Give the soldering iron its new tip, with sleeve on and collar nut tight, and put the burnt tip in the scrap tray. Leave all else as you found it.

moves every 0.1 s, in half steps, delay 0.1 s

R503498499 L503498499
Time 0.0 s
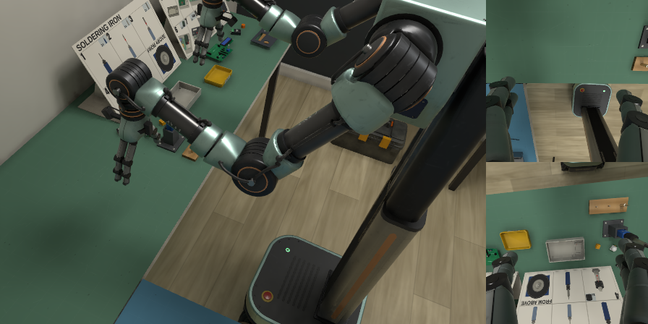C548 R494678531500600500459500409126t500425646i512574647m488574647e566643504 L460687419500600500541500591126t500575645i512426647m488426647e529653389

B501504500
B505515500
B510531500
B515544500
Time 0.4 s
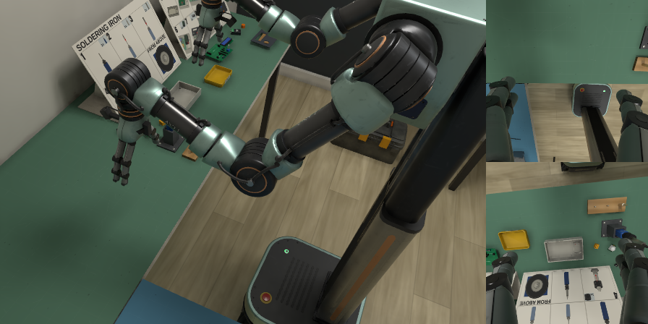C548 R493678529500600499459499409126t500425646i512574647m488574647e564643502 L458686417500600500541501591126t500575645i512426647m488426647e528653388

B518553500
B519556501
B517554501
B514545500
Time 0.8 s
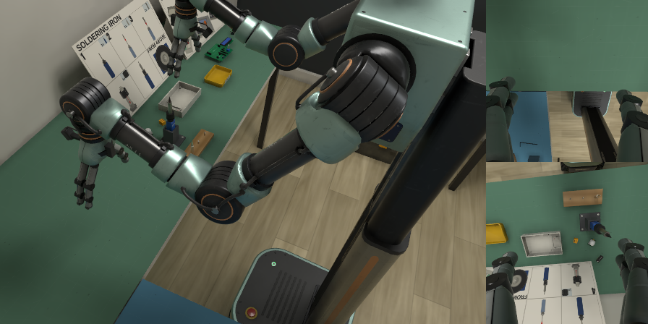C548 R475678510501600500459500409126t500425646i512574647m488574647e549642486 L440688398500600500541500591126t500575645i512426647m488426647e513653371

B511534500
B506519500
hold
hold
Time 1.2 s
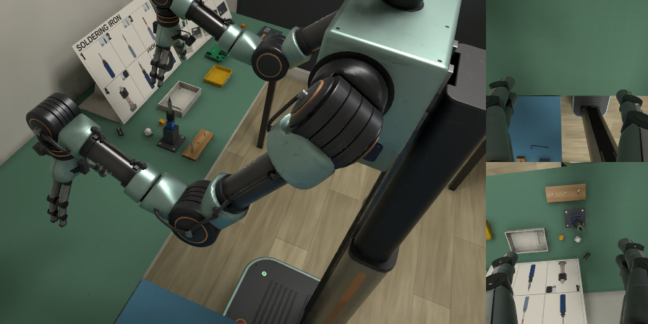C548 R467678500501600500459501409126t500425646i512574647m488574647e539643475 L432687388500600501541499591126t500575645i512426647m488426647e503653360

hold
hold
hold
hold
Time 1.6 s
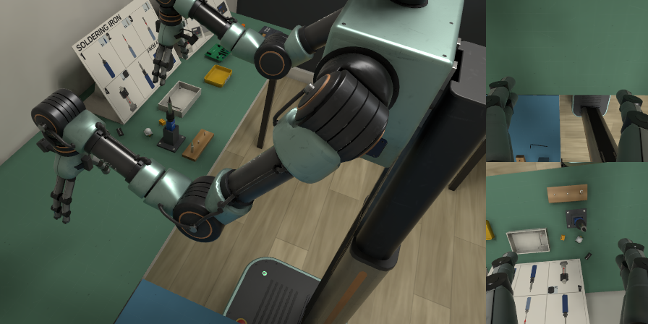C548 R468678502500600500459500409126t500425646i512574647m488574647e539643475 L434687390500600500541500591126t500575645i512426647m488426647e503653360

hold
hold
hold
hold
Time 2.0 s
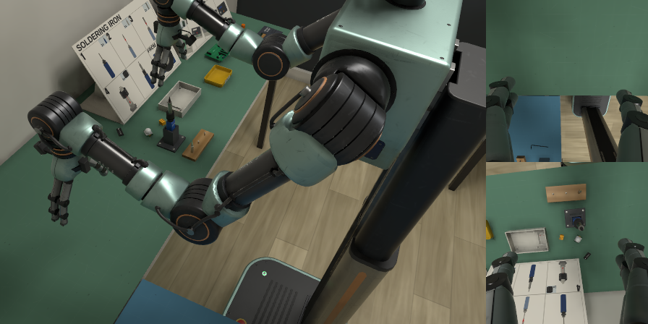C548 R467678501501600500459500409126t500425646i512574647m488574647e539643475 L433687389500600500541500591126t500575645i512426647m488426647e503653360

hold
hold
hold
hold
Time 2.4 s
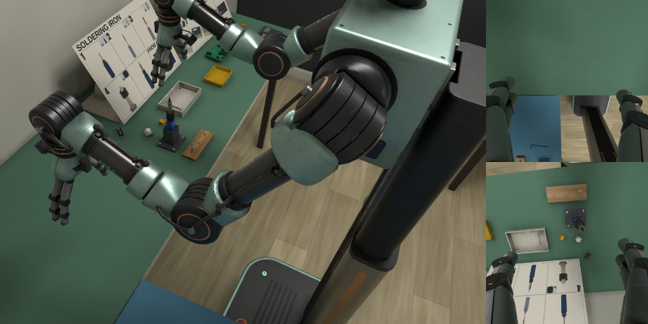C548 R467678501501600500459500409126t500425646i512574647m488574647e539643475 L433687389500600500541500591126t500575645i512426647m488426647e503653360

hold
hold
hold
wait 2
R503504495t500504500i500496500m500496500
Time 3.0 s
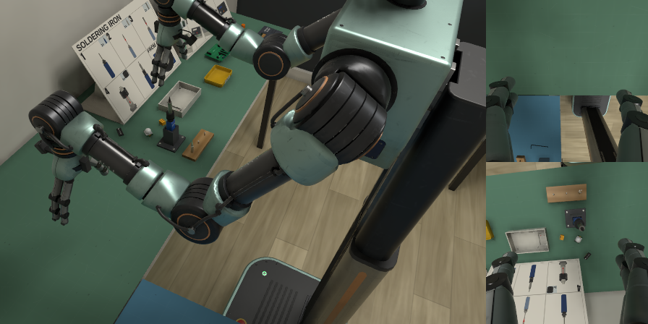C548 R467678501501600500459500409126t500425646i512574647m488574647e539643475 L433687389500600500541500591126t500575645i512426647m488426647e503653360

R502512489t500509500i500491500m500491500
R502518487t500512500i500489500m500489500
R503520485t500507502i500495501m500495501
R503522485t500499500i500499500m500499500
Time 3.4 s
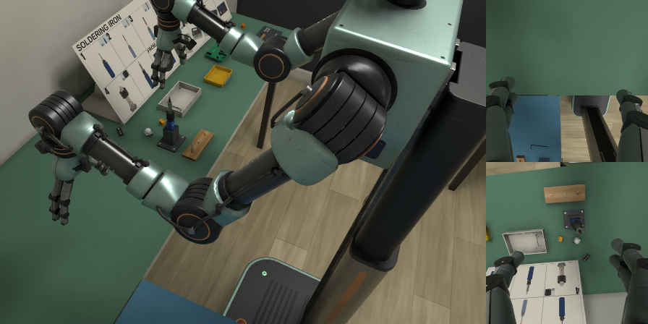C548 R467681499501600500459500409111t500435646i512564647m488564647e540643473 L433687389500600500541500591126t500575645i512426647m488426647e503653360

R502524482t500505499i500492499m500492499
R501524481t500507498i500491499m500491499
R501524481t500509499i500490499m500490499
R504524483t500508500i500489500m500489500
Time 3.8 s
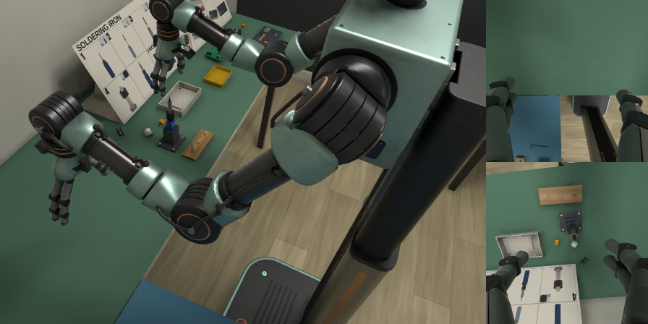C548 R467686496501600500459500409098t500441646i512556647m488556647e541645470 L433687389500600500541500591126t500575645i512426647m488426647e503653360

R503522485t500507500i500488500m500488500
R502518487t500507500i500488500m500488500
R502514489t500507500i500488500m500488500
R504508493t500508500i500488500m500488500
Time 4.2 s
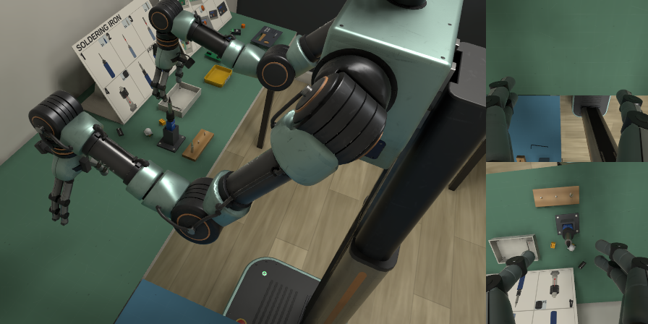C548 R467691493501600500459500409076t500449646i512543647m488543647e542646468 L433687389500600500541500591126t500575645i512426647m488426647e503653360

R504502498t500508500i500495500m500495500
Rt500509500i500495500m500495500
Rt500509500i500497500m500497500
Rt500505499i500495499m500495499
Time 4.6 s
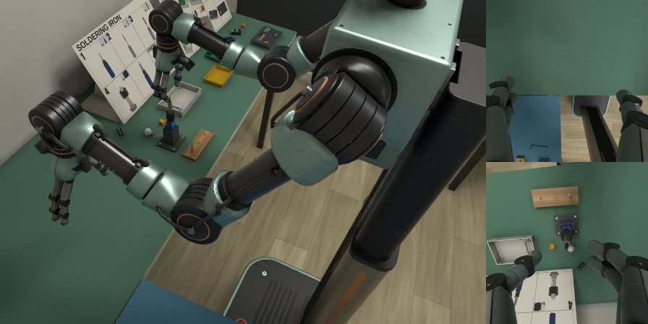C548 R467692492501600500459500409056t500461646i512534647m488534647e542646467 L433687389500600500541500591126t500575645i512426647m488426647e503653360

Rt500516497i500485497m500485497
R504496501t500502500i500499500m500499500
Rt500513498i500492499m500492499
Rt500497501i500507501m500507501
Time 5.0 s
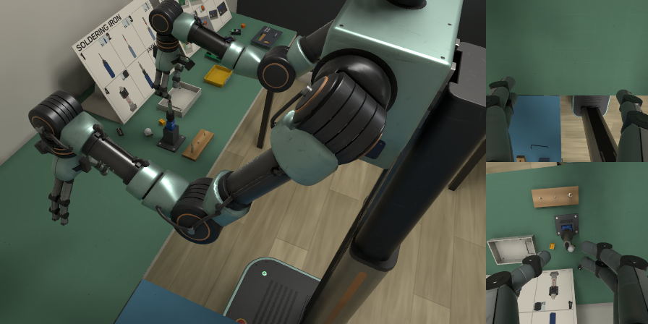C548 R467691492500600500459500409040t500469644i512526645m488526645e542646467 L433687389500600500541500591126t500575645i512426647m488426647e503653360

Ri500505501m500505501
hold
hold
R503506499
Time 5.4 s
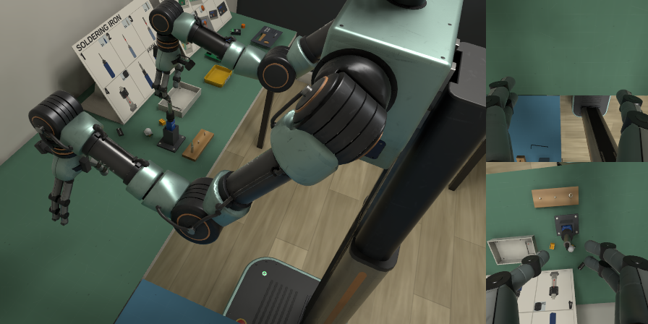C548 R467691492501600500459500409046t500468645i512531646m488531646e542646467 L433687389500600500541500591126t500575645i512426647m488426647e503653360

R503516499
R503524499
R502526501i500499500m500499500
R503532499t500501500
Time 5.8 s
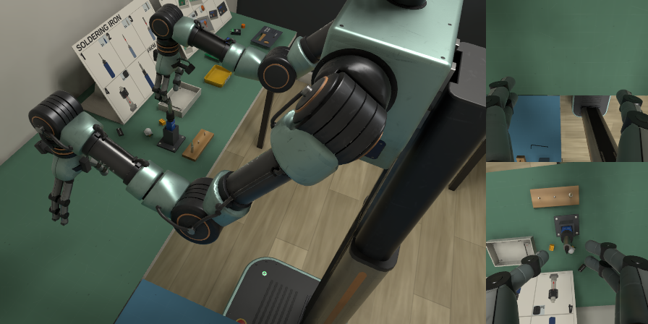C548 R467696492501600500459500409047t500467645i512531647m488531647e543647467 L433687389500600500541500591126t500575645i512426647m488426647e503653360

R503534499t500500501
R503534499t500501500
R503534499
R503534499t500501500
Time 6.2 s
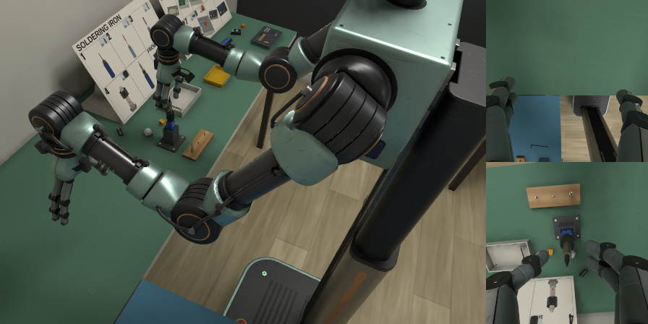C548 R467703492501600500459500409046t500468645i512531647m488531647e543647468 L433687389500600500541500591126t500575645i512426647m488426647e503653360

R503534499
R502532501
R502528501t500501500i500499500m500499500
R502524501
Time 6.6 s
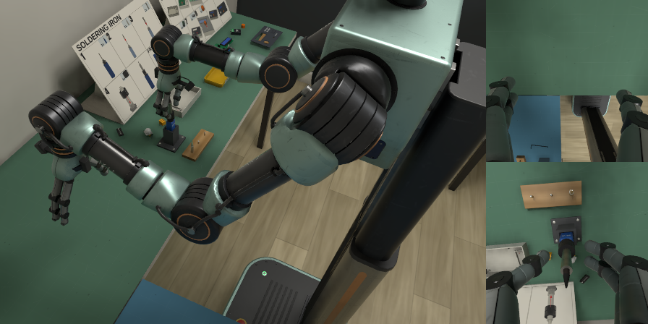C548 R467710492501600500459500409045t500469645i512530647m488530647e544648469 L433687389500600500541500591126t500575645i512426647m488426647e503653360

R503520499
R503510499
hold
hold
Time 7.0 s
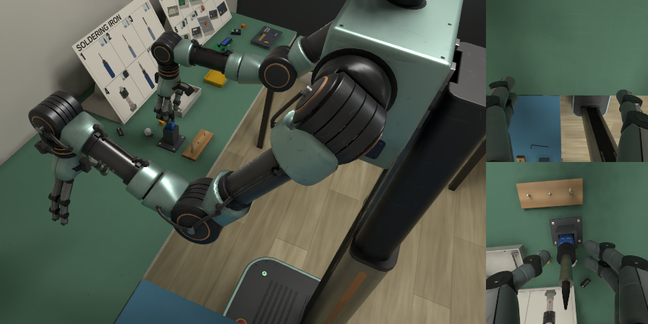C548 R467714492501600500459500409043t500469645i512530647m488530647e544647469 L433687389500600500541500591126t500575645i512426647m488426647e503653360

Rt500504500i500496500m500496500
Rt500505500i500495500m500495500
Rt500505500i500495500m500495500
Rt500505500i500495500m500495500
Rt500505500i500495500m500495500
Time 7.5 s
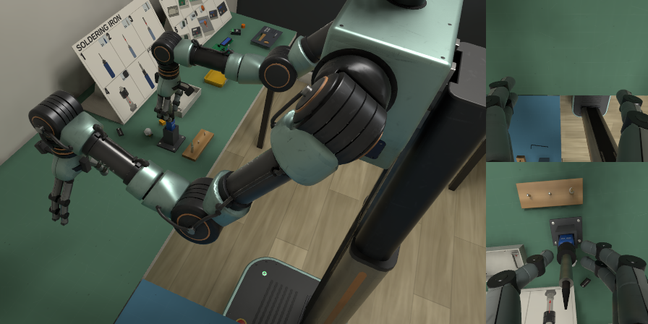C548 R467714492501600500459500409032t500475645i512524647m488524647e544647469 L433687389500600500541500591126t500575645i512426647m488426647e503653360

Rt500505500i500495500m500495500
Rt500505500i500495500m500495500
Rt500505500i500495500m500495500
Rt500505500i500495500m500495500
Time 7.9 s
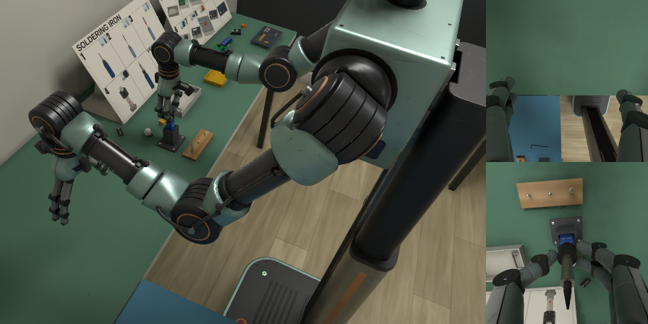C548 R467714492501600500459500409021t500480646i512519647m488519647e544647469 L433687389500600500541500591126t500575645i512426647m488426647e503653360

Rt500499500i500495500m500495500
R503498499i500495500m500499500
Ri500495500
Ri500495500m500501500
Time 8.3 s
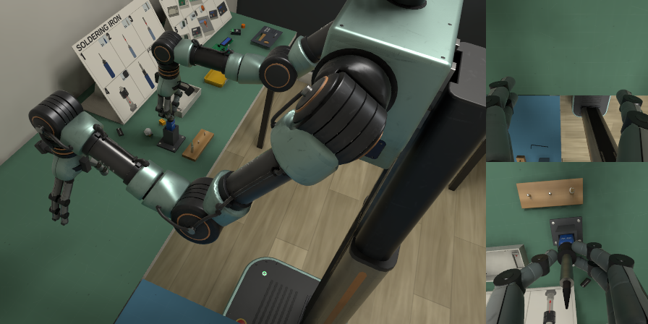C548 R467714492501600500459500409019t500479646i512514647m488516647e544647469 L433687389500600500541500591126t500575645i512426647m488426647e503653360

Ri500495500
Rt500504499i500498499m500497499
Rt500505499
Rm500496499
Rt500503499m500498499
R502498501t500501500i500499500m500499500
Rt500498500i500500501m500501500
Rt500497500i500502500m500503500
Rt500496500i500503500m500504500
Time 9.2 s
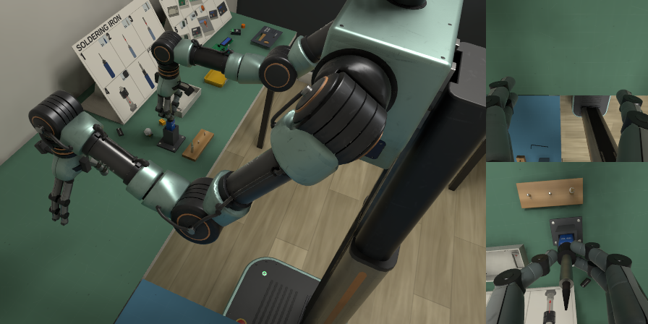C548 R467714492501600500459500409018t500479646i512513647m488516647e544647469 L433687389500600500541500591126t500575645i512426647m488426647e503653360

hold
Rt500500499
Rt500502500i500506500
Rt500501500i500506500m500501500
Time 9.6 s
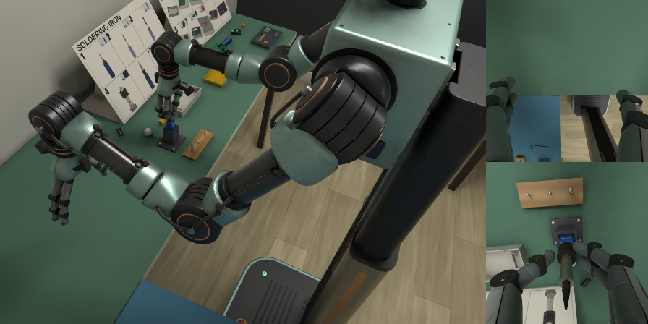C548 R467714492501600500459500409024t500477645i512516647m488520647e544647469 L433687389500600500541500591126t500575645i512426647m488426647e503653360

R502498501t500501500m500501500
Rm500501500
hold
hold
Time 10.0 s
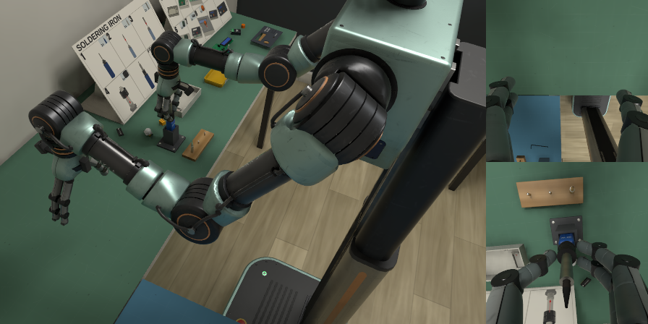C548 R467714492501600500459500409026t500478645i512521647m488521647e543647469 L433687389500600500541500591126t500575645i512426647m488426647e503653360

Rt500504500i500494499m500496500
R504496501t500505500m500495500
Rt500505500i500494500m500495500
Rt500505500i500495500m500495500
Rt500501500i500499500m500499500
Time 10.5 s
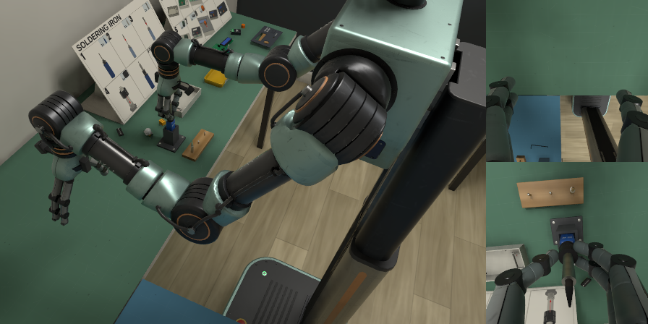C548 R467714492501600500459500409018t500481646i512516647m488517647e544647469 L433687389500600500541500591126t500575645i512426647m488426647e503653360

Rt500504499i500498499m500497499
Rt500507497i500495498m500495498
Rt500510496i500494497m500493497
hold
Ri500493498m500492498
Rt500509497m500492498
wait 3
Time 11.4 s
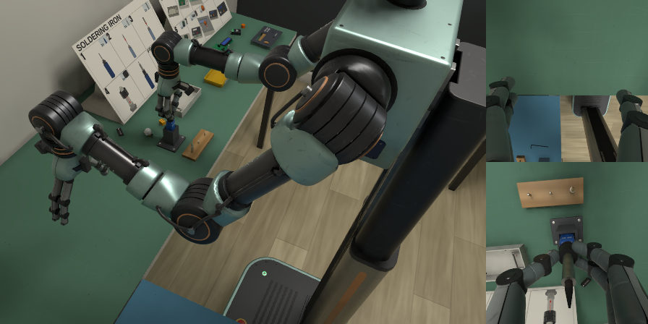C548 R467714492501600500459500409016t500482646i512515647m488516647e544647469 L433687389500600500541500591126t500575645i512426647m488426647e503653360

hold
Rt500508497i500495498m500494498
Rt500507498i500496499
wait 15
R502498501500494500500
R502498501500482500500
R503498499500472500500
R503498499500468500500
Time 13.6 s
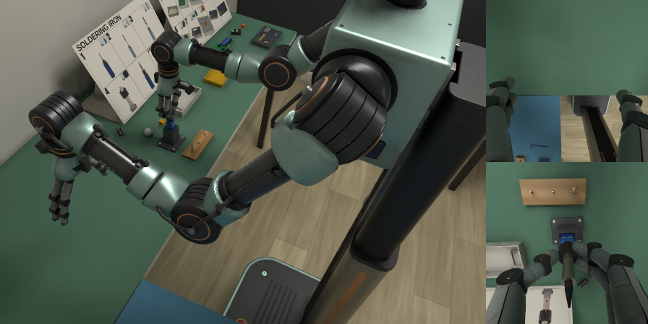C548 R467714492501600500467500406016t500482646i512515647m488516647e543647470 L433687389500600500541500591126t500575645i512426647m488426647e503653360

R503498499500466500500
R503498499500468500500t500509497i500494498
R503498499500468500500i500493497m500494498
R504498498500468500500t500508497i500494497m500495498
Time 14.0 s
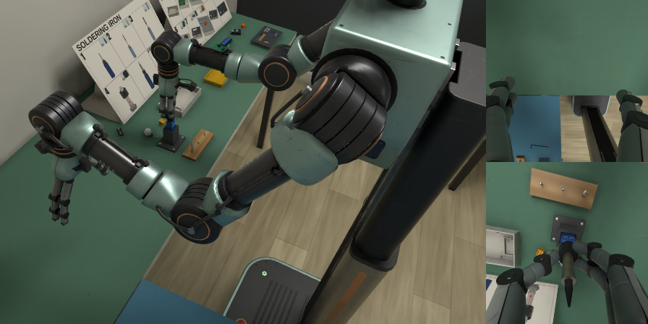C548 R467714492501600500489500401015t500483646i512515647m488515647e543647470 L433687389500600500541500591126t500575645i512426647m488426647e503653360

R504498498499466502500t500509496i500493497
R504498498499466502500
R503496499500468500500
R504496498500468500500
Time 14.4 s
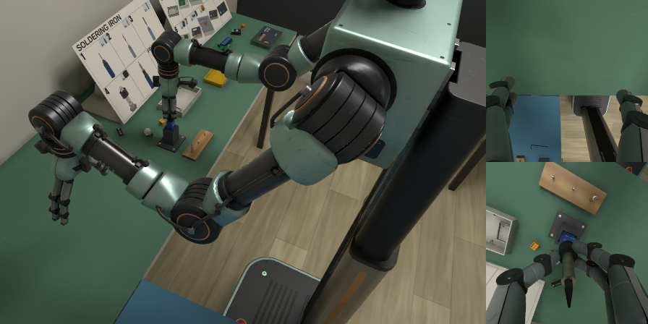C548 R466714492500600500513500401014t500483645i512515646m488514646e544647470 L433687389500600500541500591126t500575645i512426647m488426647e503653360

R504496498500468500500
R503496499500468500500
R503496499500466500500
R504498501500512500500
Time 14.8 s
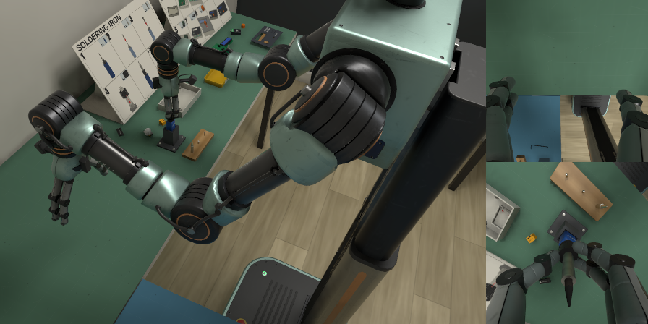C548 R466714492500600500535500406014t500483645i512515646m488514646e543647470 L433687389500600500541500591126t500575645i512426647m488426647e503653360

hold
hold
R503496499
hold
R503498499t500504499i500496499m500498500
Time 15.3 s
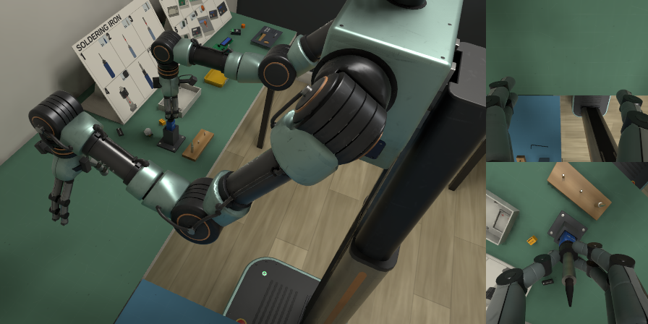C548 R467714492501600500527500404014t500483645i512515646m488514646e543647470 L433687389500600500541500591126t500575645i512426647m488426647e503653360

Rt500499500i500499500m500499500
Rt500498500i500502500m500501500
Rt500497500i500503500m500503500
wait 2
Ri500502500m500502500
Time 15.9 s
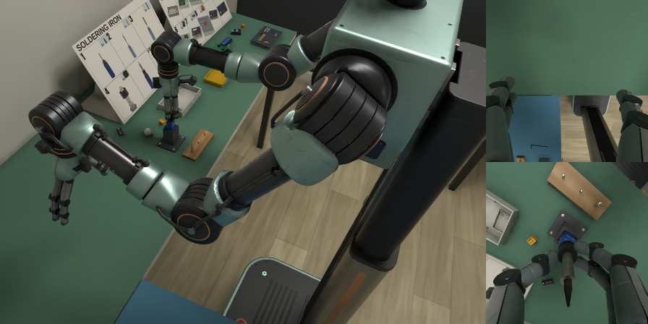C548 R467714492500600500527500404020t500480645i512517646m488517646e543647470 L433687389500600500541500591126t500575645i512426647m488426647e503653360

hold
Rm500502500
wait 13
R503496499
hold
hold
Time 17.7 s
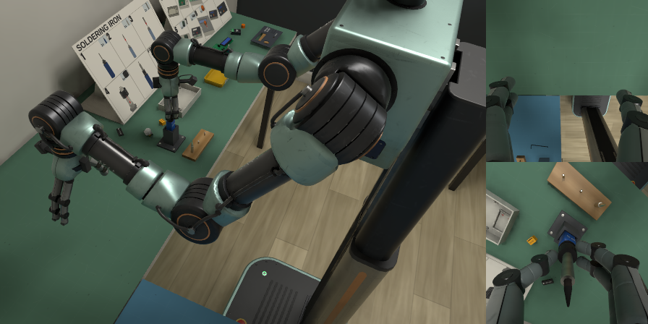C548 R467714492500600500527500404023t500480645i512519647m488519647e543647470 L433687389500600500541500591126t500575645i512426647m488426647e503653360

hold
R503498499500514500500
R503498499500538500500
R503498499500558500500
R501498498500564500500
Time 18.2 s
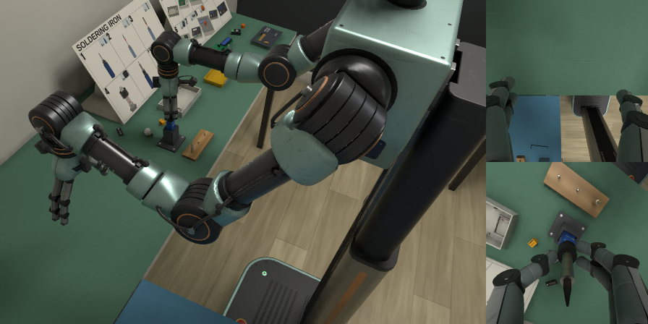C548 R467714492501600500515500401023t500480645i512519647m488519647e543647470 L433687389500600500541500591126t500575645i512426647m488426647e503653360

R501498498500564500500
R502498497500564500500
R502498497500564500500
R503496499500564500500
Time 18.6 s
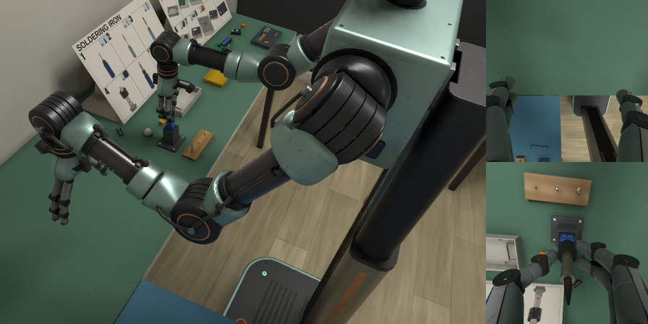C548 R466714492501600500470500405023t500479645i512519647m488519647e543647470 L433687389500600500541500591126t500575645i512426647m488426647e503653360

R503496499500564500500
R503498499502550501500
R503498499501526503500
R503498499499508502500
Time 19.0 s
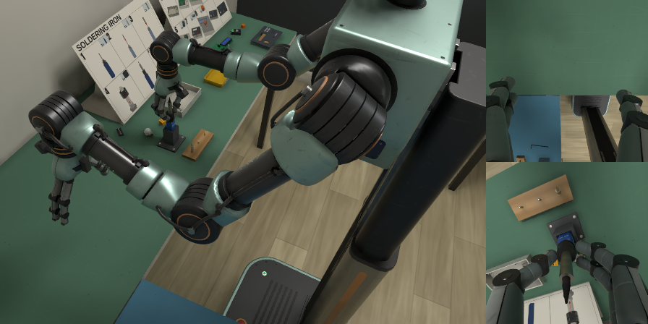C548 R466714492501600500433500426023t500479645i512519647m488519647e543647469 L433687389500600500541500591126t500575645i512426647m488426647e503653360

R504498498
hold
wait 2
Rt500501500
hold
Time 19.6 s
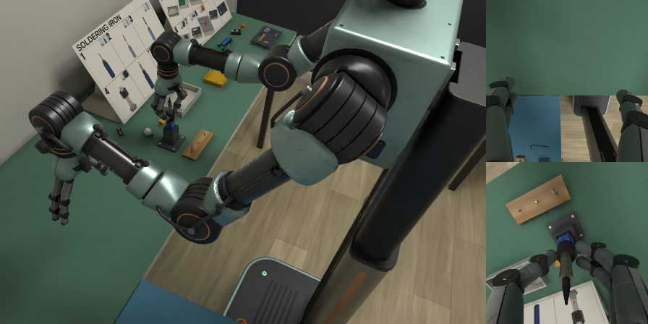C548 R466714492500600500430500428024t500479646i512519647m488519647e543647469 L433687389500600500541500591126t500575645i512426647m488426647e503653360

hold
Rt500501500i500495500m500495500
hold
Ri500495500m500495500
Ri500495500m500495500
Ri500495500m500495500
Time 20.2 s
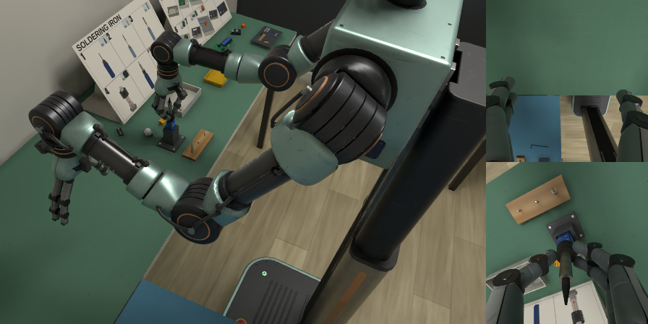C548 R466714492500600500430500428019t500478646i512515647m488515647e543647469 L433687389500600500541500591126t500575645i512426647m488426647e503653360

Ri500500499m500495500
Ri500501500m500498500
Rt500505499i500496499m500498499
Rt500508497i500493498m500496497
Rt500506498i500495498m500497498
Rt500506498
Rt500507498i500495498m500496499
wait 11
R503498499500494500500
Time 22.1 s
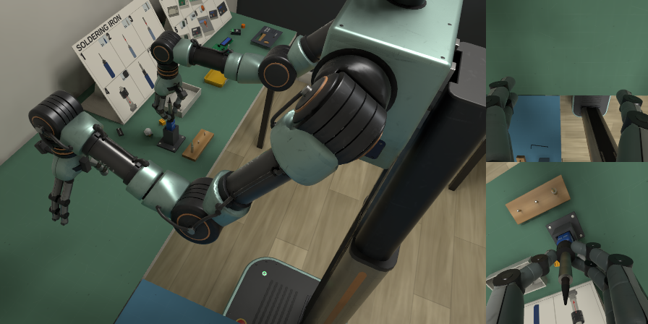C548 R466714492500600500430500428016t500479646i512513647m488512647e543647469 L433687389500600500541500591126t500575645i512426647m488426647e503653360

R503498499500486500500
R503498499500480500500
R503498499500478500500
R503498499500478500500
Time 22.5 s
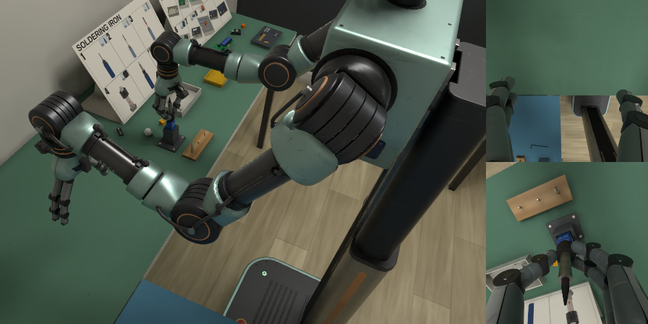C548 R466714492500600500438500421016t500479646i512513647m488511646e543647469 L433687389500600500541500591126t500575645i512426647m488426647e503653360

R503498499500478500500
R504498498500478500500
R504496498500478500500t500508497i500494498m500496498
R503496499500478500500i500493498
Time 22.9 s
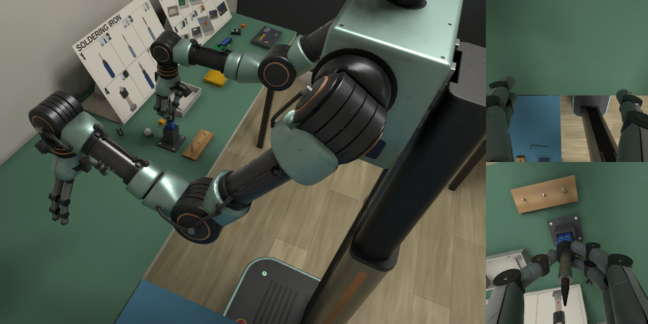C548 R466714492500600500450500414015t500480646i512513646m488511646e543647469 L433687389500600500541500591126t500575645i512426647m488426647e503653360

R503498499500476500500t500509497m500495498
R503496499500476500500
R504496498500478500500
R503496499500478500500i500493497
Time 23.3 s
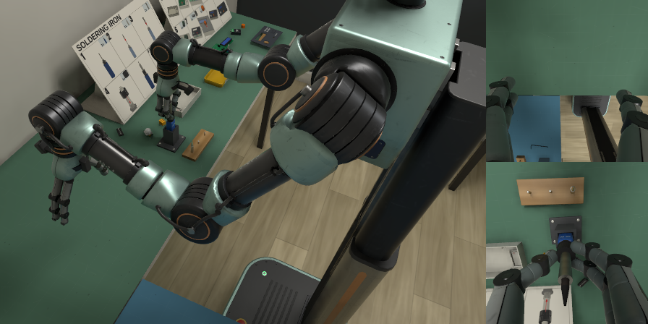C548 R466714492501600500466500406014t500480645i512513647m488510646e543647469 L433687389500600500541500591126t500575645i512426647m488426647e503653360

R503498499500476500500
R503496499500476500500
R503496499502476501500
R503496499501478503500
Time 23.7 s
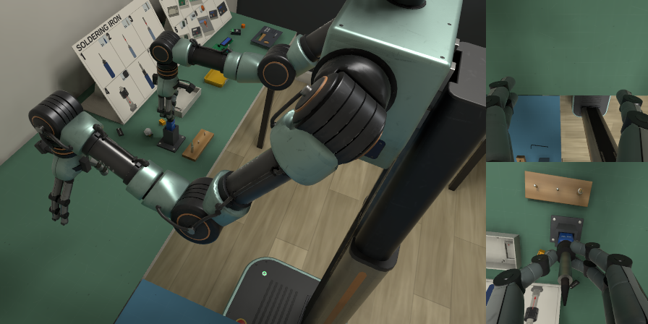C548 R466714492501600500480500402014t500480645i512512646m488510646e543647470 L433687389500600500541500591126t500575645i512426647m488426647e503653360

R503496499499478502500
R503496499500478500500
R502496501500478500500
R503496499500476500500
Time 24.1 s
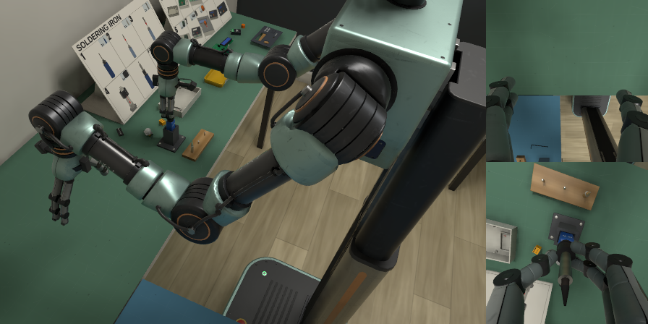C548 R466714492500600500498500400014t500480645i512512646m488510646e543647469 L433687389500600500541500591126t500575645i512426647m488426647e503653360

R503496499500476500500
R503498499500478500500
R502496501500478500500
R502496501500482500500
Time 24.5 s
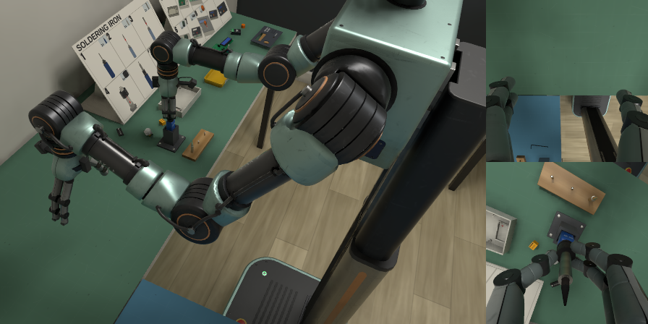C548 R466714492501600500514500401014t500480645i512513646m488510646e543647470 L433687389500600500541500591126t500575645i512426647m488426647e503653360

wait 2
R503498499t500506498i500494498m500497499
Rt500502499i500498499m500499499
Rt500499500i500501500m500501500
Rt500498500i500502500m500502500
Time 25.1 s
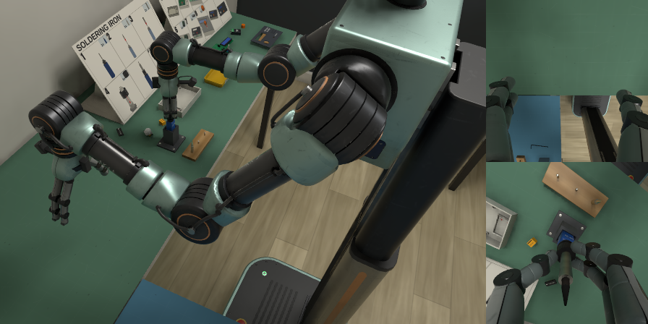C548 R466714492501600500520500402015t500480645i512513646m488511646e543647470 L433687389500600500541500591126t500575645i512426647m488426647e503653360

Rt500497500i500503500m500503500
hold
hold
Rt500502500
Rt500503500i500503500m500505500
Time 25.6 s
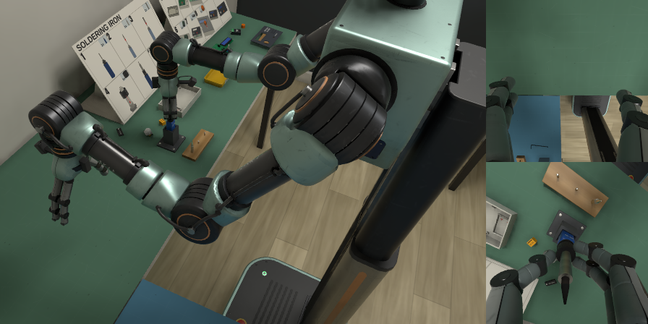C548 R466714492501600500520500402021t500477645i512516647m488514646e543647470 L433687389500600500541500591126t500575645i512426647m488426647e503653360

hold
hold
hold
hold
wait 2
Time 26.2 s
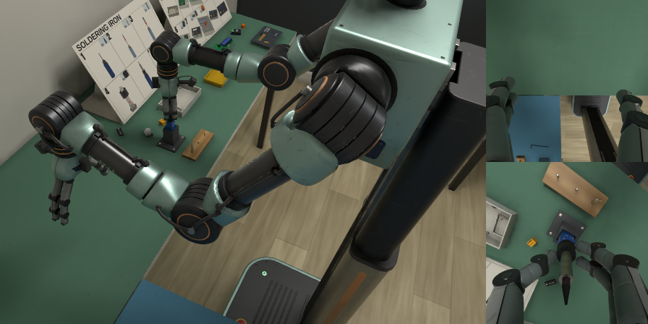C548 R466714492501600500520500402023t500479646i512519647m488519646e543647470 L433687389500600500541500591126t500575645i512426647m488426647e503653360

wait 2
R503498499500512500500t500501500
R503498499500534500500
R503498499500550500500
R503498499500554500500
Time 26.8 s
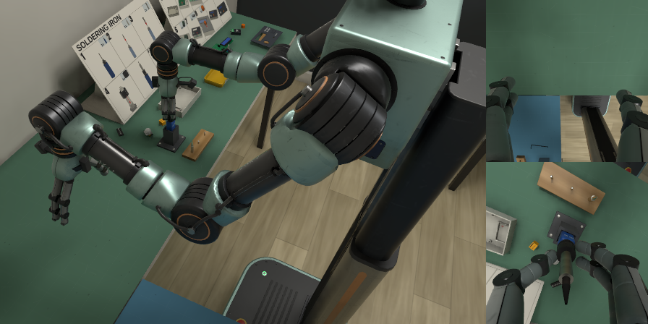C548 R466714492501600500505500400023t500479646i512519647m488519646e543647470 L433687389500600500541500591126t500575645i512426647m488426647e503653360

R502498501500554500500
R502496501500554500500
R503496499500556500500
R504498498499556502500
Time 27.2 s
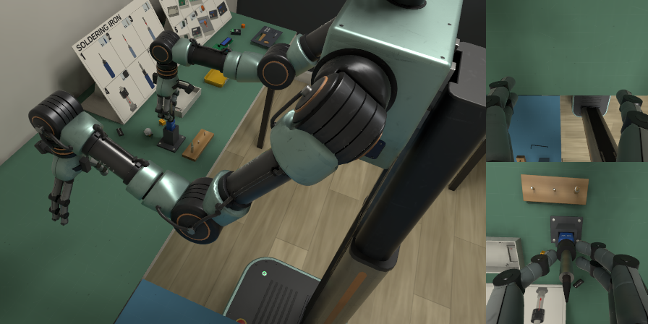C548 R466714492501600500466500406023t500479646i512519647m488519646e542646470 L433687389500600500541500591126t500575645i512426647m488426647e503653360

R504498498499554502500
R504498501500554500500
R503498499500556500500t500502499
R503498499500554500500
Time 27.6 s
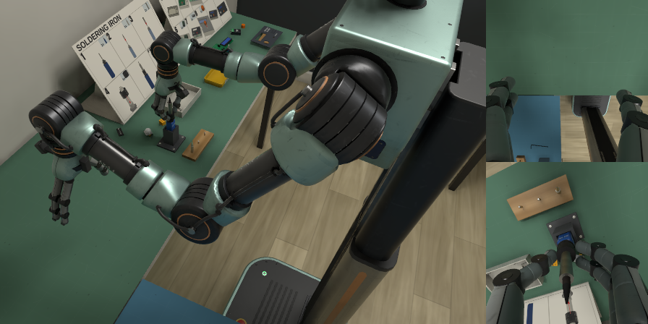C548 R466714492500600499432500427023t500479646i512519647m488519646e543647470 L433687389500600500541500591126t500575645i512426647m488426647e503653360

R503498499500554500500
R503498499500556500500
R502498497500554500500
R502496497500554500500
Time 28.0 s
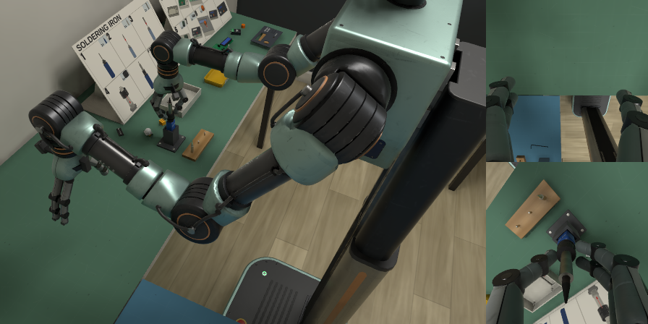C548 R466714493500600499409500459023t500479645i512519647m488519646e543647470 L433687389500600500541500591126t500575645i512426647m488426647e503653360

R502496497500554500500
R502498501500556500500t500501500
R502498501500556500500
R502498501502554501500
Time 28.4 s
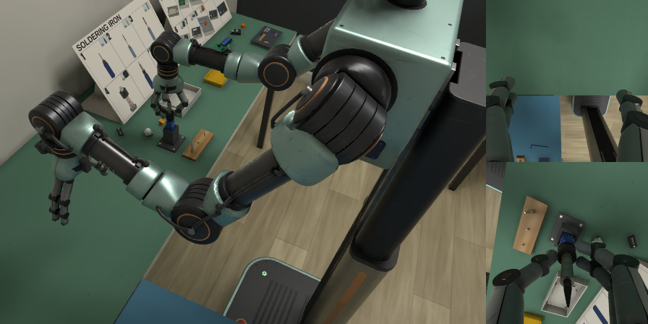C548 R466714492500600499400500498022t500480645i512519647m488519646e543647470 L433687389500600500541500591126t500575645i512426647m488426647e503653360

R501498498502554501500
R502498497499542502500
hold
R503498502500506500500
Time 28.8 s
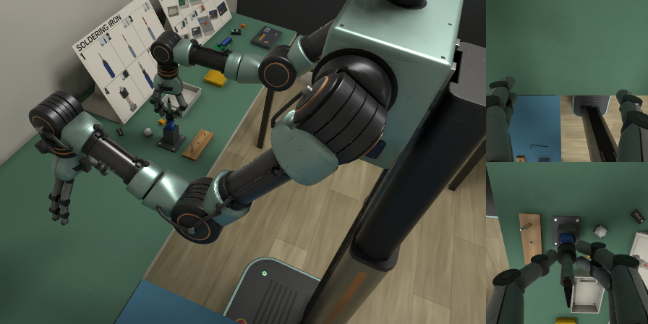C548 R466714492499600499405499531022t500480645i512519647m488519646e543647469 L433687389500600500541500591126t500575645i512426647m488426647e503653360

hold
hold
hold
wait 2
Rt500501500i500495500m500496500
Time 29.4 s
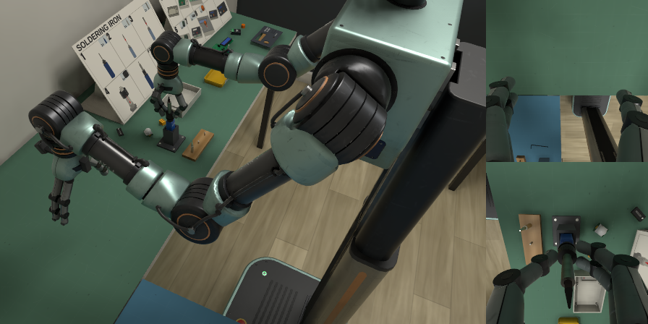C548 R466714492499600499405500532022t500480645i512519647m488519646e543647469 L433687389500600500541500591126t500575645i512426647m488426647e503653360

Rt500499500
Rt500499500i500495500
Ri500495500m500499500
Ri500495500m500501500
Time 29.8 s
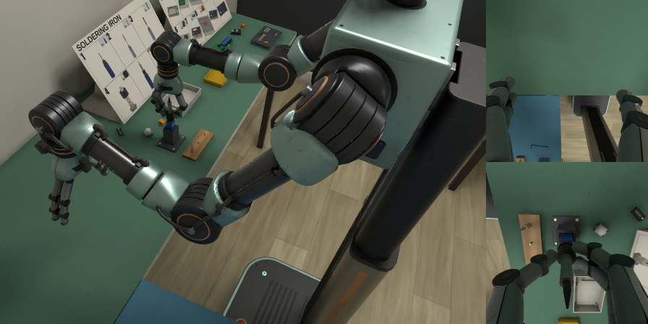C548 R466714492499600499405500532020t500479646i512514647m488516646e543647469 L433687389500600500541500591126t500575645i512426647m488426647e503653360

Ri500495500
Ri500499500
Rt500504499i500498499m500497500
Rt500505498i500497498m500497499
Rm500497499
Rt500505499
Rt500505499i500496499m500497500
Rt500506498i500495498m500496499
Rt500506498
hold
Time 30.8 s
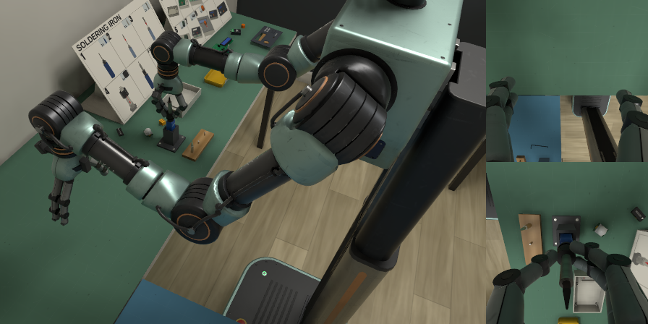C548 R466714492499600499405500531016t500480645i512511646m488515646e543647469 L433687389500600500541500591126t500575645i512426647m488426647e503653360

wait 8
R503498499500482500500
R503496499500454500500
R503496499500432500500
R502498501500424500500
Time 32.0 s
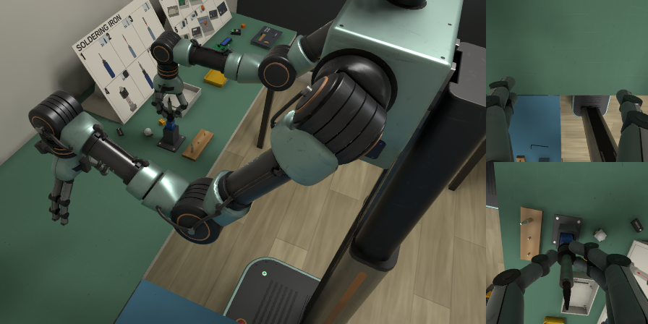C548 R466714492500600499400500503015t500480645i512510646m488515646e543647469 L433687389500600500541500591126t500575645i512426647m488426647e503653360

R502498501500424500500
R502496501500422500500t500506498i500497499m500496499
R502496501500422500500t500507498i500496499m500495498
R502498501500422500500t500508497
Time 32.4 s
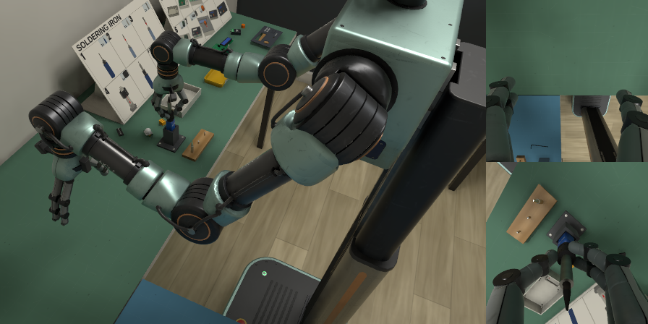C548 R466714492500600499410500456015t500480645i512510646m488515646e543647470 L433687389500600500541500591126t500575645i512426647m488426647e503653360

R502498501499422502500t500509497m500494498
R502496501499424502500
R503496499500424500500
R503498499502424501500
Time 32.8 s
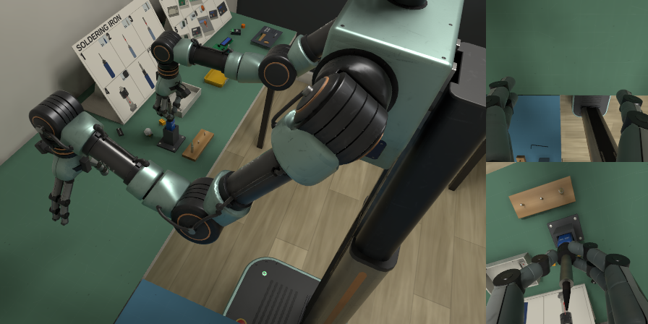C548 R467714492501600499446499416015t500480645i512510646m488514646e543647470 L433687389500600500541500591126t500575645i512426647m488426647e503653360

R503498499500422500500
R503496499500422500500
R502496501500422500500
R502498501499422502500t500505498i500498499m500496498
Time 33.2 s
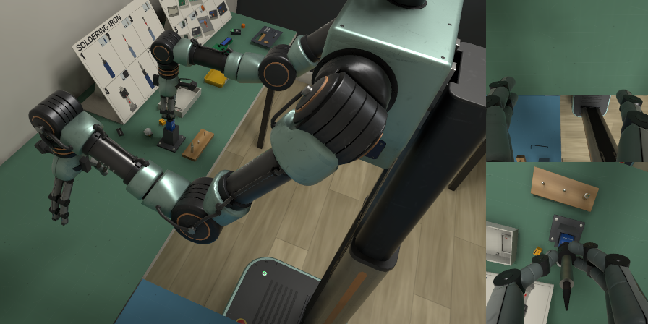C548 R467714492501600500506500400014t500481645i512510646m488515646e543647470 L433687389500600500541500591126t500575645i512426647m488426647e503653360

R503498499499422502500t500506498i500497499
R503498499500422500500t500507498m500495498
R503498499500440500500t500506498m500495499
R503496499500468500500
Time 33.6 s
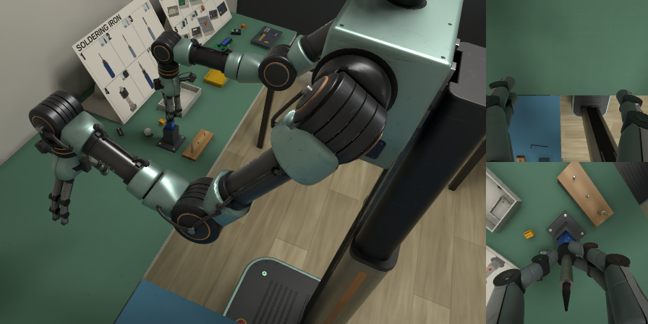C548 R467714492501600500552499414015t500481645i512510646m488515646e543647470 L433687389500600500541500591126t500575645i512426647m488426647e503653360

Rt500507498
Rt500505498i500498499
R504498498
R503496499
Rt500506498
hold
R503494499t500507498i500497499
Rt500506498i500498499
R503494499
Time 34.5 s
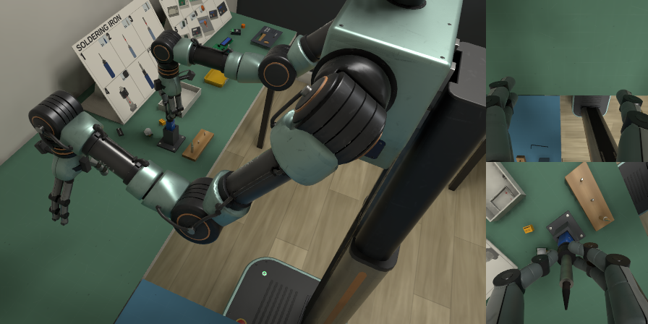C548 R467713492501600500558499419015t500480645i512510646m488515647e543647470 L433687389500600500541500591126t500575645i512426647m488426647e503653360

Rt500507498i500497499m500494498
R503492499t500508498i500496499
Rt500508497m500493497
Rt500509497i500495498
R503494499m500492497
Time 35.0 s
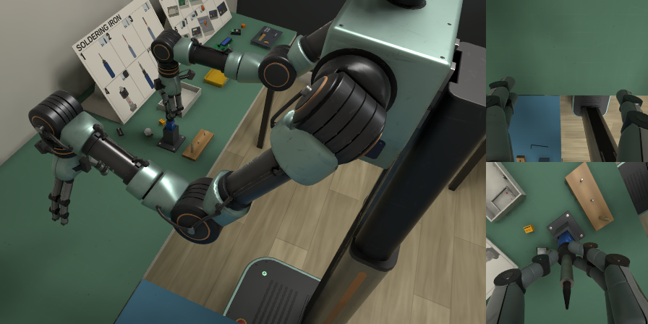C548 R467713492501600500558499419014t500481645i512510646m488515646e543647470 L433687389500600500541500591126t500575645i512426647m488426647e503653360

hold
hold
R503494499
hold
hold
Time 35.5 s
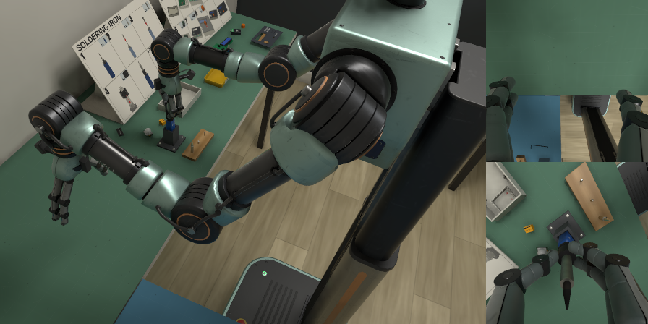C548 R467713492501600500558499419014t500481645i512510646m488515646e543647470 L433687389500600500541500591126t500575645i512426647m488426647e503653360

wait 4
R503498499i500494498m500493498
hold
R503500499t500507497i500495498m500494498
R503502499t500506498i500497499m500495498
R503502499
R503502499
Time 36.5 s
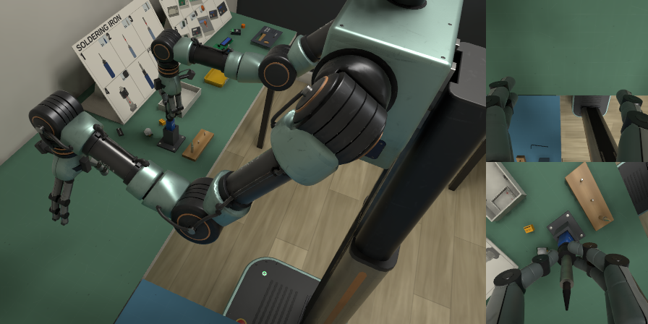C548 R467713492501600500558499419014t500481645i512509646m488515647e543647470 L433687389500600500541500591126t500575645i512426647m488426647e503653360

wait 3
Rt500503499i500498499m500498499
Rt500501500i500499500m500499500
Rt500498500i500502500m500501500
Rt500497500i500503500m500503500
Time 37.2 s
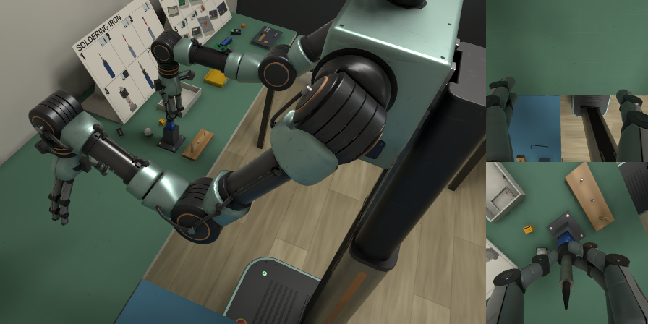C548 R467713492501600500558499419017t500479646i512510646m488516647e543647470 L433687389500600500541500591126t500575645i512426647m488426647e503653360

hold
hold
Rt500501500i500502500
Rt500503500i500501500
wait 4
Rt500501499
hold
Ri500499500
hold
hold
R503496499500514500500t500502500
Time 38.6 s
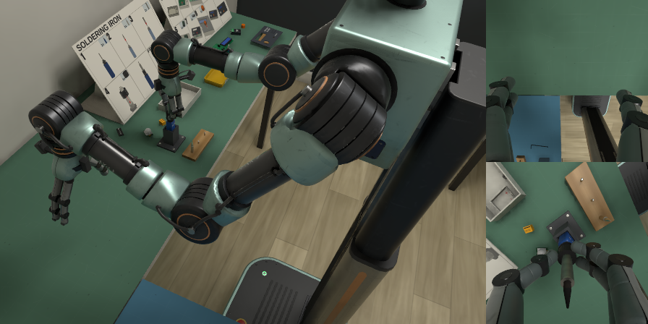C548 R467713492501600500558499419019t500480645i512513646m488518647e543647470 L433687389500600500541500591126t500575645i512426647m488426647e503653360

R502496501500538500500
R500498500500558500500
R500498500500564500500i500499499
R501498498500566500500
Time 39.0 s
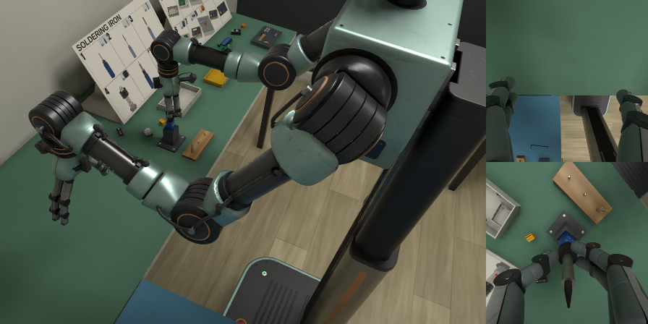C548 R467713492501600500526499403018t500481645i512513646m488519647e543647470 L433687389500600500541500591126t500575645i512426647m488426647e503653360

R501498498500564500500
R500498500500564500500
R500498500499562502500
R502498501501562503500t500500499
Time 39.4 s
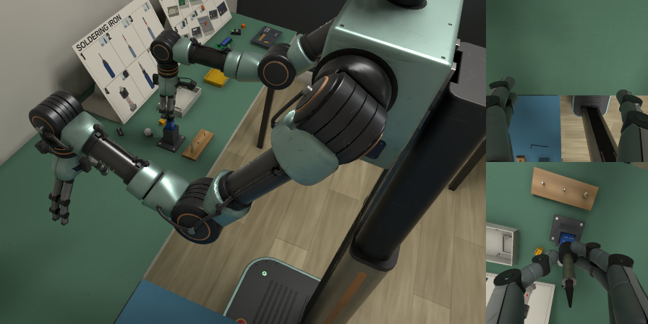C548 R467713492501600499486499401018t500481645i512513646m488519647e543646470 L433687389500600500541500591126t500575645i512426647m488426647e503653360

R500498500502564501500t500499500
R500498500500564500500
R499496502500566500500
R501496503500566500500
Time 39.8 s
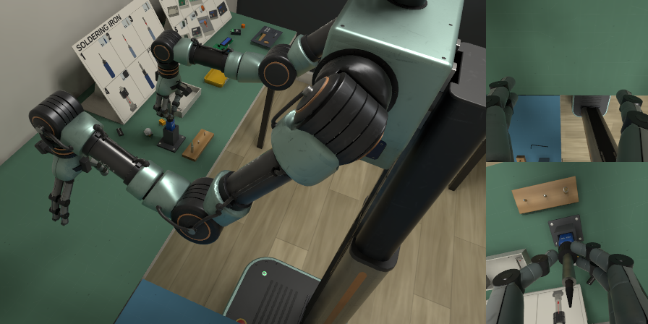C548 R467713492500600499443499418019t500480645i512513646m488519647e543647470 L433687389500600500541500591126t500575645i512426647m488426647e503653360

R501496503502564501500i500500501
R502498501502564501500
R503498502500564500500
R502498504500564500500
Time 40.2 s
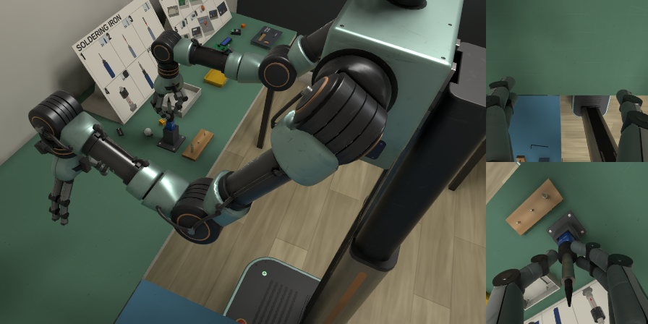C548 R467713492500600499410500457019t500480645i512513646m488519647e543647470 L433687389500600500541500591126t500575645i512426647m488426647e503653360

R501498506500564500500
R502498504502564501500t500501500
R502498504502564501500
R503498502500566500500
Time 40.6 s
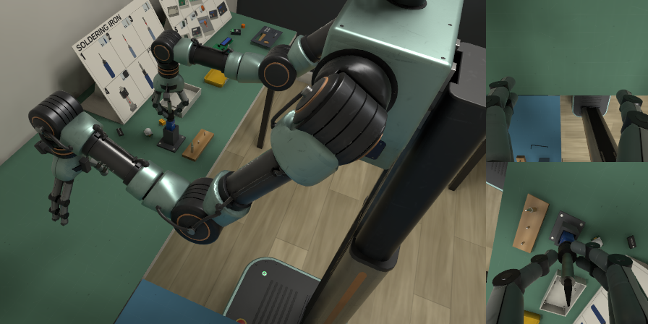C548 R467713493500600499400500496019t500480645i512513647m488519647e543647470 L433687389500600500541500591126t500575645i512426647m488426647e503653360

R503498502499566502500i500500499
R503498502500564500500
R505498503500564500500
R503496502500564500500
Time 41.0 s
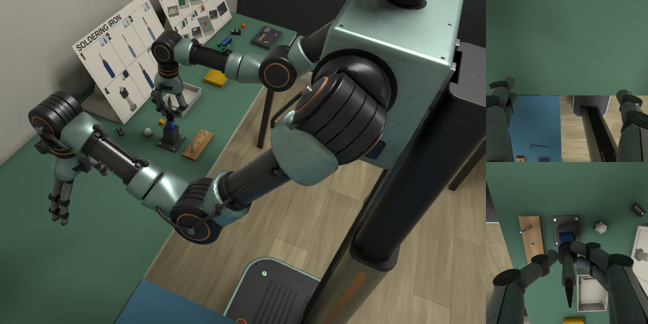C548 R467713493499600499409500542019t500480645i512513646m488519647e544647470 L433687389500600500541500591126t500575645i512426647m488426647e503653360

R504498501500562500500
R504498501500562500500
R504498501500550500500
R503498499500526500500i500499500
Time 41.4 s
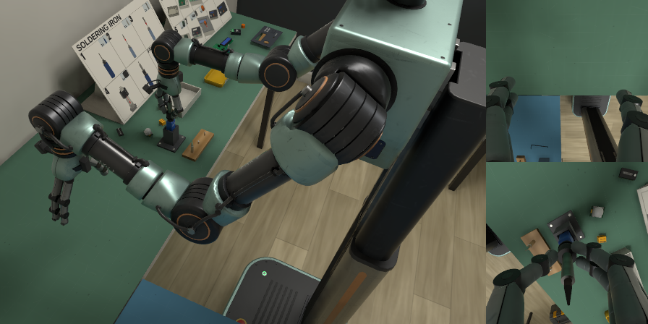C548 R467713493499600500437500577019t500480645i512514646m488519647e544647469 L433687389500600500541500591126t500575645i512426647m488426647e503653360

hold
Rt500501499
R504498501502500501500i500499500
hold
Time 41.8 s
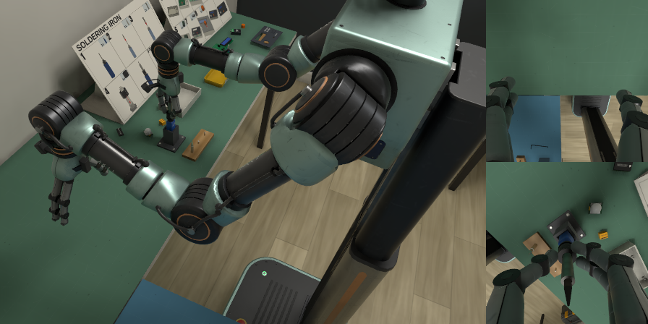C548 R467713493499600500442500581019t500480645i512513646m488519647e544647469 L433687389500600500541500591126t500575645i512426647m488426647e503653360

hold
hold
Rt500499501i500501501m500495500
Rt500498501
Ri500501500m500495500
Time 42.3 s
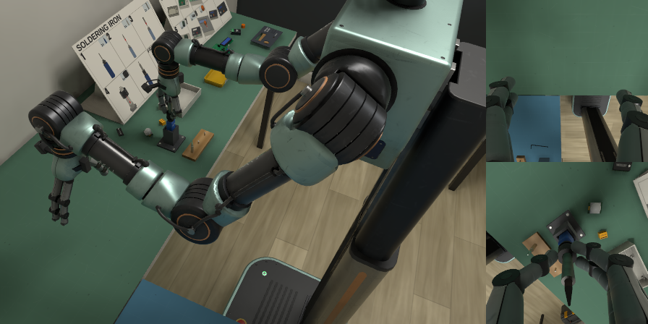C548 R467713493499600501442499581019t500479645i512514647m488517647e544648469 L433687389500600500541500591126t500575645i512426647m488426647e503653360

Rm500495500
R503498499t500503499i500497499m500498499
Rt500507498i500495498m500496498
hold
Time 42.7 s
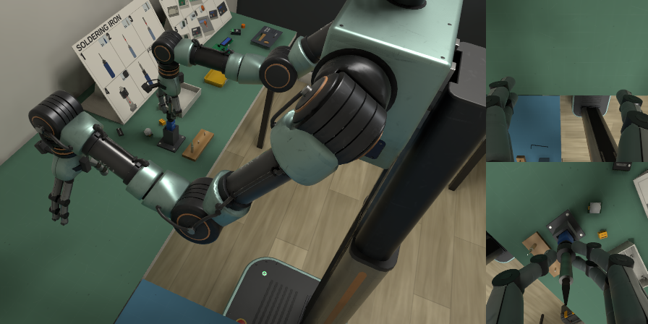C548 R467713493499600501442499581018t500479645i512514646m488514647e544648469 L433687389500600500541500591126t500575645i512426647m488426647e503653360

hold
Ri500495499
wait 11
R503496499500484500500
R503496499500454500500
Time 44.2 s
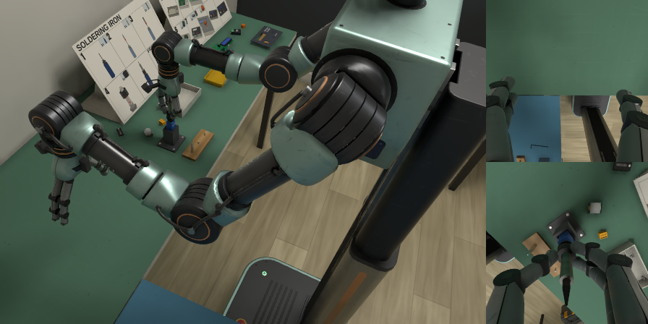C548 R467713493499600501442499581016t500480645i512513646m488514646e544648469 L433687389500600500541500591126t500575645i512426647m488426647e503653360

R503496499500432500500
R502498501500424500500
R503498502500422500500
R504496501500424500500
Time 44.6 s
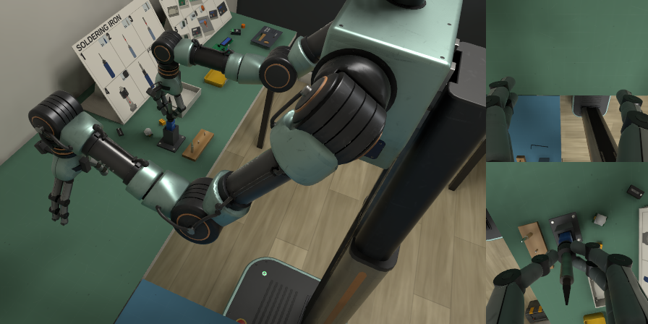C548 R467713493499600500410499544016t500480645i512512646m488514646e544648469 L433687389500600500541500591126t500575645i512426647m488426647e503653360

R504496501500424500500
R503496502500422500500
R502496501500424500500
R503496499500422500500
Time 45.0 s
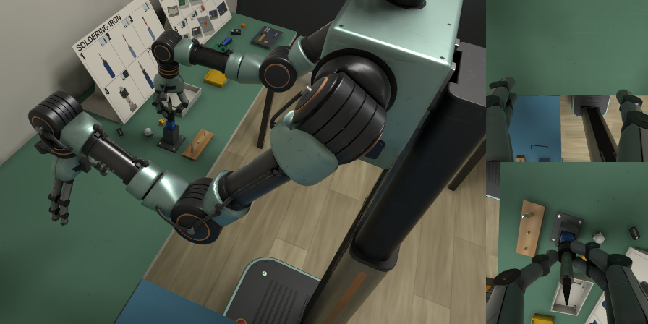C548 R467713493499600499400499497016t500481645i512513647m488514646e544648469 L433687389500600500541500591126t500575645i512426647m488426647e503653360

R503496499500422500500
R503498499500424500500
R503496499500422500500
R503496499500422500500
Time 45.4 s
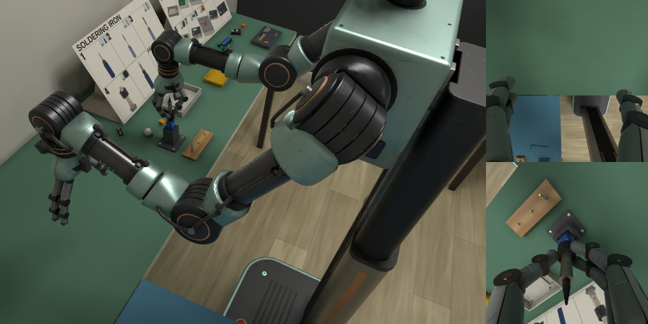C548 R466713493500600499416499445016t500480645i512513647m488514646e543647470 L433687389500600500541500591126t500575645i512426647m488426647e503653360

R502496501500424500500
R502496501500438500500
R502498501500468500500
R503498499
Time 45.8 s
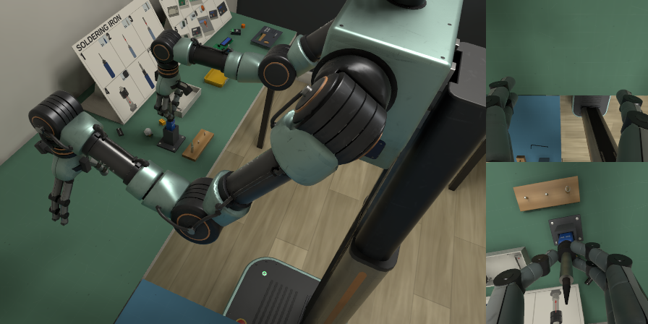C548 R466713492501600499455499410016t500480645i512513647m488514646e543647470 L433687389500600500541500591126t500575645i512426647m488426647e503653360

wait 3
R503496499
hold
hold
R503494499
hold
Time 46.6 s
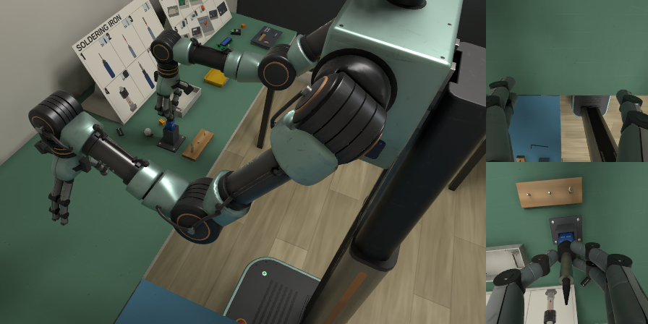C548 R466713492501600499458500409016t500480645i512512647m488514646e543647470 L433687389500600500541500591126t500575645i512426647m488426647e503653360

R502494501
R502494501t500507498i500494498m500495499
Rt500508497m500495498
R503494499
R503492499i500493497
R503498499
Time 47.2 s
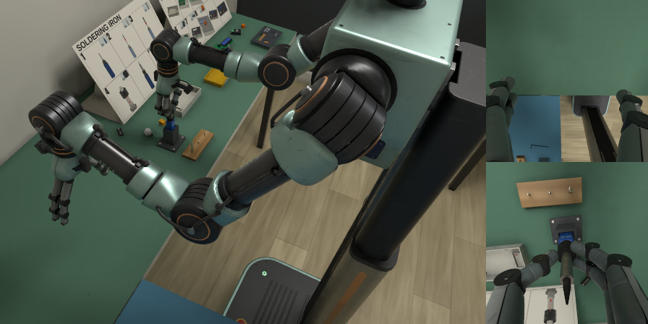C548 R466713492501600499458499409015t500481645i512512647m488514646e543647470 L433687389500600500541500591126t500575645i512426647m488426647e503653360

Rm500494498
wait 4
Rt500506498i500495498m500496498
hold
hold
Rt500505499i500496499m500497499
hold
hold
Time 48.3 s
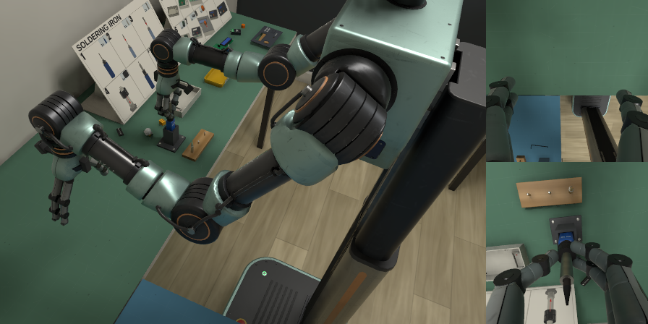C548 R466713492501600499458500409015t500481645i512513647m488514646e543647470 L433687389500600500541500591126t500575645i512426647m488426647e503653360

R503498499t500505498m500496499
R503500499
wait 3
Rt500504499i500497499m500497499
Rt500501500i500499500m500499500
Rt500499500i500501500m500501500
Rt500498500i500502500m500503500
Rt500498500i500503500
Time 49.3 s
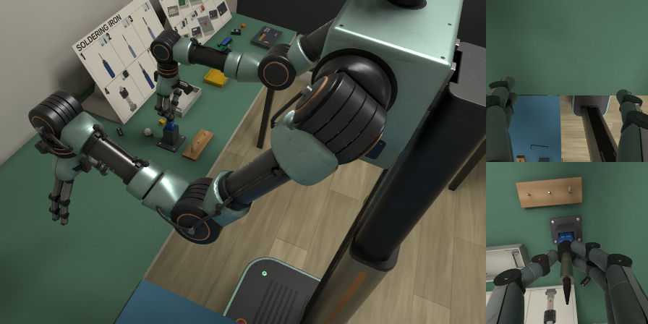C548 R466713492501600499458500409017t500480646i512514647m488515647e543647470 L433687389500600500541500591126t500575645i512426647m488426647e503653360

hold
hold
Rt500502500
hold
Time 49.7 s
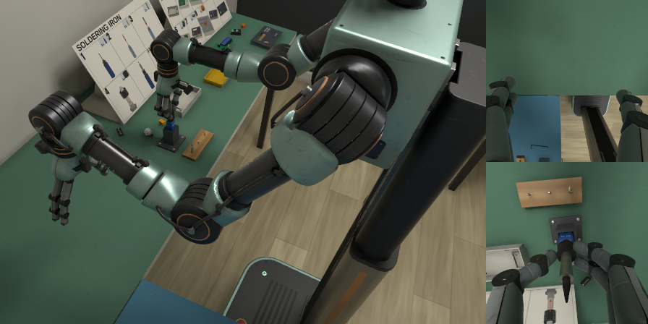C548 R466713492501600499458500409021t500478646i512516647m488517646e543647470 L433687389500600500541500591126t500575645i512426647m488426647e503653360

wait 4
Rt500501499
hold
hold
hold
Rt500499500i500494499m500495500
hold
Ri500499500m500495500
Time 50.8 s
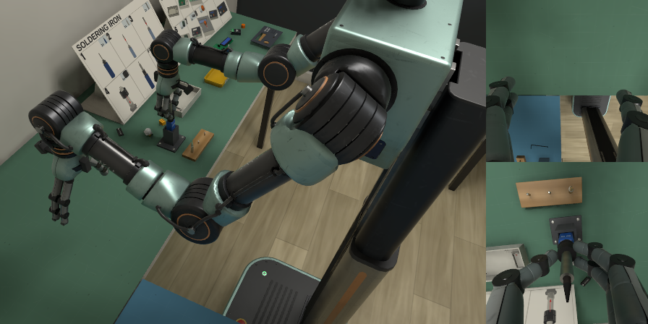C548 R466713492501600499458500409019t500479645i512515647m488515647e543647470 L433687389500600500541500591126t500575645i512426647m488426647e503653360

Rt500499501m500495500
Rm500498500
Rt500503499i500496499m500498499
Rt500506498i500494498m500496498
Rt500504499i500496499m500497499
Rt500504499i500496499m500497499
Rt500505499i500495499m500496499
Rt500506498i500494498m500495498
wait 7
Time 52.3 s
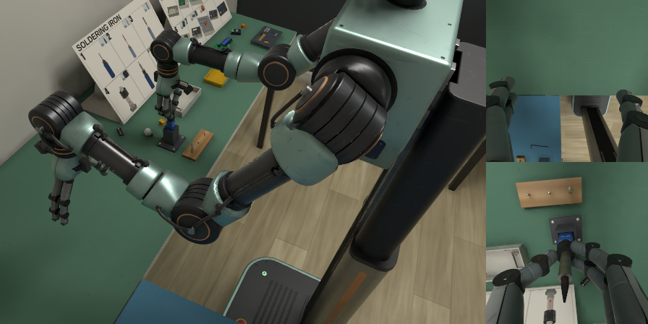C548 R466713492501600499458499409015t500480645i512513647m488511647e543647470 L433687389500600500541500591126t500575645i512426647m488426647e503653360

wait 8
R504498501500496500500
R504498501500486500500
R503498502500474500500
R502498501500468500500
R502498501500468500500
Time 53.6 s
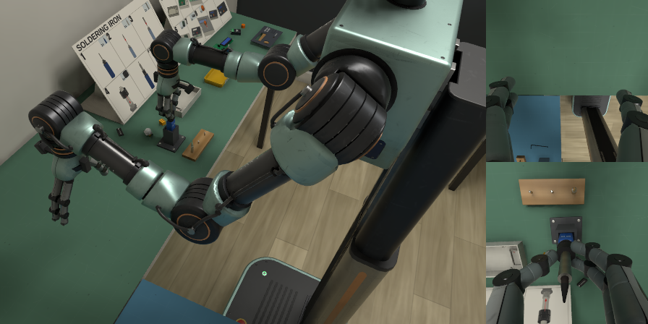C548 R466713492501600499470499404015t500480645i512513647m488511646e543647470 L433687389500600500541500591126t500575645i512426647m488426647e503653360

R503498499499468502500
R503498499499468502500
R504498501500468500500
R504498501502468501500
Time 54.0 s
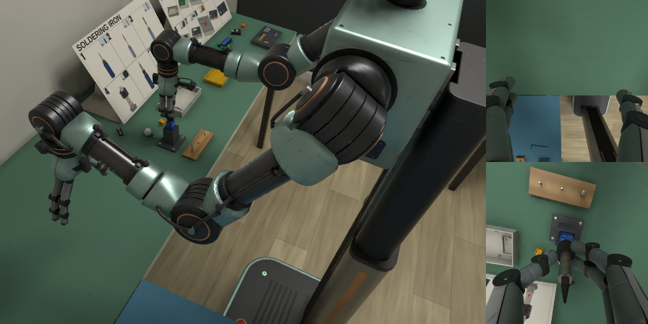C548 R466713492501600499490499400015t500480645i512513647m488511646e543647470 L433687389500600500541500591126t500575645i512426647m488426647e503653360

R502498501502468501500
R502498501500468500500
R502498501500468500500
R504498501500468500500
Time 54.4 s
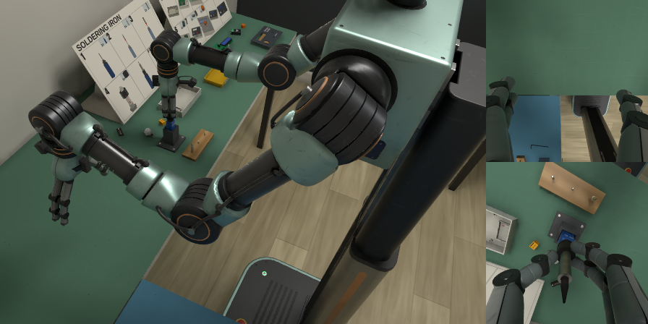C548 R466713492501600499514499401015t500480645i512513647m488511646e543647470 L433687389500600500541500591126t500575645i512426647m488426647e503653360

R503498499499468502500
R502498501499468502500
R502498501500468500500
R503498499500470500500
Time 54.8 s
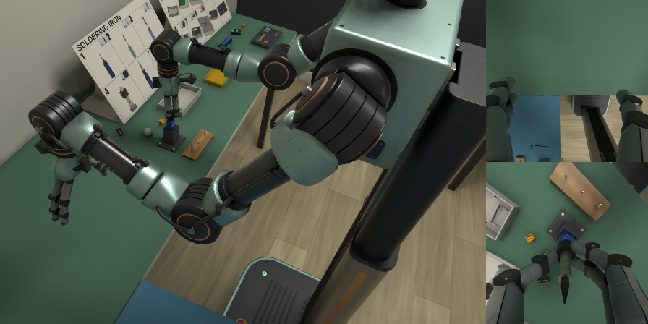C548 R466713492500600499539499408015t500480645i512513647m488511646e543647470 L433687389500600500541500591126t500575645i512426647m488426647e503653360

R503498499500468500500t500506498i500494498m500495498
R503498499500470500500
R502498501502482501500
hold
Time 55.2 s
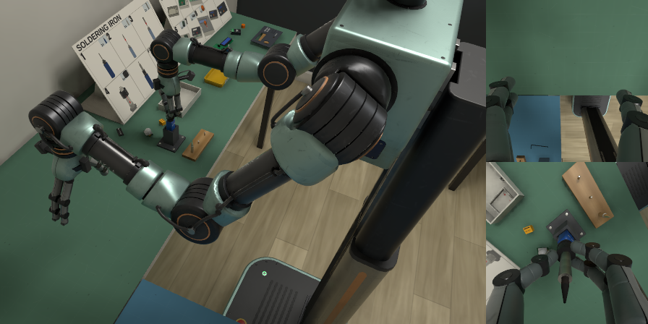C548 R467713492501600499556499417015t500480645i512513647m488511646e543647470 L433687389500600500541500591126t500575645i512426647m488426647e503653360

hold
R503498499t500504499i500496499m500497499
Rt500501500i500499500m500499500
Rt500499500i500501500m500501500
Rt500498500i500502500m500502500
Rt500497500i500503500m500503500
hold
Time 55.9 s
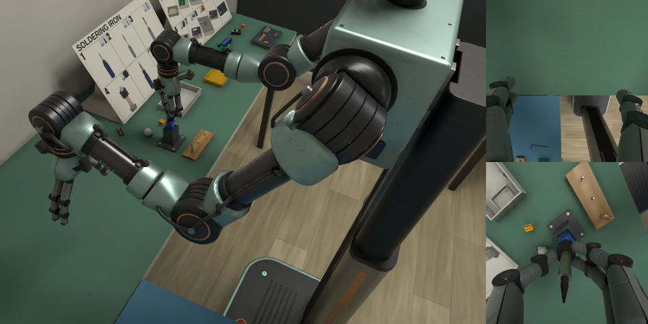C548 R466713492500600500558500419018t500478645i512514647m488513647e543647470 L433687389500600500541500591126t500575645i512426647m488426647e503653360

Rt500499500i500502500m500502500
Rt500503500m500502500
Rm500501500
hold
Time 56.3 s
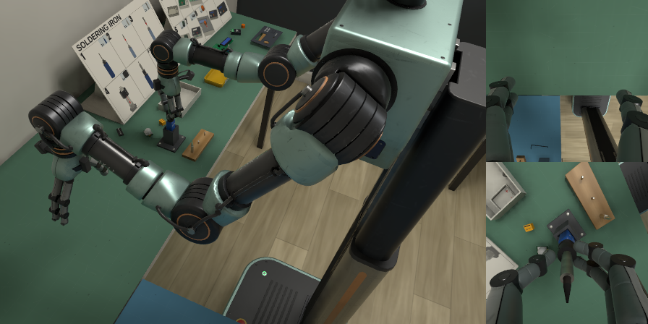C548 R466713492500600500558500419022t500477645i512517647m488515647e543647470 L433687389500600500541500591126t500575645i512426647m488426647e503653360

hold
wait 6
R502498501500506500500
R502498501500528500500
R503498499500550500500
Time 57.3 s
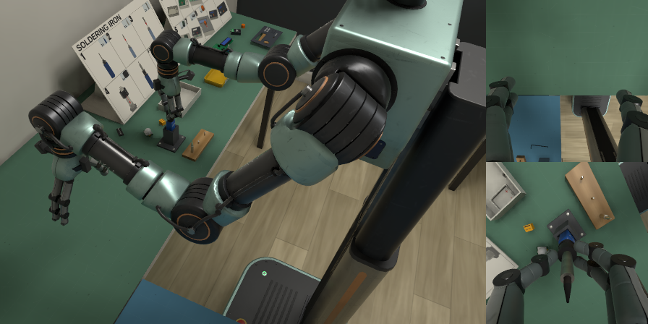C548 R466713492501600500557500418020t500480645i512517647m488516647e543647470 L433687389500600500541500591126t500575645i512426647m488426647e503653360

R504498501500562500500
R504498501500564500500
R503498499500564500500
R503498499500564500500
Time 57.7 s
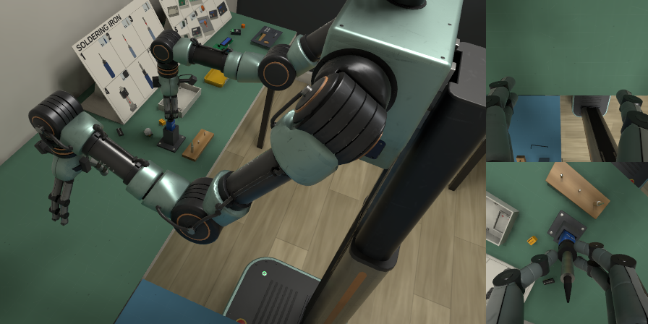C548 R466713492501600500520500402020t500480645i512517647m488516647e543647470 L433687389500600500541500591126t500575645i512426647m488426647e503653360

R503498499500564500500
R504498501500564500500
R504498501500564500500
R502496501500564500500
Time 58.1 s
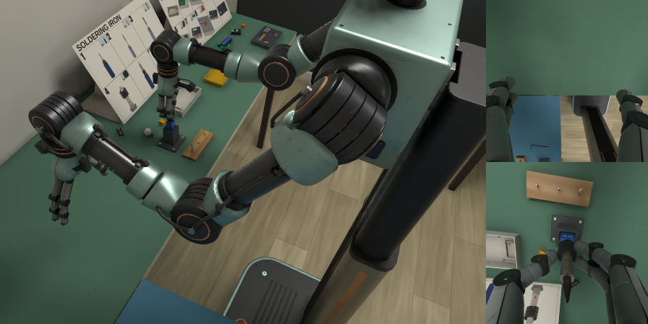C548 R466713492501600500468500405020t500479645i512517647m488516647e543647470 L433687389500600500541500591126t500575645i512426647m488426647e503653360

R502496501498564499500
R503498499498564499500
R503498499500564500500
R501498498500564500500
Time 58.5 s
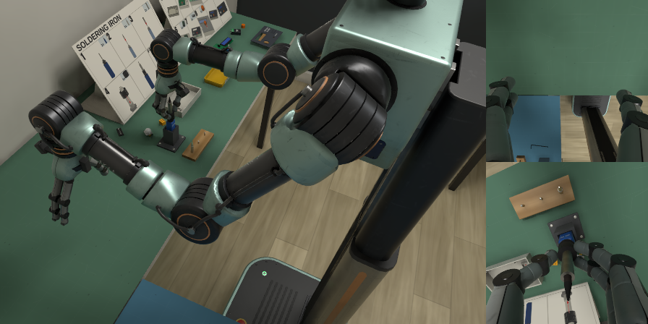C548 R466713493501600499429500430020t500479646i512517647m488516647e543647470 L433687389500600500541500591126t500575645i512426647m488426647e503653360

R501498498500564500500
R503498499500564500500
R503498499501566498500
R504498498500564500500t500501499
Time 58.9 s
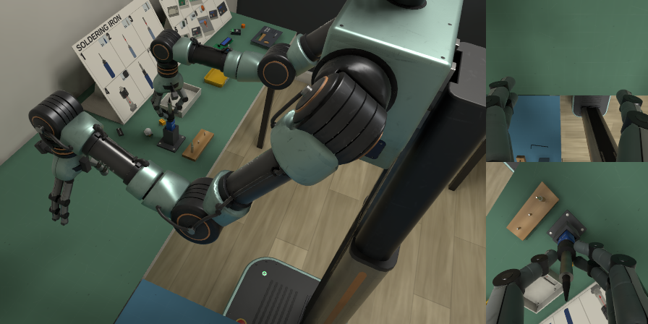C548 R466713493500600499407500464020t500479646i512517647m488516647e543647470 L433687389500600500541500591126t500575645i512426647m488426647e503653360

R504498498500564500500
R504498498500564500500
R503496499500562500500
R503496499500564500500
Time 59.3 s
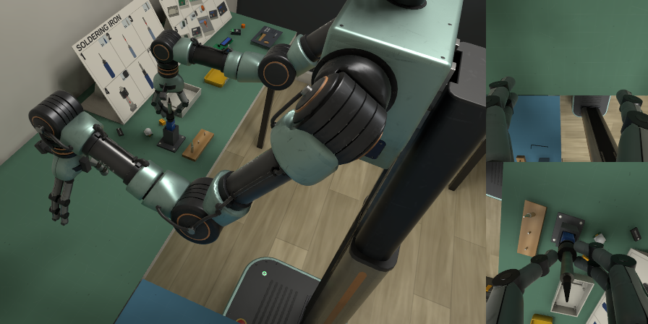C548 R467713493500600499401501515020t500480645i512517647m488516647e543647470 L433687389500600500541500591126t500575645i512426647m488426647e503653360

R502498501500564500500
R502498501500566500500
R502498501500564500500
R503498499500564500500
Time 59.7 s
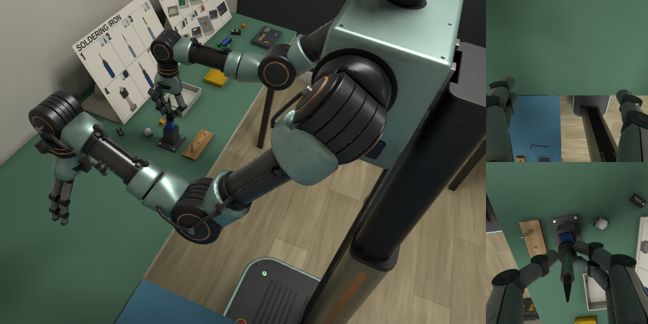C548 R467713493500600498418501558020t500480645i512517647m488516647e543647470 L433687389500600500541500591126t500575645i512426647m488426647e503653360

R503498499500558500500
R504498501500536500500t500500501
hold
R503498499500502500500
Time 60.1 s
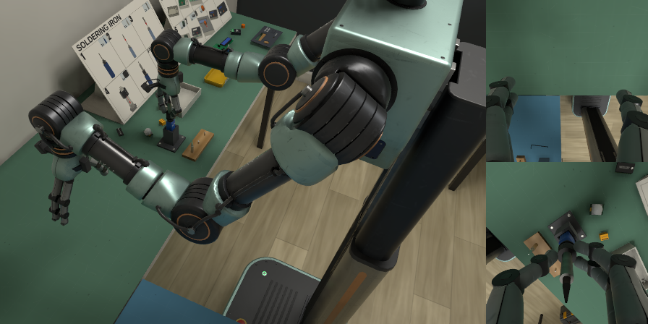C548 R467713493500600498442501581020t500480645i512517647m488516647e543647470 L433687389500600500541500591126t500575645i512426647m488426647e503653360

hold
hold
hold
Rt500500499
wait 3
Rt500504501i500494500m500494500
hold
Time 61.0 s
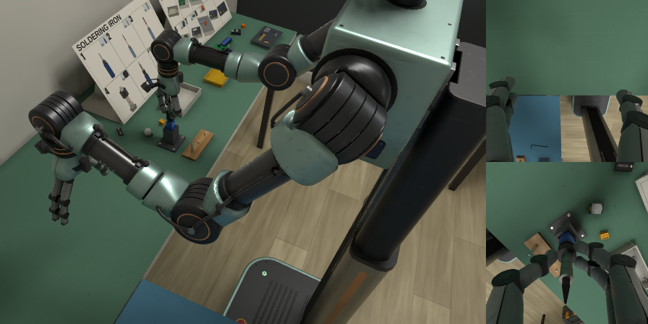C548 R467713493500600498442501581020t500479645i512517647m488516647e543647470 L433687389500600500541500591126t500575645i512426647m488426647e503653360

Rt500499501i500494500m500499500
Rt500502499i500498499m500497499
Rt500506498i500496498m500495498
Rt500509497i500494497m500492497
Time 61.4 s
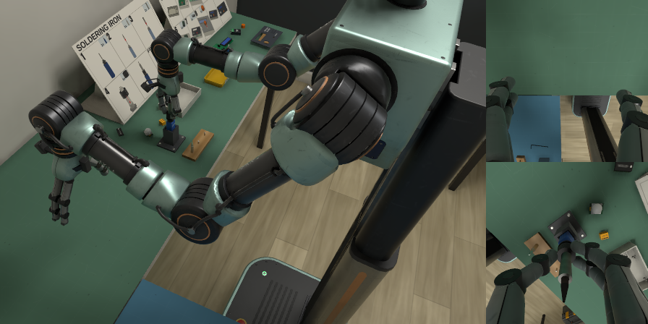C548 R467713493500600499442501581017t500479646i512513648m488514647e543647470 L433687389500600500541500591126t500575645i512426647m488426647e503653360

Rm500493498
Ri500495498
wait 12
R502498501500494500500
R502498501500466500500
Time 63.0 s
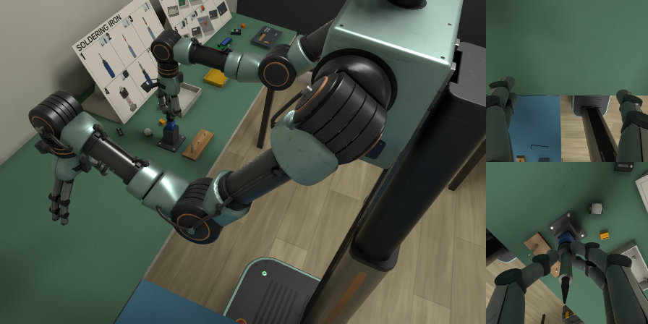C548 R467713493500600499442501581015t500481646i512512647m488513647e543647470 L433687389500600500541500591126t500575645i512426647m488426647e503653360

R504498501500438500500
R504498501500426500500
R503498499500424500500
R503498499499424502500
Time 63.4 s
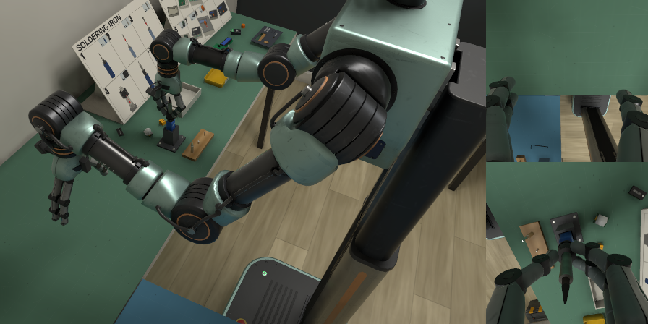C548 R467713493501600499413501549015t500481646i512512647m488513647e543647470 L433687389500600500541500591126t500575645i512426647m488426647e503653360

R503498499499424502500
R503498499499424502500
R503498499500424500500
R503498499500424500500
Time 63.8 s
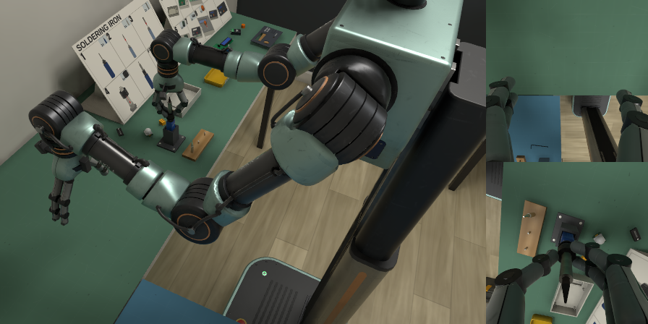C548 R466713493501600498400500496015t500481646i512512647m488513647e543647470 L433687389500600500541500591126t500575645i512426647m488426647e503653360

R503496499500424500500
R503496499499424502500
R502498501499424502500
R502498501501424503500
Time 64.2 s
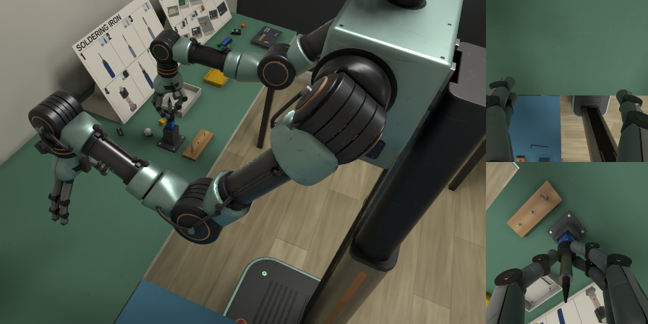C548 R466713492501600498421500439015t500481646i512512647m488513647e543647470 L433687389500600500541500591126t500575645i512426647m488426647e503653360

R502496501502424501500
R503498499500424500500
R502498501500424500500
R502498501499426502500
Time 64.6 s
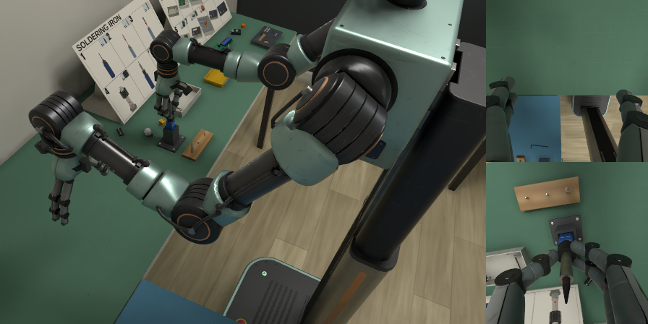C548 R466713492501600499459500409015t500481646i512512647m488513647e543647470 L433687389500600500541500591126t500575645i512426647m488426647e503653360

R503498499499424502500
R504498501500422500500
R503498499500424500500
R503498499499424502500
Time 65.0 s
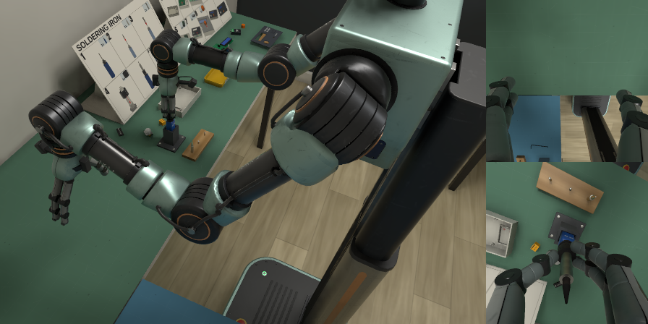C548 R466713492501600500512499401015t500481646i512513647m488513647e543647470 L433687389500600500541500591126t500575645i512426647m488426647e503653360

R503496499499422502500
R503498499500424500500
R503498499502432501500
R503498499501458503500
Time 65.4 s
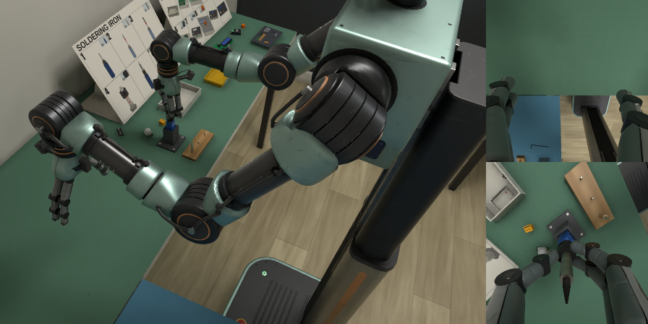C548 R467713492501600500562499422015t500481646i512513647m488513647e543647470 L433687389500600500541500591126t500575645i512426647m488426647e503653360

R503498499500484500500
hold
R502498501500500500500
R503498499
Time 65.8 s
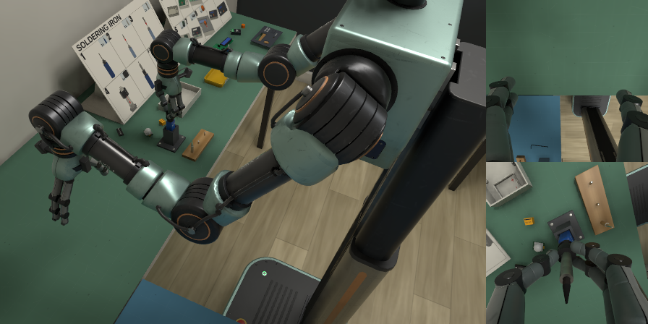C548 R467713492501600500572499430015t500481646i512513647m488513647e543647470 L433687389500600500541500591126t500575645i512426647m488426647e503653360

hold
R503496499
hold
R503494499
hold
R503494499
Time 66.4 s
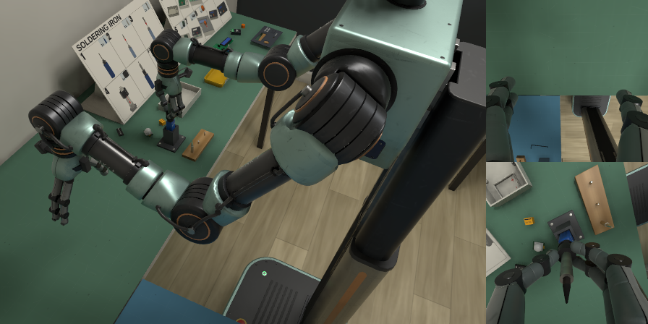C548 R467713492501600500571499430015t500481646i512513647m488513647e543647470 L433687389500600500541500591126t500575645i512426647m488426647e503653360

Ri500494498m500493497
R503494499t500509497i500493498
R503494499m500492497
R502494501i500493497
R502494501
hold
R503494499
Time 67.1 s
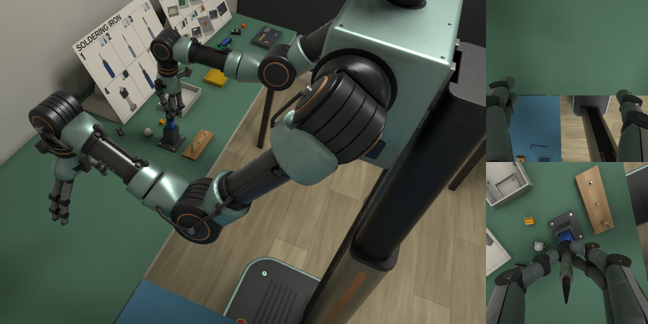C548 R467712492501600500571499430014t500481646i512512647m488513647e543647470 L433687389500600500541500591126t500575645i512426647m488426647e503653360

hold
hold
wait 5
R503498499
R503500499
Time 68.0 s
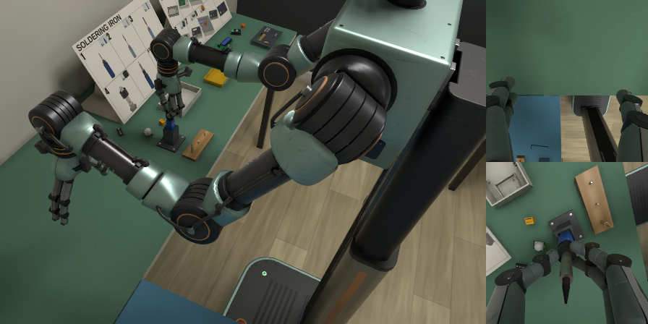C548 R467712492501600500571499430014t500481646i512512647m488513647e543647469 L433687389500600500541500591126t500575645i512426647m488426647e503653360

Rt500508497i500494498m500493497
R503500499t500507498i500495499m500494498
R502502501
Ri500495498
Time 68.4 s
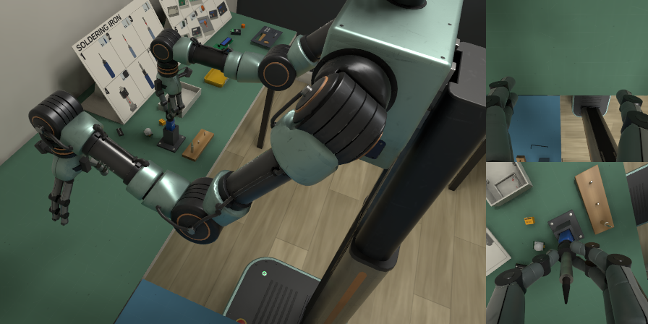C548 R467713492501600500571499430015t500481646i512512647m488513647e543647470 L433687389500600500541500591126t500575645i512426647m488426647e503653360

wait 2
Rt500505498i500496498m500496498
Rt500501500i500499500m500499500
Rt500499500i500501500m500501500
Rt500498500i500502500m500502500
Rt500496500i500503500m500503500
Rt500496500i500504500m500504500
Rt500498500i500504500m500504500
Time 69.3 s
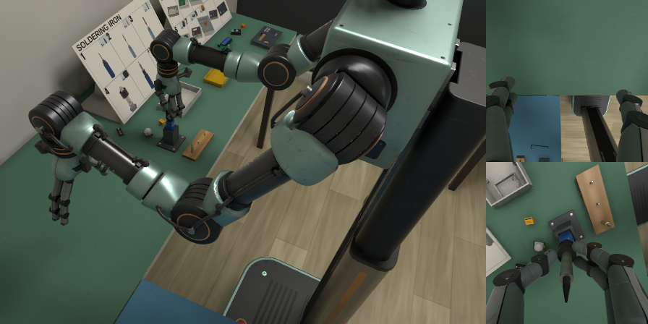C548 R466713492501600500571500430021t500478646i512515647m488516648e543647470 L433687389500600500541500591126t500575645i512426647m488426647e503653360

Rt500501500
Ri500501500m500501500
Ri500502500m500502500
hold
Rm500501499
hold
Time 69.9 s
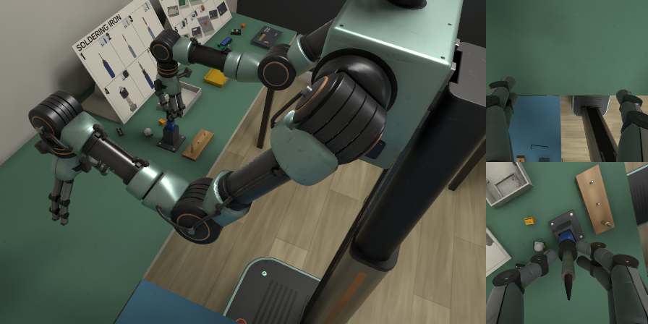C548 R466713492501600500571500430025t500478646i512520647m488520647e543647470 L433687389500600500541500591126t500575645i512426647m488426647e503653360

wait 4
R503498499500506500500
R503498499500528500500
R503498499500550500500
R503498499500562500500
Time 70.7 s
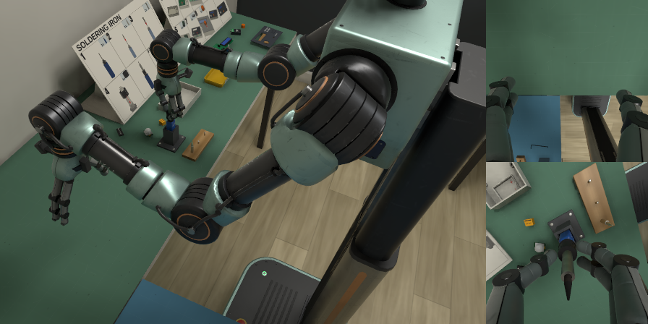C548 R466713492501600500562499421025t500478646i512520647m488520647e543647470 L433687389500600500541500591126t500575645i512426647m488426647e503653360

R504498501500566500500
R504498501500564500500
R503498499500564500500
R503498499500564500500
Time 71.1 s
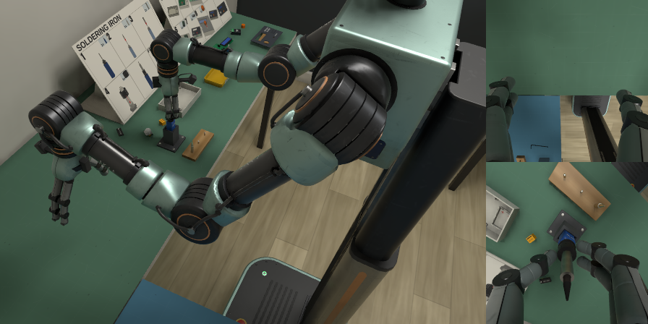C548 R466713492501600500525499403025t500478646i512520647m488520647e543647470 L433687389500600500541500591126t500575645i512426647m488426647e503653360

R503496499500564500500
R503498499500564500500
R502498501500564500500
R502498501500566500500
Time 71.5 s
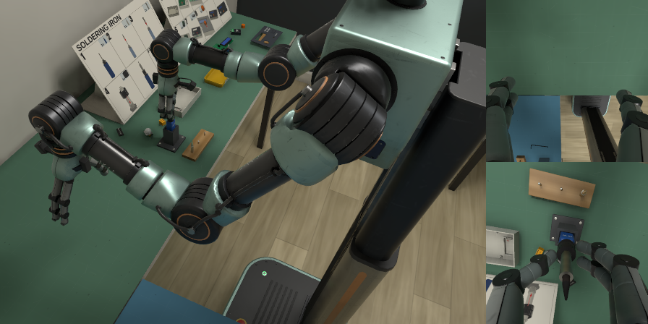C548 R466713492501600499480500402025t500478646i512520647m488520647e543647470 L433687389500600500541500591126t500575645i512426647m488426647e503653360

R503496499500564500500
R503498499498564499500
R503498499498564499500
R504498501501564498500
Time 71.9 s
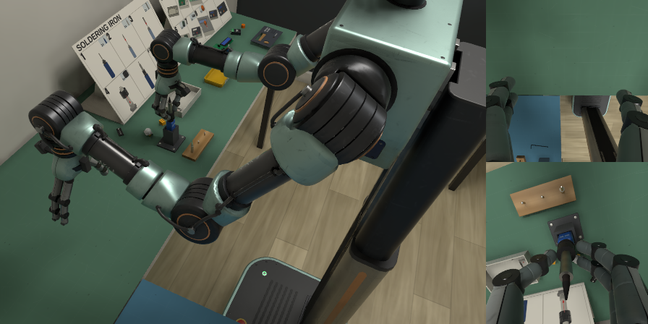C548 R466713492501600498433499426025t500478646i512520647m488520647e543646470 L433687389500600500541500591126t500575645i512426647m488426647e503653360

R503498499501564498500
R503498499500564500500
R503496499500564500500
R504498501500564500500
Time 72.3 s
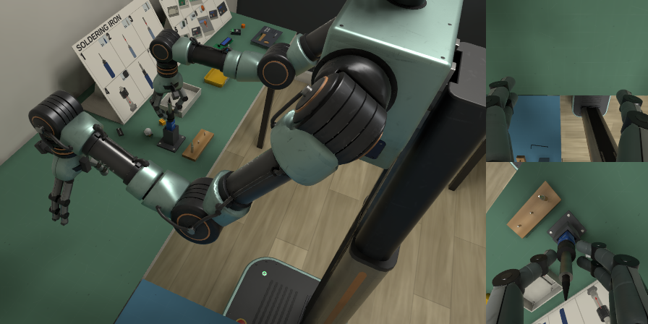C548 R466713493501600499409500458025t500478646i512520647m488520647e543646470 L433687389500600500541500591126t500575645i512426647m488426647e503653360

R503498499500564500500
R503498499500564500500
R503498499500564500500
R503498499500566500500
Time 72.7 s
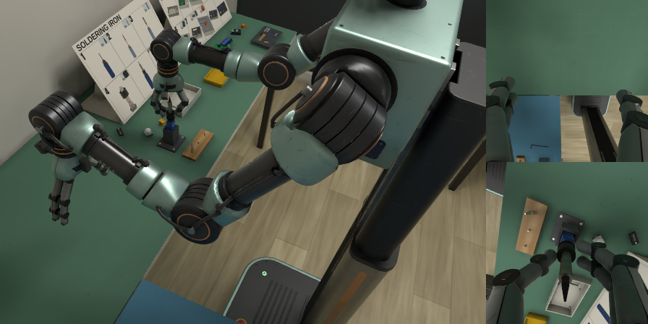C548 R466713493501600498400501503025t500478646i512520647m488520647e543647470 L433687389500600500541500591126t500575645i512426647m488426647e503653360

R503498499500566500500
R503498499500564500500
R503498499500562500500
R504498501500558500500
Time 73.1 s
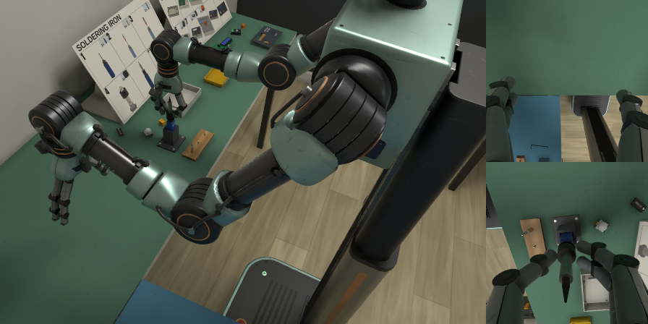C548 R467713493500600498412501548025t500478646i512520647m488520647e543647470 L433687389500600500541500591126t500575645i512426647m488426647e503653360

R504498501500536500500
hold
R502496501
hold
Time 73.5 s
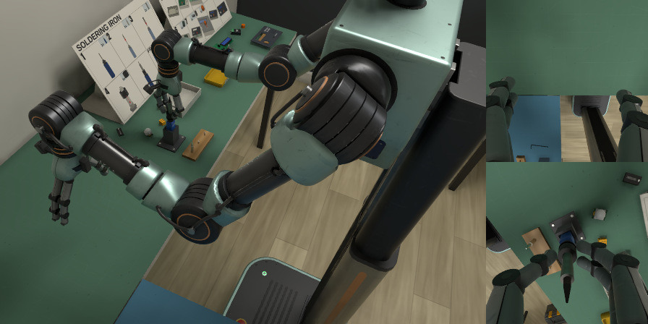C548 R467713493500600498429501570025t500478646i512520647m488520647e543647470 L433687389500600500541500591126t500575645i512426647m488426647e503653360

hold
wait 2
Rt500506499i500494499m500495500
hold
Rt500506500i500494500m500495500
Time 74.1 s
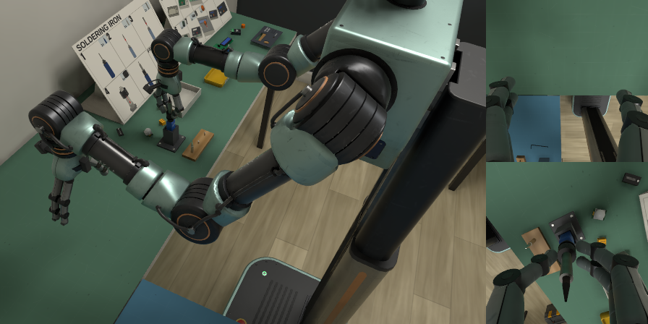C548 R467713493500600498428501570021t500481646i512518647m488518647e543647470 L433687389500600500541500591126t500575645i512426647m488426647e503653360

Rt500501500i500495500m500498500
Rt500502499i500499499m500498499
Rt500505497i500497498m500496498
Rt500509497i500495498m500494498
Rt500509497i500494498m500493498
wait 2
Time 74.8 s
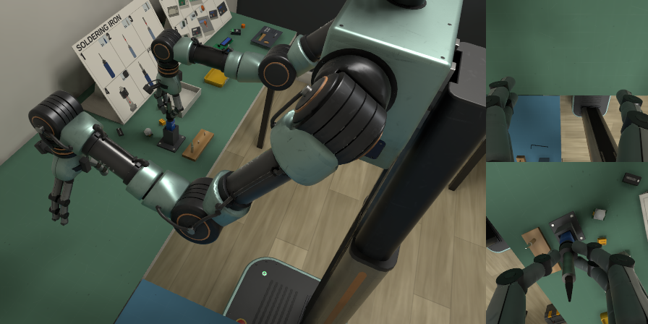C548 R467713493500600498428501570015t500483645i512514646m488516646e543647470 L433687389500600500541500591126t500575645i512426647m488426647e503653360

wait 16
R502498501500492500500
R502498501500464500500
R503498499500434500500
R503498499502420501500
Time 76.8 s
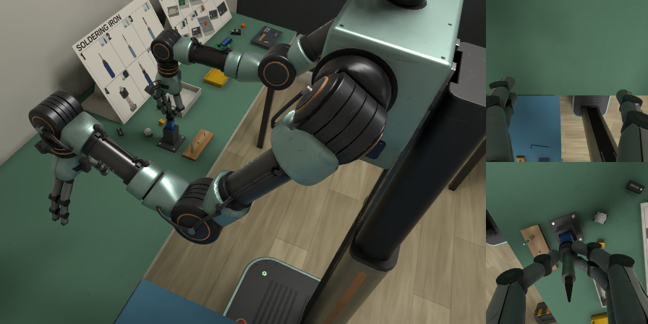C548 R467713493500600498418501557015t500483645i512514646m488516646e543647470 L433687389500600500541500591126t500575645i512426647m488426647e503653360

R503498499499418502500
R502498501499418502500
R502498501500416500500
R503496499502416501500
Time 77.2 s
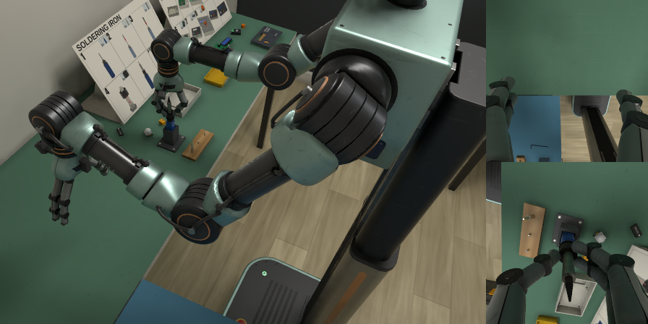C548 R467713493500600498400500501015t500483645i512514646m488515646e543647470 L433687389500600500541500591126t500575645i512426647m488426647e503653360

R503496499500418500500
R503498499499418502500
R502498501499416502500
R502498501500418500500
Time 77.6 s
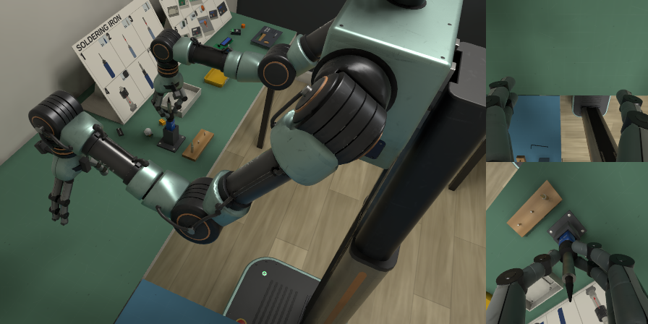C548 R466713493501600499417500444015t500483645i512514646m488515646e543647470 L433687389500600500541500591126t500575645i512426647m488426647e503653360

R503496499500418500500
R503496499499418502500
R503498499499416502500
R503498499500416500500
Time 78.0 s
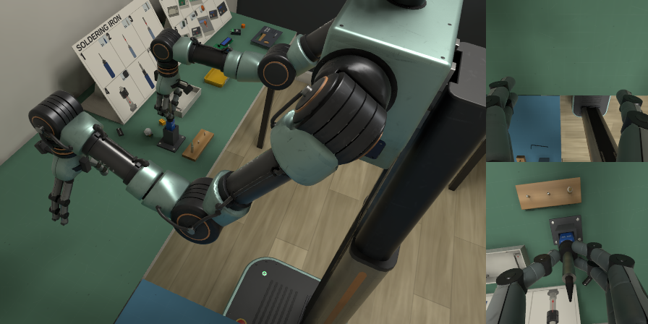C548 R466713492501600499462499407015t500483645i512514646m488516647e543647470 L433687389500600500541500591126t500575645i512426647m488426647e503653360

R503496499502416501500
R503496499499416502500
R503498499499418502500
R503498499500416500500
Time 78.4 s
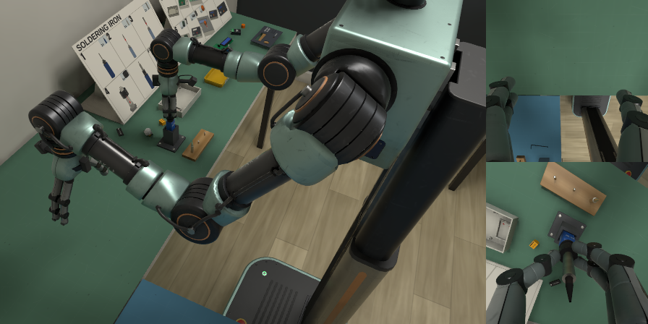C548 R466713492501600499522499402015t500483645i512514646m488516647e543647470 L433687389500600500541500591126t500575645i512426647m488426647e503653360

R503496499500418500500
R503496499500426500500
R503498499499454502500
hold
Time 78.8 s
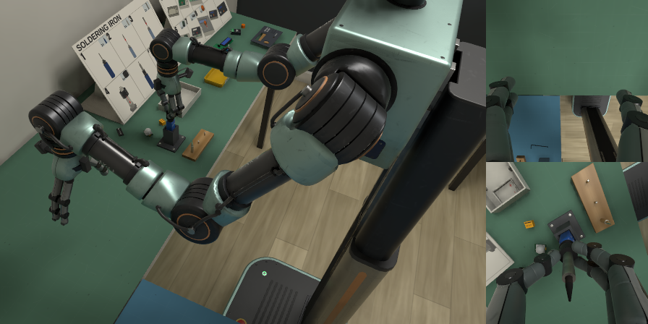C548 R467713492501600500569499428015t500483645i512514646m488516647e543647470 L433687389500600500541500591126t500575645i512426647m488426647e503653360

hold
R503498499500500500500
hold
R503496499
hold
R503494499
hold
R503494499
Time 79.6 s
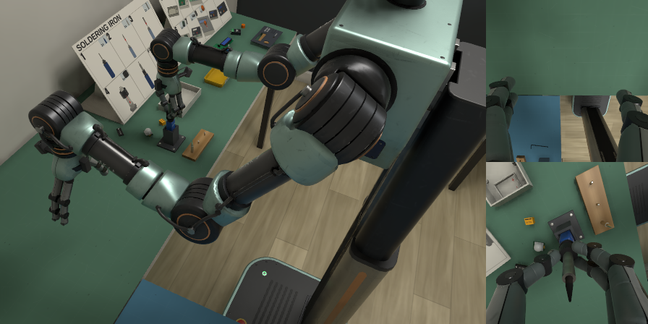C548 R467713492501600499572499430015t500483645i512514646m488516647e543647470 L433687389500600500541500591126t500575645i512426647m488426647e503653360

R503494499
R503494499
R503494499
R503494499
R503494499
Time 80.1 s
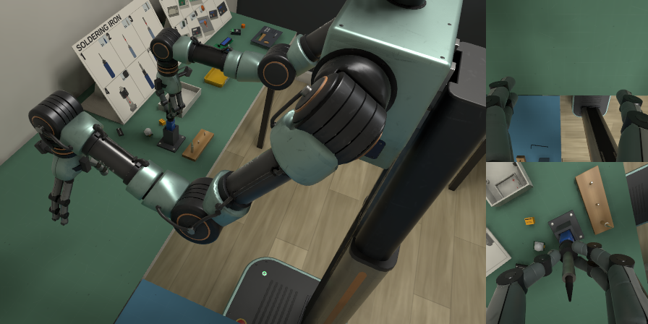C548 R467712492501600499572499430015t500483645i512514646m488516647e543647470 L433687389500600500541500591126t500575645i512426647m488426647e503653360

R503494499
R503494499
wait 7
R503498499
hold
R503500499
R503502499
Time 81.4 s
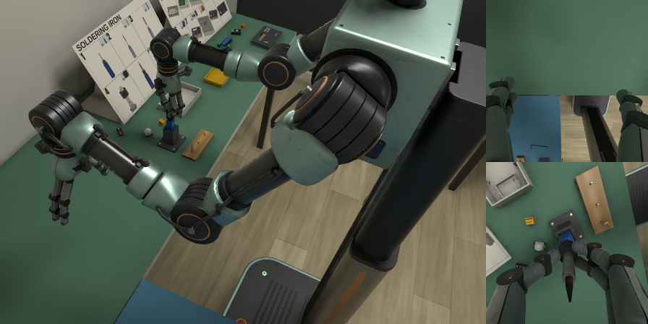C548 R467712492501600499572499430015t500483645i512514646m488516647e543647470 L433687389500600500541500591126t500575645i512426647m488426647e503653360

hold
R503500499
hold
hold
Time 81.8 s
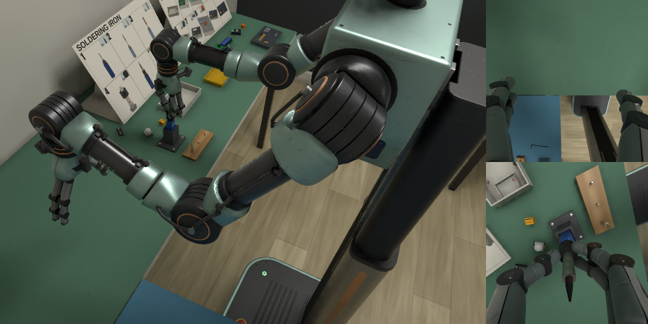C548 R467713492501600499572499430015t500483645i512514646m488516647e543647470 L433687389500600500541500591126t500575645i512426647m488426647e503653360

hold
Rt500504499i500498499m500497499
Rt500499500i500501500m500501500
Rt500498500i500502500m500502500
Rt500497500i500503500m500503500
Rt500497500i500503500m500503500
hold
Rt500499500i500502500
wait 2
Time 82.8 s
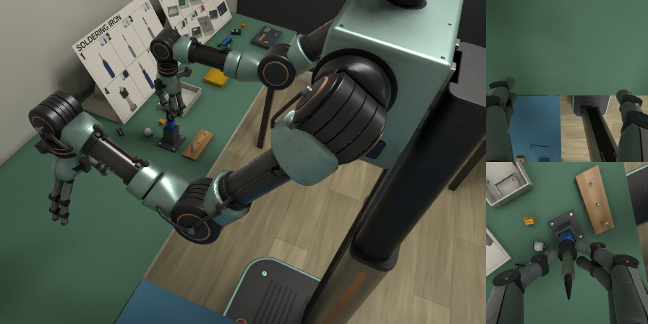C548 R467713492501600499572499430024t500479646i512520647m488520647e543647470 L433687389500600500541500591126t500575645i512426647m488426647e503653360

Ri500501500
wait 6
R503498499500506500500
R503498499500528500500
R503498499500552500500
R503498499500562500500
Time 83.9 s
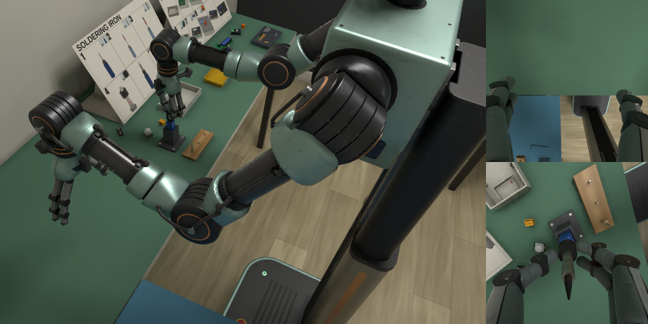C548 R467713492501600499566499425024t500479646i512520647m488520647e543647470 L433687389500600500541500591126t500575645i512426647m488426647e503653360

R503498499500564500500
R503498499500564500500
R504498501500564500500
R504498501500564500500
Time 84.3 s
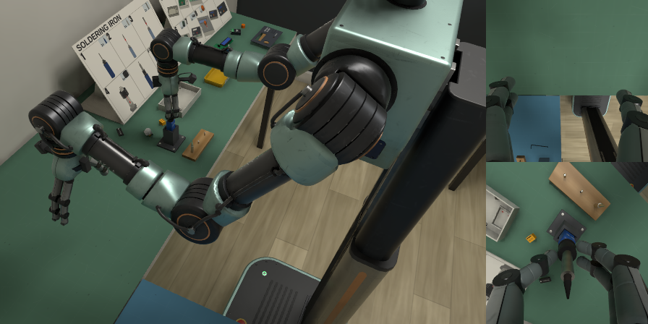C548 R466713492501600499526499403024t500479646i512520647m488520647e543647470 L433687389500600500541500591126t500575645i512426647m488426647e503653360

R503498499500564500500
R502496501500564500500
R502496501500564500500
R502498501500564500500
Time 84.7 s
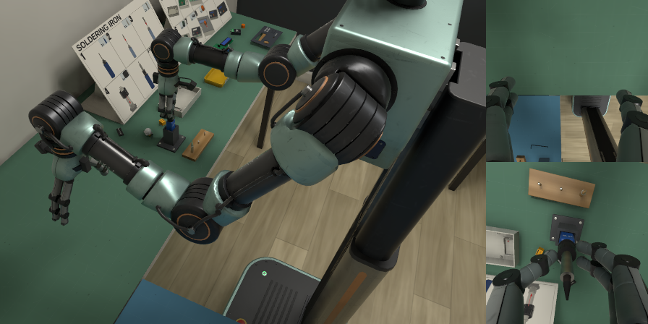C548 R466713492500600499479499402024t500479646i512520647m488520647e543647470 L433687389500600500541500591126t500575645i512426647m488426647e503653360

R503498499500564500500
R503498499501564498500
R503498499500562500500
R503498499500564500500
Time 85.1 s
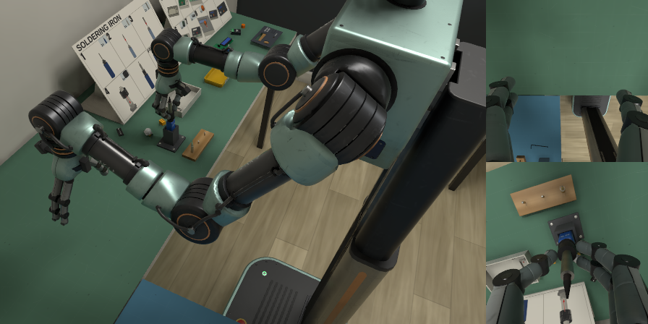C548 R466713493501600499433500426024t500479646i512520647m488520647e543647470 L433687389500600500541500591126t500575645i512426647m488426647e503653360

R506498499500564500500
R503496499500564500500
R503498499500562500500
R503498499500562500500
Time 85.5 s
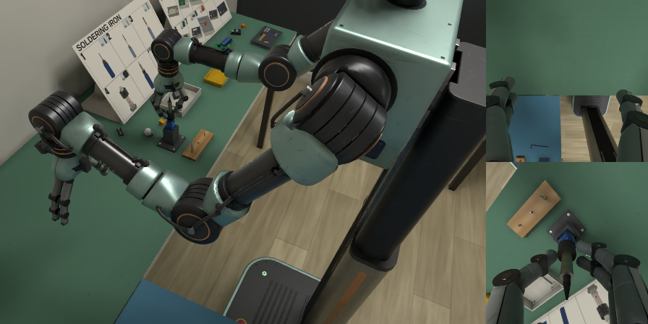C548 R466713493500600499409500458024t500479646i512520647m488520647e543647470 L433687389500600500541500591126t500575645i512426647m488426647e503653360

R503498499500564500500
R503498499500564500500
R503498499500564500500
R503498499500564500500
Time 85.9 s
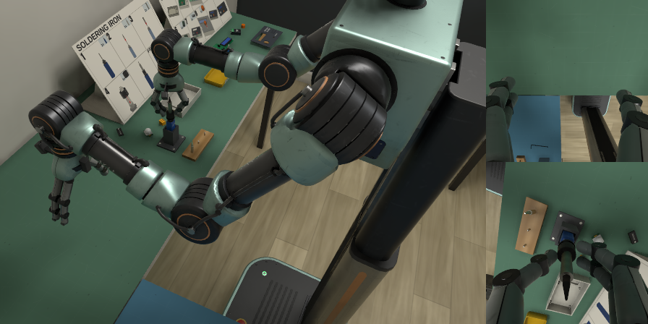C548 R467713493500600499400500509024t500479646i512520647m488520647e543647470 L433687389500600500541500591126t500575645i512426647m488426647e503653360

R503496499500564500500
R503496499500564500500
R503498499500564500500
R503498499500558500500
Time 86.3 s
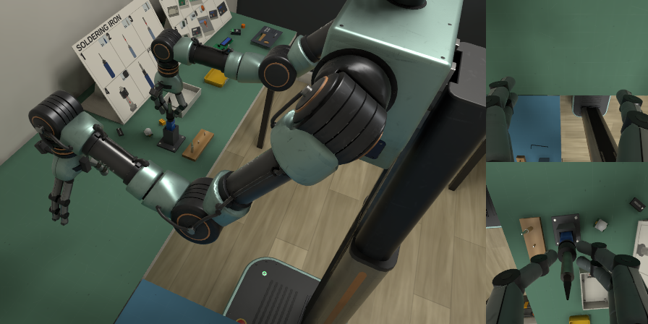C548 R467712493500600499415500553024t500479646i512520647m488520647e543647469 L433687389500600500541500591126t500575645i512426647m488426647e503653360

R502498501500536500500
hold
R503498502500502500500
hold
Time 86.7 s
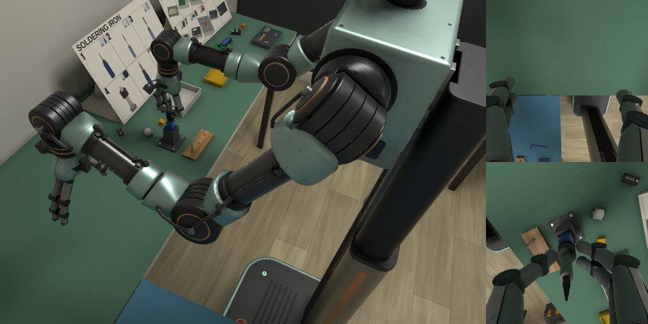C548 R467713493500600499428500570024t500479646i512520647m488520647e543647470 L433687389500600500541500591126t500575645i512426647m488426647e503653360

hold
hold
R503498499
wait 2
Rt500505500i500495500m500494500
hold
Rt500505500i500495500
Rt500499500i500495500m500499500
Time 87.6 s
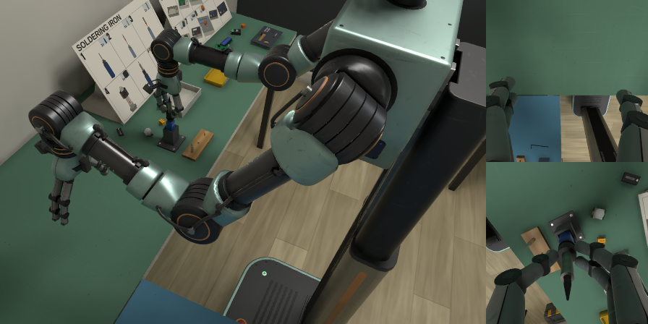C548 R467713493500600499428500570018t500481646i512516647m488516647e543647470 L433687389500600500541500591126t500575645i512426647m488426647e503653360

Ri500495500
Rt500504499i500499500m500497499
Rt500509497i500498498m500495498
Ri500498498m500495498
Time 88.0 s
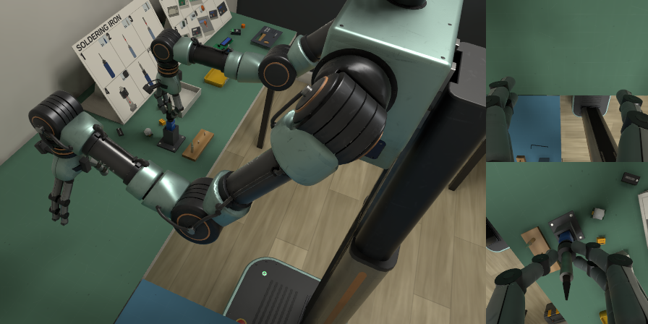C548 R467713493500600499428500570017t500481646i512514647m488516647e543647470 L433687389500600500541500591126t500575645i512426647m488426647e503653360

Rt500507498
Rt500507498
Rt500508498i500496499m500494498
hold
Rt500508497
hold
Ri500495498
hold
Rt500508497m500493498
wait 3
Rt500509497
hold
Ri500495498
Ri500494498
hold
Rm500492497
Rt500510496
hold
hold
R503498499500492500500
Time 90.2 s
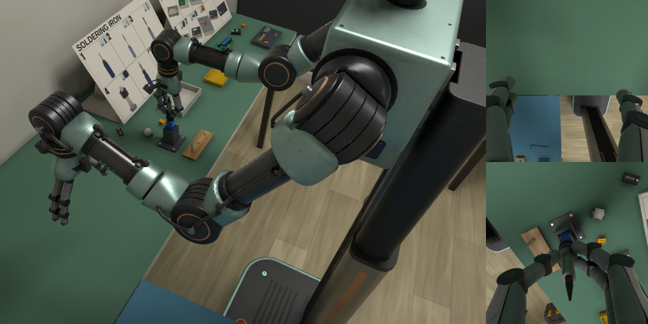C548 R467713493500600499428500570015t500483646i512514646m488515647e543647470 L433687389500600500541500591126t500575645i512426647m488426647e503653360

R503498499500464500500
R502498501499434502500
R502498501499418502500
R502498501499418502500
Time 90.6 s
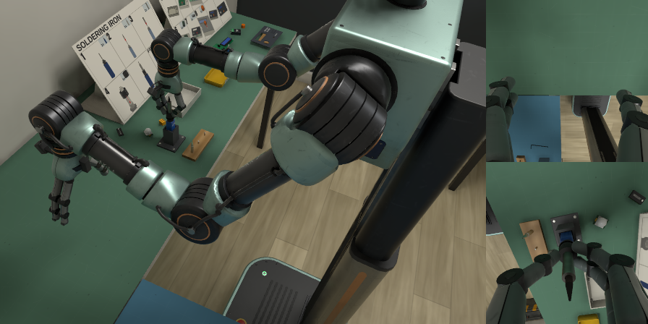C548 R467713493500600499407500537015t500483646i512514646m488515647e543647470 L433687389500600500541500591126t500575645i512426647m488426647e503653360

R503496499500416500500
R503496499500416500500
R503498499500418500500
R503498499499420502500
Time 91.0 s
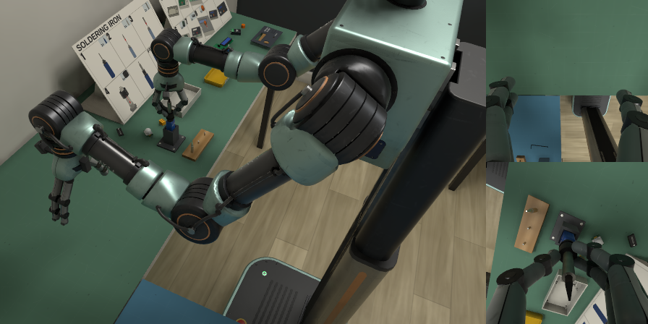C548 R467713493500600499401500485015t500483646i512514646m488515647e543647470 L433687389500600500541500591126t500575645i512426647m488426647e503653360

R503496499499418502500
R503496499499416502500
R502498501502418501500
R502498501502418501500
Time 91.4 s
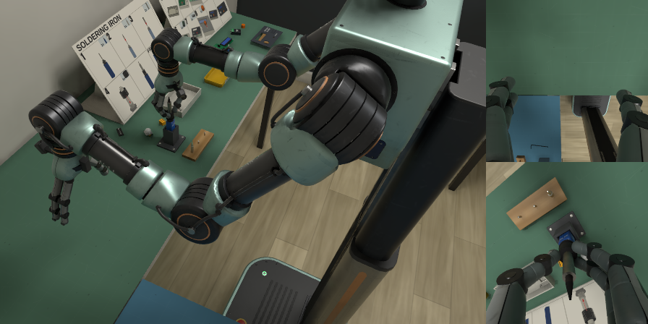C548 R466713493500600498426499433015t500483646i512514646m488515647e543647470 L433687389500600500541500591126t500575645i512426647m488426647e503653360

R503496499500416500500
R503496499500416500500
R502498501499418502500
R503498499499418502500
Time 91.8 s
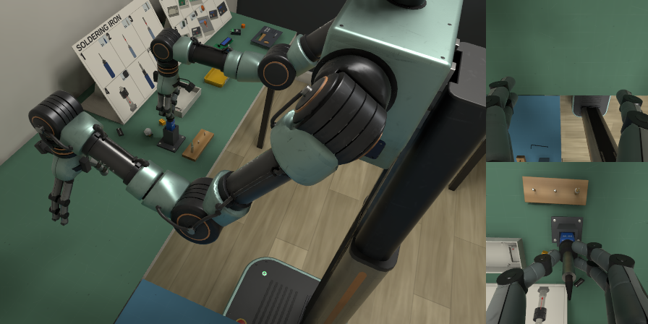C548 R466712492501600499477499403014t500483645i512514646m488515647e543647470 L433687389500600500541500591126t500575645i512426647m488426647e503653360

R504496501500416500500
R503496499500416500500
R501496498499418502500
R503496499499416502500
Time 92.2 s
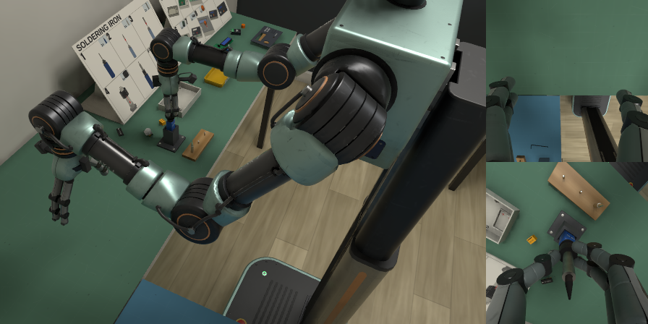C548 R466712492501600499536499407014t500483645i512514646m488515647e543647470 L433687389500600500541500591126t500575645i512426647m488426647e503653360

R503498499502426501500
R503498499502454501500
hold
hold
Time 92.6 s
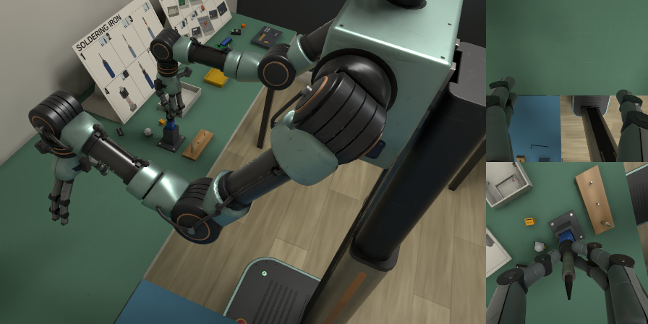C548 R467713492501600500572499431014t500483645i512514646m488515647e543647470 L433687389500600500541500591126t500575645i512426647m488426647e503653360

R503498499500500500500
hold
R503496499
hold
R503494499
hold
R503494499
R503494499
hold
R503494499
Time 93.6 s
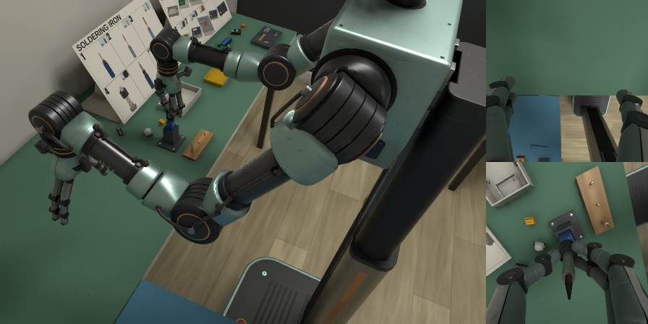C548 R467712492501600500572499430014t500483645i512514646m488515647e543647470 L433687389500600500541500591126t500575645i512426647m488426647e503653360

hold
R503494499
R503494499
R503494499
hold
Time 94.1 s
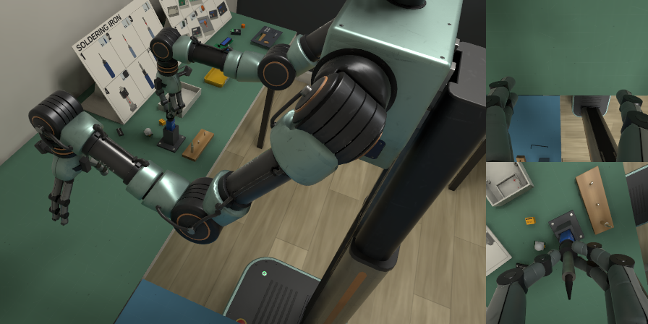C548 R466712492501600500572499430014t500483645i512514646m488515647e543647470 L433687389500600500541500591126t500575645i512426647m488426647e503653360

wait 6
R503498499
hold
R503500499
hold
R503500499
R503500499
hold
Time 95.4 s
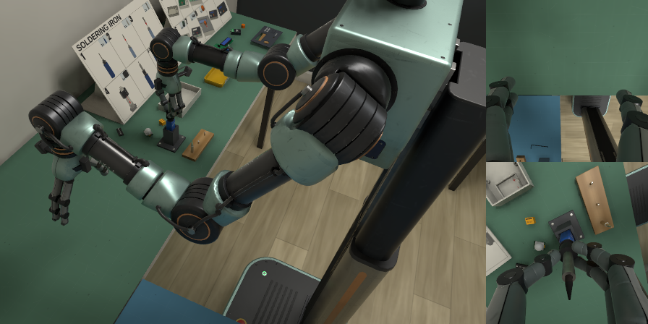C548 R466712492501600500572499430014t500483645i512514646m488515647e543647470 L433687389500600500541500591126t500575645i512426647m488426647e503653360

hold
Rt500509497m500493498
Rt500504499i500497499m500497499
Rt500499500i500501500m500501500
Rt500498500i500502500m500502500
Rt500497500i500503500m500503500
Rt500497500i500503500m500503500
Ri500503500
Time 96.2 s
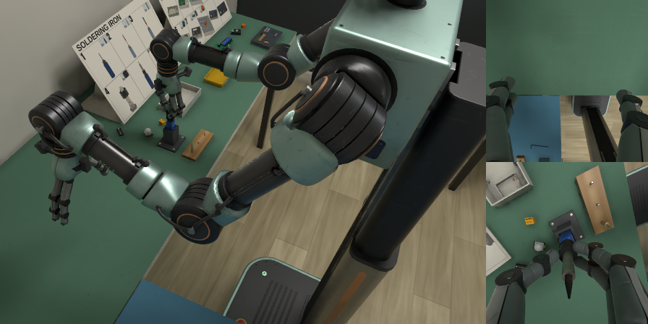C548 R466712492501600500572499430020t500480646i512517646m488518647e543647470 L433687389500600500541500591126t500575645i512426647m488426647e503653360

Rm500502500
hold
Ri500501500
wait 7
R503498499500506500500
R503498499500528500500
R503498499500552500500
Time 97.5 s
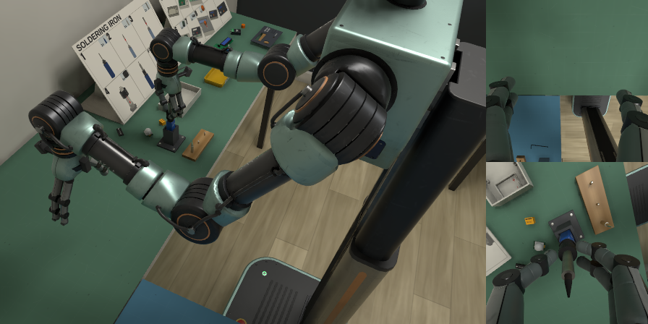C548 R467712492501600500571499429024t500478646i512520647m488520647e543647470 L433687389500600500541500591126t500575645i512426647m488426647e503653360

R503498499500564500500
R504498501500564500500
R503498502500564500500
R502498501500564500500
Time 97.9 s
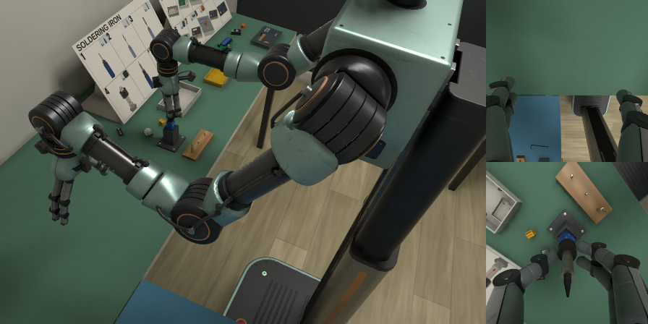C548 R466712492501600499537499407024t500478646i512520647m488520647e543647470 L433687389500600500541500591126t500575645i512426647m488426647e503653360

R503496499500564500500
R504498498500566500500
R504498498500564500500
R503498499500564500500
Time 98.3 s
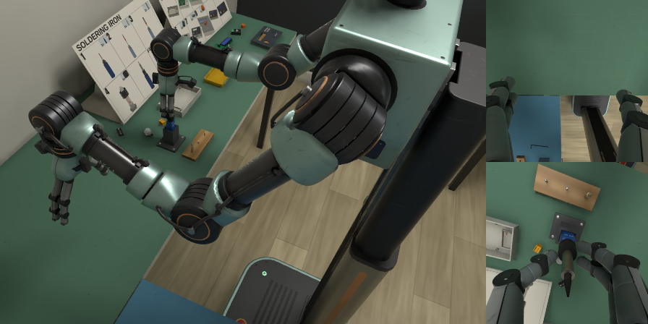C548 R466712492501600499491499400024t500478646i512520647m488520647e543647470 L433687389500600500541500591126t500575645i512426647m488426647e503653360

R502498501500564500500
R502498501500564500500
R503496499500562500500
R503496499500564500500
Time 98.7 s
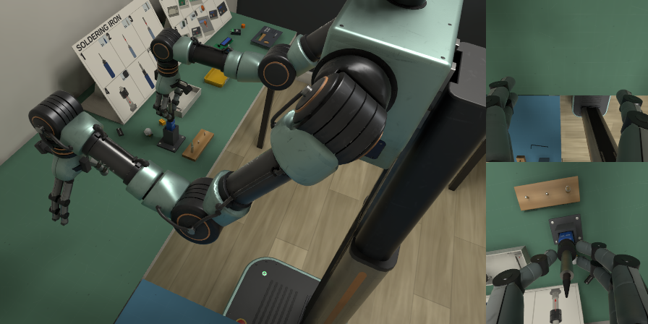C548 R466712493500600499447499415024t500478646i512520647m488520647e543647470 L433687389500600500541500591126t500575645i512426647m488426647e503653360

R503498499498564499500
R503498499498564499500
R504498501501564498500
R504498501501564498500
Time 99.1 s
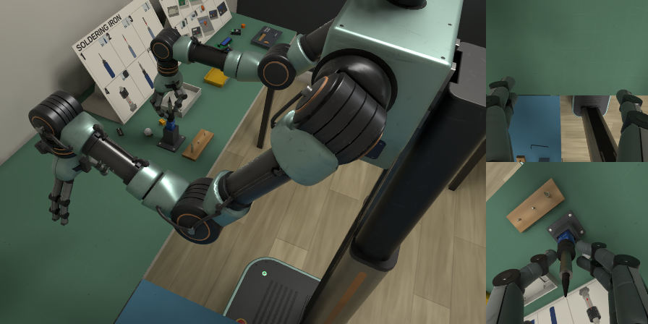C548 R466712493501600498415500448024t500478646i512520647m488520647e543647470 L433687389500600500541500591126t500575645i512426647m488426647e503653360

R503498499500564500500
R503498499500564500500
R503498499500562500500
R503498499500564500500
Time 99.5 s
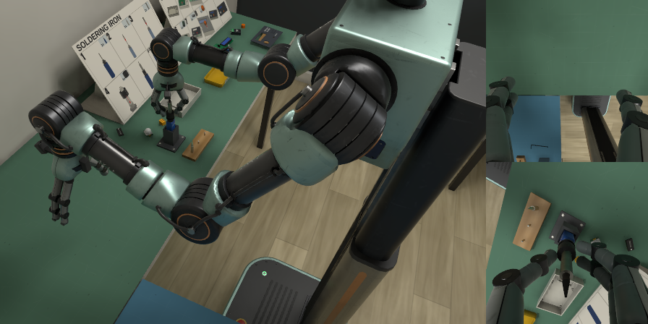C548 R467712493501600498400501497024t500478646i512520647m488520647e543647470 L433687389500600500541500591126t500575645i512426647m488426647e503653360

R502498501500564500500
R502498501500566500500
R502496501500562500500
R503498499500562500500
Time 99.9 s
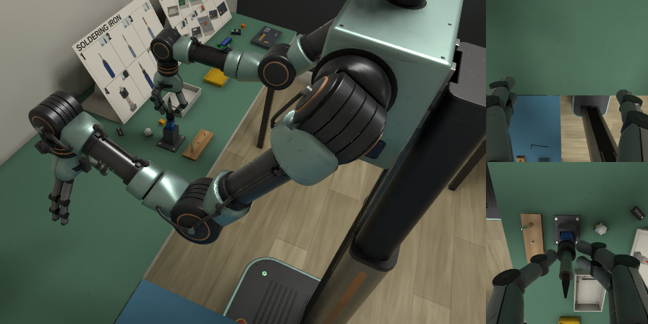C548 R467712493500600498409501542025t500478646i512520647m488520647e543647470 L433687389500600500541500591126t500575645i512426647m488426647e503653360

R503498499500560500500
R503498499500538500500
hold
hold
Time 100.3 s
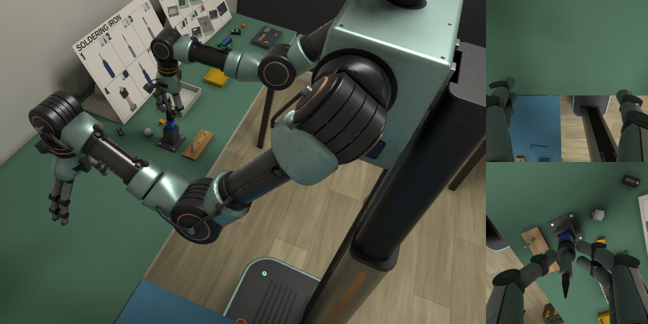C548 R467712493500600498428501570025t500478646i512520647m488520647e543647470 L433687389500600500541500591126t500575645i512426647m488426647e503653360

R504498501
hold
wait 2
R503498499t500506500i500495500m500494500
hold
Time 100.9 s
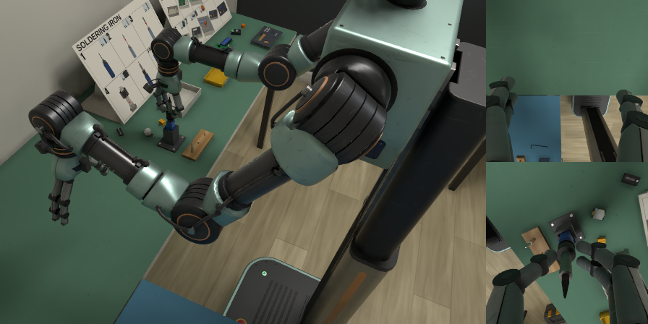C548 R467712493500600498428501570024t500478646i512520647m488520647e543647470 L433687389500600500541500591126t500575645i512426647m488426647e503653360

Rt500506500i500495500m500494500
Rt500501499i500495500m500498499
Rt500503499i500499500m500498499
Rt500506498i500497499m500495498
Rt500510497i500495498m500493498
Rt500510497
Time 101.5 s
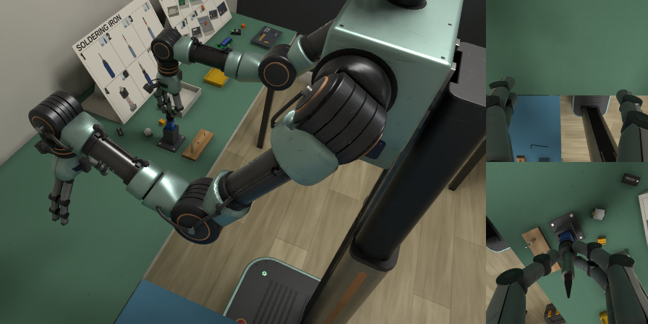C548 R467712493500600498428501570015t500483646i512515647m488515647e543647470 L433687389500600500541500591126t500575645i512426647m488426647e503653360

Ri500495498m500493498
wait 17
R502498501500494500500
R503498499500468500500
R503496499502444501500
R503498499502432501500t500510496
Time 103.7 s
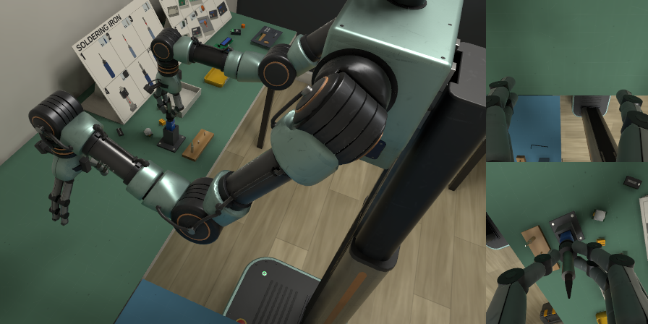C548 R467712493500600498422501563015t500483646i512515647m488515647e543647470 L433687389500600500541500591126t500575645i512426647m488426647e503653360

R502498501500428500500i500494498m500493497
R502496501499428502500m500492497
R502496501499430502500t500510496
R503498499500430500500
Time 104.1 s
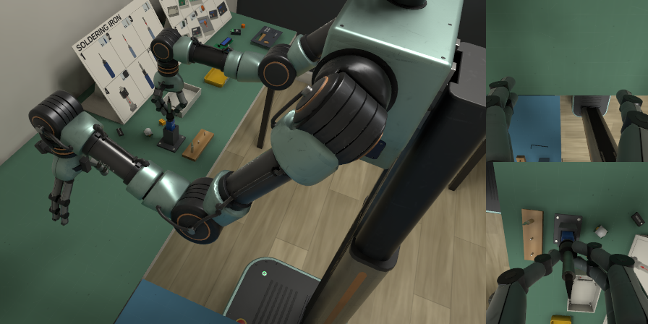C548 R467712493500600499401500517015t500483646i512515647m488515647e543647470 L433687389500600500541500591126t500575645i512426647m488426647e503653360

R503496499500430500500
R503496499500430500500
R502498501499430502500
R502496501499428502500
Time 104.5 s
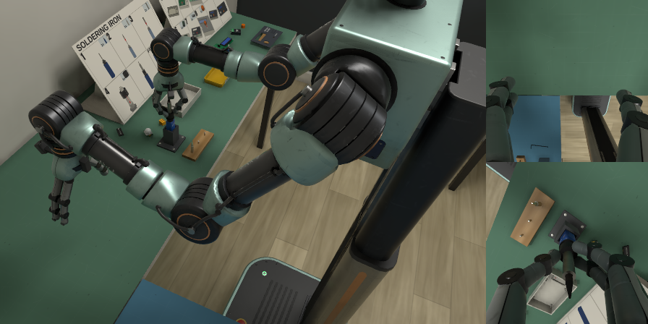C548 R467712493501600499405500467015t500483646i512515647m488515647e543647470 L433687389500600500541500591126t500575645i512426647m488426647e503653360

R503496502500428500500
R503498499500430500500
R503498499500430500500
R503496499499436502500
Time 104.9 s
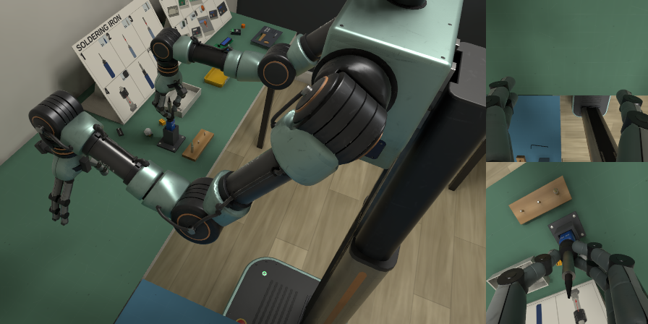C548 R466712493501600499439500421015t500483646i512515647m488515647e543647470 L433687389500600500541500591126t500575645i512426647m488426647e503653360

R503496499500460500500
hold
hold
R503498499
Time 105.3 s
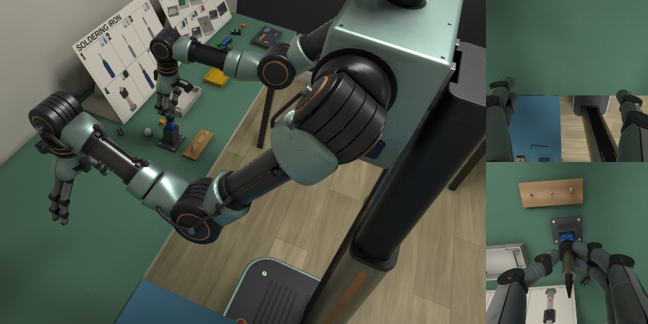C548 R466712493502600499460500409015t500483646i512515647m488515647e543646470 L433687389500600500541500591126t500575645i512426647m488426647e503653360

hold
R503496499
hold
R503494499
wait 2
R503494499
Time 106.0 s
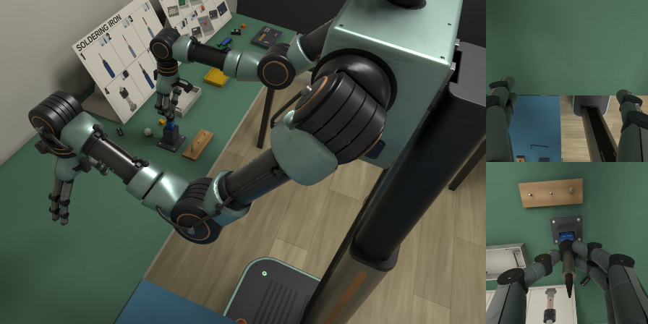C548 R466712493502600499459500409015t500483646i512515647m488515647e543646470 L433687389500600500541500591126t500575645i512426647m488426647e503653360

hold
R502494501
R502494501
hold
R504494501
R504494501
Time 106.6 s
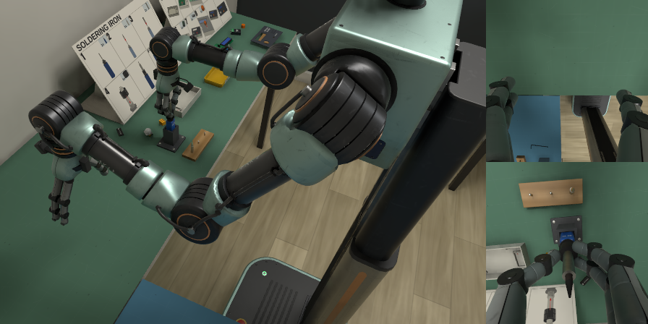C548 R466711493502600499459500409015t500483646i512515647m488515647e543646470 L433687389500600500541500591126t500575645i512426647m488426647e503653360

hold
R503496499
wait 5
Rt500518492i500487494m500486494
Rt500529485i500478490m500477490
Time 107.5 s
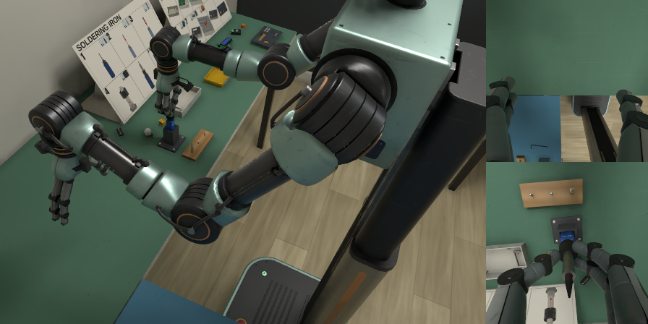C548 R466711493502600499459500409014t500483646i512515647m488515647e543647470 L433687389500600500541500591126t500575645i512426647m488426647e503653360

Rt500534480i500474487m500472486
Ri500474487
hold
Rt500528484i500478489m500477489
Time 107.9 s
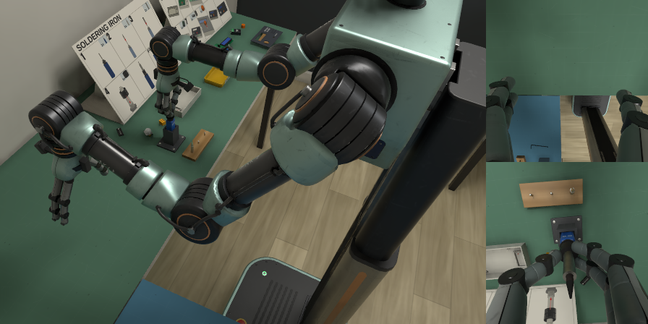C548 R466711493501600499459500409012t500485645i512514646m488514646e543647470 L433687389500600500541500591126t500575645i512426647m488426647e503653360

R503498499t500523488i500482492m500481491
R503500499502500501500t500520490i500484493m500483493
R503502499t500518492i500486494m500485494
Rt500517493i500487495m500486495
R503500499502500501500t500516493i500488495m500487495
R503500499t500515494i500489496
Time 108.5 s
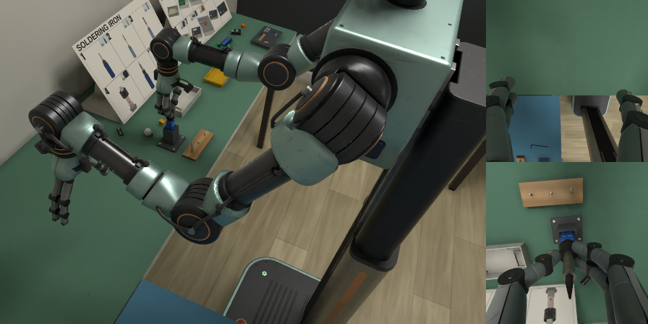C548 R466712493501600500459500409013t500484646i512514646m488514647e543647470 L433687389500600500541500591126t500575645i512426647m488426647e503653360

Rm500488495
Rt500514494
Ri500490496
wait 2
Rt500507497i500495498m500494498
Rt500500501i500499500m500499500
Rt500499500i500501500m500501500
Rt500498500i500503500m500503500
Rt500497499i500504500m500504500
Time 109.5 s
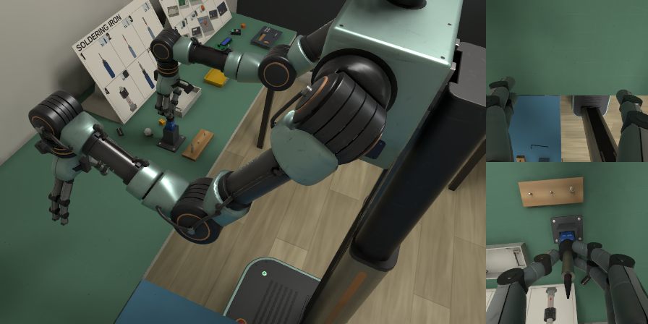C548 R466712493501600500459500409016t500482647i512515646m488515647e543647469 L433687389500600500541500591126t500575645i512426647m488426647e503653360

Rt500493499i500508500m500509499
hold
Rt500496500m500505500
hold
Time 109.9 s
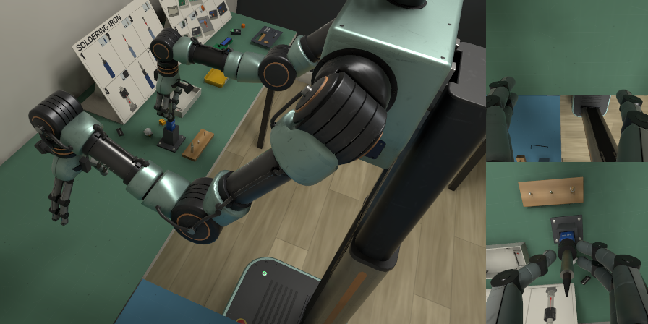C548 R466712493501600500459500409029t500476645i512522647m488522646e543647469 L433687389500600500541500591126t500575645i512426647m488426647e503653360

hold
R504500498
R502502497
R502502497500510500500
R501498498500530500500
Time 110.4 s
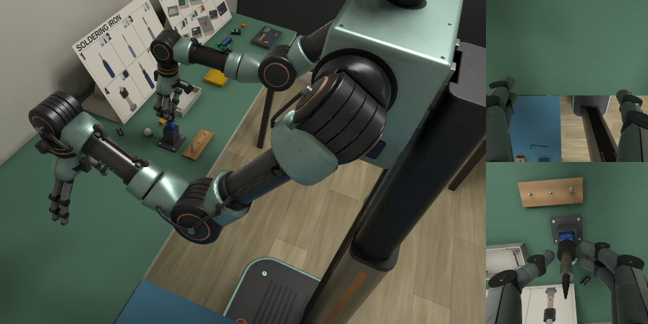C548 R466713492501600500459500409032t500475646i512524647m488524647e543647469 L433687389500600500541500591126t500575645i512426647m488426647e503653360

R503498499499554502500
R502498501499578502500
R503498502500594500500
R502496501500598500500
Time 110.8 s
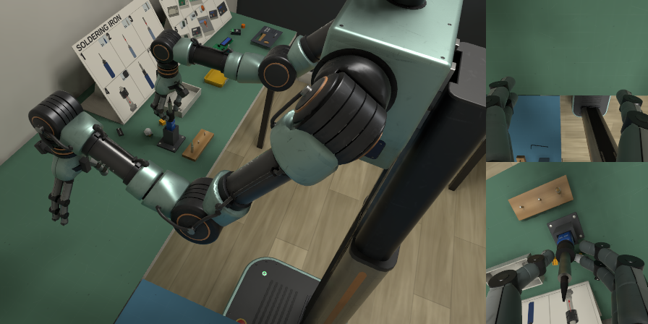C548 R466713492500600500429500429032t500475646i512524647m488524647e543647469 L433687389500600500541500591126t500575645i512426647m488426647e503653360

R503498499500598500500
R504498498500598500500
R504498498500598500500
R504498501500598500500
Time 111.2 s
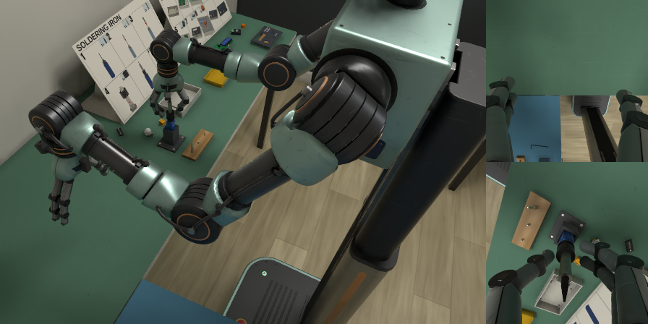C548 R466713492500600500400500492032t500475646i512524647m488524647e543647469 L433687389500600500541500591126t500575645i512426647m488426647e503653360

R503498502500600500500
R503498502500598500500
R503498499502600501500
R503498499502600501500
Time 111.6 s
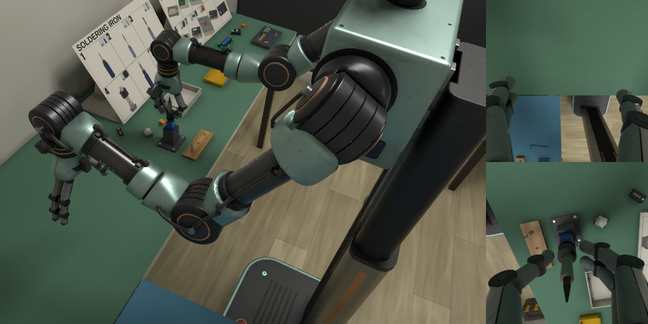C548 R467713493500600500425500566032t500475646i512524647m488524647e543647469 L433687389500600500541500591126t500575645i512426647m488426647e503653360

R503498499500598500500
R502496501500598500500
R503496499500598500500
R503498499500598500500
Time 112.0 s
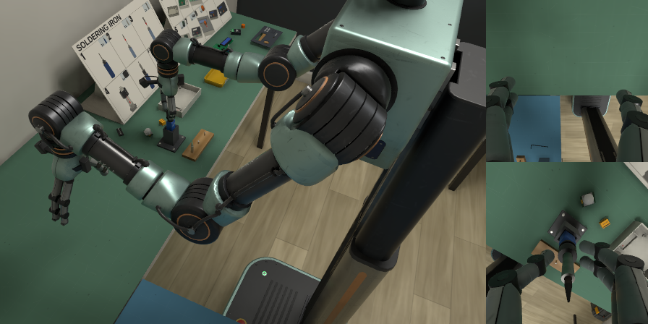C548 R467713492500600500478500598032t500475646i512524647m488524647e543647469 L433687389500600500541500591126t500575645i512426647m488426647e503653360

R503498499500598500500
R503498499502598501500
R503498499502600501500
R503498499500598500500
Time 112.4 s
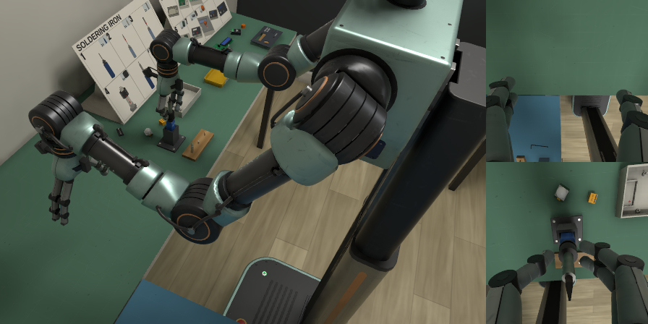C548 R467713492500600500548500588032t500475646i512524647m488524647e543647469 L433687389500600500541500591126t500575645i512426647m488426647e503653360

R503496499499588502500
R504498501500570500500
R504498501500542500500
R502498501500518500500
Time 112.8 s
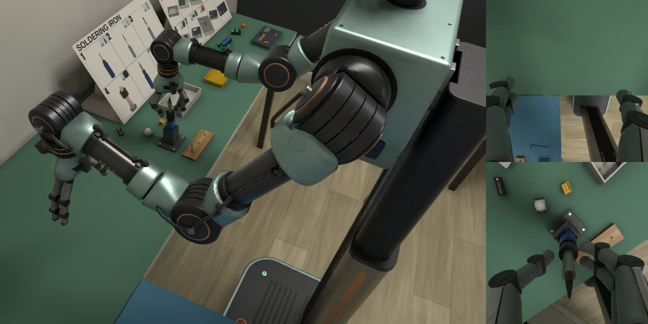C548 R467713492500600500590500543032t500475646i512524647m488524647e543647469 L433687389500600500541500591126t500575645i512426647m488426647e503653360

R503498499
hold
Rt500505500i500495500m500494500
hold
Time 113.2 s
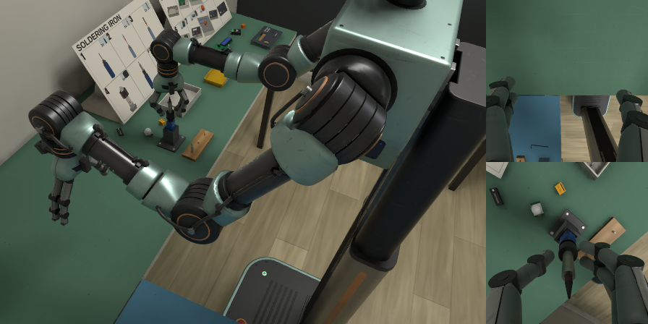C548 R467713492500600500593500536032t500475646i512524647m488524647e543647469 L433687389500600500541500591126t500575645i512426647m488426647e503653360

Rt500505500i500495500m500494500
Rt500505500i500495500m500494500
Rt500505500i500495500m500494500
Rt500505500i500495500m500494500
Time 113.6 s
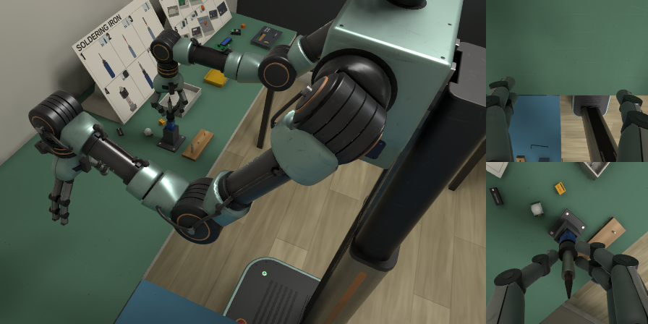C548 R467713492500600500593500536019t500481646i512518647m488517647e543647469 L433687389500600500541500591126t500575645i512426647m488426647e503653360

Rt500500499i500499500m500494500
Rt500504499i500497499m500497499
Rt500509496i500494497m500494497
Rt500514495i500491497m500493496
Rt500510496i500493498m500494497
hold
Rt500510497m500493498
Ri500492497
hold
R504498501500490500500t500510496m500492497
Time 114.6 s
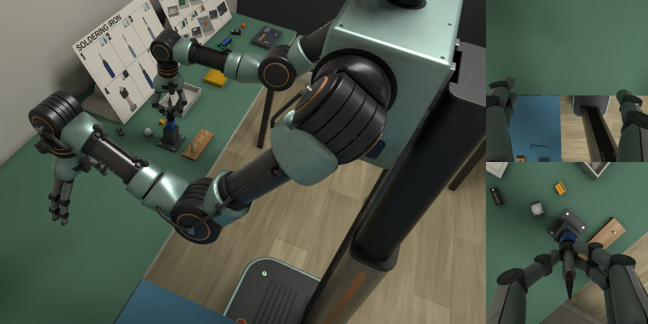C548 R467713492500600500593500536014t500483646i512516647m488514647e543647469 L433687389500600500541500591126t500575645i512426647m488426647e503653360

R503498499500470500500t500511496
R503498499500444500500
R503498499500420500500t500511495i500491497m500492497
R504498501500404500500
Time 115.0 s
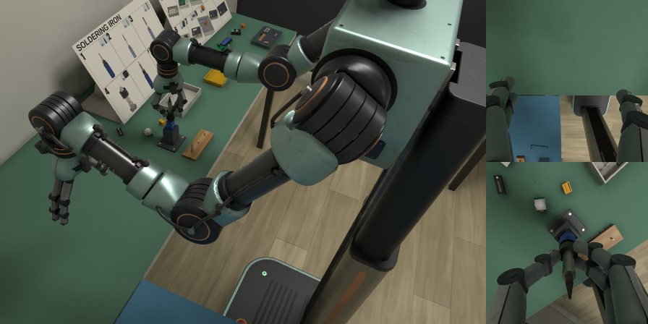C548 R467713492500600500583500555014t500484646i512516646m488514647e543647469 L433687389500600500541500591126t500575645i512426647m488426647e503653360

R504498501499400502500
R504498501499400502500m500491497
R504498501500398500500
R504498501500398500500
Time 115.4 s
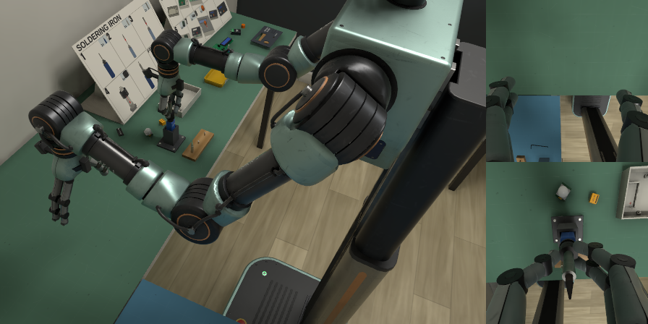C548 R467713492500600500528500596014t500484645i512516646m488514647e544647469 L433687389500600500541500591126t500575645i512426647m488426647e503653360

R503498499500398500500
R503498499500400500500
R503496499500398500500
R504496501500398500500
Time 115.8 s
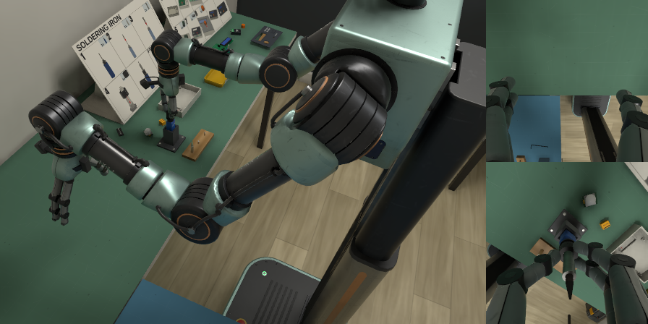C548 R468713492500600500456500590014t500484645i512516646m488514647e544647469 L433687389500600500541500591126t500575645i512426647m488426647e503653360

R503498502500398500500
R502498501500400500500
R503498499498400499500
R503498499498398499500
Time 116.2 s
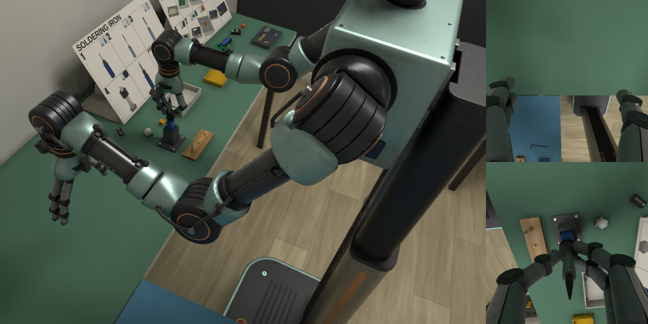C548 R467713493500600500407500537014t500484645i512516646m488514647e544648469 L433687389500600500541500591126t500575645i512426647m488426647e503653360

R502498501500398500500t500510496i500492497m500493497
R502498501500398500500t500509497i500493497
R503498499500400500500
R503498499500398500500i500493498
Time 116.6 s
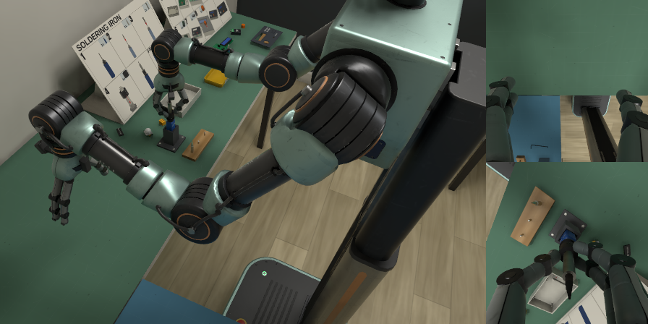C548 R467713493500600500410500457014t500483645i512516646m488514647e543647469 L433687389500600500541500591126t500575645i512426647m488426647e503653360

R503498499500398500500
R503498499500398500500
R503498499500398500500
R503498499500396500500
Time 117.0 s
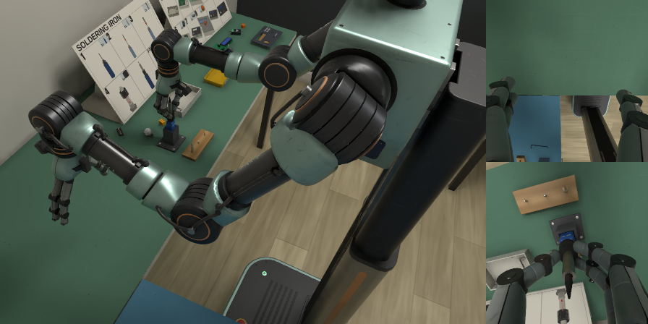C548 R467713493500600500453500412014t500483645i512516646m488514646e543647469 L433687389500600500541500591126t500575645i512426647m488426647e503653360

R503498499500398500500
R503498499500398500500
R503498499500398500500
R503498499500410500500
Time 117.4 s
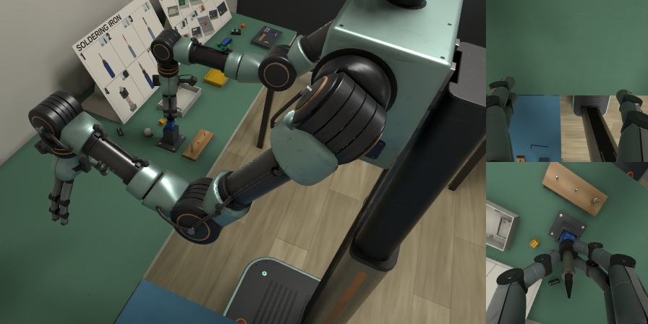C548 R466713492500600500525500403014t500483645i512516646m488514646e543647470 L433687389500600500541500591126t500575645i512426647m488426647e503653360

R502498501500426500500
R502498501500454500500
R502498501500480500500
hold
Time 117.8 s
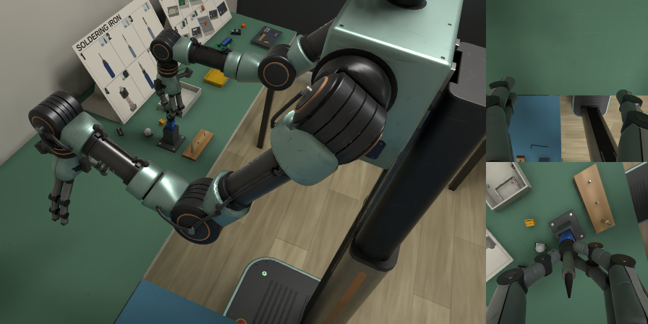C548 R466713492500600500570500429014t500483645i512516646m488514646e543647470 L433687389500600500541500591126t500575645i512426647m488426647e503653360

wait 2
R504496501
R504494501
hold
R503494499
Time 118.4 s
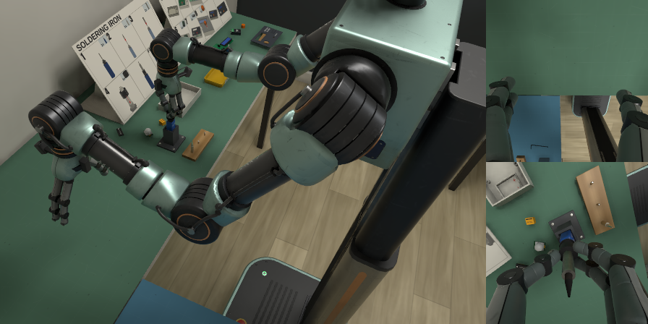C548 R467712492501600500572500430014t500483645i512516647m488514646e543647470 L433687389500600500541500591126t500575645i512426647m488426647e503653360

Rt500511496i500492497
Rt500512495i500490496m500492497
Rt500513495m500491497
hold
hold
Ri500490496
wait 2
R504498501
R504500501
hold
Rt500510496i500492497m500493497
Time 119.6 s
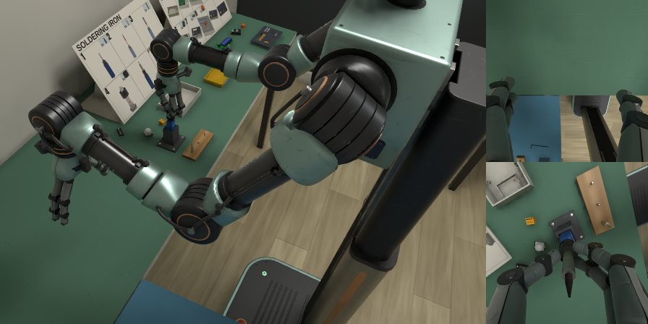C548 R466712492500600500572500430014t500484645i512515646m488513647e543647470 L433687389500600500541500591126t500575645i512426647m488426647e503653360

Rt500503499i500497499m500498499
Rt500499500i500501500m500501500
Rt500498500i500502500m500502500
Rt500497500i500503500m500503500
Rt500496500i500504500m500504500
Rt500493500i500507500m500510500
Rt500495500i500505500m500508500
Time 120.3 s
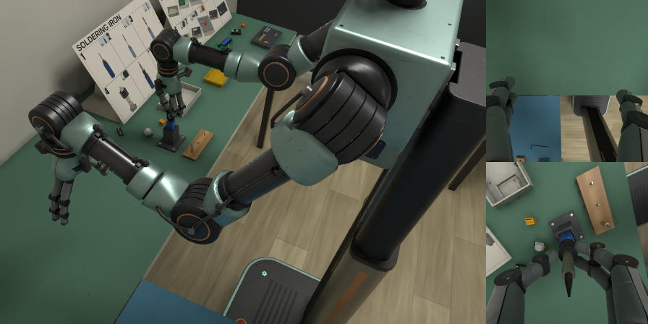C548 R467712492501600500572500430023t500479646i512520647m488518647e543647470 L433687389500600500541500591126t500575645i512426647m488426647e503653360

Rm500505500
hold
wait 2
R503498499500502500500
R503498499500520500500
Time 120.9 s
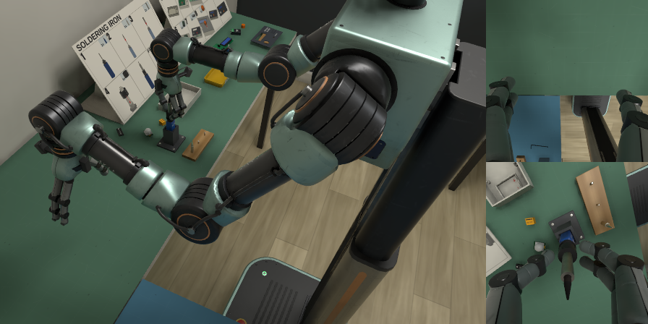C548 R467712492501600500572500430032t500475646i512524647m488524647e543647470 L433687389500600500541500591126t500575645i512426647m488426647e503653360

R503496499500544500500
R503496499500572500500
R503498499502590501500
R503498499502600501500
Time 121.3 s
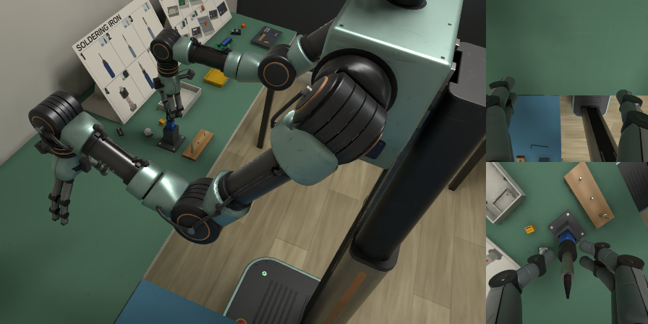C548 R467712492501600500548500412032t500475646i512524647m488524647e543647470 L433687389500600500541500591126t500575645i512426647m488426647e503653360

R503498499500602500500
R502498501499604502500
R503498502499602502500
R504498501500604500500
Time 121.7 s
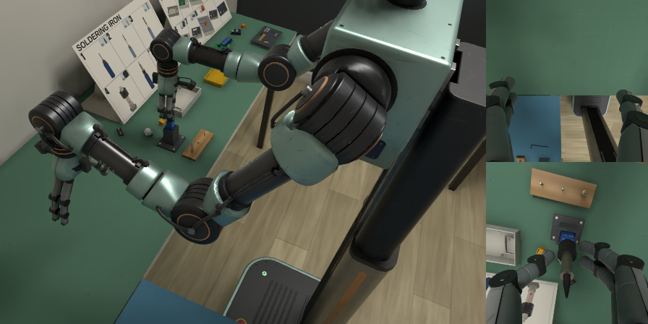C548 R466712492500600500478500403032t500475646i512524647m488524647e543647470 L433687389500600500541500591126t500575645i512426647m488426647e503653360

R503498499500604500500
R503498499500604500500
R503498499500606500500
R504498501500604500500
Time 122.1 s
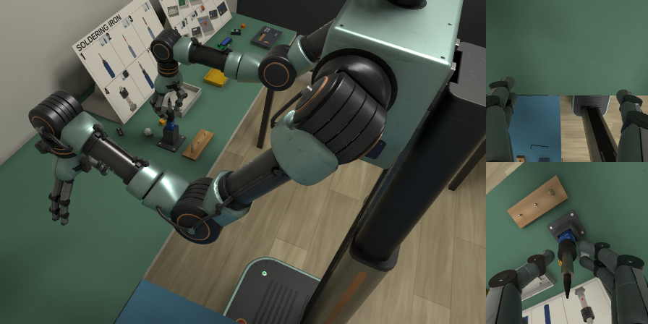C548 R466712493500600500417500444032t500475646i512524647m488524647e543647470 L433687389500600500541500591126t500575645i512426647m488426647e503653360

R503498499500602500500
R503498499500602500500
R502496501500604500500
R503496499500604500500
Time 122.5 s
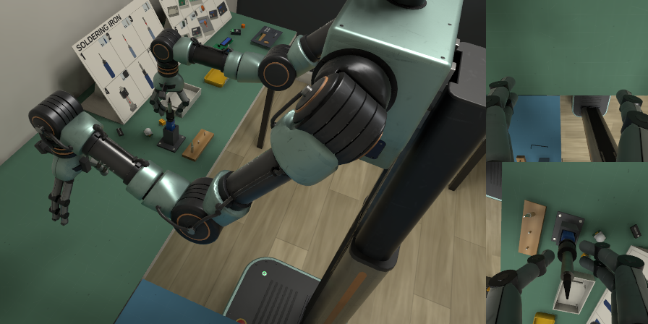C548 R467712493500600500401501515032t500475646i512524647m488524647e543647470 L433687389500600500541500591126t500575645i512426647m488426647e503653360

R503498499502602501500
R503498499502606501500
R503498499500606500500
R504498501500604500500
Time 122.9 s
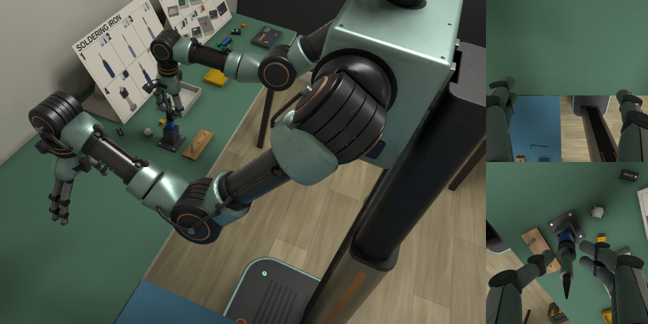C548 R467712493500600500446500584032t500475646i512524647m488524647e543647470 L433687389500600500541500591126t500575645i512426647m488426647e503653360

R504498501500602500500
R504498501500602500500
R502498501502604501500
R502498501502604501500
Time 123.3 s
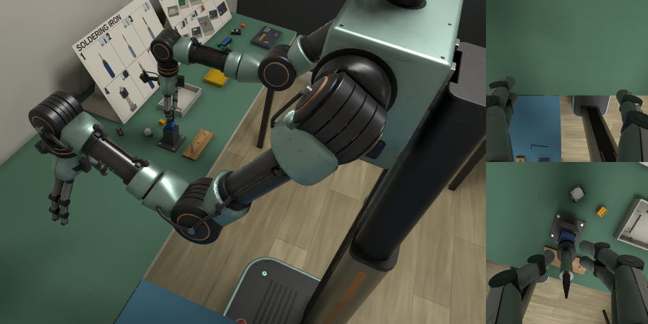C548 R467712493500600500517500599032t500475646i512524647m488524647e543647470 L433687389500600500541500591126t500575645i512426647m488426647e503653360

R503498499499602502500
R503498499499606502500
R503498499500600500500
R503498499500582500500
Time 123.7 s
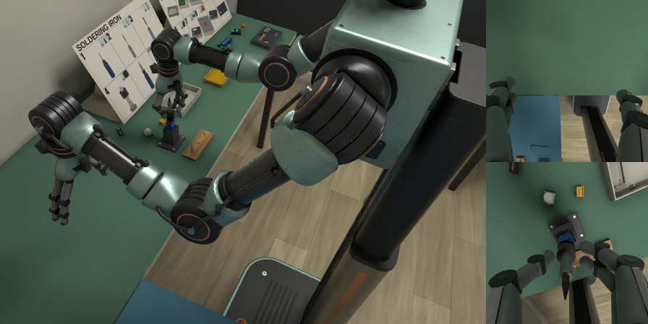C548 R467712492500600500580500560032t500475646i512524647m488524647e543647470 L433687389500600500541500591126t500575645i512426647m488426647e503653360

R503498499500560500500
R503498499500534500500
hold
hold
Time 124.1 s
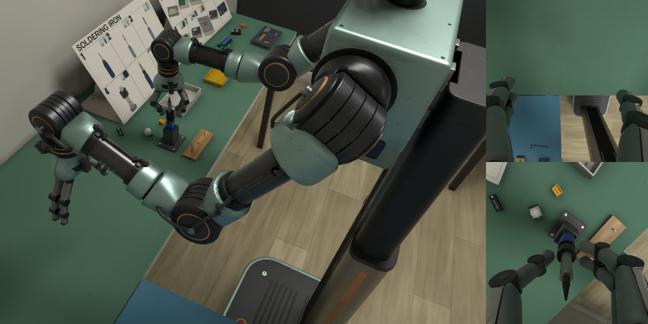C548 R467712492500600500596500528032t500475646i512524647m488524647e543647470 L433687389500600500541500591126t500575645i512426647m488426647e503653360

Rt500505500i500496500m500495500
R503498499500500500500i500495500
Rt500505500i500495500m500495500
Rt500505500i500495500m500495500
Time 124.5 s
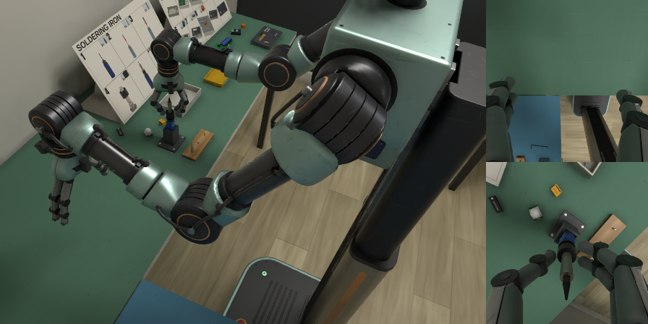C548 R467712492500600500596500527026t500478646i512521647m488521647e543647470 L433687389500600500541500591126t500575645i512426647m488426647e503653360

Rt500505500i500495500m500495500
Rt500506500i500495500m500495500
Rt500500499i500495500m500499500
Rt500504498i500498499m500497499
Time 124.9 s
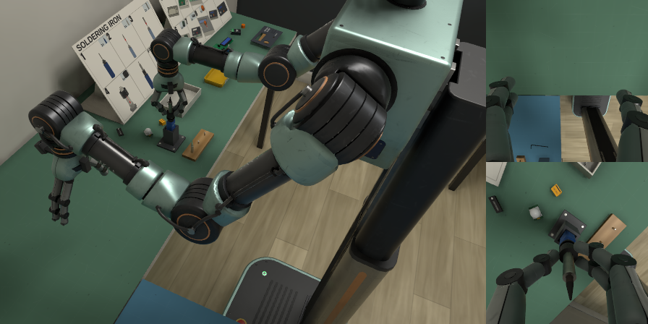C548 R467712492500600500596500527018t500482646i512516647m488517647e543647470 L433687389500600500541500591126t500575645i512426647m488426647e503653360

Rt500509496i500495497m500493497
Rt500515494i500492496m500490496
Rt500515494m500490496
R504496501500496500500t500514495i500492497m500490496
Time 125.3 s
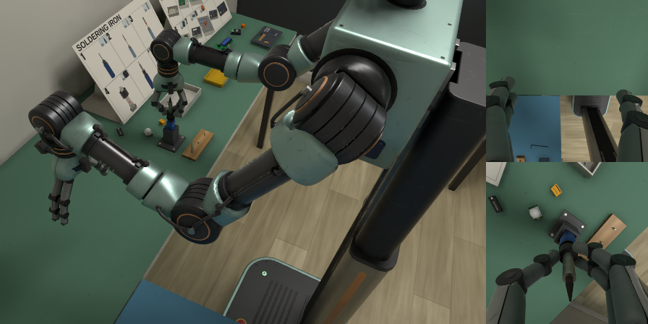C548 R467713492500600500596500527016t500483645i512515646m488516647e543647470 L433687389500600500541500591126t500575645i512426647m488426647e503653360

R504496501500480500500
R503496499500458500500
R503496499500430500500
R504496498500408500500
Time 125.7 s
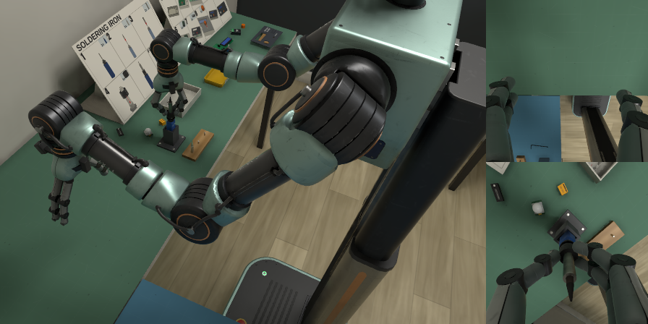C548 R467713492500600500588500547015t500483645i512515646m488516647e543647470 L433687389500600500541500591126t500575645i512426647m488426647e503653360

R504496498500398500500
R506496499499396502500
R506496499499398502500
R506496499500396500500
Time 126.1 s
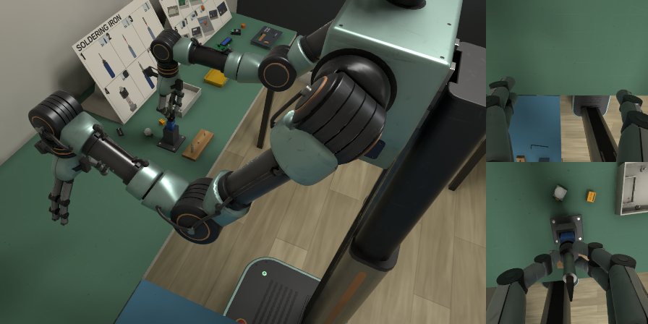C548 R467712492500600500535500594015t500483645i512515646m488516647e543647469 L433687389500600500541500591126t500575645i512426647m488426647e503653360

R506496499500396500500
R506496499500398500500
R506496499500398500500
R504496501500394500500
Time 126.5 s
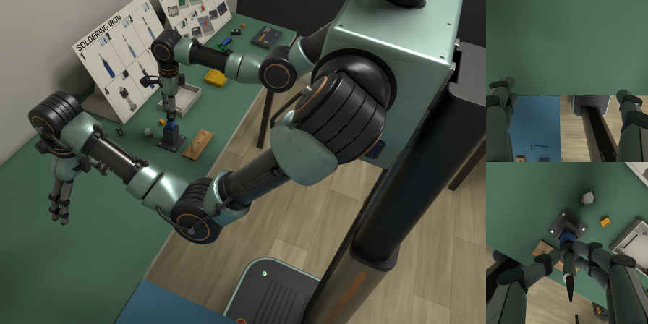C548 R468712492500600500462500592015t500484645i512515646m488517647e544648469 L433687389500600500541500591126t500575645i512426647m488426647e503653360

R504496501500396500500
R504496501500396500500
R504496501500396500500
R503498502500396500500
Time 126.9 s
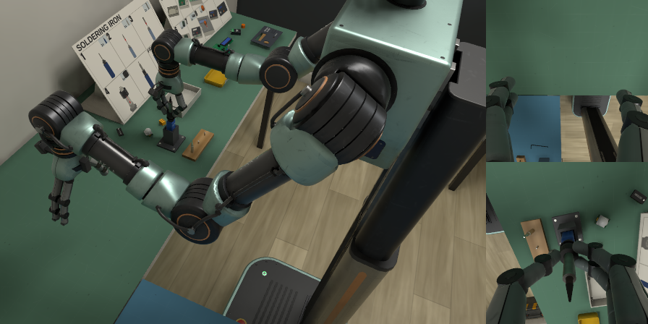C548 R468712492500600500409500541015t500484645i512515646m488517647e544648469 L433687389500600500541500591126t500575645i512426647m488426647e503653360

R505498503500396500500
R505498503500394500500
R503498502500398500500
R503498502498396499500
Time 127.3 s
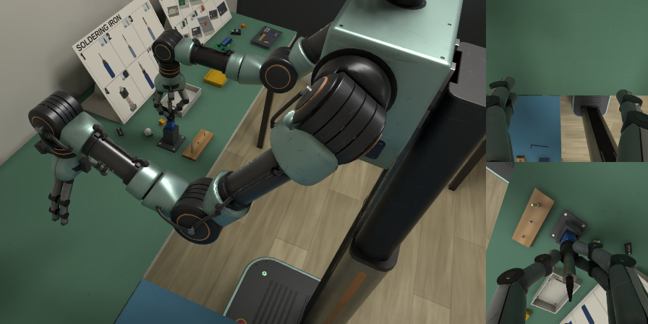C548 R467712493500600500405500468015t500484645i512515646m488517647e544648469 L433687389500600500541500591126t500575645i512426647m488426647e503653360

R503496502498396499500
R503496502500398500500
R502498501500398500500
R502498501500398500500
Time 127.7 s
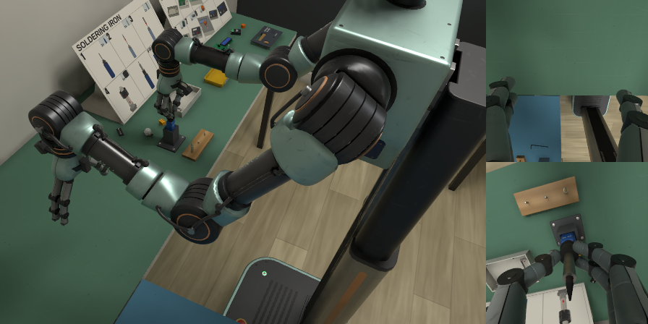C548 R467712493500600500452500412015t500484645i512515646m488517647e544648469 L433687389500600500541500591126t500575645i512426647m488426647e503653360

R502496501500396500500
R503496499500396500500
R500498500500396500500t500512495m500488496
R500498500500400500500
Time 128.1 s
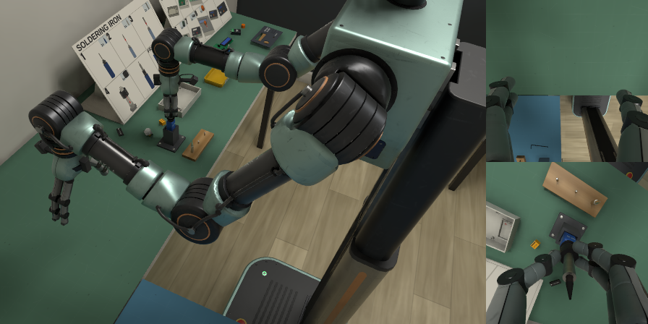C548 R467712493501600500525500403015t500484645i512515646m488517647e544647470 L433687389500600500541500591126t500575645i512426647m488426647e503653360

R500498500500418500500
R503498499500438500500
R503498499499466502500
Rt500508497i500495499m500491497
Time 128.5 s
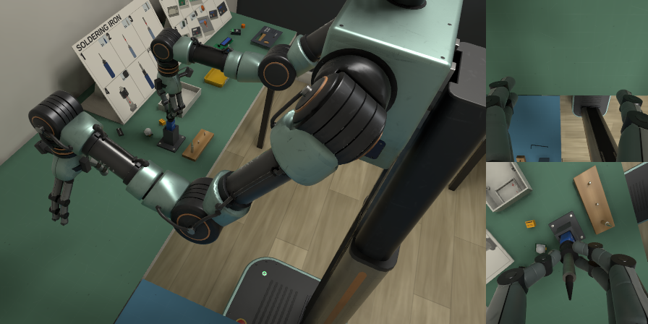C548 R467712493501600500571500429015t500484645i512515646m488517647e543647470 L433687389500600500541500591126t500575645i512426647m488426647e503653360

hold
hold
R503496499
R503494499
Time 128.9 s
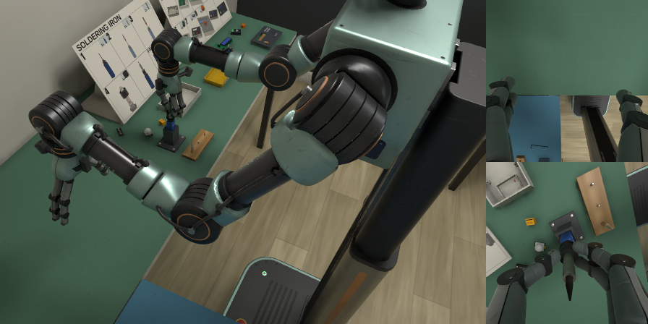C548 R467712493500600500572500431016t500484645i512515646m488517647e543647470 L433687389500600500541500591126t500575645i512426647m488426647e503653360

hold
R503494499
hold
hold
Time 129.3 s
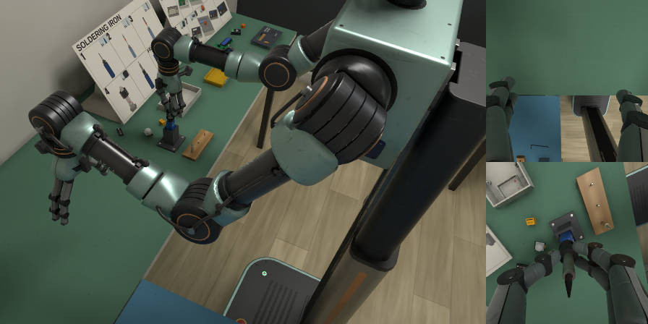C548 R467712493500600500572500431016t500484645i512515646m488517647e543647470 L433687389500600500541500591126t500575645i512426647m488426647e503653360

R503498499
hold
hold
hold
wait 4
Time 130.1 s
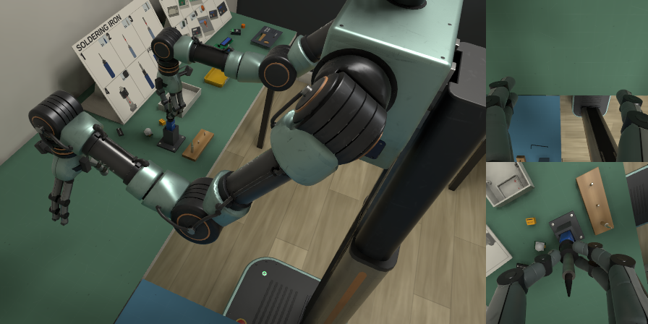C548 R467712492500600500572500431016t500484645i512515646m488517647e543647470 L433687389500600500541500591126t500575645i512426647m488426647e503653360

R503494499
R502490501
R502486501
R502482501
R503482499
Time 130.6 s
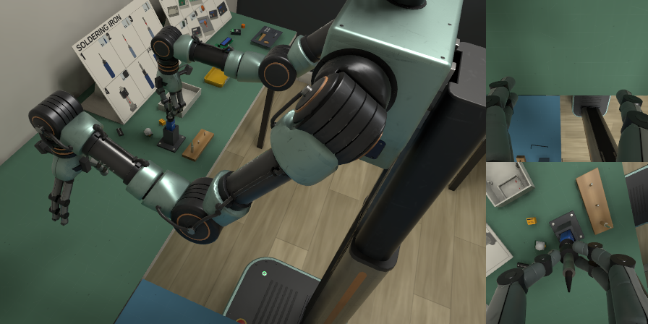C548 R467710493500600500572500430015t500484645i512514646m488517647e543647470 L433687389500600500541500591126t500575645i512426647m488426647e503653360

R503482499
R503482499
R503480499
R504482501
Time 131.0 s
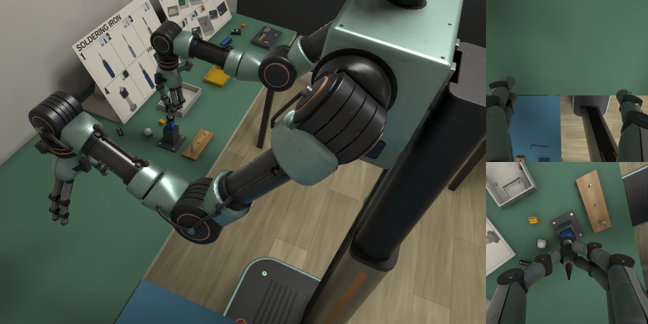C548 R467707493500600500572500430015t500484645i512514646m488517647e543647469 L433687389500600500541500591126t500575645i512426647m488426647e503653360

R502482501
R502482501
R503482499
R503484499
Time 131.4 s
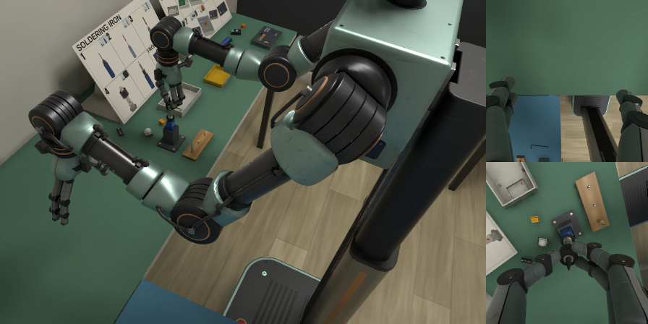C548 R467703493500600500572500431015t500484645i512514646m488517647e543647469 L433687389500600500541500591126t500575645i512426647m488426647e503653360

R503488499
R503492499
hold
hold
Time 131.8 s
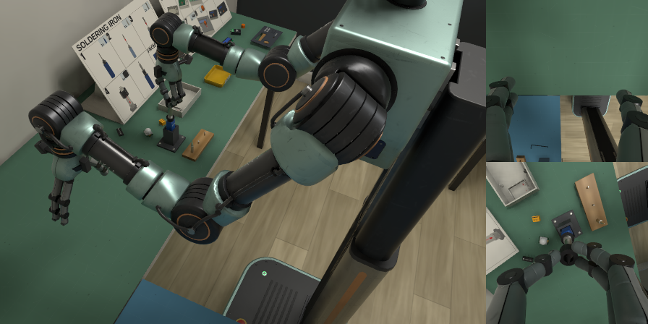C548 R467701492500600500572500431015t500484645i512514646m488517647e543647469 L433687389500600500541500591126t500575645i512426647m488426647e503653360

hold
R503490499
R503482499
R502474501
R503472502
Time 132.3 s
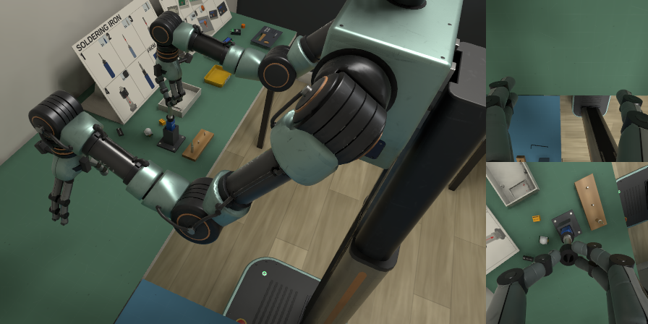C548 R467700492500600500572500430015t500484645i512514646m488517647e543647468 L433687389500600500541500591126t500575645i512426647m488426647e503653360

R504470501
R503470499
R503468499
R504468501
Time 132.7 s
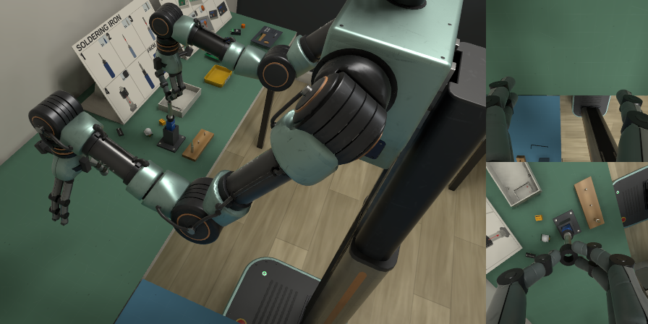C548 R467693493500600500572500430015t500484645i512514646m488517647e542646468 L433687389500600500541500591126t500575645i512426647m488426647e503653360

R513474502
R522484503
R528494505
R528498505
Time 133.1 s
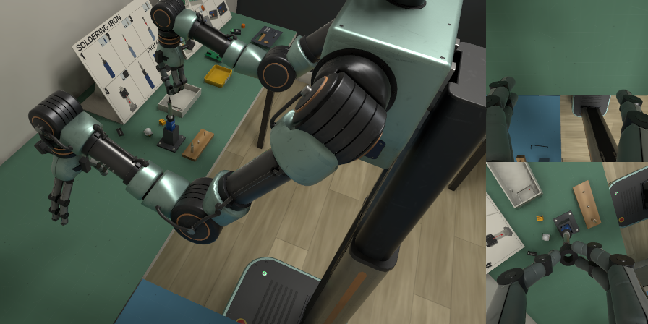C548 R469689493500600500572500430015t500484645i512514646m488517647e543647468 L433687389500600500541500591126t500575645i512426647m488426647e503653360

R526500505
R521500504
R513500502
R507500500
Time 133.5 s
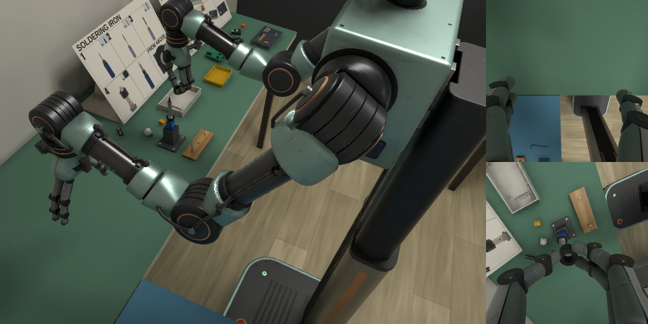C548 R474689494500600500572500430015t500484645i512514646m488517647e546650467 L433687389500600500541500591126t500575645i512426647m488426647e503653360

hold
hold
R503498502 B500500501
R504498508500502500500 B499500503
R507498514500504500500 B498500507
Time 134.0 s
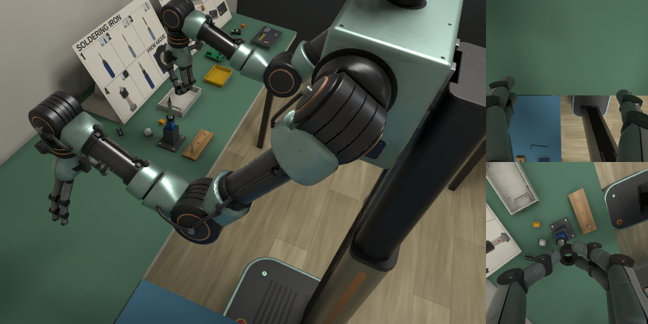C548 R474689494500600500572500430015t500484645i512514646m488517647e547650468 L433687388500600500540500591126t500575645i512426647m488426647e503653360

R511496519500504500500 B496500511
R515496524502506501500 B495499514
R516498530502508501500 B494499517
R518498534500508500500 B494499519
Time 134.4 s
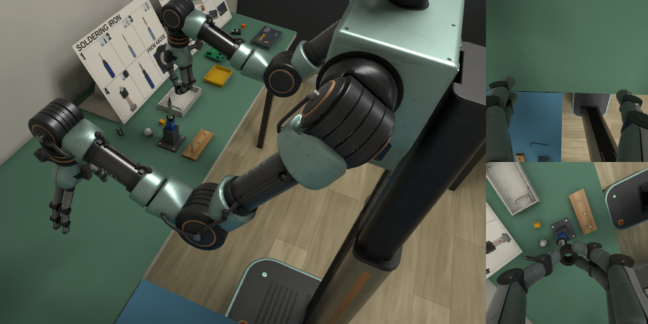C548 R474689494500600501572500430015t500484645i512514646m488517647e547651469 L435687383500600500538500593126t500575645i512426647m488426647e505653357

R518498538500508500500 B494500521
R517498540500508500500 B493499522
R517498540500508500500 B493499523
R518498538500508500500 B493499522
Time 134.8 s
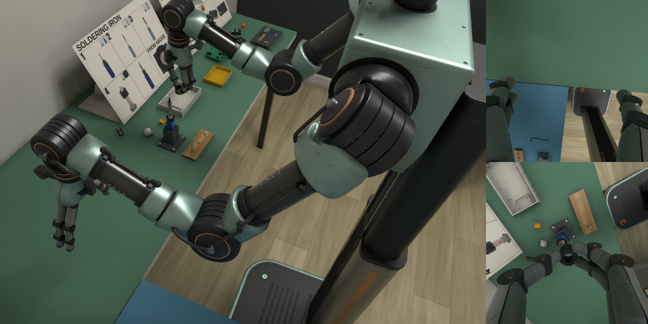C548 R474689494500600500572500430015t500484645i512514646m488517647e548652472 L439687373500600500532500595126t500575645i512426647m488426647e511653351

R520498538500510500500 B494500521
R517498536500508500500 B494500520
R514498529500506500500 B494499518
R512500525500506500500 B495499515
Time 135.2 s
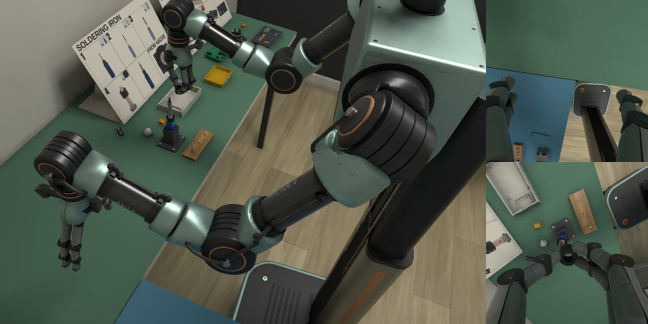C548 R474689494500600500572500431015t500484645i512514646m488517647e548652475 L445687362500600500525500597126t500575645i512426647m488426647e518653345

R512498522 B496500512
R509498516500504500500 B497500509
R506498506
hold
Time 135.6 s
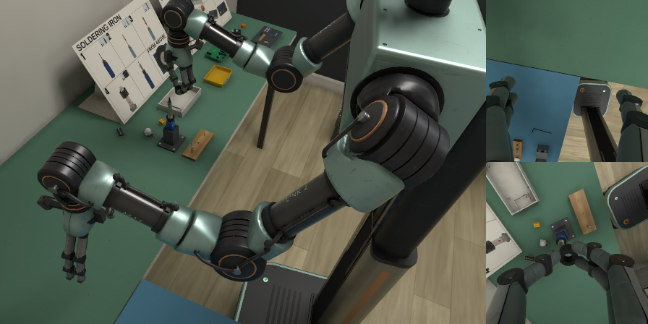C548 R474689494500600500572500430015t500484645i512514646m488517647e549652476 L447687358500600500523500597126t500575645i512426647m488426647e521653343

hold
hold
hold
R503498499
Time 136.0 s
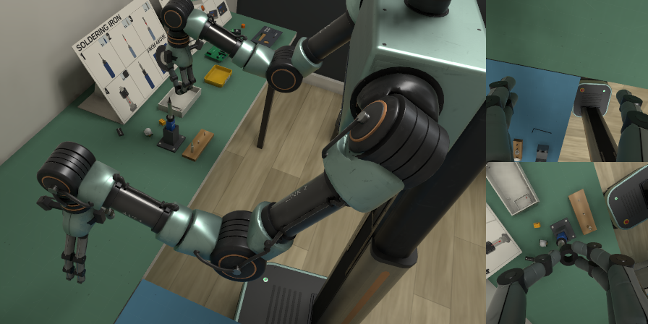C548 R474689494500600500572500430015t500484645i512514646m488517647e549652476 L447687358500600500523500597126t500575645i512426647m488426647e521653343

hold
hold
hold
R511502498
R519508496
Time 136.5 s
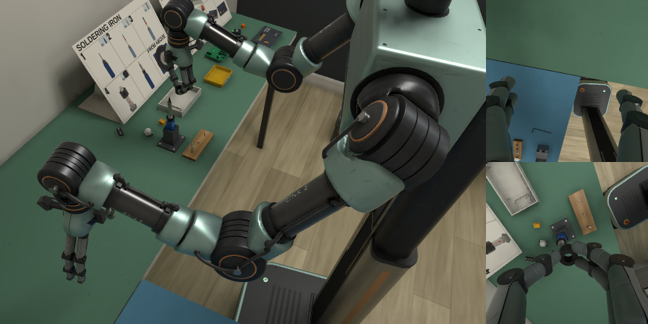C548 R474689494500600500572500430015t500484645i512514646m488517647e549652476 L447687358500600500523500597126t500575645i512426647m488426647e521653343

R528512495
R528512495
R531514494
R532518492
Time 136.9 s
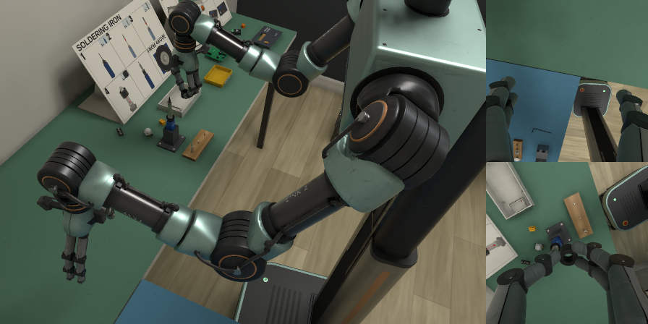C548 R480692493500600501572500430015t500484645i512514646m488517647e555656475 L447687358500600500523500597126t500575645i512426647m488426647e521653343

R532522492
R528526495
R524530497
R522536496
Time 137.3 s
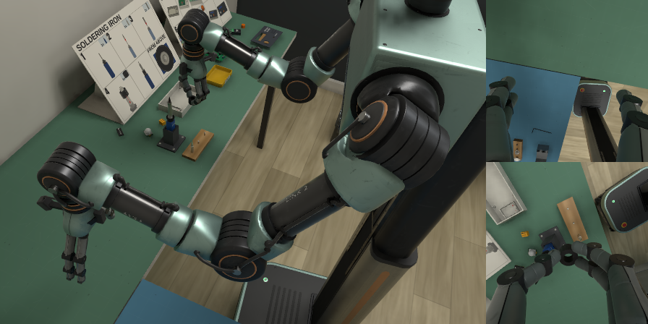C548 R485697492500600501572500430015t500484645i512514646m488517647e560659474 L447687358500600500523500597126t500575645i512426647m488426647e521653343

R518540495
R515544496
R511542498
R511542498
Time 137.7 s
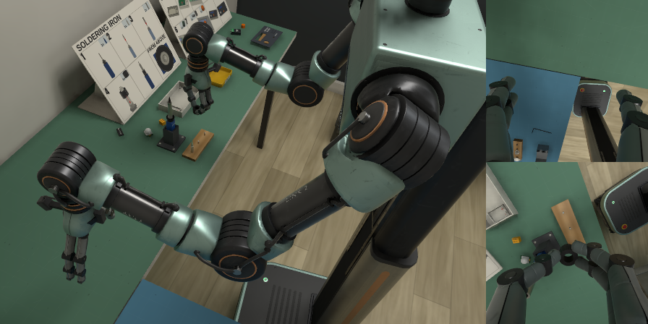C548 R488706491500600500572500430015t500484645i512514646m488517647e564661473 L447687358500600500523500597126t500575645i512426647m488426647e521653343

R508542498
R508542498
R507542500
R506540499
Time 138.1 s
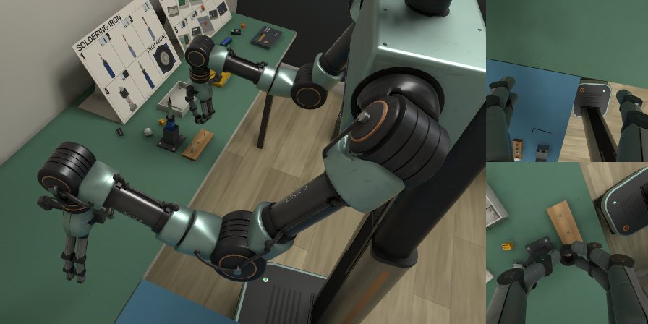C548 R490715491501600500572500430015t500484645i512514646m488517647e567662473 L447687358500600500523500597126t500575645i512426647m488426647e521653343

R503540499
R503540499
R502538501
R502534501
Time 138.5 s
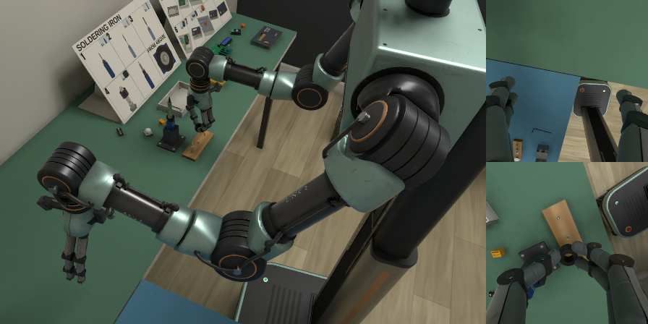C548 R490724491501600500572500430015t500484645i512514646m488517647e567662472 L447687358500600500523500597126t500575645i512426647m488426647e521653343

R502530501
R503528499
R503526499
R503522499
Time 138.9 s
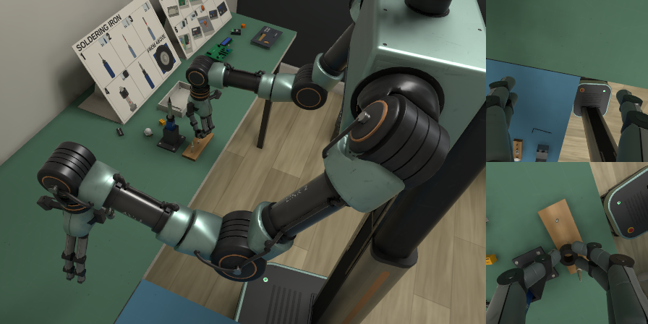C548 R490731491501600500572500430015t500484645i512514646m488517647e567662472 L447687358500600500523500597126t500575645i512426647m488426647e521653343

R503512499
hold
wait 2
R502502501
R500504500
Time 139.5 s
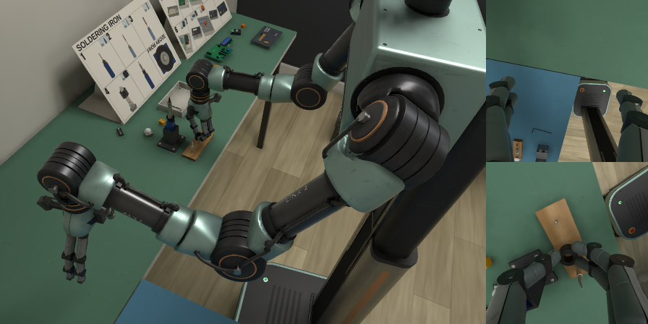C548 R490734491500600500572500430015t500484645i512514646m488517647e567662472 L447687358500600500523500597126t500575645i512426647m488426647e521653343

R500506500
R501508498
R503510499
R502510501
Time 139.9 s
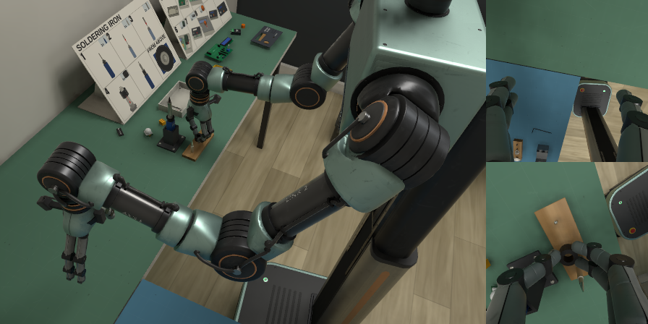C548 R490736491500600500572500430015t500484645i512514646m488517647e566662472 L447687358500600500523500597126t500575645i512426647m488426647e521653343

R502510501
R500508500
R500510500
R501510498
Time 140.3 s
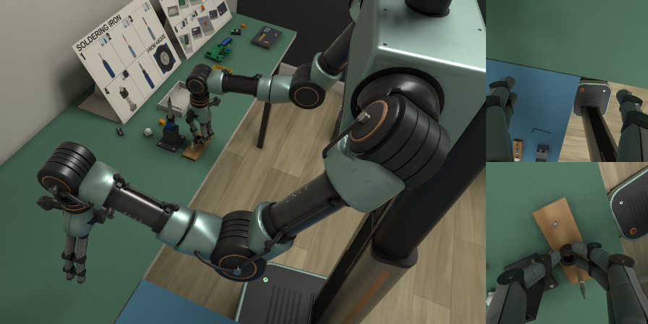C548 R490738491501600500572500430015t500484645i512514646m488517647e565661472 L447687358500600500523500597126t500575645i512426647m488426647e521653343

R503508499
R503508499
R502508501
R503498499m500490496
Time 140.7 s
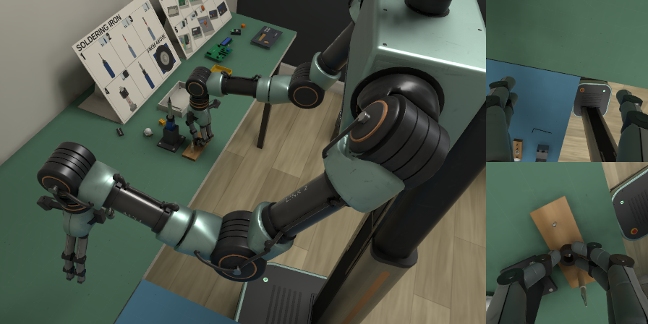C548 R490740491500600500572500430015t500484645i512514646m488517647e565661472 L447687358500600500523500597126t500575645i512426647m488426647e521653343

Rt500509497i500495498m500489496
hold
hold
hold
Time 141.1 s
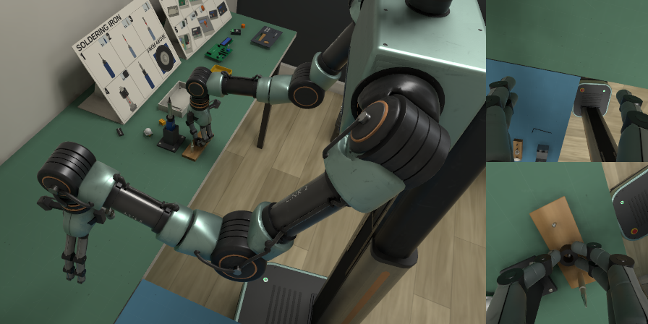C548 R490740491500600500572500430015t500483645i512514646m488517646e565661472 L447687358500600500523500597126t500575645i512426647m488426647e521653343

hold
Rt500509497i500496499m500490497
Rt500504499i500498500m500496499
Rt500499500i500501500m500501500
Rt500498500i500502500m500502500
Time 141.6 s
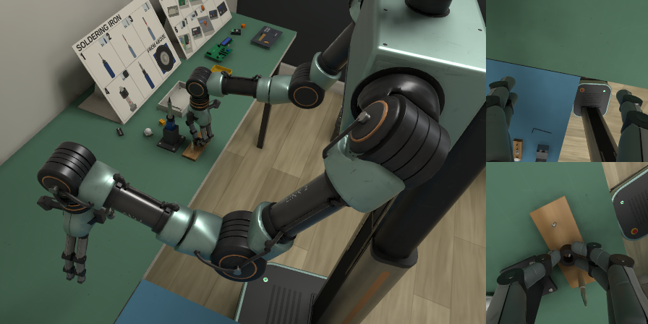C548 R490740491500600500572500430015t500483646i512514646m488517646e565661472 L447687358500600500523500597126t500575645i512426647m488426647e521653343

Rt500497500i500503500m500503500
Rt500496500i500504500m500504500
Rt500491500i500510500m500508500
Rm500506500
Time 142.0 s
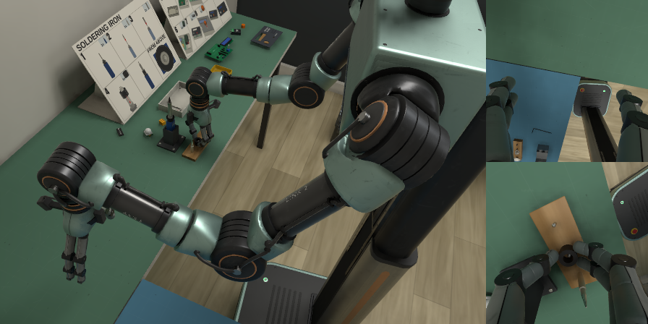C548 R490740491500600500572500430021t500480646i512517646m488520647e565661472 L447687358500600500523500597126t500575645i512426647m488426647e521653343

Ri500507500
hold
Rm500501500
hold
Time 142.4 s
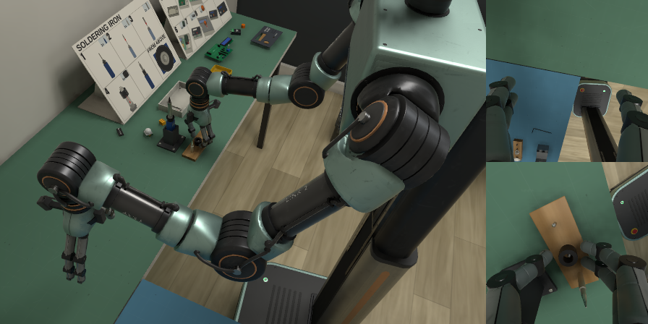C548 R490740491500600500572500430037t500472646i512526646m488526647e565661472 L447687358500600500523500597126t500575645i512426647m488426647e521653343

hold
R502488501
R502476501
R503468499
R503466499
R503466499
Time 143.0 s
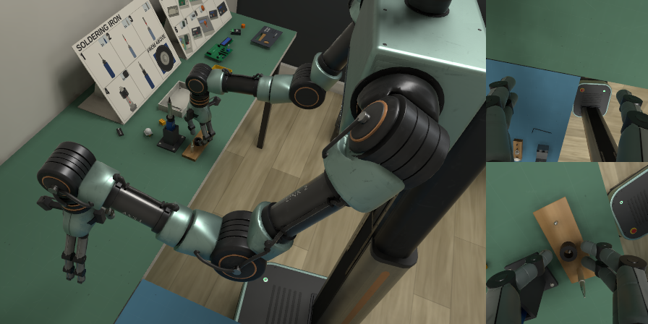C548 R490736491500600500572500430037t500472646i512526646m488526647e566662472 L447687358500600500523500597126t500575645i512426647m488426647e521653343

R503464499
R503462499
R502458501
R502456501
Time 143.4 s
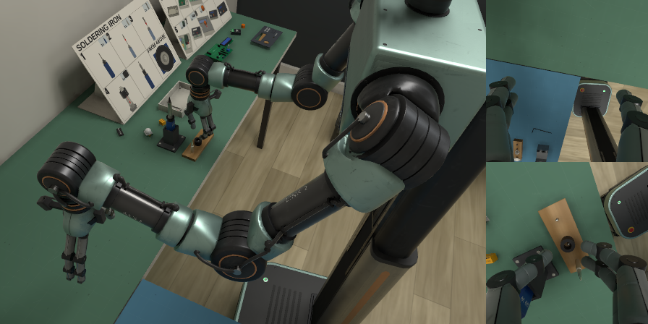C548 R490729491500600501572500430037t500472646i512526646m488526647e567662472 L447687358500600500523500597126t500575645i512426647m488426647e521653343

R500454500
R498454499
R496454499t500501500m500499500
R493450500
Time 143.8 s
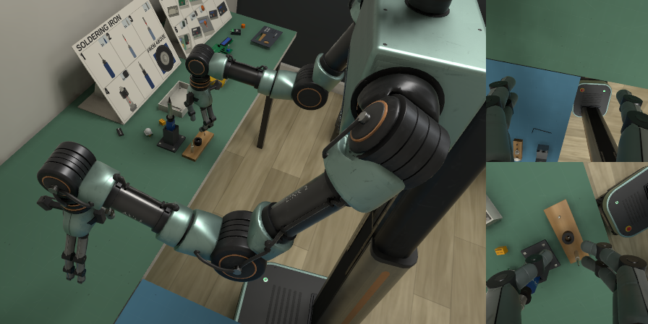C548 R490720491500600500572500430037t500472646i512526646m488526647e567662472 L447687358500600500523500597126t500575645i512426647m488426647e521653343

R490450501
R488452499t500501500
R487450501t500501499
R486450500t500501500i500499501m500499500
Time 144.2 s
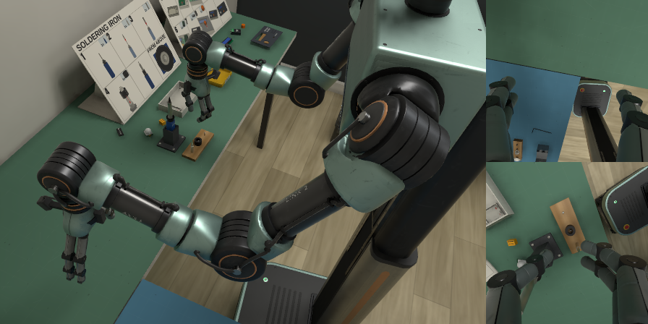C548 R487709491500600500572500430035t500473646i512526646m488526647e563660473 L447687358500600500523500597126t500575645i512426647m488426647e521653343

R483452501500502500500i500501500m500499500
R483452501t500504499i500498499m500497499
R481452499t500501500i500499500m500499500
R476454500
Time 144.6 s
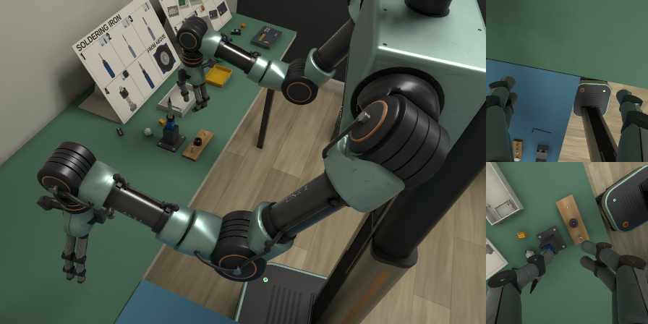C548 R483699491500600501571500430032t500476645i512525646m488524646e558658473 L447687358500600500523500597126t500575645i512426647m488426647e521653343

R470460502
R464470503i500499500
R462476503
R459480504
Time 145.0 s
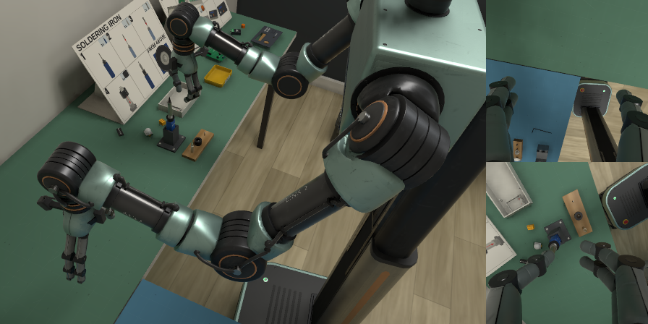C548 R476691492500600500571500430032t500475646i512525647m488524646e550653474 L447687358500600500523500597126t500575645i512426647m488426647e521653343

R459486504
R466502504
R476520503
R489532502
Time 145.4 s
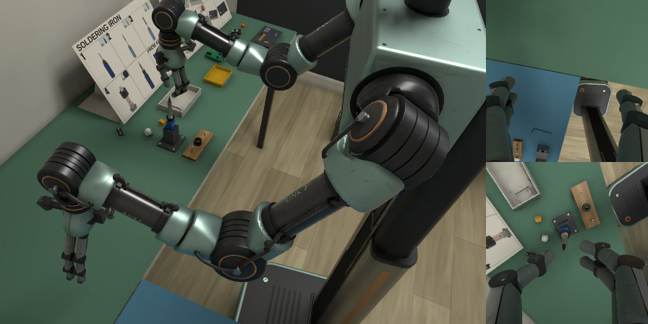C548 R467691492501600500571500430032t500475646i512524646m488524646e543649475 L447687358500600500523500597126t500575645i512426647m488426647e521653343

R497534501
R503536499
R503534499
R503534499
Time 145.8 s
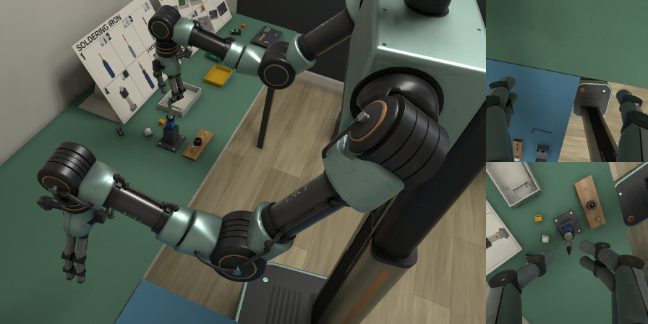C548 R466698493501600500571500430032t500475646i512524646m488524646e544649474 L447687358500600500523500597126t500575645i512426647m488426647e521653343

R502530501
R503528499
R503522499
R504514501
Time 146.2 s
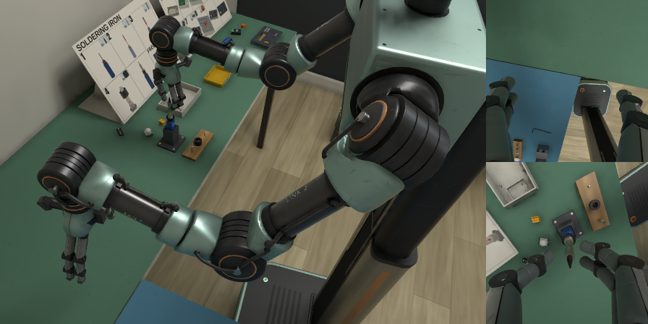C548 R466704493500600500571500430032t500475646i512524646m488524646e544649474 L447687358500600500523500597126t500575645i512426647m488426647e521653343

hold
hold
hold
Rt500505500i500495500m500495500
hold
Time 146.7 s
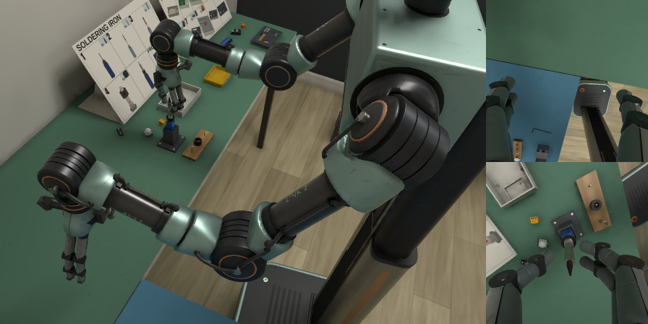C548 R466706493500600500571500430032t500475646i512524646m488524646e544650474 L447687358500600500523500597126t500575645i512426647m488426647e521653343

Rt500505500i500495500m500495500
Rt500505500i500495500m500495500
Rt500505500i500495500m500495500
Rt500505500i500495500m500495500
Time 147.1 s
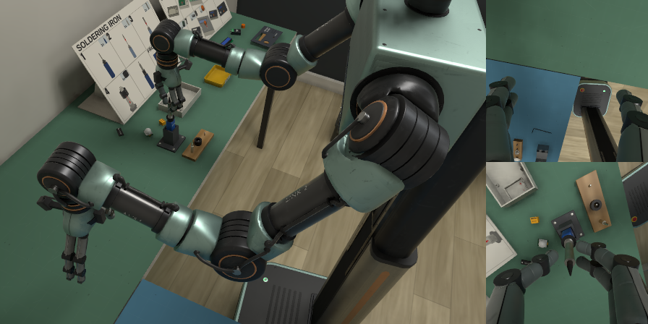C548 R466706493500600500571500430021t500481646i512519646m488519647e544650474 L447687358500600500523500597126t500575645i512426647m488426647e521653343

Rt500505500i500495500m500495500
Rt500505500i500495500m500495500
Rt500505500i500495500m500495500
Rt500505500i500495500m500495500
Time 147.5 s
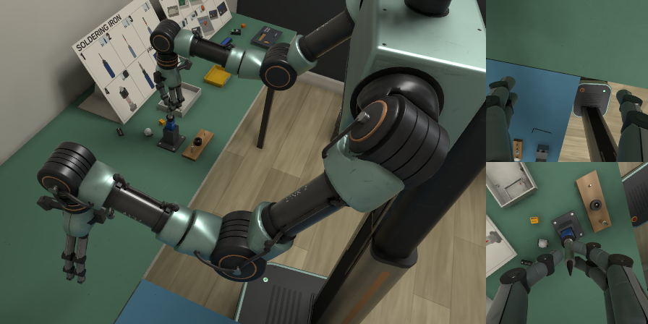C548 R466706493500600501571500430007t500488646i512512647m488512647e544650474 L447687358500600500523500597126t500575645i512426647m488426647e521653343

Rt500505500i500495500m500495500
Rt500500499i500495500m500500499
Rt500502499i500499500m500498499
Rt500506498i500498499m500495498
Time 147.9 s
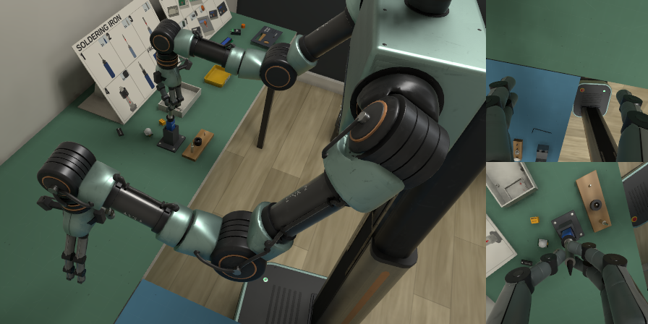C548 R466706493500600501571500430003t500489646i512507647m488511647e544650474 L447687358500600500523500597126t500575645i512426647m488426647e521653343

Rt500506498i500500499
Rt500504499m500496499
Ri500499499m500495498
hold
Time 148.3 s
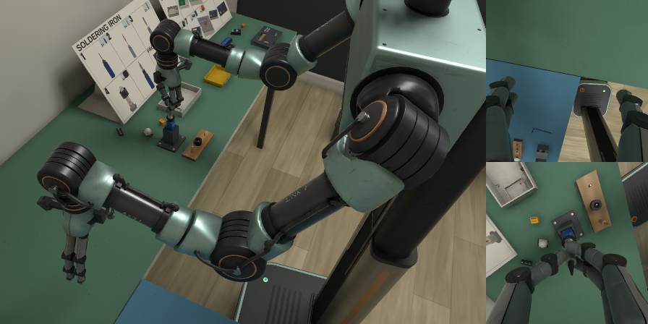C548 R466706493500600500571500430001t500491646i512508646m488511647e544650474 L447687358500600500523500597126t500575645i512426647m488426647e521653343

hold
hold
R501494498
R500490500
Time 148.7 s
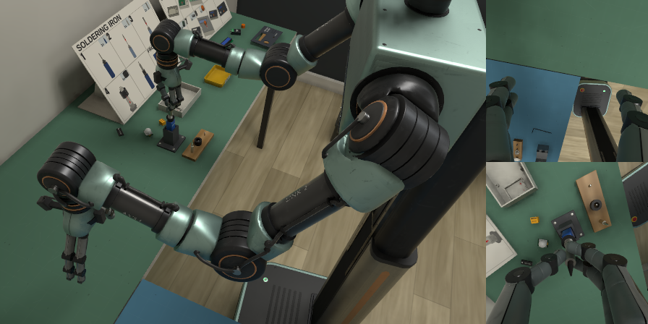C548 R466706493500600500571500430001t500491646i512507646m488510647e544650474 L447687358500600500523500597126t500575645i512426647m488426647e521653343

R500488500t500504498
R502486501
R503484499
R503484499
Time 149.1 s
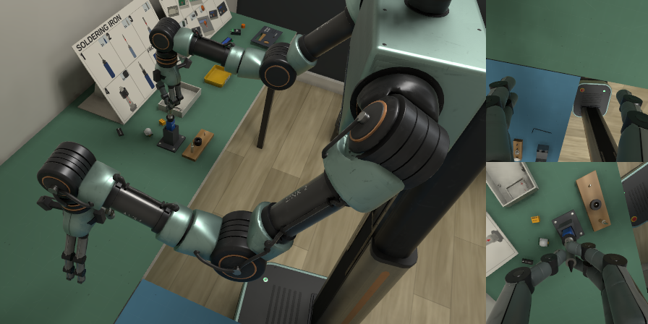C548 R466704493500600501571500430001t500491646i512507646m488510647e544649474 L447687358500600500523500597126t500575645i512426647m488426647e521653343

R503488499
R503488499
hold
hold
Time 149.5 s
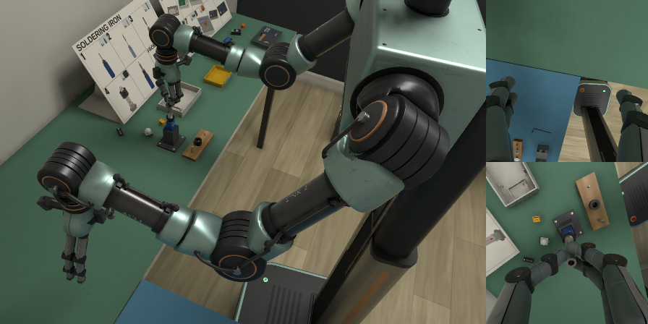C548 R466702493500600501571500430001t500491645i512507646m488510647e544649474 L447687358500600500523500597126t500575645i512426647m488426647e521653343

hold
hold
hold
R503490499
R503482499
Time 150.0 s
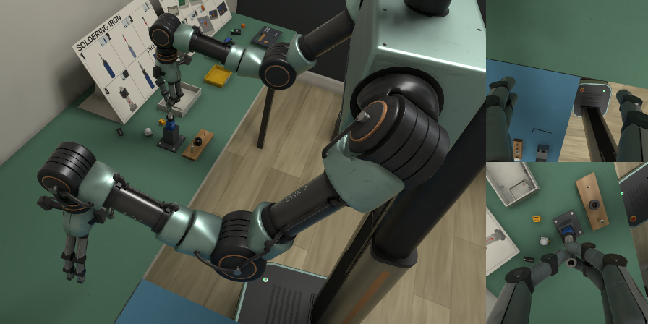C548 R466702493500600500571500430001t500491645i512507646m488510647e544649474 L447687358500600500523500597126t500575645i512426647m488426647e521653343

R503476499
R503476499
R503474499
R503474499
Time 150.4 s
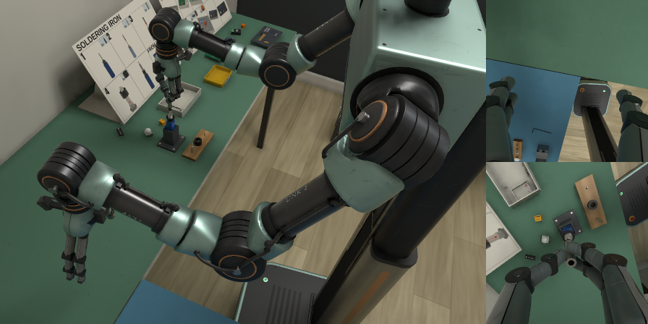C548 R466697493500600501571500430001t500491645i512507646m488510647e544649474 L447687358500600500523500597126t500575645i512426647m488426647e521653343

R503470499
R503470499
R502468501
R502466501
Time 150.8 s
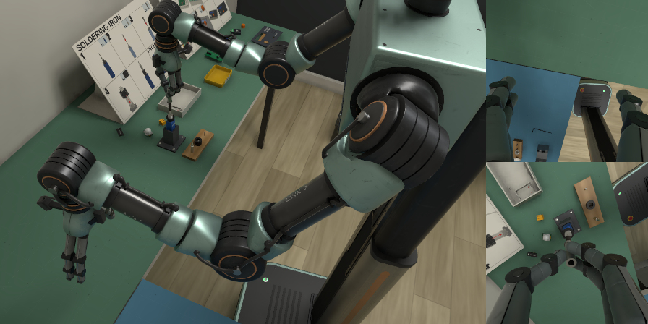C548 R466691492500600501571500430001t500491645i512507646m488510647e543649475 L447687358500600500523500597126t500575645i512426647m488426647e521653343

R504466501
R506468502
R516480506
R528490509
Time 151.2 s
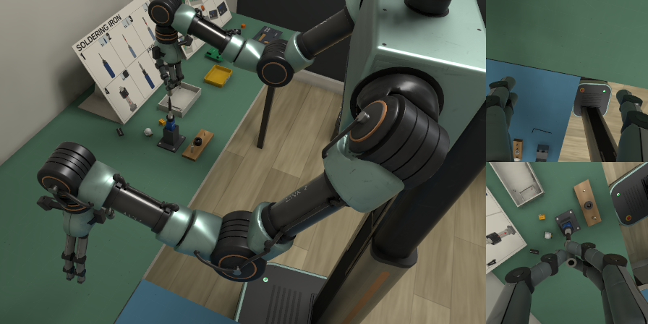C548 R467685493500600501571500430001t500491645i512507646m488510647e542648475 L447687358500600500523500597126t500575645i512426647m488426647e521653343

R535502512
R537506513
R537508510
R535510512
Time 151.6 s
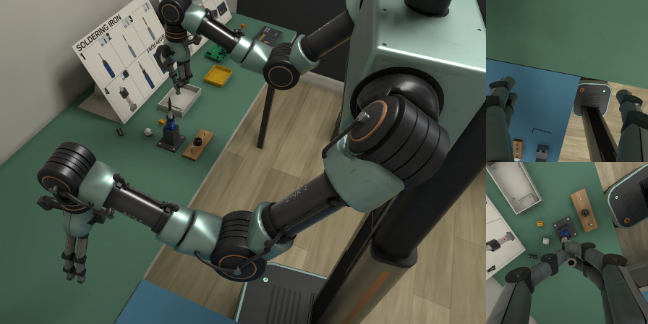C548 R473686495500600501571500430001t500491645i512507646m488510647e547651477 L447687358500600500523500597126t500575645i512426647m488426647e521653343

R534514511
R532518510
R529522507
R527524506
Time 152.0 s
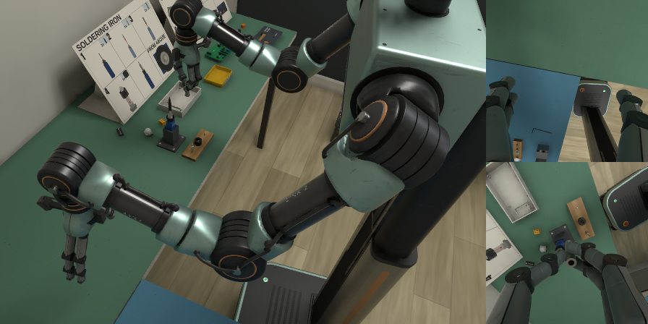C548 R480689497500600501571500430000t500491645i512507646m488510647e553654479 L447687358500600500523500597126t500575645i512426647m488426647e521653343

R527528506
R524528507
R524530504
R524530504
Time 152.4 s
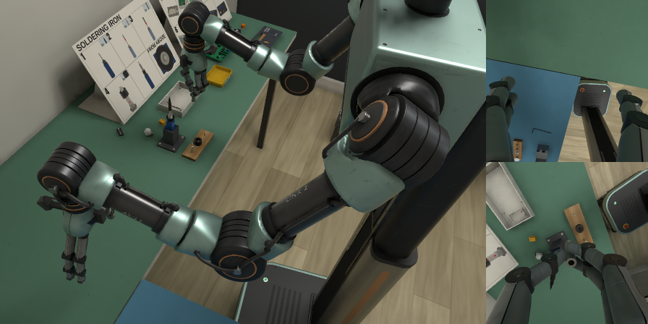C548 R485695499500600501571500430000t500491645i512507646m488510647e559657480 L447687358500600500523500597126t500575645i512426647m488426647e521653343

R523528506
R524528507
R523530506
R521532504
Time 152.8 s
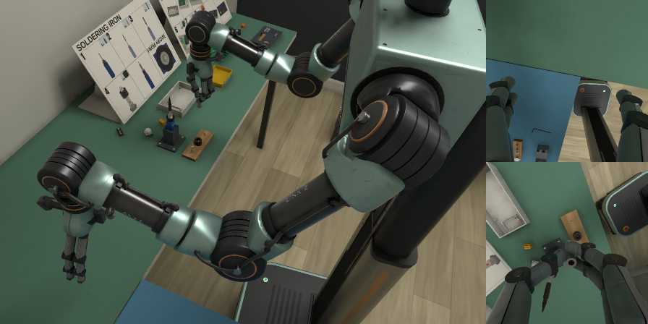C548 R489702500500600501571500430000t500491645i512507646m488510647e565659481 L447687358500600500523500597126t500575645i512426647m488426647e521653343

R518530502
R515530503
R511532502
R511534502
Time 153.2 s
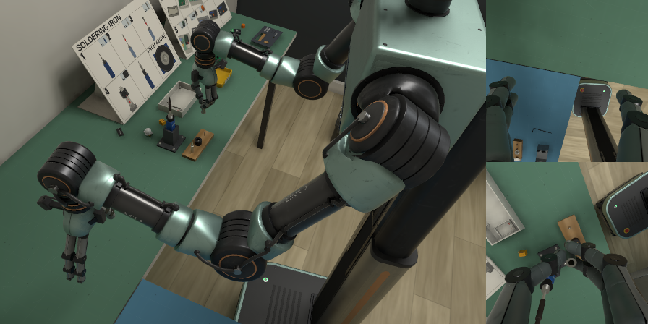C548 R492709501500600500571500430000t500491645i512507646m488510647e569661482 L447687358500600500523500597126t500575645i512426647m488426647e521653343

R507530500
R507530500
R506530499
R504530501501500503500
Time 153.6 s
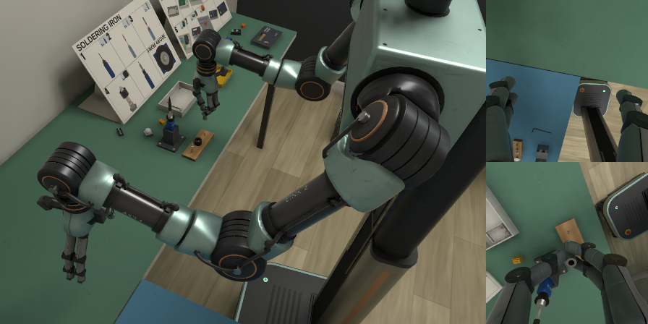C548 R494716501500600500571500430000t500491645i512507646m488510647e571661481 L447687358500600500523500597126t500575645i512426647m488426647e521653343

R503528499
R503526499m500494498
R501524498
R501524498
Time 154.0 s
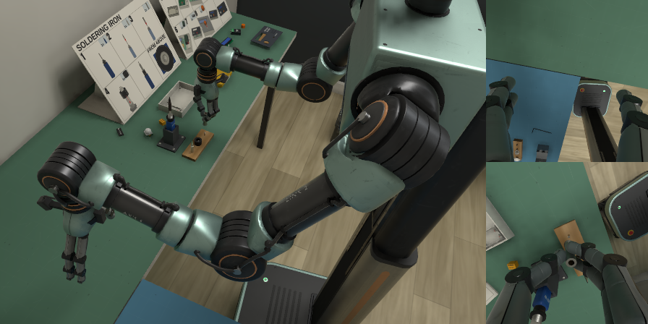C548 R494723501499600501571501430000t500491645i512507646m488510647e571662480 L447687358500600500523500597126t500575645i512426647m488426647e521653343

R501522498
R501520498
R500518500
R502516501
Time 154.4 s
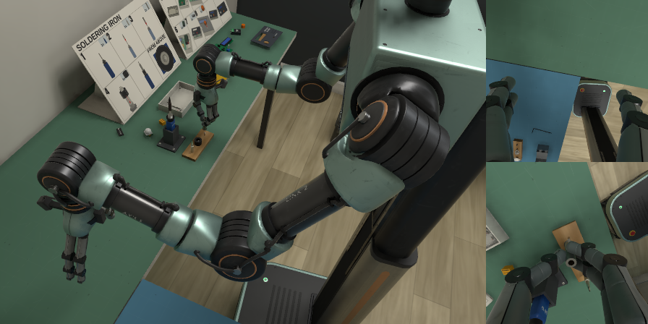C548 R493728501499600501571501430000t500491645i512507646m488510647e571662479 L447687358500600500523500597126t500575645i512426647m488426647e521653343

R502508501
R503502499
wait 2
R503500499
R504502498
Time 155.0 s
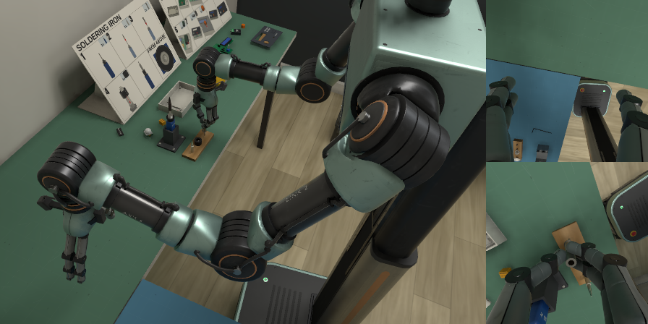C548 R493729501499600501571501430000t500491645i512507646m488510647e571662479 L447687358500600500523500597126t500575645i512426647m488426647e521653343

R504506498
R504508498
R503508499
R503508499
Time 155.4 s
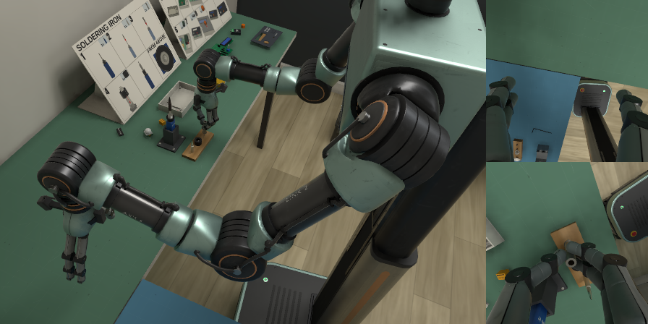C548 R494731501499600501571501430000t500491645i512507646m488510647e571662479 L447687358500600500523500597126t500575645i512426647m488426647e521653343

R503508499
R501510498
R501510498
R503510499
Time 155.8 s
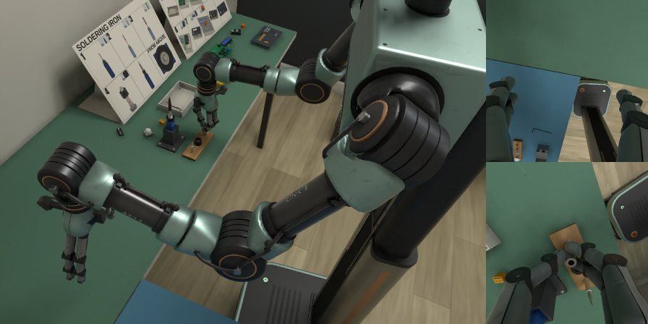C548 R494733500499600501571501430000t500491645i512507646m488510647e570662479 L447687358500600500523500597126t500575645i512426647m488426647e521653343

R503508499
R502508501
R500508500
R503496499
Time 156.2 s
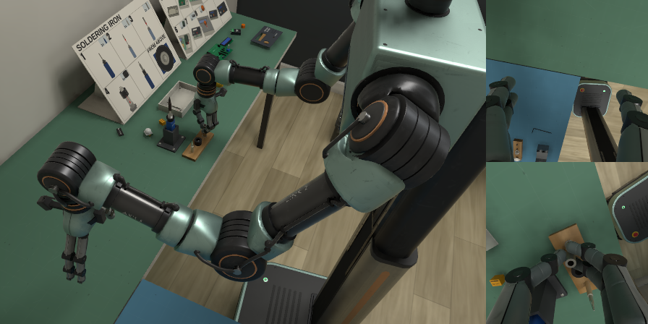C548 R494735501499600501571501430000t500491645i512507646m488510647e570662479 L447687358500600500523500597126t500575645i512426647m488426647e521653343

hold
hold
hold
hold
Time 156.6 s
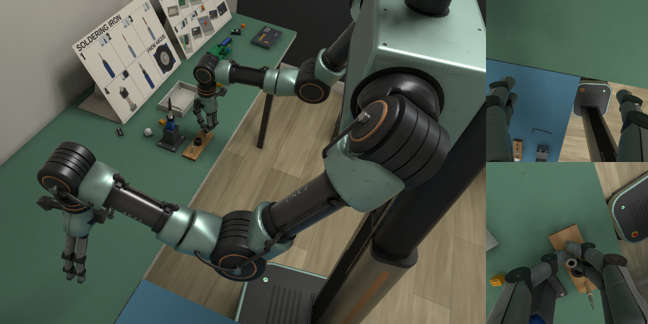C548 R494735501499600501571501430000t500491645i512507646m488510647e570662479 L447687358500600500523500597126t500575645i512426647m488426647e521653343

hold
R503498499t500503499i500500501m500496498
Rt500501500i500500501m500499500
Rt500499500i500501500m500501500
Rt500498500i500502499m500502500
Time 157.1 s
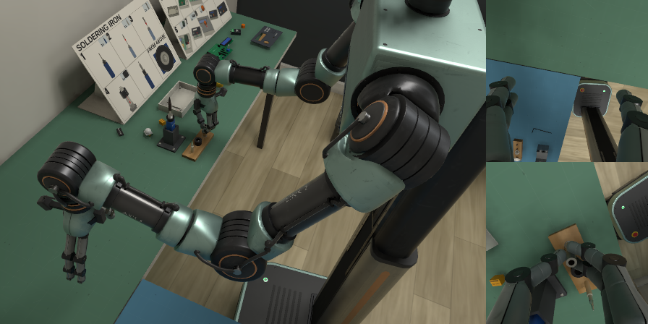C548 R494735501499600501571501430001t500491646i512508647m488511647e570662479 L447687358500600500523500597126t500575645i512426647m488426647e521653343

Rt500496499i500504499m500503499
Rt500495500i500505500m500504500
Rt500489500i500514500m500512499
Ri500515501m500512500
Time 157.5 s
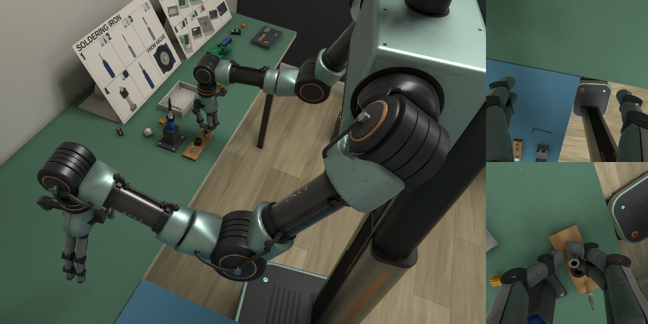C548 R494735501499600501571501430013t500485645i512513646m488516647e570662479 L447687358500600500523500597126t500575645i512426647m488426647e521653343

Rt500493500i500514500m500511499
Ri500509500m500507500
Ri500505500
Ri500499500m500499500
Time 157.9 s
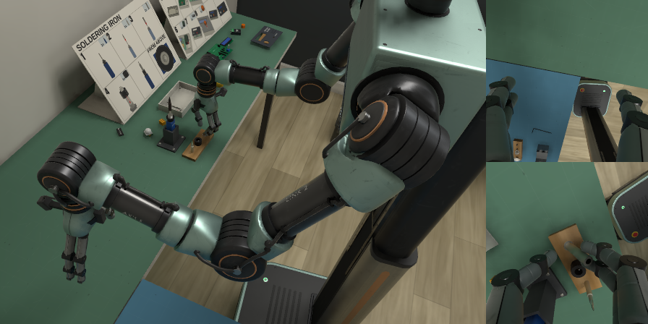C548 R494735501499600501571501430031t500478645i512526646m488526646e570662479 L447687358500600500523500597126t500575645i512426647m488426647e521653343

Ri500495500m500495500
hold
Ri500496500
hold
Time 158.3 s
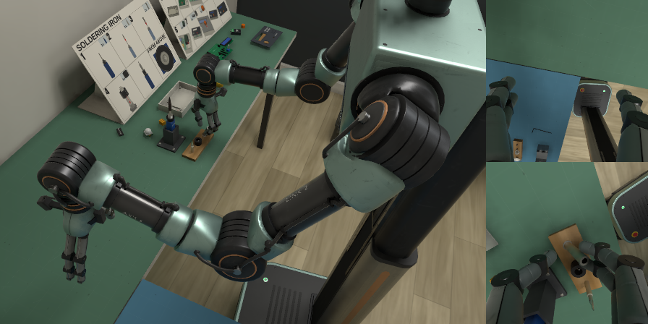C548 R494735501499600501571501430028t500478645i512523646m488523646e570662479 L447687358500600500523500597126t500575645i512426647m488426647e521653343

hold
hold
R503488499
R503476499
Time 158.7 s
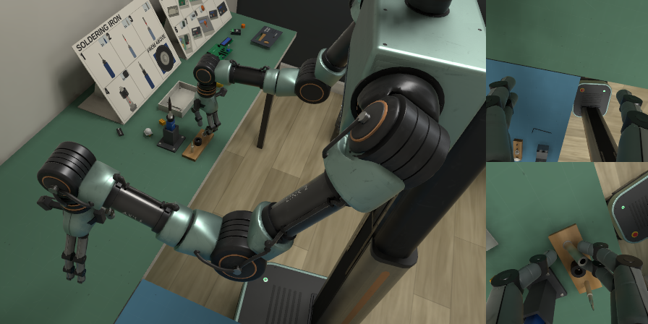C548 R494735500499600501571501430027t500478645i512522646m488522646e570662479 L447687358500600500523500597126t500575645i512426647m488426647e521653343

R502468501
R502466501
R502462501
R501460498
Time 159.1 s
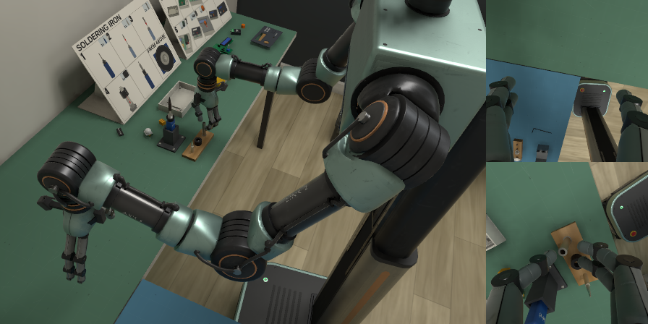C548 R494728501499600501571501430027t500478645i512521646m488522646e571662479 L447687358500600500523500597126t500575645i512426647m488426647e521653343

R501458498
R501456498498500499500
R498456499
R495452497
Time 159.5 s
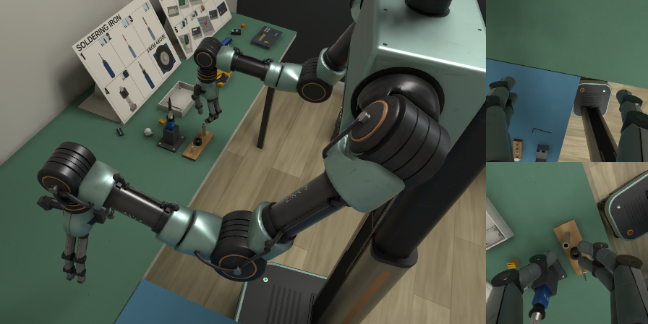C548 R494719500499600500571500430027t500478645i512521646m488522646e571662480 L447687358500600500523500597126t500575645i512426647m488426647e521653343

R492452497
R491452496
R486452496
R483452493
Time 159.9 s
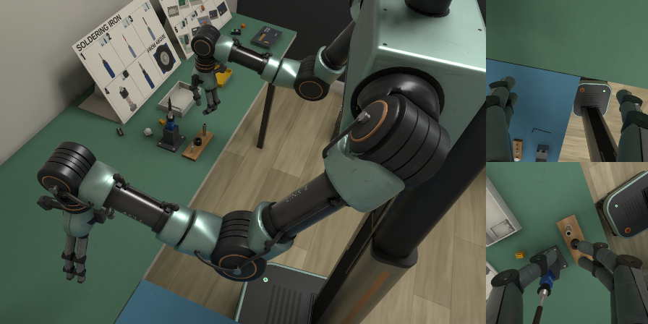C548 R492710500500600500571500430027t500478645i512521646m488522646e570661481 L447687358500600500523500597126t500575645i512426647m488426647e521653343

R479454491
R475454491
R473454489
R471456490501498498500
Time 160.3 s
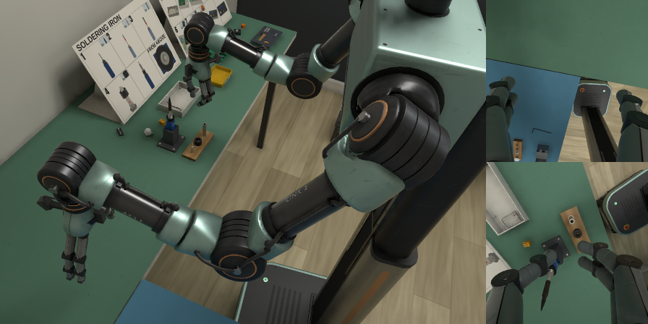C548 R487701498499600500571500430027t500478645i512521646m488522646e564659480 L447687358500600500523500597126t500575645i512426647m488426647e521653343

R471460490
R467460488
R465466488
R460472488
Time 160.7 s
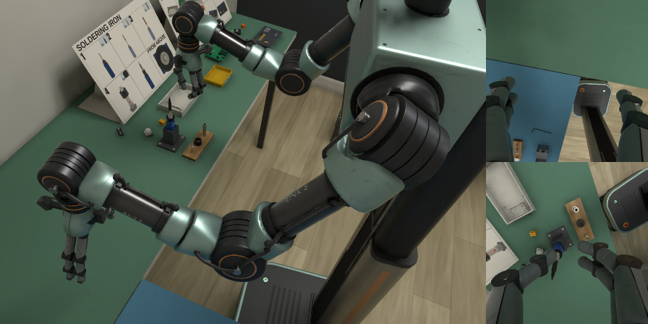C548 R479692496500600500572500430027t500478645i512521646m488522646e553655478 L447687358500600500523500597126t500575645i512426647m488426647e521653343

R459478489
R457484488
R457492488
R461500490
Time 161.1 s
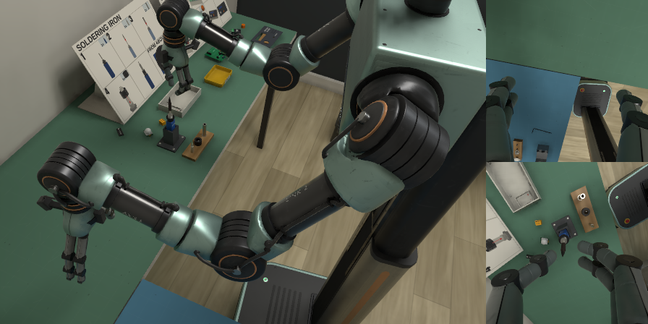C548 R470689494501600500572500430027t500478645i512521646m488522646e547651476 L447687358500600500523500597126t500575645i512426647m488426647e521653343

R473514494
R489530498
R501538498
R503536499
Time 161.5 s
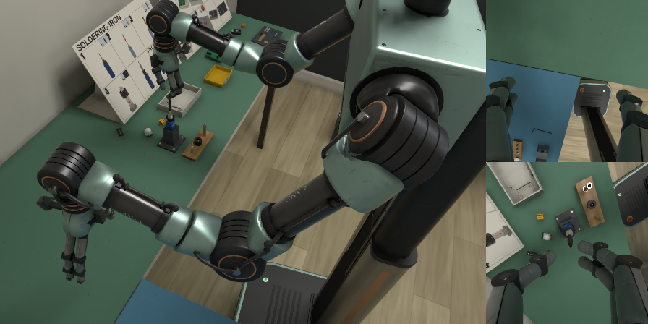C548 R465693493501600500572500430027t500478645i512521646m488522646e542648475 L447687358500600500523500597126t500575645i512426647m488426647e521653343

R503534499
R503532499
R503528499
R503524499
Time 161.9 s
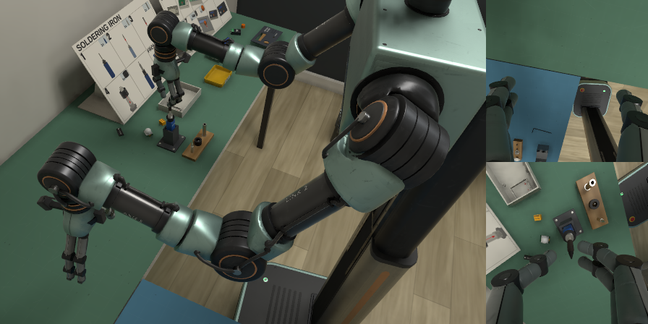C548 R465701492501600500572500430027t500478645i512521646m488522646e543648474 L447687358500600500523500597126t500575645i512426647m488426647e521653343

R503512499
R503504499
hold
hold
hold
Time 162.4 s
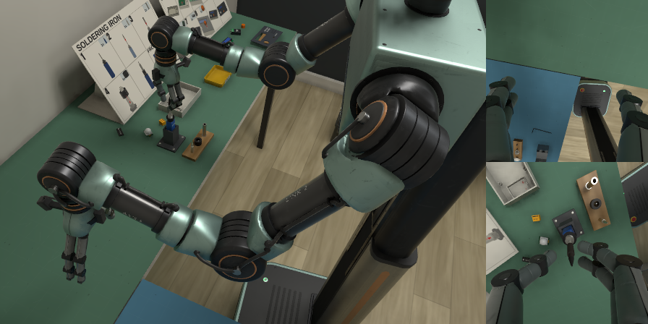C548 R465704492500600500572500430027t500478645i512521646m488522646e543649474 L447687358500600500523500597126t500575645i512426647m488426647e521653343

R504498501t500501499
Rt500504499i500498500m500498500
R506498502t500500501i500501500m500501500
Rt500503500i500498500m500498500
R504498501t500501501m500498501
Rt500502499i500499500m500499500
Rt500504499i500497500m500497500
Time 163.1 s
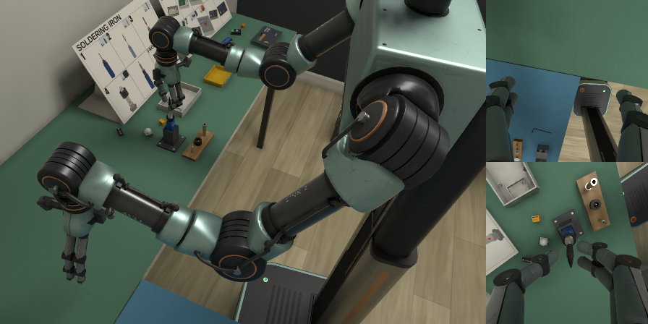C548 R466704493500600500572500430022t500481645i512520646m488520647e544649474 L447687358500600500523500597126t500575645i512426647m488426647e521653343

Rt500501500i500500501m500499500
Rt500502501i500498501m500497500
Rt500503501i500496500m500495500
Rt500504500i500495500
Rt500505500i500494500m500495500
Rt500505500i500495500m500495500
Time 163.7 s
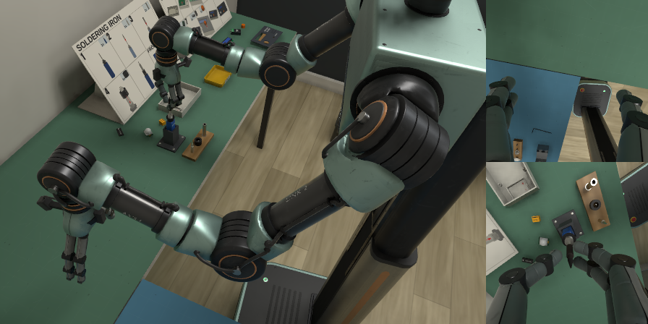C548 R466704493500600500572500430012t500486645i512515647m488515647e544649474 L447687358500600500523500597126t500575645i512426647m488426647e521653343

Rt500505500i500495500m500495500
Rt500505500i500494500m500495500
Rt500505500i500495500m500495500
Rt500504500i500494500m500495500
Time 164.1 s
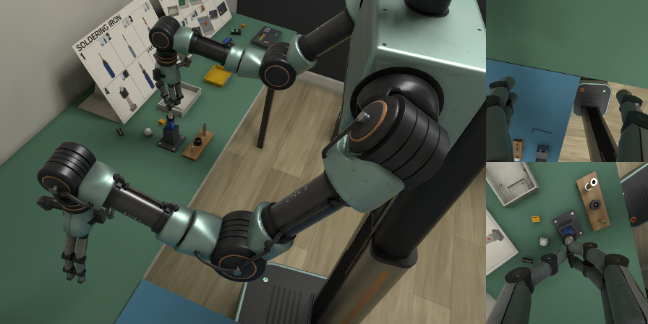C548 R466704493500600500572500430000t500492646i512509647m488509647e544649474 L447687358500600500523500597126t500575645i512426647m488426647e521653343

Rt500501499i500498499m500499499
Rt500504498i500497498m500498498
Rt500505497i500497498m500497498
Ri500496499
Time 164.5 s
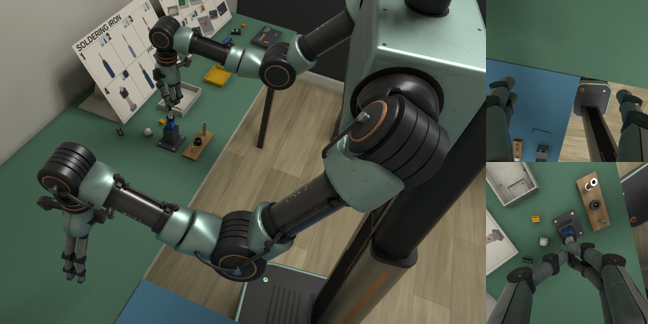C548 R466704493500600500572500430000t500493645i512507646m488507646e544649474 L447687358500600500523500597126t500575645i512426647m488426647e521653343

Rt500504498i500497499m500497499
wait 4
R504496498
hold
R504498498
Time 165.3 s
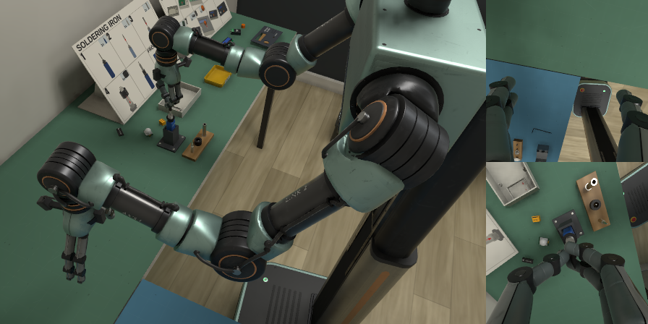C548 R466703493500600501572500430000t500495644i512505646m488506645e544649474 L447687358500600500523500597126t500575645i512426647m488426647e521653343

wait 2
R507496497
R508494496
R508490496
R508488496
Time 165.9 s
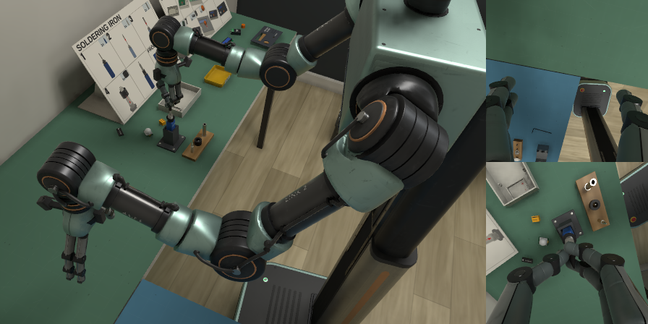C548 R466703492500600501572500430000t500494645i512504645m488505645e544650474 L447687358500600500523500597126t500575645i512426647m488426647e521653343

R507486497
R507486497498500499500
R504484498
R504484498
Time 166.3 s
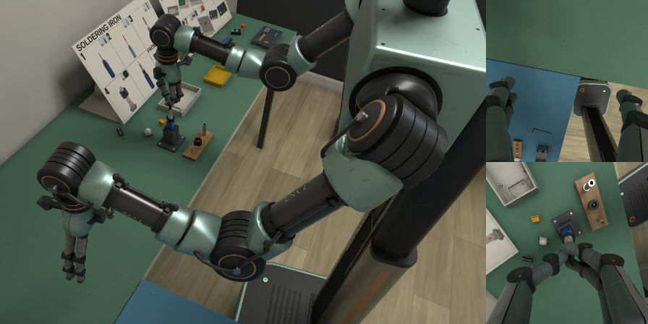C548 R467702492500600500572500430000t500493645i512504645m488505645e544650474 L447687358500600500523500597126t500575645i512426647m488426647e521653342

R504484498
R504488498
hold
hold
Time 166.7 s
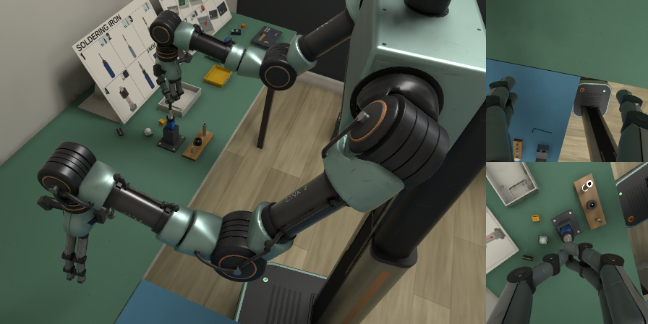C548 R467699492501600500572499430000t500494645i512504645m488505645e544649474 L447687358500600500523500597126t500575645i512426647m488426647e521653342

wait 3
Rt500503499i500501500m500501500
Rt500496500i500507501m500506501
Rt500488500i500513501m500512501
Rt500487500i500514501m500513501
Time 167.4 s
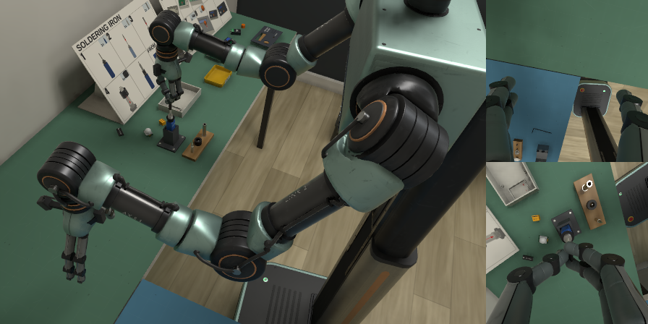C548 R467699492501600500572499430000t500493645i512505645m488506645e544649474 L447687358500600500523500597126t500575645i512426647m488426647e521653343

Rt500489501m500510501
Rt500495501
hold
hold
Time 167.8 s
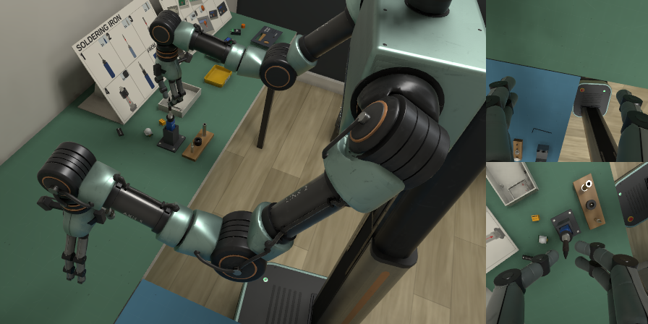C548 R467699492501600500572499430022t500480646i512519646m488519646e544649474 L447687358500600500523500597126t500575645i512426647m488426647e521653343

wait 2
R503502499
R501506498
R499510497
R499510497
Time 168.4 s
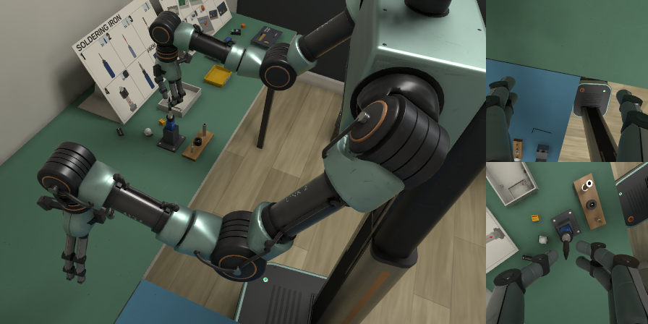C548 R467700492501600500572499430022t500480646i512519646m488519647e544649474 L447687358500600500523500597126t500575645i512426647m488426647e521653343

R501512496
R501512496
R501510496
R499506497
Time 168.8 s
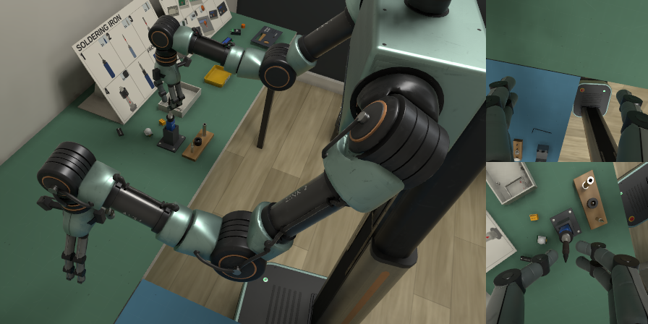C548 R466703491501600500572499430022t500480646i512519646m488519647e544649474 L447687358500600500523500597126t500575645i512426647m488426647e521653343

hold
R501500498
hold
hold
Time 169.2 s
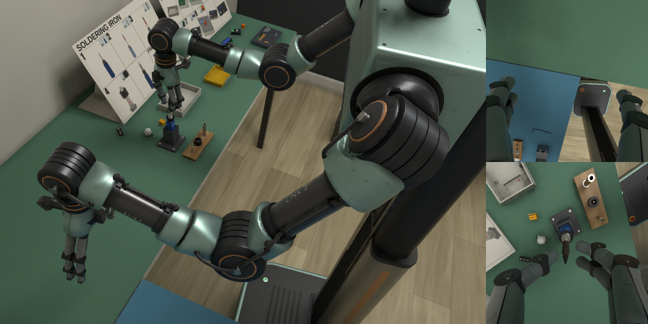C548 R466704490501600500572499430022t500480646i512519646m488519647e543649473 L447687358500600500523500597126t500575645i512426647m488426647e521653343

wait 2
R503498502t500505500i500496500m500496500
Rt500506500i500495500m500495500
Rt500506500m500495500
Rt500506500i500495500m500495500
Rt500506500i500495500m500495500
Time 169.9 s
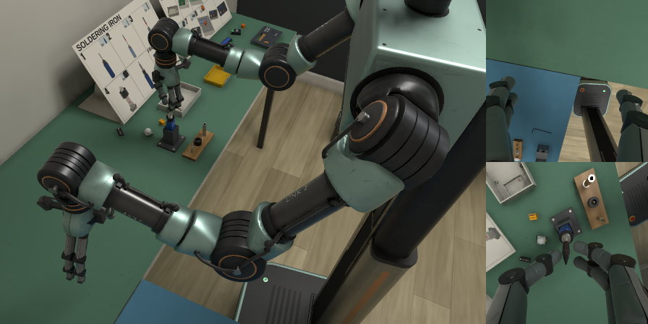C548 R466704491501600500572499430013t500485646i512515647m488515647e543649473 L447687358500600500523500597126t500575645i512426647m488426647e521653343

Rt500506500i500495500m500495500
Rt500506500i500495500m500495500
Rt500501499i500499500m500495500
Ri500500499m500495500
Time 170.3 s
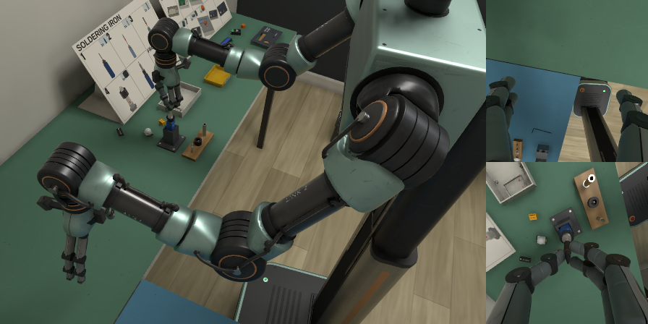C548 R466704491501600500572499430003t500491646i512511647m488510647e543649473 L447687358500600500523500597126t500575645i512426647m488426647e521653343

Rt500505498i500496498m500499499
Rt500509497i500494498m500498498
Rt500510497i500492498m500497498
hold
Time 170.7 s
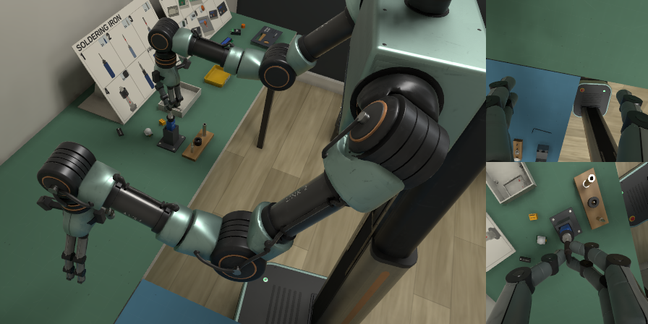C548 R466704491501600500572499430000t500493645i512512647m488506646e543649473 L447687358500600500523500597126t500575645i512426647m488426647e521653343

Rt500507497i500491497
hold
hold
R502496501498500499500
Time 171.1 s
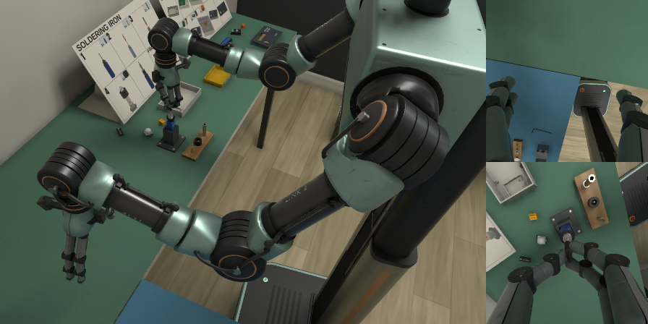C548 R466704491501600500572499430000t500494646i512511647m488504645e543649473 L447687358500600500523500597126t500575645i512426647m488426647e521653343

R501492503
R501490503497500498500
R501488503498500496500
R502486501
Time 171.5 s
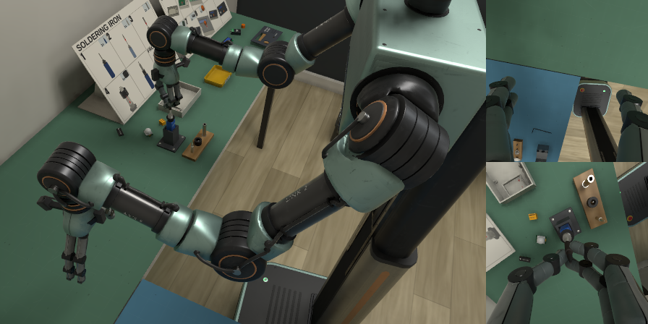C548 R465703491503600498572497430000t500494645i512511647m488504645e542648475 L447687358500600500523500597126t500575645i512426647m488426647e521653343

R503486499
R503484499
R503484499
R503484499
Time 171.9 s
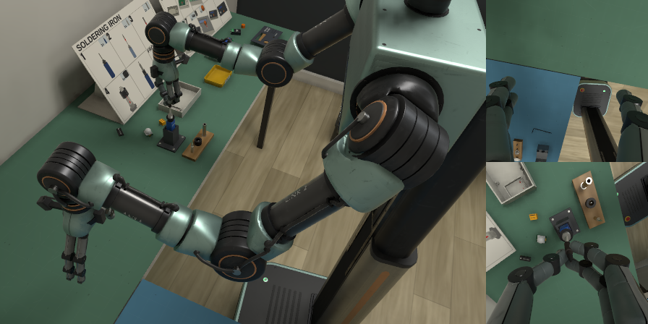C548 R465700491503600498572496430000t500494645i512512647m488504645e542647475 L447687358500600500523500597126t500575645i512426647m488426647e521653343

R502484501
R502484501
R502484501
R503484499t500506497i500490496
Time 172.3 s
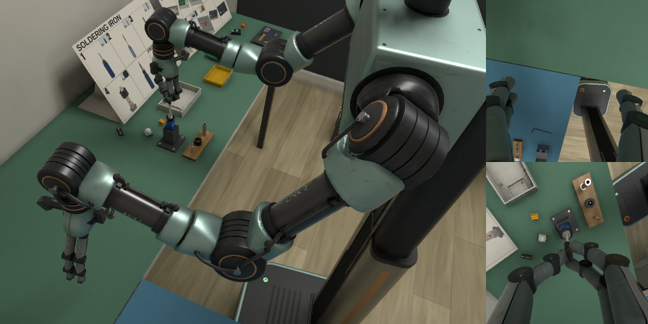C548 R465697491503600498572496430000t500494645i512512647m488504645e541647475 L447687358500600500523500597126t500575645i512426647m488426647e521653343

R503484499
R503486499
R503488499
R503490499
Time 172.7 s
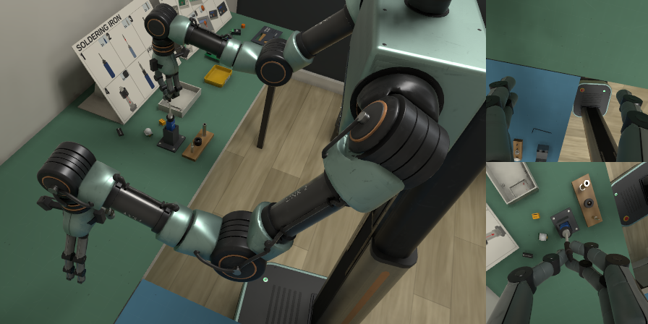C548 R465695491503600498572496430000t500494645i512511647m488504645e541647475 L447687358500600500523500597126t500575645i512426647m488426647e521653343

R503490499
hold
hold
hold
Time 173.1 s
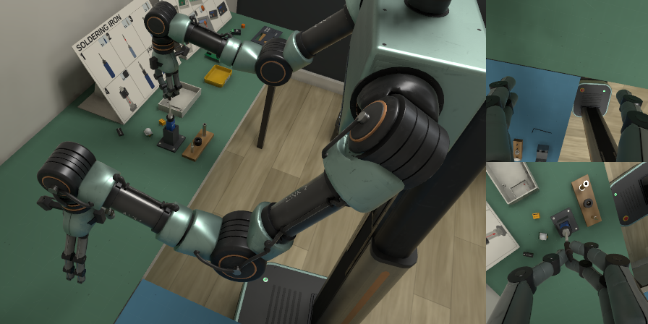C548 R465694491503600498572496430000t500494645i512511647m488504645e541647475 L447687358500600500523500597126t500575645i512426647m488426647e521653343

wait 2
R508496510
R514496522
R519496532499504502500
R522494536499510504500
R522494539501516506500
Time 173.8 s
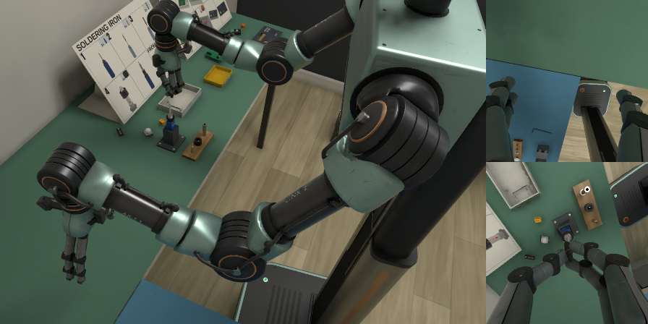C548 R468693496502600498570497429000t500494645i512511647m488504645e544648479 L447687358500600500523500597126t500575645i512426647m488426647e521653343

R524496540501520506500
R525498541503524507500t500505498i500489495
R526500544502528508500
R526502544502528508500
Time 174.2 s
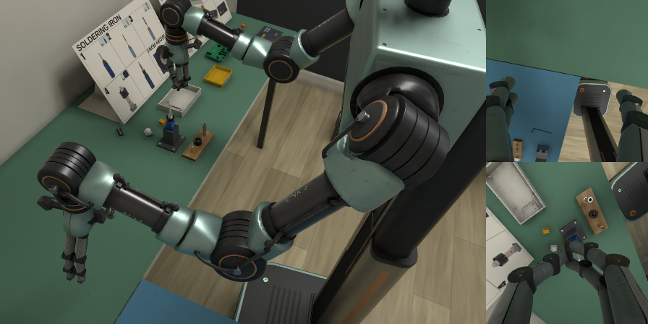C548 R472693503498600499561500421000t500494645i512511647m488504645e548650483 L447687358500600500523500597126t500575645i512426647m488426647e521653343

R527504547502528508500
R528506548503530509500i500491496
R527504549503530509500
R529508551503530509500
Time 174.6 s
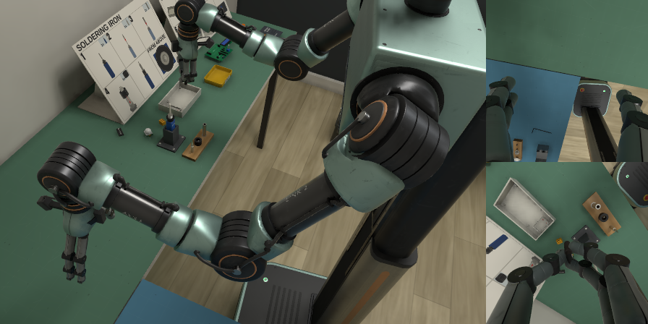C548 R476694513492600501543505410000t500493646i512511647m488504645e556652491 L447687358500600500523500597126t500575645i512426647m488426647e521653343

R529510553503532509500
R529512553503534509500
R528510555502534511500
R529510553502532511500
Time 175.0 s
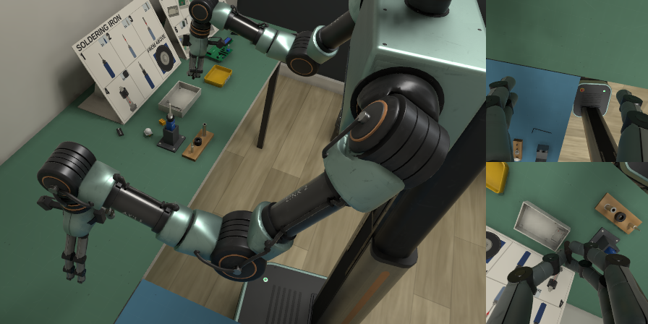C548 R482696525486599506520509402000t500493646i512511647m488504645e565653498 L447687358500600500523500597126t500575645i512426647m488426647e521653343

R529510553505532511500
R529512553505534511500
R529512553502536511500
R528512555502536511500
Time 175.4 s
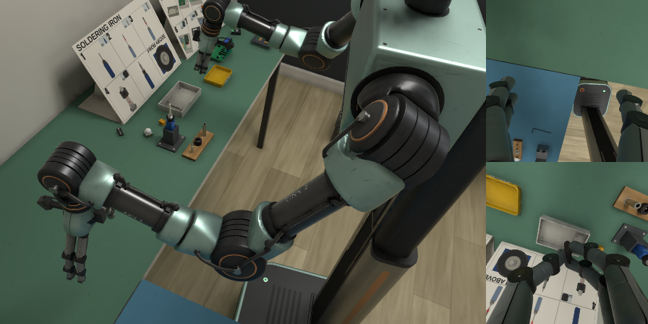C548 R487699536481597513495512401000t500493646i512511647m488504645e574652505 L447687358500600500523500597126t500575645i512426647m488426647e521653343

R529512558504536512500
R527514557505534511500
R525514556503534509500
R521516555503534509500
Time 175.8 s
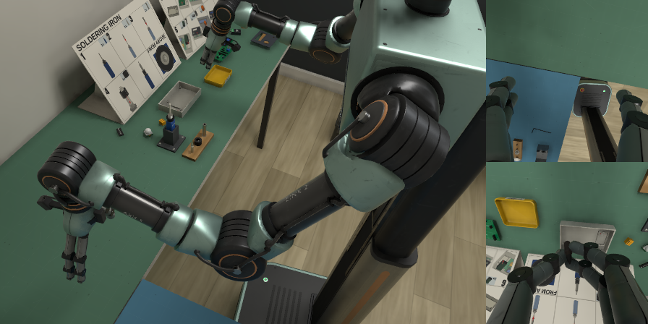C548 R493703550477595521467513407000t500493646i512511647m488504645e583649511 L447687358500600500523500597126t500575645i512426647m488426647e521653343

R518516556504534512500
R517516554504532512500
R516516552503532509500
R514518551503532509500
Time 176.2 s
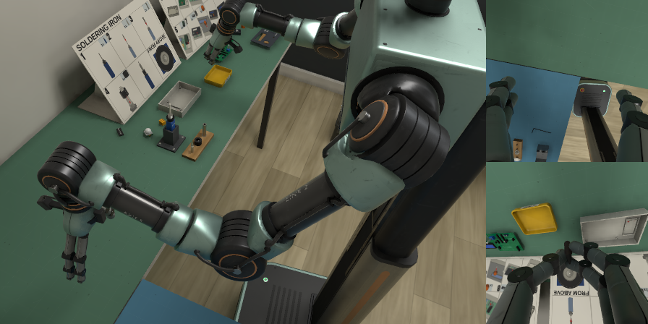C548 R496706561476593527447511416000t500493646i512511647m488504645e584648513 L447687358500600500523500597126t500575645i512426647m488426647e521653343

R513518549503532509500
R511516548503530509500
R509516547503530509500
R509516544503528509500
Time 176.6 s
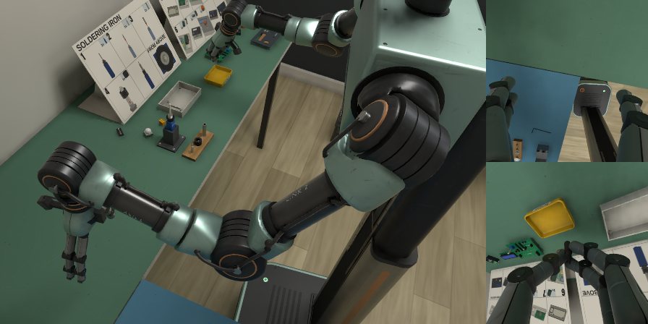C548 R498710572477591534428508431000t500493646i512511647m488504645e582647514 L447687358500600500523500597126t500575645i512426647m488426647e521653343

R510516543503526509500
R509512540504524508500
R510512538503524507500
R510510536503524507500
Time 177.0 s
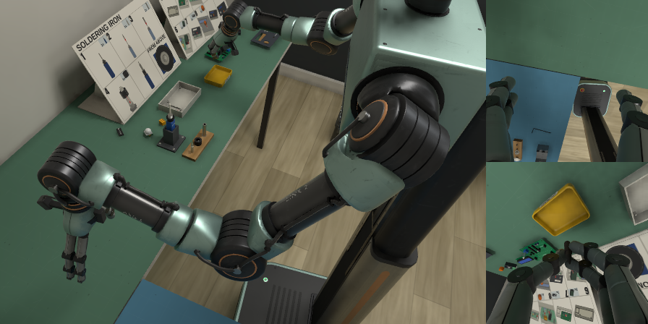C548 R500714582479589541416505446000t500493646i512511647m488504645e579646515 L447687358500600500523500597126t500575645i512426647m488426647e521653343

R508510534503522507500
R508510532503520507500
R507506526501516506500
R506502513501510503500
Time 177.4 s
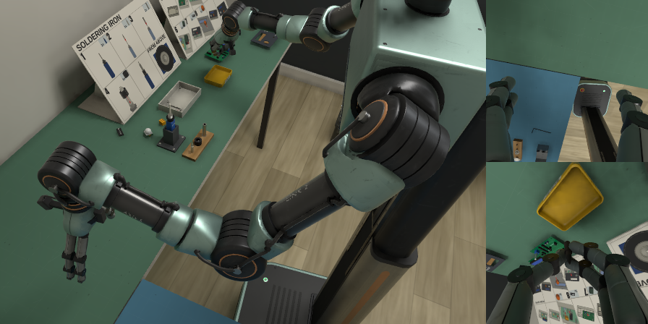C548 R502717590482587545408501461000t500493646i512511647m488504645e573644515 L447687358500600500523500597126t500575645i512426647m488426647e521653343

R503498502502504501500
hold
hold
hold
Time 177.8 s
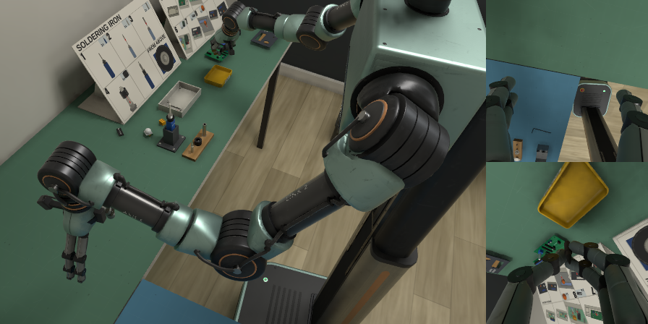C548 R502718592483587546406500465000t500493646i512511647m488504645e571643515 L447687358500600500523500597126t500575645i512426647m488426647e521653343

hold
hold
R499496497
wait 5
R502498497
L501500498
R502500497 L501502498
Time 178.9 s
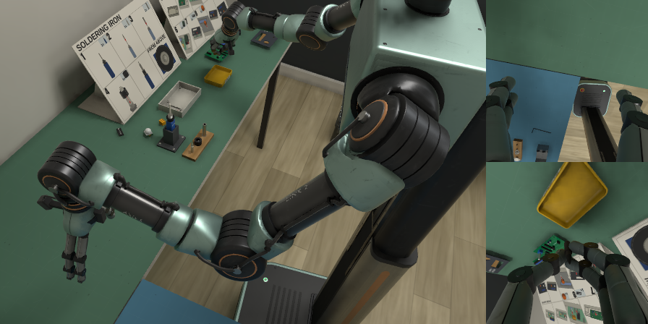C548 R502717592483587546406500465000t500493646i512511647m488504645e571643515 L447687358500600500523500597126t500575645i512426647m488426647e521653343

R503500499 L502502497
R501500498e496504499 L504502498e497504501
R501500498 L502502497
R504502498 L501504498
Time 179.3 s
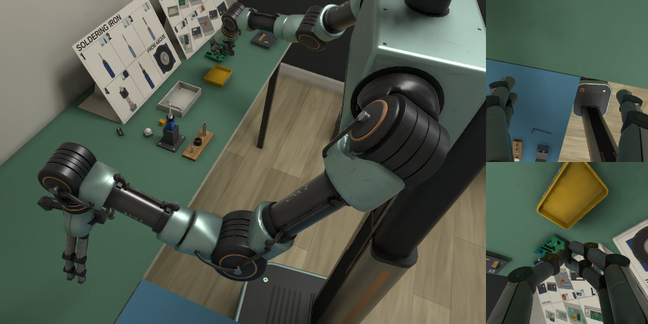C548 R502718592482587546406500465000t500493646i512511647m488504645e571643515 L447688358500600500523500597126t500575645i512426647m488426647e521653343

R503502499e496506499 L501504498e496504502
R502504497 L503504499
R502502497 L501504498
R501502498e496506499 L501504498e497506501
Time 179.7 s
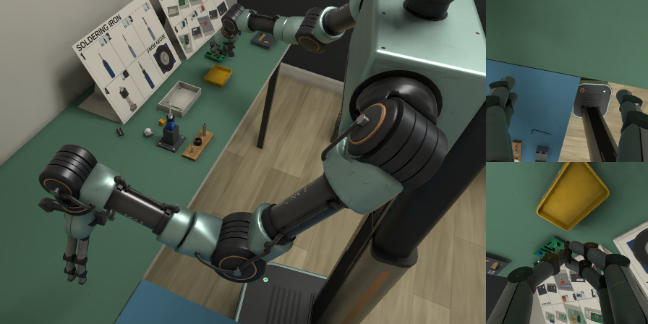C548 R502720592483587546406500465000t500493646i512511647m488504645e571645515 L447689358500600500523500597126t500575645i512426647m488426647e521655343

R502504497 L502506497
R502504497e496510499 L502506497e497510501
R503504499 L502506497
R501506498e496510499 L504508498e499510502
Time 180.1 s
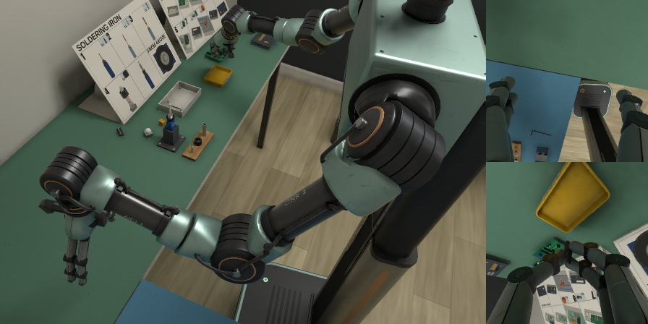C548 R502721592483587546406500465000t500493646i512511647m488504645e571647515 L447691358500600500523500597126t500575645i512426647m488426647e521657343

R501504498 L501508498
R502506497e496510499 L501508498e496510502
R502506497 L501506498
R502508497e496512499 L504508498e497510501
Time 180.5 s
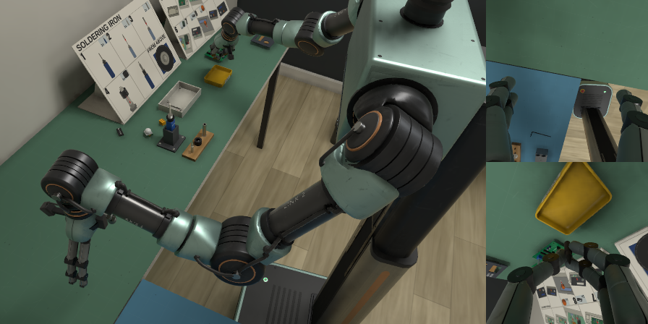C548 R502723592483587546406500465000t500493646i512511647m488504645e571648515 L447692358500600500523500597126t500575645i512426647m488426647e521658343

R503506499 L501510498
R503508499e496512499 L502512497e496512502
R501506498 L501508498
R502508497e496514499 L503508499e497512501
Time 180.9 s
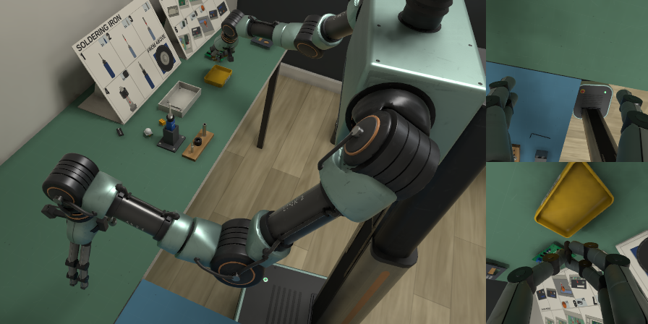C548 R502725592483587546406500465000t500493646i512511647m488504645e571650515 L447695358500600500523500597126t500575645i512426647m488426647e521660343

R502506497 L501508498
R502510497e497514501 L502510497e497512501
R501508498 L502510497
R502508497e496514499 L504510498e497514501
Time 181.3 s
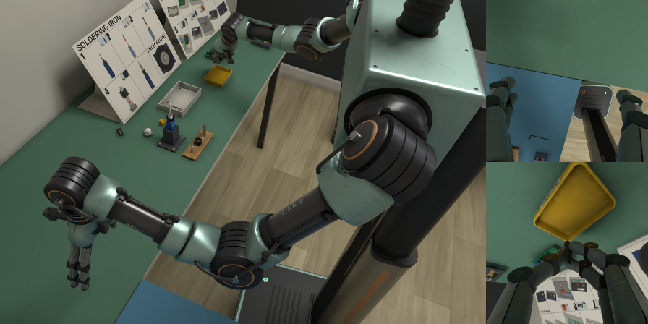C548 R502727592483587546406500465000t500493646i512511647m488504645e571652515 L447697358500600500523500597126t500575645i512426647m488426647e521662343

R501506498 L501508498
R504510498e496514499 L501510498e496512502
R501506498 L501510498
R502508497e497514501 L504510498e497512501
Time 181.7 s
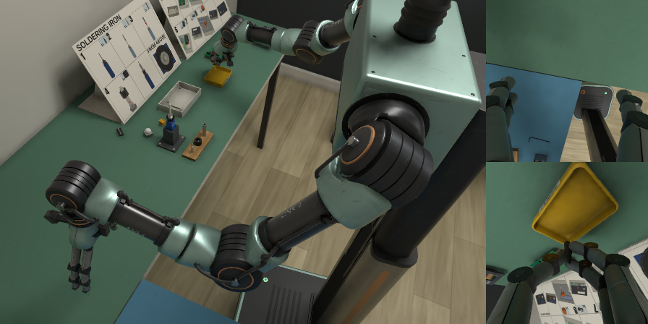C548 R502730592483587546406500465000t500493646i512511647m488504645e571655515 L447699358500600500523500597126t500575645i512426647m488426647e521665343

R501506498 L501508498
R504508498e496512499 L501510498e496512502
R501506498 L501508498
R502508497e496512499 L504510498e497512501
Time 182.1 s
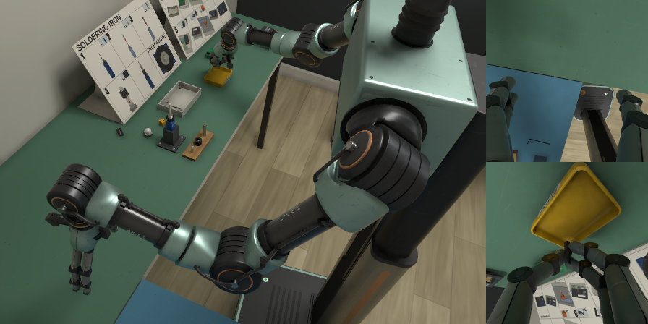C548 R502732592483587546406500465000t500493646i512511647m488504645e571658515 L447702358500600500523500597126t500575645i512426647m488426647e521668343

R501506498 L502508497
R504506498e497512501 L502508497e497512501
R501504498 L501506498
R502506497e496510499 L501508498e496510502
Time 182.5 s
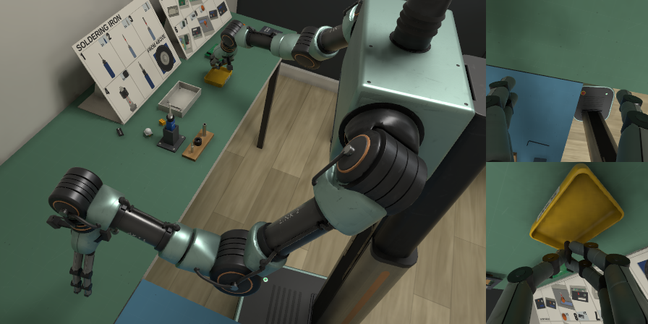C548 R502734592483587546406500465000t500493646i512511647m488504645e571659515 L447704358500600500523500597126t500575645i512426647m488426647e521669343

R501504498 L501506498
R502506497e496510499 L501506498e497508501
R501504498 L503506499
R502504497e496508499 L504506498e497508501
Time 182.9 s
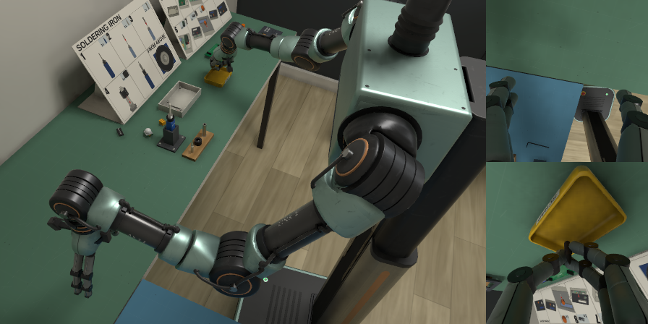C548 R502736592483587546406500465000t500493646i512511647m488504645e571661515 L447705358500600500523500597126t500575645i512426647m488426647e521671343

R501502498 L502504497
R504504498e497508501 L502506497e497506501
L501504498
R501502498 L501504498
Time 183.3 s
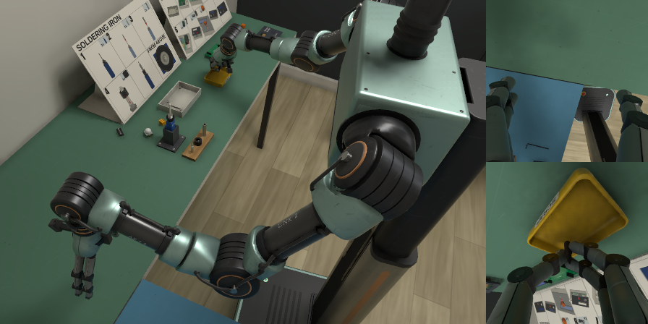C548 R502737592483587546406500465000t500493646i512511647m488504645e571662515 L447707358500600500523500597126t500575645i512426647m488426647e521672343

R501500498
Re496506499 L503502499e497506501
R504500498 L501502498
hold
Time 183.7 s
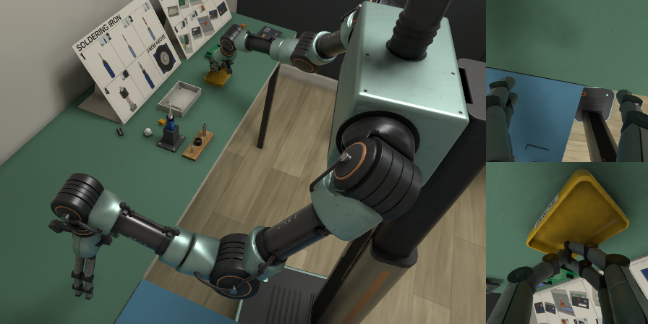C548 R502738592483587546406500465000t500493646i512511647m488504645e571664515 L447708358500600500523500597126t500575645i512426647m488426647e521674343

R501498498 L502500497
hold
hold
L501498498
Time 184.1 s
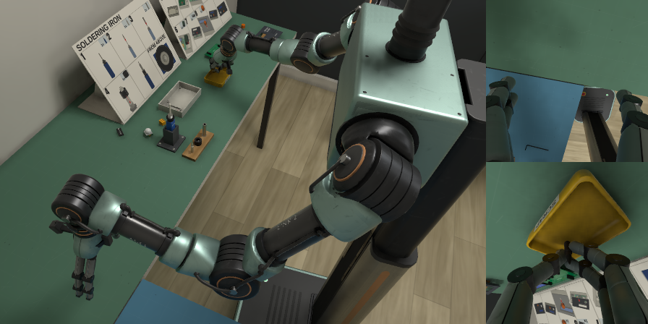C548 R502738592483587546406500465000t500493646i512511647m488504645e571664515 L447708358500600500523500597126t500575645i512426647m488426647e521674343

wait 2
Rt500503499i500495498
Rt500501500i500499500m500499500
Rt500498500i500501500m500502500
Rt500497500i500503500m500503500
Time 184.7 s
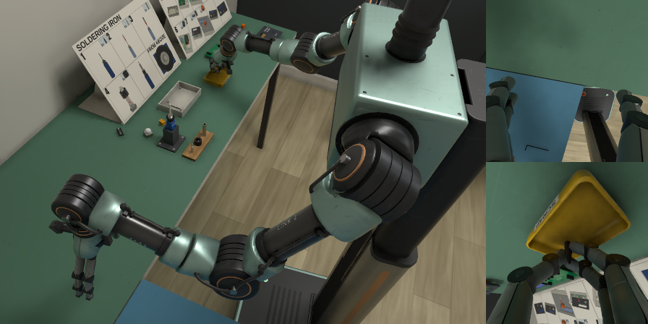C548 R502738592483587546406500465000t500493646i512511647m488504645e571664515 L447708358500600500523500597126t500575645i512426647m488426647e521674343

Rt500496499i500503499m500505500
Rt500490500i500508500m500509501
Rt500490500m500511501
Ri500504500m500509501
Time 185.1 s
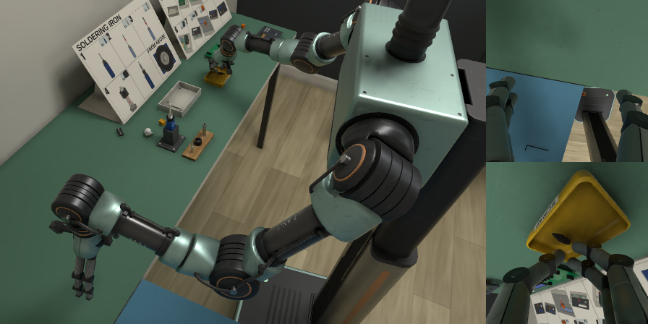C548 R502738592483587546406500465012t500485646i512517647m488511645e571664515 L447708358500600500523500597126t500575645i512426647m488426647e521674343

Ri500500499m500506501
Ri500499500
hold
hold
hold
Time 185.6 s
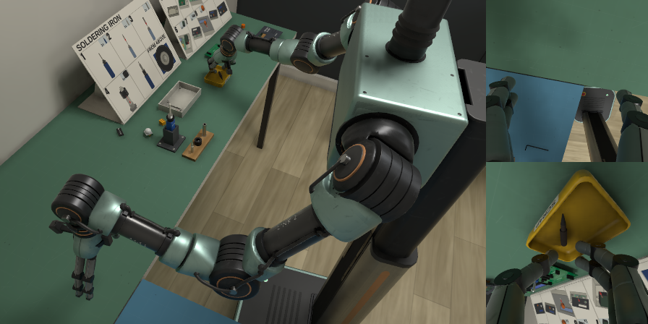C548 R502738592483587546406500465021t500480646i512519647m488518647e571664515 L447708358500600500523500597126t500575645i512426647m488426647e521674343

hold
R501492498 L501494498
R501480498e497486501 L501482498e496486502
R502464497e497468501 L501466498e497468501
R504450498e497456501 L502450497e497454501
R504442498e501454503 L504444498e494452501
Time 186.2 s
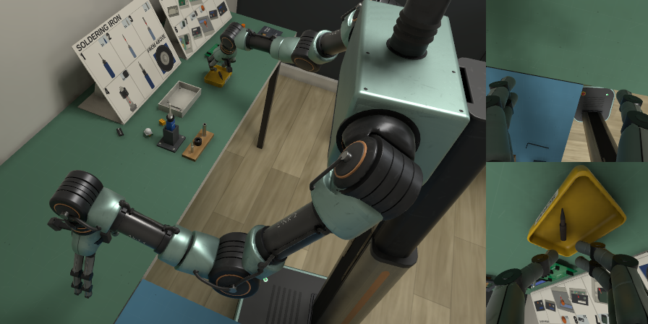C548 R502735592483587546406500465021t500480646i512519647m488518647e571661515 L447704358500600500523500597126t500575645i512426647m488426647e520671343

R502444497e499456502 L504446498e496454502
R501452498e496456499 L501454498e496456502
R501458498e494458498 L501460498e497456501
R501458498e492456497 L501460498e499456502
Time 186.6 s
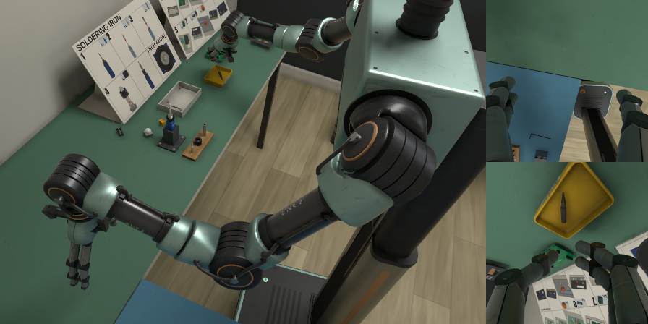C548 R502724592483587546406500465021t500480646i512519647m488518647e572652516 L447694358500600500523500597126t500575645i512426647m488426647e520661343

R502462497e488454497 L502466497e502456501
R502478497 L502480497
hold
hold
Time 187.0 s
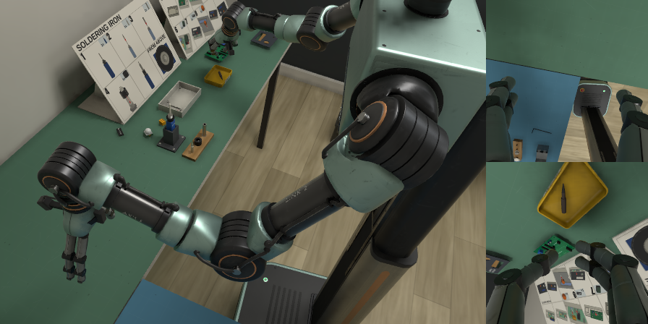C548 R502717592482587546406500465021t500480646i512519647m488518647e571643515 L447687358500600500523500597126t500575645i512426647m488426647e521653343

hold
hold
R503494495500498500500
R503490485499494497500
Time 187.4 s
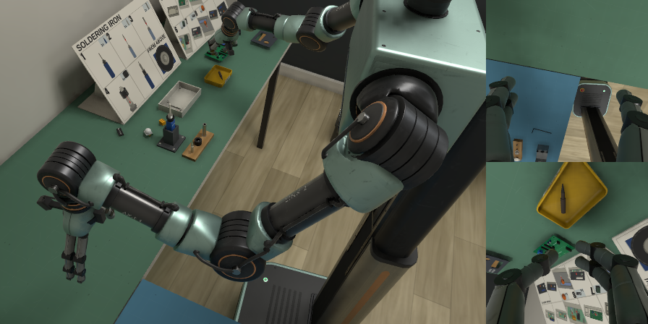C548 R502718592483587546407500465021t500480646i512519647m488518647e572644515 L447687358500600500523500597126t500575645i512426647m488426647e520654343

R502488472498488496500
R503486463497484493500
R502486461497482493500
R502484458497480493500
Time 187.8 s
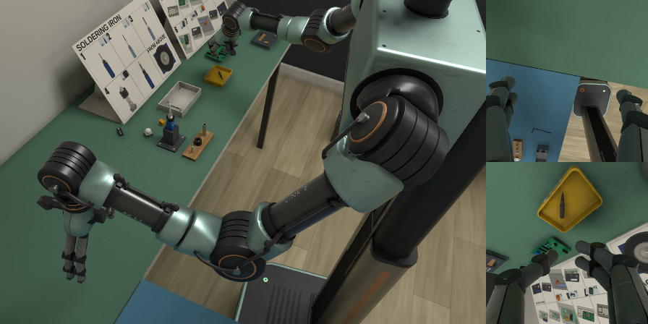C548 R502716586482588543410503456021t500480646i512519647m488518647e577646515 L447687358500600500523500597126t500575645i512426647m488426647e520654343

R502484453496478492500
R502484451496478492500
R500484450496478492500
R501484448496476492500
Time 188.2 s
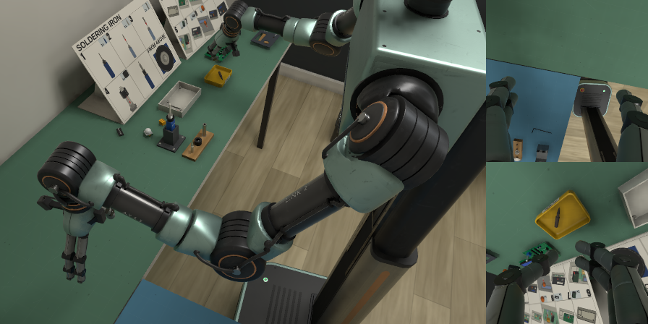C548 R502713578480590539417506444021t500480646i512519647m488518647e582647515 L447687358500600500523500597126t500575645i512426647m488426647e520654343

R501482445494474491500
R499482444494474491500
R498482441494474491500
R500484440495472489500
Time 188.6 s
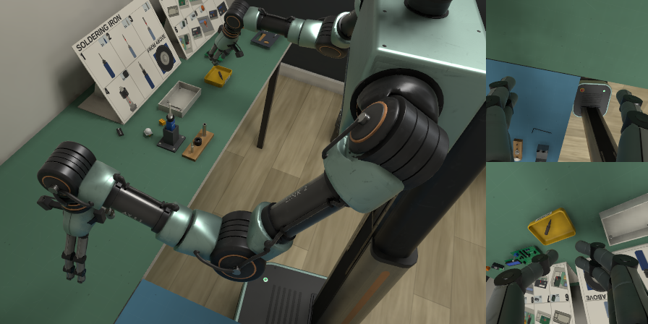C548 R501710567480593532429508430021t500480646i512519647m488518647e586648514 L447687358500600500523500597126t500575645i512426647m488426647e520654343

R498486438495470489500
R496486435495470489500
R496488435494472491500
R493488435493472488500
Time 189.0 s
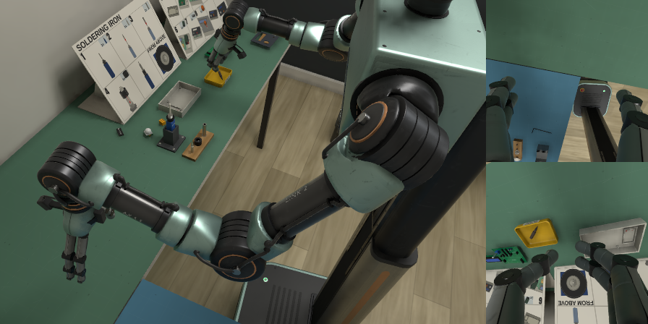C548 R501708553481595524446510417021t500480646i512519647m488518647e588650512 L447687358500600500523500597126t500575645i512426647m488426647e520654343

R491490434493470488500
R489490435495470489500
R490494433495468489500
R486496431493468488500
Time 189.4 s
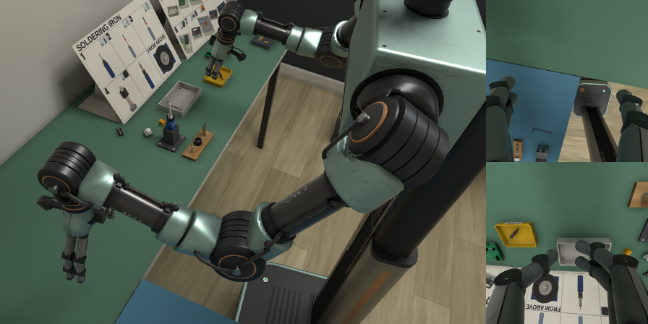C548 R499706540484597517466510407021t500480646i512519647m488518647e585653507 L447687358500600500523500597126t500575645i512426647m488426647e520654343

R484498434493470488500
R484498434493470488500
R485498432495468489500
R485498432495468489500 L503498499
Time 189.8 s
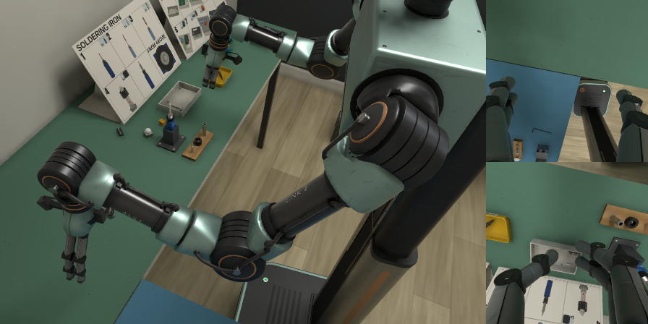C548 R495706525489599509489508401021t500480646i512519647m488518647e579657499 L447687358500600500523500597126t500575645i512426647m488426647e520654343

R485500432493470488500
R482500433493470488500
R484500434494470491500
R483500436496474492500
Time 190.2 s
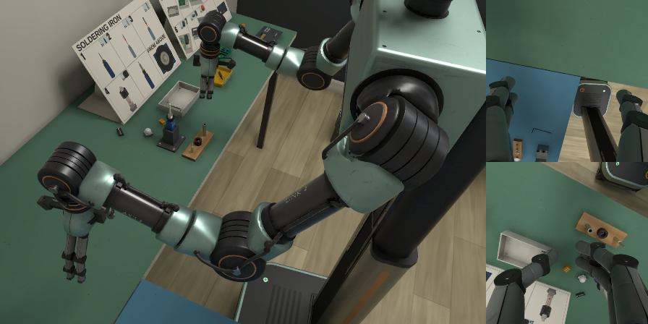C548 R492707511496600503512504401021t500480646i512519647m488518647e571660489 L447687358500600500523500597126t500575645i512426647m488426647e520654343

R486500435496478492500
R485500437
R488502439
R488504442500500500500
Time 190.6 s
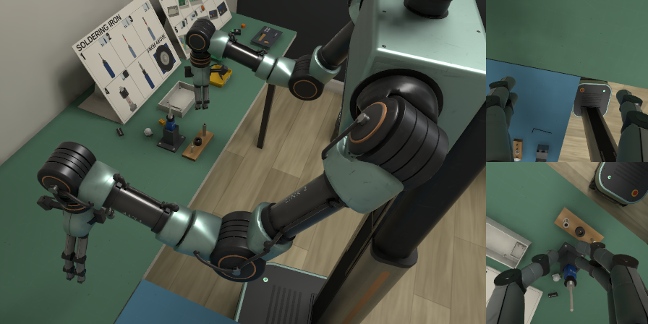C548 R488707496500600500527500404021t500480646i512519647m488518647e564661476 L447687358500600500523500597126t500575645i512426647m488426647e520654343

R489508445
R488518449
R491528453
R493536467
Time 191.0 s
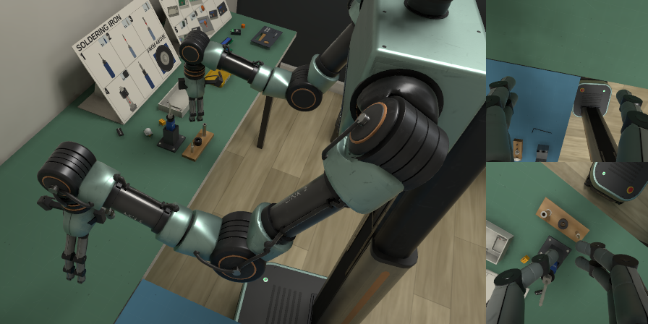C548 R485710484501600500527500404021t500480646i512519647m488518647e562661466 L447687358500600500523500597126t500575645i512426647m488426647e520654343

R497542476
R498544489
R501546496
R499542497
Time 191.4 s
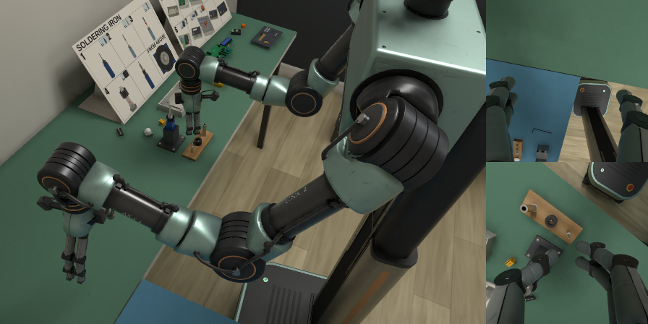C548 R484719480501600500527500404021t500480646i512519647m488518647e562661464 L447687358500600500523500597126t500575645i512426647m488426647e520654343

R502540497
R502536497
R502532497
R501516498
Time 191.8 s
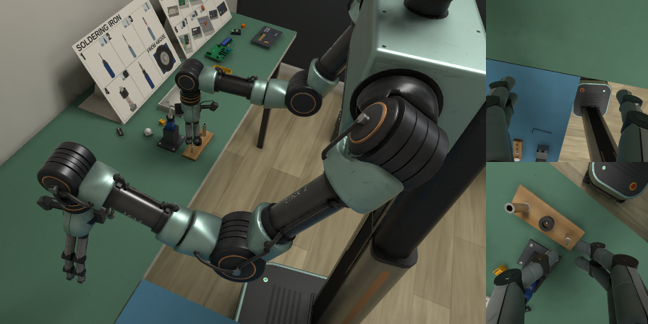C548 R484728480501600500527500404021t500480646i512519647m488518647e562661464 L447687358500600500523500597126t500575645i512426647m488426647e520654343

hold
hold
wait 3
R502500501
hold
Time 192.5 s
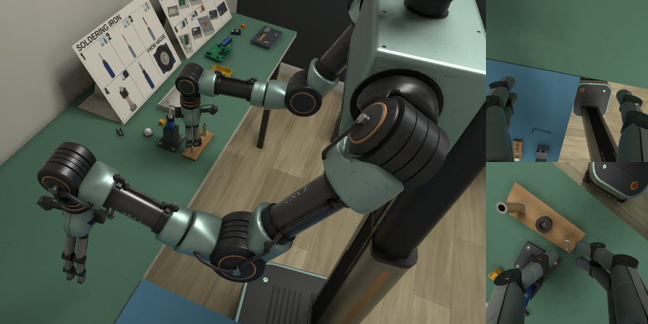C548 R484730479501600500527500404021t500480646i512519647m488518647e562661464 L447687358500600500523500597126t500575645i512426647m488426647e520654343

hold
R502498501
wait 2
R503502502
R503508502
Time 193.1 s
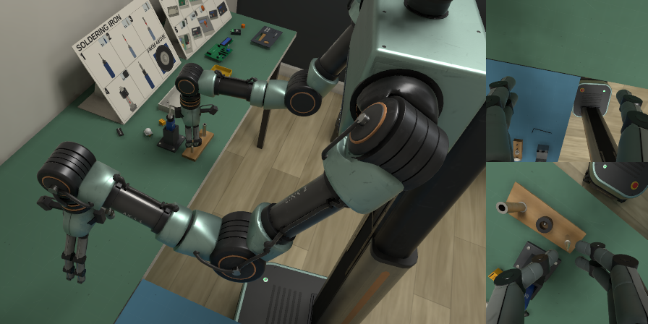C548 R484730480501600500527500404021t500480646i512519647m488518647e562661464 L447687358500600500523500597126t500575645i512426647m488426647e520654343

R502514501
R502514501
R502514501
R502516501
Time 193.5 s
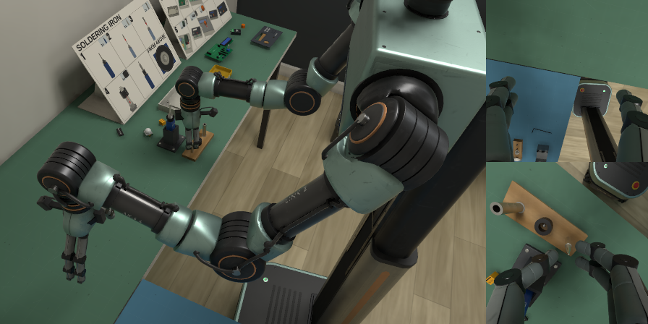C548 R484733480501600500527500404021t500480646i512519647m488518647e561661465 L447687358500600500523500597126t500575645i512426647m488426647e520654343

R502516501
R502516501
R502512501
R503510499
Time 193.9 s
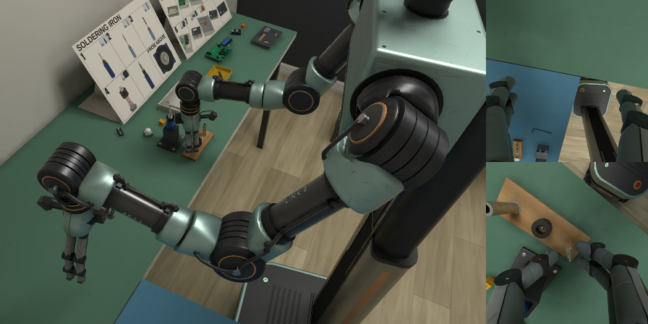C548 R484737480501600500527500404021t500480646i512519647m488518647e560661465 L447687358500600500523500597126t500575645i512426647m488426647e520654343

hold
hold
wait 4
R503498499t500505500i500495500m500496500
Rt500506500i500494500m500495500
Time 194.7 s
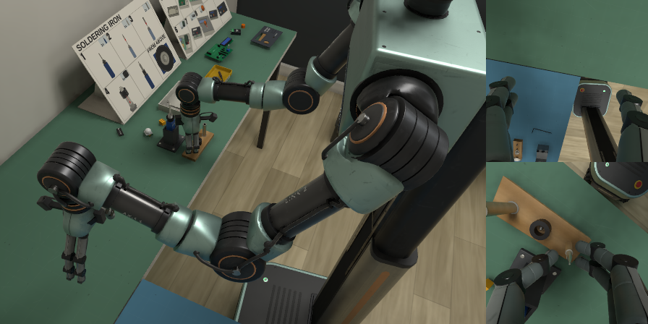C548 R484738480501600500527500404021t500480646i512519647m488518647e560661465 L447687358500600500523500597126t500575645i512426647m488426647e520654343

Rt500506500i500494500m500495500
Rt500506500i500494500m500495500
Rt500506500i500494500m500495500
Rt500506500i500494500m500495500
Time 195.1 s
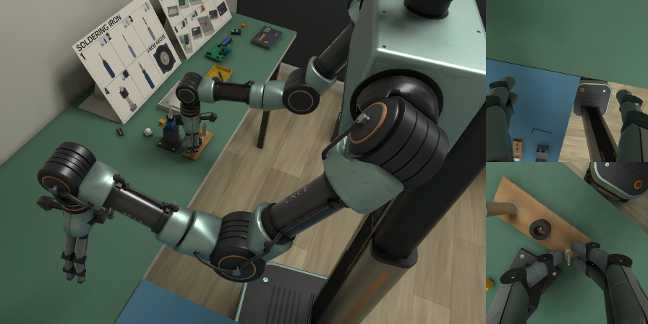C548 R484738480501600500527500404009t500487646i512513647m488513647e560661465 L447687358500600500523500597126t500575645i512426647m488426647e520654343

Rt500506500i500498500m500495500
Rt500500499i500499499m500495500
Rt500503498i500495498m500499499
Rt500506497i500491497m500498498
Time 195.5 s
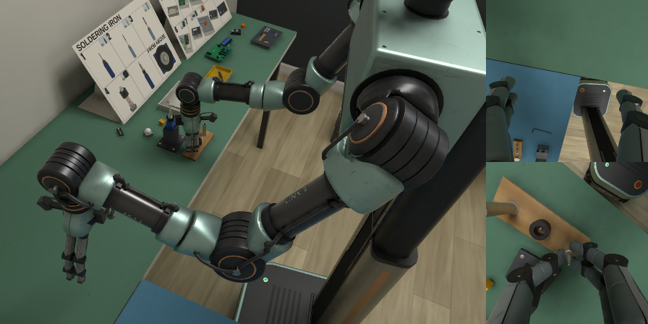C548 R484738480501600500527500404001t500491646i512511648m488507647e560661465 L447687358500600500523500597126t500575645i512426647m488426647e520654343

Rt500509496i500490496m500497497
hold
Rm500498499
Ri500490496
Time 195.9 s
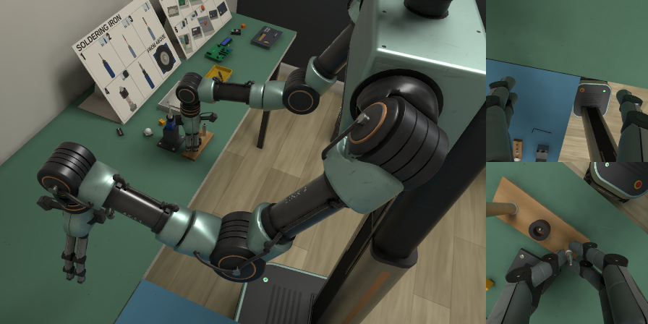C548 R484738480501600500527500404000t500493645i512510648m488504644e560661465 L447687358500600500523500597126t500575645i512426647m488426647e520654343

hold
hold
R503496499498500499500
R503492499496500499500
R502488501494500498500
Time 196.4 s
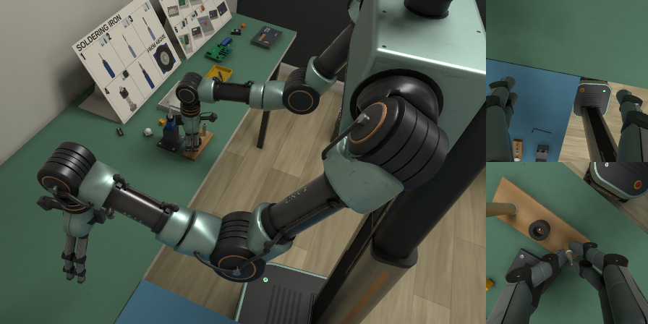C548 R484738480501600499527499404000t500493645i512510648m488504644e560661465 L447687358500600500523500597126t500575645i512426647m488426647e520654343

R502486501492500497500
R502484501494500498500
R502484501496500499500
R503484499
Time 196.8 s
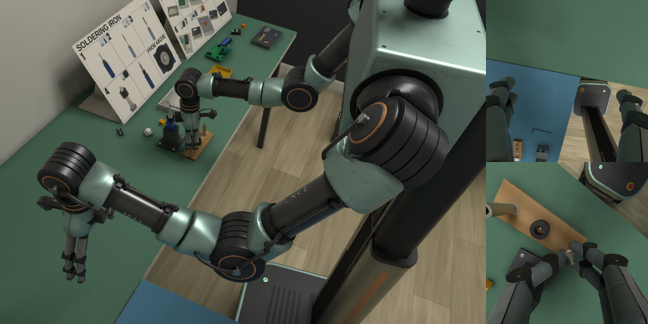C548 R484735480502600495527494404000t500493645i512510648m488504644e560660467 L447687358500600500523500597126t500575645i512426647m488426647e520654343

R503484499
R503486499
R503484499t500506498i500489496m500499500
R503484499
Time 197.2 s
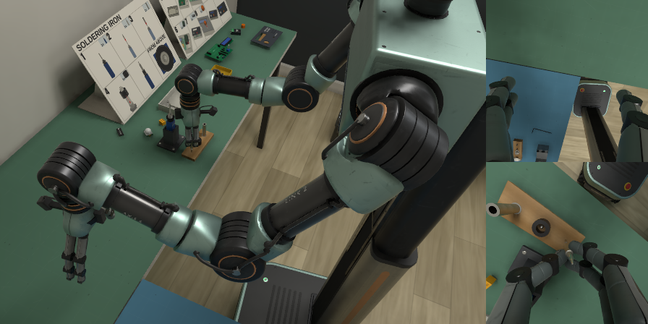C548 R484732480502600494527494404000t500493645i512510648m488504644e560661467 L447687358500600500523500597126t500575645i512426647m488426647e520654343

R503486499
R500488500
R502490501
hold
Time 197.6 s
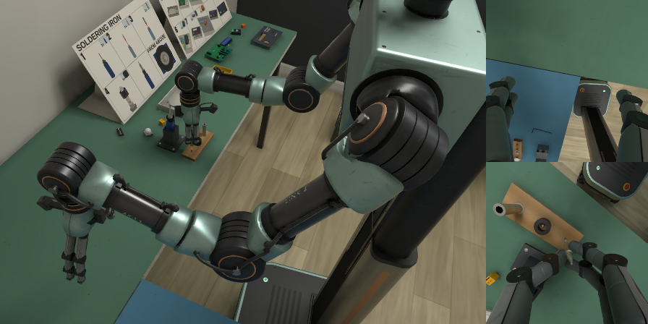C548 R484730480502600494527494404000t500493645i512510648m488504644e560661467 L447687358500600500523500597126t500575645i512426647m488426647e520654343

hold
hold
R501488498
R501478498
R500472500
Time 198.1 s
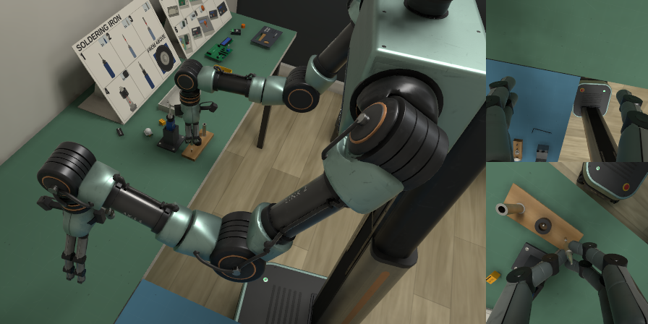C548 R484728480502600494527494404000t500493645i512510648m488504644e561661467 L447687358500600500523500597126t500575645i512426647m488426647e520654343

R502472501
R502468501499500497500
R502466501
R499462502
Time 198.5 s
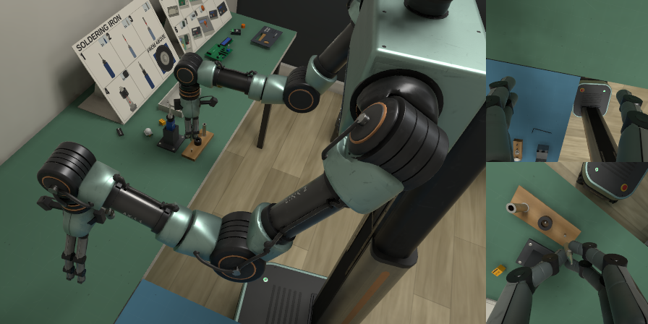C548 R484723480503600494527493404000t500493645i512510648m488504644e560661467 L447687358500600500523500597126t500575645i512426647m488426647e520654343

R499460502
R499460502498500499500
R499460502
R498458503
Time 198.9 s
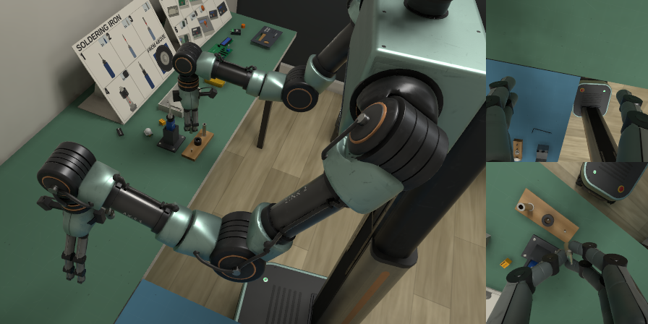C548 R483715480504600493527493404000t500493645i512510648m488504644e559660467 L447687358500600500523500597126t500575645i512426647m488426647e520654343

R497456505
R494454506499500497500
R491456506
R490458508
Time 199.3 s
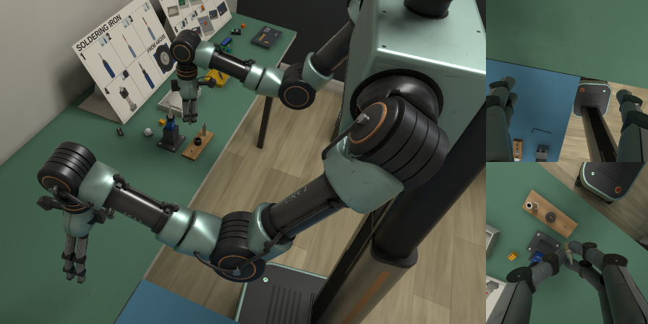C548 R482705481505600493527492404000t500493645i512510648m488504644e556658469 L447687358500600500523500597126t500575645i512426647m488426647e520654343

R489458512
R487458513498500499500
R486462514
R482464517
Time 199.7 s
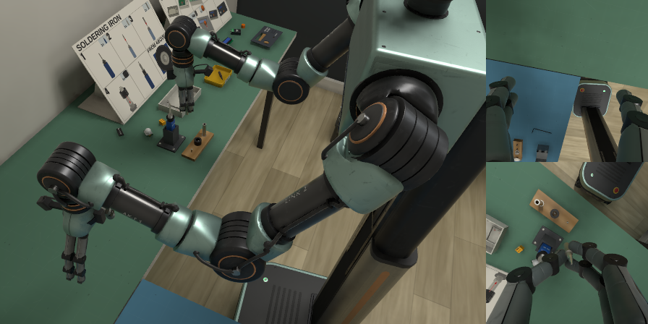C548 R479697484506600492527491404000t500493645i512510648m488504644e551656471 L447687358500600500523500597126t500575645i512426647m488426647e520654343

R479470517499500497500
R476478518
R473482518
R473488518
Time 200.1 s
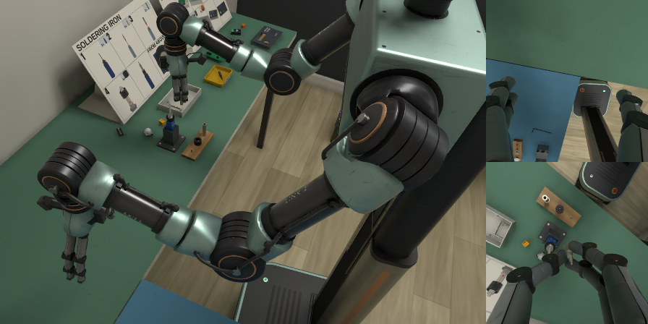C548 R474692487507599492527490404000t500493645i512510648m488504644e545651475 L447687358500600500523500597126t500575645i512426647m488426647e520654343

R475494519
R477500516
R478504514500500500500
R482508512
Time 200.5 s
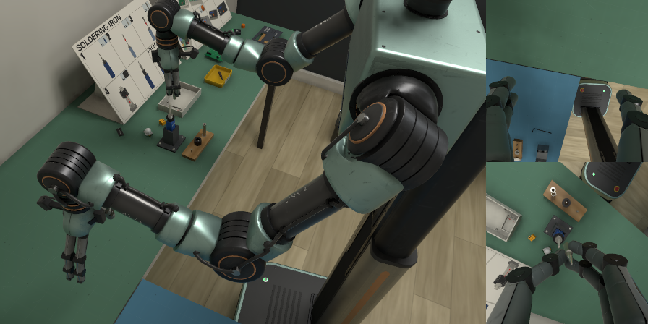C548 R469691491507599492527490404000t500493645i512510648m488504644e541647477 L447687358500600500523500597126t500575645i512426647m488426647e521654343

R487512508t500505498i500489495
hold
R500500500500500500500
R503498499
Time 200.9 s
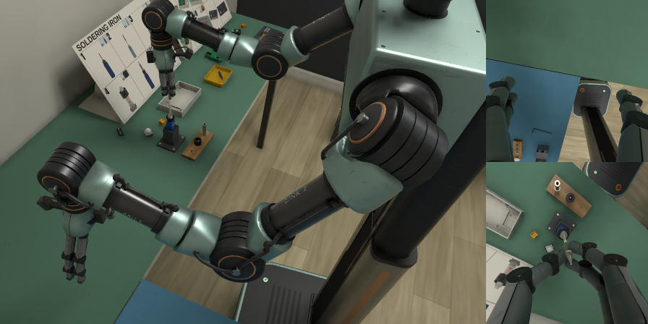C548 R465693492507599492527490404000t500492645i512510647m488504644e538645478 L447687358500600500523500597126t500575645i512426647m488426647e521654343

hold
hold
R503500499
R503504499
R503506499501500503500
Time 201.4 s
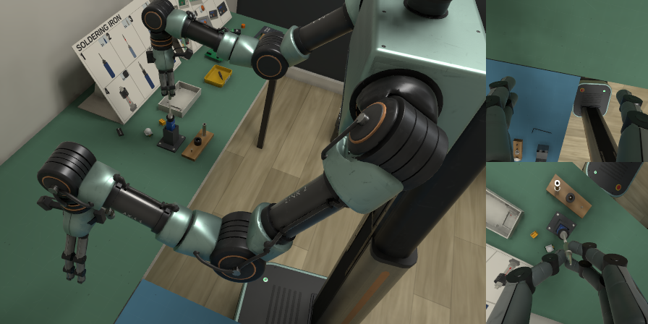C548 R465693492508599492527490404000t500492646i512509647m488504644e538645478 L447687358500600500523500597126t500575645i512426647m488426647e521654343

R503508499
R503508499
R503508499
R503506499501500503500
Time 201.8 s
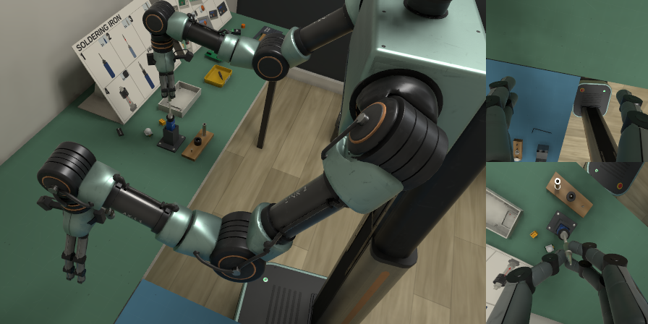C548 R465696492507599492527491404000t500492646i512509647m488504644e539645478 L447687358500600500523500597126t500575645i512426647m488426647e521654343

R503506499
hold
hold
hold
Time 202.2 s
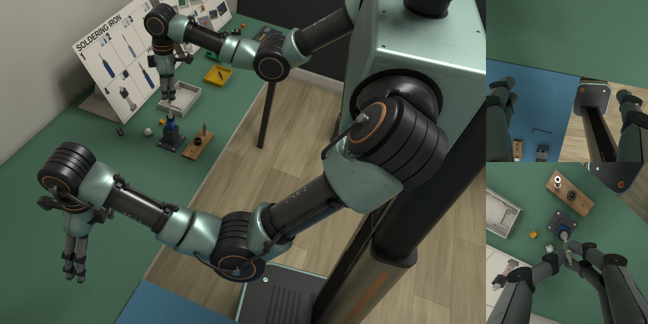C548 R465697492505600492527491404000t500492646i512509647m488504644e540646478 L447687358500600500523500597126t500575645i512426647m488426647e521654343

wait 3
R502500501
R503502499
R503504499
R503504499
R503504499
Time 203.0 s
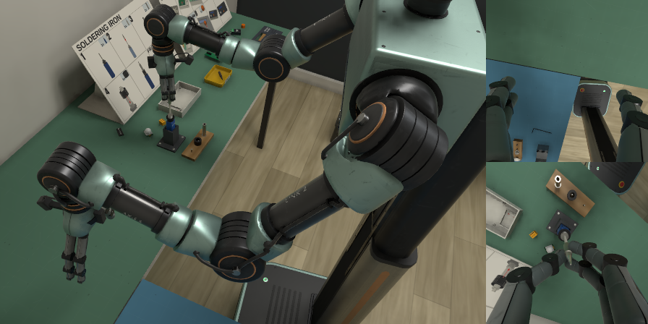C548 R465698492505600492527491404000t500492646i512509647m488504644e540646478 L447687358500600500523500597126t500575645i512426647m488426647e521654343

R503504499
R503504499
R503504499
R503504499
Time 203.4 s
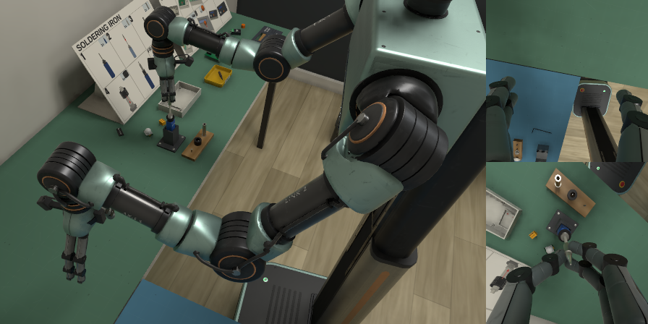C548 R465699492505600492527491404000t500492646i512509647m488504644e540646478 L447687358500600500523500597126t500575645i512426647m488426647e521654343

R503504499
R503504499
R503502499
R503502499
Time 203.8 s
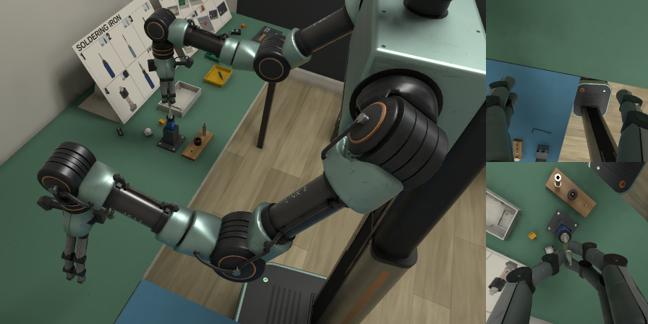C548 R465700492505600492527491404000t500492646i512509647m488504644e540646478 L447687358500600500523500597126t500575645i512426647m488426647e521654343

hold
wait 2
R503500499
hold
R503502499
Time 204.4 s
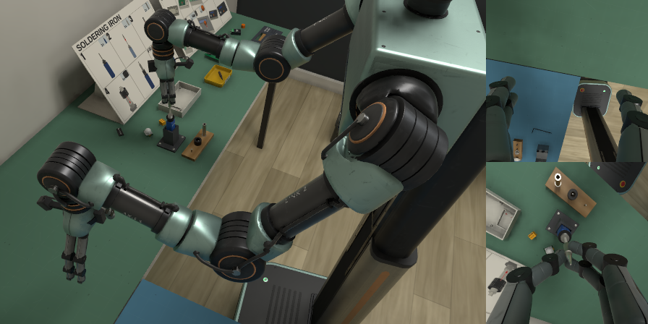C548 R465701492505600492527491404000t500492646i512509647m488504644e540646478 L447687358500600500523500597126t500575645i512426647m488426647e521654343

R503504499
R503504499
R503504499
R503506499
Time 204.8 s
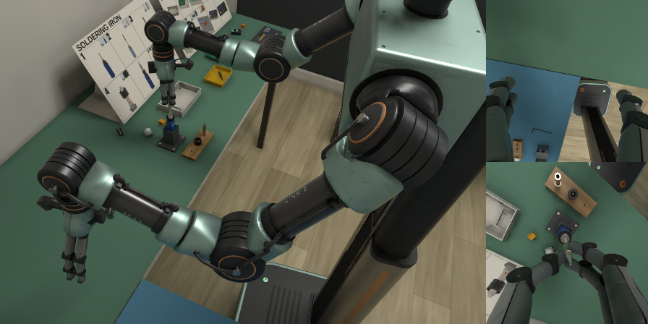C548 R465702492505600492527491404000t500492646i512509647m488504644e540646477 L447687358500600500523500597126t500575645i512426647m488426647e521654343

R503506499
R503506499
R503504499
R503504499
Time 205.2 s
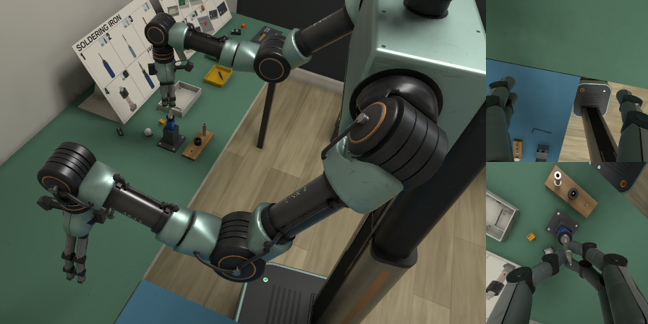C548 R465704492505600492527491404000t500492646i512509647m488504644e540646477 L447687358500600500523500597126t500575645i512426647m488426647e521654343

R503506499
R503506499
R503498499
hold
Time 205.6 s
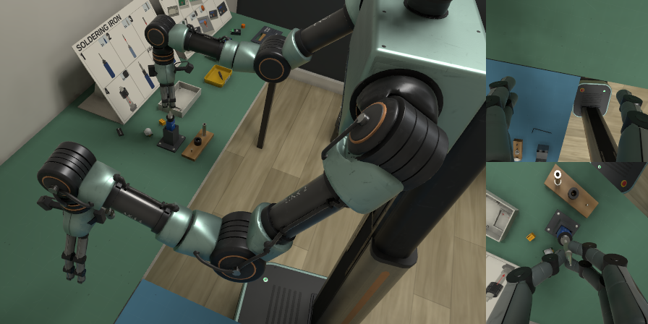C548 R465705492505600492527491404000t500492645i512509647m488504644e540646477 L447687358500600500523500597126t500575645i512426647m488426647e521654343

hold
hold
hold
hold
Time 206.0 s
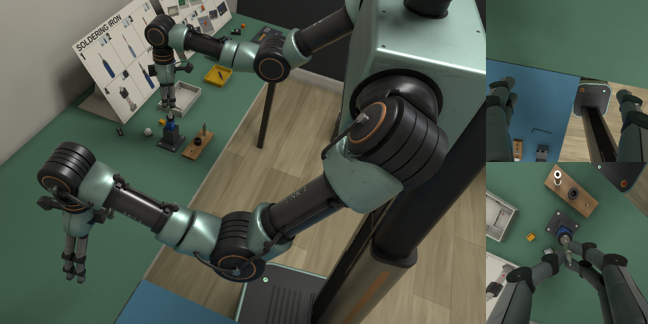C548 R465705492505600492527491404000t500492646i512509647m488504644e540646477 L447687358500600500523500597126t500575645i512426647m488426647e520654343

hold
Rt500503499i500495498
Rt500499500i500501500m500501500
Rt500498500i500502500m500502500
Rt500497500i500502500m500503500
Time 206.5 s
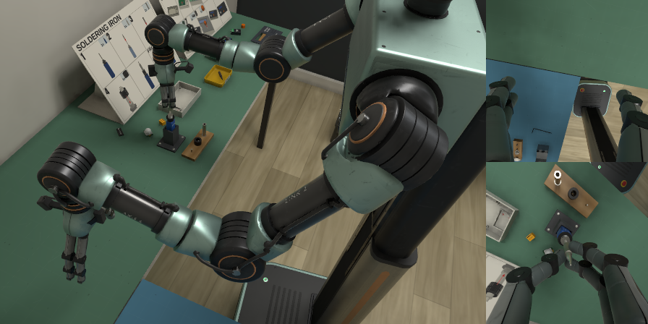C548 R465705492505600492527491404000t500491646i512511647m488504644e540646477 L447687358500600500523500597126t500575645i512426647m488426647e521654343

Rt500496500i500503500m500505500
Rt500490500i500508499m500510501
Rt500485500i500513499m500517502
hold
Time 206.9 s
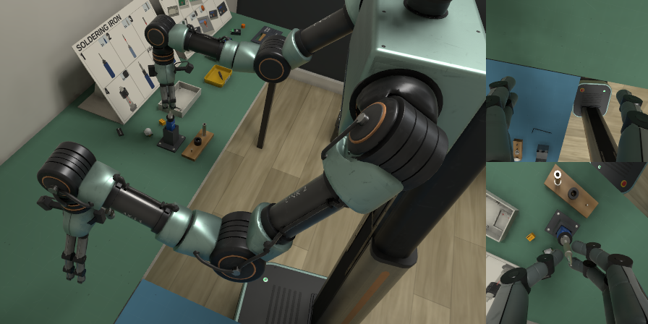C548 R465705492505600492527491404012t500484646i512516647m488511645e540646477 L447687358500600500523500597126t500575645i512426647m488426647e521654343

Ri500507500m500510501
hold
hold
Rm500501500
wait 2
R512496503
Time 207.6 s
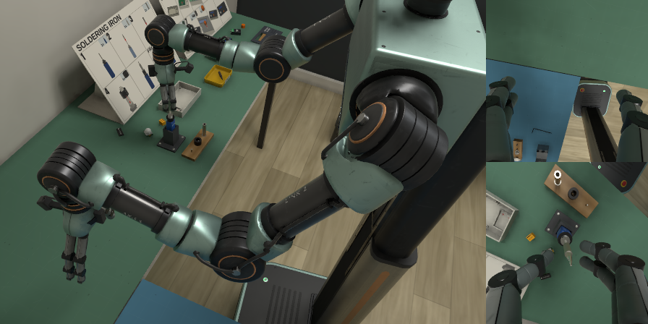C548 R465705492505600492527491404033t500474646i512524647m488524646e540646477 L447687358500600500523500597126t500575645i512426647m488426647e521654343

R520492506
R529492507
R530492508
R535492509
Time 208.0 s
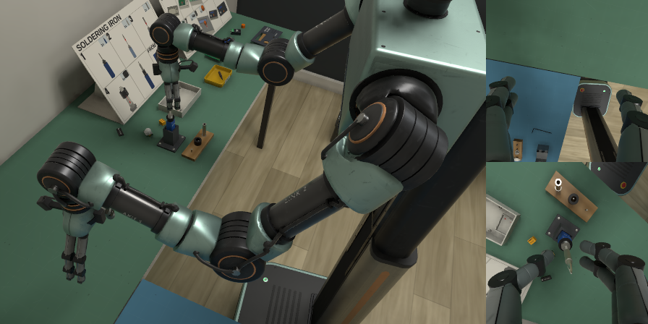C548 R469704493505600492527491404033t500474646i512524647m488524646e543649478 L447687358500600500523500597126t500575645i512426647m488426647e521654343

R535490509500498500500
R538494508500494500500
R538496508502490501500
R538504511502486501500
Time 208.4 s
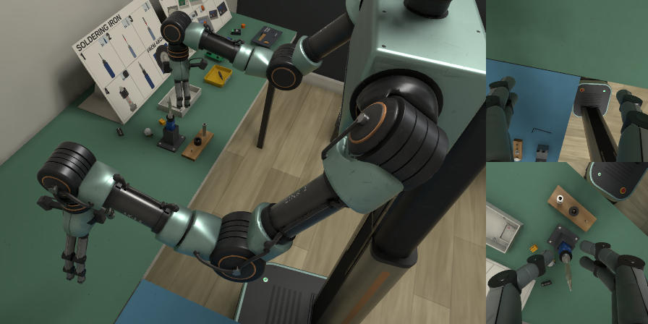C548 R476703495505600493529492405033t500474646i512524647m488524646e549653479 L447687358500600500523500597126t500575645i512426647m488426647e521654343

R537512513502482501500t500501500i500499500
R539518514503478502500
R538518511502476504500
R537522510502478504500
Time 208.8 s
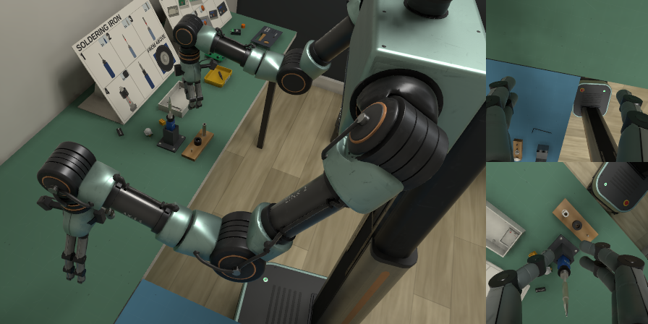C548 R484706498504600495543494410032t500475646i512524646m488524646e557657481 L447687358500600500523500597126t500575645i512426647m488426647e520654343

R534524511503478502500t500501500
R532528510503478502500m500499500
R526530508502478504500m500501500
R520534506502480504500t500501500i500499500m500499500
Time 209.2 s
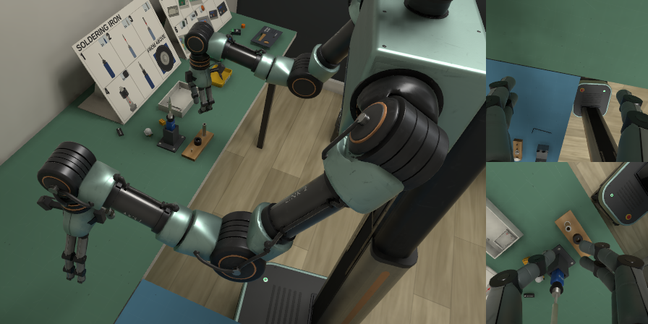C548 R490711500503600498557497418031t500476646i512524646m488524646e565660482 L447687358500600500523500597126t500575645i512426647m488426647e520654343

R516534506503480502500
R512534503503480502500
R509532501502482501500
R506530499501488503500
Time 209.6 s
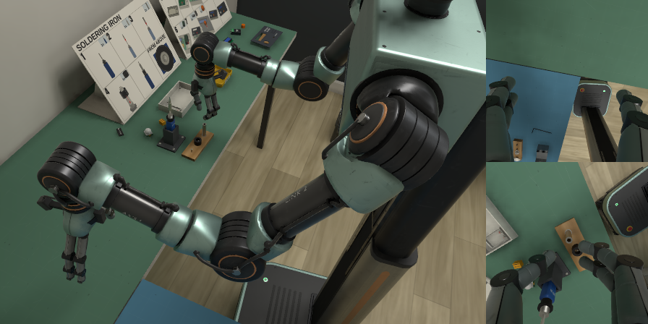C548 R493720501501600500569499428029t500476646i512523646m488523646e570662481 L447687358500600500523500597126t500575645i512426647m488426647e520654343

R506530499501492503500
R506526499
R506520499
R503512499
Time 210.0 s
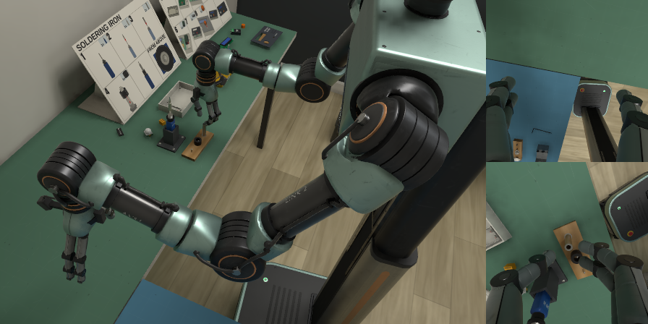C548 R494725501500600500572500430029t500476646i512523646m488523646e571662480 L447687358500600500523500597126t500575645i512426647m488426647e520654343

hold
hold
hold
R501502498
R500508500
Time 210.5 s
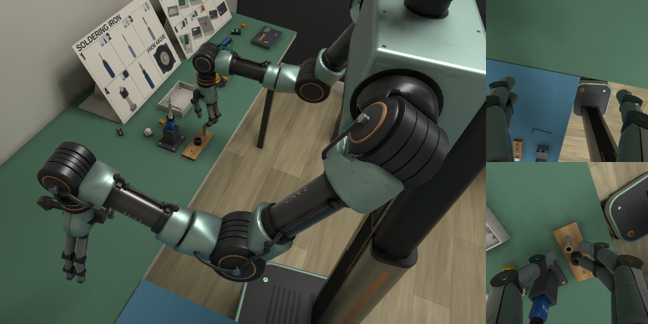C548 R493726501500600500572500430029t500476646i512523646m488523646e570662480 L447687358500600500523500597126t500575645i512426647m488426647e520654343

R500514500
R500514500
R500516500
R500518500
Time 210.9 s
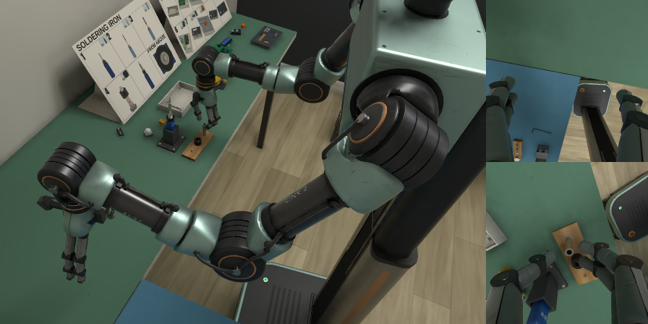C548 R493729501500600500572500430029t500476646i512523646m488523646e570662480 L447687358500600500523500597126t500575645i512426647m488426647e520654343

R500518500
R500516500
R503514499
R503512499
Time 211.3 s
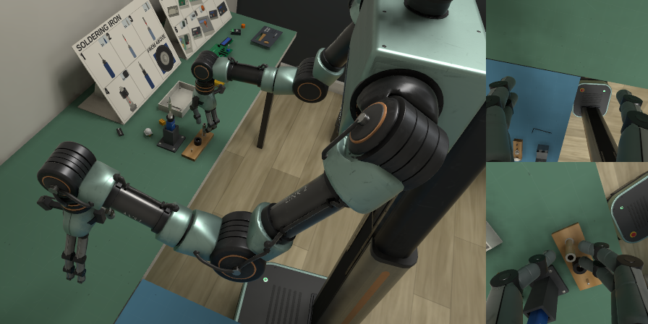C548 R493733501500600500572500430029t500476646i512523646m488523646e569662480 L447687358500600500523500597126t500575645i512426647m488426647e520654343

hold
hold
R502498501
hold
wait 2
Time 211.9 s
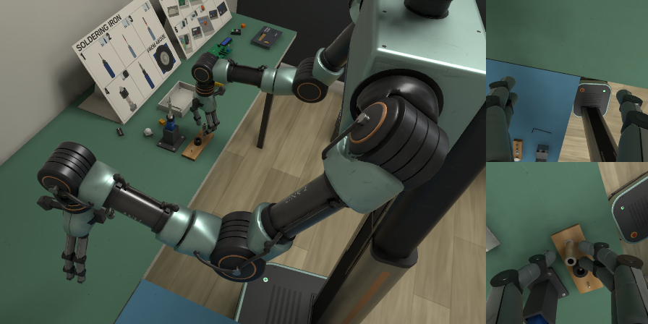C548 R493735501500600500572500430029t500476646i512523646m488523646e568662479 L447687358500600500523500597126t500575645i512426647m488426647e520654343

R503498499
Rt500505500i500496500m500497500
Ri500495500m500496500
R503498499t500505500m500496500
Rt500505500i500495500m500496500
Rt500505500i500495500m500496500
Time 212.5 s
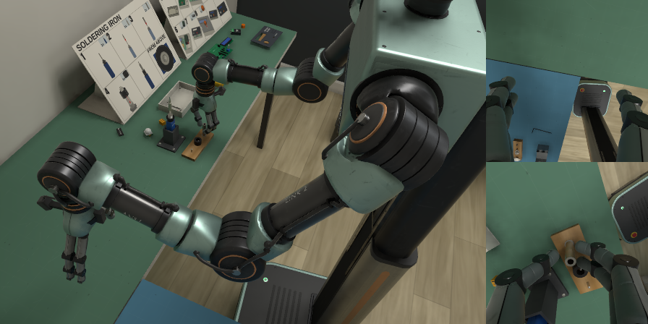C548 R493735501500600500572500430020t500482646i512518646m488519646e569662479 L447687358500600500523500597126t500575645i512426647m488426647e520654343

Rt500505500i500495500m500496500
Rt500505500i500495500m500496500
Rt500505500i500495500m500496500
Rt500505500i500495500m500496500
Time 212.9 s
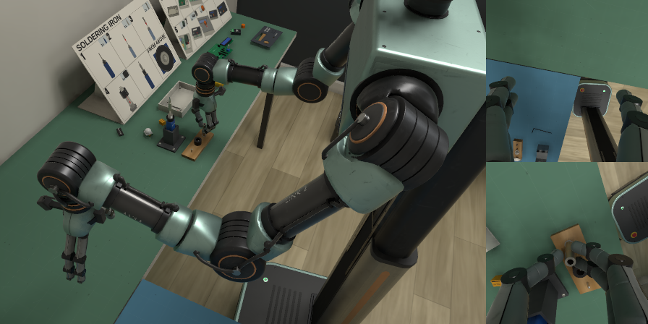C548 R493735501500600500572500430009t500488646i512513647m488515646e569662479 L447687358500600500523500597126t500575645i512426647m488426647e520654343

Rt500505500i500495500m500496500
Rt500501500i500495500m500496500
Ri500494500m500501500
Rt500504498i500497499m500498499
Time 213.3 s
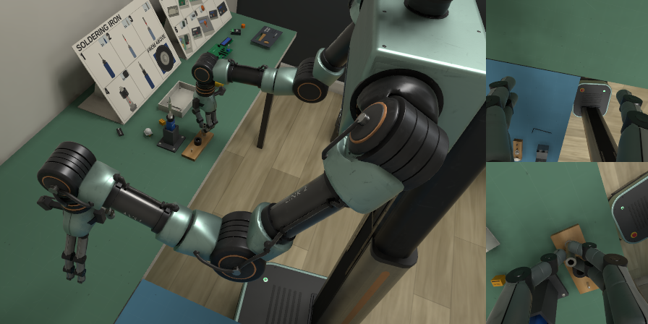C548 R493735501500600500572500430003t500490646i512508648m488512647e569662479 L447687358500600500523500597126t500575645i512426647m488426647e520654343

Rt500507497i500498498m500498499
Rt500505498
Rt500505498m500497499
Rt500504499i500497499
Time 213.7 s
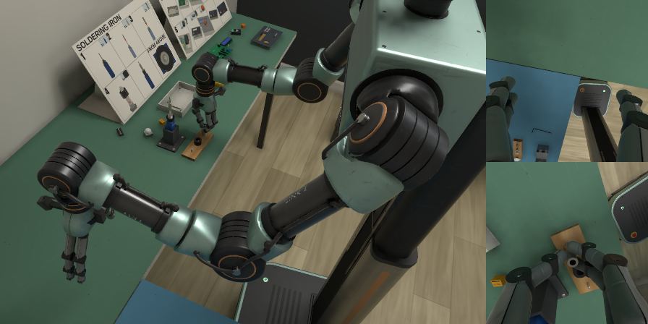C548 R493735501500600500572500430001t500492645i512508647m488512646e569662479 L447687358500600500523500597126t500575645i512426647m488426647e520654343

hold
hold
R503490499
R503482499
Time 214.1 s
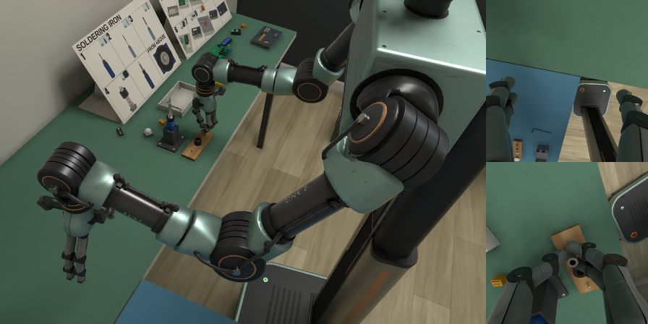C548 R493734501500600500572500430001t500492646i512508647m488512646e569662479 L447687358500600500523500597126t500575645i512426647m488426647e520654343

R503476499
R503474499
R502472501
R500472500t500504498
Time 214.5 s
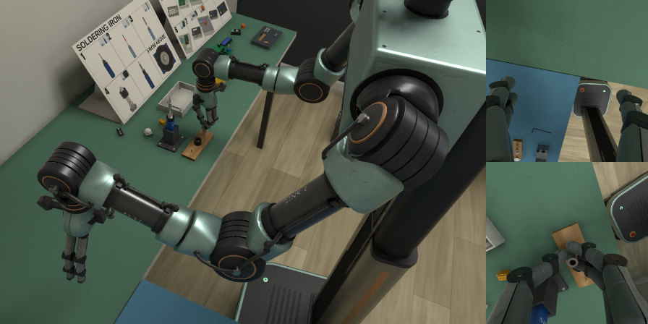C548 R493730501500600500572500430001t500492646i512508647m488512646e570662480 L447687358500600500523500597126t500575645i512426647m488426647e520654343

R501472498
R501468498
R503466499498500499500
R501466498
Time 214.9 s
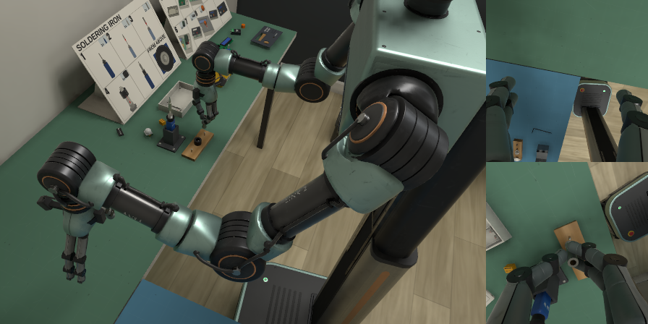C548 R493724501500600500572500430001t500493645i512508647m488512646e570662480 L447687358500600500523500597126t500575645i512426647m488426647e520654343

R498464499
R497464501t500504498
R496464502
R494464501498500499500
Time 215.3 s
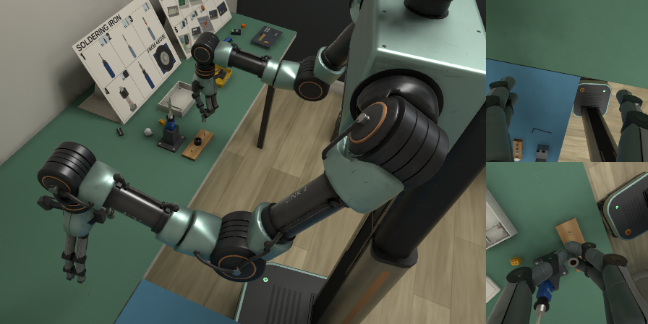C548 R492717501500600499572499430000t500493645i512508647m488512646e570662481 L447687358500600500523500597126t500575645i512426647m488426647e520654343

R492462502
R489462502
R487462501
R486464500498500499500
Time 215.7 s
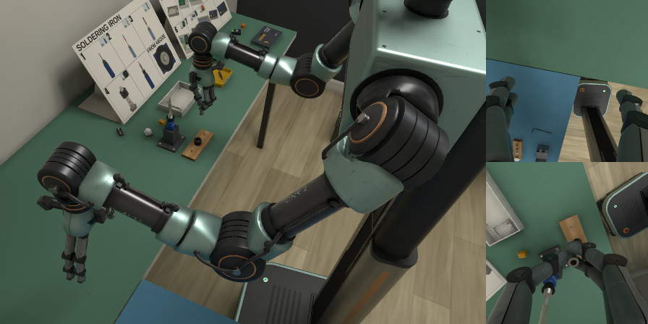C548 R490710502501600499572499430000t500493645i512508647m488512646e567661483 L447687358500600500523500597126t500575645i512426647m488426647e520654343

R483466501
R480466501
R479468503
R479466503498500499500
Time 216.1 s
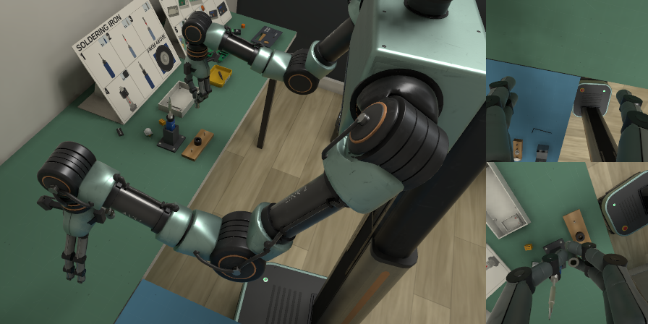C548 R486703502501600498572498430000t500493645i512508647m488512646e562658483 L447687358500600500523500597126t500575645i512426647m488426647e520654343

R479464503
R479466503
R479466503
R481466504
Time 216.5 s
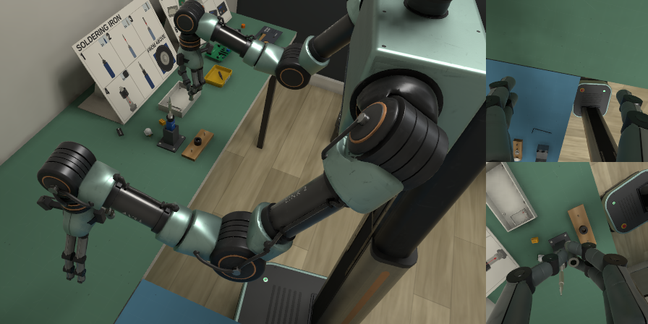C548 R481695503502600497572497430000t500493645i512508647m488512646e555655485 L447687358500600500523500597126t500575645i512426647m488426647e520654343

R482466502
R482468502498500499500
R481470499
R479470498
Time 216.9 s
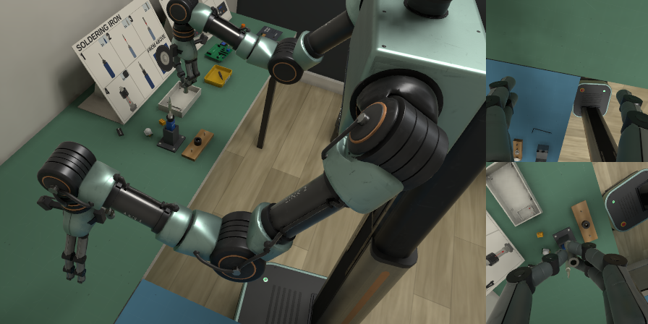C548 R476689503503600497572496430000t500493645i512508647m488512646e549651485 L447687358500600500523500597126t500575645i512426647m488426647e520654343

R479474491
R480478487
R481488482
R482492481498500499500
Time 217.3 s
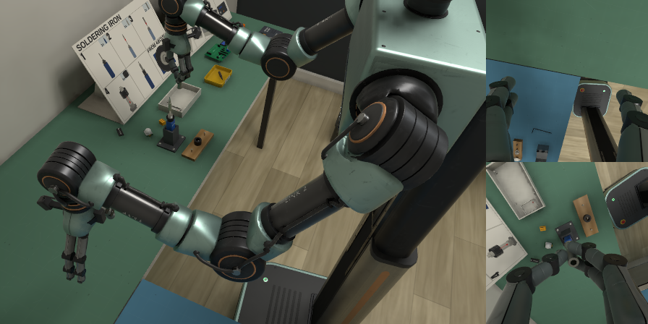C548 R472685502503600497572496430000t500493645i512508647m488512646e545649484 L447687358500600500523500597126t500575645i512426647m488426647e521654343

R484496477
R485496476
R490498476
R490500479
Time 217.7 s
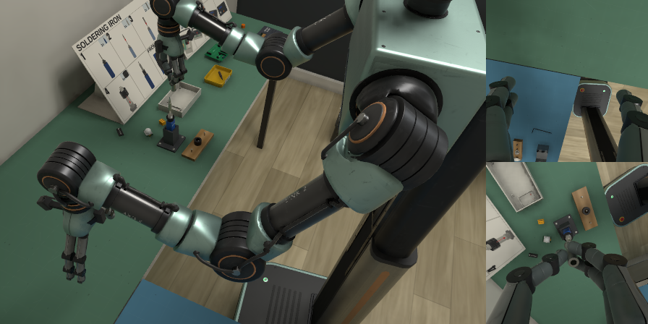C548 R468685497503600496572494430000t500493645i512508647m488512646e542647481 L447687358500600500523500597126t500575645i512426647m488426647e521654343

R491502482
R492502483
R497502491
hold
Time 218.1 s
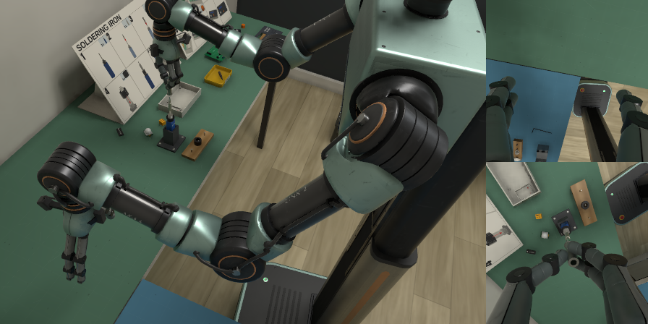C548 R466686493503600496572495430000t500493645i512508647m488512646e540646477 L447687358500600500523500597126t500575645i512426647m488426647e521654343

hold
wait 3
R502500501
R502504501
R502506501499500497500
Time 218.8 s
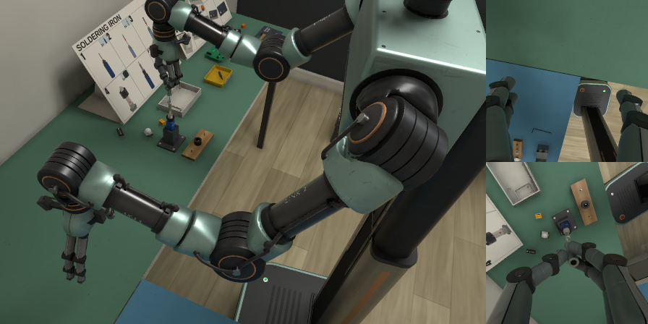C548 R466686493503600496572495430000t500493645i512508647m488512646e540646478 L447687358500600500523500597126t500575645i512426647m488426647e521654343

R503506499
R503506499
R503508499498500499500
R503508499
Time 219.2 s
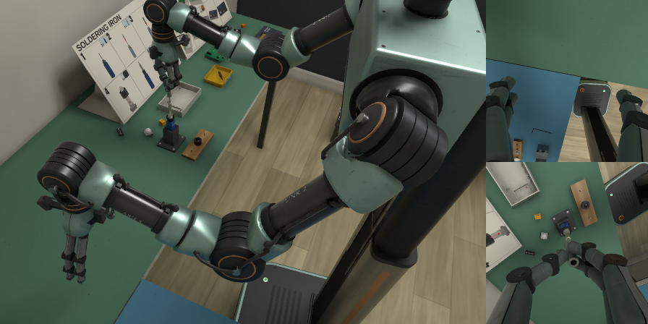C548 R466688493505600496571494430000t500493645i512508647m488512646e539645478 L447687358500600500523500597126t500575645i512426647m488426647e521654343

R503508499
R503508499
R503508499
R503508499
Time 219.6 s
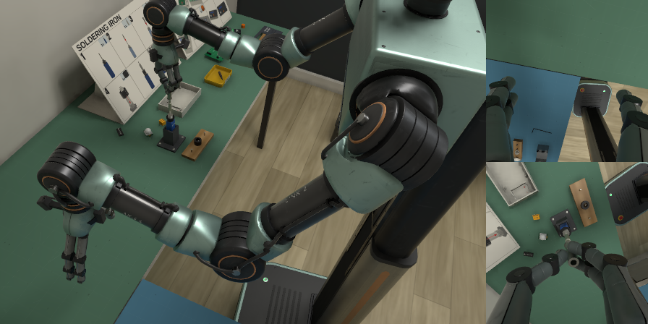C548 R466690493505600495571493430000t500493645i512508647m488512646e539645478 L447687358500600500523500597126t500575645i512426647m488426647e521654343

R503508499
R503506499
R503506499
R503506499
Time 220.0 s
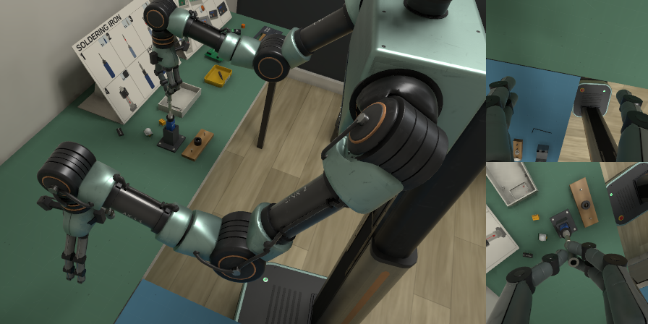C548 R466692493505600495571493430000t500493645i512508647m488512646e540646478 L447687358500600500523500597126t500575645i512426647m488426647e521654343

hold
hold
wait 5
R502500501
R503502502
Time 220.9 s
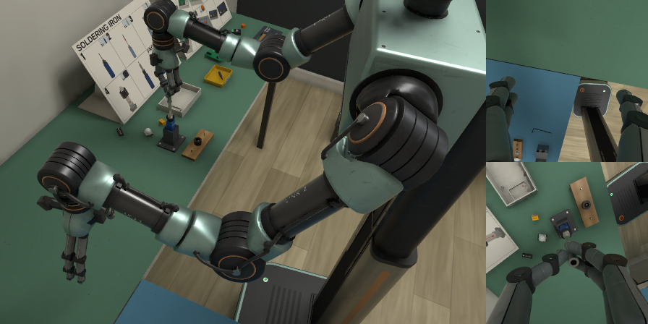C548 R466693493505600495571493430000t500493645i512508647m488512646e540646477 L447687358500600500523500597126t500575645i512426647m488426647e521654343

hold
R503502499
R503502499
R503502499
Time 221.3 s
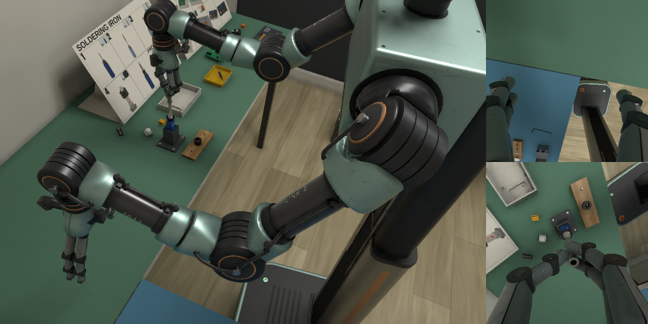C548 R466694493505600495571493430000t500493645i512508647m488512646e540646478 L447687358500600500523500597126t500575645i512426647m488426647e521654343

R503502499
R503504499
R503504499
R503504499
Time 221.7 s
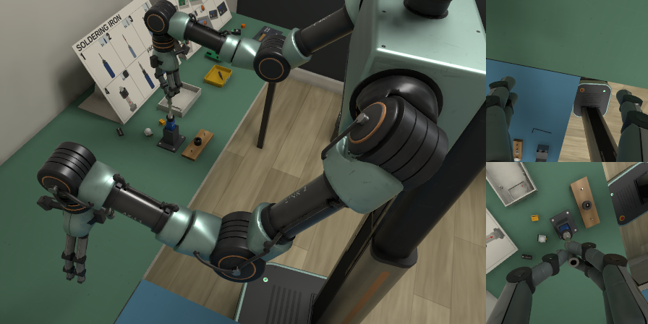C548 R466695493505600495571493430000t500493645i512508647m488512646e540646478 L447687358500600500523500597126t500575645i512426647m488426647e521654343

R503502499
R503502499
R502502501
hold
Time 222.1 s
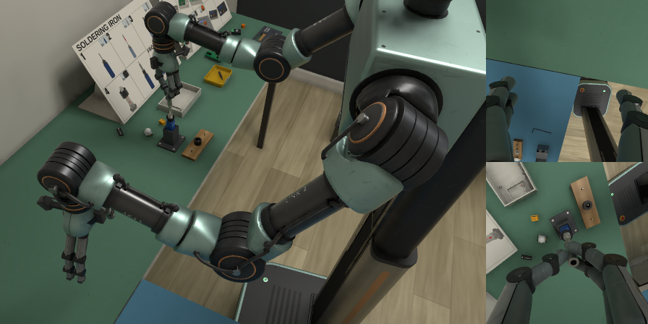C548 R466696493505600495571493430000t500493645i512508647m488512646e540646478 L447687358500600500523500597126t500575645i512426647m488426647e521654343

R503500499
R503500499
hold
hold
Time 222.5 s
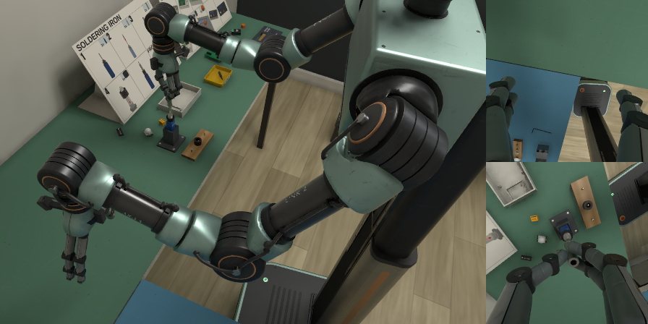C548 R466696493505600495571493430000t500493645i512508647m488512646e540646478 L447687358500600500523500597126t500575645i512426647m488426647e521654343

hold
R503500499
R503504499
R503506499
R503508499
R503508499
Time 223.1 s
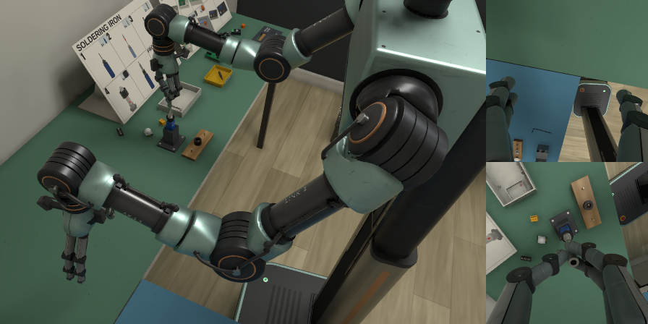C548 R466698493505600495571493430000t500493645i512508647m488512646e540646477 L447687358500600500523500597126t500575645i512426647m488426647e521654343

R503510499
R503508499
R503510499
R503510499
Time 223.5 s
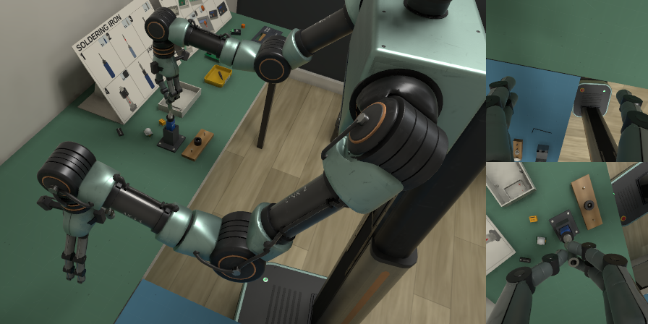C548 R466700493505600495571493430000t500493645i512508647m488512646e540646477 L447687358500600500523500597126t500575645i512426647m488426647e521654343

R503510499
R503508499
R503508499
R503510499
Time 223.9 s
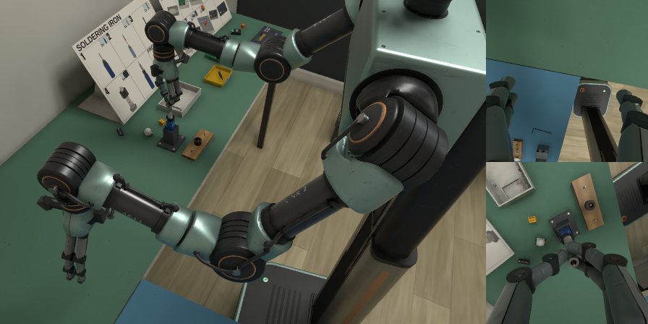C548 R466702493505600495571493430000t500493645i512508647m488512646e540647477 L447687358500600500523500597126t500575645i512426647m488426647e521654343

R503510499
R503510499
R503508499
R503508499
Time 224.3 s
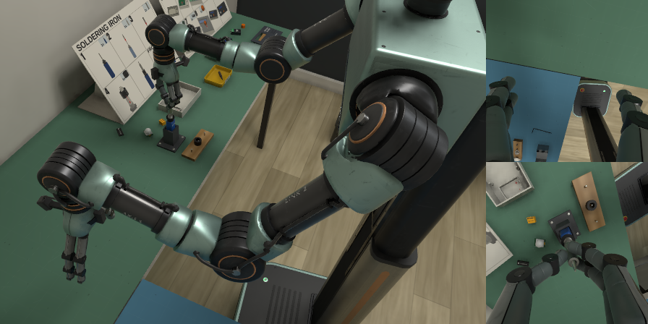C548 R466705493505600495571492430000t500493645i512508647m488512646e540647477 L447687358500600500523500597126t500575645i512426647m488426647e521654343

R503508499
R503508499
R503506499
R503498499
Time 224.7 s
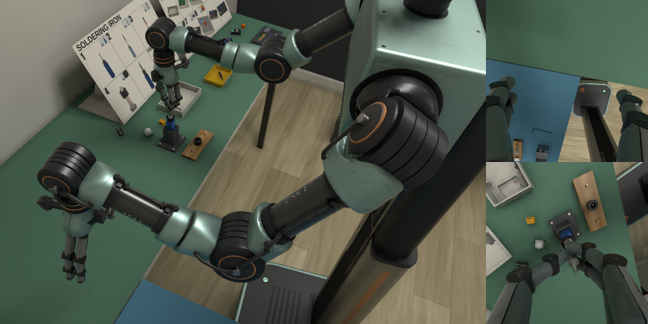C548 R466707493505600495571493430000t500493645i512508647m488512646e540647477 L447687358500600500523500597126t500575645i512426647m488426647e521654343

hold
hold
hold
hold
hold
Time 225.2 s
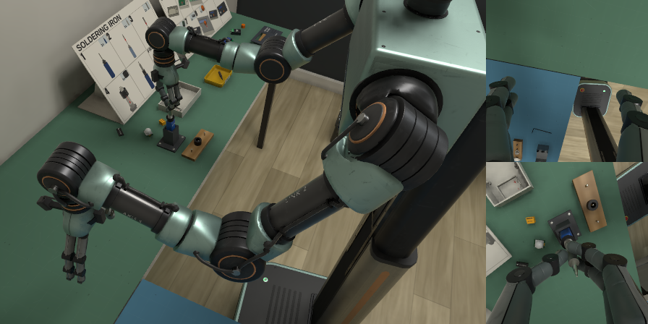C548 R466707493505600495571493430001t500493645i512508647m488513647e540647477 L447687358500600500523500597126t500575645i512426647m488426647e520654343

Rt500503499
Rt500501500i500499500m500499500
Rt500499500i500501500m500501500
Rt500498500i500502500m500502500
Rt500497500i500503500m500503500
Rt500496500i500505500m500504500
Rt500488500i500512500m500511500
Rt500482500i500521499m500520499
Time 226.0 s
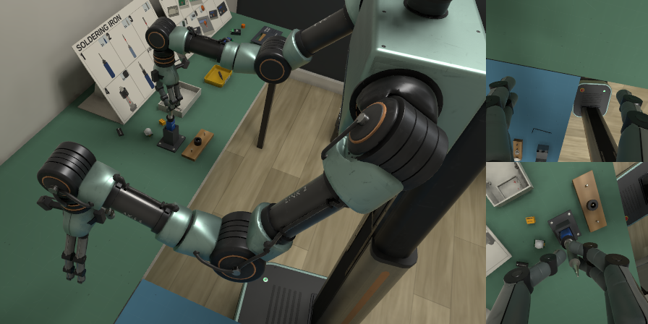C548 R466707493505600495571493430006t500490645i512511647m488515647e540647477 L447687358500600500523500597126t500575645i512426647m488426647e521654343

Rt500484500i500520499m500518499
Ri500510500m500507500
Ri500501500m500498500
hold
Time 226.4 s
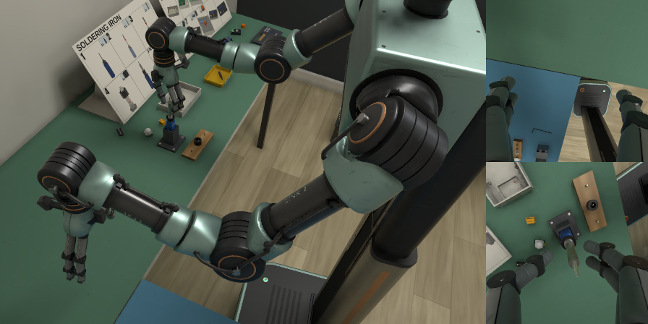C548 R466707493505600495571493430042t500472645i512530646m488533646e540647477 L447687358500600500523500597126t500575645i512426647m488426647e521654343

Rm500496500
hold
hold
R510496507
R516492513
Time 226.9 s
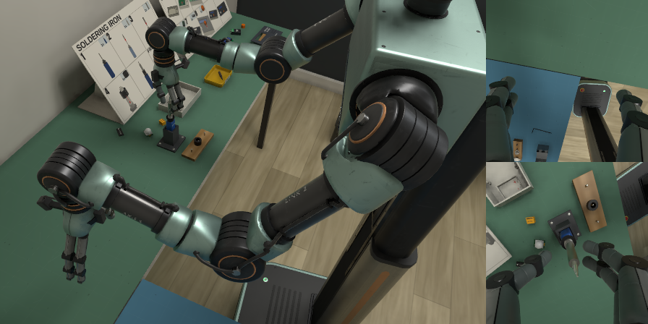C548 R466707493505600495571493430040t500471645i512528646m488528646e540647477 L447687358500600500523500597126t500575645i512426647m488426647e521654343

R519492518
R521492519
R523494520
R524492521
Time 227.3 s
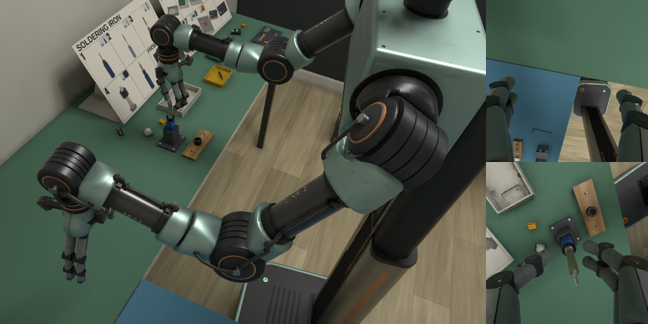C548 R469706497505600495571493430040t500471645i512528646m488528646e543648479 L447687358500600500523500597126t500575645i512426647m488426647e521654343

R528494519
R532498514502500501500
R536504500
R536506490502500501500
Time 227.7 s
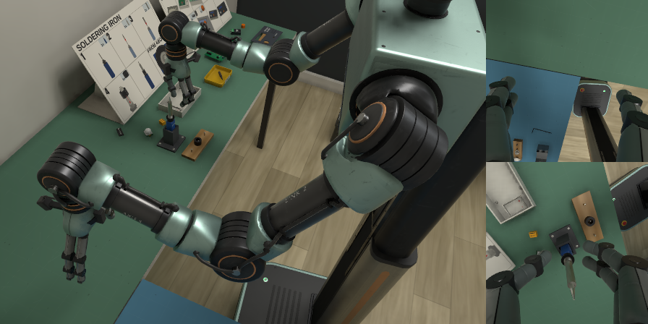C548 R474705500505600495571493430040t500471645i512528646m488528646e548651482 L447687358500600500523500597126t500575645i512426647m488426647e521654343

R534510482502500501500
R533514479502500501500
R532518478502500501500
R531520480502500501500
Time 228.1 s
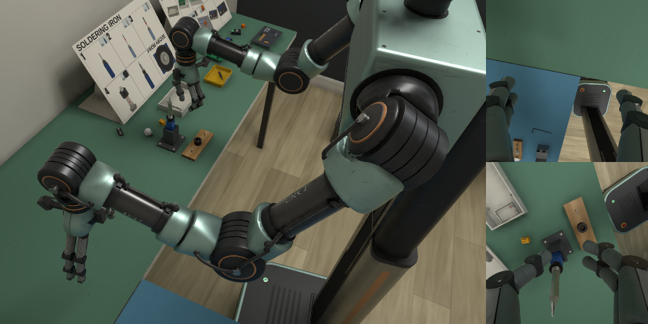C548 R481707497504600496571495430040t500471645i512528646m488528646e556656479 L447687358500600500523500597126t500575645i512426647m488426647e520654343

R528522483502500501500
R526526483502500504500
R522534486
R515536488502498501500
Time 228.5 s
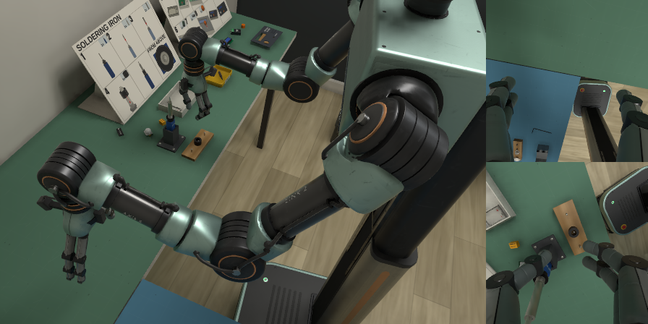C548 R486713494502600498572497430040t500471645i512528646m488528646e563660476 L447687358500600500523500597126t500575645i512426647m488426647e520654343

R510536492502498501500
R509536494502500501500
R506534494
R504534493503500502500
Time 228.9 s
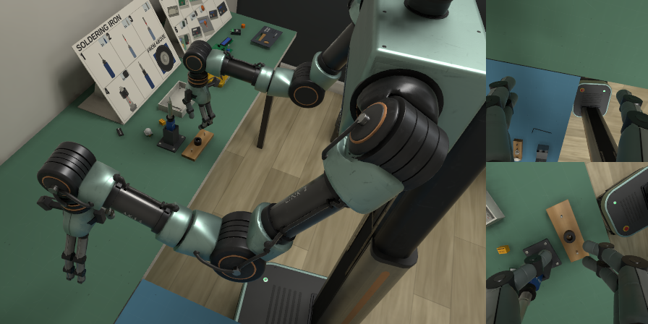C548 R489720492501600499572498431040t500471645i512528646m488528646e566662474 L447687358500600500523500597126t500575645i512426647m488426647e520654343

R503532495502500504500
R504532498
R504530498
R504526498
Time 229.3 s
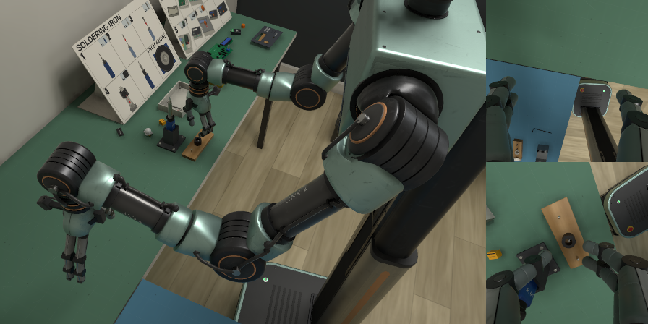C548 R489728491500600500572500431040t500471645i512528646m488528646e566662472 L447687358500600500523500597126t500575645i512426647m488426647e520654343

R504522498
R503518499
R503510499
hold
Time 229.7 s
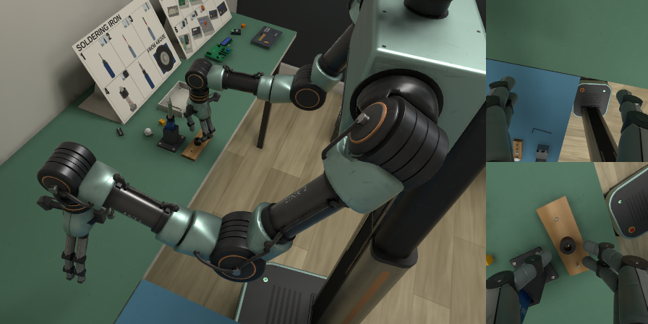C548 R489734491500600500572500431040t500471645i512528646m488528646e566662472 L447687358500600500523500597126t500575645i512426647m488426647e520654343

R503498499
hold
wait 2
R501504498t500502500i500499500m500499500
R501508498t500504499i500498500m500497500
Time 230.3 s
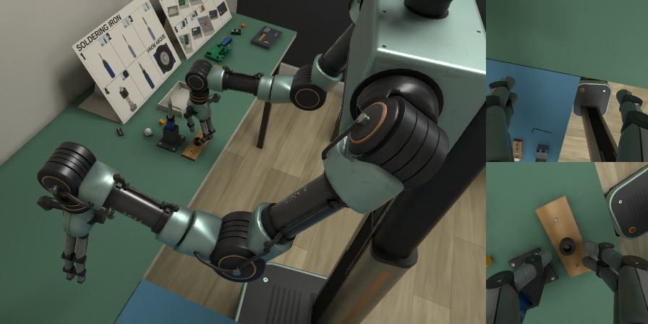C548 R489734490500600500572500431040t500471645i512528646m488528646e566662472 L447687358500600500523500597126t500575645i512426647m488426647e520654343

R501512498t500501500i500499500m500499500
R503514499t500503500i500498500m500497500
R503514499t500500501i500499500m500499500
R502514501t500503500i500498500m500498500
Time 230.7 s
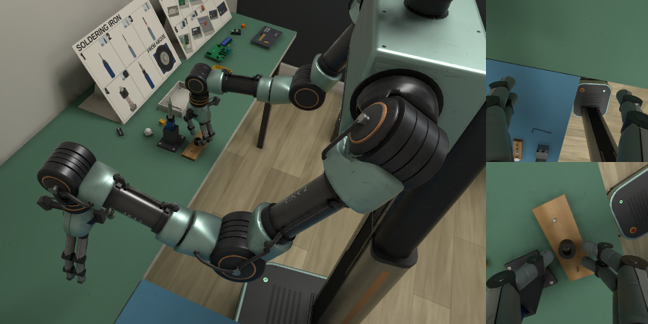C548 R489737490500600500572500431035t500474645i512526646m488525646e566662472 L447687358500600500523500597126t500575645i512426647m488426647e520654343

R500512500t500499500m500500501
R500510500
Rm500501500
R503500499
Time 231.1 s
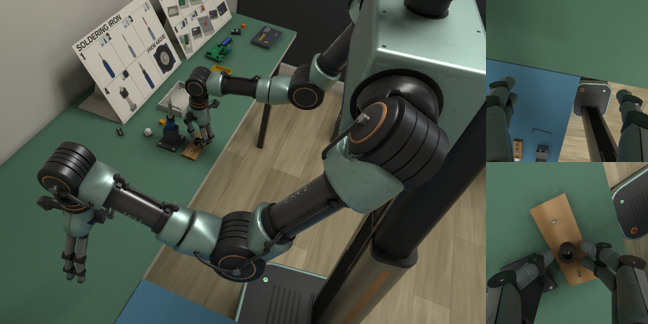C548 R489740490500600500572500431034t500474645i512525646m488525647e565662472 L447687358500600500523500597126t500575645i512426647m488426647e520654343

hold
hold
hold
Rt500504500i500496500m500495500
hold
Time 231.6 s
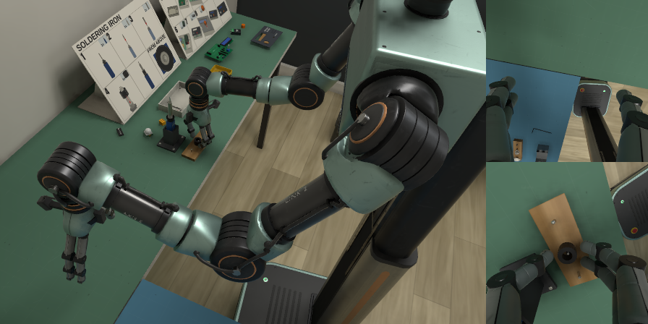C548 R489740490500600500572500431035t500473645i512525646m488525646e565662472 L447687358500600500523500597126t500575645i512426647m488426647e520654343

Rt500504500
Rt500504500i500496500m500495500
Rt500504500m500495500
Rt500504500i500496500m500495500
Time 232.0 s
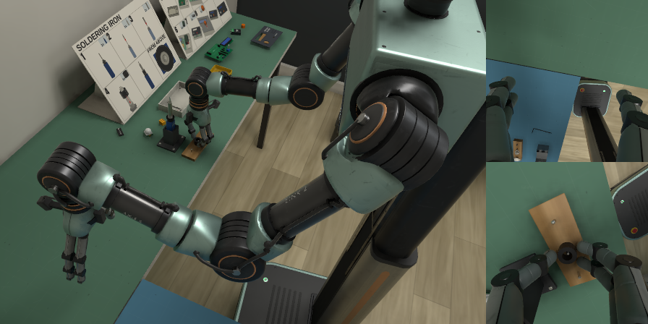C548 R489740490500600500572500431024t500479645i512520646m488519647e565662472 L447687358500600500523500597126t500575645i512426647m488426647e520654343

Rt500504500i500496500m500495500
Rt500502500m500498500
Rt500499500i500496501m500501500
Rt500501499i500501500m500498499
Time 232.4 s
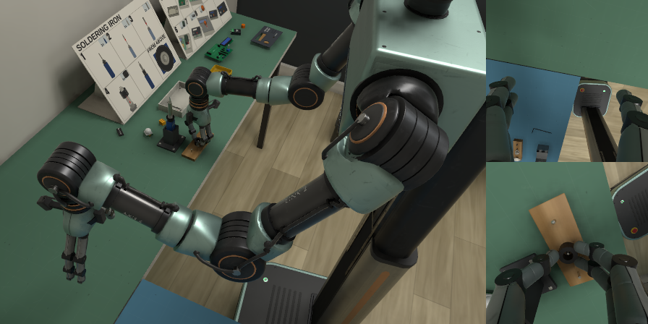C548 R489740490500600500572500431019t500481646i512517646m488517647e565662472 L447687358500600500523500597126t500575645i512426647m488426647e520654343

Rt500505498i500499499m500496498
Rt500509497i500497498m500493498
Rt500507498m500495499
Rm500494499
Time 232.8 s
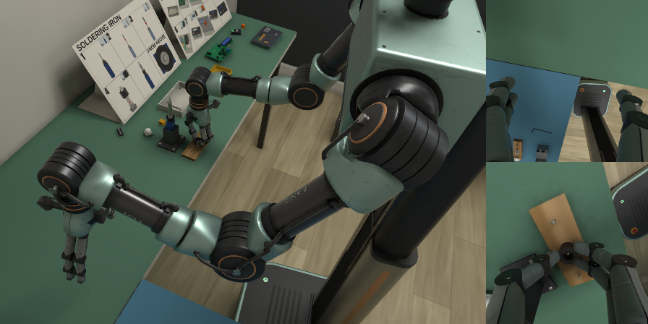C548 R489740490500600500572500431017t500482645i512516646m488516647e565662472 L447687358500600500523500597126t500575645i512426647m488426647e520654343

Ri500496499m500494498
hold
hold
R503490499t500506498m500494498
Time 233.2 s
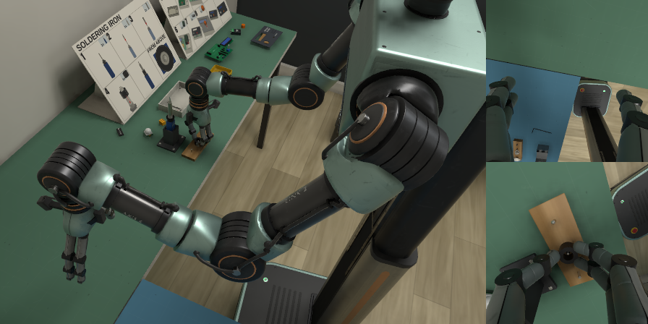C548 R489740490500600500572500431017t500482645i512516646m488516647e565662472 L447687358500600500523500597126t500575645i512426647m488426647e520654343

R503480499
R503474499t500507498i500496499
R503472499m500493498
R501470498
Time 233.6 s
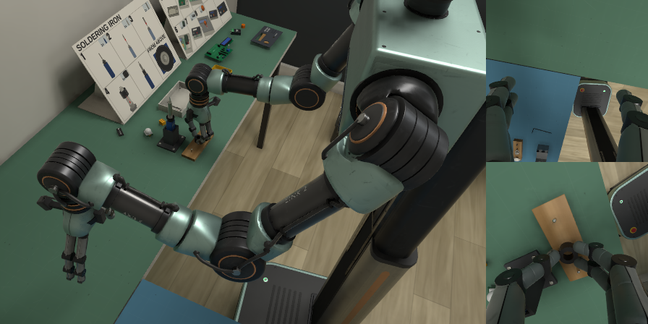C548 R489736490500600500572500431017t500482645i512516646m488516647e566662472 L447687358500600500523500597126t500575645i512426647m488426647e520654343

R500468500
R502466501
R502464501i500495498
R503464499500498500500
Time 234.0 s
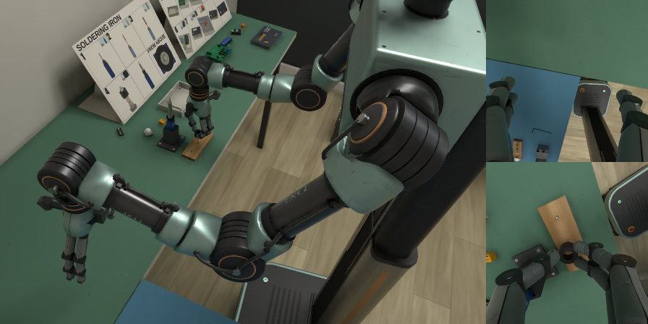C548 R489730490500600500572500431017t500482645i512516646m488516647e567663472 L447687358500600500523500597126t500575645i512426647m488426647e520654343

R503462499t500508497
R502460501500496500500
R499458502500494500500
R496458502
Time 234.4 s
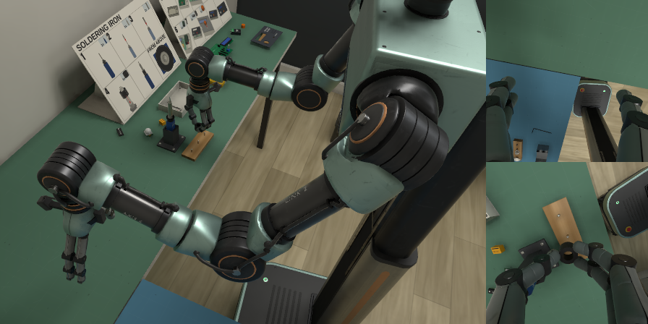C548 R489722490500600500573500432016t500483645i512516646m488516647e567663472 L447687358500600500523500597126t500575645i512426647m488426647e520654343

R494456501500496500500
R492458502500496500500
R492458502500494500500
R489458502500494500500
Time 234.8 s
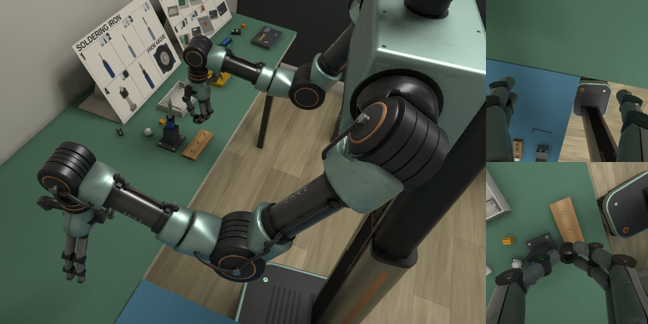C548 R487713491500600500576500435016t500483645i512516646m488516647e566662472 L447687358500600500523500597126t500575645i512426647m488426647e520654343

R486458503500494500500
R483460503
R483458503500496500500
R485460504500494500500
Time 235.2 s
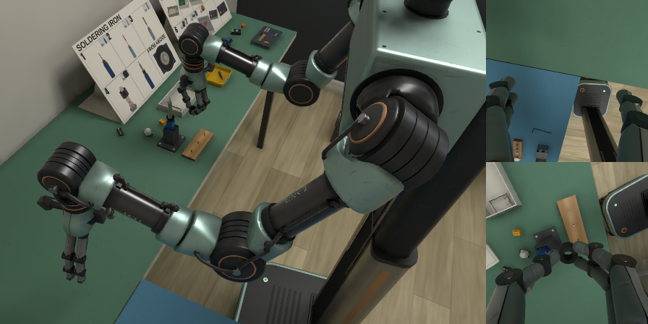C548 R484705491500600500578500437016t500483645i512516646m488516647e562660473 L447687358500600500523500597126t500575645i512426647m488426647e520654343

R486460503500494500500
R488462504500496500500
R486462503500496500500
R486464503500496500500
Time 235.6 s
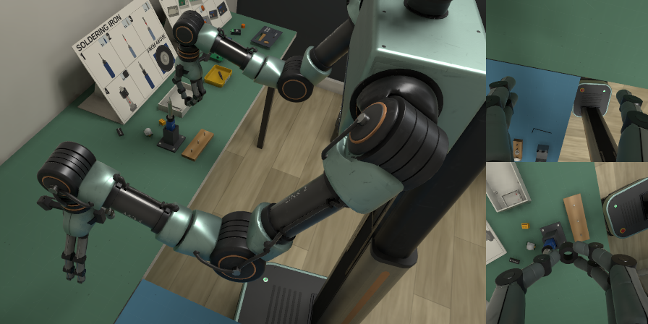C548 R481697492500600500580500440016t500483645i512516646m488516647e557658474 L447687358500600500523500597126t500575645i512426647m488426647e520654343

R482466502500496500500
R477470502500496500500t500507498m500492497
R476476500500496500500
R473486501500496500500
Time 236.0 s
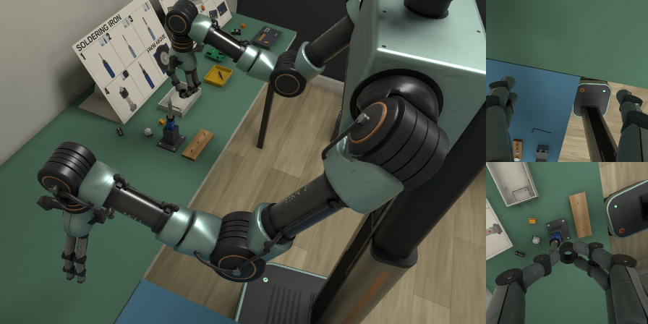C548 R476691493500600500582500443016t500482645i512516646m488516647e552655475 L447687358500600500523500597126t500575645i512426647m488426647e520654343

R473492501
R474496499
R477500499
R479504498
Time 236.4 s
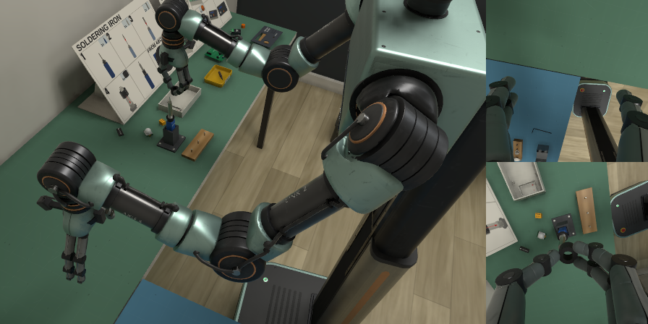C548 R470690493500600500583500444016t500482645i512516646m488516647e545651475 L447687358500600500523500597126t500575645i512426647m488426647e520654343

R481504499
R491502499
hold
hold
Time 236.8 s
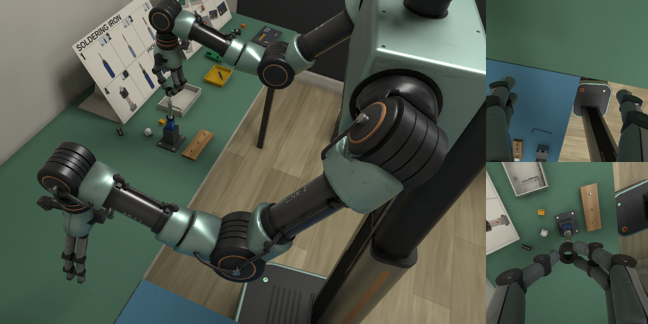C548 R467690492500600500583500444016t500482645i512516646m488516647e543649475 L447687358500600500523500597126t500575645i512426647m488426647e521654343

hold
hold
R502500501
R503504499
R503506499
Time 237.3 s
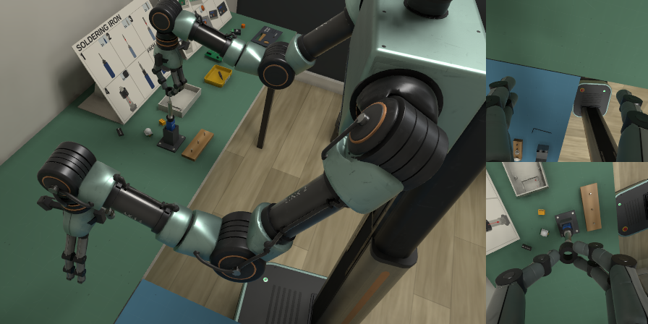C548 R467691493500600500583500444016t500482645i512516646m488516647e543649475 L447687358500600500523500597126t500575645i512426647m488426647e521654343

R504510498
R503510499
R503510499
R503508499
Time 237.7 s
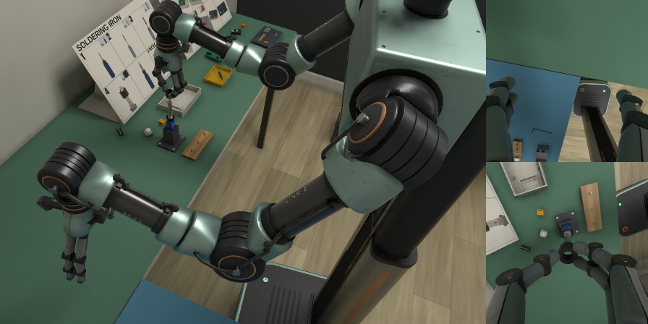C548 R467693492500600500583500444016t500482645i512516646m488516647e543650475 L447687358500600500523500597126t500575645i512426647m488426647e521654343

R503510499
R503510499
R503510499
R503510499
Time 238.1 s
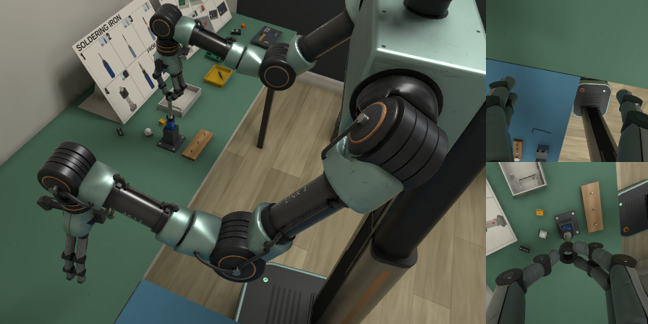C548 R467695492500600500583500444016t500482645i512516646m488516647e544650475 L447687358500600500523500597126t500575645i512426647m488426647e521654343

R503510499
R503510499
R503510499
R503510499
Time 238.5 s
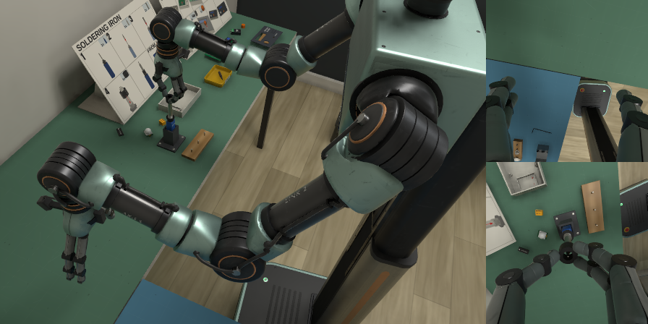C548 R467698492500600500583500444016t500482645i512516646m488516647e544650474 L447687358500600500523500597126t500575645i512426647m488426647e521654343

R502508501
R502506501
hold
hold
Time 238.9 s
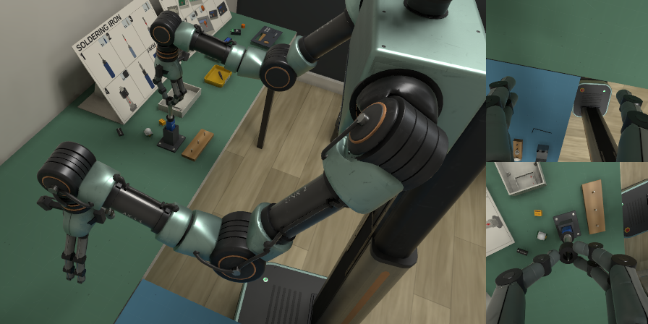C548 R467700492500600500583500444016t500482645i512516646m488516647e544650474 L447687358500600500523500597126t500575645i512426647m488426647e521654343

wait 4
R503498499
R504500498
R504502498
R504502498
R503502499
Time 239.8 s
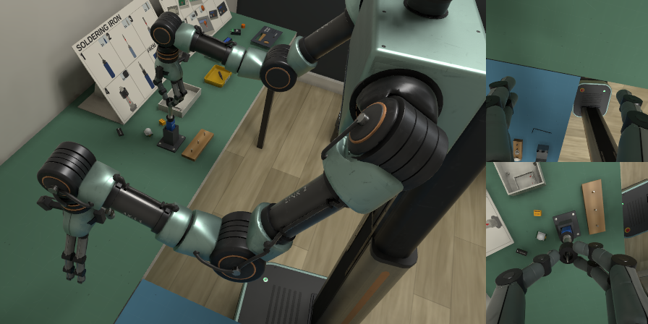C548 R467701492500600500583500444016t500482645i512516646m488516646e544651474 L447687358500600500523500597126t500575645i512426647m488426647e521654343

R503504499
R503498499
hold
hold
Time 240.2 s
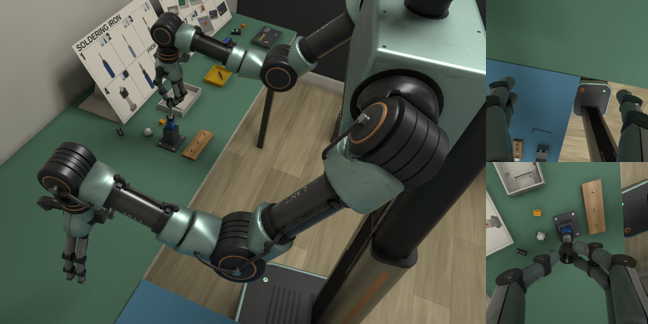C548 R467701492500600500583500444016t500482645i512515646m488515646e545651474 L447687358500600500523500597126t500575645i512426647m488426647e521654343

hold
hold
hold
R502498501
R500496500
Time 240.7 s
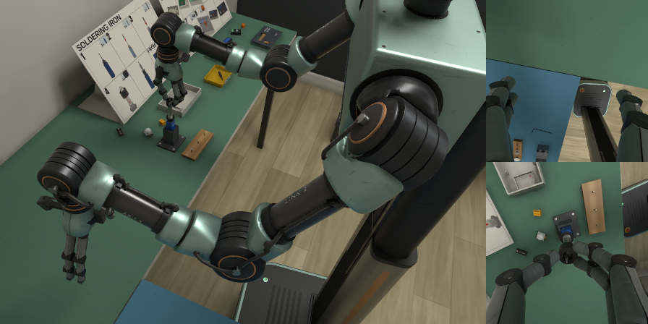C548 R467701492500600500583500444016t500482645i512515646m488515646e545651474 L447687358500600500523500597126t500575645i512426647m488426647e520654343

hold
hold
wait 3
Rt500509497i500496499m500493498
hold
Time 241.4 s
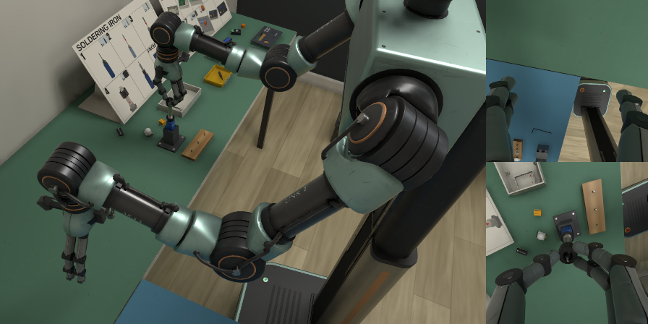C548 R467700492500600500583500444016t500482645i512515646m488515646e544650474 L447687358500600500523500597126t500575645i512426647m488426647e521654343

hold
hold
hold
R502500501
R502502501
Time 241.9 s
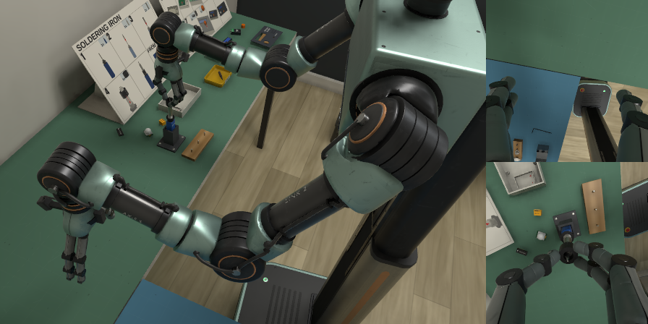C548 R467700492500600500583500444016t500483645i512516646m488516647e544650474 L447687358500600500523500597126t500575645i512426647m488426647e521654343

R502502501
R503502499
R503502499
R503502499
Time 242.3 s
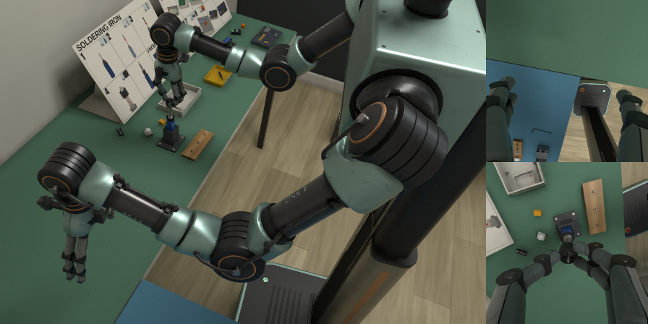C548 R467701492500600500583500444016t500483645i512516646m488516647e544650474 L447687358500600500523500597126t500575645i512426647m488426647e521654343

R503502499
R503504499
hold
R503502499
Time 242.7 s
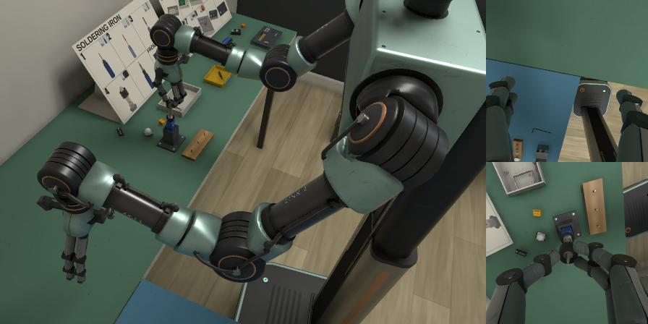C548 R467702492500600500583500444016t500483645i512516646m488516647e544650474 L447687358500600500523500597126t500575645i512426647m488426647e521654343

R503502499
R503502499
hold
hold
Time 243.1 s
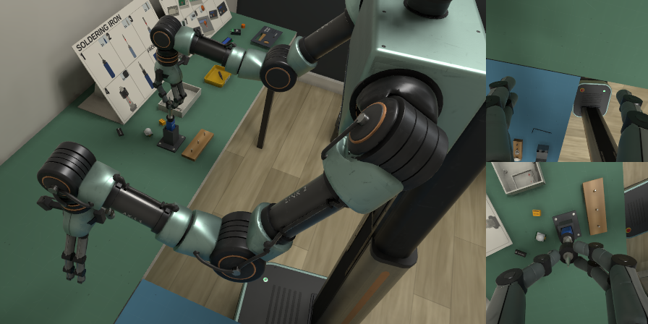C548 R467703492500600500583500444016t500483645i512516646m488516647e544651474 L447687358500600500523500597126t500575645i512426647m488426647e521654343

hold
R503500499
R502502501
R502504501
R502504501
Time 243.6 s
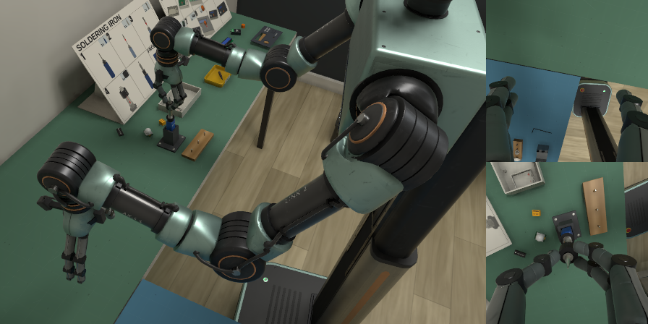C548 R466704492500600500583500444016t500483645i512516646m488516647e544650474 L447687358500600500523500597126t500575645i512426647m488426647e521654343

R503506499
R503508499
R503508499
R503508499
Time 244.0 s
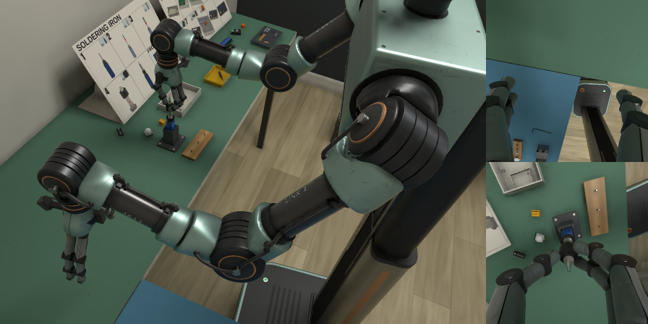C548 R466706492500600500583500444016t500483645i512516646m488516647e545651474 L447687358500600500523500597126t500575645i512426647m488426647e521654343

R503510499
R503510499
R503510499
R503510499
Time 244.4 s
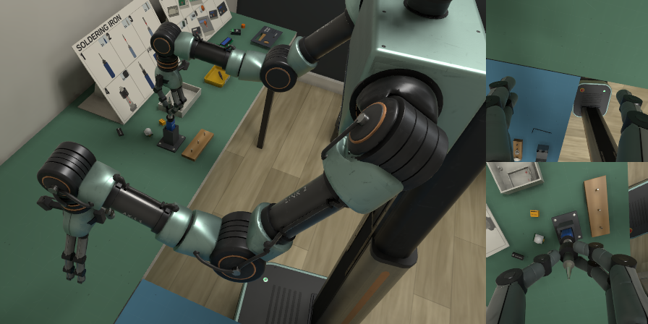C548 R466708492500600500583500444016t500483645i512516646m488516647e545651474 L447687358500600500523500597126t500575645i512426647m488426647e521654343

R503510499
R502510501
R502508501
R503508499
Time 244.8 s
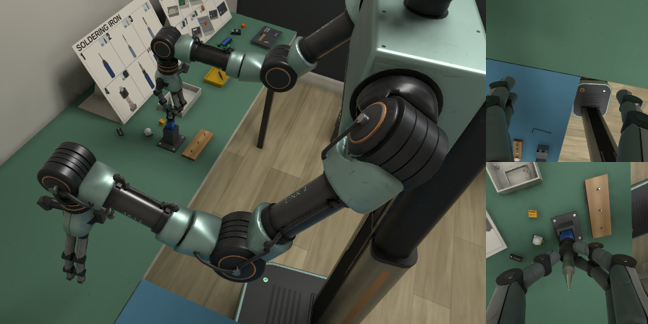C548 R466711492500600500583500444016t500483645i512516646m488516647e545651474 L447687358500600500523500597126t500575645i512426647m488426647e521654343

R503508499
R503508499
R502506501
R503506499
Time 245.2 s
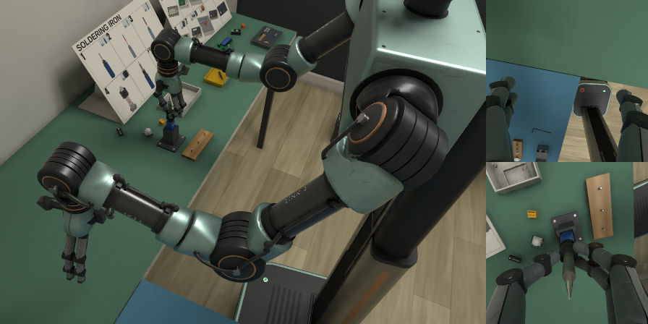C548 R466712492500600500583500444016t500483645i512516646m488516647e544651474 L447687358500600500523500597126t500575645i512426647m488426647e521654343

R503498499
hold
R503498499
hold
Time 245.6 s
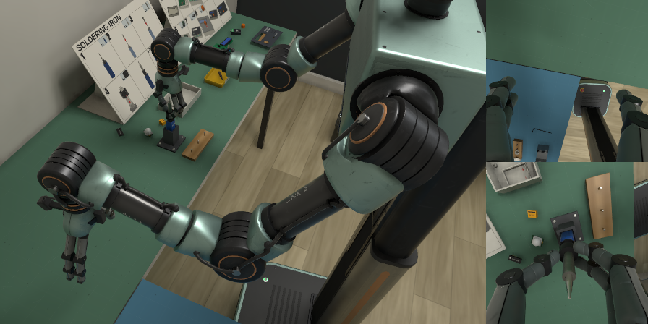C548 R466712492500600500583500444016t500483645i512516646m488516647e544650474 L447687358500600500523500597126t500575645i512426647m488426647e520654343

hold
hold
R504498501500510500500t500509496i500494498m500491496
R504500501500530500500t500510496
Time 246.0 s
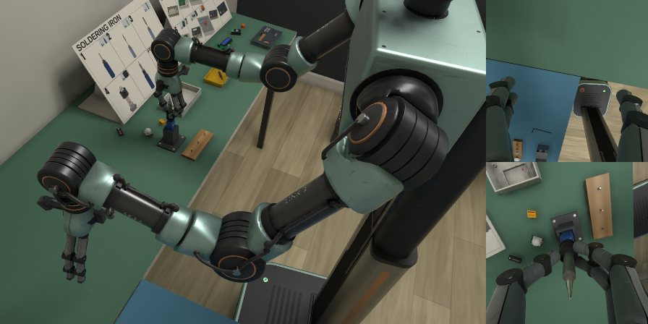C548 R467712492500600500582500443016t500483645i512516646m488516647e545651474 L447687358500600500523500597126t500575645i512426647m488426647e520654343

R503500502500552500500
R503500499500568500500m500491497
R503500499500576500500
R504500501500580500500
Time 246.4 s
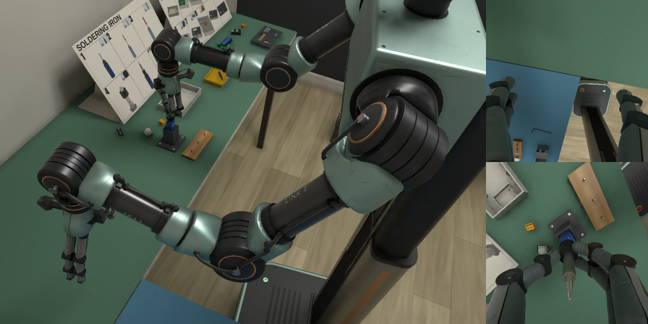C548 R466712492500600500555500416015t500483645i512515646m488516646e545651474 L447687358500600500523500597126t500575645i512426647m488426647e521654343

R504500501500580500500t500508497i500496499
R504502501500580500500t500509496i500495498
R504500498500582500500
R504500498500578500500
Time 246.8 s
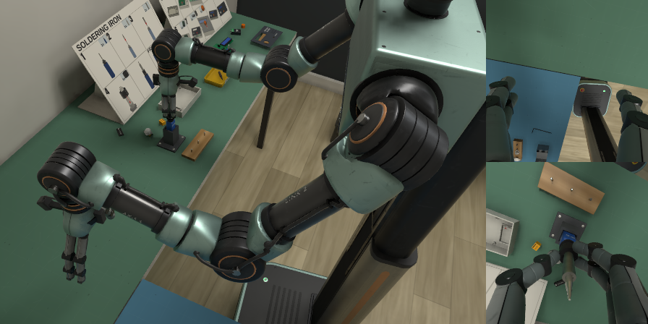C548 R467713493500600500499500400015t500483645i512515645m488516646e545651474 L447687358500600500523500597126t500575645i512426647m488426647e520654343

R504500498500578500500i500495499
R504500498500580500500
R504500498500580500500
R504500498500580500500
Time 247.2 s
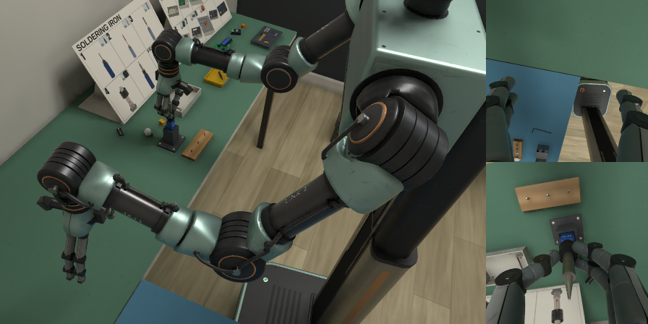C548 R467713493500600500445500416015t500483645i512515646m488516646e545651474 L447687358500600500523500597126t500575645i512426647m488426647e520654343

R504500498500580500500
R504500498500580500500
R504500498500580500500
R504500498500582500500
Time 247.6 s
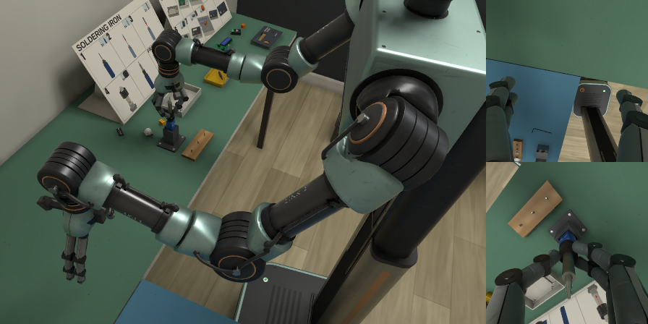C548 R467713493500600500409500460015t500483645i512515646m488516646e545651474 L447687358500600500523500597126t500575645i512426647m488426647e520654343

R502500497500580500500
R502500497500578500500
R502500497499580502500
R502500497499578502500
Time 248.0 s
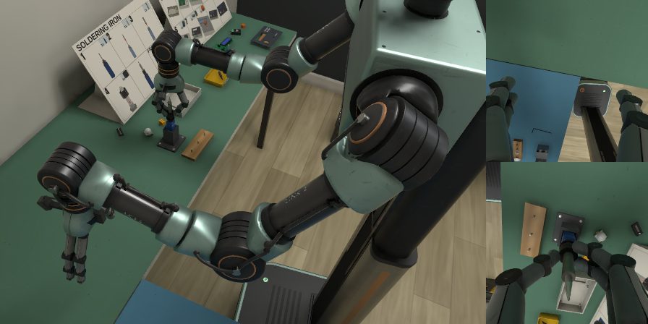C548 R467713492500600500401500516015t500483645i512515646m488516646e545651473 L447687358500600500523500597126t500575645i512426647m488426647e520654343

R501500498500580500500
R501500498500580500500
R501500498500580500500
R501500498500580500500
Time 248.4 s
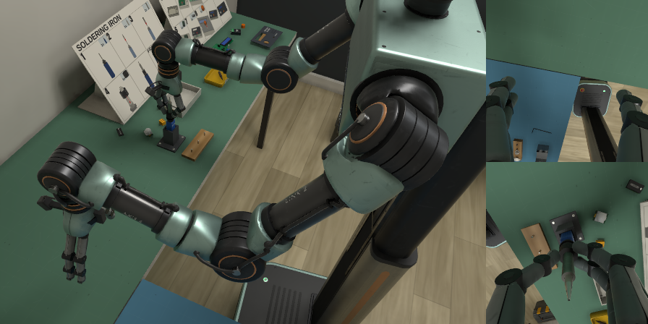C548 R467713492500600500426500567015t500483645i512515646m488516646e545651473 L447687358500600500523500597126t500575645i512426647m488426647e520654343

R501500498500582500500
R501500498499582502500
R501500498499580502500
R501500498500578500500
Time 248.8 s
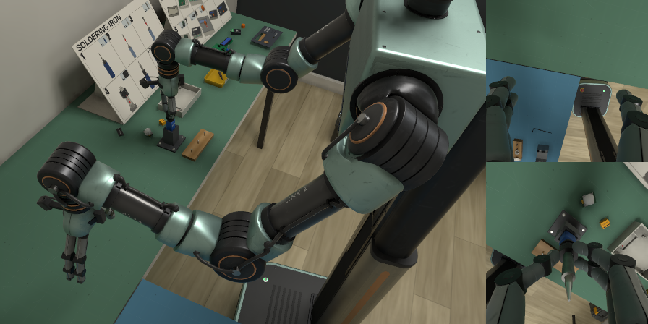C548 R467713492499600500476500597015t500483645i512515646m488516646e545651473 L447687358500600500523500597126t500575645i512426647m488426647e520654343

R500500500500578500500
R500500500499580502500
R500498500499580502500
R500500500500580500500
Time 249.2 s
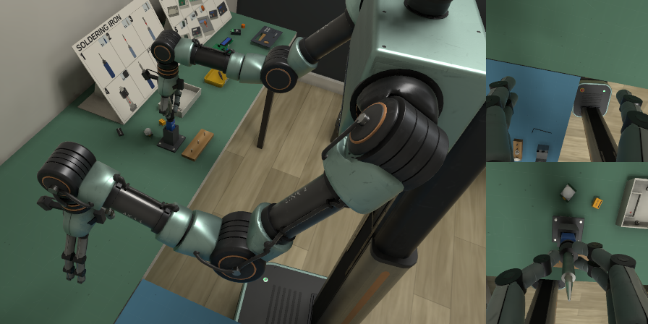C548 R467713492499600500532500595015t500483645i512515646m488516646e545651473 L447687358500600500523500597126t500575645i512426647m488426647e520654343

R500500500500580500500
R500498500499580502500
R502500501499580502500
R502500501500574500500
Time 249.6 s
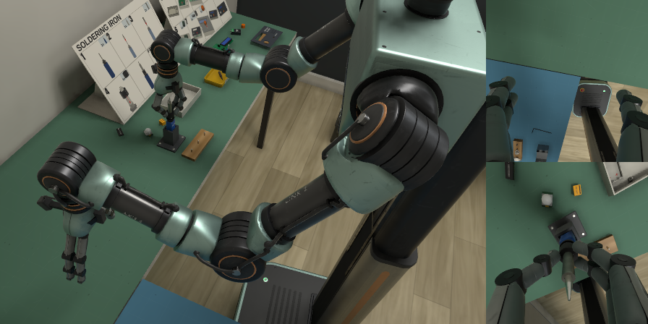C548 R467713492499600501578500562015t500483644i512515646m488516646e544651474 L447687358500600500523500597126t500575645i512426647m488426647e520654343

R502500501500564500500
R503500499500544500500
Rt500509497i500494497
hold
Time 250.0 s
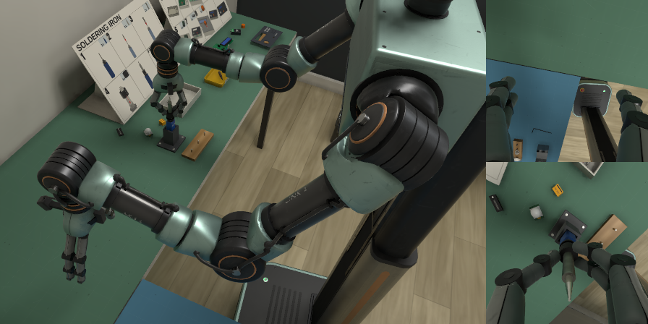C548 R467713492500600501596500528015t500483644i512515646m488516646e544650474 L447687358500600500523500597126t500575645i512426647m488426647e520654343

hold
Rt500505499i500497500m500495499
Rt500501500i500500501m500500501
Rt500499500i500501501m500502500
Rt500497500i500503500m500503500
Rt500496499i500504499m500504499
Rt500493500i500508500m500507500
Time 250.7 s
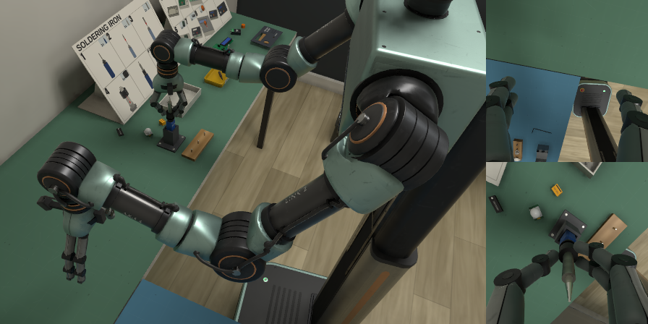C548 R467713492500600501596500528020t500480645i512517646m488518647e544650474 L447687358500600500523500597126t500575645i512426647m488426647e520654343

hold
hold
hold
Rm500501500
R502498501500490500500
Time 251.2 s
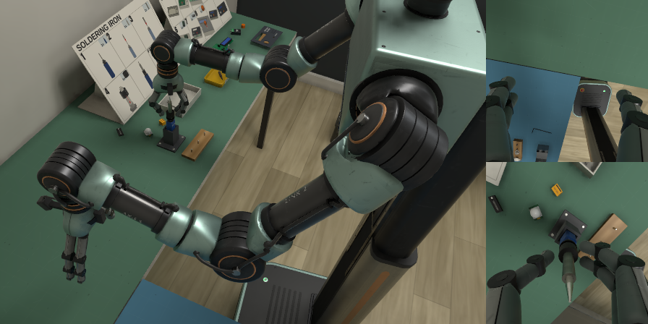C548 R467713492500600501596500528033t500474645i512524646m488524646e544651474 L447687358500600500523500597126t500575645i512426647m488426647e521654343

R502498501500472500500i500501500
R501496498500446500500
R502496497500420500500
R504498498500404500500
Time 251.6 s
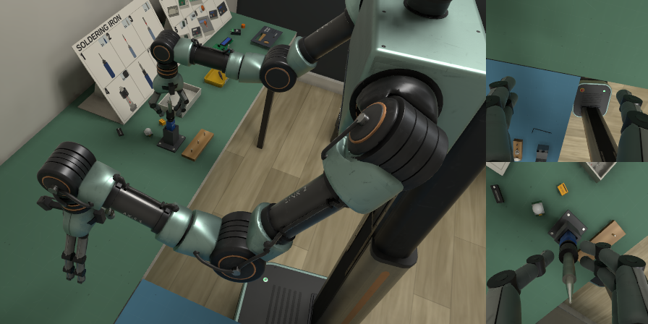C548 R467713492500600501589500546033t500474645i512525646m488525647e544650474 L447687358500600500523500597126t500575645i512426647m488426647e521654343

R506498499500402500500
R503498499500402500500
R503498499500400500500
R503498499500402500500
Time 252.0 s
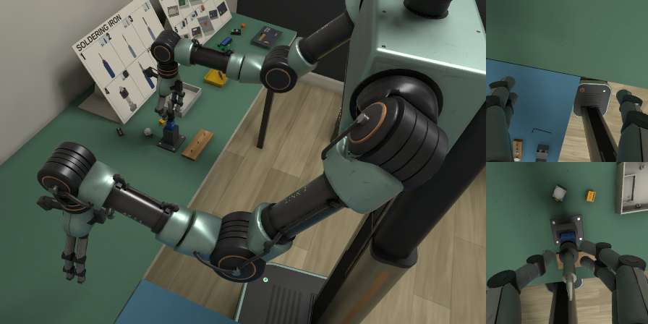C548 R467713492500600501538500593034t500474645i512525646m488525647e545651473 L447687358500600500523500597126t500575645i512426647m488426647e521654343

R504498498498402499500
R504498498500400500500
R504496501500400500500
R504498501500402500500
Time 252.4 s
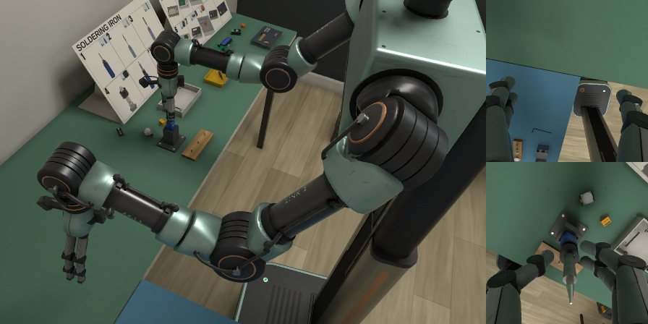C548 R467713492500600500467500594034t500474645i512525646m488525647e545651473 L447687358500600500523500597126t500575645i512426647m488426647e521654343

R503496502500400500500
R504498501500398500500
R504498501500400500500
R504498501500402500500
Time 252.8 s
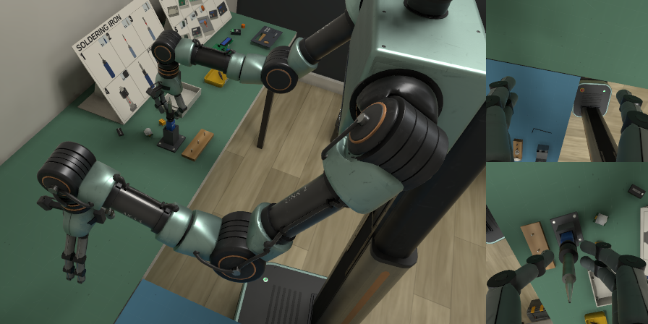C548 R467713492500600500413500549034t500474645i512525646m488525647e545651473 L447687358500600500523500597126t500575645i512426647m488426647e521654343

R503498502500402500500
R503498502500402500500
R503498502500398500500
R502498501500400500500
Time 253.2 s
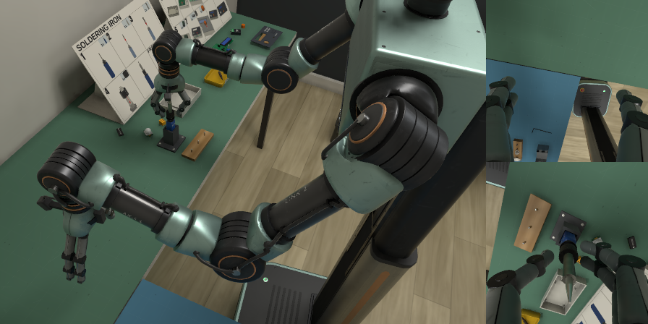C548 R467713492500600500402500480034t500474645i512525646m488525647e546651474 L447687358500600500523500597126t500575645i512426647m488426647e521654343

R502498501500398500500
R502498501500402500500
R502498501500400500500
R501498503500402500500
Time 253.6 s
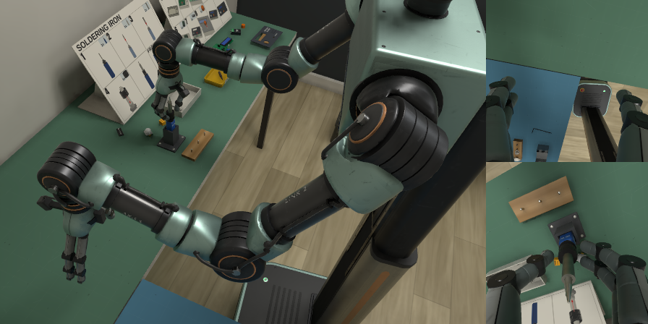C548 R467713492500600500440500420034t500474645i512525646m488525647e545651474 L447687358500600500523500597126t500575645i512426647m488426647e520654343

R501498503500400500500
R502498501500400500500
R502498501500400500500
R500498500502400501500
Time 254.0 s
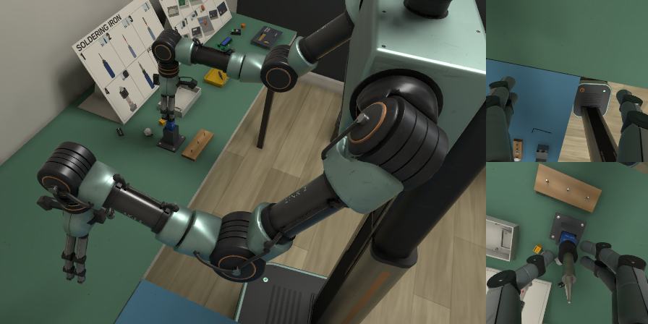C548 R467713492500600500508500400034t500474645i512525646m488525647e545651474 L447687358500600500523500597126t500575645i512426647m488426647e521654343

R500498500502398501500
R501498498500410500500
R503496499500428500500
R503498499500456500500
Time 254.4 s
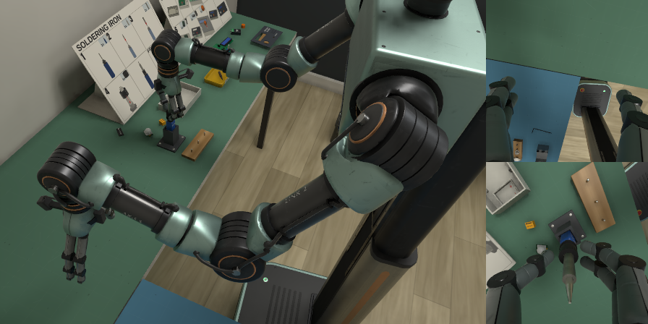C548 R466713492500600500570500428034t500474645i512525646m488525647e545651474 L447687358500600500523500597126t500575645i512426647m488426647e521654343

R503498499500480500500
hold
R503498499
Rt500504500i500496500m500495500
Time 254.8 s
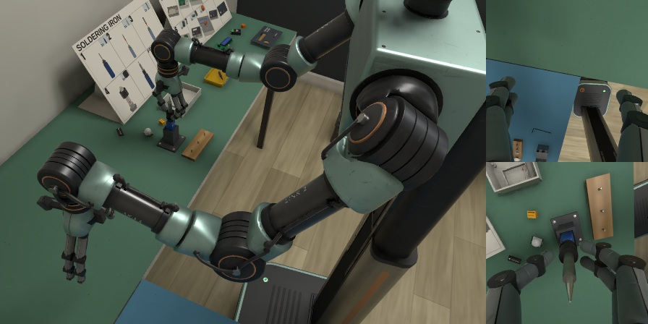C548 R466713492500600500583500444034t500474645i512525646m488525647e544651474 L447687358500600500523500597126t500575645i512426647m488426647e521654343

hold
Ri500496500m500495500
Rt500504500i500496500m500495500
Rt500504500i500496500m500495500
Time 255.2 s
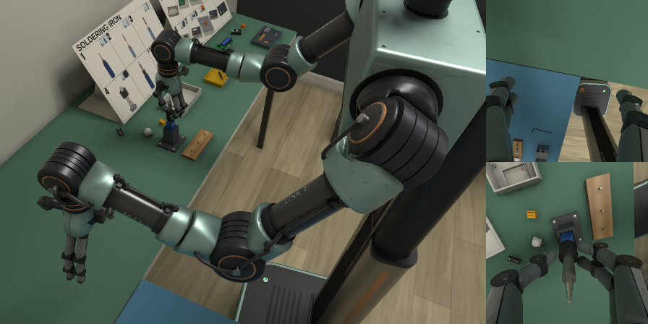C548 R467713492500600500583500444024t500479645i512521646m488519647e545651474 L447687358500600500523500597126t500575645i512426647m488426647e521654343

Ri500496500m500495500
Rt500504500i500496500m500495500
Ri500496501m500500499
Rt500499500i500496500m500501499
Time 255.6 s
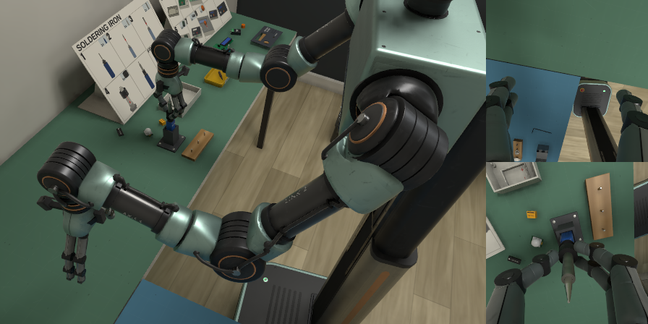C548 R467713492500600500583500444017t500482645i512516647m488517647e545651474 L447687358500600500523500597126t500575645i512426647m488426647e521654343

Ri500495500
Rt500504499i500498499m500495499
Rt500509497i500497498m500493498
Rt500507498i500499499m500495499
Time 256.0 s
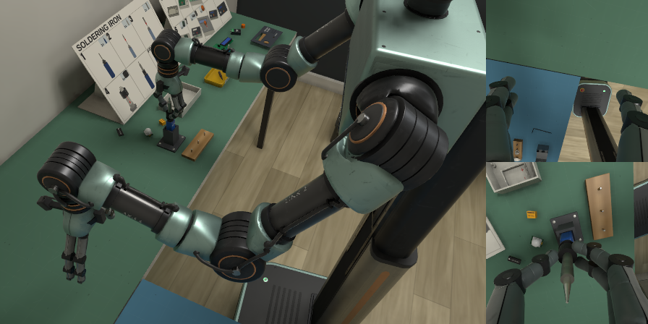C548 R467713492500600500583500444017t500482645i512515647m488516646e545651474 L447687358500600500523500597126t500575645i512426647m488426647e520654343

Ri500497498
R503498499500504500500t500506498i500496498m500495499
R503498499500522500500t500507498i500495498m500494498
R503498499500542500500
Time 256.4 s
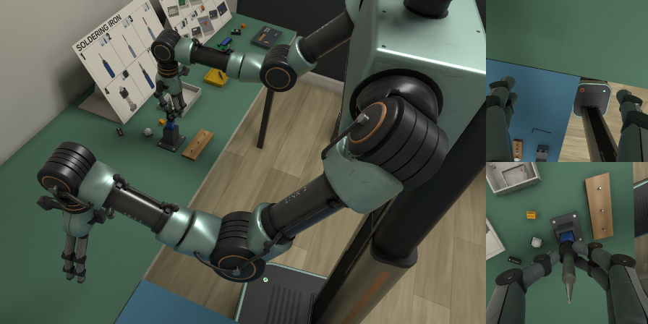C548 R467713492500600500579500439015t500483645i512515646m488516646e545651474 L447687358500600500523500597126t500575645i512426647m488426647e520654343

R503500499500560500500m500494498
R504500501500572500500
R504500501500580500500
R506500499500580500500
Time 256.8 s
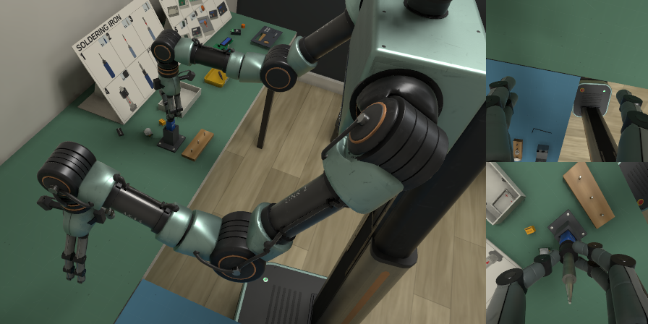C548 R467713492500600500540500408015t500483645i512515646m488516646e545651474 L447687358500600500523500597126t500575645i512426647m488426647e521654343

R506500499500580500500
R504500498500580500500t500507497m500493498
R504500498500580500500t500509497i500494499m500492498
R504500498500580500500t500510496i500493498m500491497
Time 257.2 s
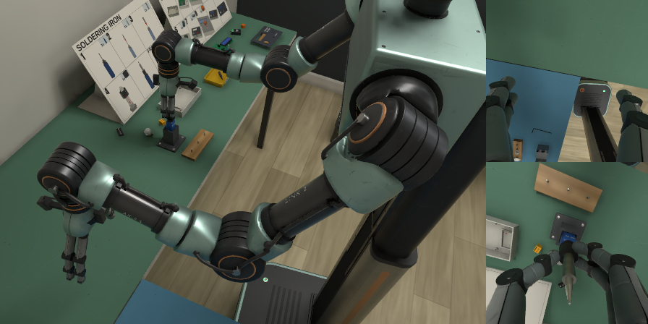C548 R467713493500600500484500401015t500483645i512515646m488515646e545651474 L447687358500600500523500597126t500575645i512426647m488426647e521654343

R504500498500580500500
R504500498500580500500
R504498498500580500500
R504498498500580500500
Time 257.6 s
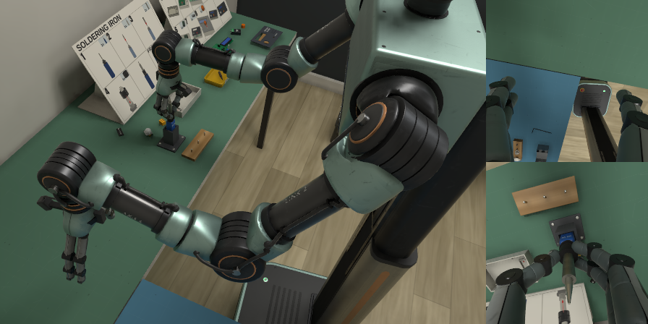C548 R467713493500600500438500421014t500483645i512514646m488515646e545651474 L447687358500600500523500597126t500575645i512426647m488426647e520654343

R504500498500580500500
R502500497500580500500
R502498497499580502500
R502498497499580502500
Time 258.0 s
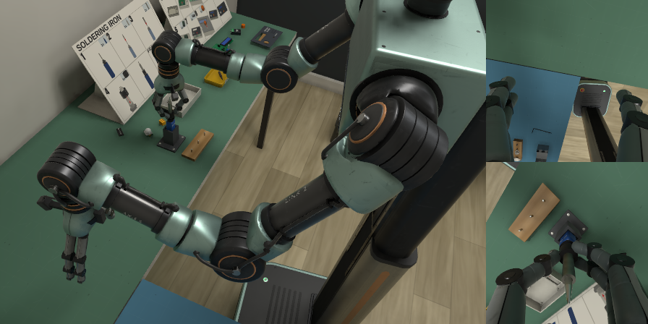C548 R467713492500600500403500475014t500484645i512514646m488515646e545651474 L447687358500600500523500597126t500575645i512426647m488426647e520654343

R501500498500580500500
R501498498500580500500
R501498498500580500500
R501500498500578500500
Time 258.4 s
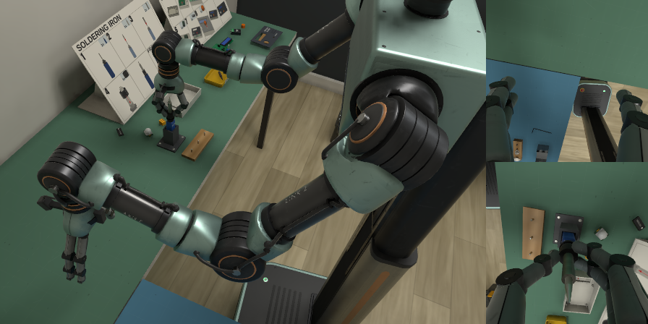C548 R467713492500600500403500525014t500484645i512514646m488515646e545651474 L447687358500600500523500597126t500575645i512426647m488426647e520654343

R501498498500580500500
R501498498500580500500
R501500498500580500500
R501498498500580500500
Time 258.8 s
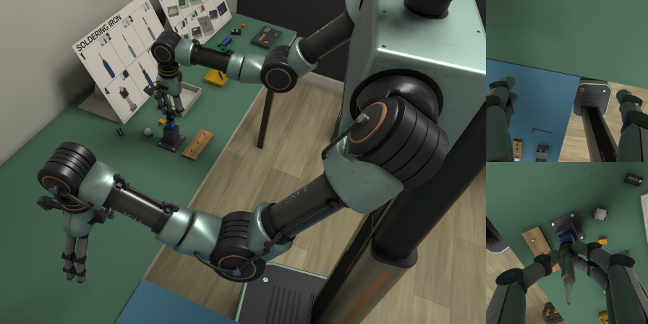C548 R467713492500600500438500578014t500484645i512514646m488515646e545651474 L447687358500600500523500597126t500575645i512426647m488426647e520654343

R501498498500580500500
R500500500500578500500
R500500500502580501500
R500500500502580501500
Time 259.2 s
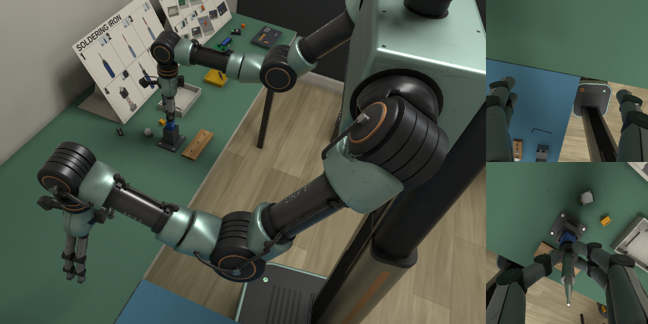C548 R467713492500600500483500599014t500484645i512514646m488515646e544651474 L447687358500600500523500597126t500575645i512426647m488426647e520654343

R500500500499580502500
R502498501499580502500
R502498501500580500500
R502500501500580500500
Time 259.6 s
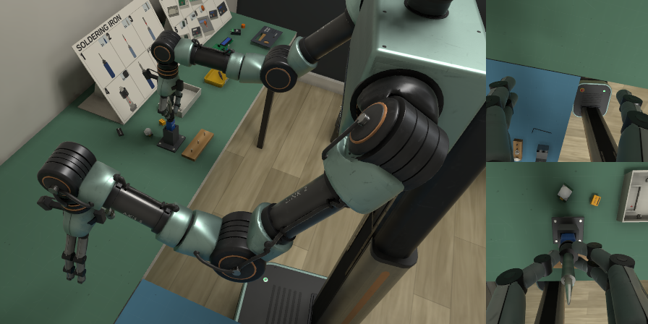C548 R467713492500600500546500589014t500484645i512514646m488515646e544651474 L447687358500600500523500597126t500575645i512426647m488426647e520654343

R502500501500580500500
R502500501500580500500
R502498501500578500500
R502498501500566500500
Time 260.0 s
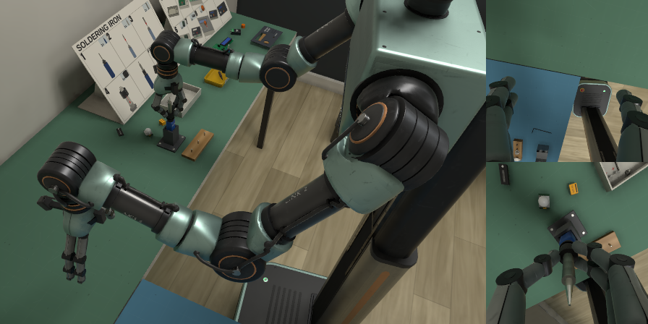C548 R467713492500600500583500555014t500484645i512514646m488515646e544650474 L447687358500600500523500597126t500575645i512426647m488426647e520654343

R502500501500552500500
R502500501500530500500t500506498i500497499m500493498
Ri500496499
Rt500507497i500495498m500492497
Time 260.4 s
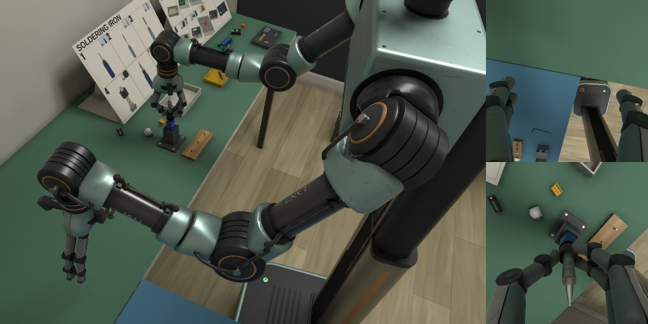C548 R467713492500600500596500527014t500484645i512515646m488515646e544650474 L447687358500600500523500597126t500575645i512426647m488426647e520654343

Rt500508497i500494498m500491497
Rt500506498i500495499m500493498
Rt500502500i500499500m500498500
Rt500499500i500501500m500501500
Rt500498500i500503500m500502500
Rt500496500i500504500m500504500
Rt500495500i500506500m500505500
R503498499t500493500i500508500m500509500
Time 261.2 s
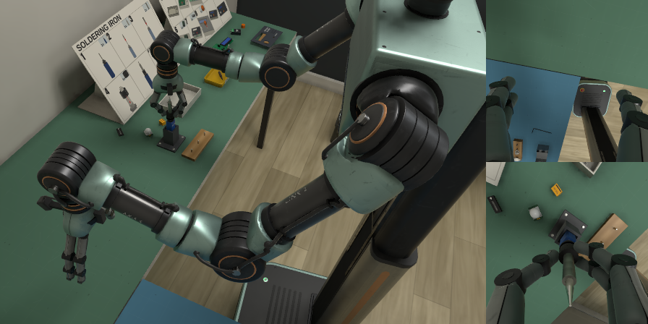C548 R467714492500600500596500527019t500481645i512517646m488518646e544650474 L447687358500600500523500597126t500575645i512426647m488426647e520654343

Rm500506500
hold
hold
R503498499500496500500
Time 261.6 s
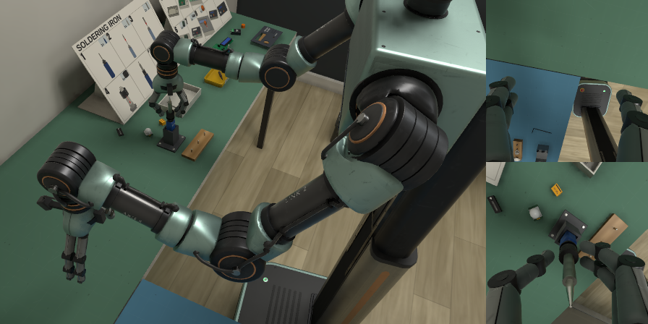C548 R467714492500600500596500527034t500474645i512525646m488525647e544650474 L447687358500600500523500597126t500575645i512426647m488426647e521654343

R503498499500478500500
R503498499500456500500
R501496498499430502500
R502498497499410502500
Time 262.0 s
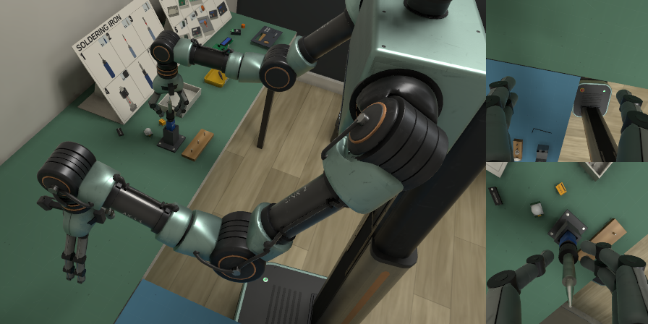C548 R467714492500600500591500542034t500474645i512525646m488525647e544650474 L447687358500600500523500597126t500575645i512426647m488426647e521654343

R504498498502402501500
R504498498502400501500
R504496498500400500500
R503498499500400500500
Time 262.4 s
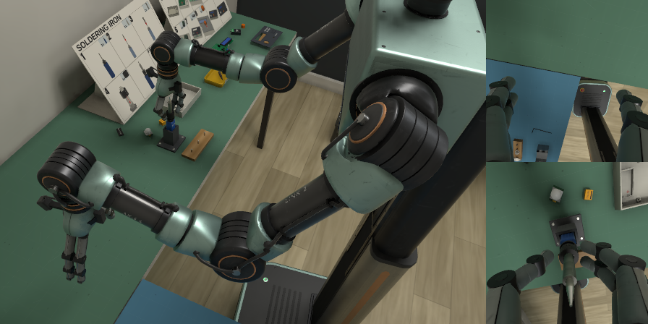C548 R467714492499600500536500593034t500474645i512525646m488525647e545651473 L447687358500600500523500597126t500575645i512426647m488426647e521654343

R503498499500400500500
R504498501500400500500
R504498501500400500500
R504498501500398500500
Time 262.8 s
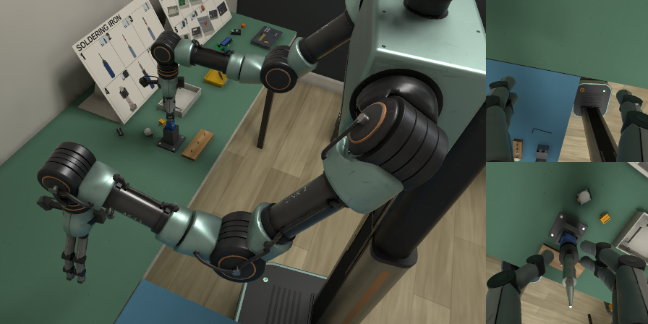C548 R467714492500600500475500597034t500474645i512525646m488525647e545651473 L447687358500600500523500597126t500575645i512426647m488426647e521654343

R504498501500400500500
R504498501500402500500
R504498501500402500500
R504498501500402500500
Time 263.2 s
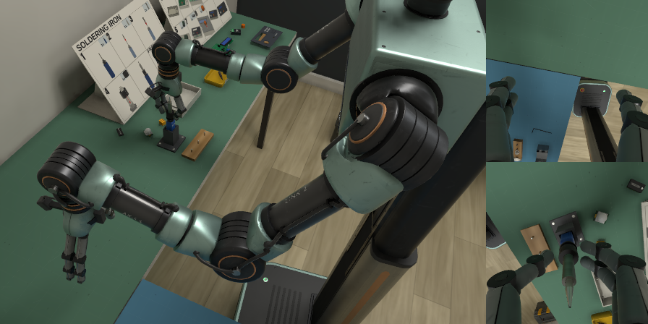C548 R467714492500600500417500555034t500474645i512525646m488525647e545651473 L447687358500600500523500597126t500575645i512426647m488426647e521654343

R504498501500402500500
R503498502500398500500
R503498502500400500500
R502498501500400500500
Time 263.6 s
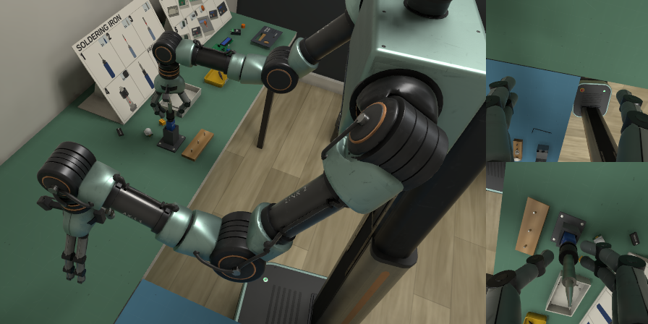C548 R467714492500600500401500487034t500474645i512525646m488525647e545651474 L447687358500600500523500597126t500575645i512426647m488426647e521654343

R502496501500400500500
R501496503500400500500
R502498504500400500500
R502498501500400500500
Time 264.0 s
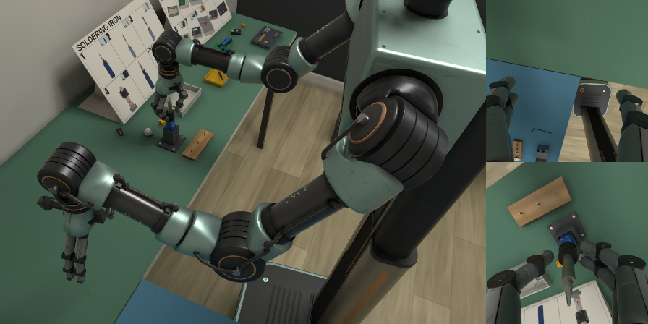C548 R467714493500600500434500425034t500474645i512525646m488525647e545651474 L447687358500600500523500597126t500575645i512426647m488426647e521654343

R502498501502400501500
R500498500502398501500
R503498499500402500500
R501496498500400500500
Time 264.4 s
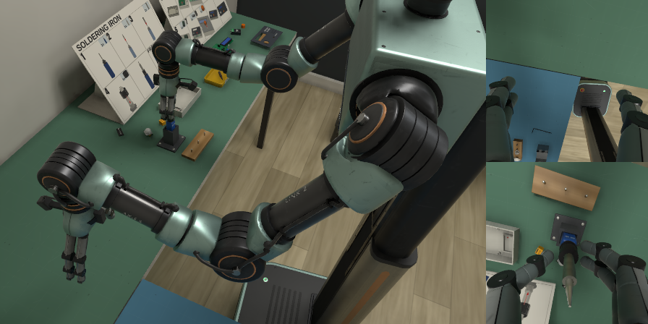C548 R467714493500600500501500400034t500474645i512525646m488525647e545651474 L447687358500600500523500597126t500575645i512426647m488426647e521654343

R500498500500400500500
R500498500500406500500
R500498500500422500500
R503498499500444500500
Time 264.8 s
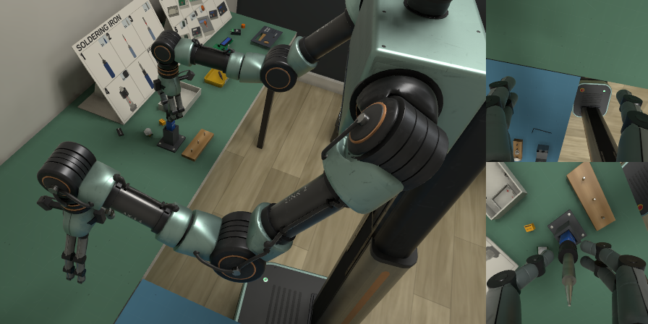C548 R467714492500600500571500429034t500474645i512525646m488525647e544650474 L447687358500600500523500597126t500575645i512426647m488426647e521654343

R503498499500470500500
hold
hold
Rt500504500i500495500m500495500
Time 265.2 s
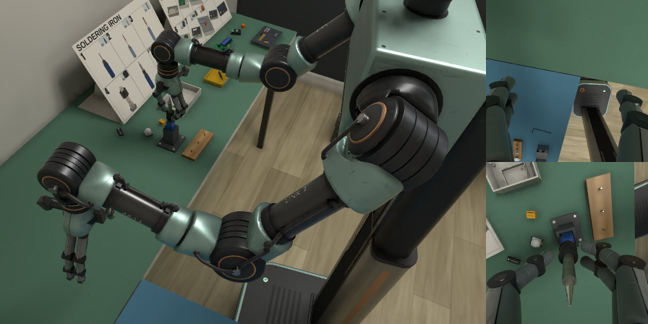C548 R467714492500600500583500444034t500474645i512525646m488525647e544650474 L447687358500600500523500597126t500575645i512426647m488426647e521654343

hold
Rt500504500m500495500
Rt500504500i500495500m500495500
Rt500504500i500495500m500495500
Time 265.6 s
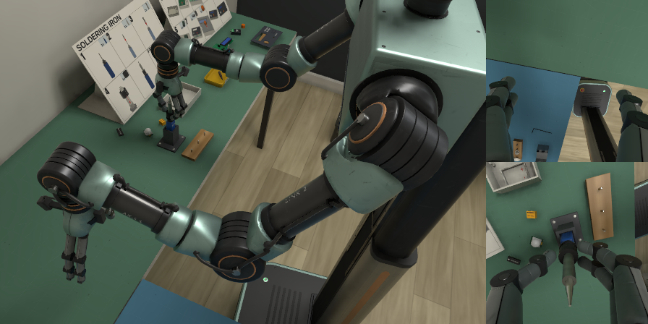C548 R467714492500600500583500444026t500478645i512521646m488521647e544650474 L447687358500600500523500597126t500575645i512426647m488426647e521654343

Rt500504500i500495500m500495500
Rt500504500i500495500m500495500
Rt500504500i500495500m500495500
Rt500502499i500498499m500498499
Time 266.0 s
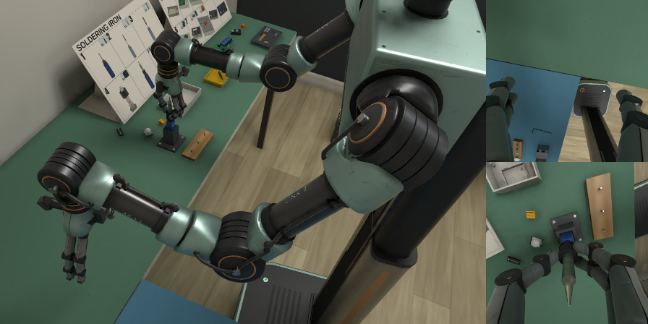C548 R467714492500600500583500444017t500482646i512516647m488516647e544650474 L447687358500600500523500597126t500575645i512426647m488426647e521654343

Rt500506498i500495498m500495498
Rt500511495i500492496m500491496
Rt500512495i500491496m500490496
Rt500512495i500491497
R503496499500504500500
R503498499500522500500
R503498499500542500500
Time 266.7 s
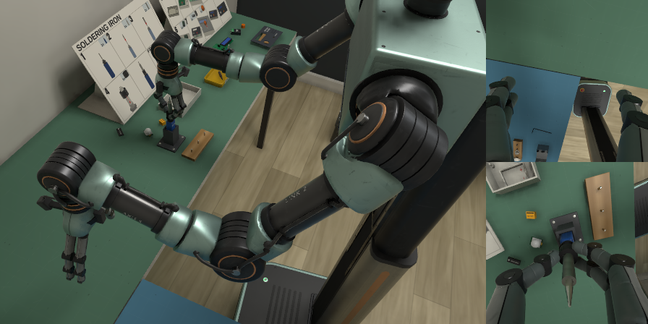C548 R467714492500600500581500442014t500483645i512514646m488515646e544650474 L447687358500600500523500597126t500575645i512426647m488426647e520654343

R503498499500562500500
R504500501502574501500
R504500501502580501500
R504500501500580500500
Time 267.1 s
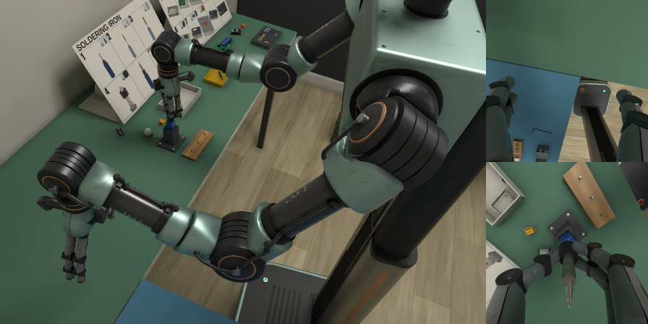C548 R467714492500600501547501412014t500483645i512514646m488515646e544651474 L447687358500600500523500597126t500575645i512426647m488426647e521654343

R504502501500580500500
R504500501500580500500
R504500501500580500500
R504500501499580502500
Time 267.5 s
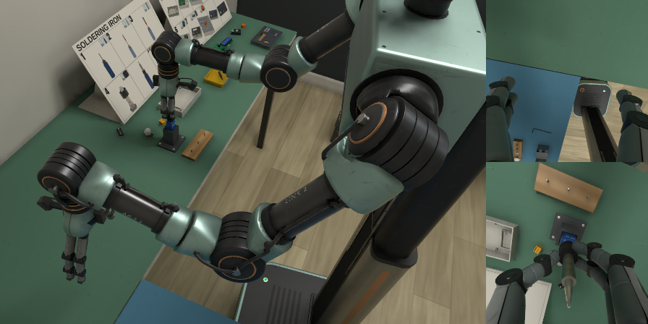C548 R467714493501600500491500400014t500483645i512514646m488515646e545651474 L447687358500600500523500597126t500575645i512426647m488426647e521654343

R503500499500580500500
R503500499500580500500
R503500499500580500500
R504500501500580500500
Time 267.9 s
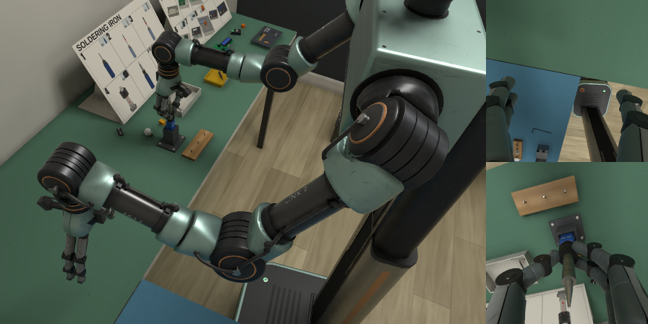C548 R467714493500600500438500421014t500483645i512514646m488515646e545651474 L447687358500600500523500597126t500575645i512426647m488426647e520654343

R503498499500580500500
R503498499500580500500
R504500498500580500500
R504500498500582500500
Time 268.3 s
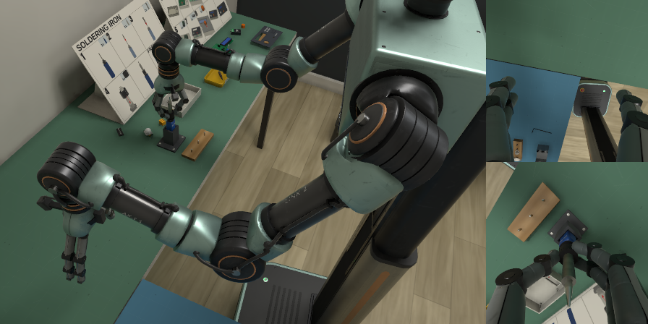C548 R467714493500600500403500475014t500484645i512514646m488515646e545651474 L447687358500600500523500597126t500575645i512426647m488426647e520654343

R503498499500580500500
R503498499500582500500
R503500499500580500500
R503500499500580500500
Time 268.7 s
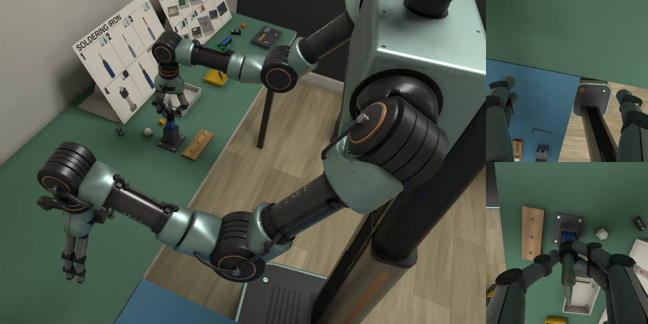C548 R467714493500600500405500532014t500484645i512514646m488515646e545651474 L447687358500600500523500597126t500575645i512426647m488426647e520654343

R503498499500580500500
R503498499500580500500
R501500498500580500500
R501500498500580500500
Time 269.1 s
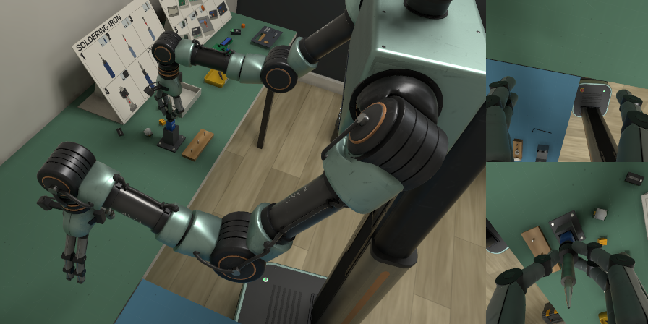C548 R467714492500600500432500574014t500484645i512514646m488515646e545651474 L447687358500600500523500597126t500575645i512426647m488426647e521654343

R503498499500580500500
R503498499500580500500
R501500498500580500500
R501500498500580500500
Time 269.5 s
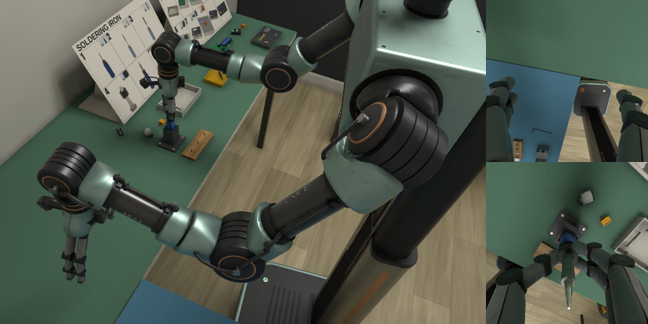C548 R467714492500600500484500599014t500484645i512514646m488515646e545651474 L447687358500600500523500597126t500575645i512426647m488426647e521654343

R503500499500580500500
R503498499500580500500
R502498501500580500500
R502500501502580501500
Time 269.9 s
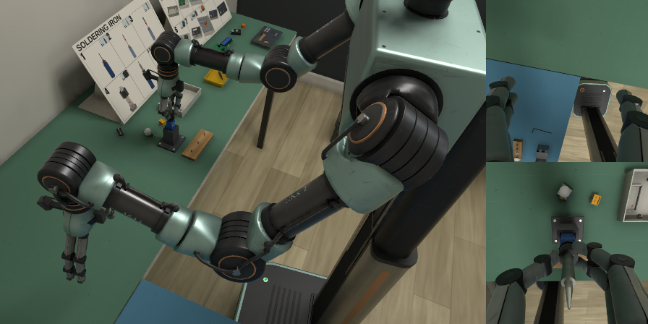C548 R467714492500600500540500592014t500484645i512514646m488515646e544651474 L447687358500600500523500597126t500575645i512426647m488426647e521654343

R502500501502580501500
R503498499500580500500
R502498501499578502500
R502500501499566502500
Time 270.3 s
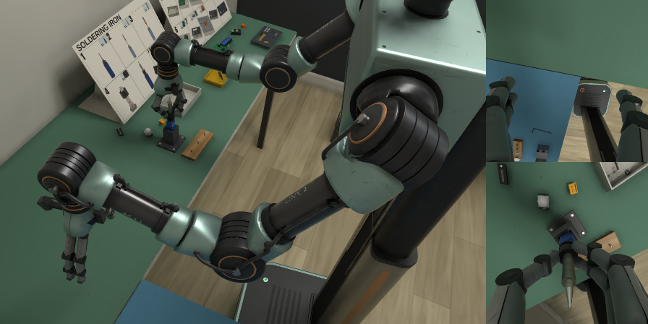C548 R467714492500600500583500555014t500484645i512514646m488515646e544650474 L447687358500600500523500597126t500575645i512426647m488426647e521654343

R502500501500552500500
R503500499500530500500
hold
hold
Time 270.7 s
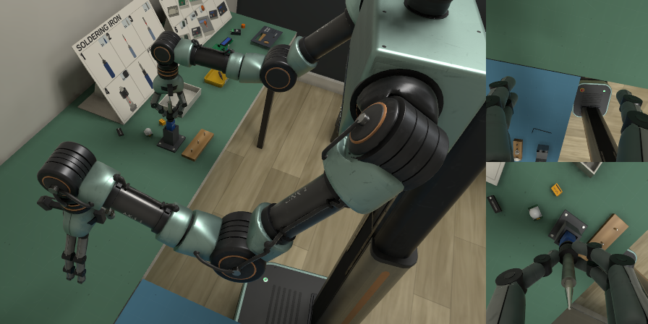C548 R467714492500600500596500527014t500484645i512514646m488514646e544650474 L447687358500600500523500597126t500575645i512426647m488426647e521654343

Rt500511496m500491497
Rt500505499i500496499m500496499
Rt500499500i500501500m500501500
Rt500498500i500502500m500502500
Rt500497500i500503500m500503500
Rt500497500i500504500m500504500
Rt500493500i500509500m500508500
hold
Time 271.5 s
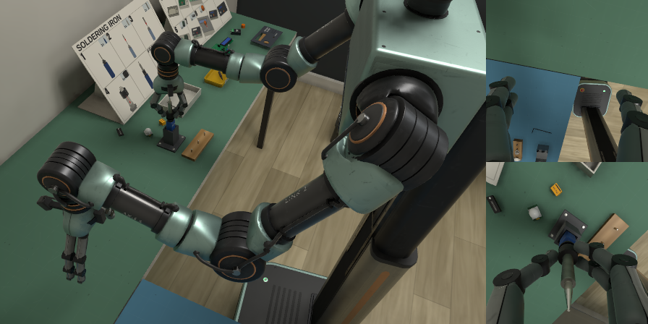C548 R467715492500600500596500527022t500479645i512518646m488518646e544651474 L447687358500600500523500597126t500575645i512426647m488426647e520654343

hold
R502496501m500503500
hold
R502496501500488500500
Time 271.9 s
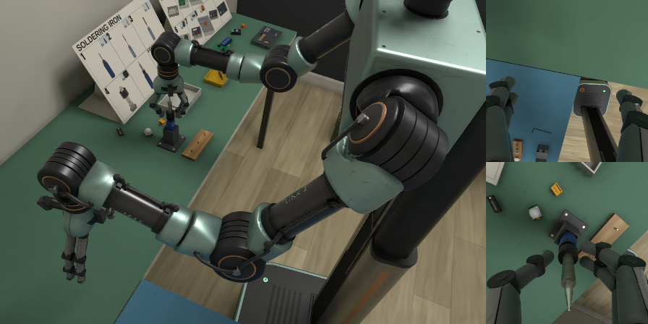C548 R467714492500600500596500527034t500474645i512525646m488525646e544651474 L447687358500600500523500597126t500575645i512426647m488426647e521654343

R503498499500468500500
R501498498500442500500
R502498497500418500500
R504498498500404500500
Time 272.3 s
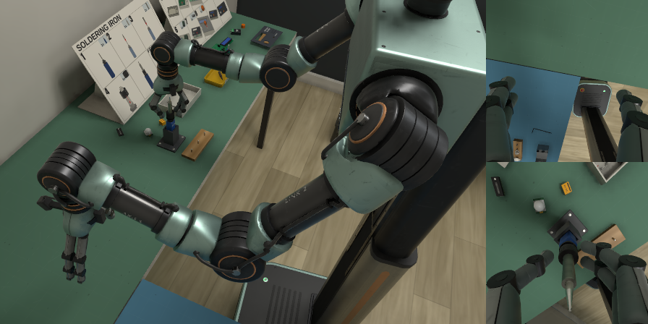C548 R467714492500600500584500555034t500474645i512525646m488525646e544650474 L447687358500600500523500597126t500575645i512426647m488426647e521654343

R504498498500402500500
R504498498500402500500
R504498498500400500500
R506498499500402500500
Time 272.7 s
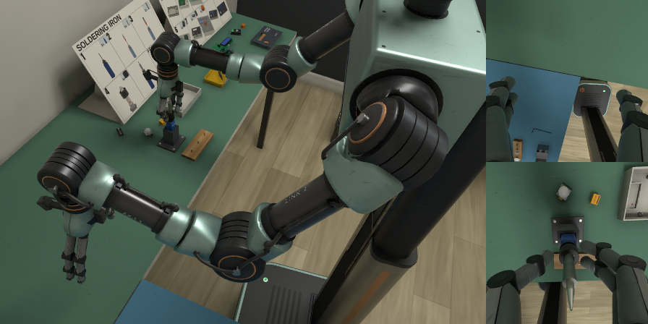C548 R467714492500600500519500598034t500474645i512525646m488525646e544651473 L447687358500600500523500597126t500575645i512426647m488426647e521654343

R504498501500400500500
R504498501500400500500
R504498501500400500500
R504498501500398500500
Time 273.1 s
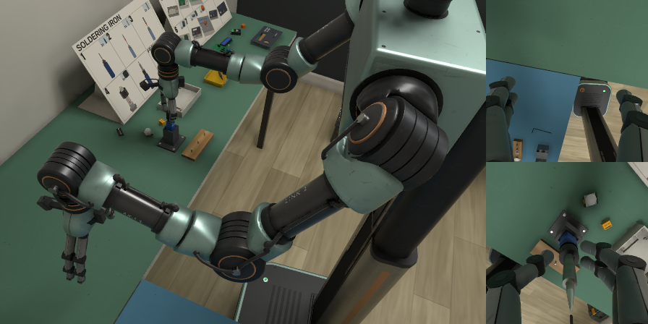C548 R467714492500600500449500586034t500474645i512525646m488525646e545651473 L447687358500600500523500597126t500575645i512426647m488426647e521654343

R504498501500402500500
R502496501500402500500
R502496501500400500500
R503498502500400500500
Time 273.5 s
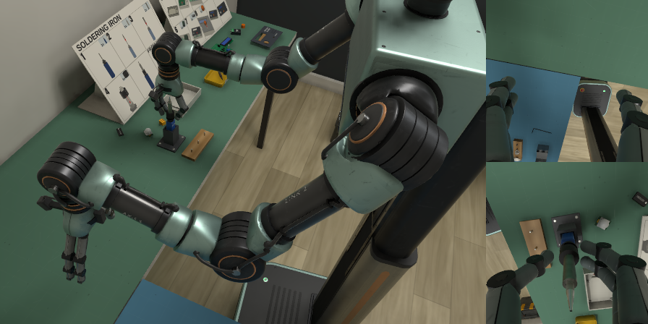C548 R467714492500600500405500532034t500474645i512525646m488525646e545651473 L447687358500600500523500597126t500575645i512426647m488426647e521654343

R504498501500400500500
R503498502500402500500
R503498502500400500500
R502498501500402500500
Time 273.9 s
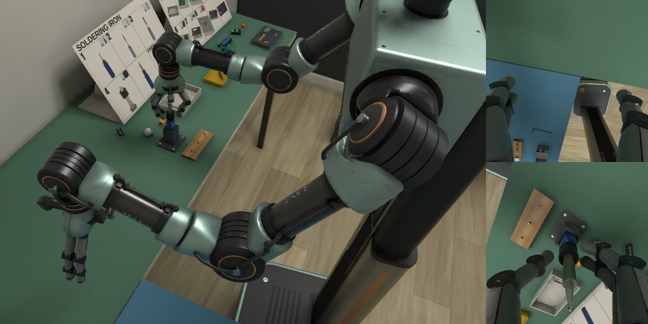C548 R467714493500600500405500470034t500474645i512525646m488525646e545651474 L447687358500600500523500597126t500575645i512426647m488426647e520654343

R502498501500398500500
R502498501500398500500
R502498501500400500500
R502498501500400500500
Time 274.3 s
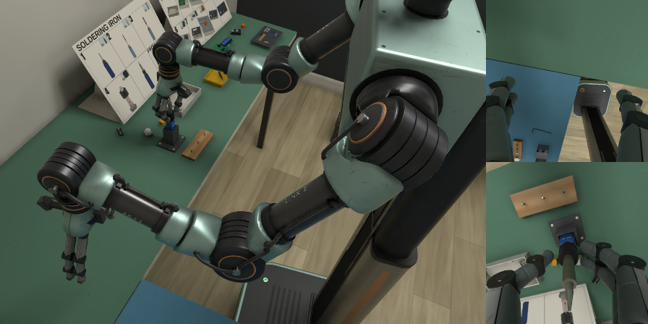C548 R467714492500600500457500410034t500474645i512525646m488525646e545651474 L447687358500600500523500597126t500575645i512426647m488426647e521654343

R502498501500402500500
R502498501500400500500
R500496500500402500500
R500498500500400500500
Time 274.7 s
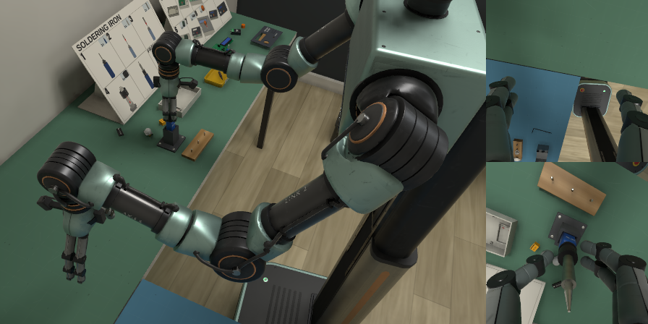C548 R467714492500600500518500402034t500474645i512525646m488525646e545651474 L447687358500600500523500597126t500575645i512426647m488426647e521654343

R500498500500400500500
R501498498502412501500
R503498499502430501500
R503498499500456500500
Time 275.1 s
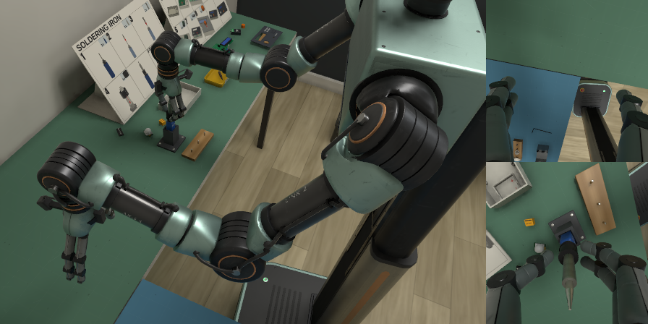C548 R467714492500600501575500433034t500474645i512525646m488525646e544651474 L447687358500600500523500597126t500575645i512426647m488426647e521654343

hold
R502498501500496500500
hold
R503498499t500504500i500496500m500496500
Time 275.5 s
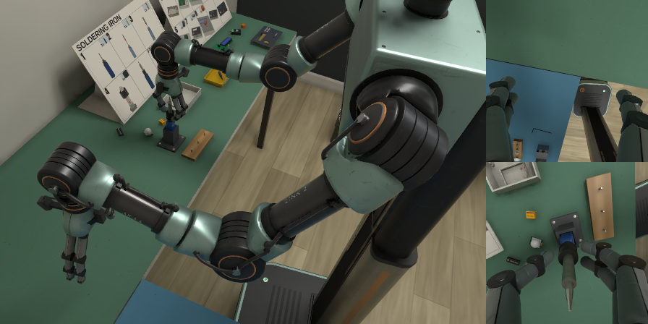C548 R467714492500600500583500444034t500474645i512525646m488525646e544650474 L447687358500600500523500597126t500575645i512426647m488426647e521654343

hold
Ri500496500m500496500
Rt500504500i500496500m500496500
Ri500496500m500496500
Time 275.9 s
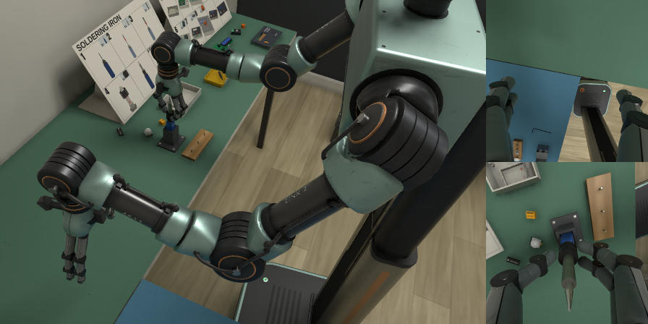C548 R467714492500600500583500444025t500478645i512521646m488521646e544651474 L447687358500600500523500597126t500575645i512426647m488426647e521654343

Rt500504500i500496500m500496500
Rt500504500i500496500m500496500
Ri500496500m500496500
Rt500499500i500496500m500496500
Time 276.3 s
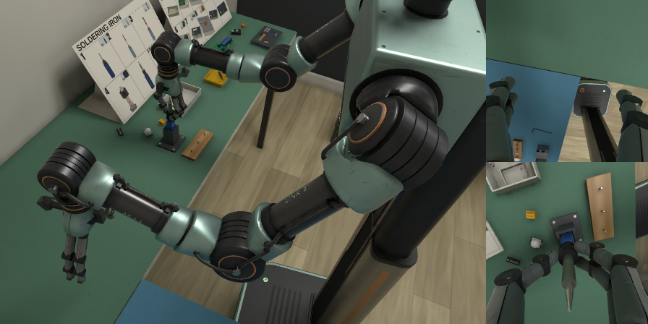C548 R467714492500600500583500444018t500482645i512517646m488517647e544651474 L447687358500600500523500597126t500575645i512426647m488426647e521654343

Rt500501500i500499500m500499500
Rt500506498i500497499m500497499
Rt500512496i500494497m500494497
Rt500513495i500491497m500491497
Ri500492497m500491497
Ri500491497
Rm500491497
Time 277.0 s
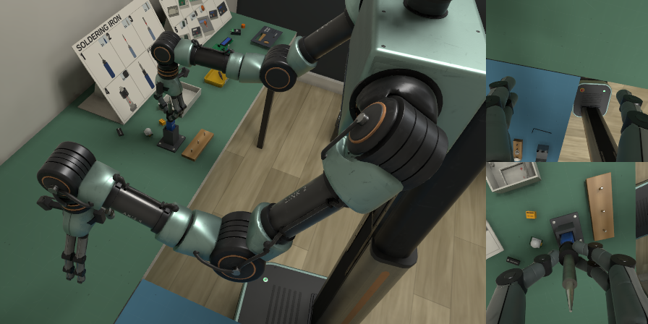C548 R467714492500600500583500444014t500484645i512515646m488515646e544650474 L447687358500600500523500597126t500575645i512426647m488426647e520654343

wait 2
R503496499500506500500
R503498499500522500500
R503498499500542500500
R504498501500562500500
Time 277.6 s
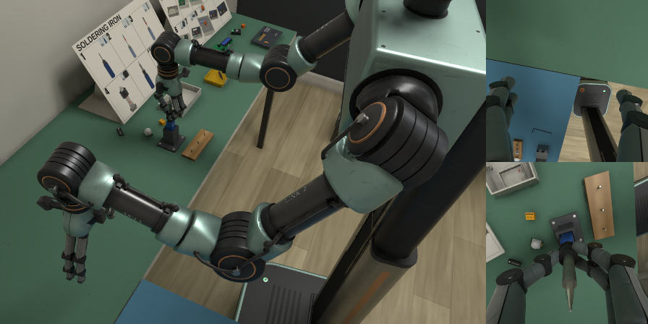C548 R467715492500600500579500439014t500484645i512515646m488515646e544650474 L447687358500600500523500597126t500575645i512426647m488426647e521654343

R504500501500574500500
R504500501500578500500
R504500501500580500500
R504502501500580500500
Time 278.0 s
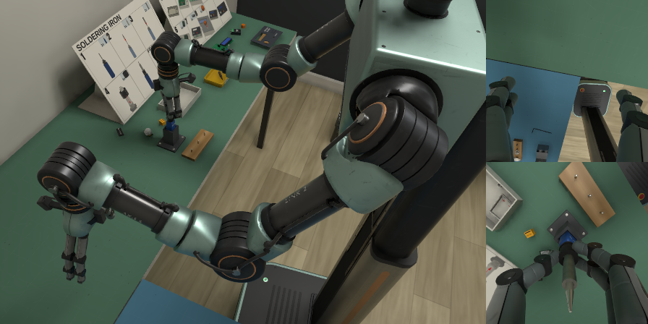C548 R467715492501600500541500409014t500484645i512515646m488515646e544650474 L447687358500600500523500597126t500575645i512426647m488426647e521654343

R504500501500580500500
R504500501500580500500
R504500501500582500500
R506500499502580501500
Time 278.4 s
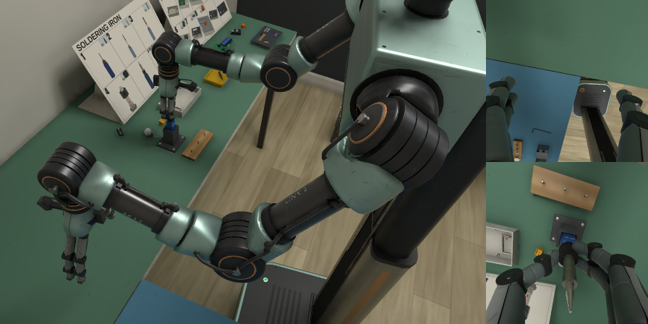C548 R467715493500600500484500401014t500484645i512515646m488515646e545651474 L447687358500600500523500597126t500575645i512426647m488426647e521654343

R506500499502580501500
R506500499500578500500
R504498501498580499500
R503500499500580500500
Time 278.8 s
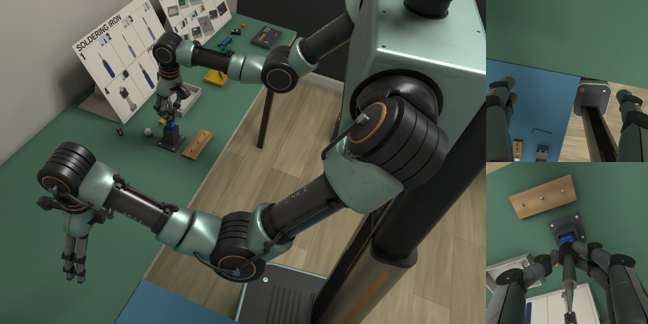C548 R467715493500600500433500426014t500484645i512515646m488515646e545651474 L447687358500600500523500597126t500575645i512426647m488426647e520654343

R503500499500580500500
R504498498500580500500
R504498498500580500500
R503500499500580500500
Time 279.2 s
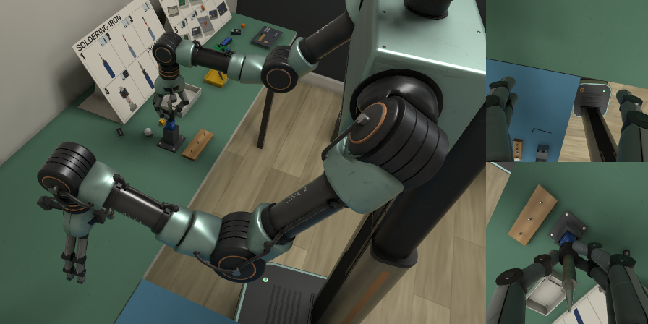C548 R467715493500600500403500475014t500484645i512515646m488515646e545651474 L447687358500600500523500597126t500575645i512426647m488426647e521654343

R503500499500578500500
R504498498500578500500
R504498498500580500500
R503500499500580500500
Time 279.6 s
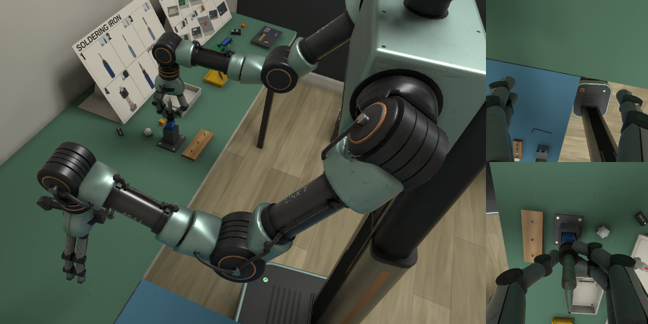C548 R467715493500600500405500531014t500484645i512515646m488515646e545651474 L447687358500600500523500597126t500575645i512426647m488426647e521654343

R503500499500580500500
R503498499500580500500
R501498498500580500500
R501500498500582500500
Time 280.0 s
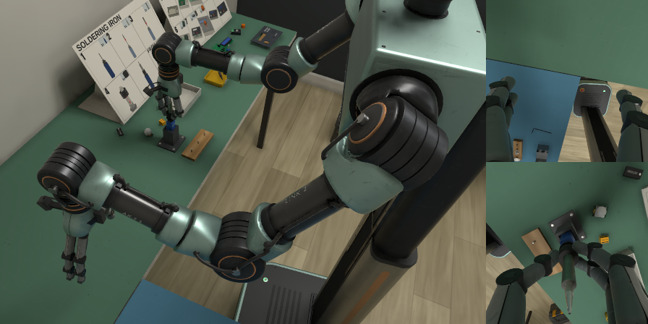C548 R468715492500600500437500578014t500484645i512515646m488515646e545651474 L447687358500600500523500597126t500575645i512426647m488426647e521654343

R501500498500580500500
R503498499499580502500
R503498499499578502500
R502500501500580500500
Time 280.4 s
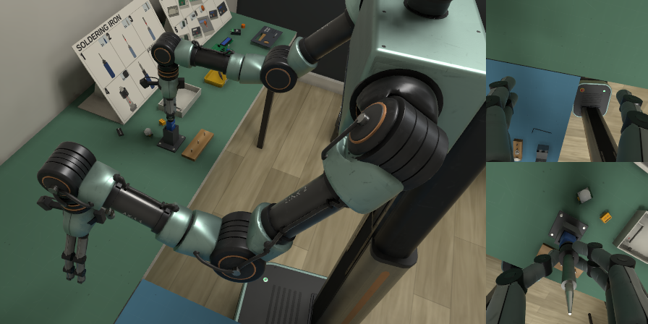C548 R467715492500600500491500600014t500484645i512515646m488515646e545651474 L447687358500600500523500597126t500575645i512426647m488426647e521654343

R502500501500580500500
R502498501500580500500
R502498501500580500500
R502498501500580500500
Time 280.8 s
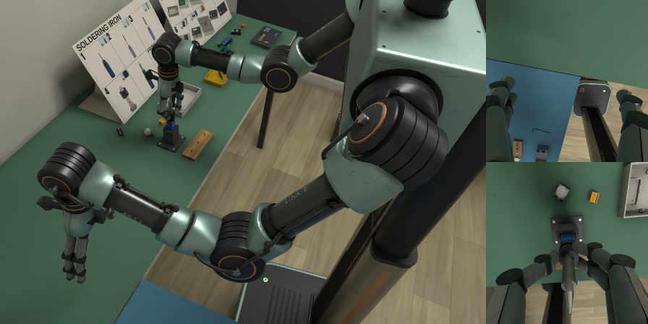C548 R467715492500600500553500585014t500484645i512515646m488515646e545651474 L447687358500600500523500597126t500575645i512426647m488426647e521654343

R502500501500580500500
R502500501500576500500
R502498501500568500500
R502498501500552500500
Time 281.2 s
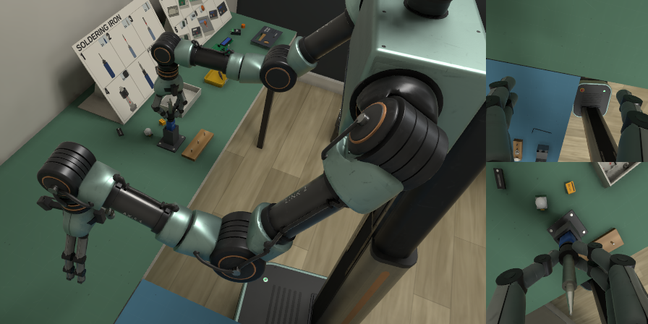C548 R467715492500600500587500550014t500484645i512515646m488515646e544650474 L447687358500600500523500597126t500575645i512426647m488426647e521654343

R503498499500528500500
R503498499
hold
hold
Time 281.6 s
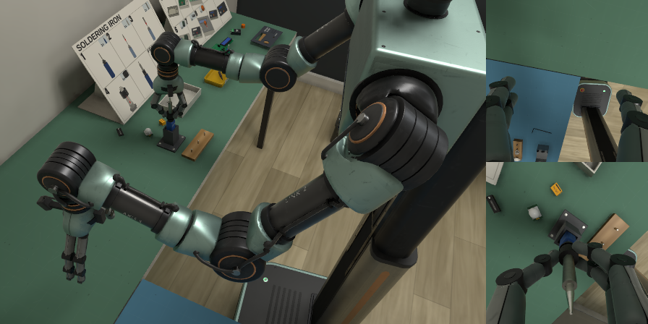C548 R467715492500600500596500527014t500484645i512515646m488515646e544650474 L447687358500600500523500597126t500575645i512426647m488426647e520654343

Rt500508497i500494498m500493497
Rt500502499i500498499m500498499
Rt500499500i500501500m500501500
Rt500498500i500502500m500502500
Rt500497500i500503500m500504500
Rt500496500i500505500m500505500
Rt500493500i500509500m500508500
hold
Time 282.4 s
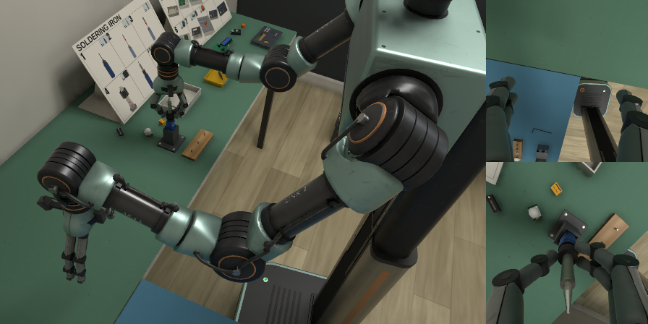C548 R467715492500600500596500528024t500479645i512519646m488520646e544650474 L447687358500600500523500597126t500575645i512426647m488426647e521654343

Ri500505500
hold
R502498501502496501500
R503498499500480500500
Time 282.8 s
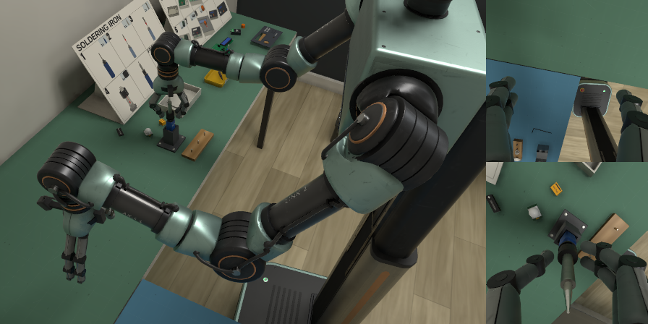C548 R467715492500600500596500529034t500474645i512525646m488525646e544651474 L447687358500600500523500597126t500575645i512426647m488426647e521654343

R503498499500456500500
R501498498500428500500
R501498498500410500500
R504498498500402500500
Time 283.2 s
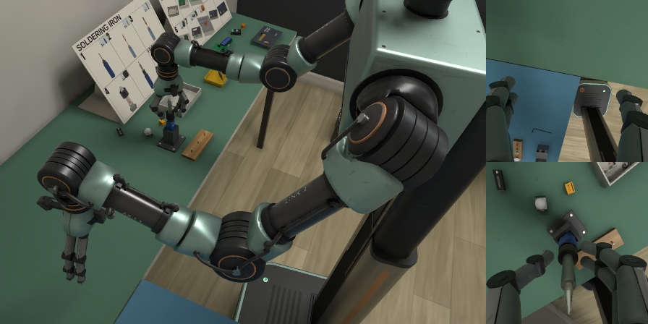C548 R467715492500600500579500562034t500474645i512525646m488525646e544650474 L447687358500600500523500597126t500575645i512426647m488426647e521654343

R504498498500402500500
R504498498500400500500
R504496498500400500500
R506498499500398500500
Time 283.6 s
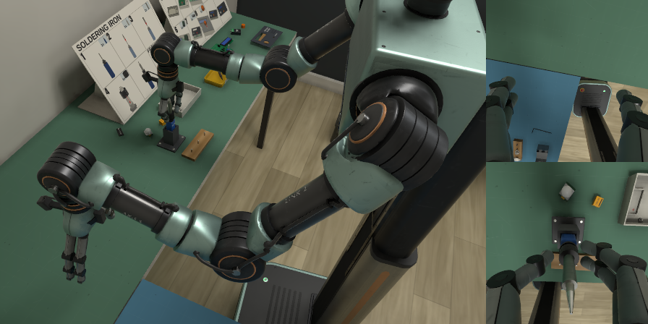C548 R467715492500600500510500600034t500474645i512525646m488525646e545651473 L447687358500600500523500597126t500575645i512426647m488426647e521654343

R504498501500400500500
R504498501500400500500
R504496501500400500500
R504498501500402500500
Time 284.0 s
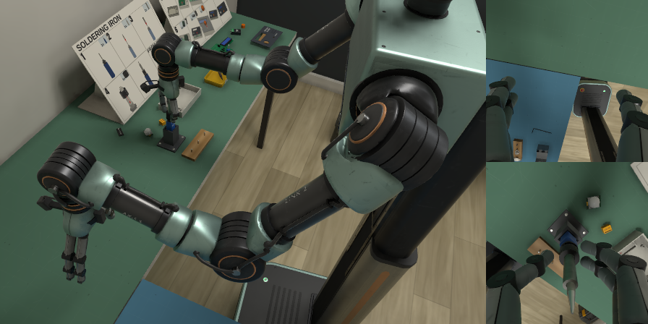C548 R468715492500600500442500582034t500474645i512525646m488525646e545651473 L447687358500600500523500597126t500575645i512426647m488426647e521654343

R503498499500400500500
R504498501500400500500
R504498501500400500500
R503498502500400500500
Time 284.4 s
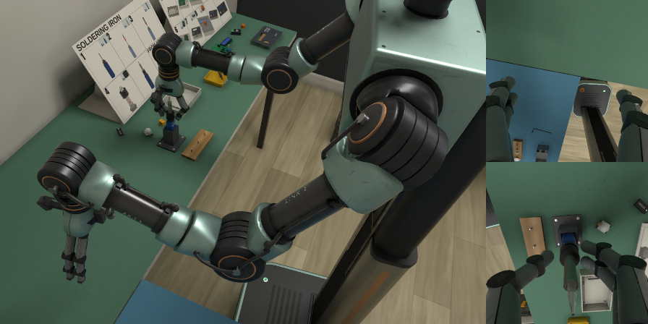C548 R468715492500600500405500532034t500474645i512525646m488525646e545651473 L447687358500600500523500597126t500575645i512426647m488426647e521654343

R503498502498400499500
R503498502500400500500
R502498501500400500500
R502498501500398500500
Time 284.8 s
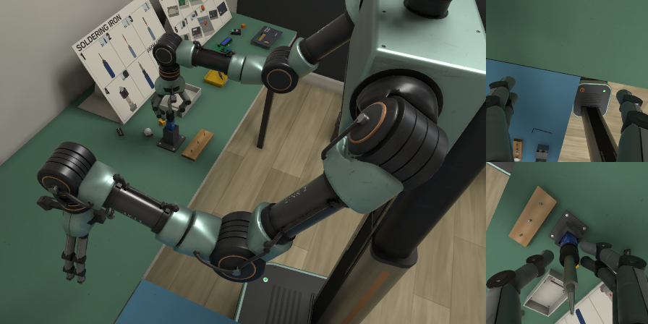C548 R467715492500600500412500453034t500474645i512525646m488525646e546651474 L447687358500600500523500597126t500575645i512426647m488426647e520654343

R502498501500400500500
R503498502500402500500
R502498501500400500500
R501498503500400500500
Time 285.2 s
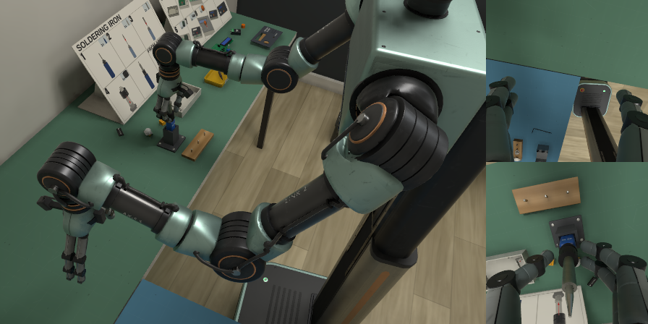C548 R467715492500600500457500410034t500474645i512525646m488525646e545651474 L447687358500600500523500597126t500575645i512426647m488426647e521654343

R499498502500402500500
R500496500500402500500
R500496500500402500500
R501498498500398500500
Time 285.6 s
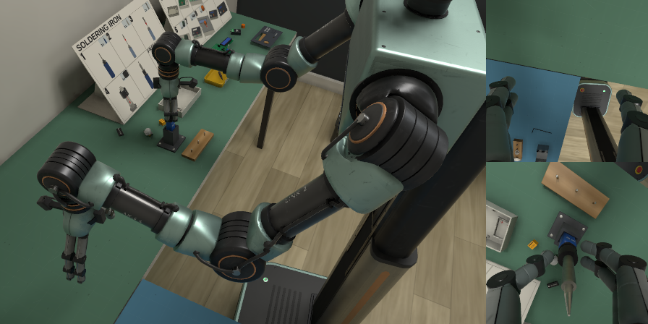C548 R467715492501600500535500406034t500474645i512525646m488525646e545651474 L447687358500600500523500597126t500575645i512426647m488426647e521654343

R501498498500402500500
R503498499500424500500
R503498499500446500500
R503498499500470500500
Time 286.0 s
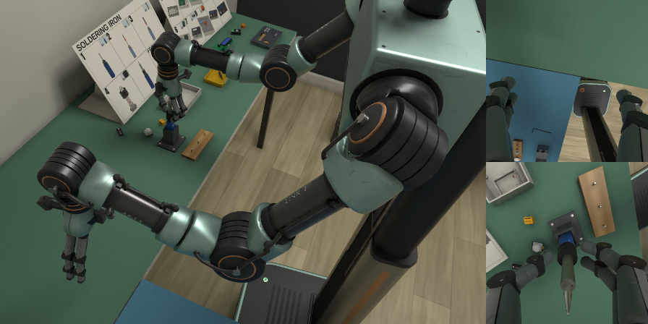C548 R467715492501600500580500440034t500474645i512525646m488525646e544650474 L447687358500600500523500597126t500575645i512426647m488426647e521654343

hold
hold
Rt500504500i500496500m500496500
hold
Rm500496500
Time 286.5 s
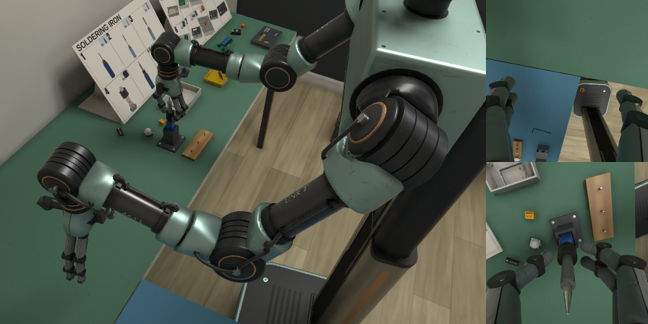C548 R467715492501600500583500444031t500476645i512524646m488524646e544650474 L447687358500600500523500597126t500575645i512426647m488426647e521654343

Rt500504500i500496500m500496500
Ri500496500m500496500
Rt500503500m500496500
Rt500504500i500496500m500496500
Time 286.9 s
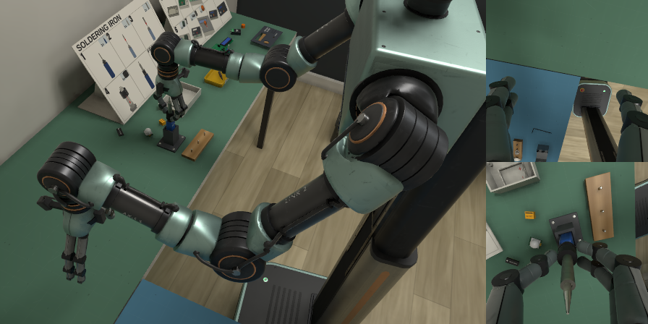C548 R467715492501600500583500444022t500480645i512519646m488519646e544650474 L447687358500600500523500597126t500575645i512426647m488426647e521654343

Ri500496500m500496500
Rt500499500m500496500
Rt500500501i500501500m500500501
Rt500506498i500497499m500497499
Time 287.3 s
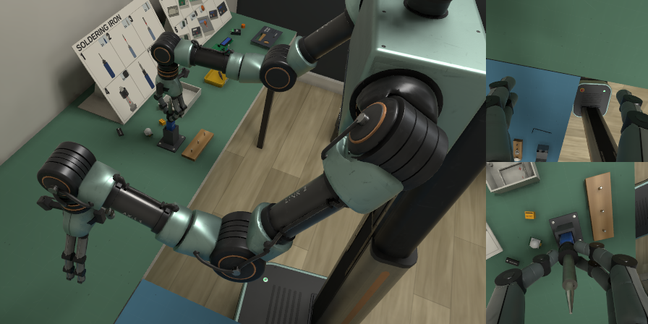C548 R467715492501600500583500444019t500480645i512517646m488516647e544650474 L447687358500600500523500597126t500575645i512426647m488426647e521654343

Rt500512496i500494498m500494498
Rt500513495i500491497m500491496
Ri500491497
Rt500512496i500490497m500491497
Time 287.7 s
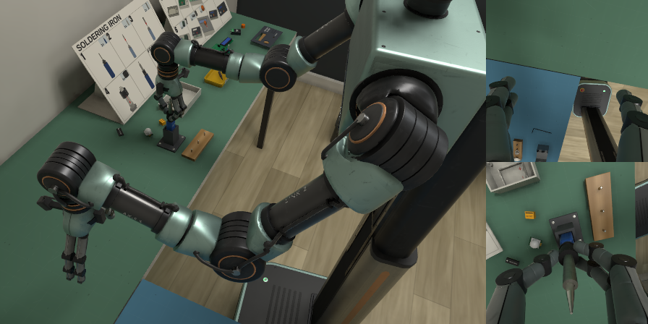C548 R467715492501600500583500444015t500483645i512516646m488515646e544650474 L447687358500600500523500597126t500575645i512426647m488426647e521654343

Ri500491497m500491497
Rt500512495
R503498499499504502500
R503498499499522502500
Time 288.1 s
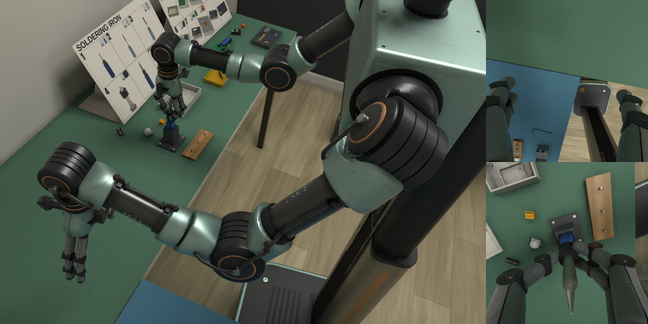C548 R467715492501600500583500444015t500483645i512515646m488515646e544650474 L447687358500600500523500597126t500575645i512426647m488426647e521654343

R504498501502542501500
R504500501500560500500
R504500501500572500500
R504500501500580500500
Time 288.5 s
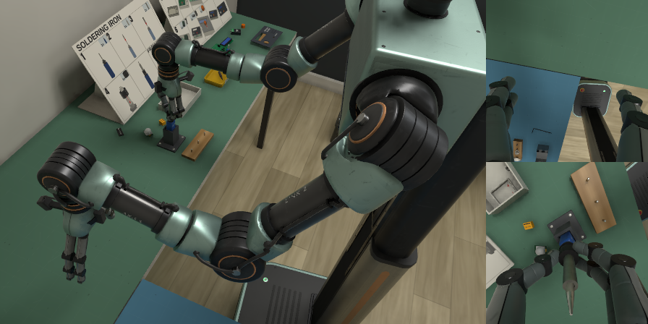C548 R467715492500600500553500415014t500484645i512515646m488515646e545651474 L447687358500600500523500597126t500575645i512426647m488426647e521654343

R504500501500580500500
R504500501500580500500
R504500501500580500500
R503500499500580500500
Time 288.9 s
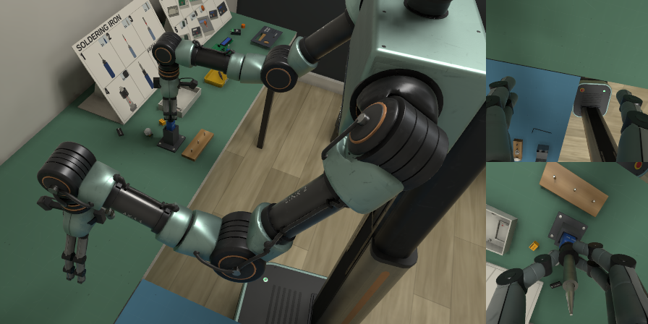C548 R467715493500600500506500400014t500484645i512515646m488515646e545651474 L447687358500600500523500597126t500575645i512426647m488426647e521654343

R503500499500580500500
R503498499500580500500
R504498498500580500500
R504500498500580500500
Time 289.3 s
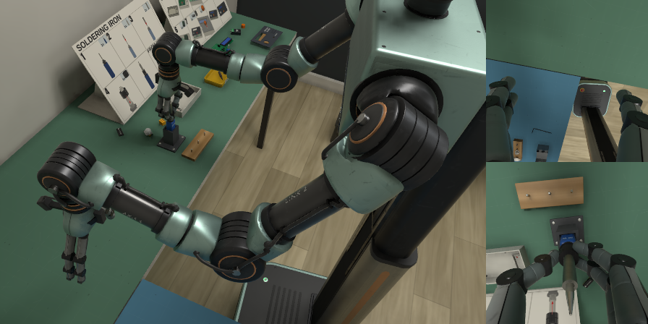C548 R467715493500600500444500417014t500484645i512515646m488515646e545651474 L447687358500600500523500597126t500575645i512426647m488426647e520654343

R504500498500580500500
R504498498500580500500
R504498498500582500500
R503500499500578500500
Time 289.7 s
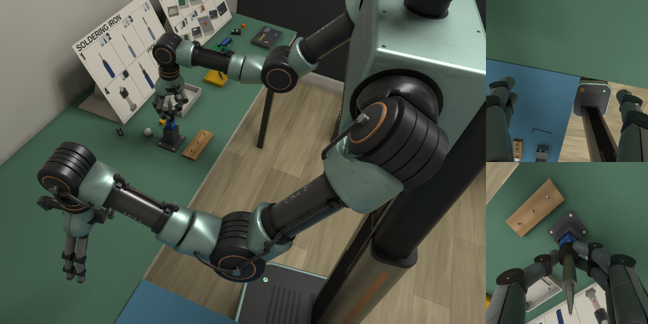C548 R467715493500600500408500462014t500484645i512515646m488515646e545651474 L447687358500600500523500597126t500575645i512426647m488426647e520654343

R503500499500578500500
R504498498500580500500
R504498498500580500500
R503500499500580500500
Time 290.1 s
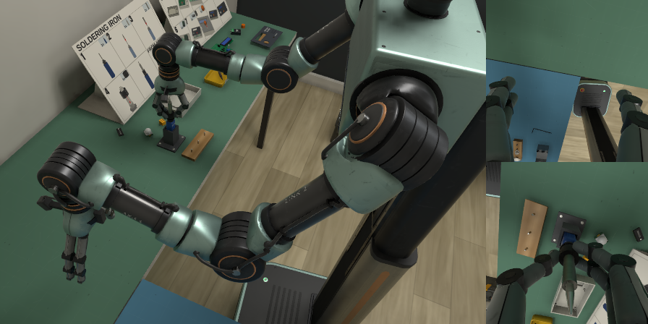C548 R467715493500600500401500517014t500484645i512515646m488515646e545651474 L447687358500600500523500597126t500575645i512426647m488426647e521654343

R503500499500580500500
R503498499500582500500
R503498499500582500500
R503500499500580500500
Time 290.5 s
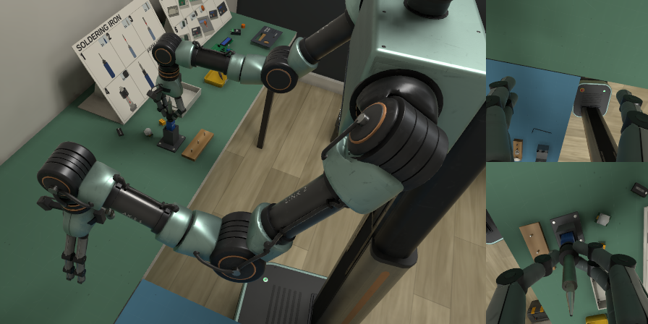C548 R467715492500600500423500563014t500484645i512515646m488516646e545651474 L447687358500600500523500597126t500575645i512426647m488426647e521654343

R503500499500578500500
R503498499500582500500
R503498499500580500500
R503500499500580500500t500511496m500489496
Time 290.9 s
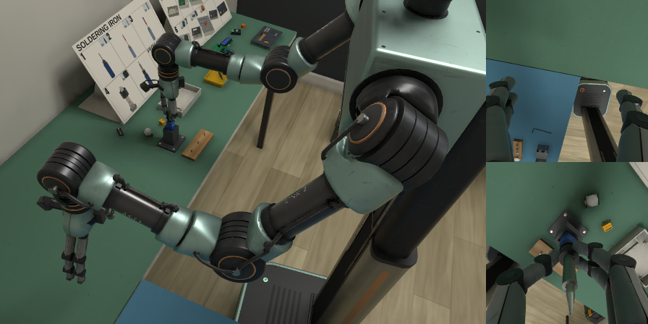C548 R467715492500600500476500597015t500484645i512515646m488516647e545651474 L447687358500600500523500597126t500575645i512426647m488426647e521654343

R503500499500566500500
R506500499500548500500i500494498m500487495
R506498499500534500500
R506498499500528500500
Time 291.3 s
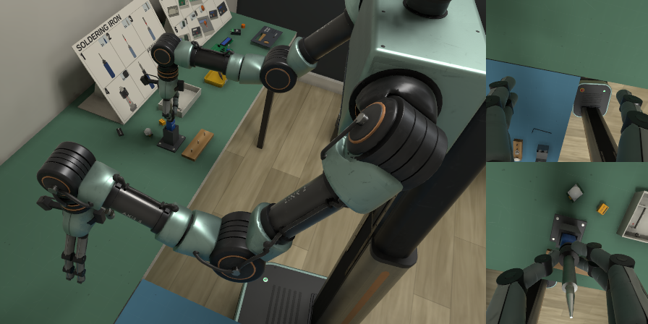C548 R467715492500600500511500599014t500484645i512513645m488516646e545651474 L447687358500600500523500597126t500575645i512426647m488426647e521654343

R504500501500528500500
R506500499500528500500
R504496501500490500500
hold
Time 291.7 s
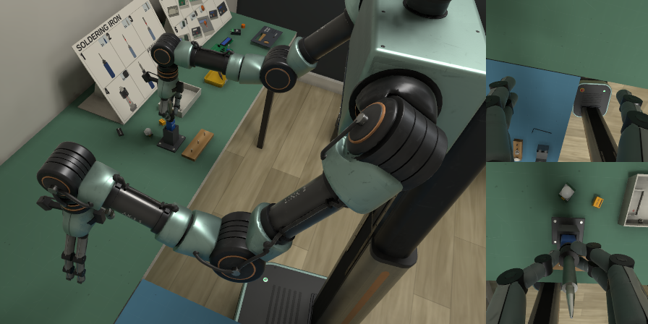C548 R467715492500600500528500596013t500484645i512513645m488516646e545651474 L447687358500600500523500597126t500575645i512426647m488426647e521654343

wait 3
Rt500506498i500498499m500494498
Rt500499500i500499500m500499500
Rt500498500i500501500m500502500
Rt500497500i500503500m500503500
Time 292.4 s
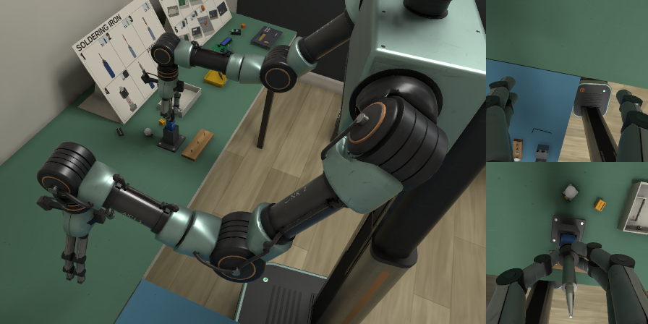C548 R467715492500600500519500598016t500483645i512514646m488517647e545651474 L447687358500600500523500597126t500575645i512426647m488426647e521654343

Rt500497500i500504500m500504500
Rt500493500i500509500m500507500
Ri500510500
R501498498i500507501
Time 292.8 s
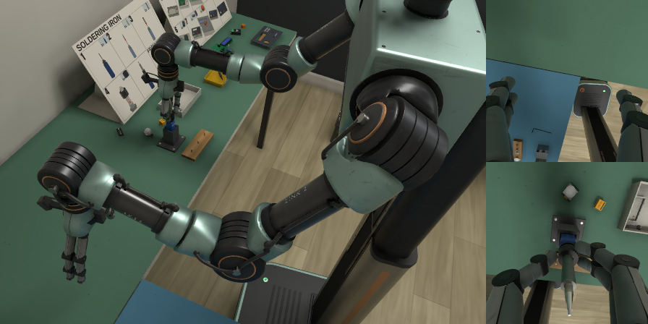C548 R467715492500600500519500598027t500477645i512520646m488522647e545651474 L447687358500600500523500597126t500575645i512426647m488426647e521654343

Rt500498500
Rm500501500
R503494499
R503488499
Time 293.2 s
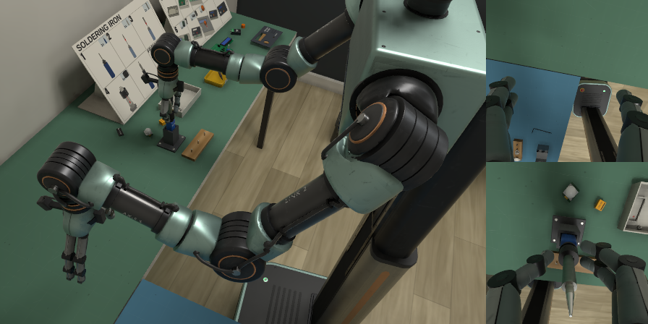C548 R467715492500600500519500598034t500474645i512525647m488525647e544651474 L447687358500600500523500597126t500575645i512426647m488426647e521654343

R503488499500490500500
R502492501500470500500
R504496501500446500500
R504498501500424500500
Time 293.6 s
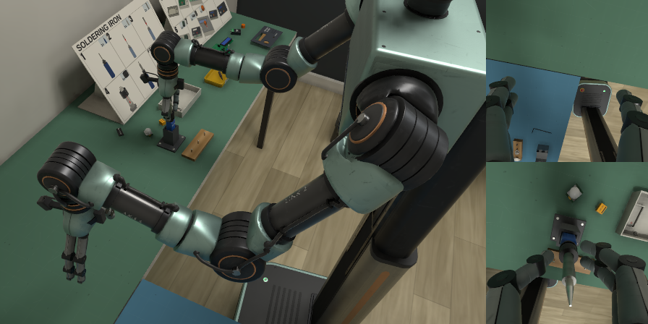C548 R467713492500600500498500600034t500474645i512525647m488525647e545651474 L447687358500600500523500597126t500575645i512426647m488426647e521654343

R504498501500410500500
R503496502500406500500
R504498501500402500500
R503498499500404500500
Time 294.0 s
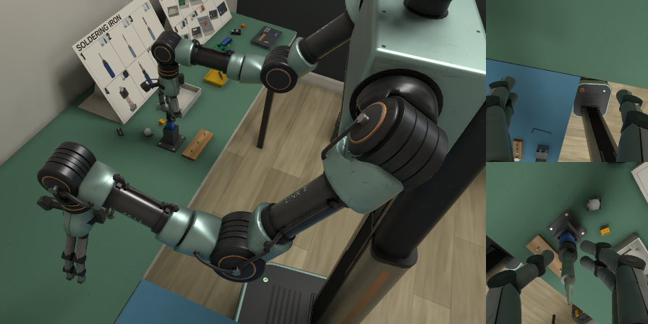C548 R467714493500600500437500577034t500474645i512525647m488525647e545651474 L447687358500600500523500597126t500575645i512426647m488426647e521654343

R503498499500402500500
R502496501500404500500
R502498501500404500500
R502498501500404500500
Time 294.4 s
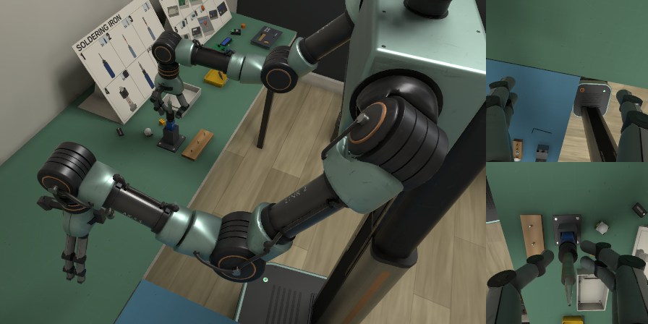C548 R467713493500600500402500518034t500474645i512525647m488525647e545651474 L447687358500600500523500597126t500575645i512426647m488426647e521654343

R503498502500404500500
R503498502500404500500
R502498501500406500500
R502498501500406500500
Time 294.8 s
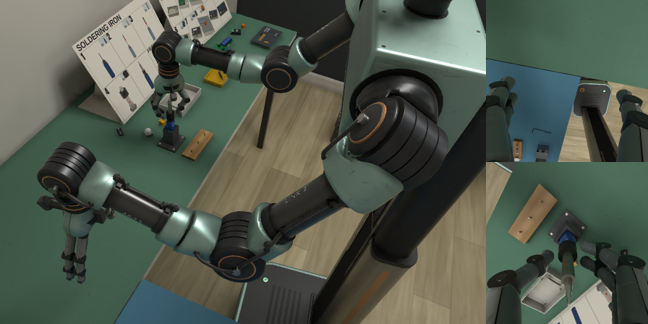C548 R467714493500600500409500459034t500474645i512525647m488525647e545651474 L447687358500600500523500597126t500575645i512426647m488426647e521654343

R502498501500412500500
R502498501500430500500
R502498501500456500500
R503498499
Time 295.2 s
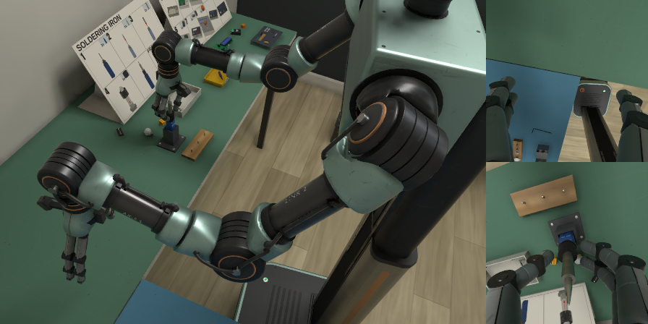C548 R466714493500600500447500415034t500474645i512525647m488525647e545651474 L447687358500600500523500597126t500575645i512426647m488426647e521654343

hold
hold
R503498499500500500500t500504500i500495500m500495500
hold
Rt500504500i500495500m500495500
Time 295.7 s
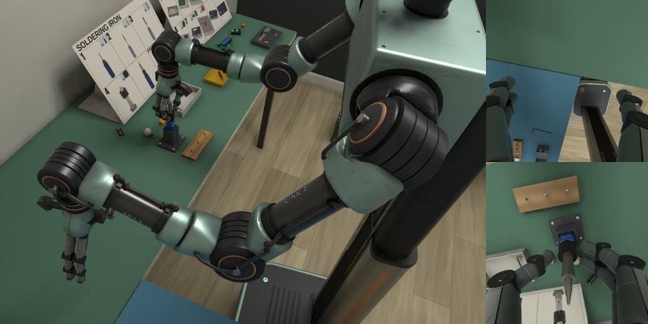C548 R466714493500600500449500414032t500475645i512524647m488524647e545651474 L447687358500600500523500597126t500575645i512426647m488426647e521654343

Rt500504500i500495500m500495500
Rt500504500i500495500m500495500
Rt500504500i500495500m500495500
Rt500504500i500495500m500495500
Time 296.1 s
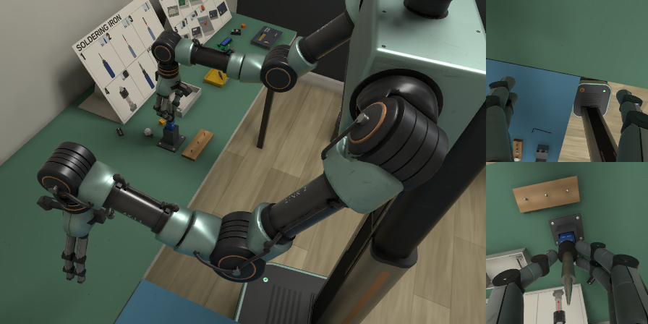C548 R466714493500600500449500414021t500480645i512518647m488518647e545651474 L447687358500600500523500597126t500575645i512426647m488426647e521654343

Rt500499500i500499500m500495500
Rt500504499i500496499m500497499
Rt500513495i500491496m500492496
Rt500517493i500488495m500490495
hold
Rt500515494i500488496m500489496
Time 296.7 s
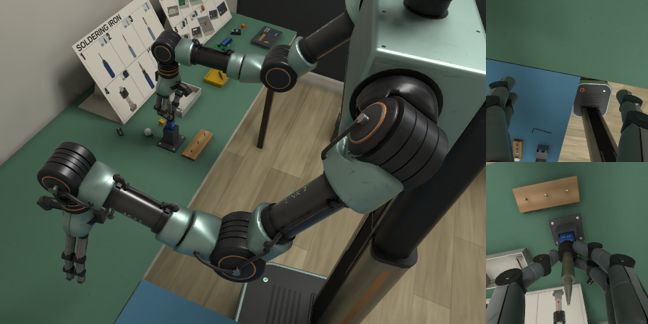C548 R466714493500600500449500414015t500482645i512515646m488514646e545651474 L447687358500600500523500597126t500575645i512426647m488426647e521654343

Rt500517493i500486495m500488496
Rt500519492i500485494m500486495
R503496499500504500500t500521491i500483493m500485494
R503496499500512500500
R503496499500518500500
R503496499502520501500
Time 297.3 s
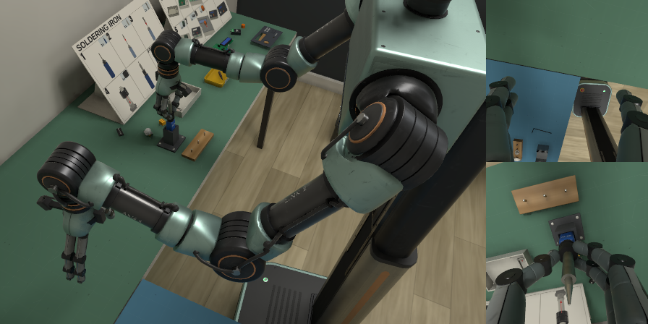C548 R466714493500600500444500417015t500483645i512515646m488514646e545651474 L447687358500600500523500597126t500575645i512426647m488426647e521654343

R506496499502520501500
R504496498500520500500
R503496499500520500500
R503496499500520500500
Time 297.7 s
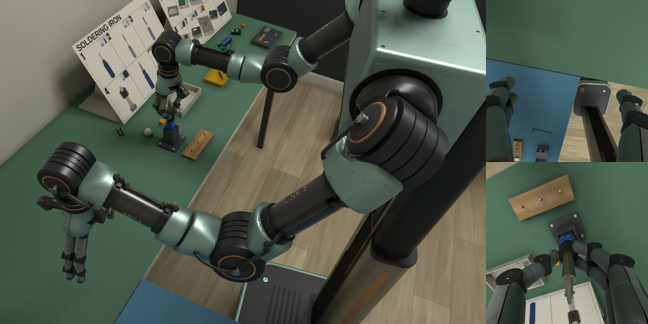C548 R467714493500600500433500425014t500483645i512515646m488514646e545651474 L447687358500600500523500597126t500575645i512426647m488426647e521654343

R503496499500520500500
R503496499500520500500
R503496499500520500500
R503496499500518500500
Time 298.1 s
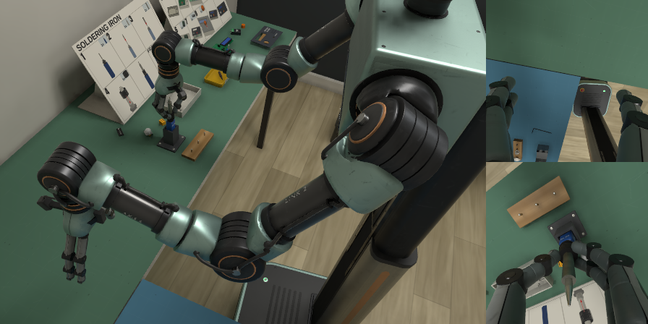C548 R467714493500600500422500437013t500484645i512513646m488514646e545651474 L447687358500600500523500597126t500575645i512426647m488426647e521654343

R503496499500518500500i500486494m500483493
R502496501500520500500
R502496501500520500500
R502496501502520501500
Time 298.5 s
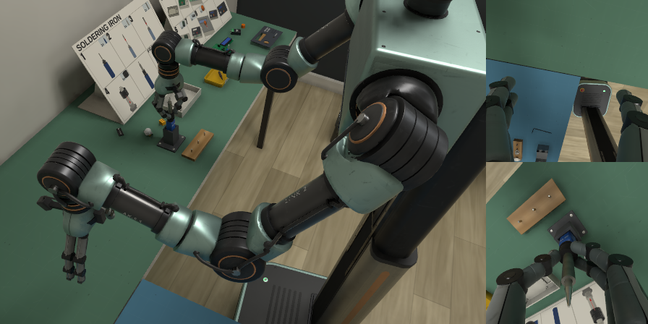C548 R467714493501600500416500446013t500484645i512512646m488515646e545651474 L447687358500600500523500597126t500575645i512426647m488426647e521654343

R502496501502518501500
R502496501500514500500
R502496501500510500500
R501496503499508502500i500488495
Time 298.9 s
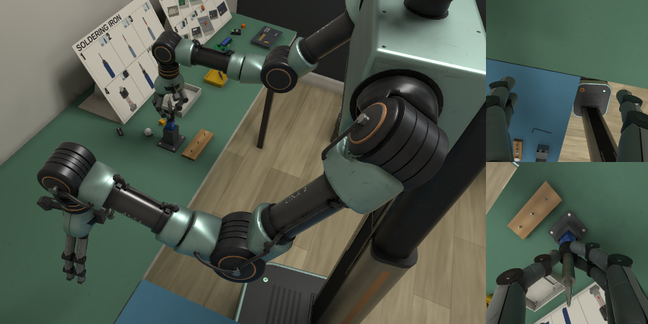C548 R467714493501600500410501456013t500484645i512512646m488515646e545651474 L447687358500600500523500597126t500575645i512426647m488426647e521654343

R502496501499506502500
R502496501500506500500
R502496501500508500500
R501496503500508500500
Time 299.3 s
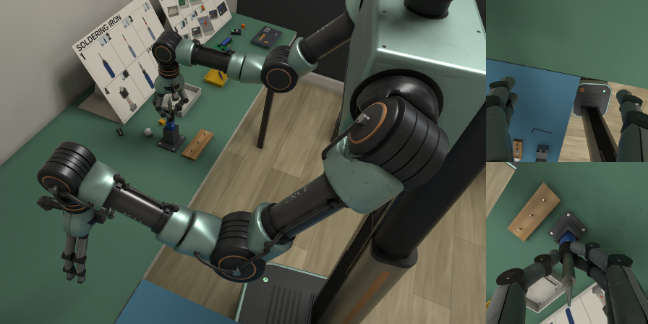C548 R467714493500600500409500459013t500484645i512512646m488515647e545651474 L447687358500600500523500597126t500575645i512426647m488426647e520654343

R501496503502508501500
R501496503502508501500
R502496501500508500500
R501496503500508500500
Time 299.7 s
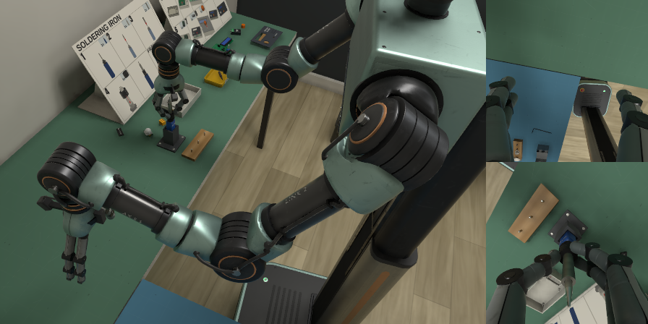C548 R467714493500600500407500464013t500484645i512512646m488515647e545651474 L447687358500600500523500597126t500575645i512426647m488426647e520654343

R501496503500508500500
R501496503500508500500
R501496503500508500500
R501496503501506503500
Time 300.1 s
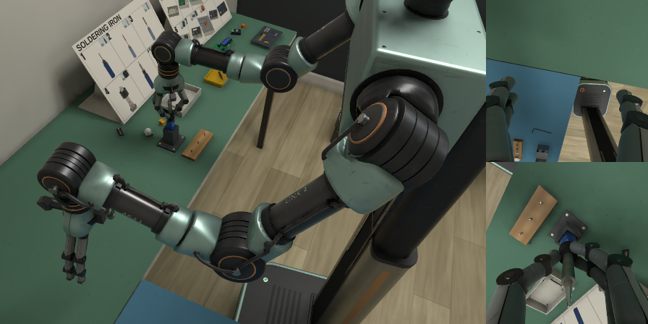C548 R467714493501600500405501468013t500484645i512512646m488515646e545651474 L447687358500600500523500597126t500575645i512426647m488426647e520654343

R501496503501508503500
R501496503500508500500
R501496503500508500500i500489496m500482492
R501496503500508500500
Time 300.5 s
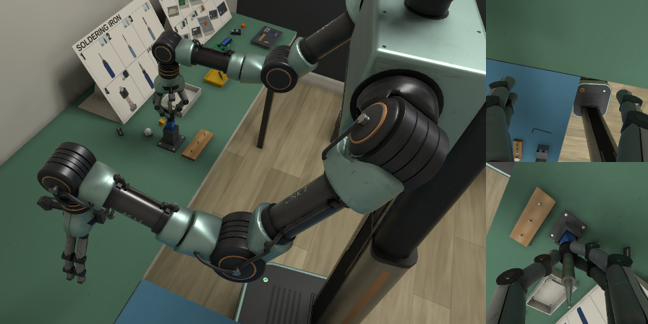C548 R467714493500600500404500472013t500484645i512512646m488515646e545651474 L447687358500600500523500597126t500575645i512426647m488426647e520654343

R501496503500508500500
R501496503500508500500
R501498503502508501500
R501498503502508501500
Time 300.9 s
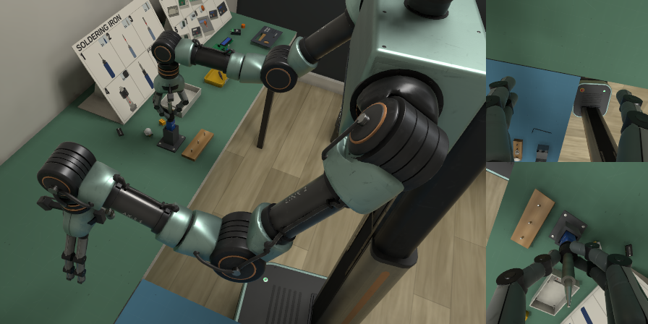C548 R467714493501600500403501477013t500484645i512512646m488515646e545651474 L447687358500600500523500597126t500575645i512426647m488426647e520654343

R502496501500508500500
R501496503500508500500
R501498503500508500500
R501496503501508503500
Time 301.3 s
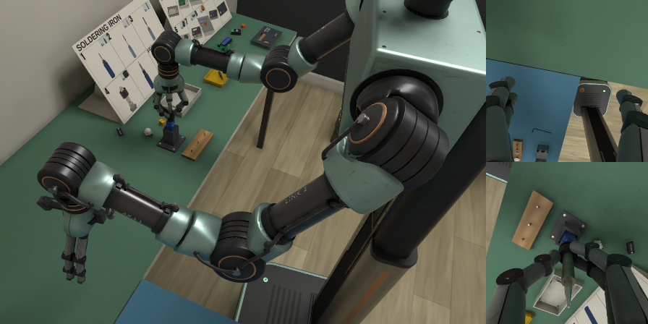C548 R467714493501600500402501482013t500484645i512512646m488515646e545651474 L447687358500600500523500597126t500575645i512426647m488426647e520654343

R503498499500498500500
hold
R502498501
hold
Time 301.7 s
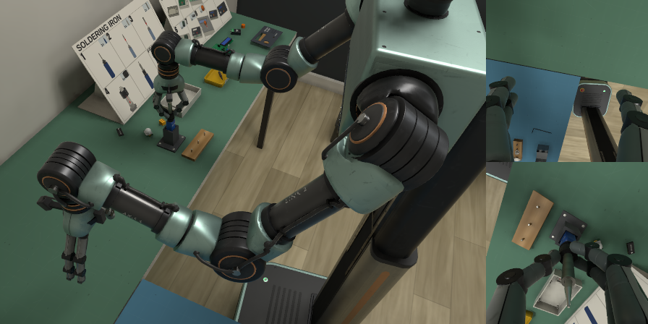C548 R467714492501600500402501481013t500484645i512512646m488515646e545651474 L447687358500600500523500597126t500575645i512426647m488426647e520654343

hold
R502498501500506500500
R504498501500510500500
R504498501500512500500
R504498501500510500500
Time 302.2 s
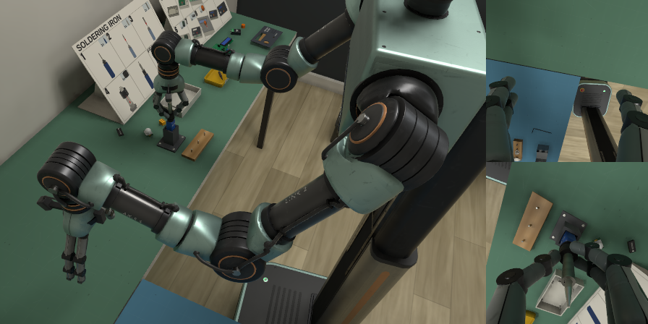C548 R467714492501600500401501485013t500484645i512512646m488515646e545651474 L447687358500600500523500597126t500575645i512426647m488426647e520654343

R503498499500512500500
R502498501500512500500
R502498501500510500500
R502498501500508500500
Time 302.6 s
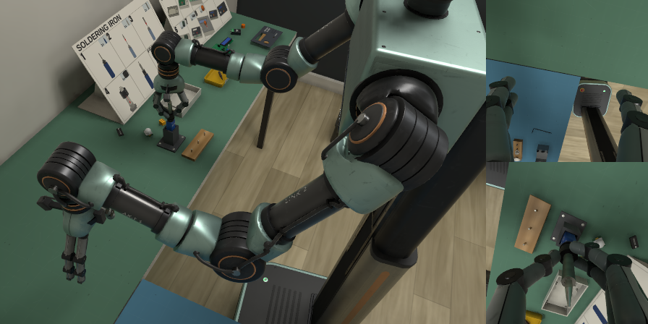C548 R467714492501600500400501492013t500484645i512512646m488515646e545651474 L447687358500600500523500597126t500575645i512426647m488426647e521654343

R503498502500506500500
R503498502500506500500
R503498502500506500500
R503498502500506500500
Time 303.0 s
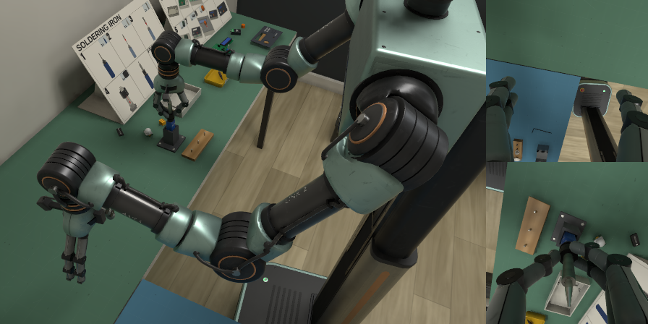C548 R467714492501600500400501495013t500484645i512512646m488515646e545651474 L447687358500600500523500597126t500575645i512426647m488426647e521654343

R503498502500506500500
R502498501500506500500
R502498501500506500500
R502498501502506501500
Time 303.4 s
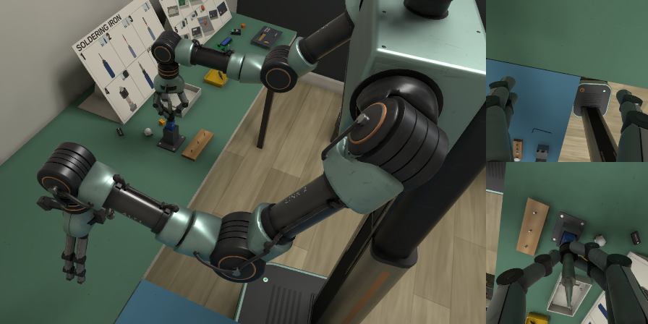C548 R467714492501600500400501499013t500484645i512512646m488515646e545651474 L447687358500600500523500597126t500575645i512426647m488426647e520654343

R503498502502506501500i500491496m500480491
R503498502500506500500
hold
R502498501500506500500
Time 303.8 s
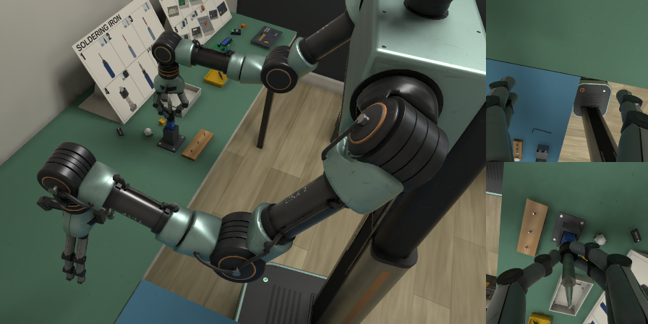C548 R467714492501600500400501501013t500484645i512512646m488515646e545651474 L447687358500600500523500597126t500575645i512426647m488426647e520654343

R502498501500506500500
R503498499500506500500
R503498502500506500500
R503498502500506500500
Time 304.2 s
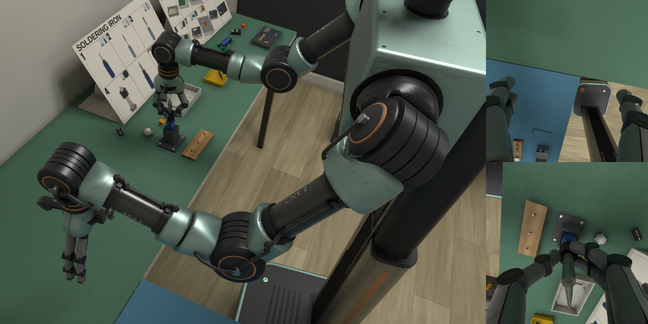C548 R467714492501600500400501504013t500484645i512512646m488515646e545651474 L447687358500600500523500597126t500575645i512426647m488426647e520654343

R503498502500506500500
R503498502500506500500
R503498502500506500500
R503498502500506500500
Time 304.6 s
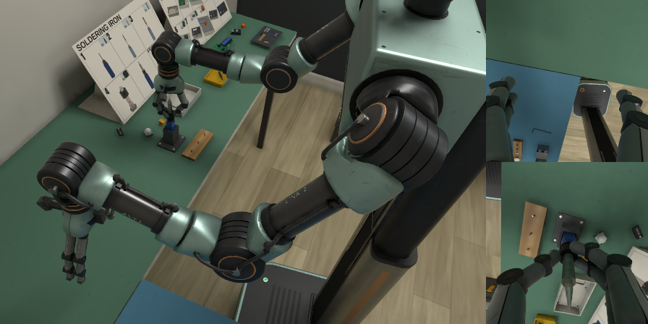C548 R467714492501600500400501507013t500484645i512512646m488515646e545651474 L447687358500600500523500597126t500575645i512426647m488426647e520654343

R502498501500498500500
hold
hold
hold
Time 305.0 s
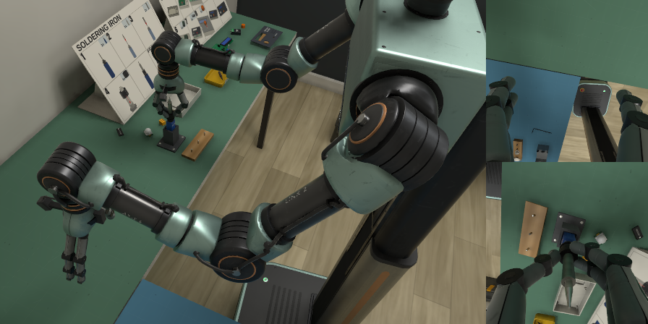C548 R467714492501600500400501506013t500484645i512512646m488515646e545651474 L447687358500600500523500597126t500575645i512426647m488426647e521654343

hold
Rt500512495i500494498m500488495
Rt500502499i500499499m500498499
Rt500499500i500501500m500501500
Rt500498500i500503500m500502500
Rt500497500i500504500m500503500
Rt500494500i500509500m500506500
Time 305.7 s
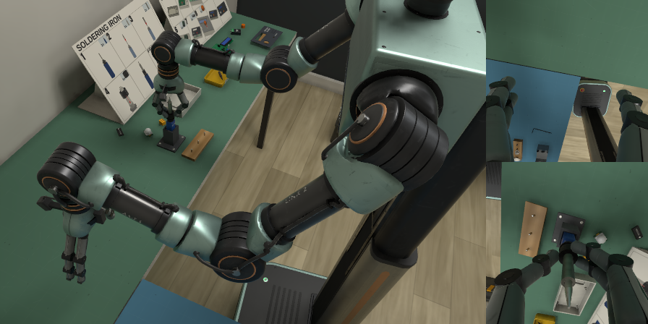C548 R467714492501600500400501506018t500481645i512514646m488518647e545651474 L447687358500600500523500597126t500575645i512426647m488426647e520654343

R504498501t500485500i500520500m500514500
Rt500488500i500520500
Ri500511500
Ri500503500
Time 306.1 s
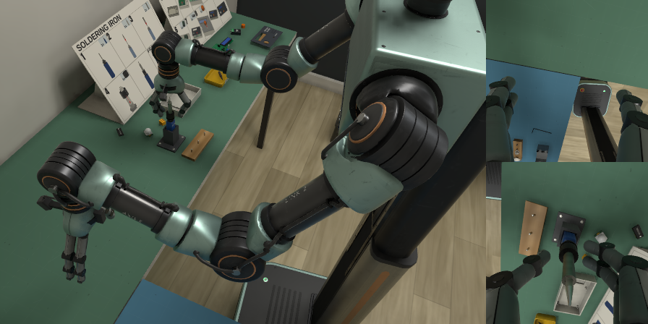C548 R467714493501600500400501506045t500468645i512532646m488530647e545651474 L447687358500600500523500597126t500575645i512426647m488426647e520654343

Ri500499500
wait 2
R503490499
R502482501
R500476500
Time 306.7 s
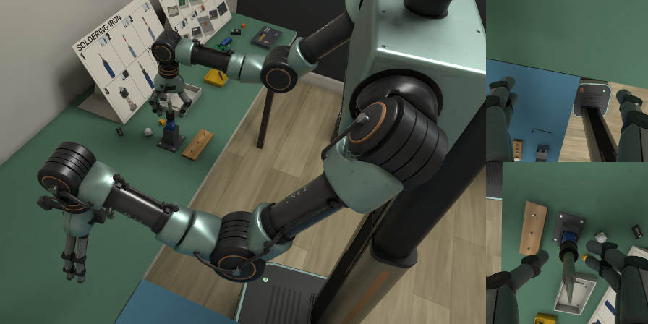C548 R467713493501600500400501506048t500467645i512532646m488532647e545651474 L447687358500600500523500597126t500575645i512426647m488426647e521654343

R500474500
R500472500
R499470502
R502468501
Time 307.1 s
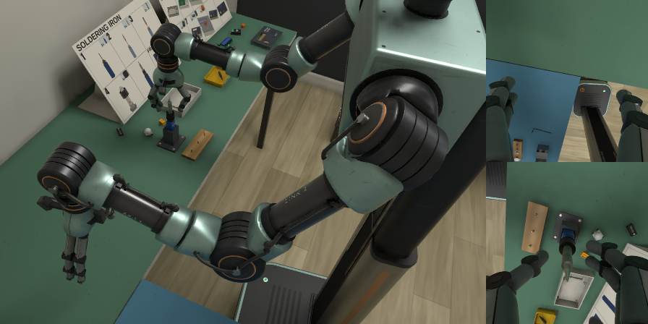C548 R467708493501600500400501506048t500467645i512532646m488532647e545651474 L447687358500600500523500597126t500575645i512426647m488426647e521654343

R502466501
R503468499
R502466501
R503464499
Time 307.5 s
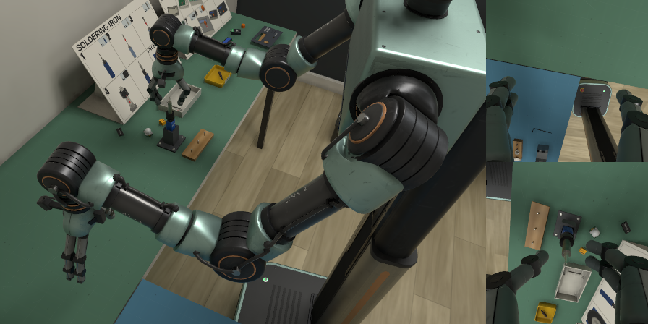C548 R467701493501600500400501506048t500467645i512532646m488532647e544650474 L447687358500600500523500597126t500575645i512426647m488426647e521654343

R503462499
R503462499
R502462501
R503460502500496500500
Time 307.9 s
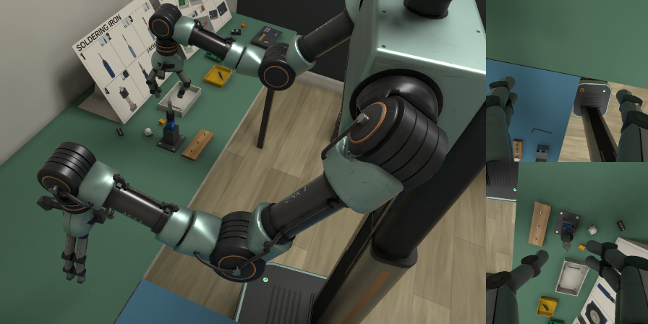C548 R467693493500600500400500506048t500467645i512532646m488532647e543649474 L447687358500600500523500597126t500575645i512426647m488426647e521654343

R506462506500488500500t500497500i500502500m500503500
R512468515500478500500
R518476524500472500500t500496500i500504500m500504500
R522486529500470500500t500495500i500505500m500505500
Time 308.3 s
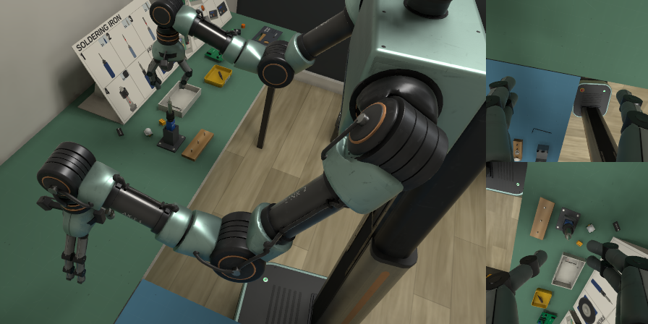C548 R468686495500600500400500495052t500465645i512534646m488534647e543649476 L447687358500600500523500597126t500575645i512426647m488426647e521654343

R525494531500470500500
R525496534500470500500t500493500i500507500m500507500
R525496534500470500500t500496500i500504500m500504500
R525496534500468500500t500491500i500509500m500509500
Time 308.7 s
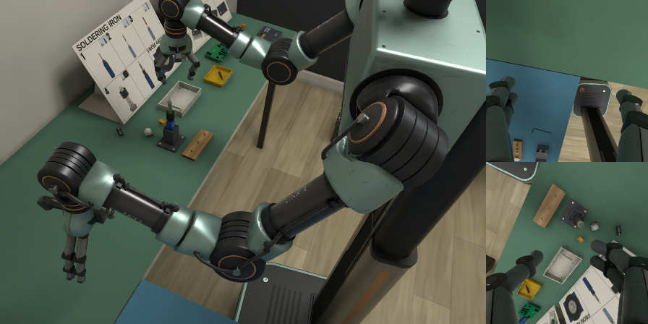C548 R472685502500600500404500474064t500459645i512540646m488540647e546650481 L447687358500600500523500597126t500575645i512426647m488426647e521654343

R525498534500468500500t500497500i500504500m500504500
R524498533500470500500t500491500i500510500m500509500
R524498533500472500500t500497500i500504500m500504500
R522496532500472500500t500490500i500510500m500510500
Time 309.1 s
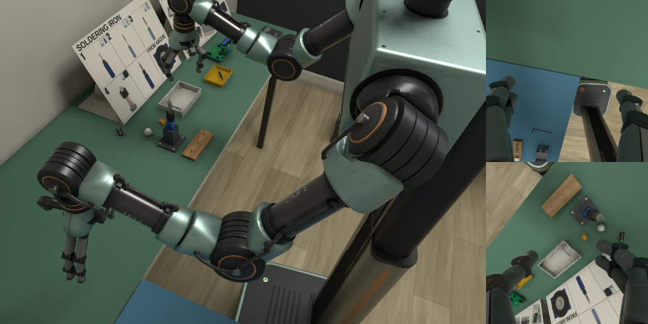C548 R477685509500600500412500453079t500451645i512548647m488547647e550651487 L447687358500600500523500597126t500575645i512426647m488426647e521654343

R523496530500470500500t500497500i500503500m500503500
R523498530500472500500t500490500i500509500m500509500
R523498530500472500500t500498500i500502500m500502500
R522496529500474500500t500490500i500510500m500510500
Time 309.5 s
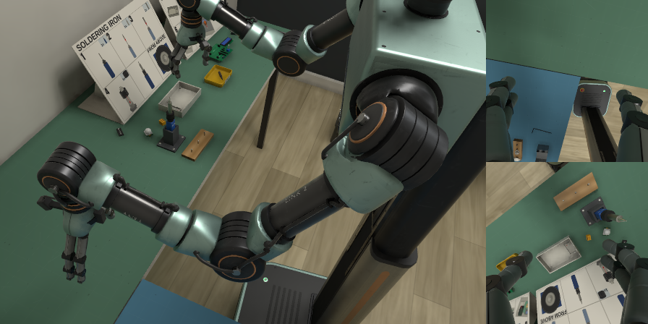C548 R481685515500600500424500435094t500444646i512555647m488555647e554651493 L447687358500600500523500597126t500575645i512426647m488426647e520654343

R520496528500474500500t500498500i500502500m500502500
R519496525500476500500t500491500i500509500m500509500
R519496525500476500500t500498500i500502500m500502500
R519498525500476500500t500491500i500509500m500509500
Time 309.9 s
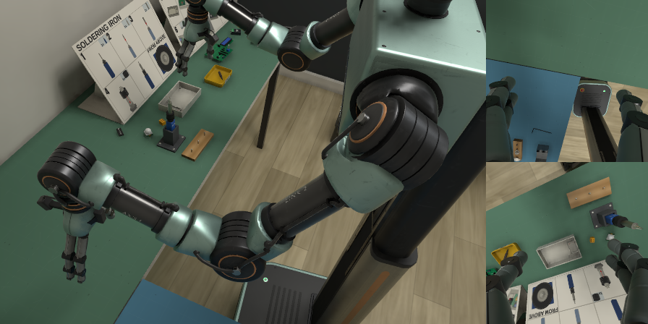C548 R485685521500600500437500422108t500437646i512562647m488562647e558650498 L447687358500600500523500597126t500575645i512426647m488426647e520654343

R519498522500478500500t500498500i500502500m500502500
R518498519500480500500t500492500i500508500m500508500
R515498520500482500500t500497500i500503500m500503500
R514498519500484500500t500493500i500507500m500507500
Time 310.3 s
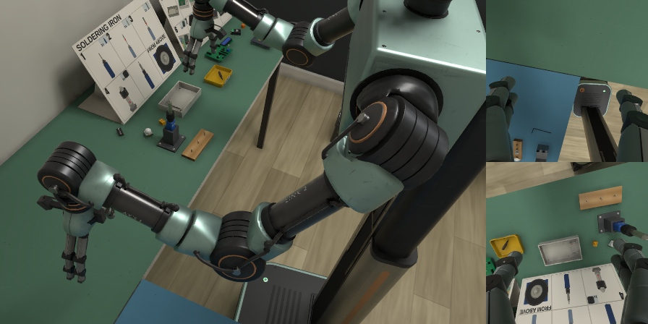C548 R489685526500600500452500412124t500429646i512570647m488570647e562649503 L447687358500600500523500597126t500575645i512426647m488426647e520654343

R512496515500486500500
R509496508500490500500
hold
Rm500499500
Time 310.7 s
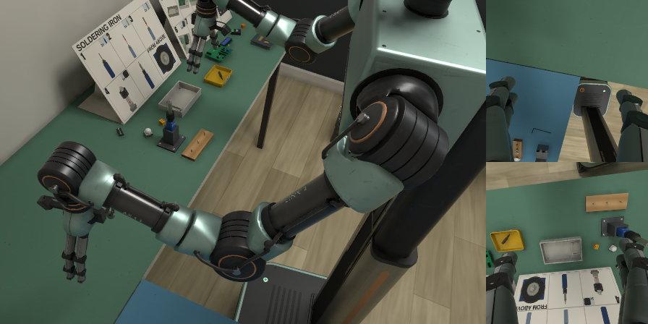C548 R490684528500600500458500409126t500424646i512575647m488575647e563648505 L447687358500600500523500597126t500575645i512426647m488426647e520654343

hold
hold
hold
R502498497
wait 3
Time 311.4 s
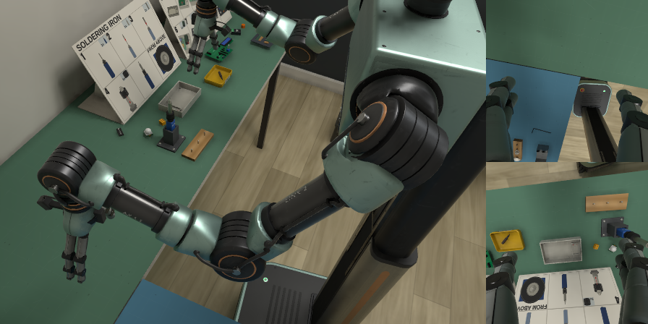C548 R490684528500600500458500409126t500424646i512575647m488574647e563648505 L447687358500600500523500597126t500575645i512426647m488426647e520654343

hold
hold
hold
hold
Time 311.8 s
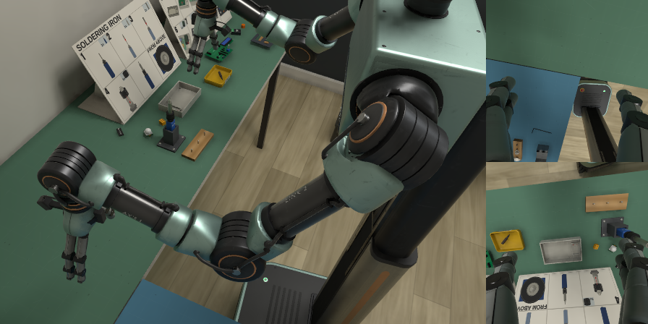C548 R490684528500600500458500409126t500424646i512575647m488574647e563648505 L447687358500600500523500597126t500575645i512426647m488426647e520654343

hold
hold
hold
hold
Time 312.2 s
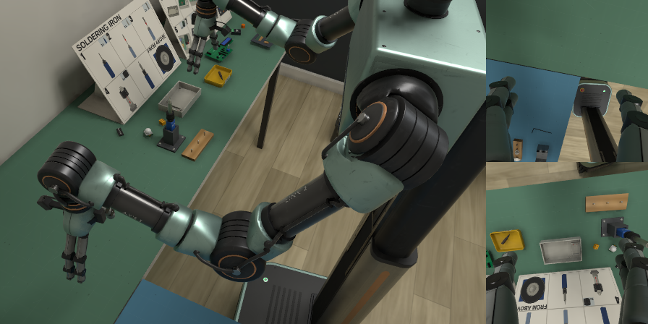C548 R490684528500600500458500409126t500424646i512575647m488574647e563648505 L447687358500600500523500597126t500575645i512426647m488426647e520654343

done
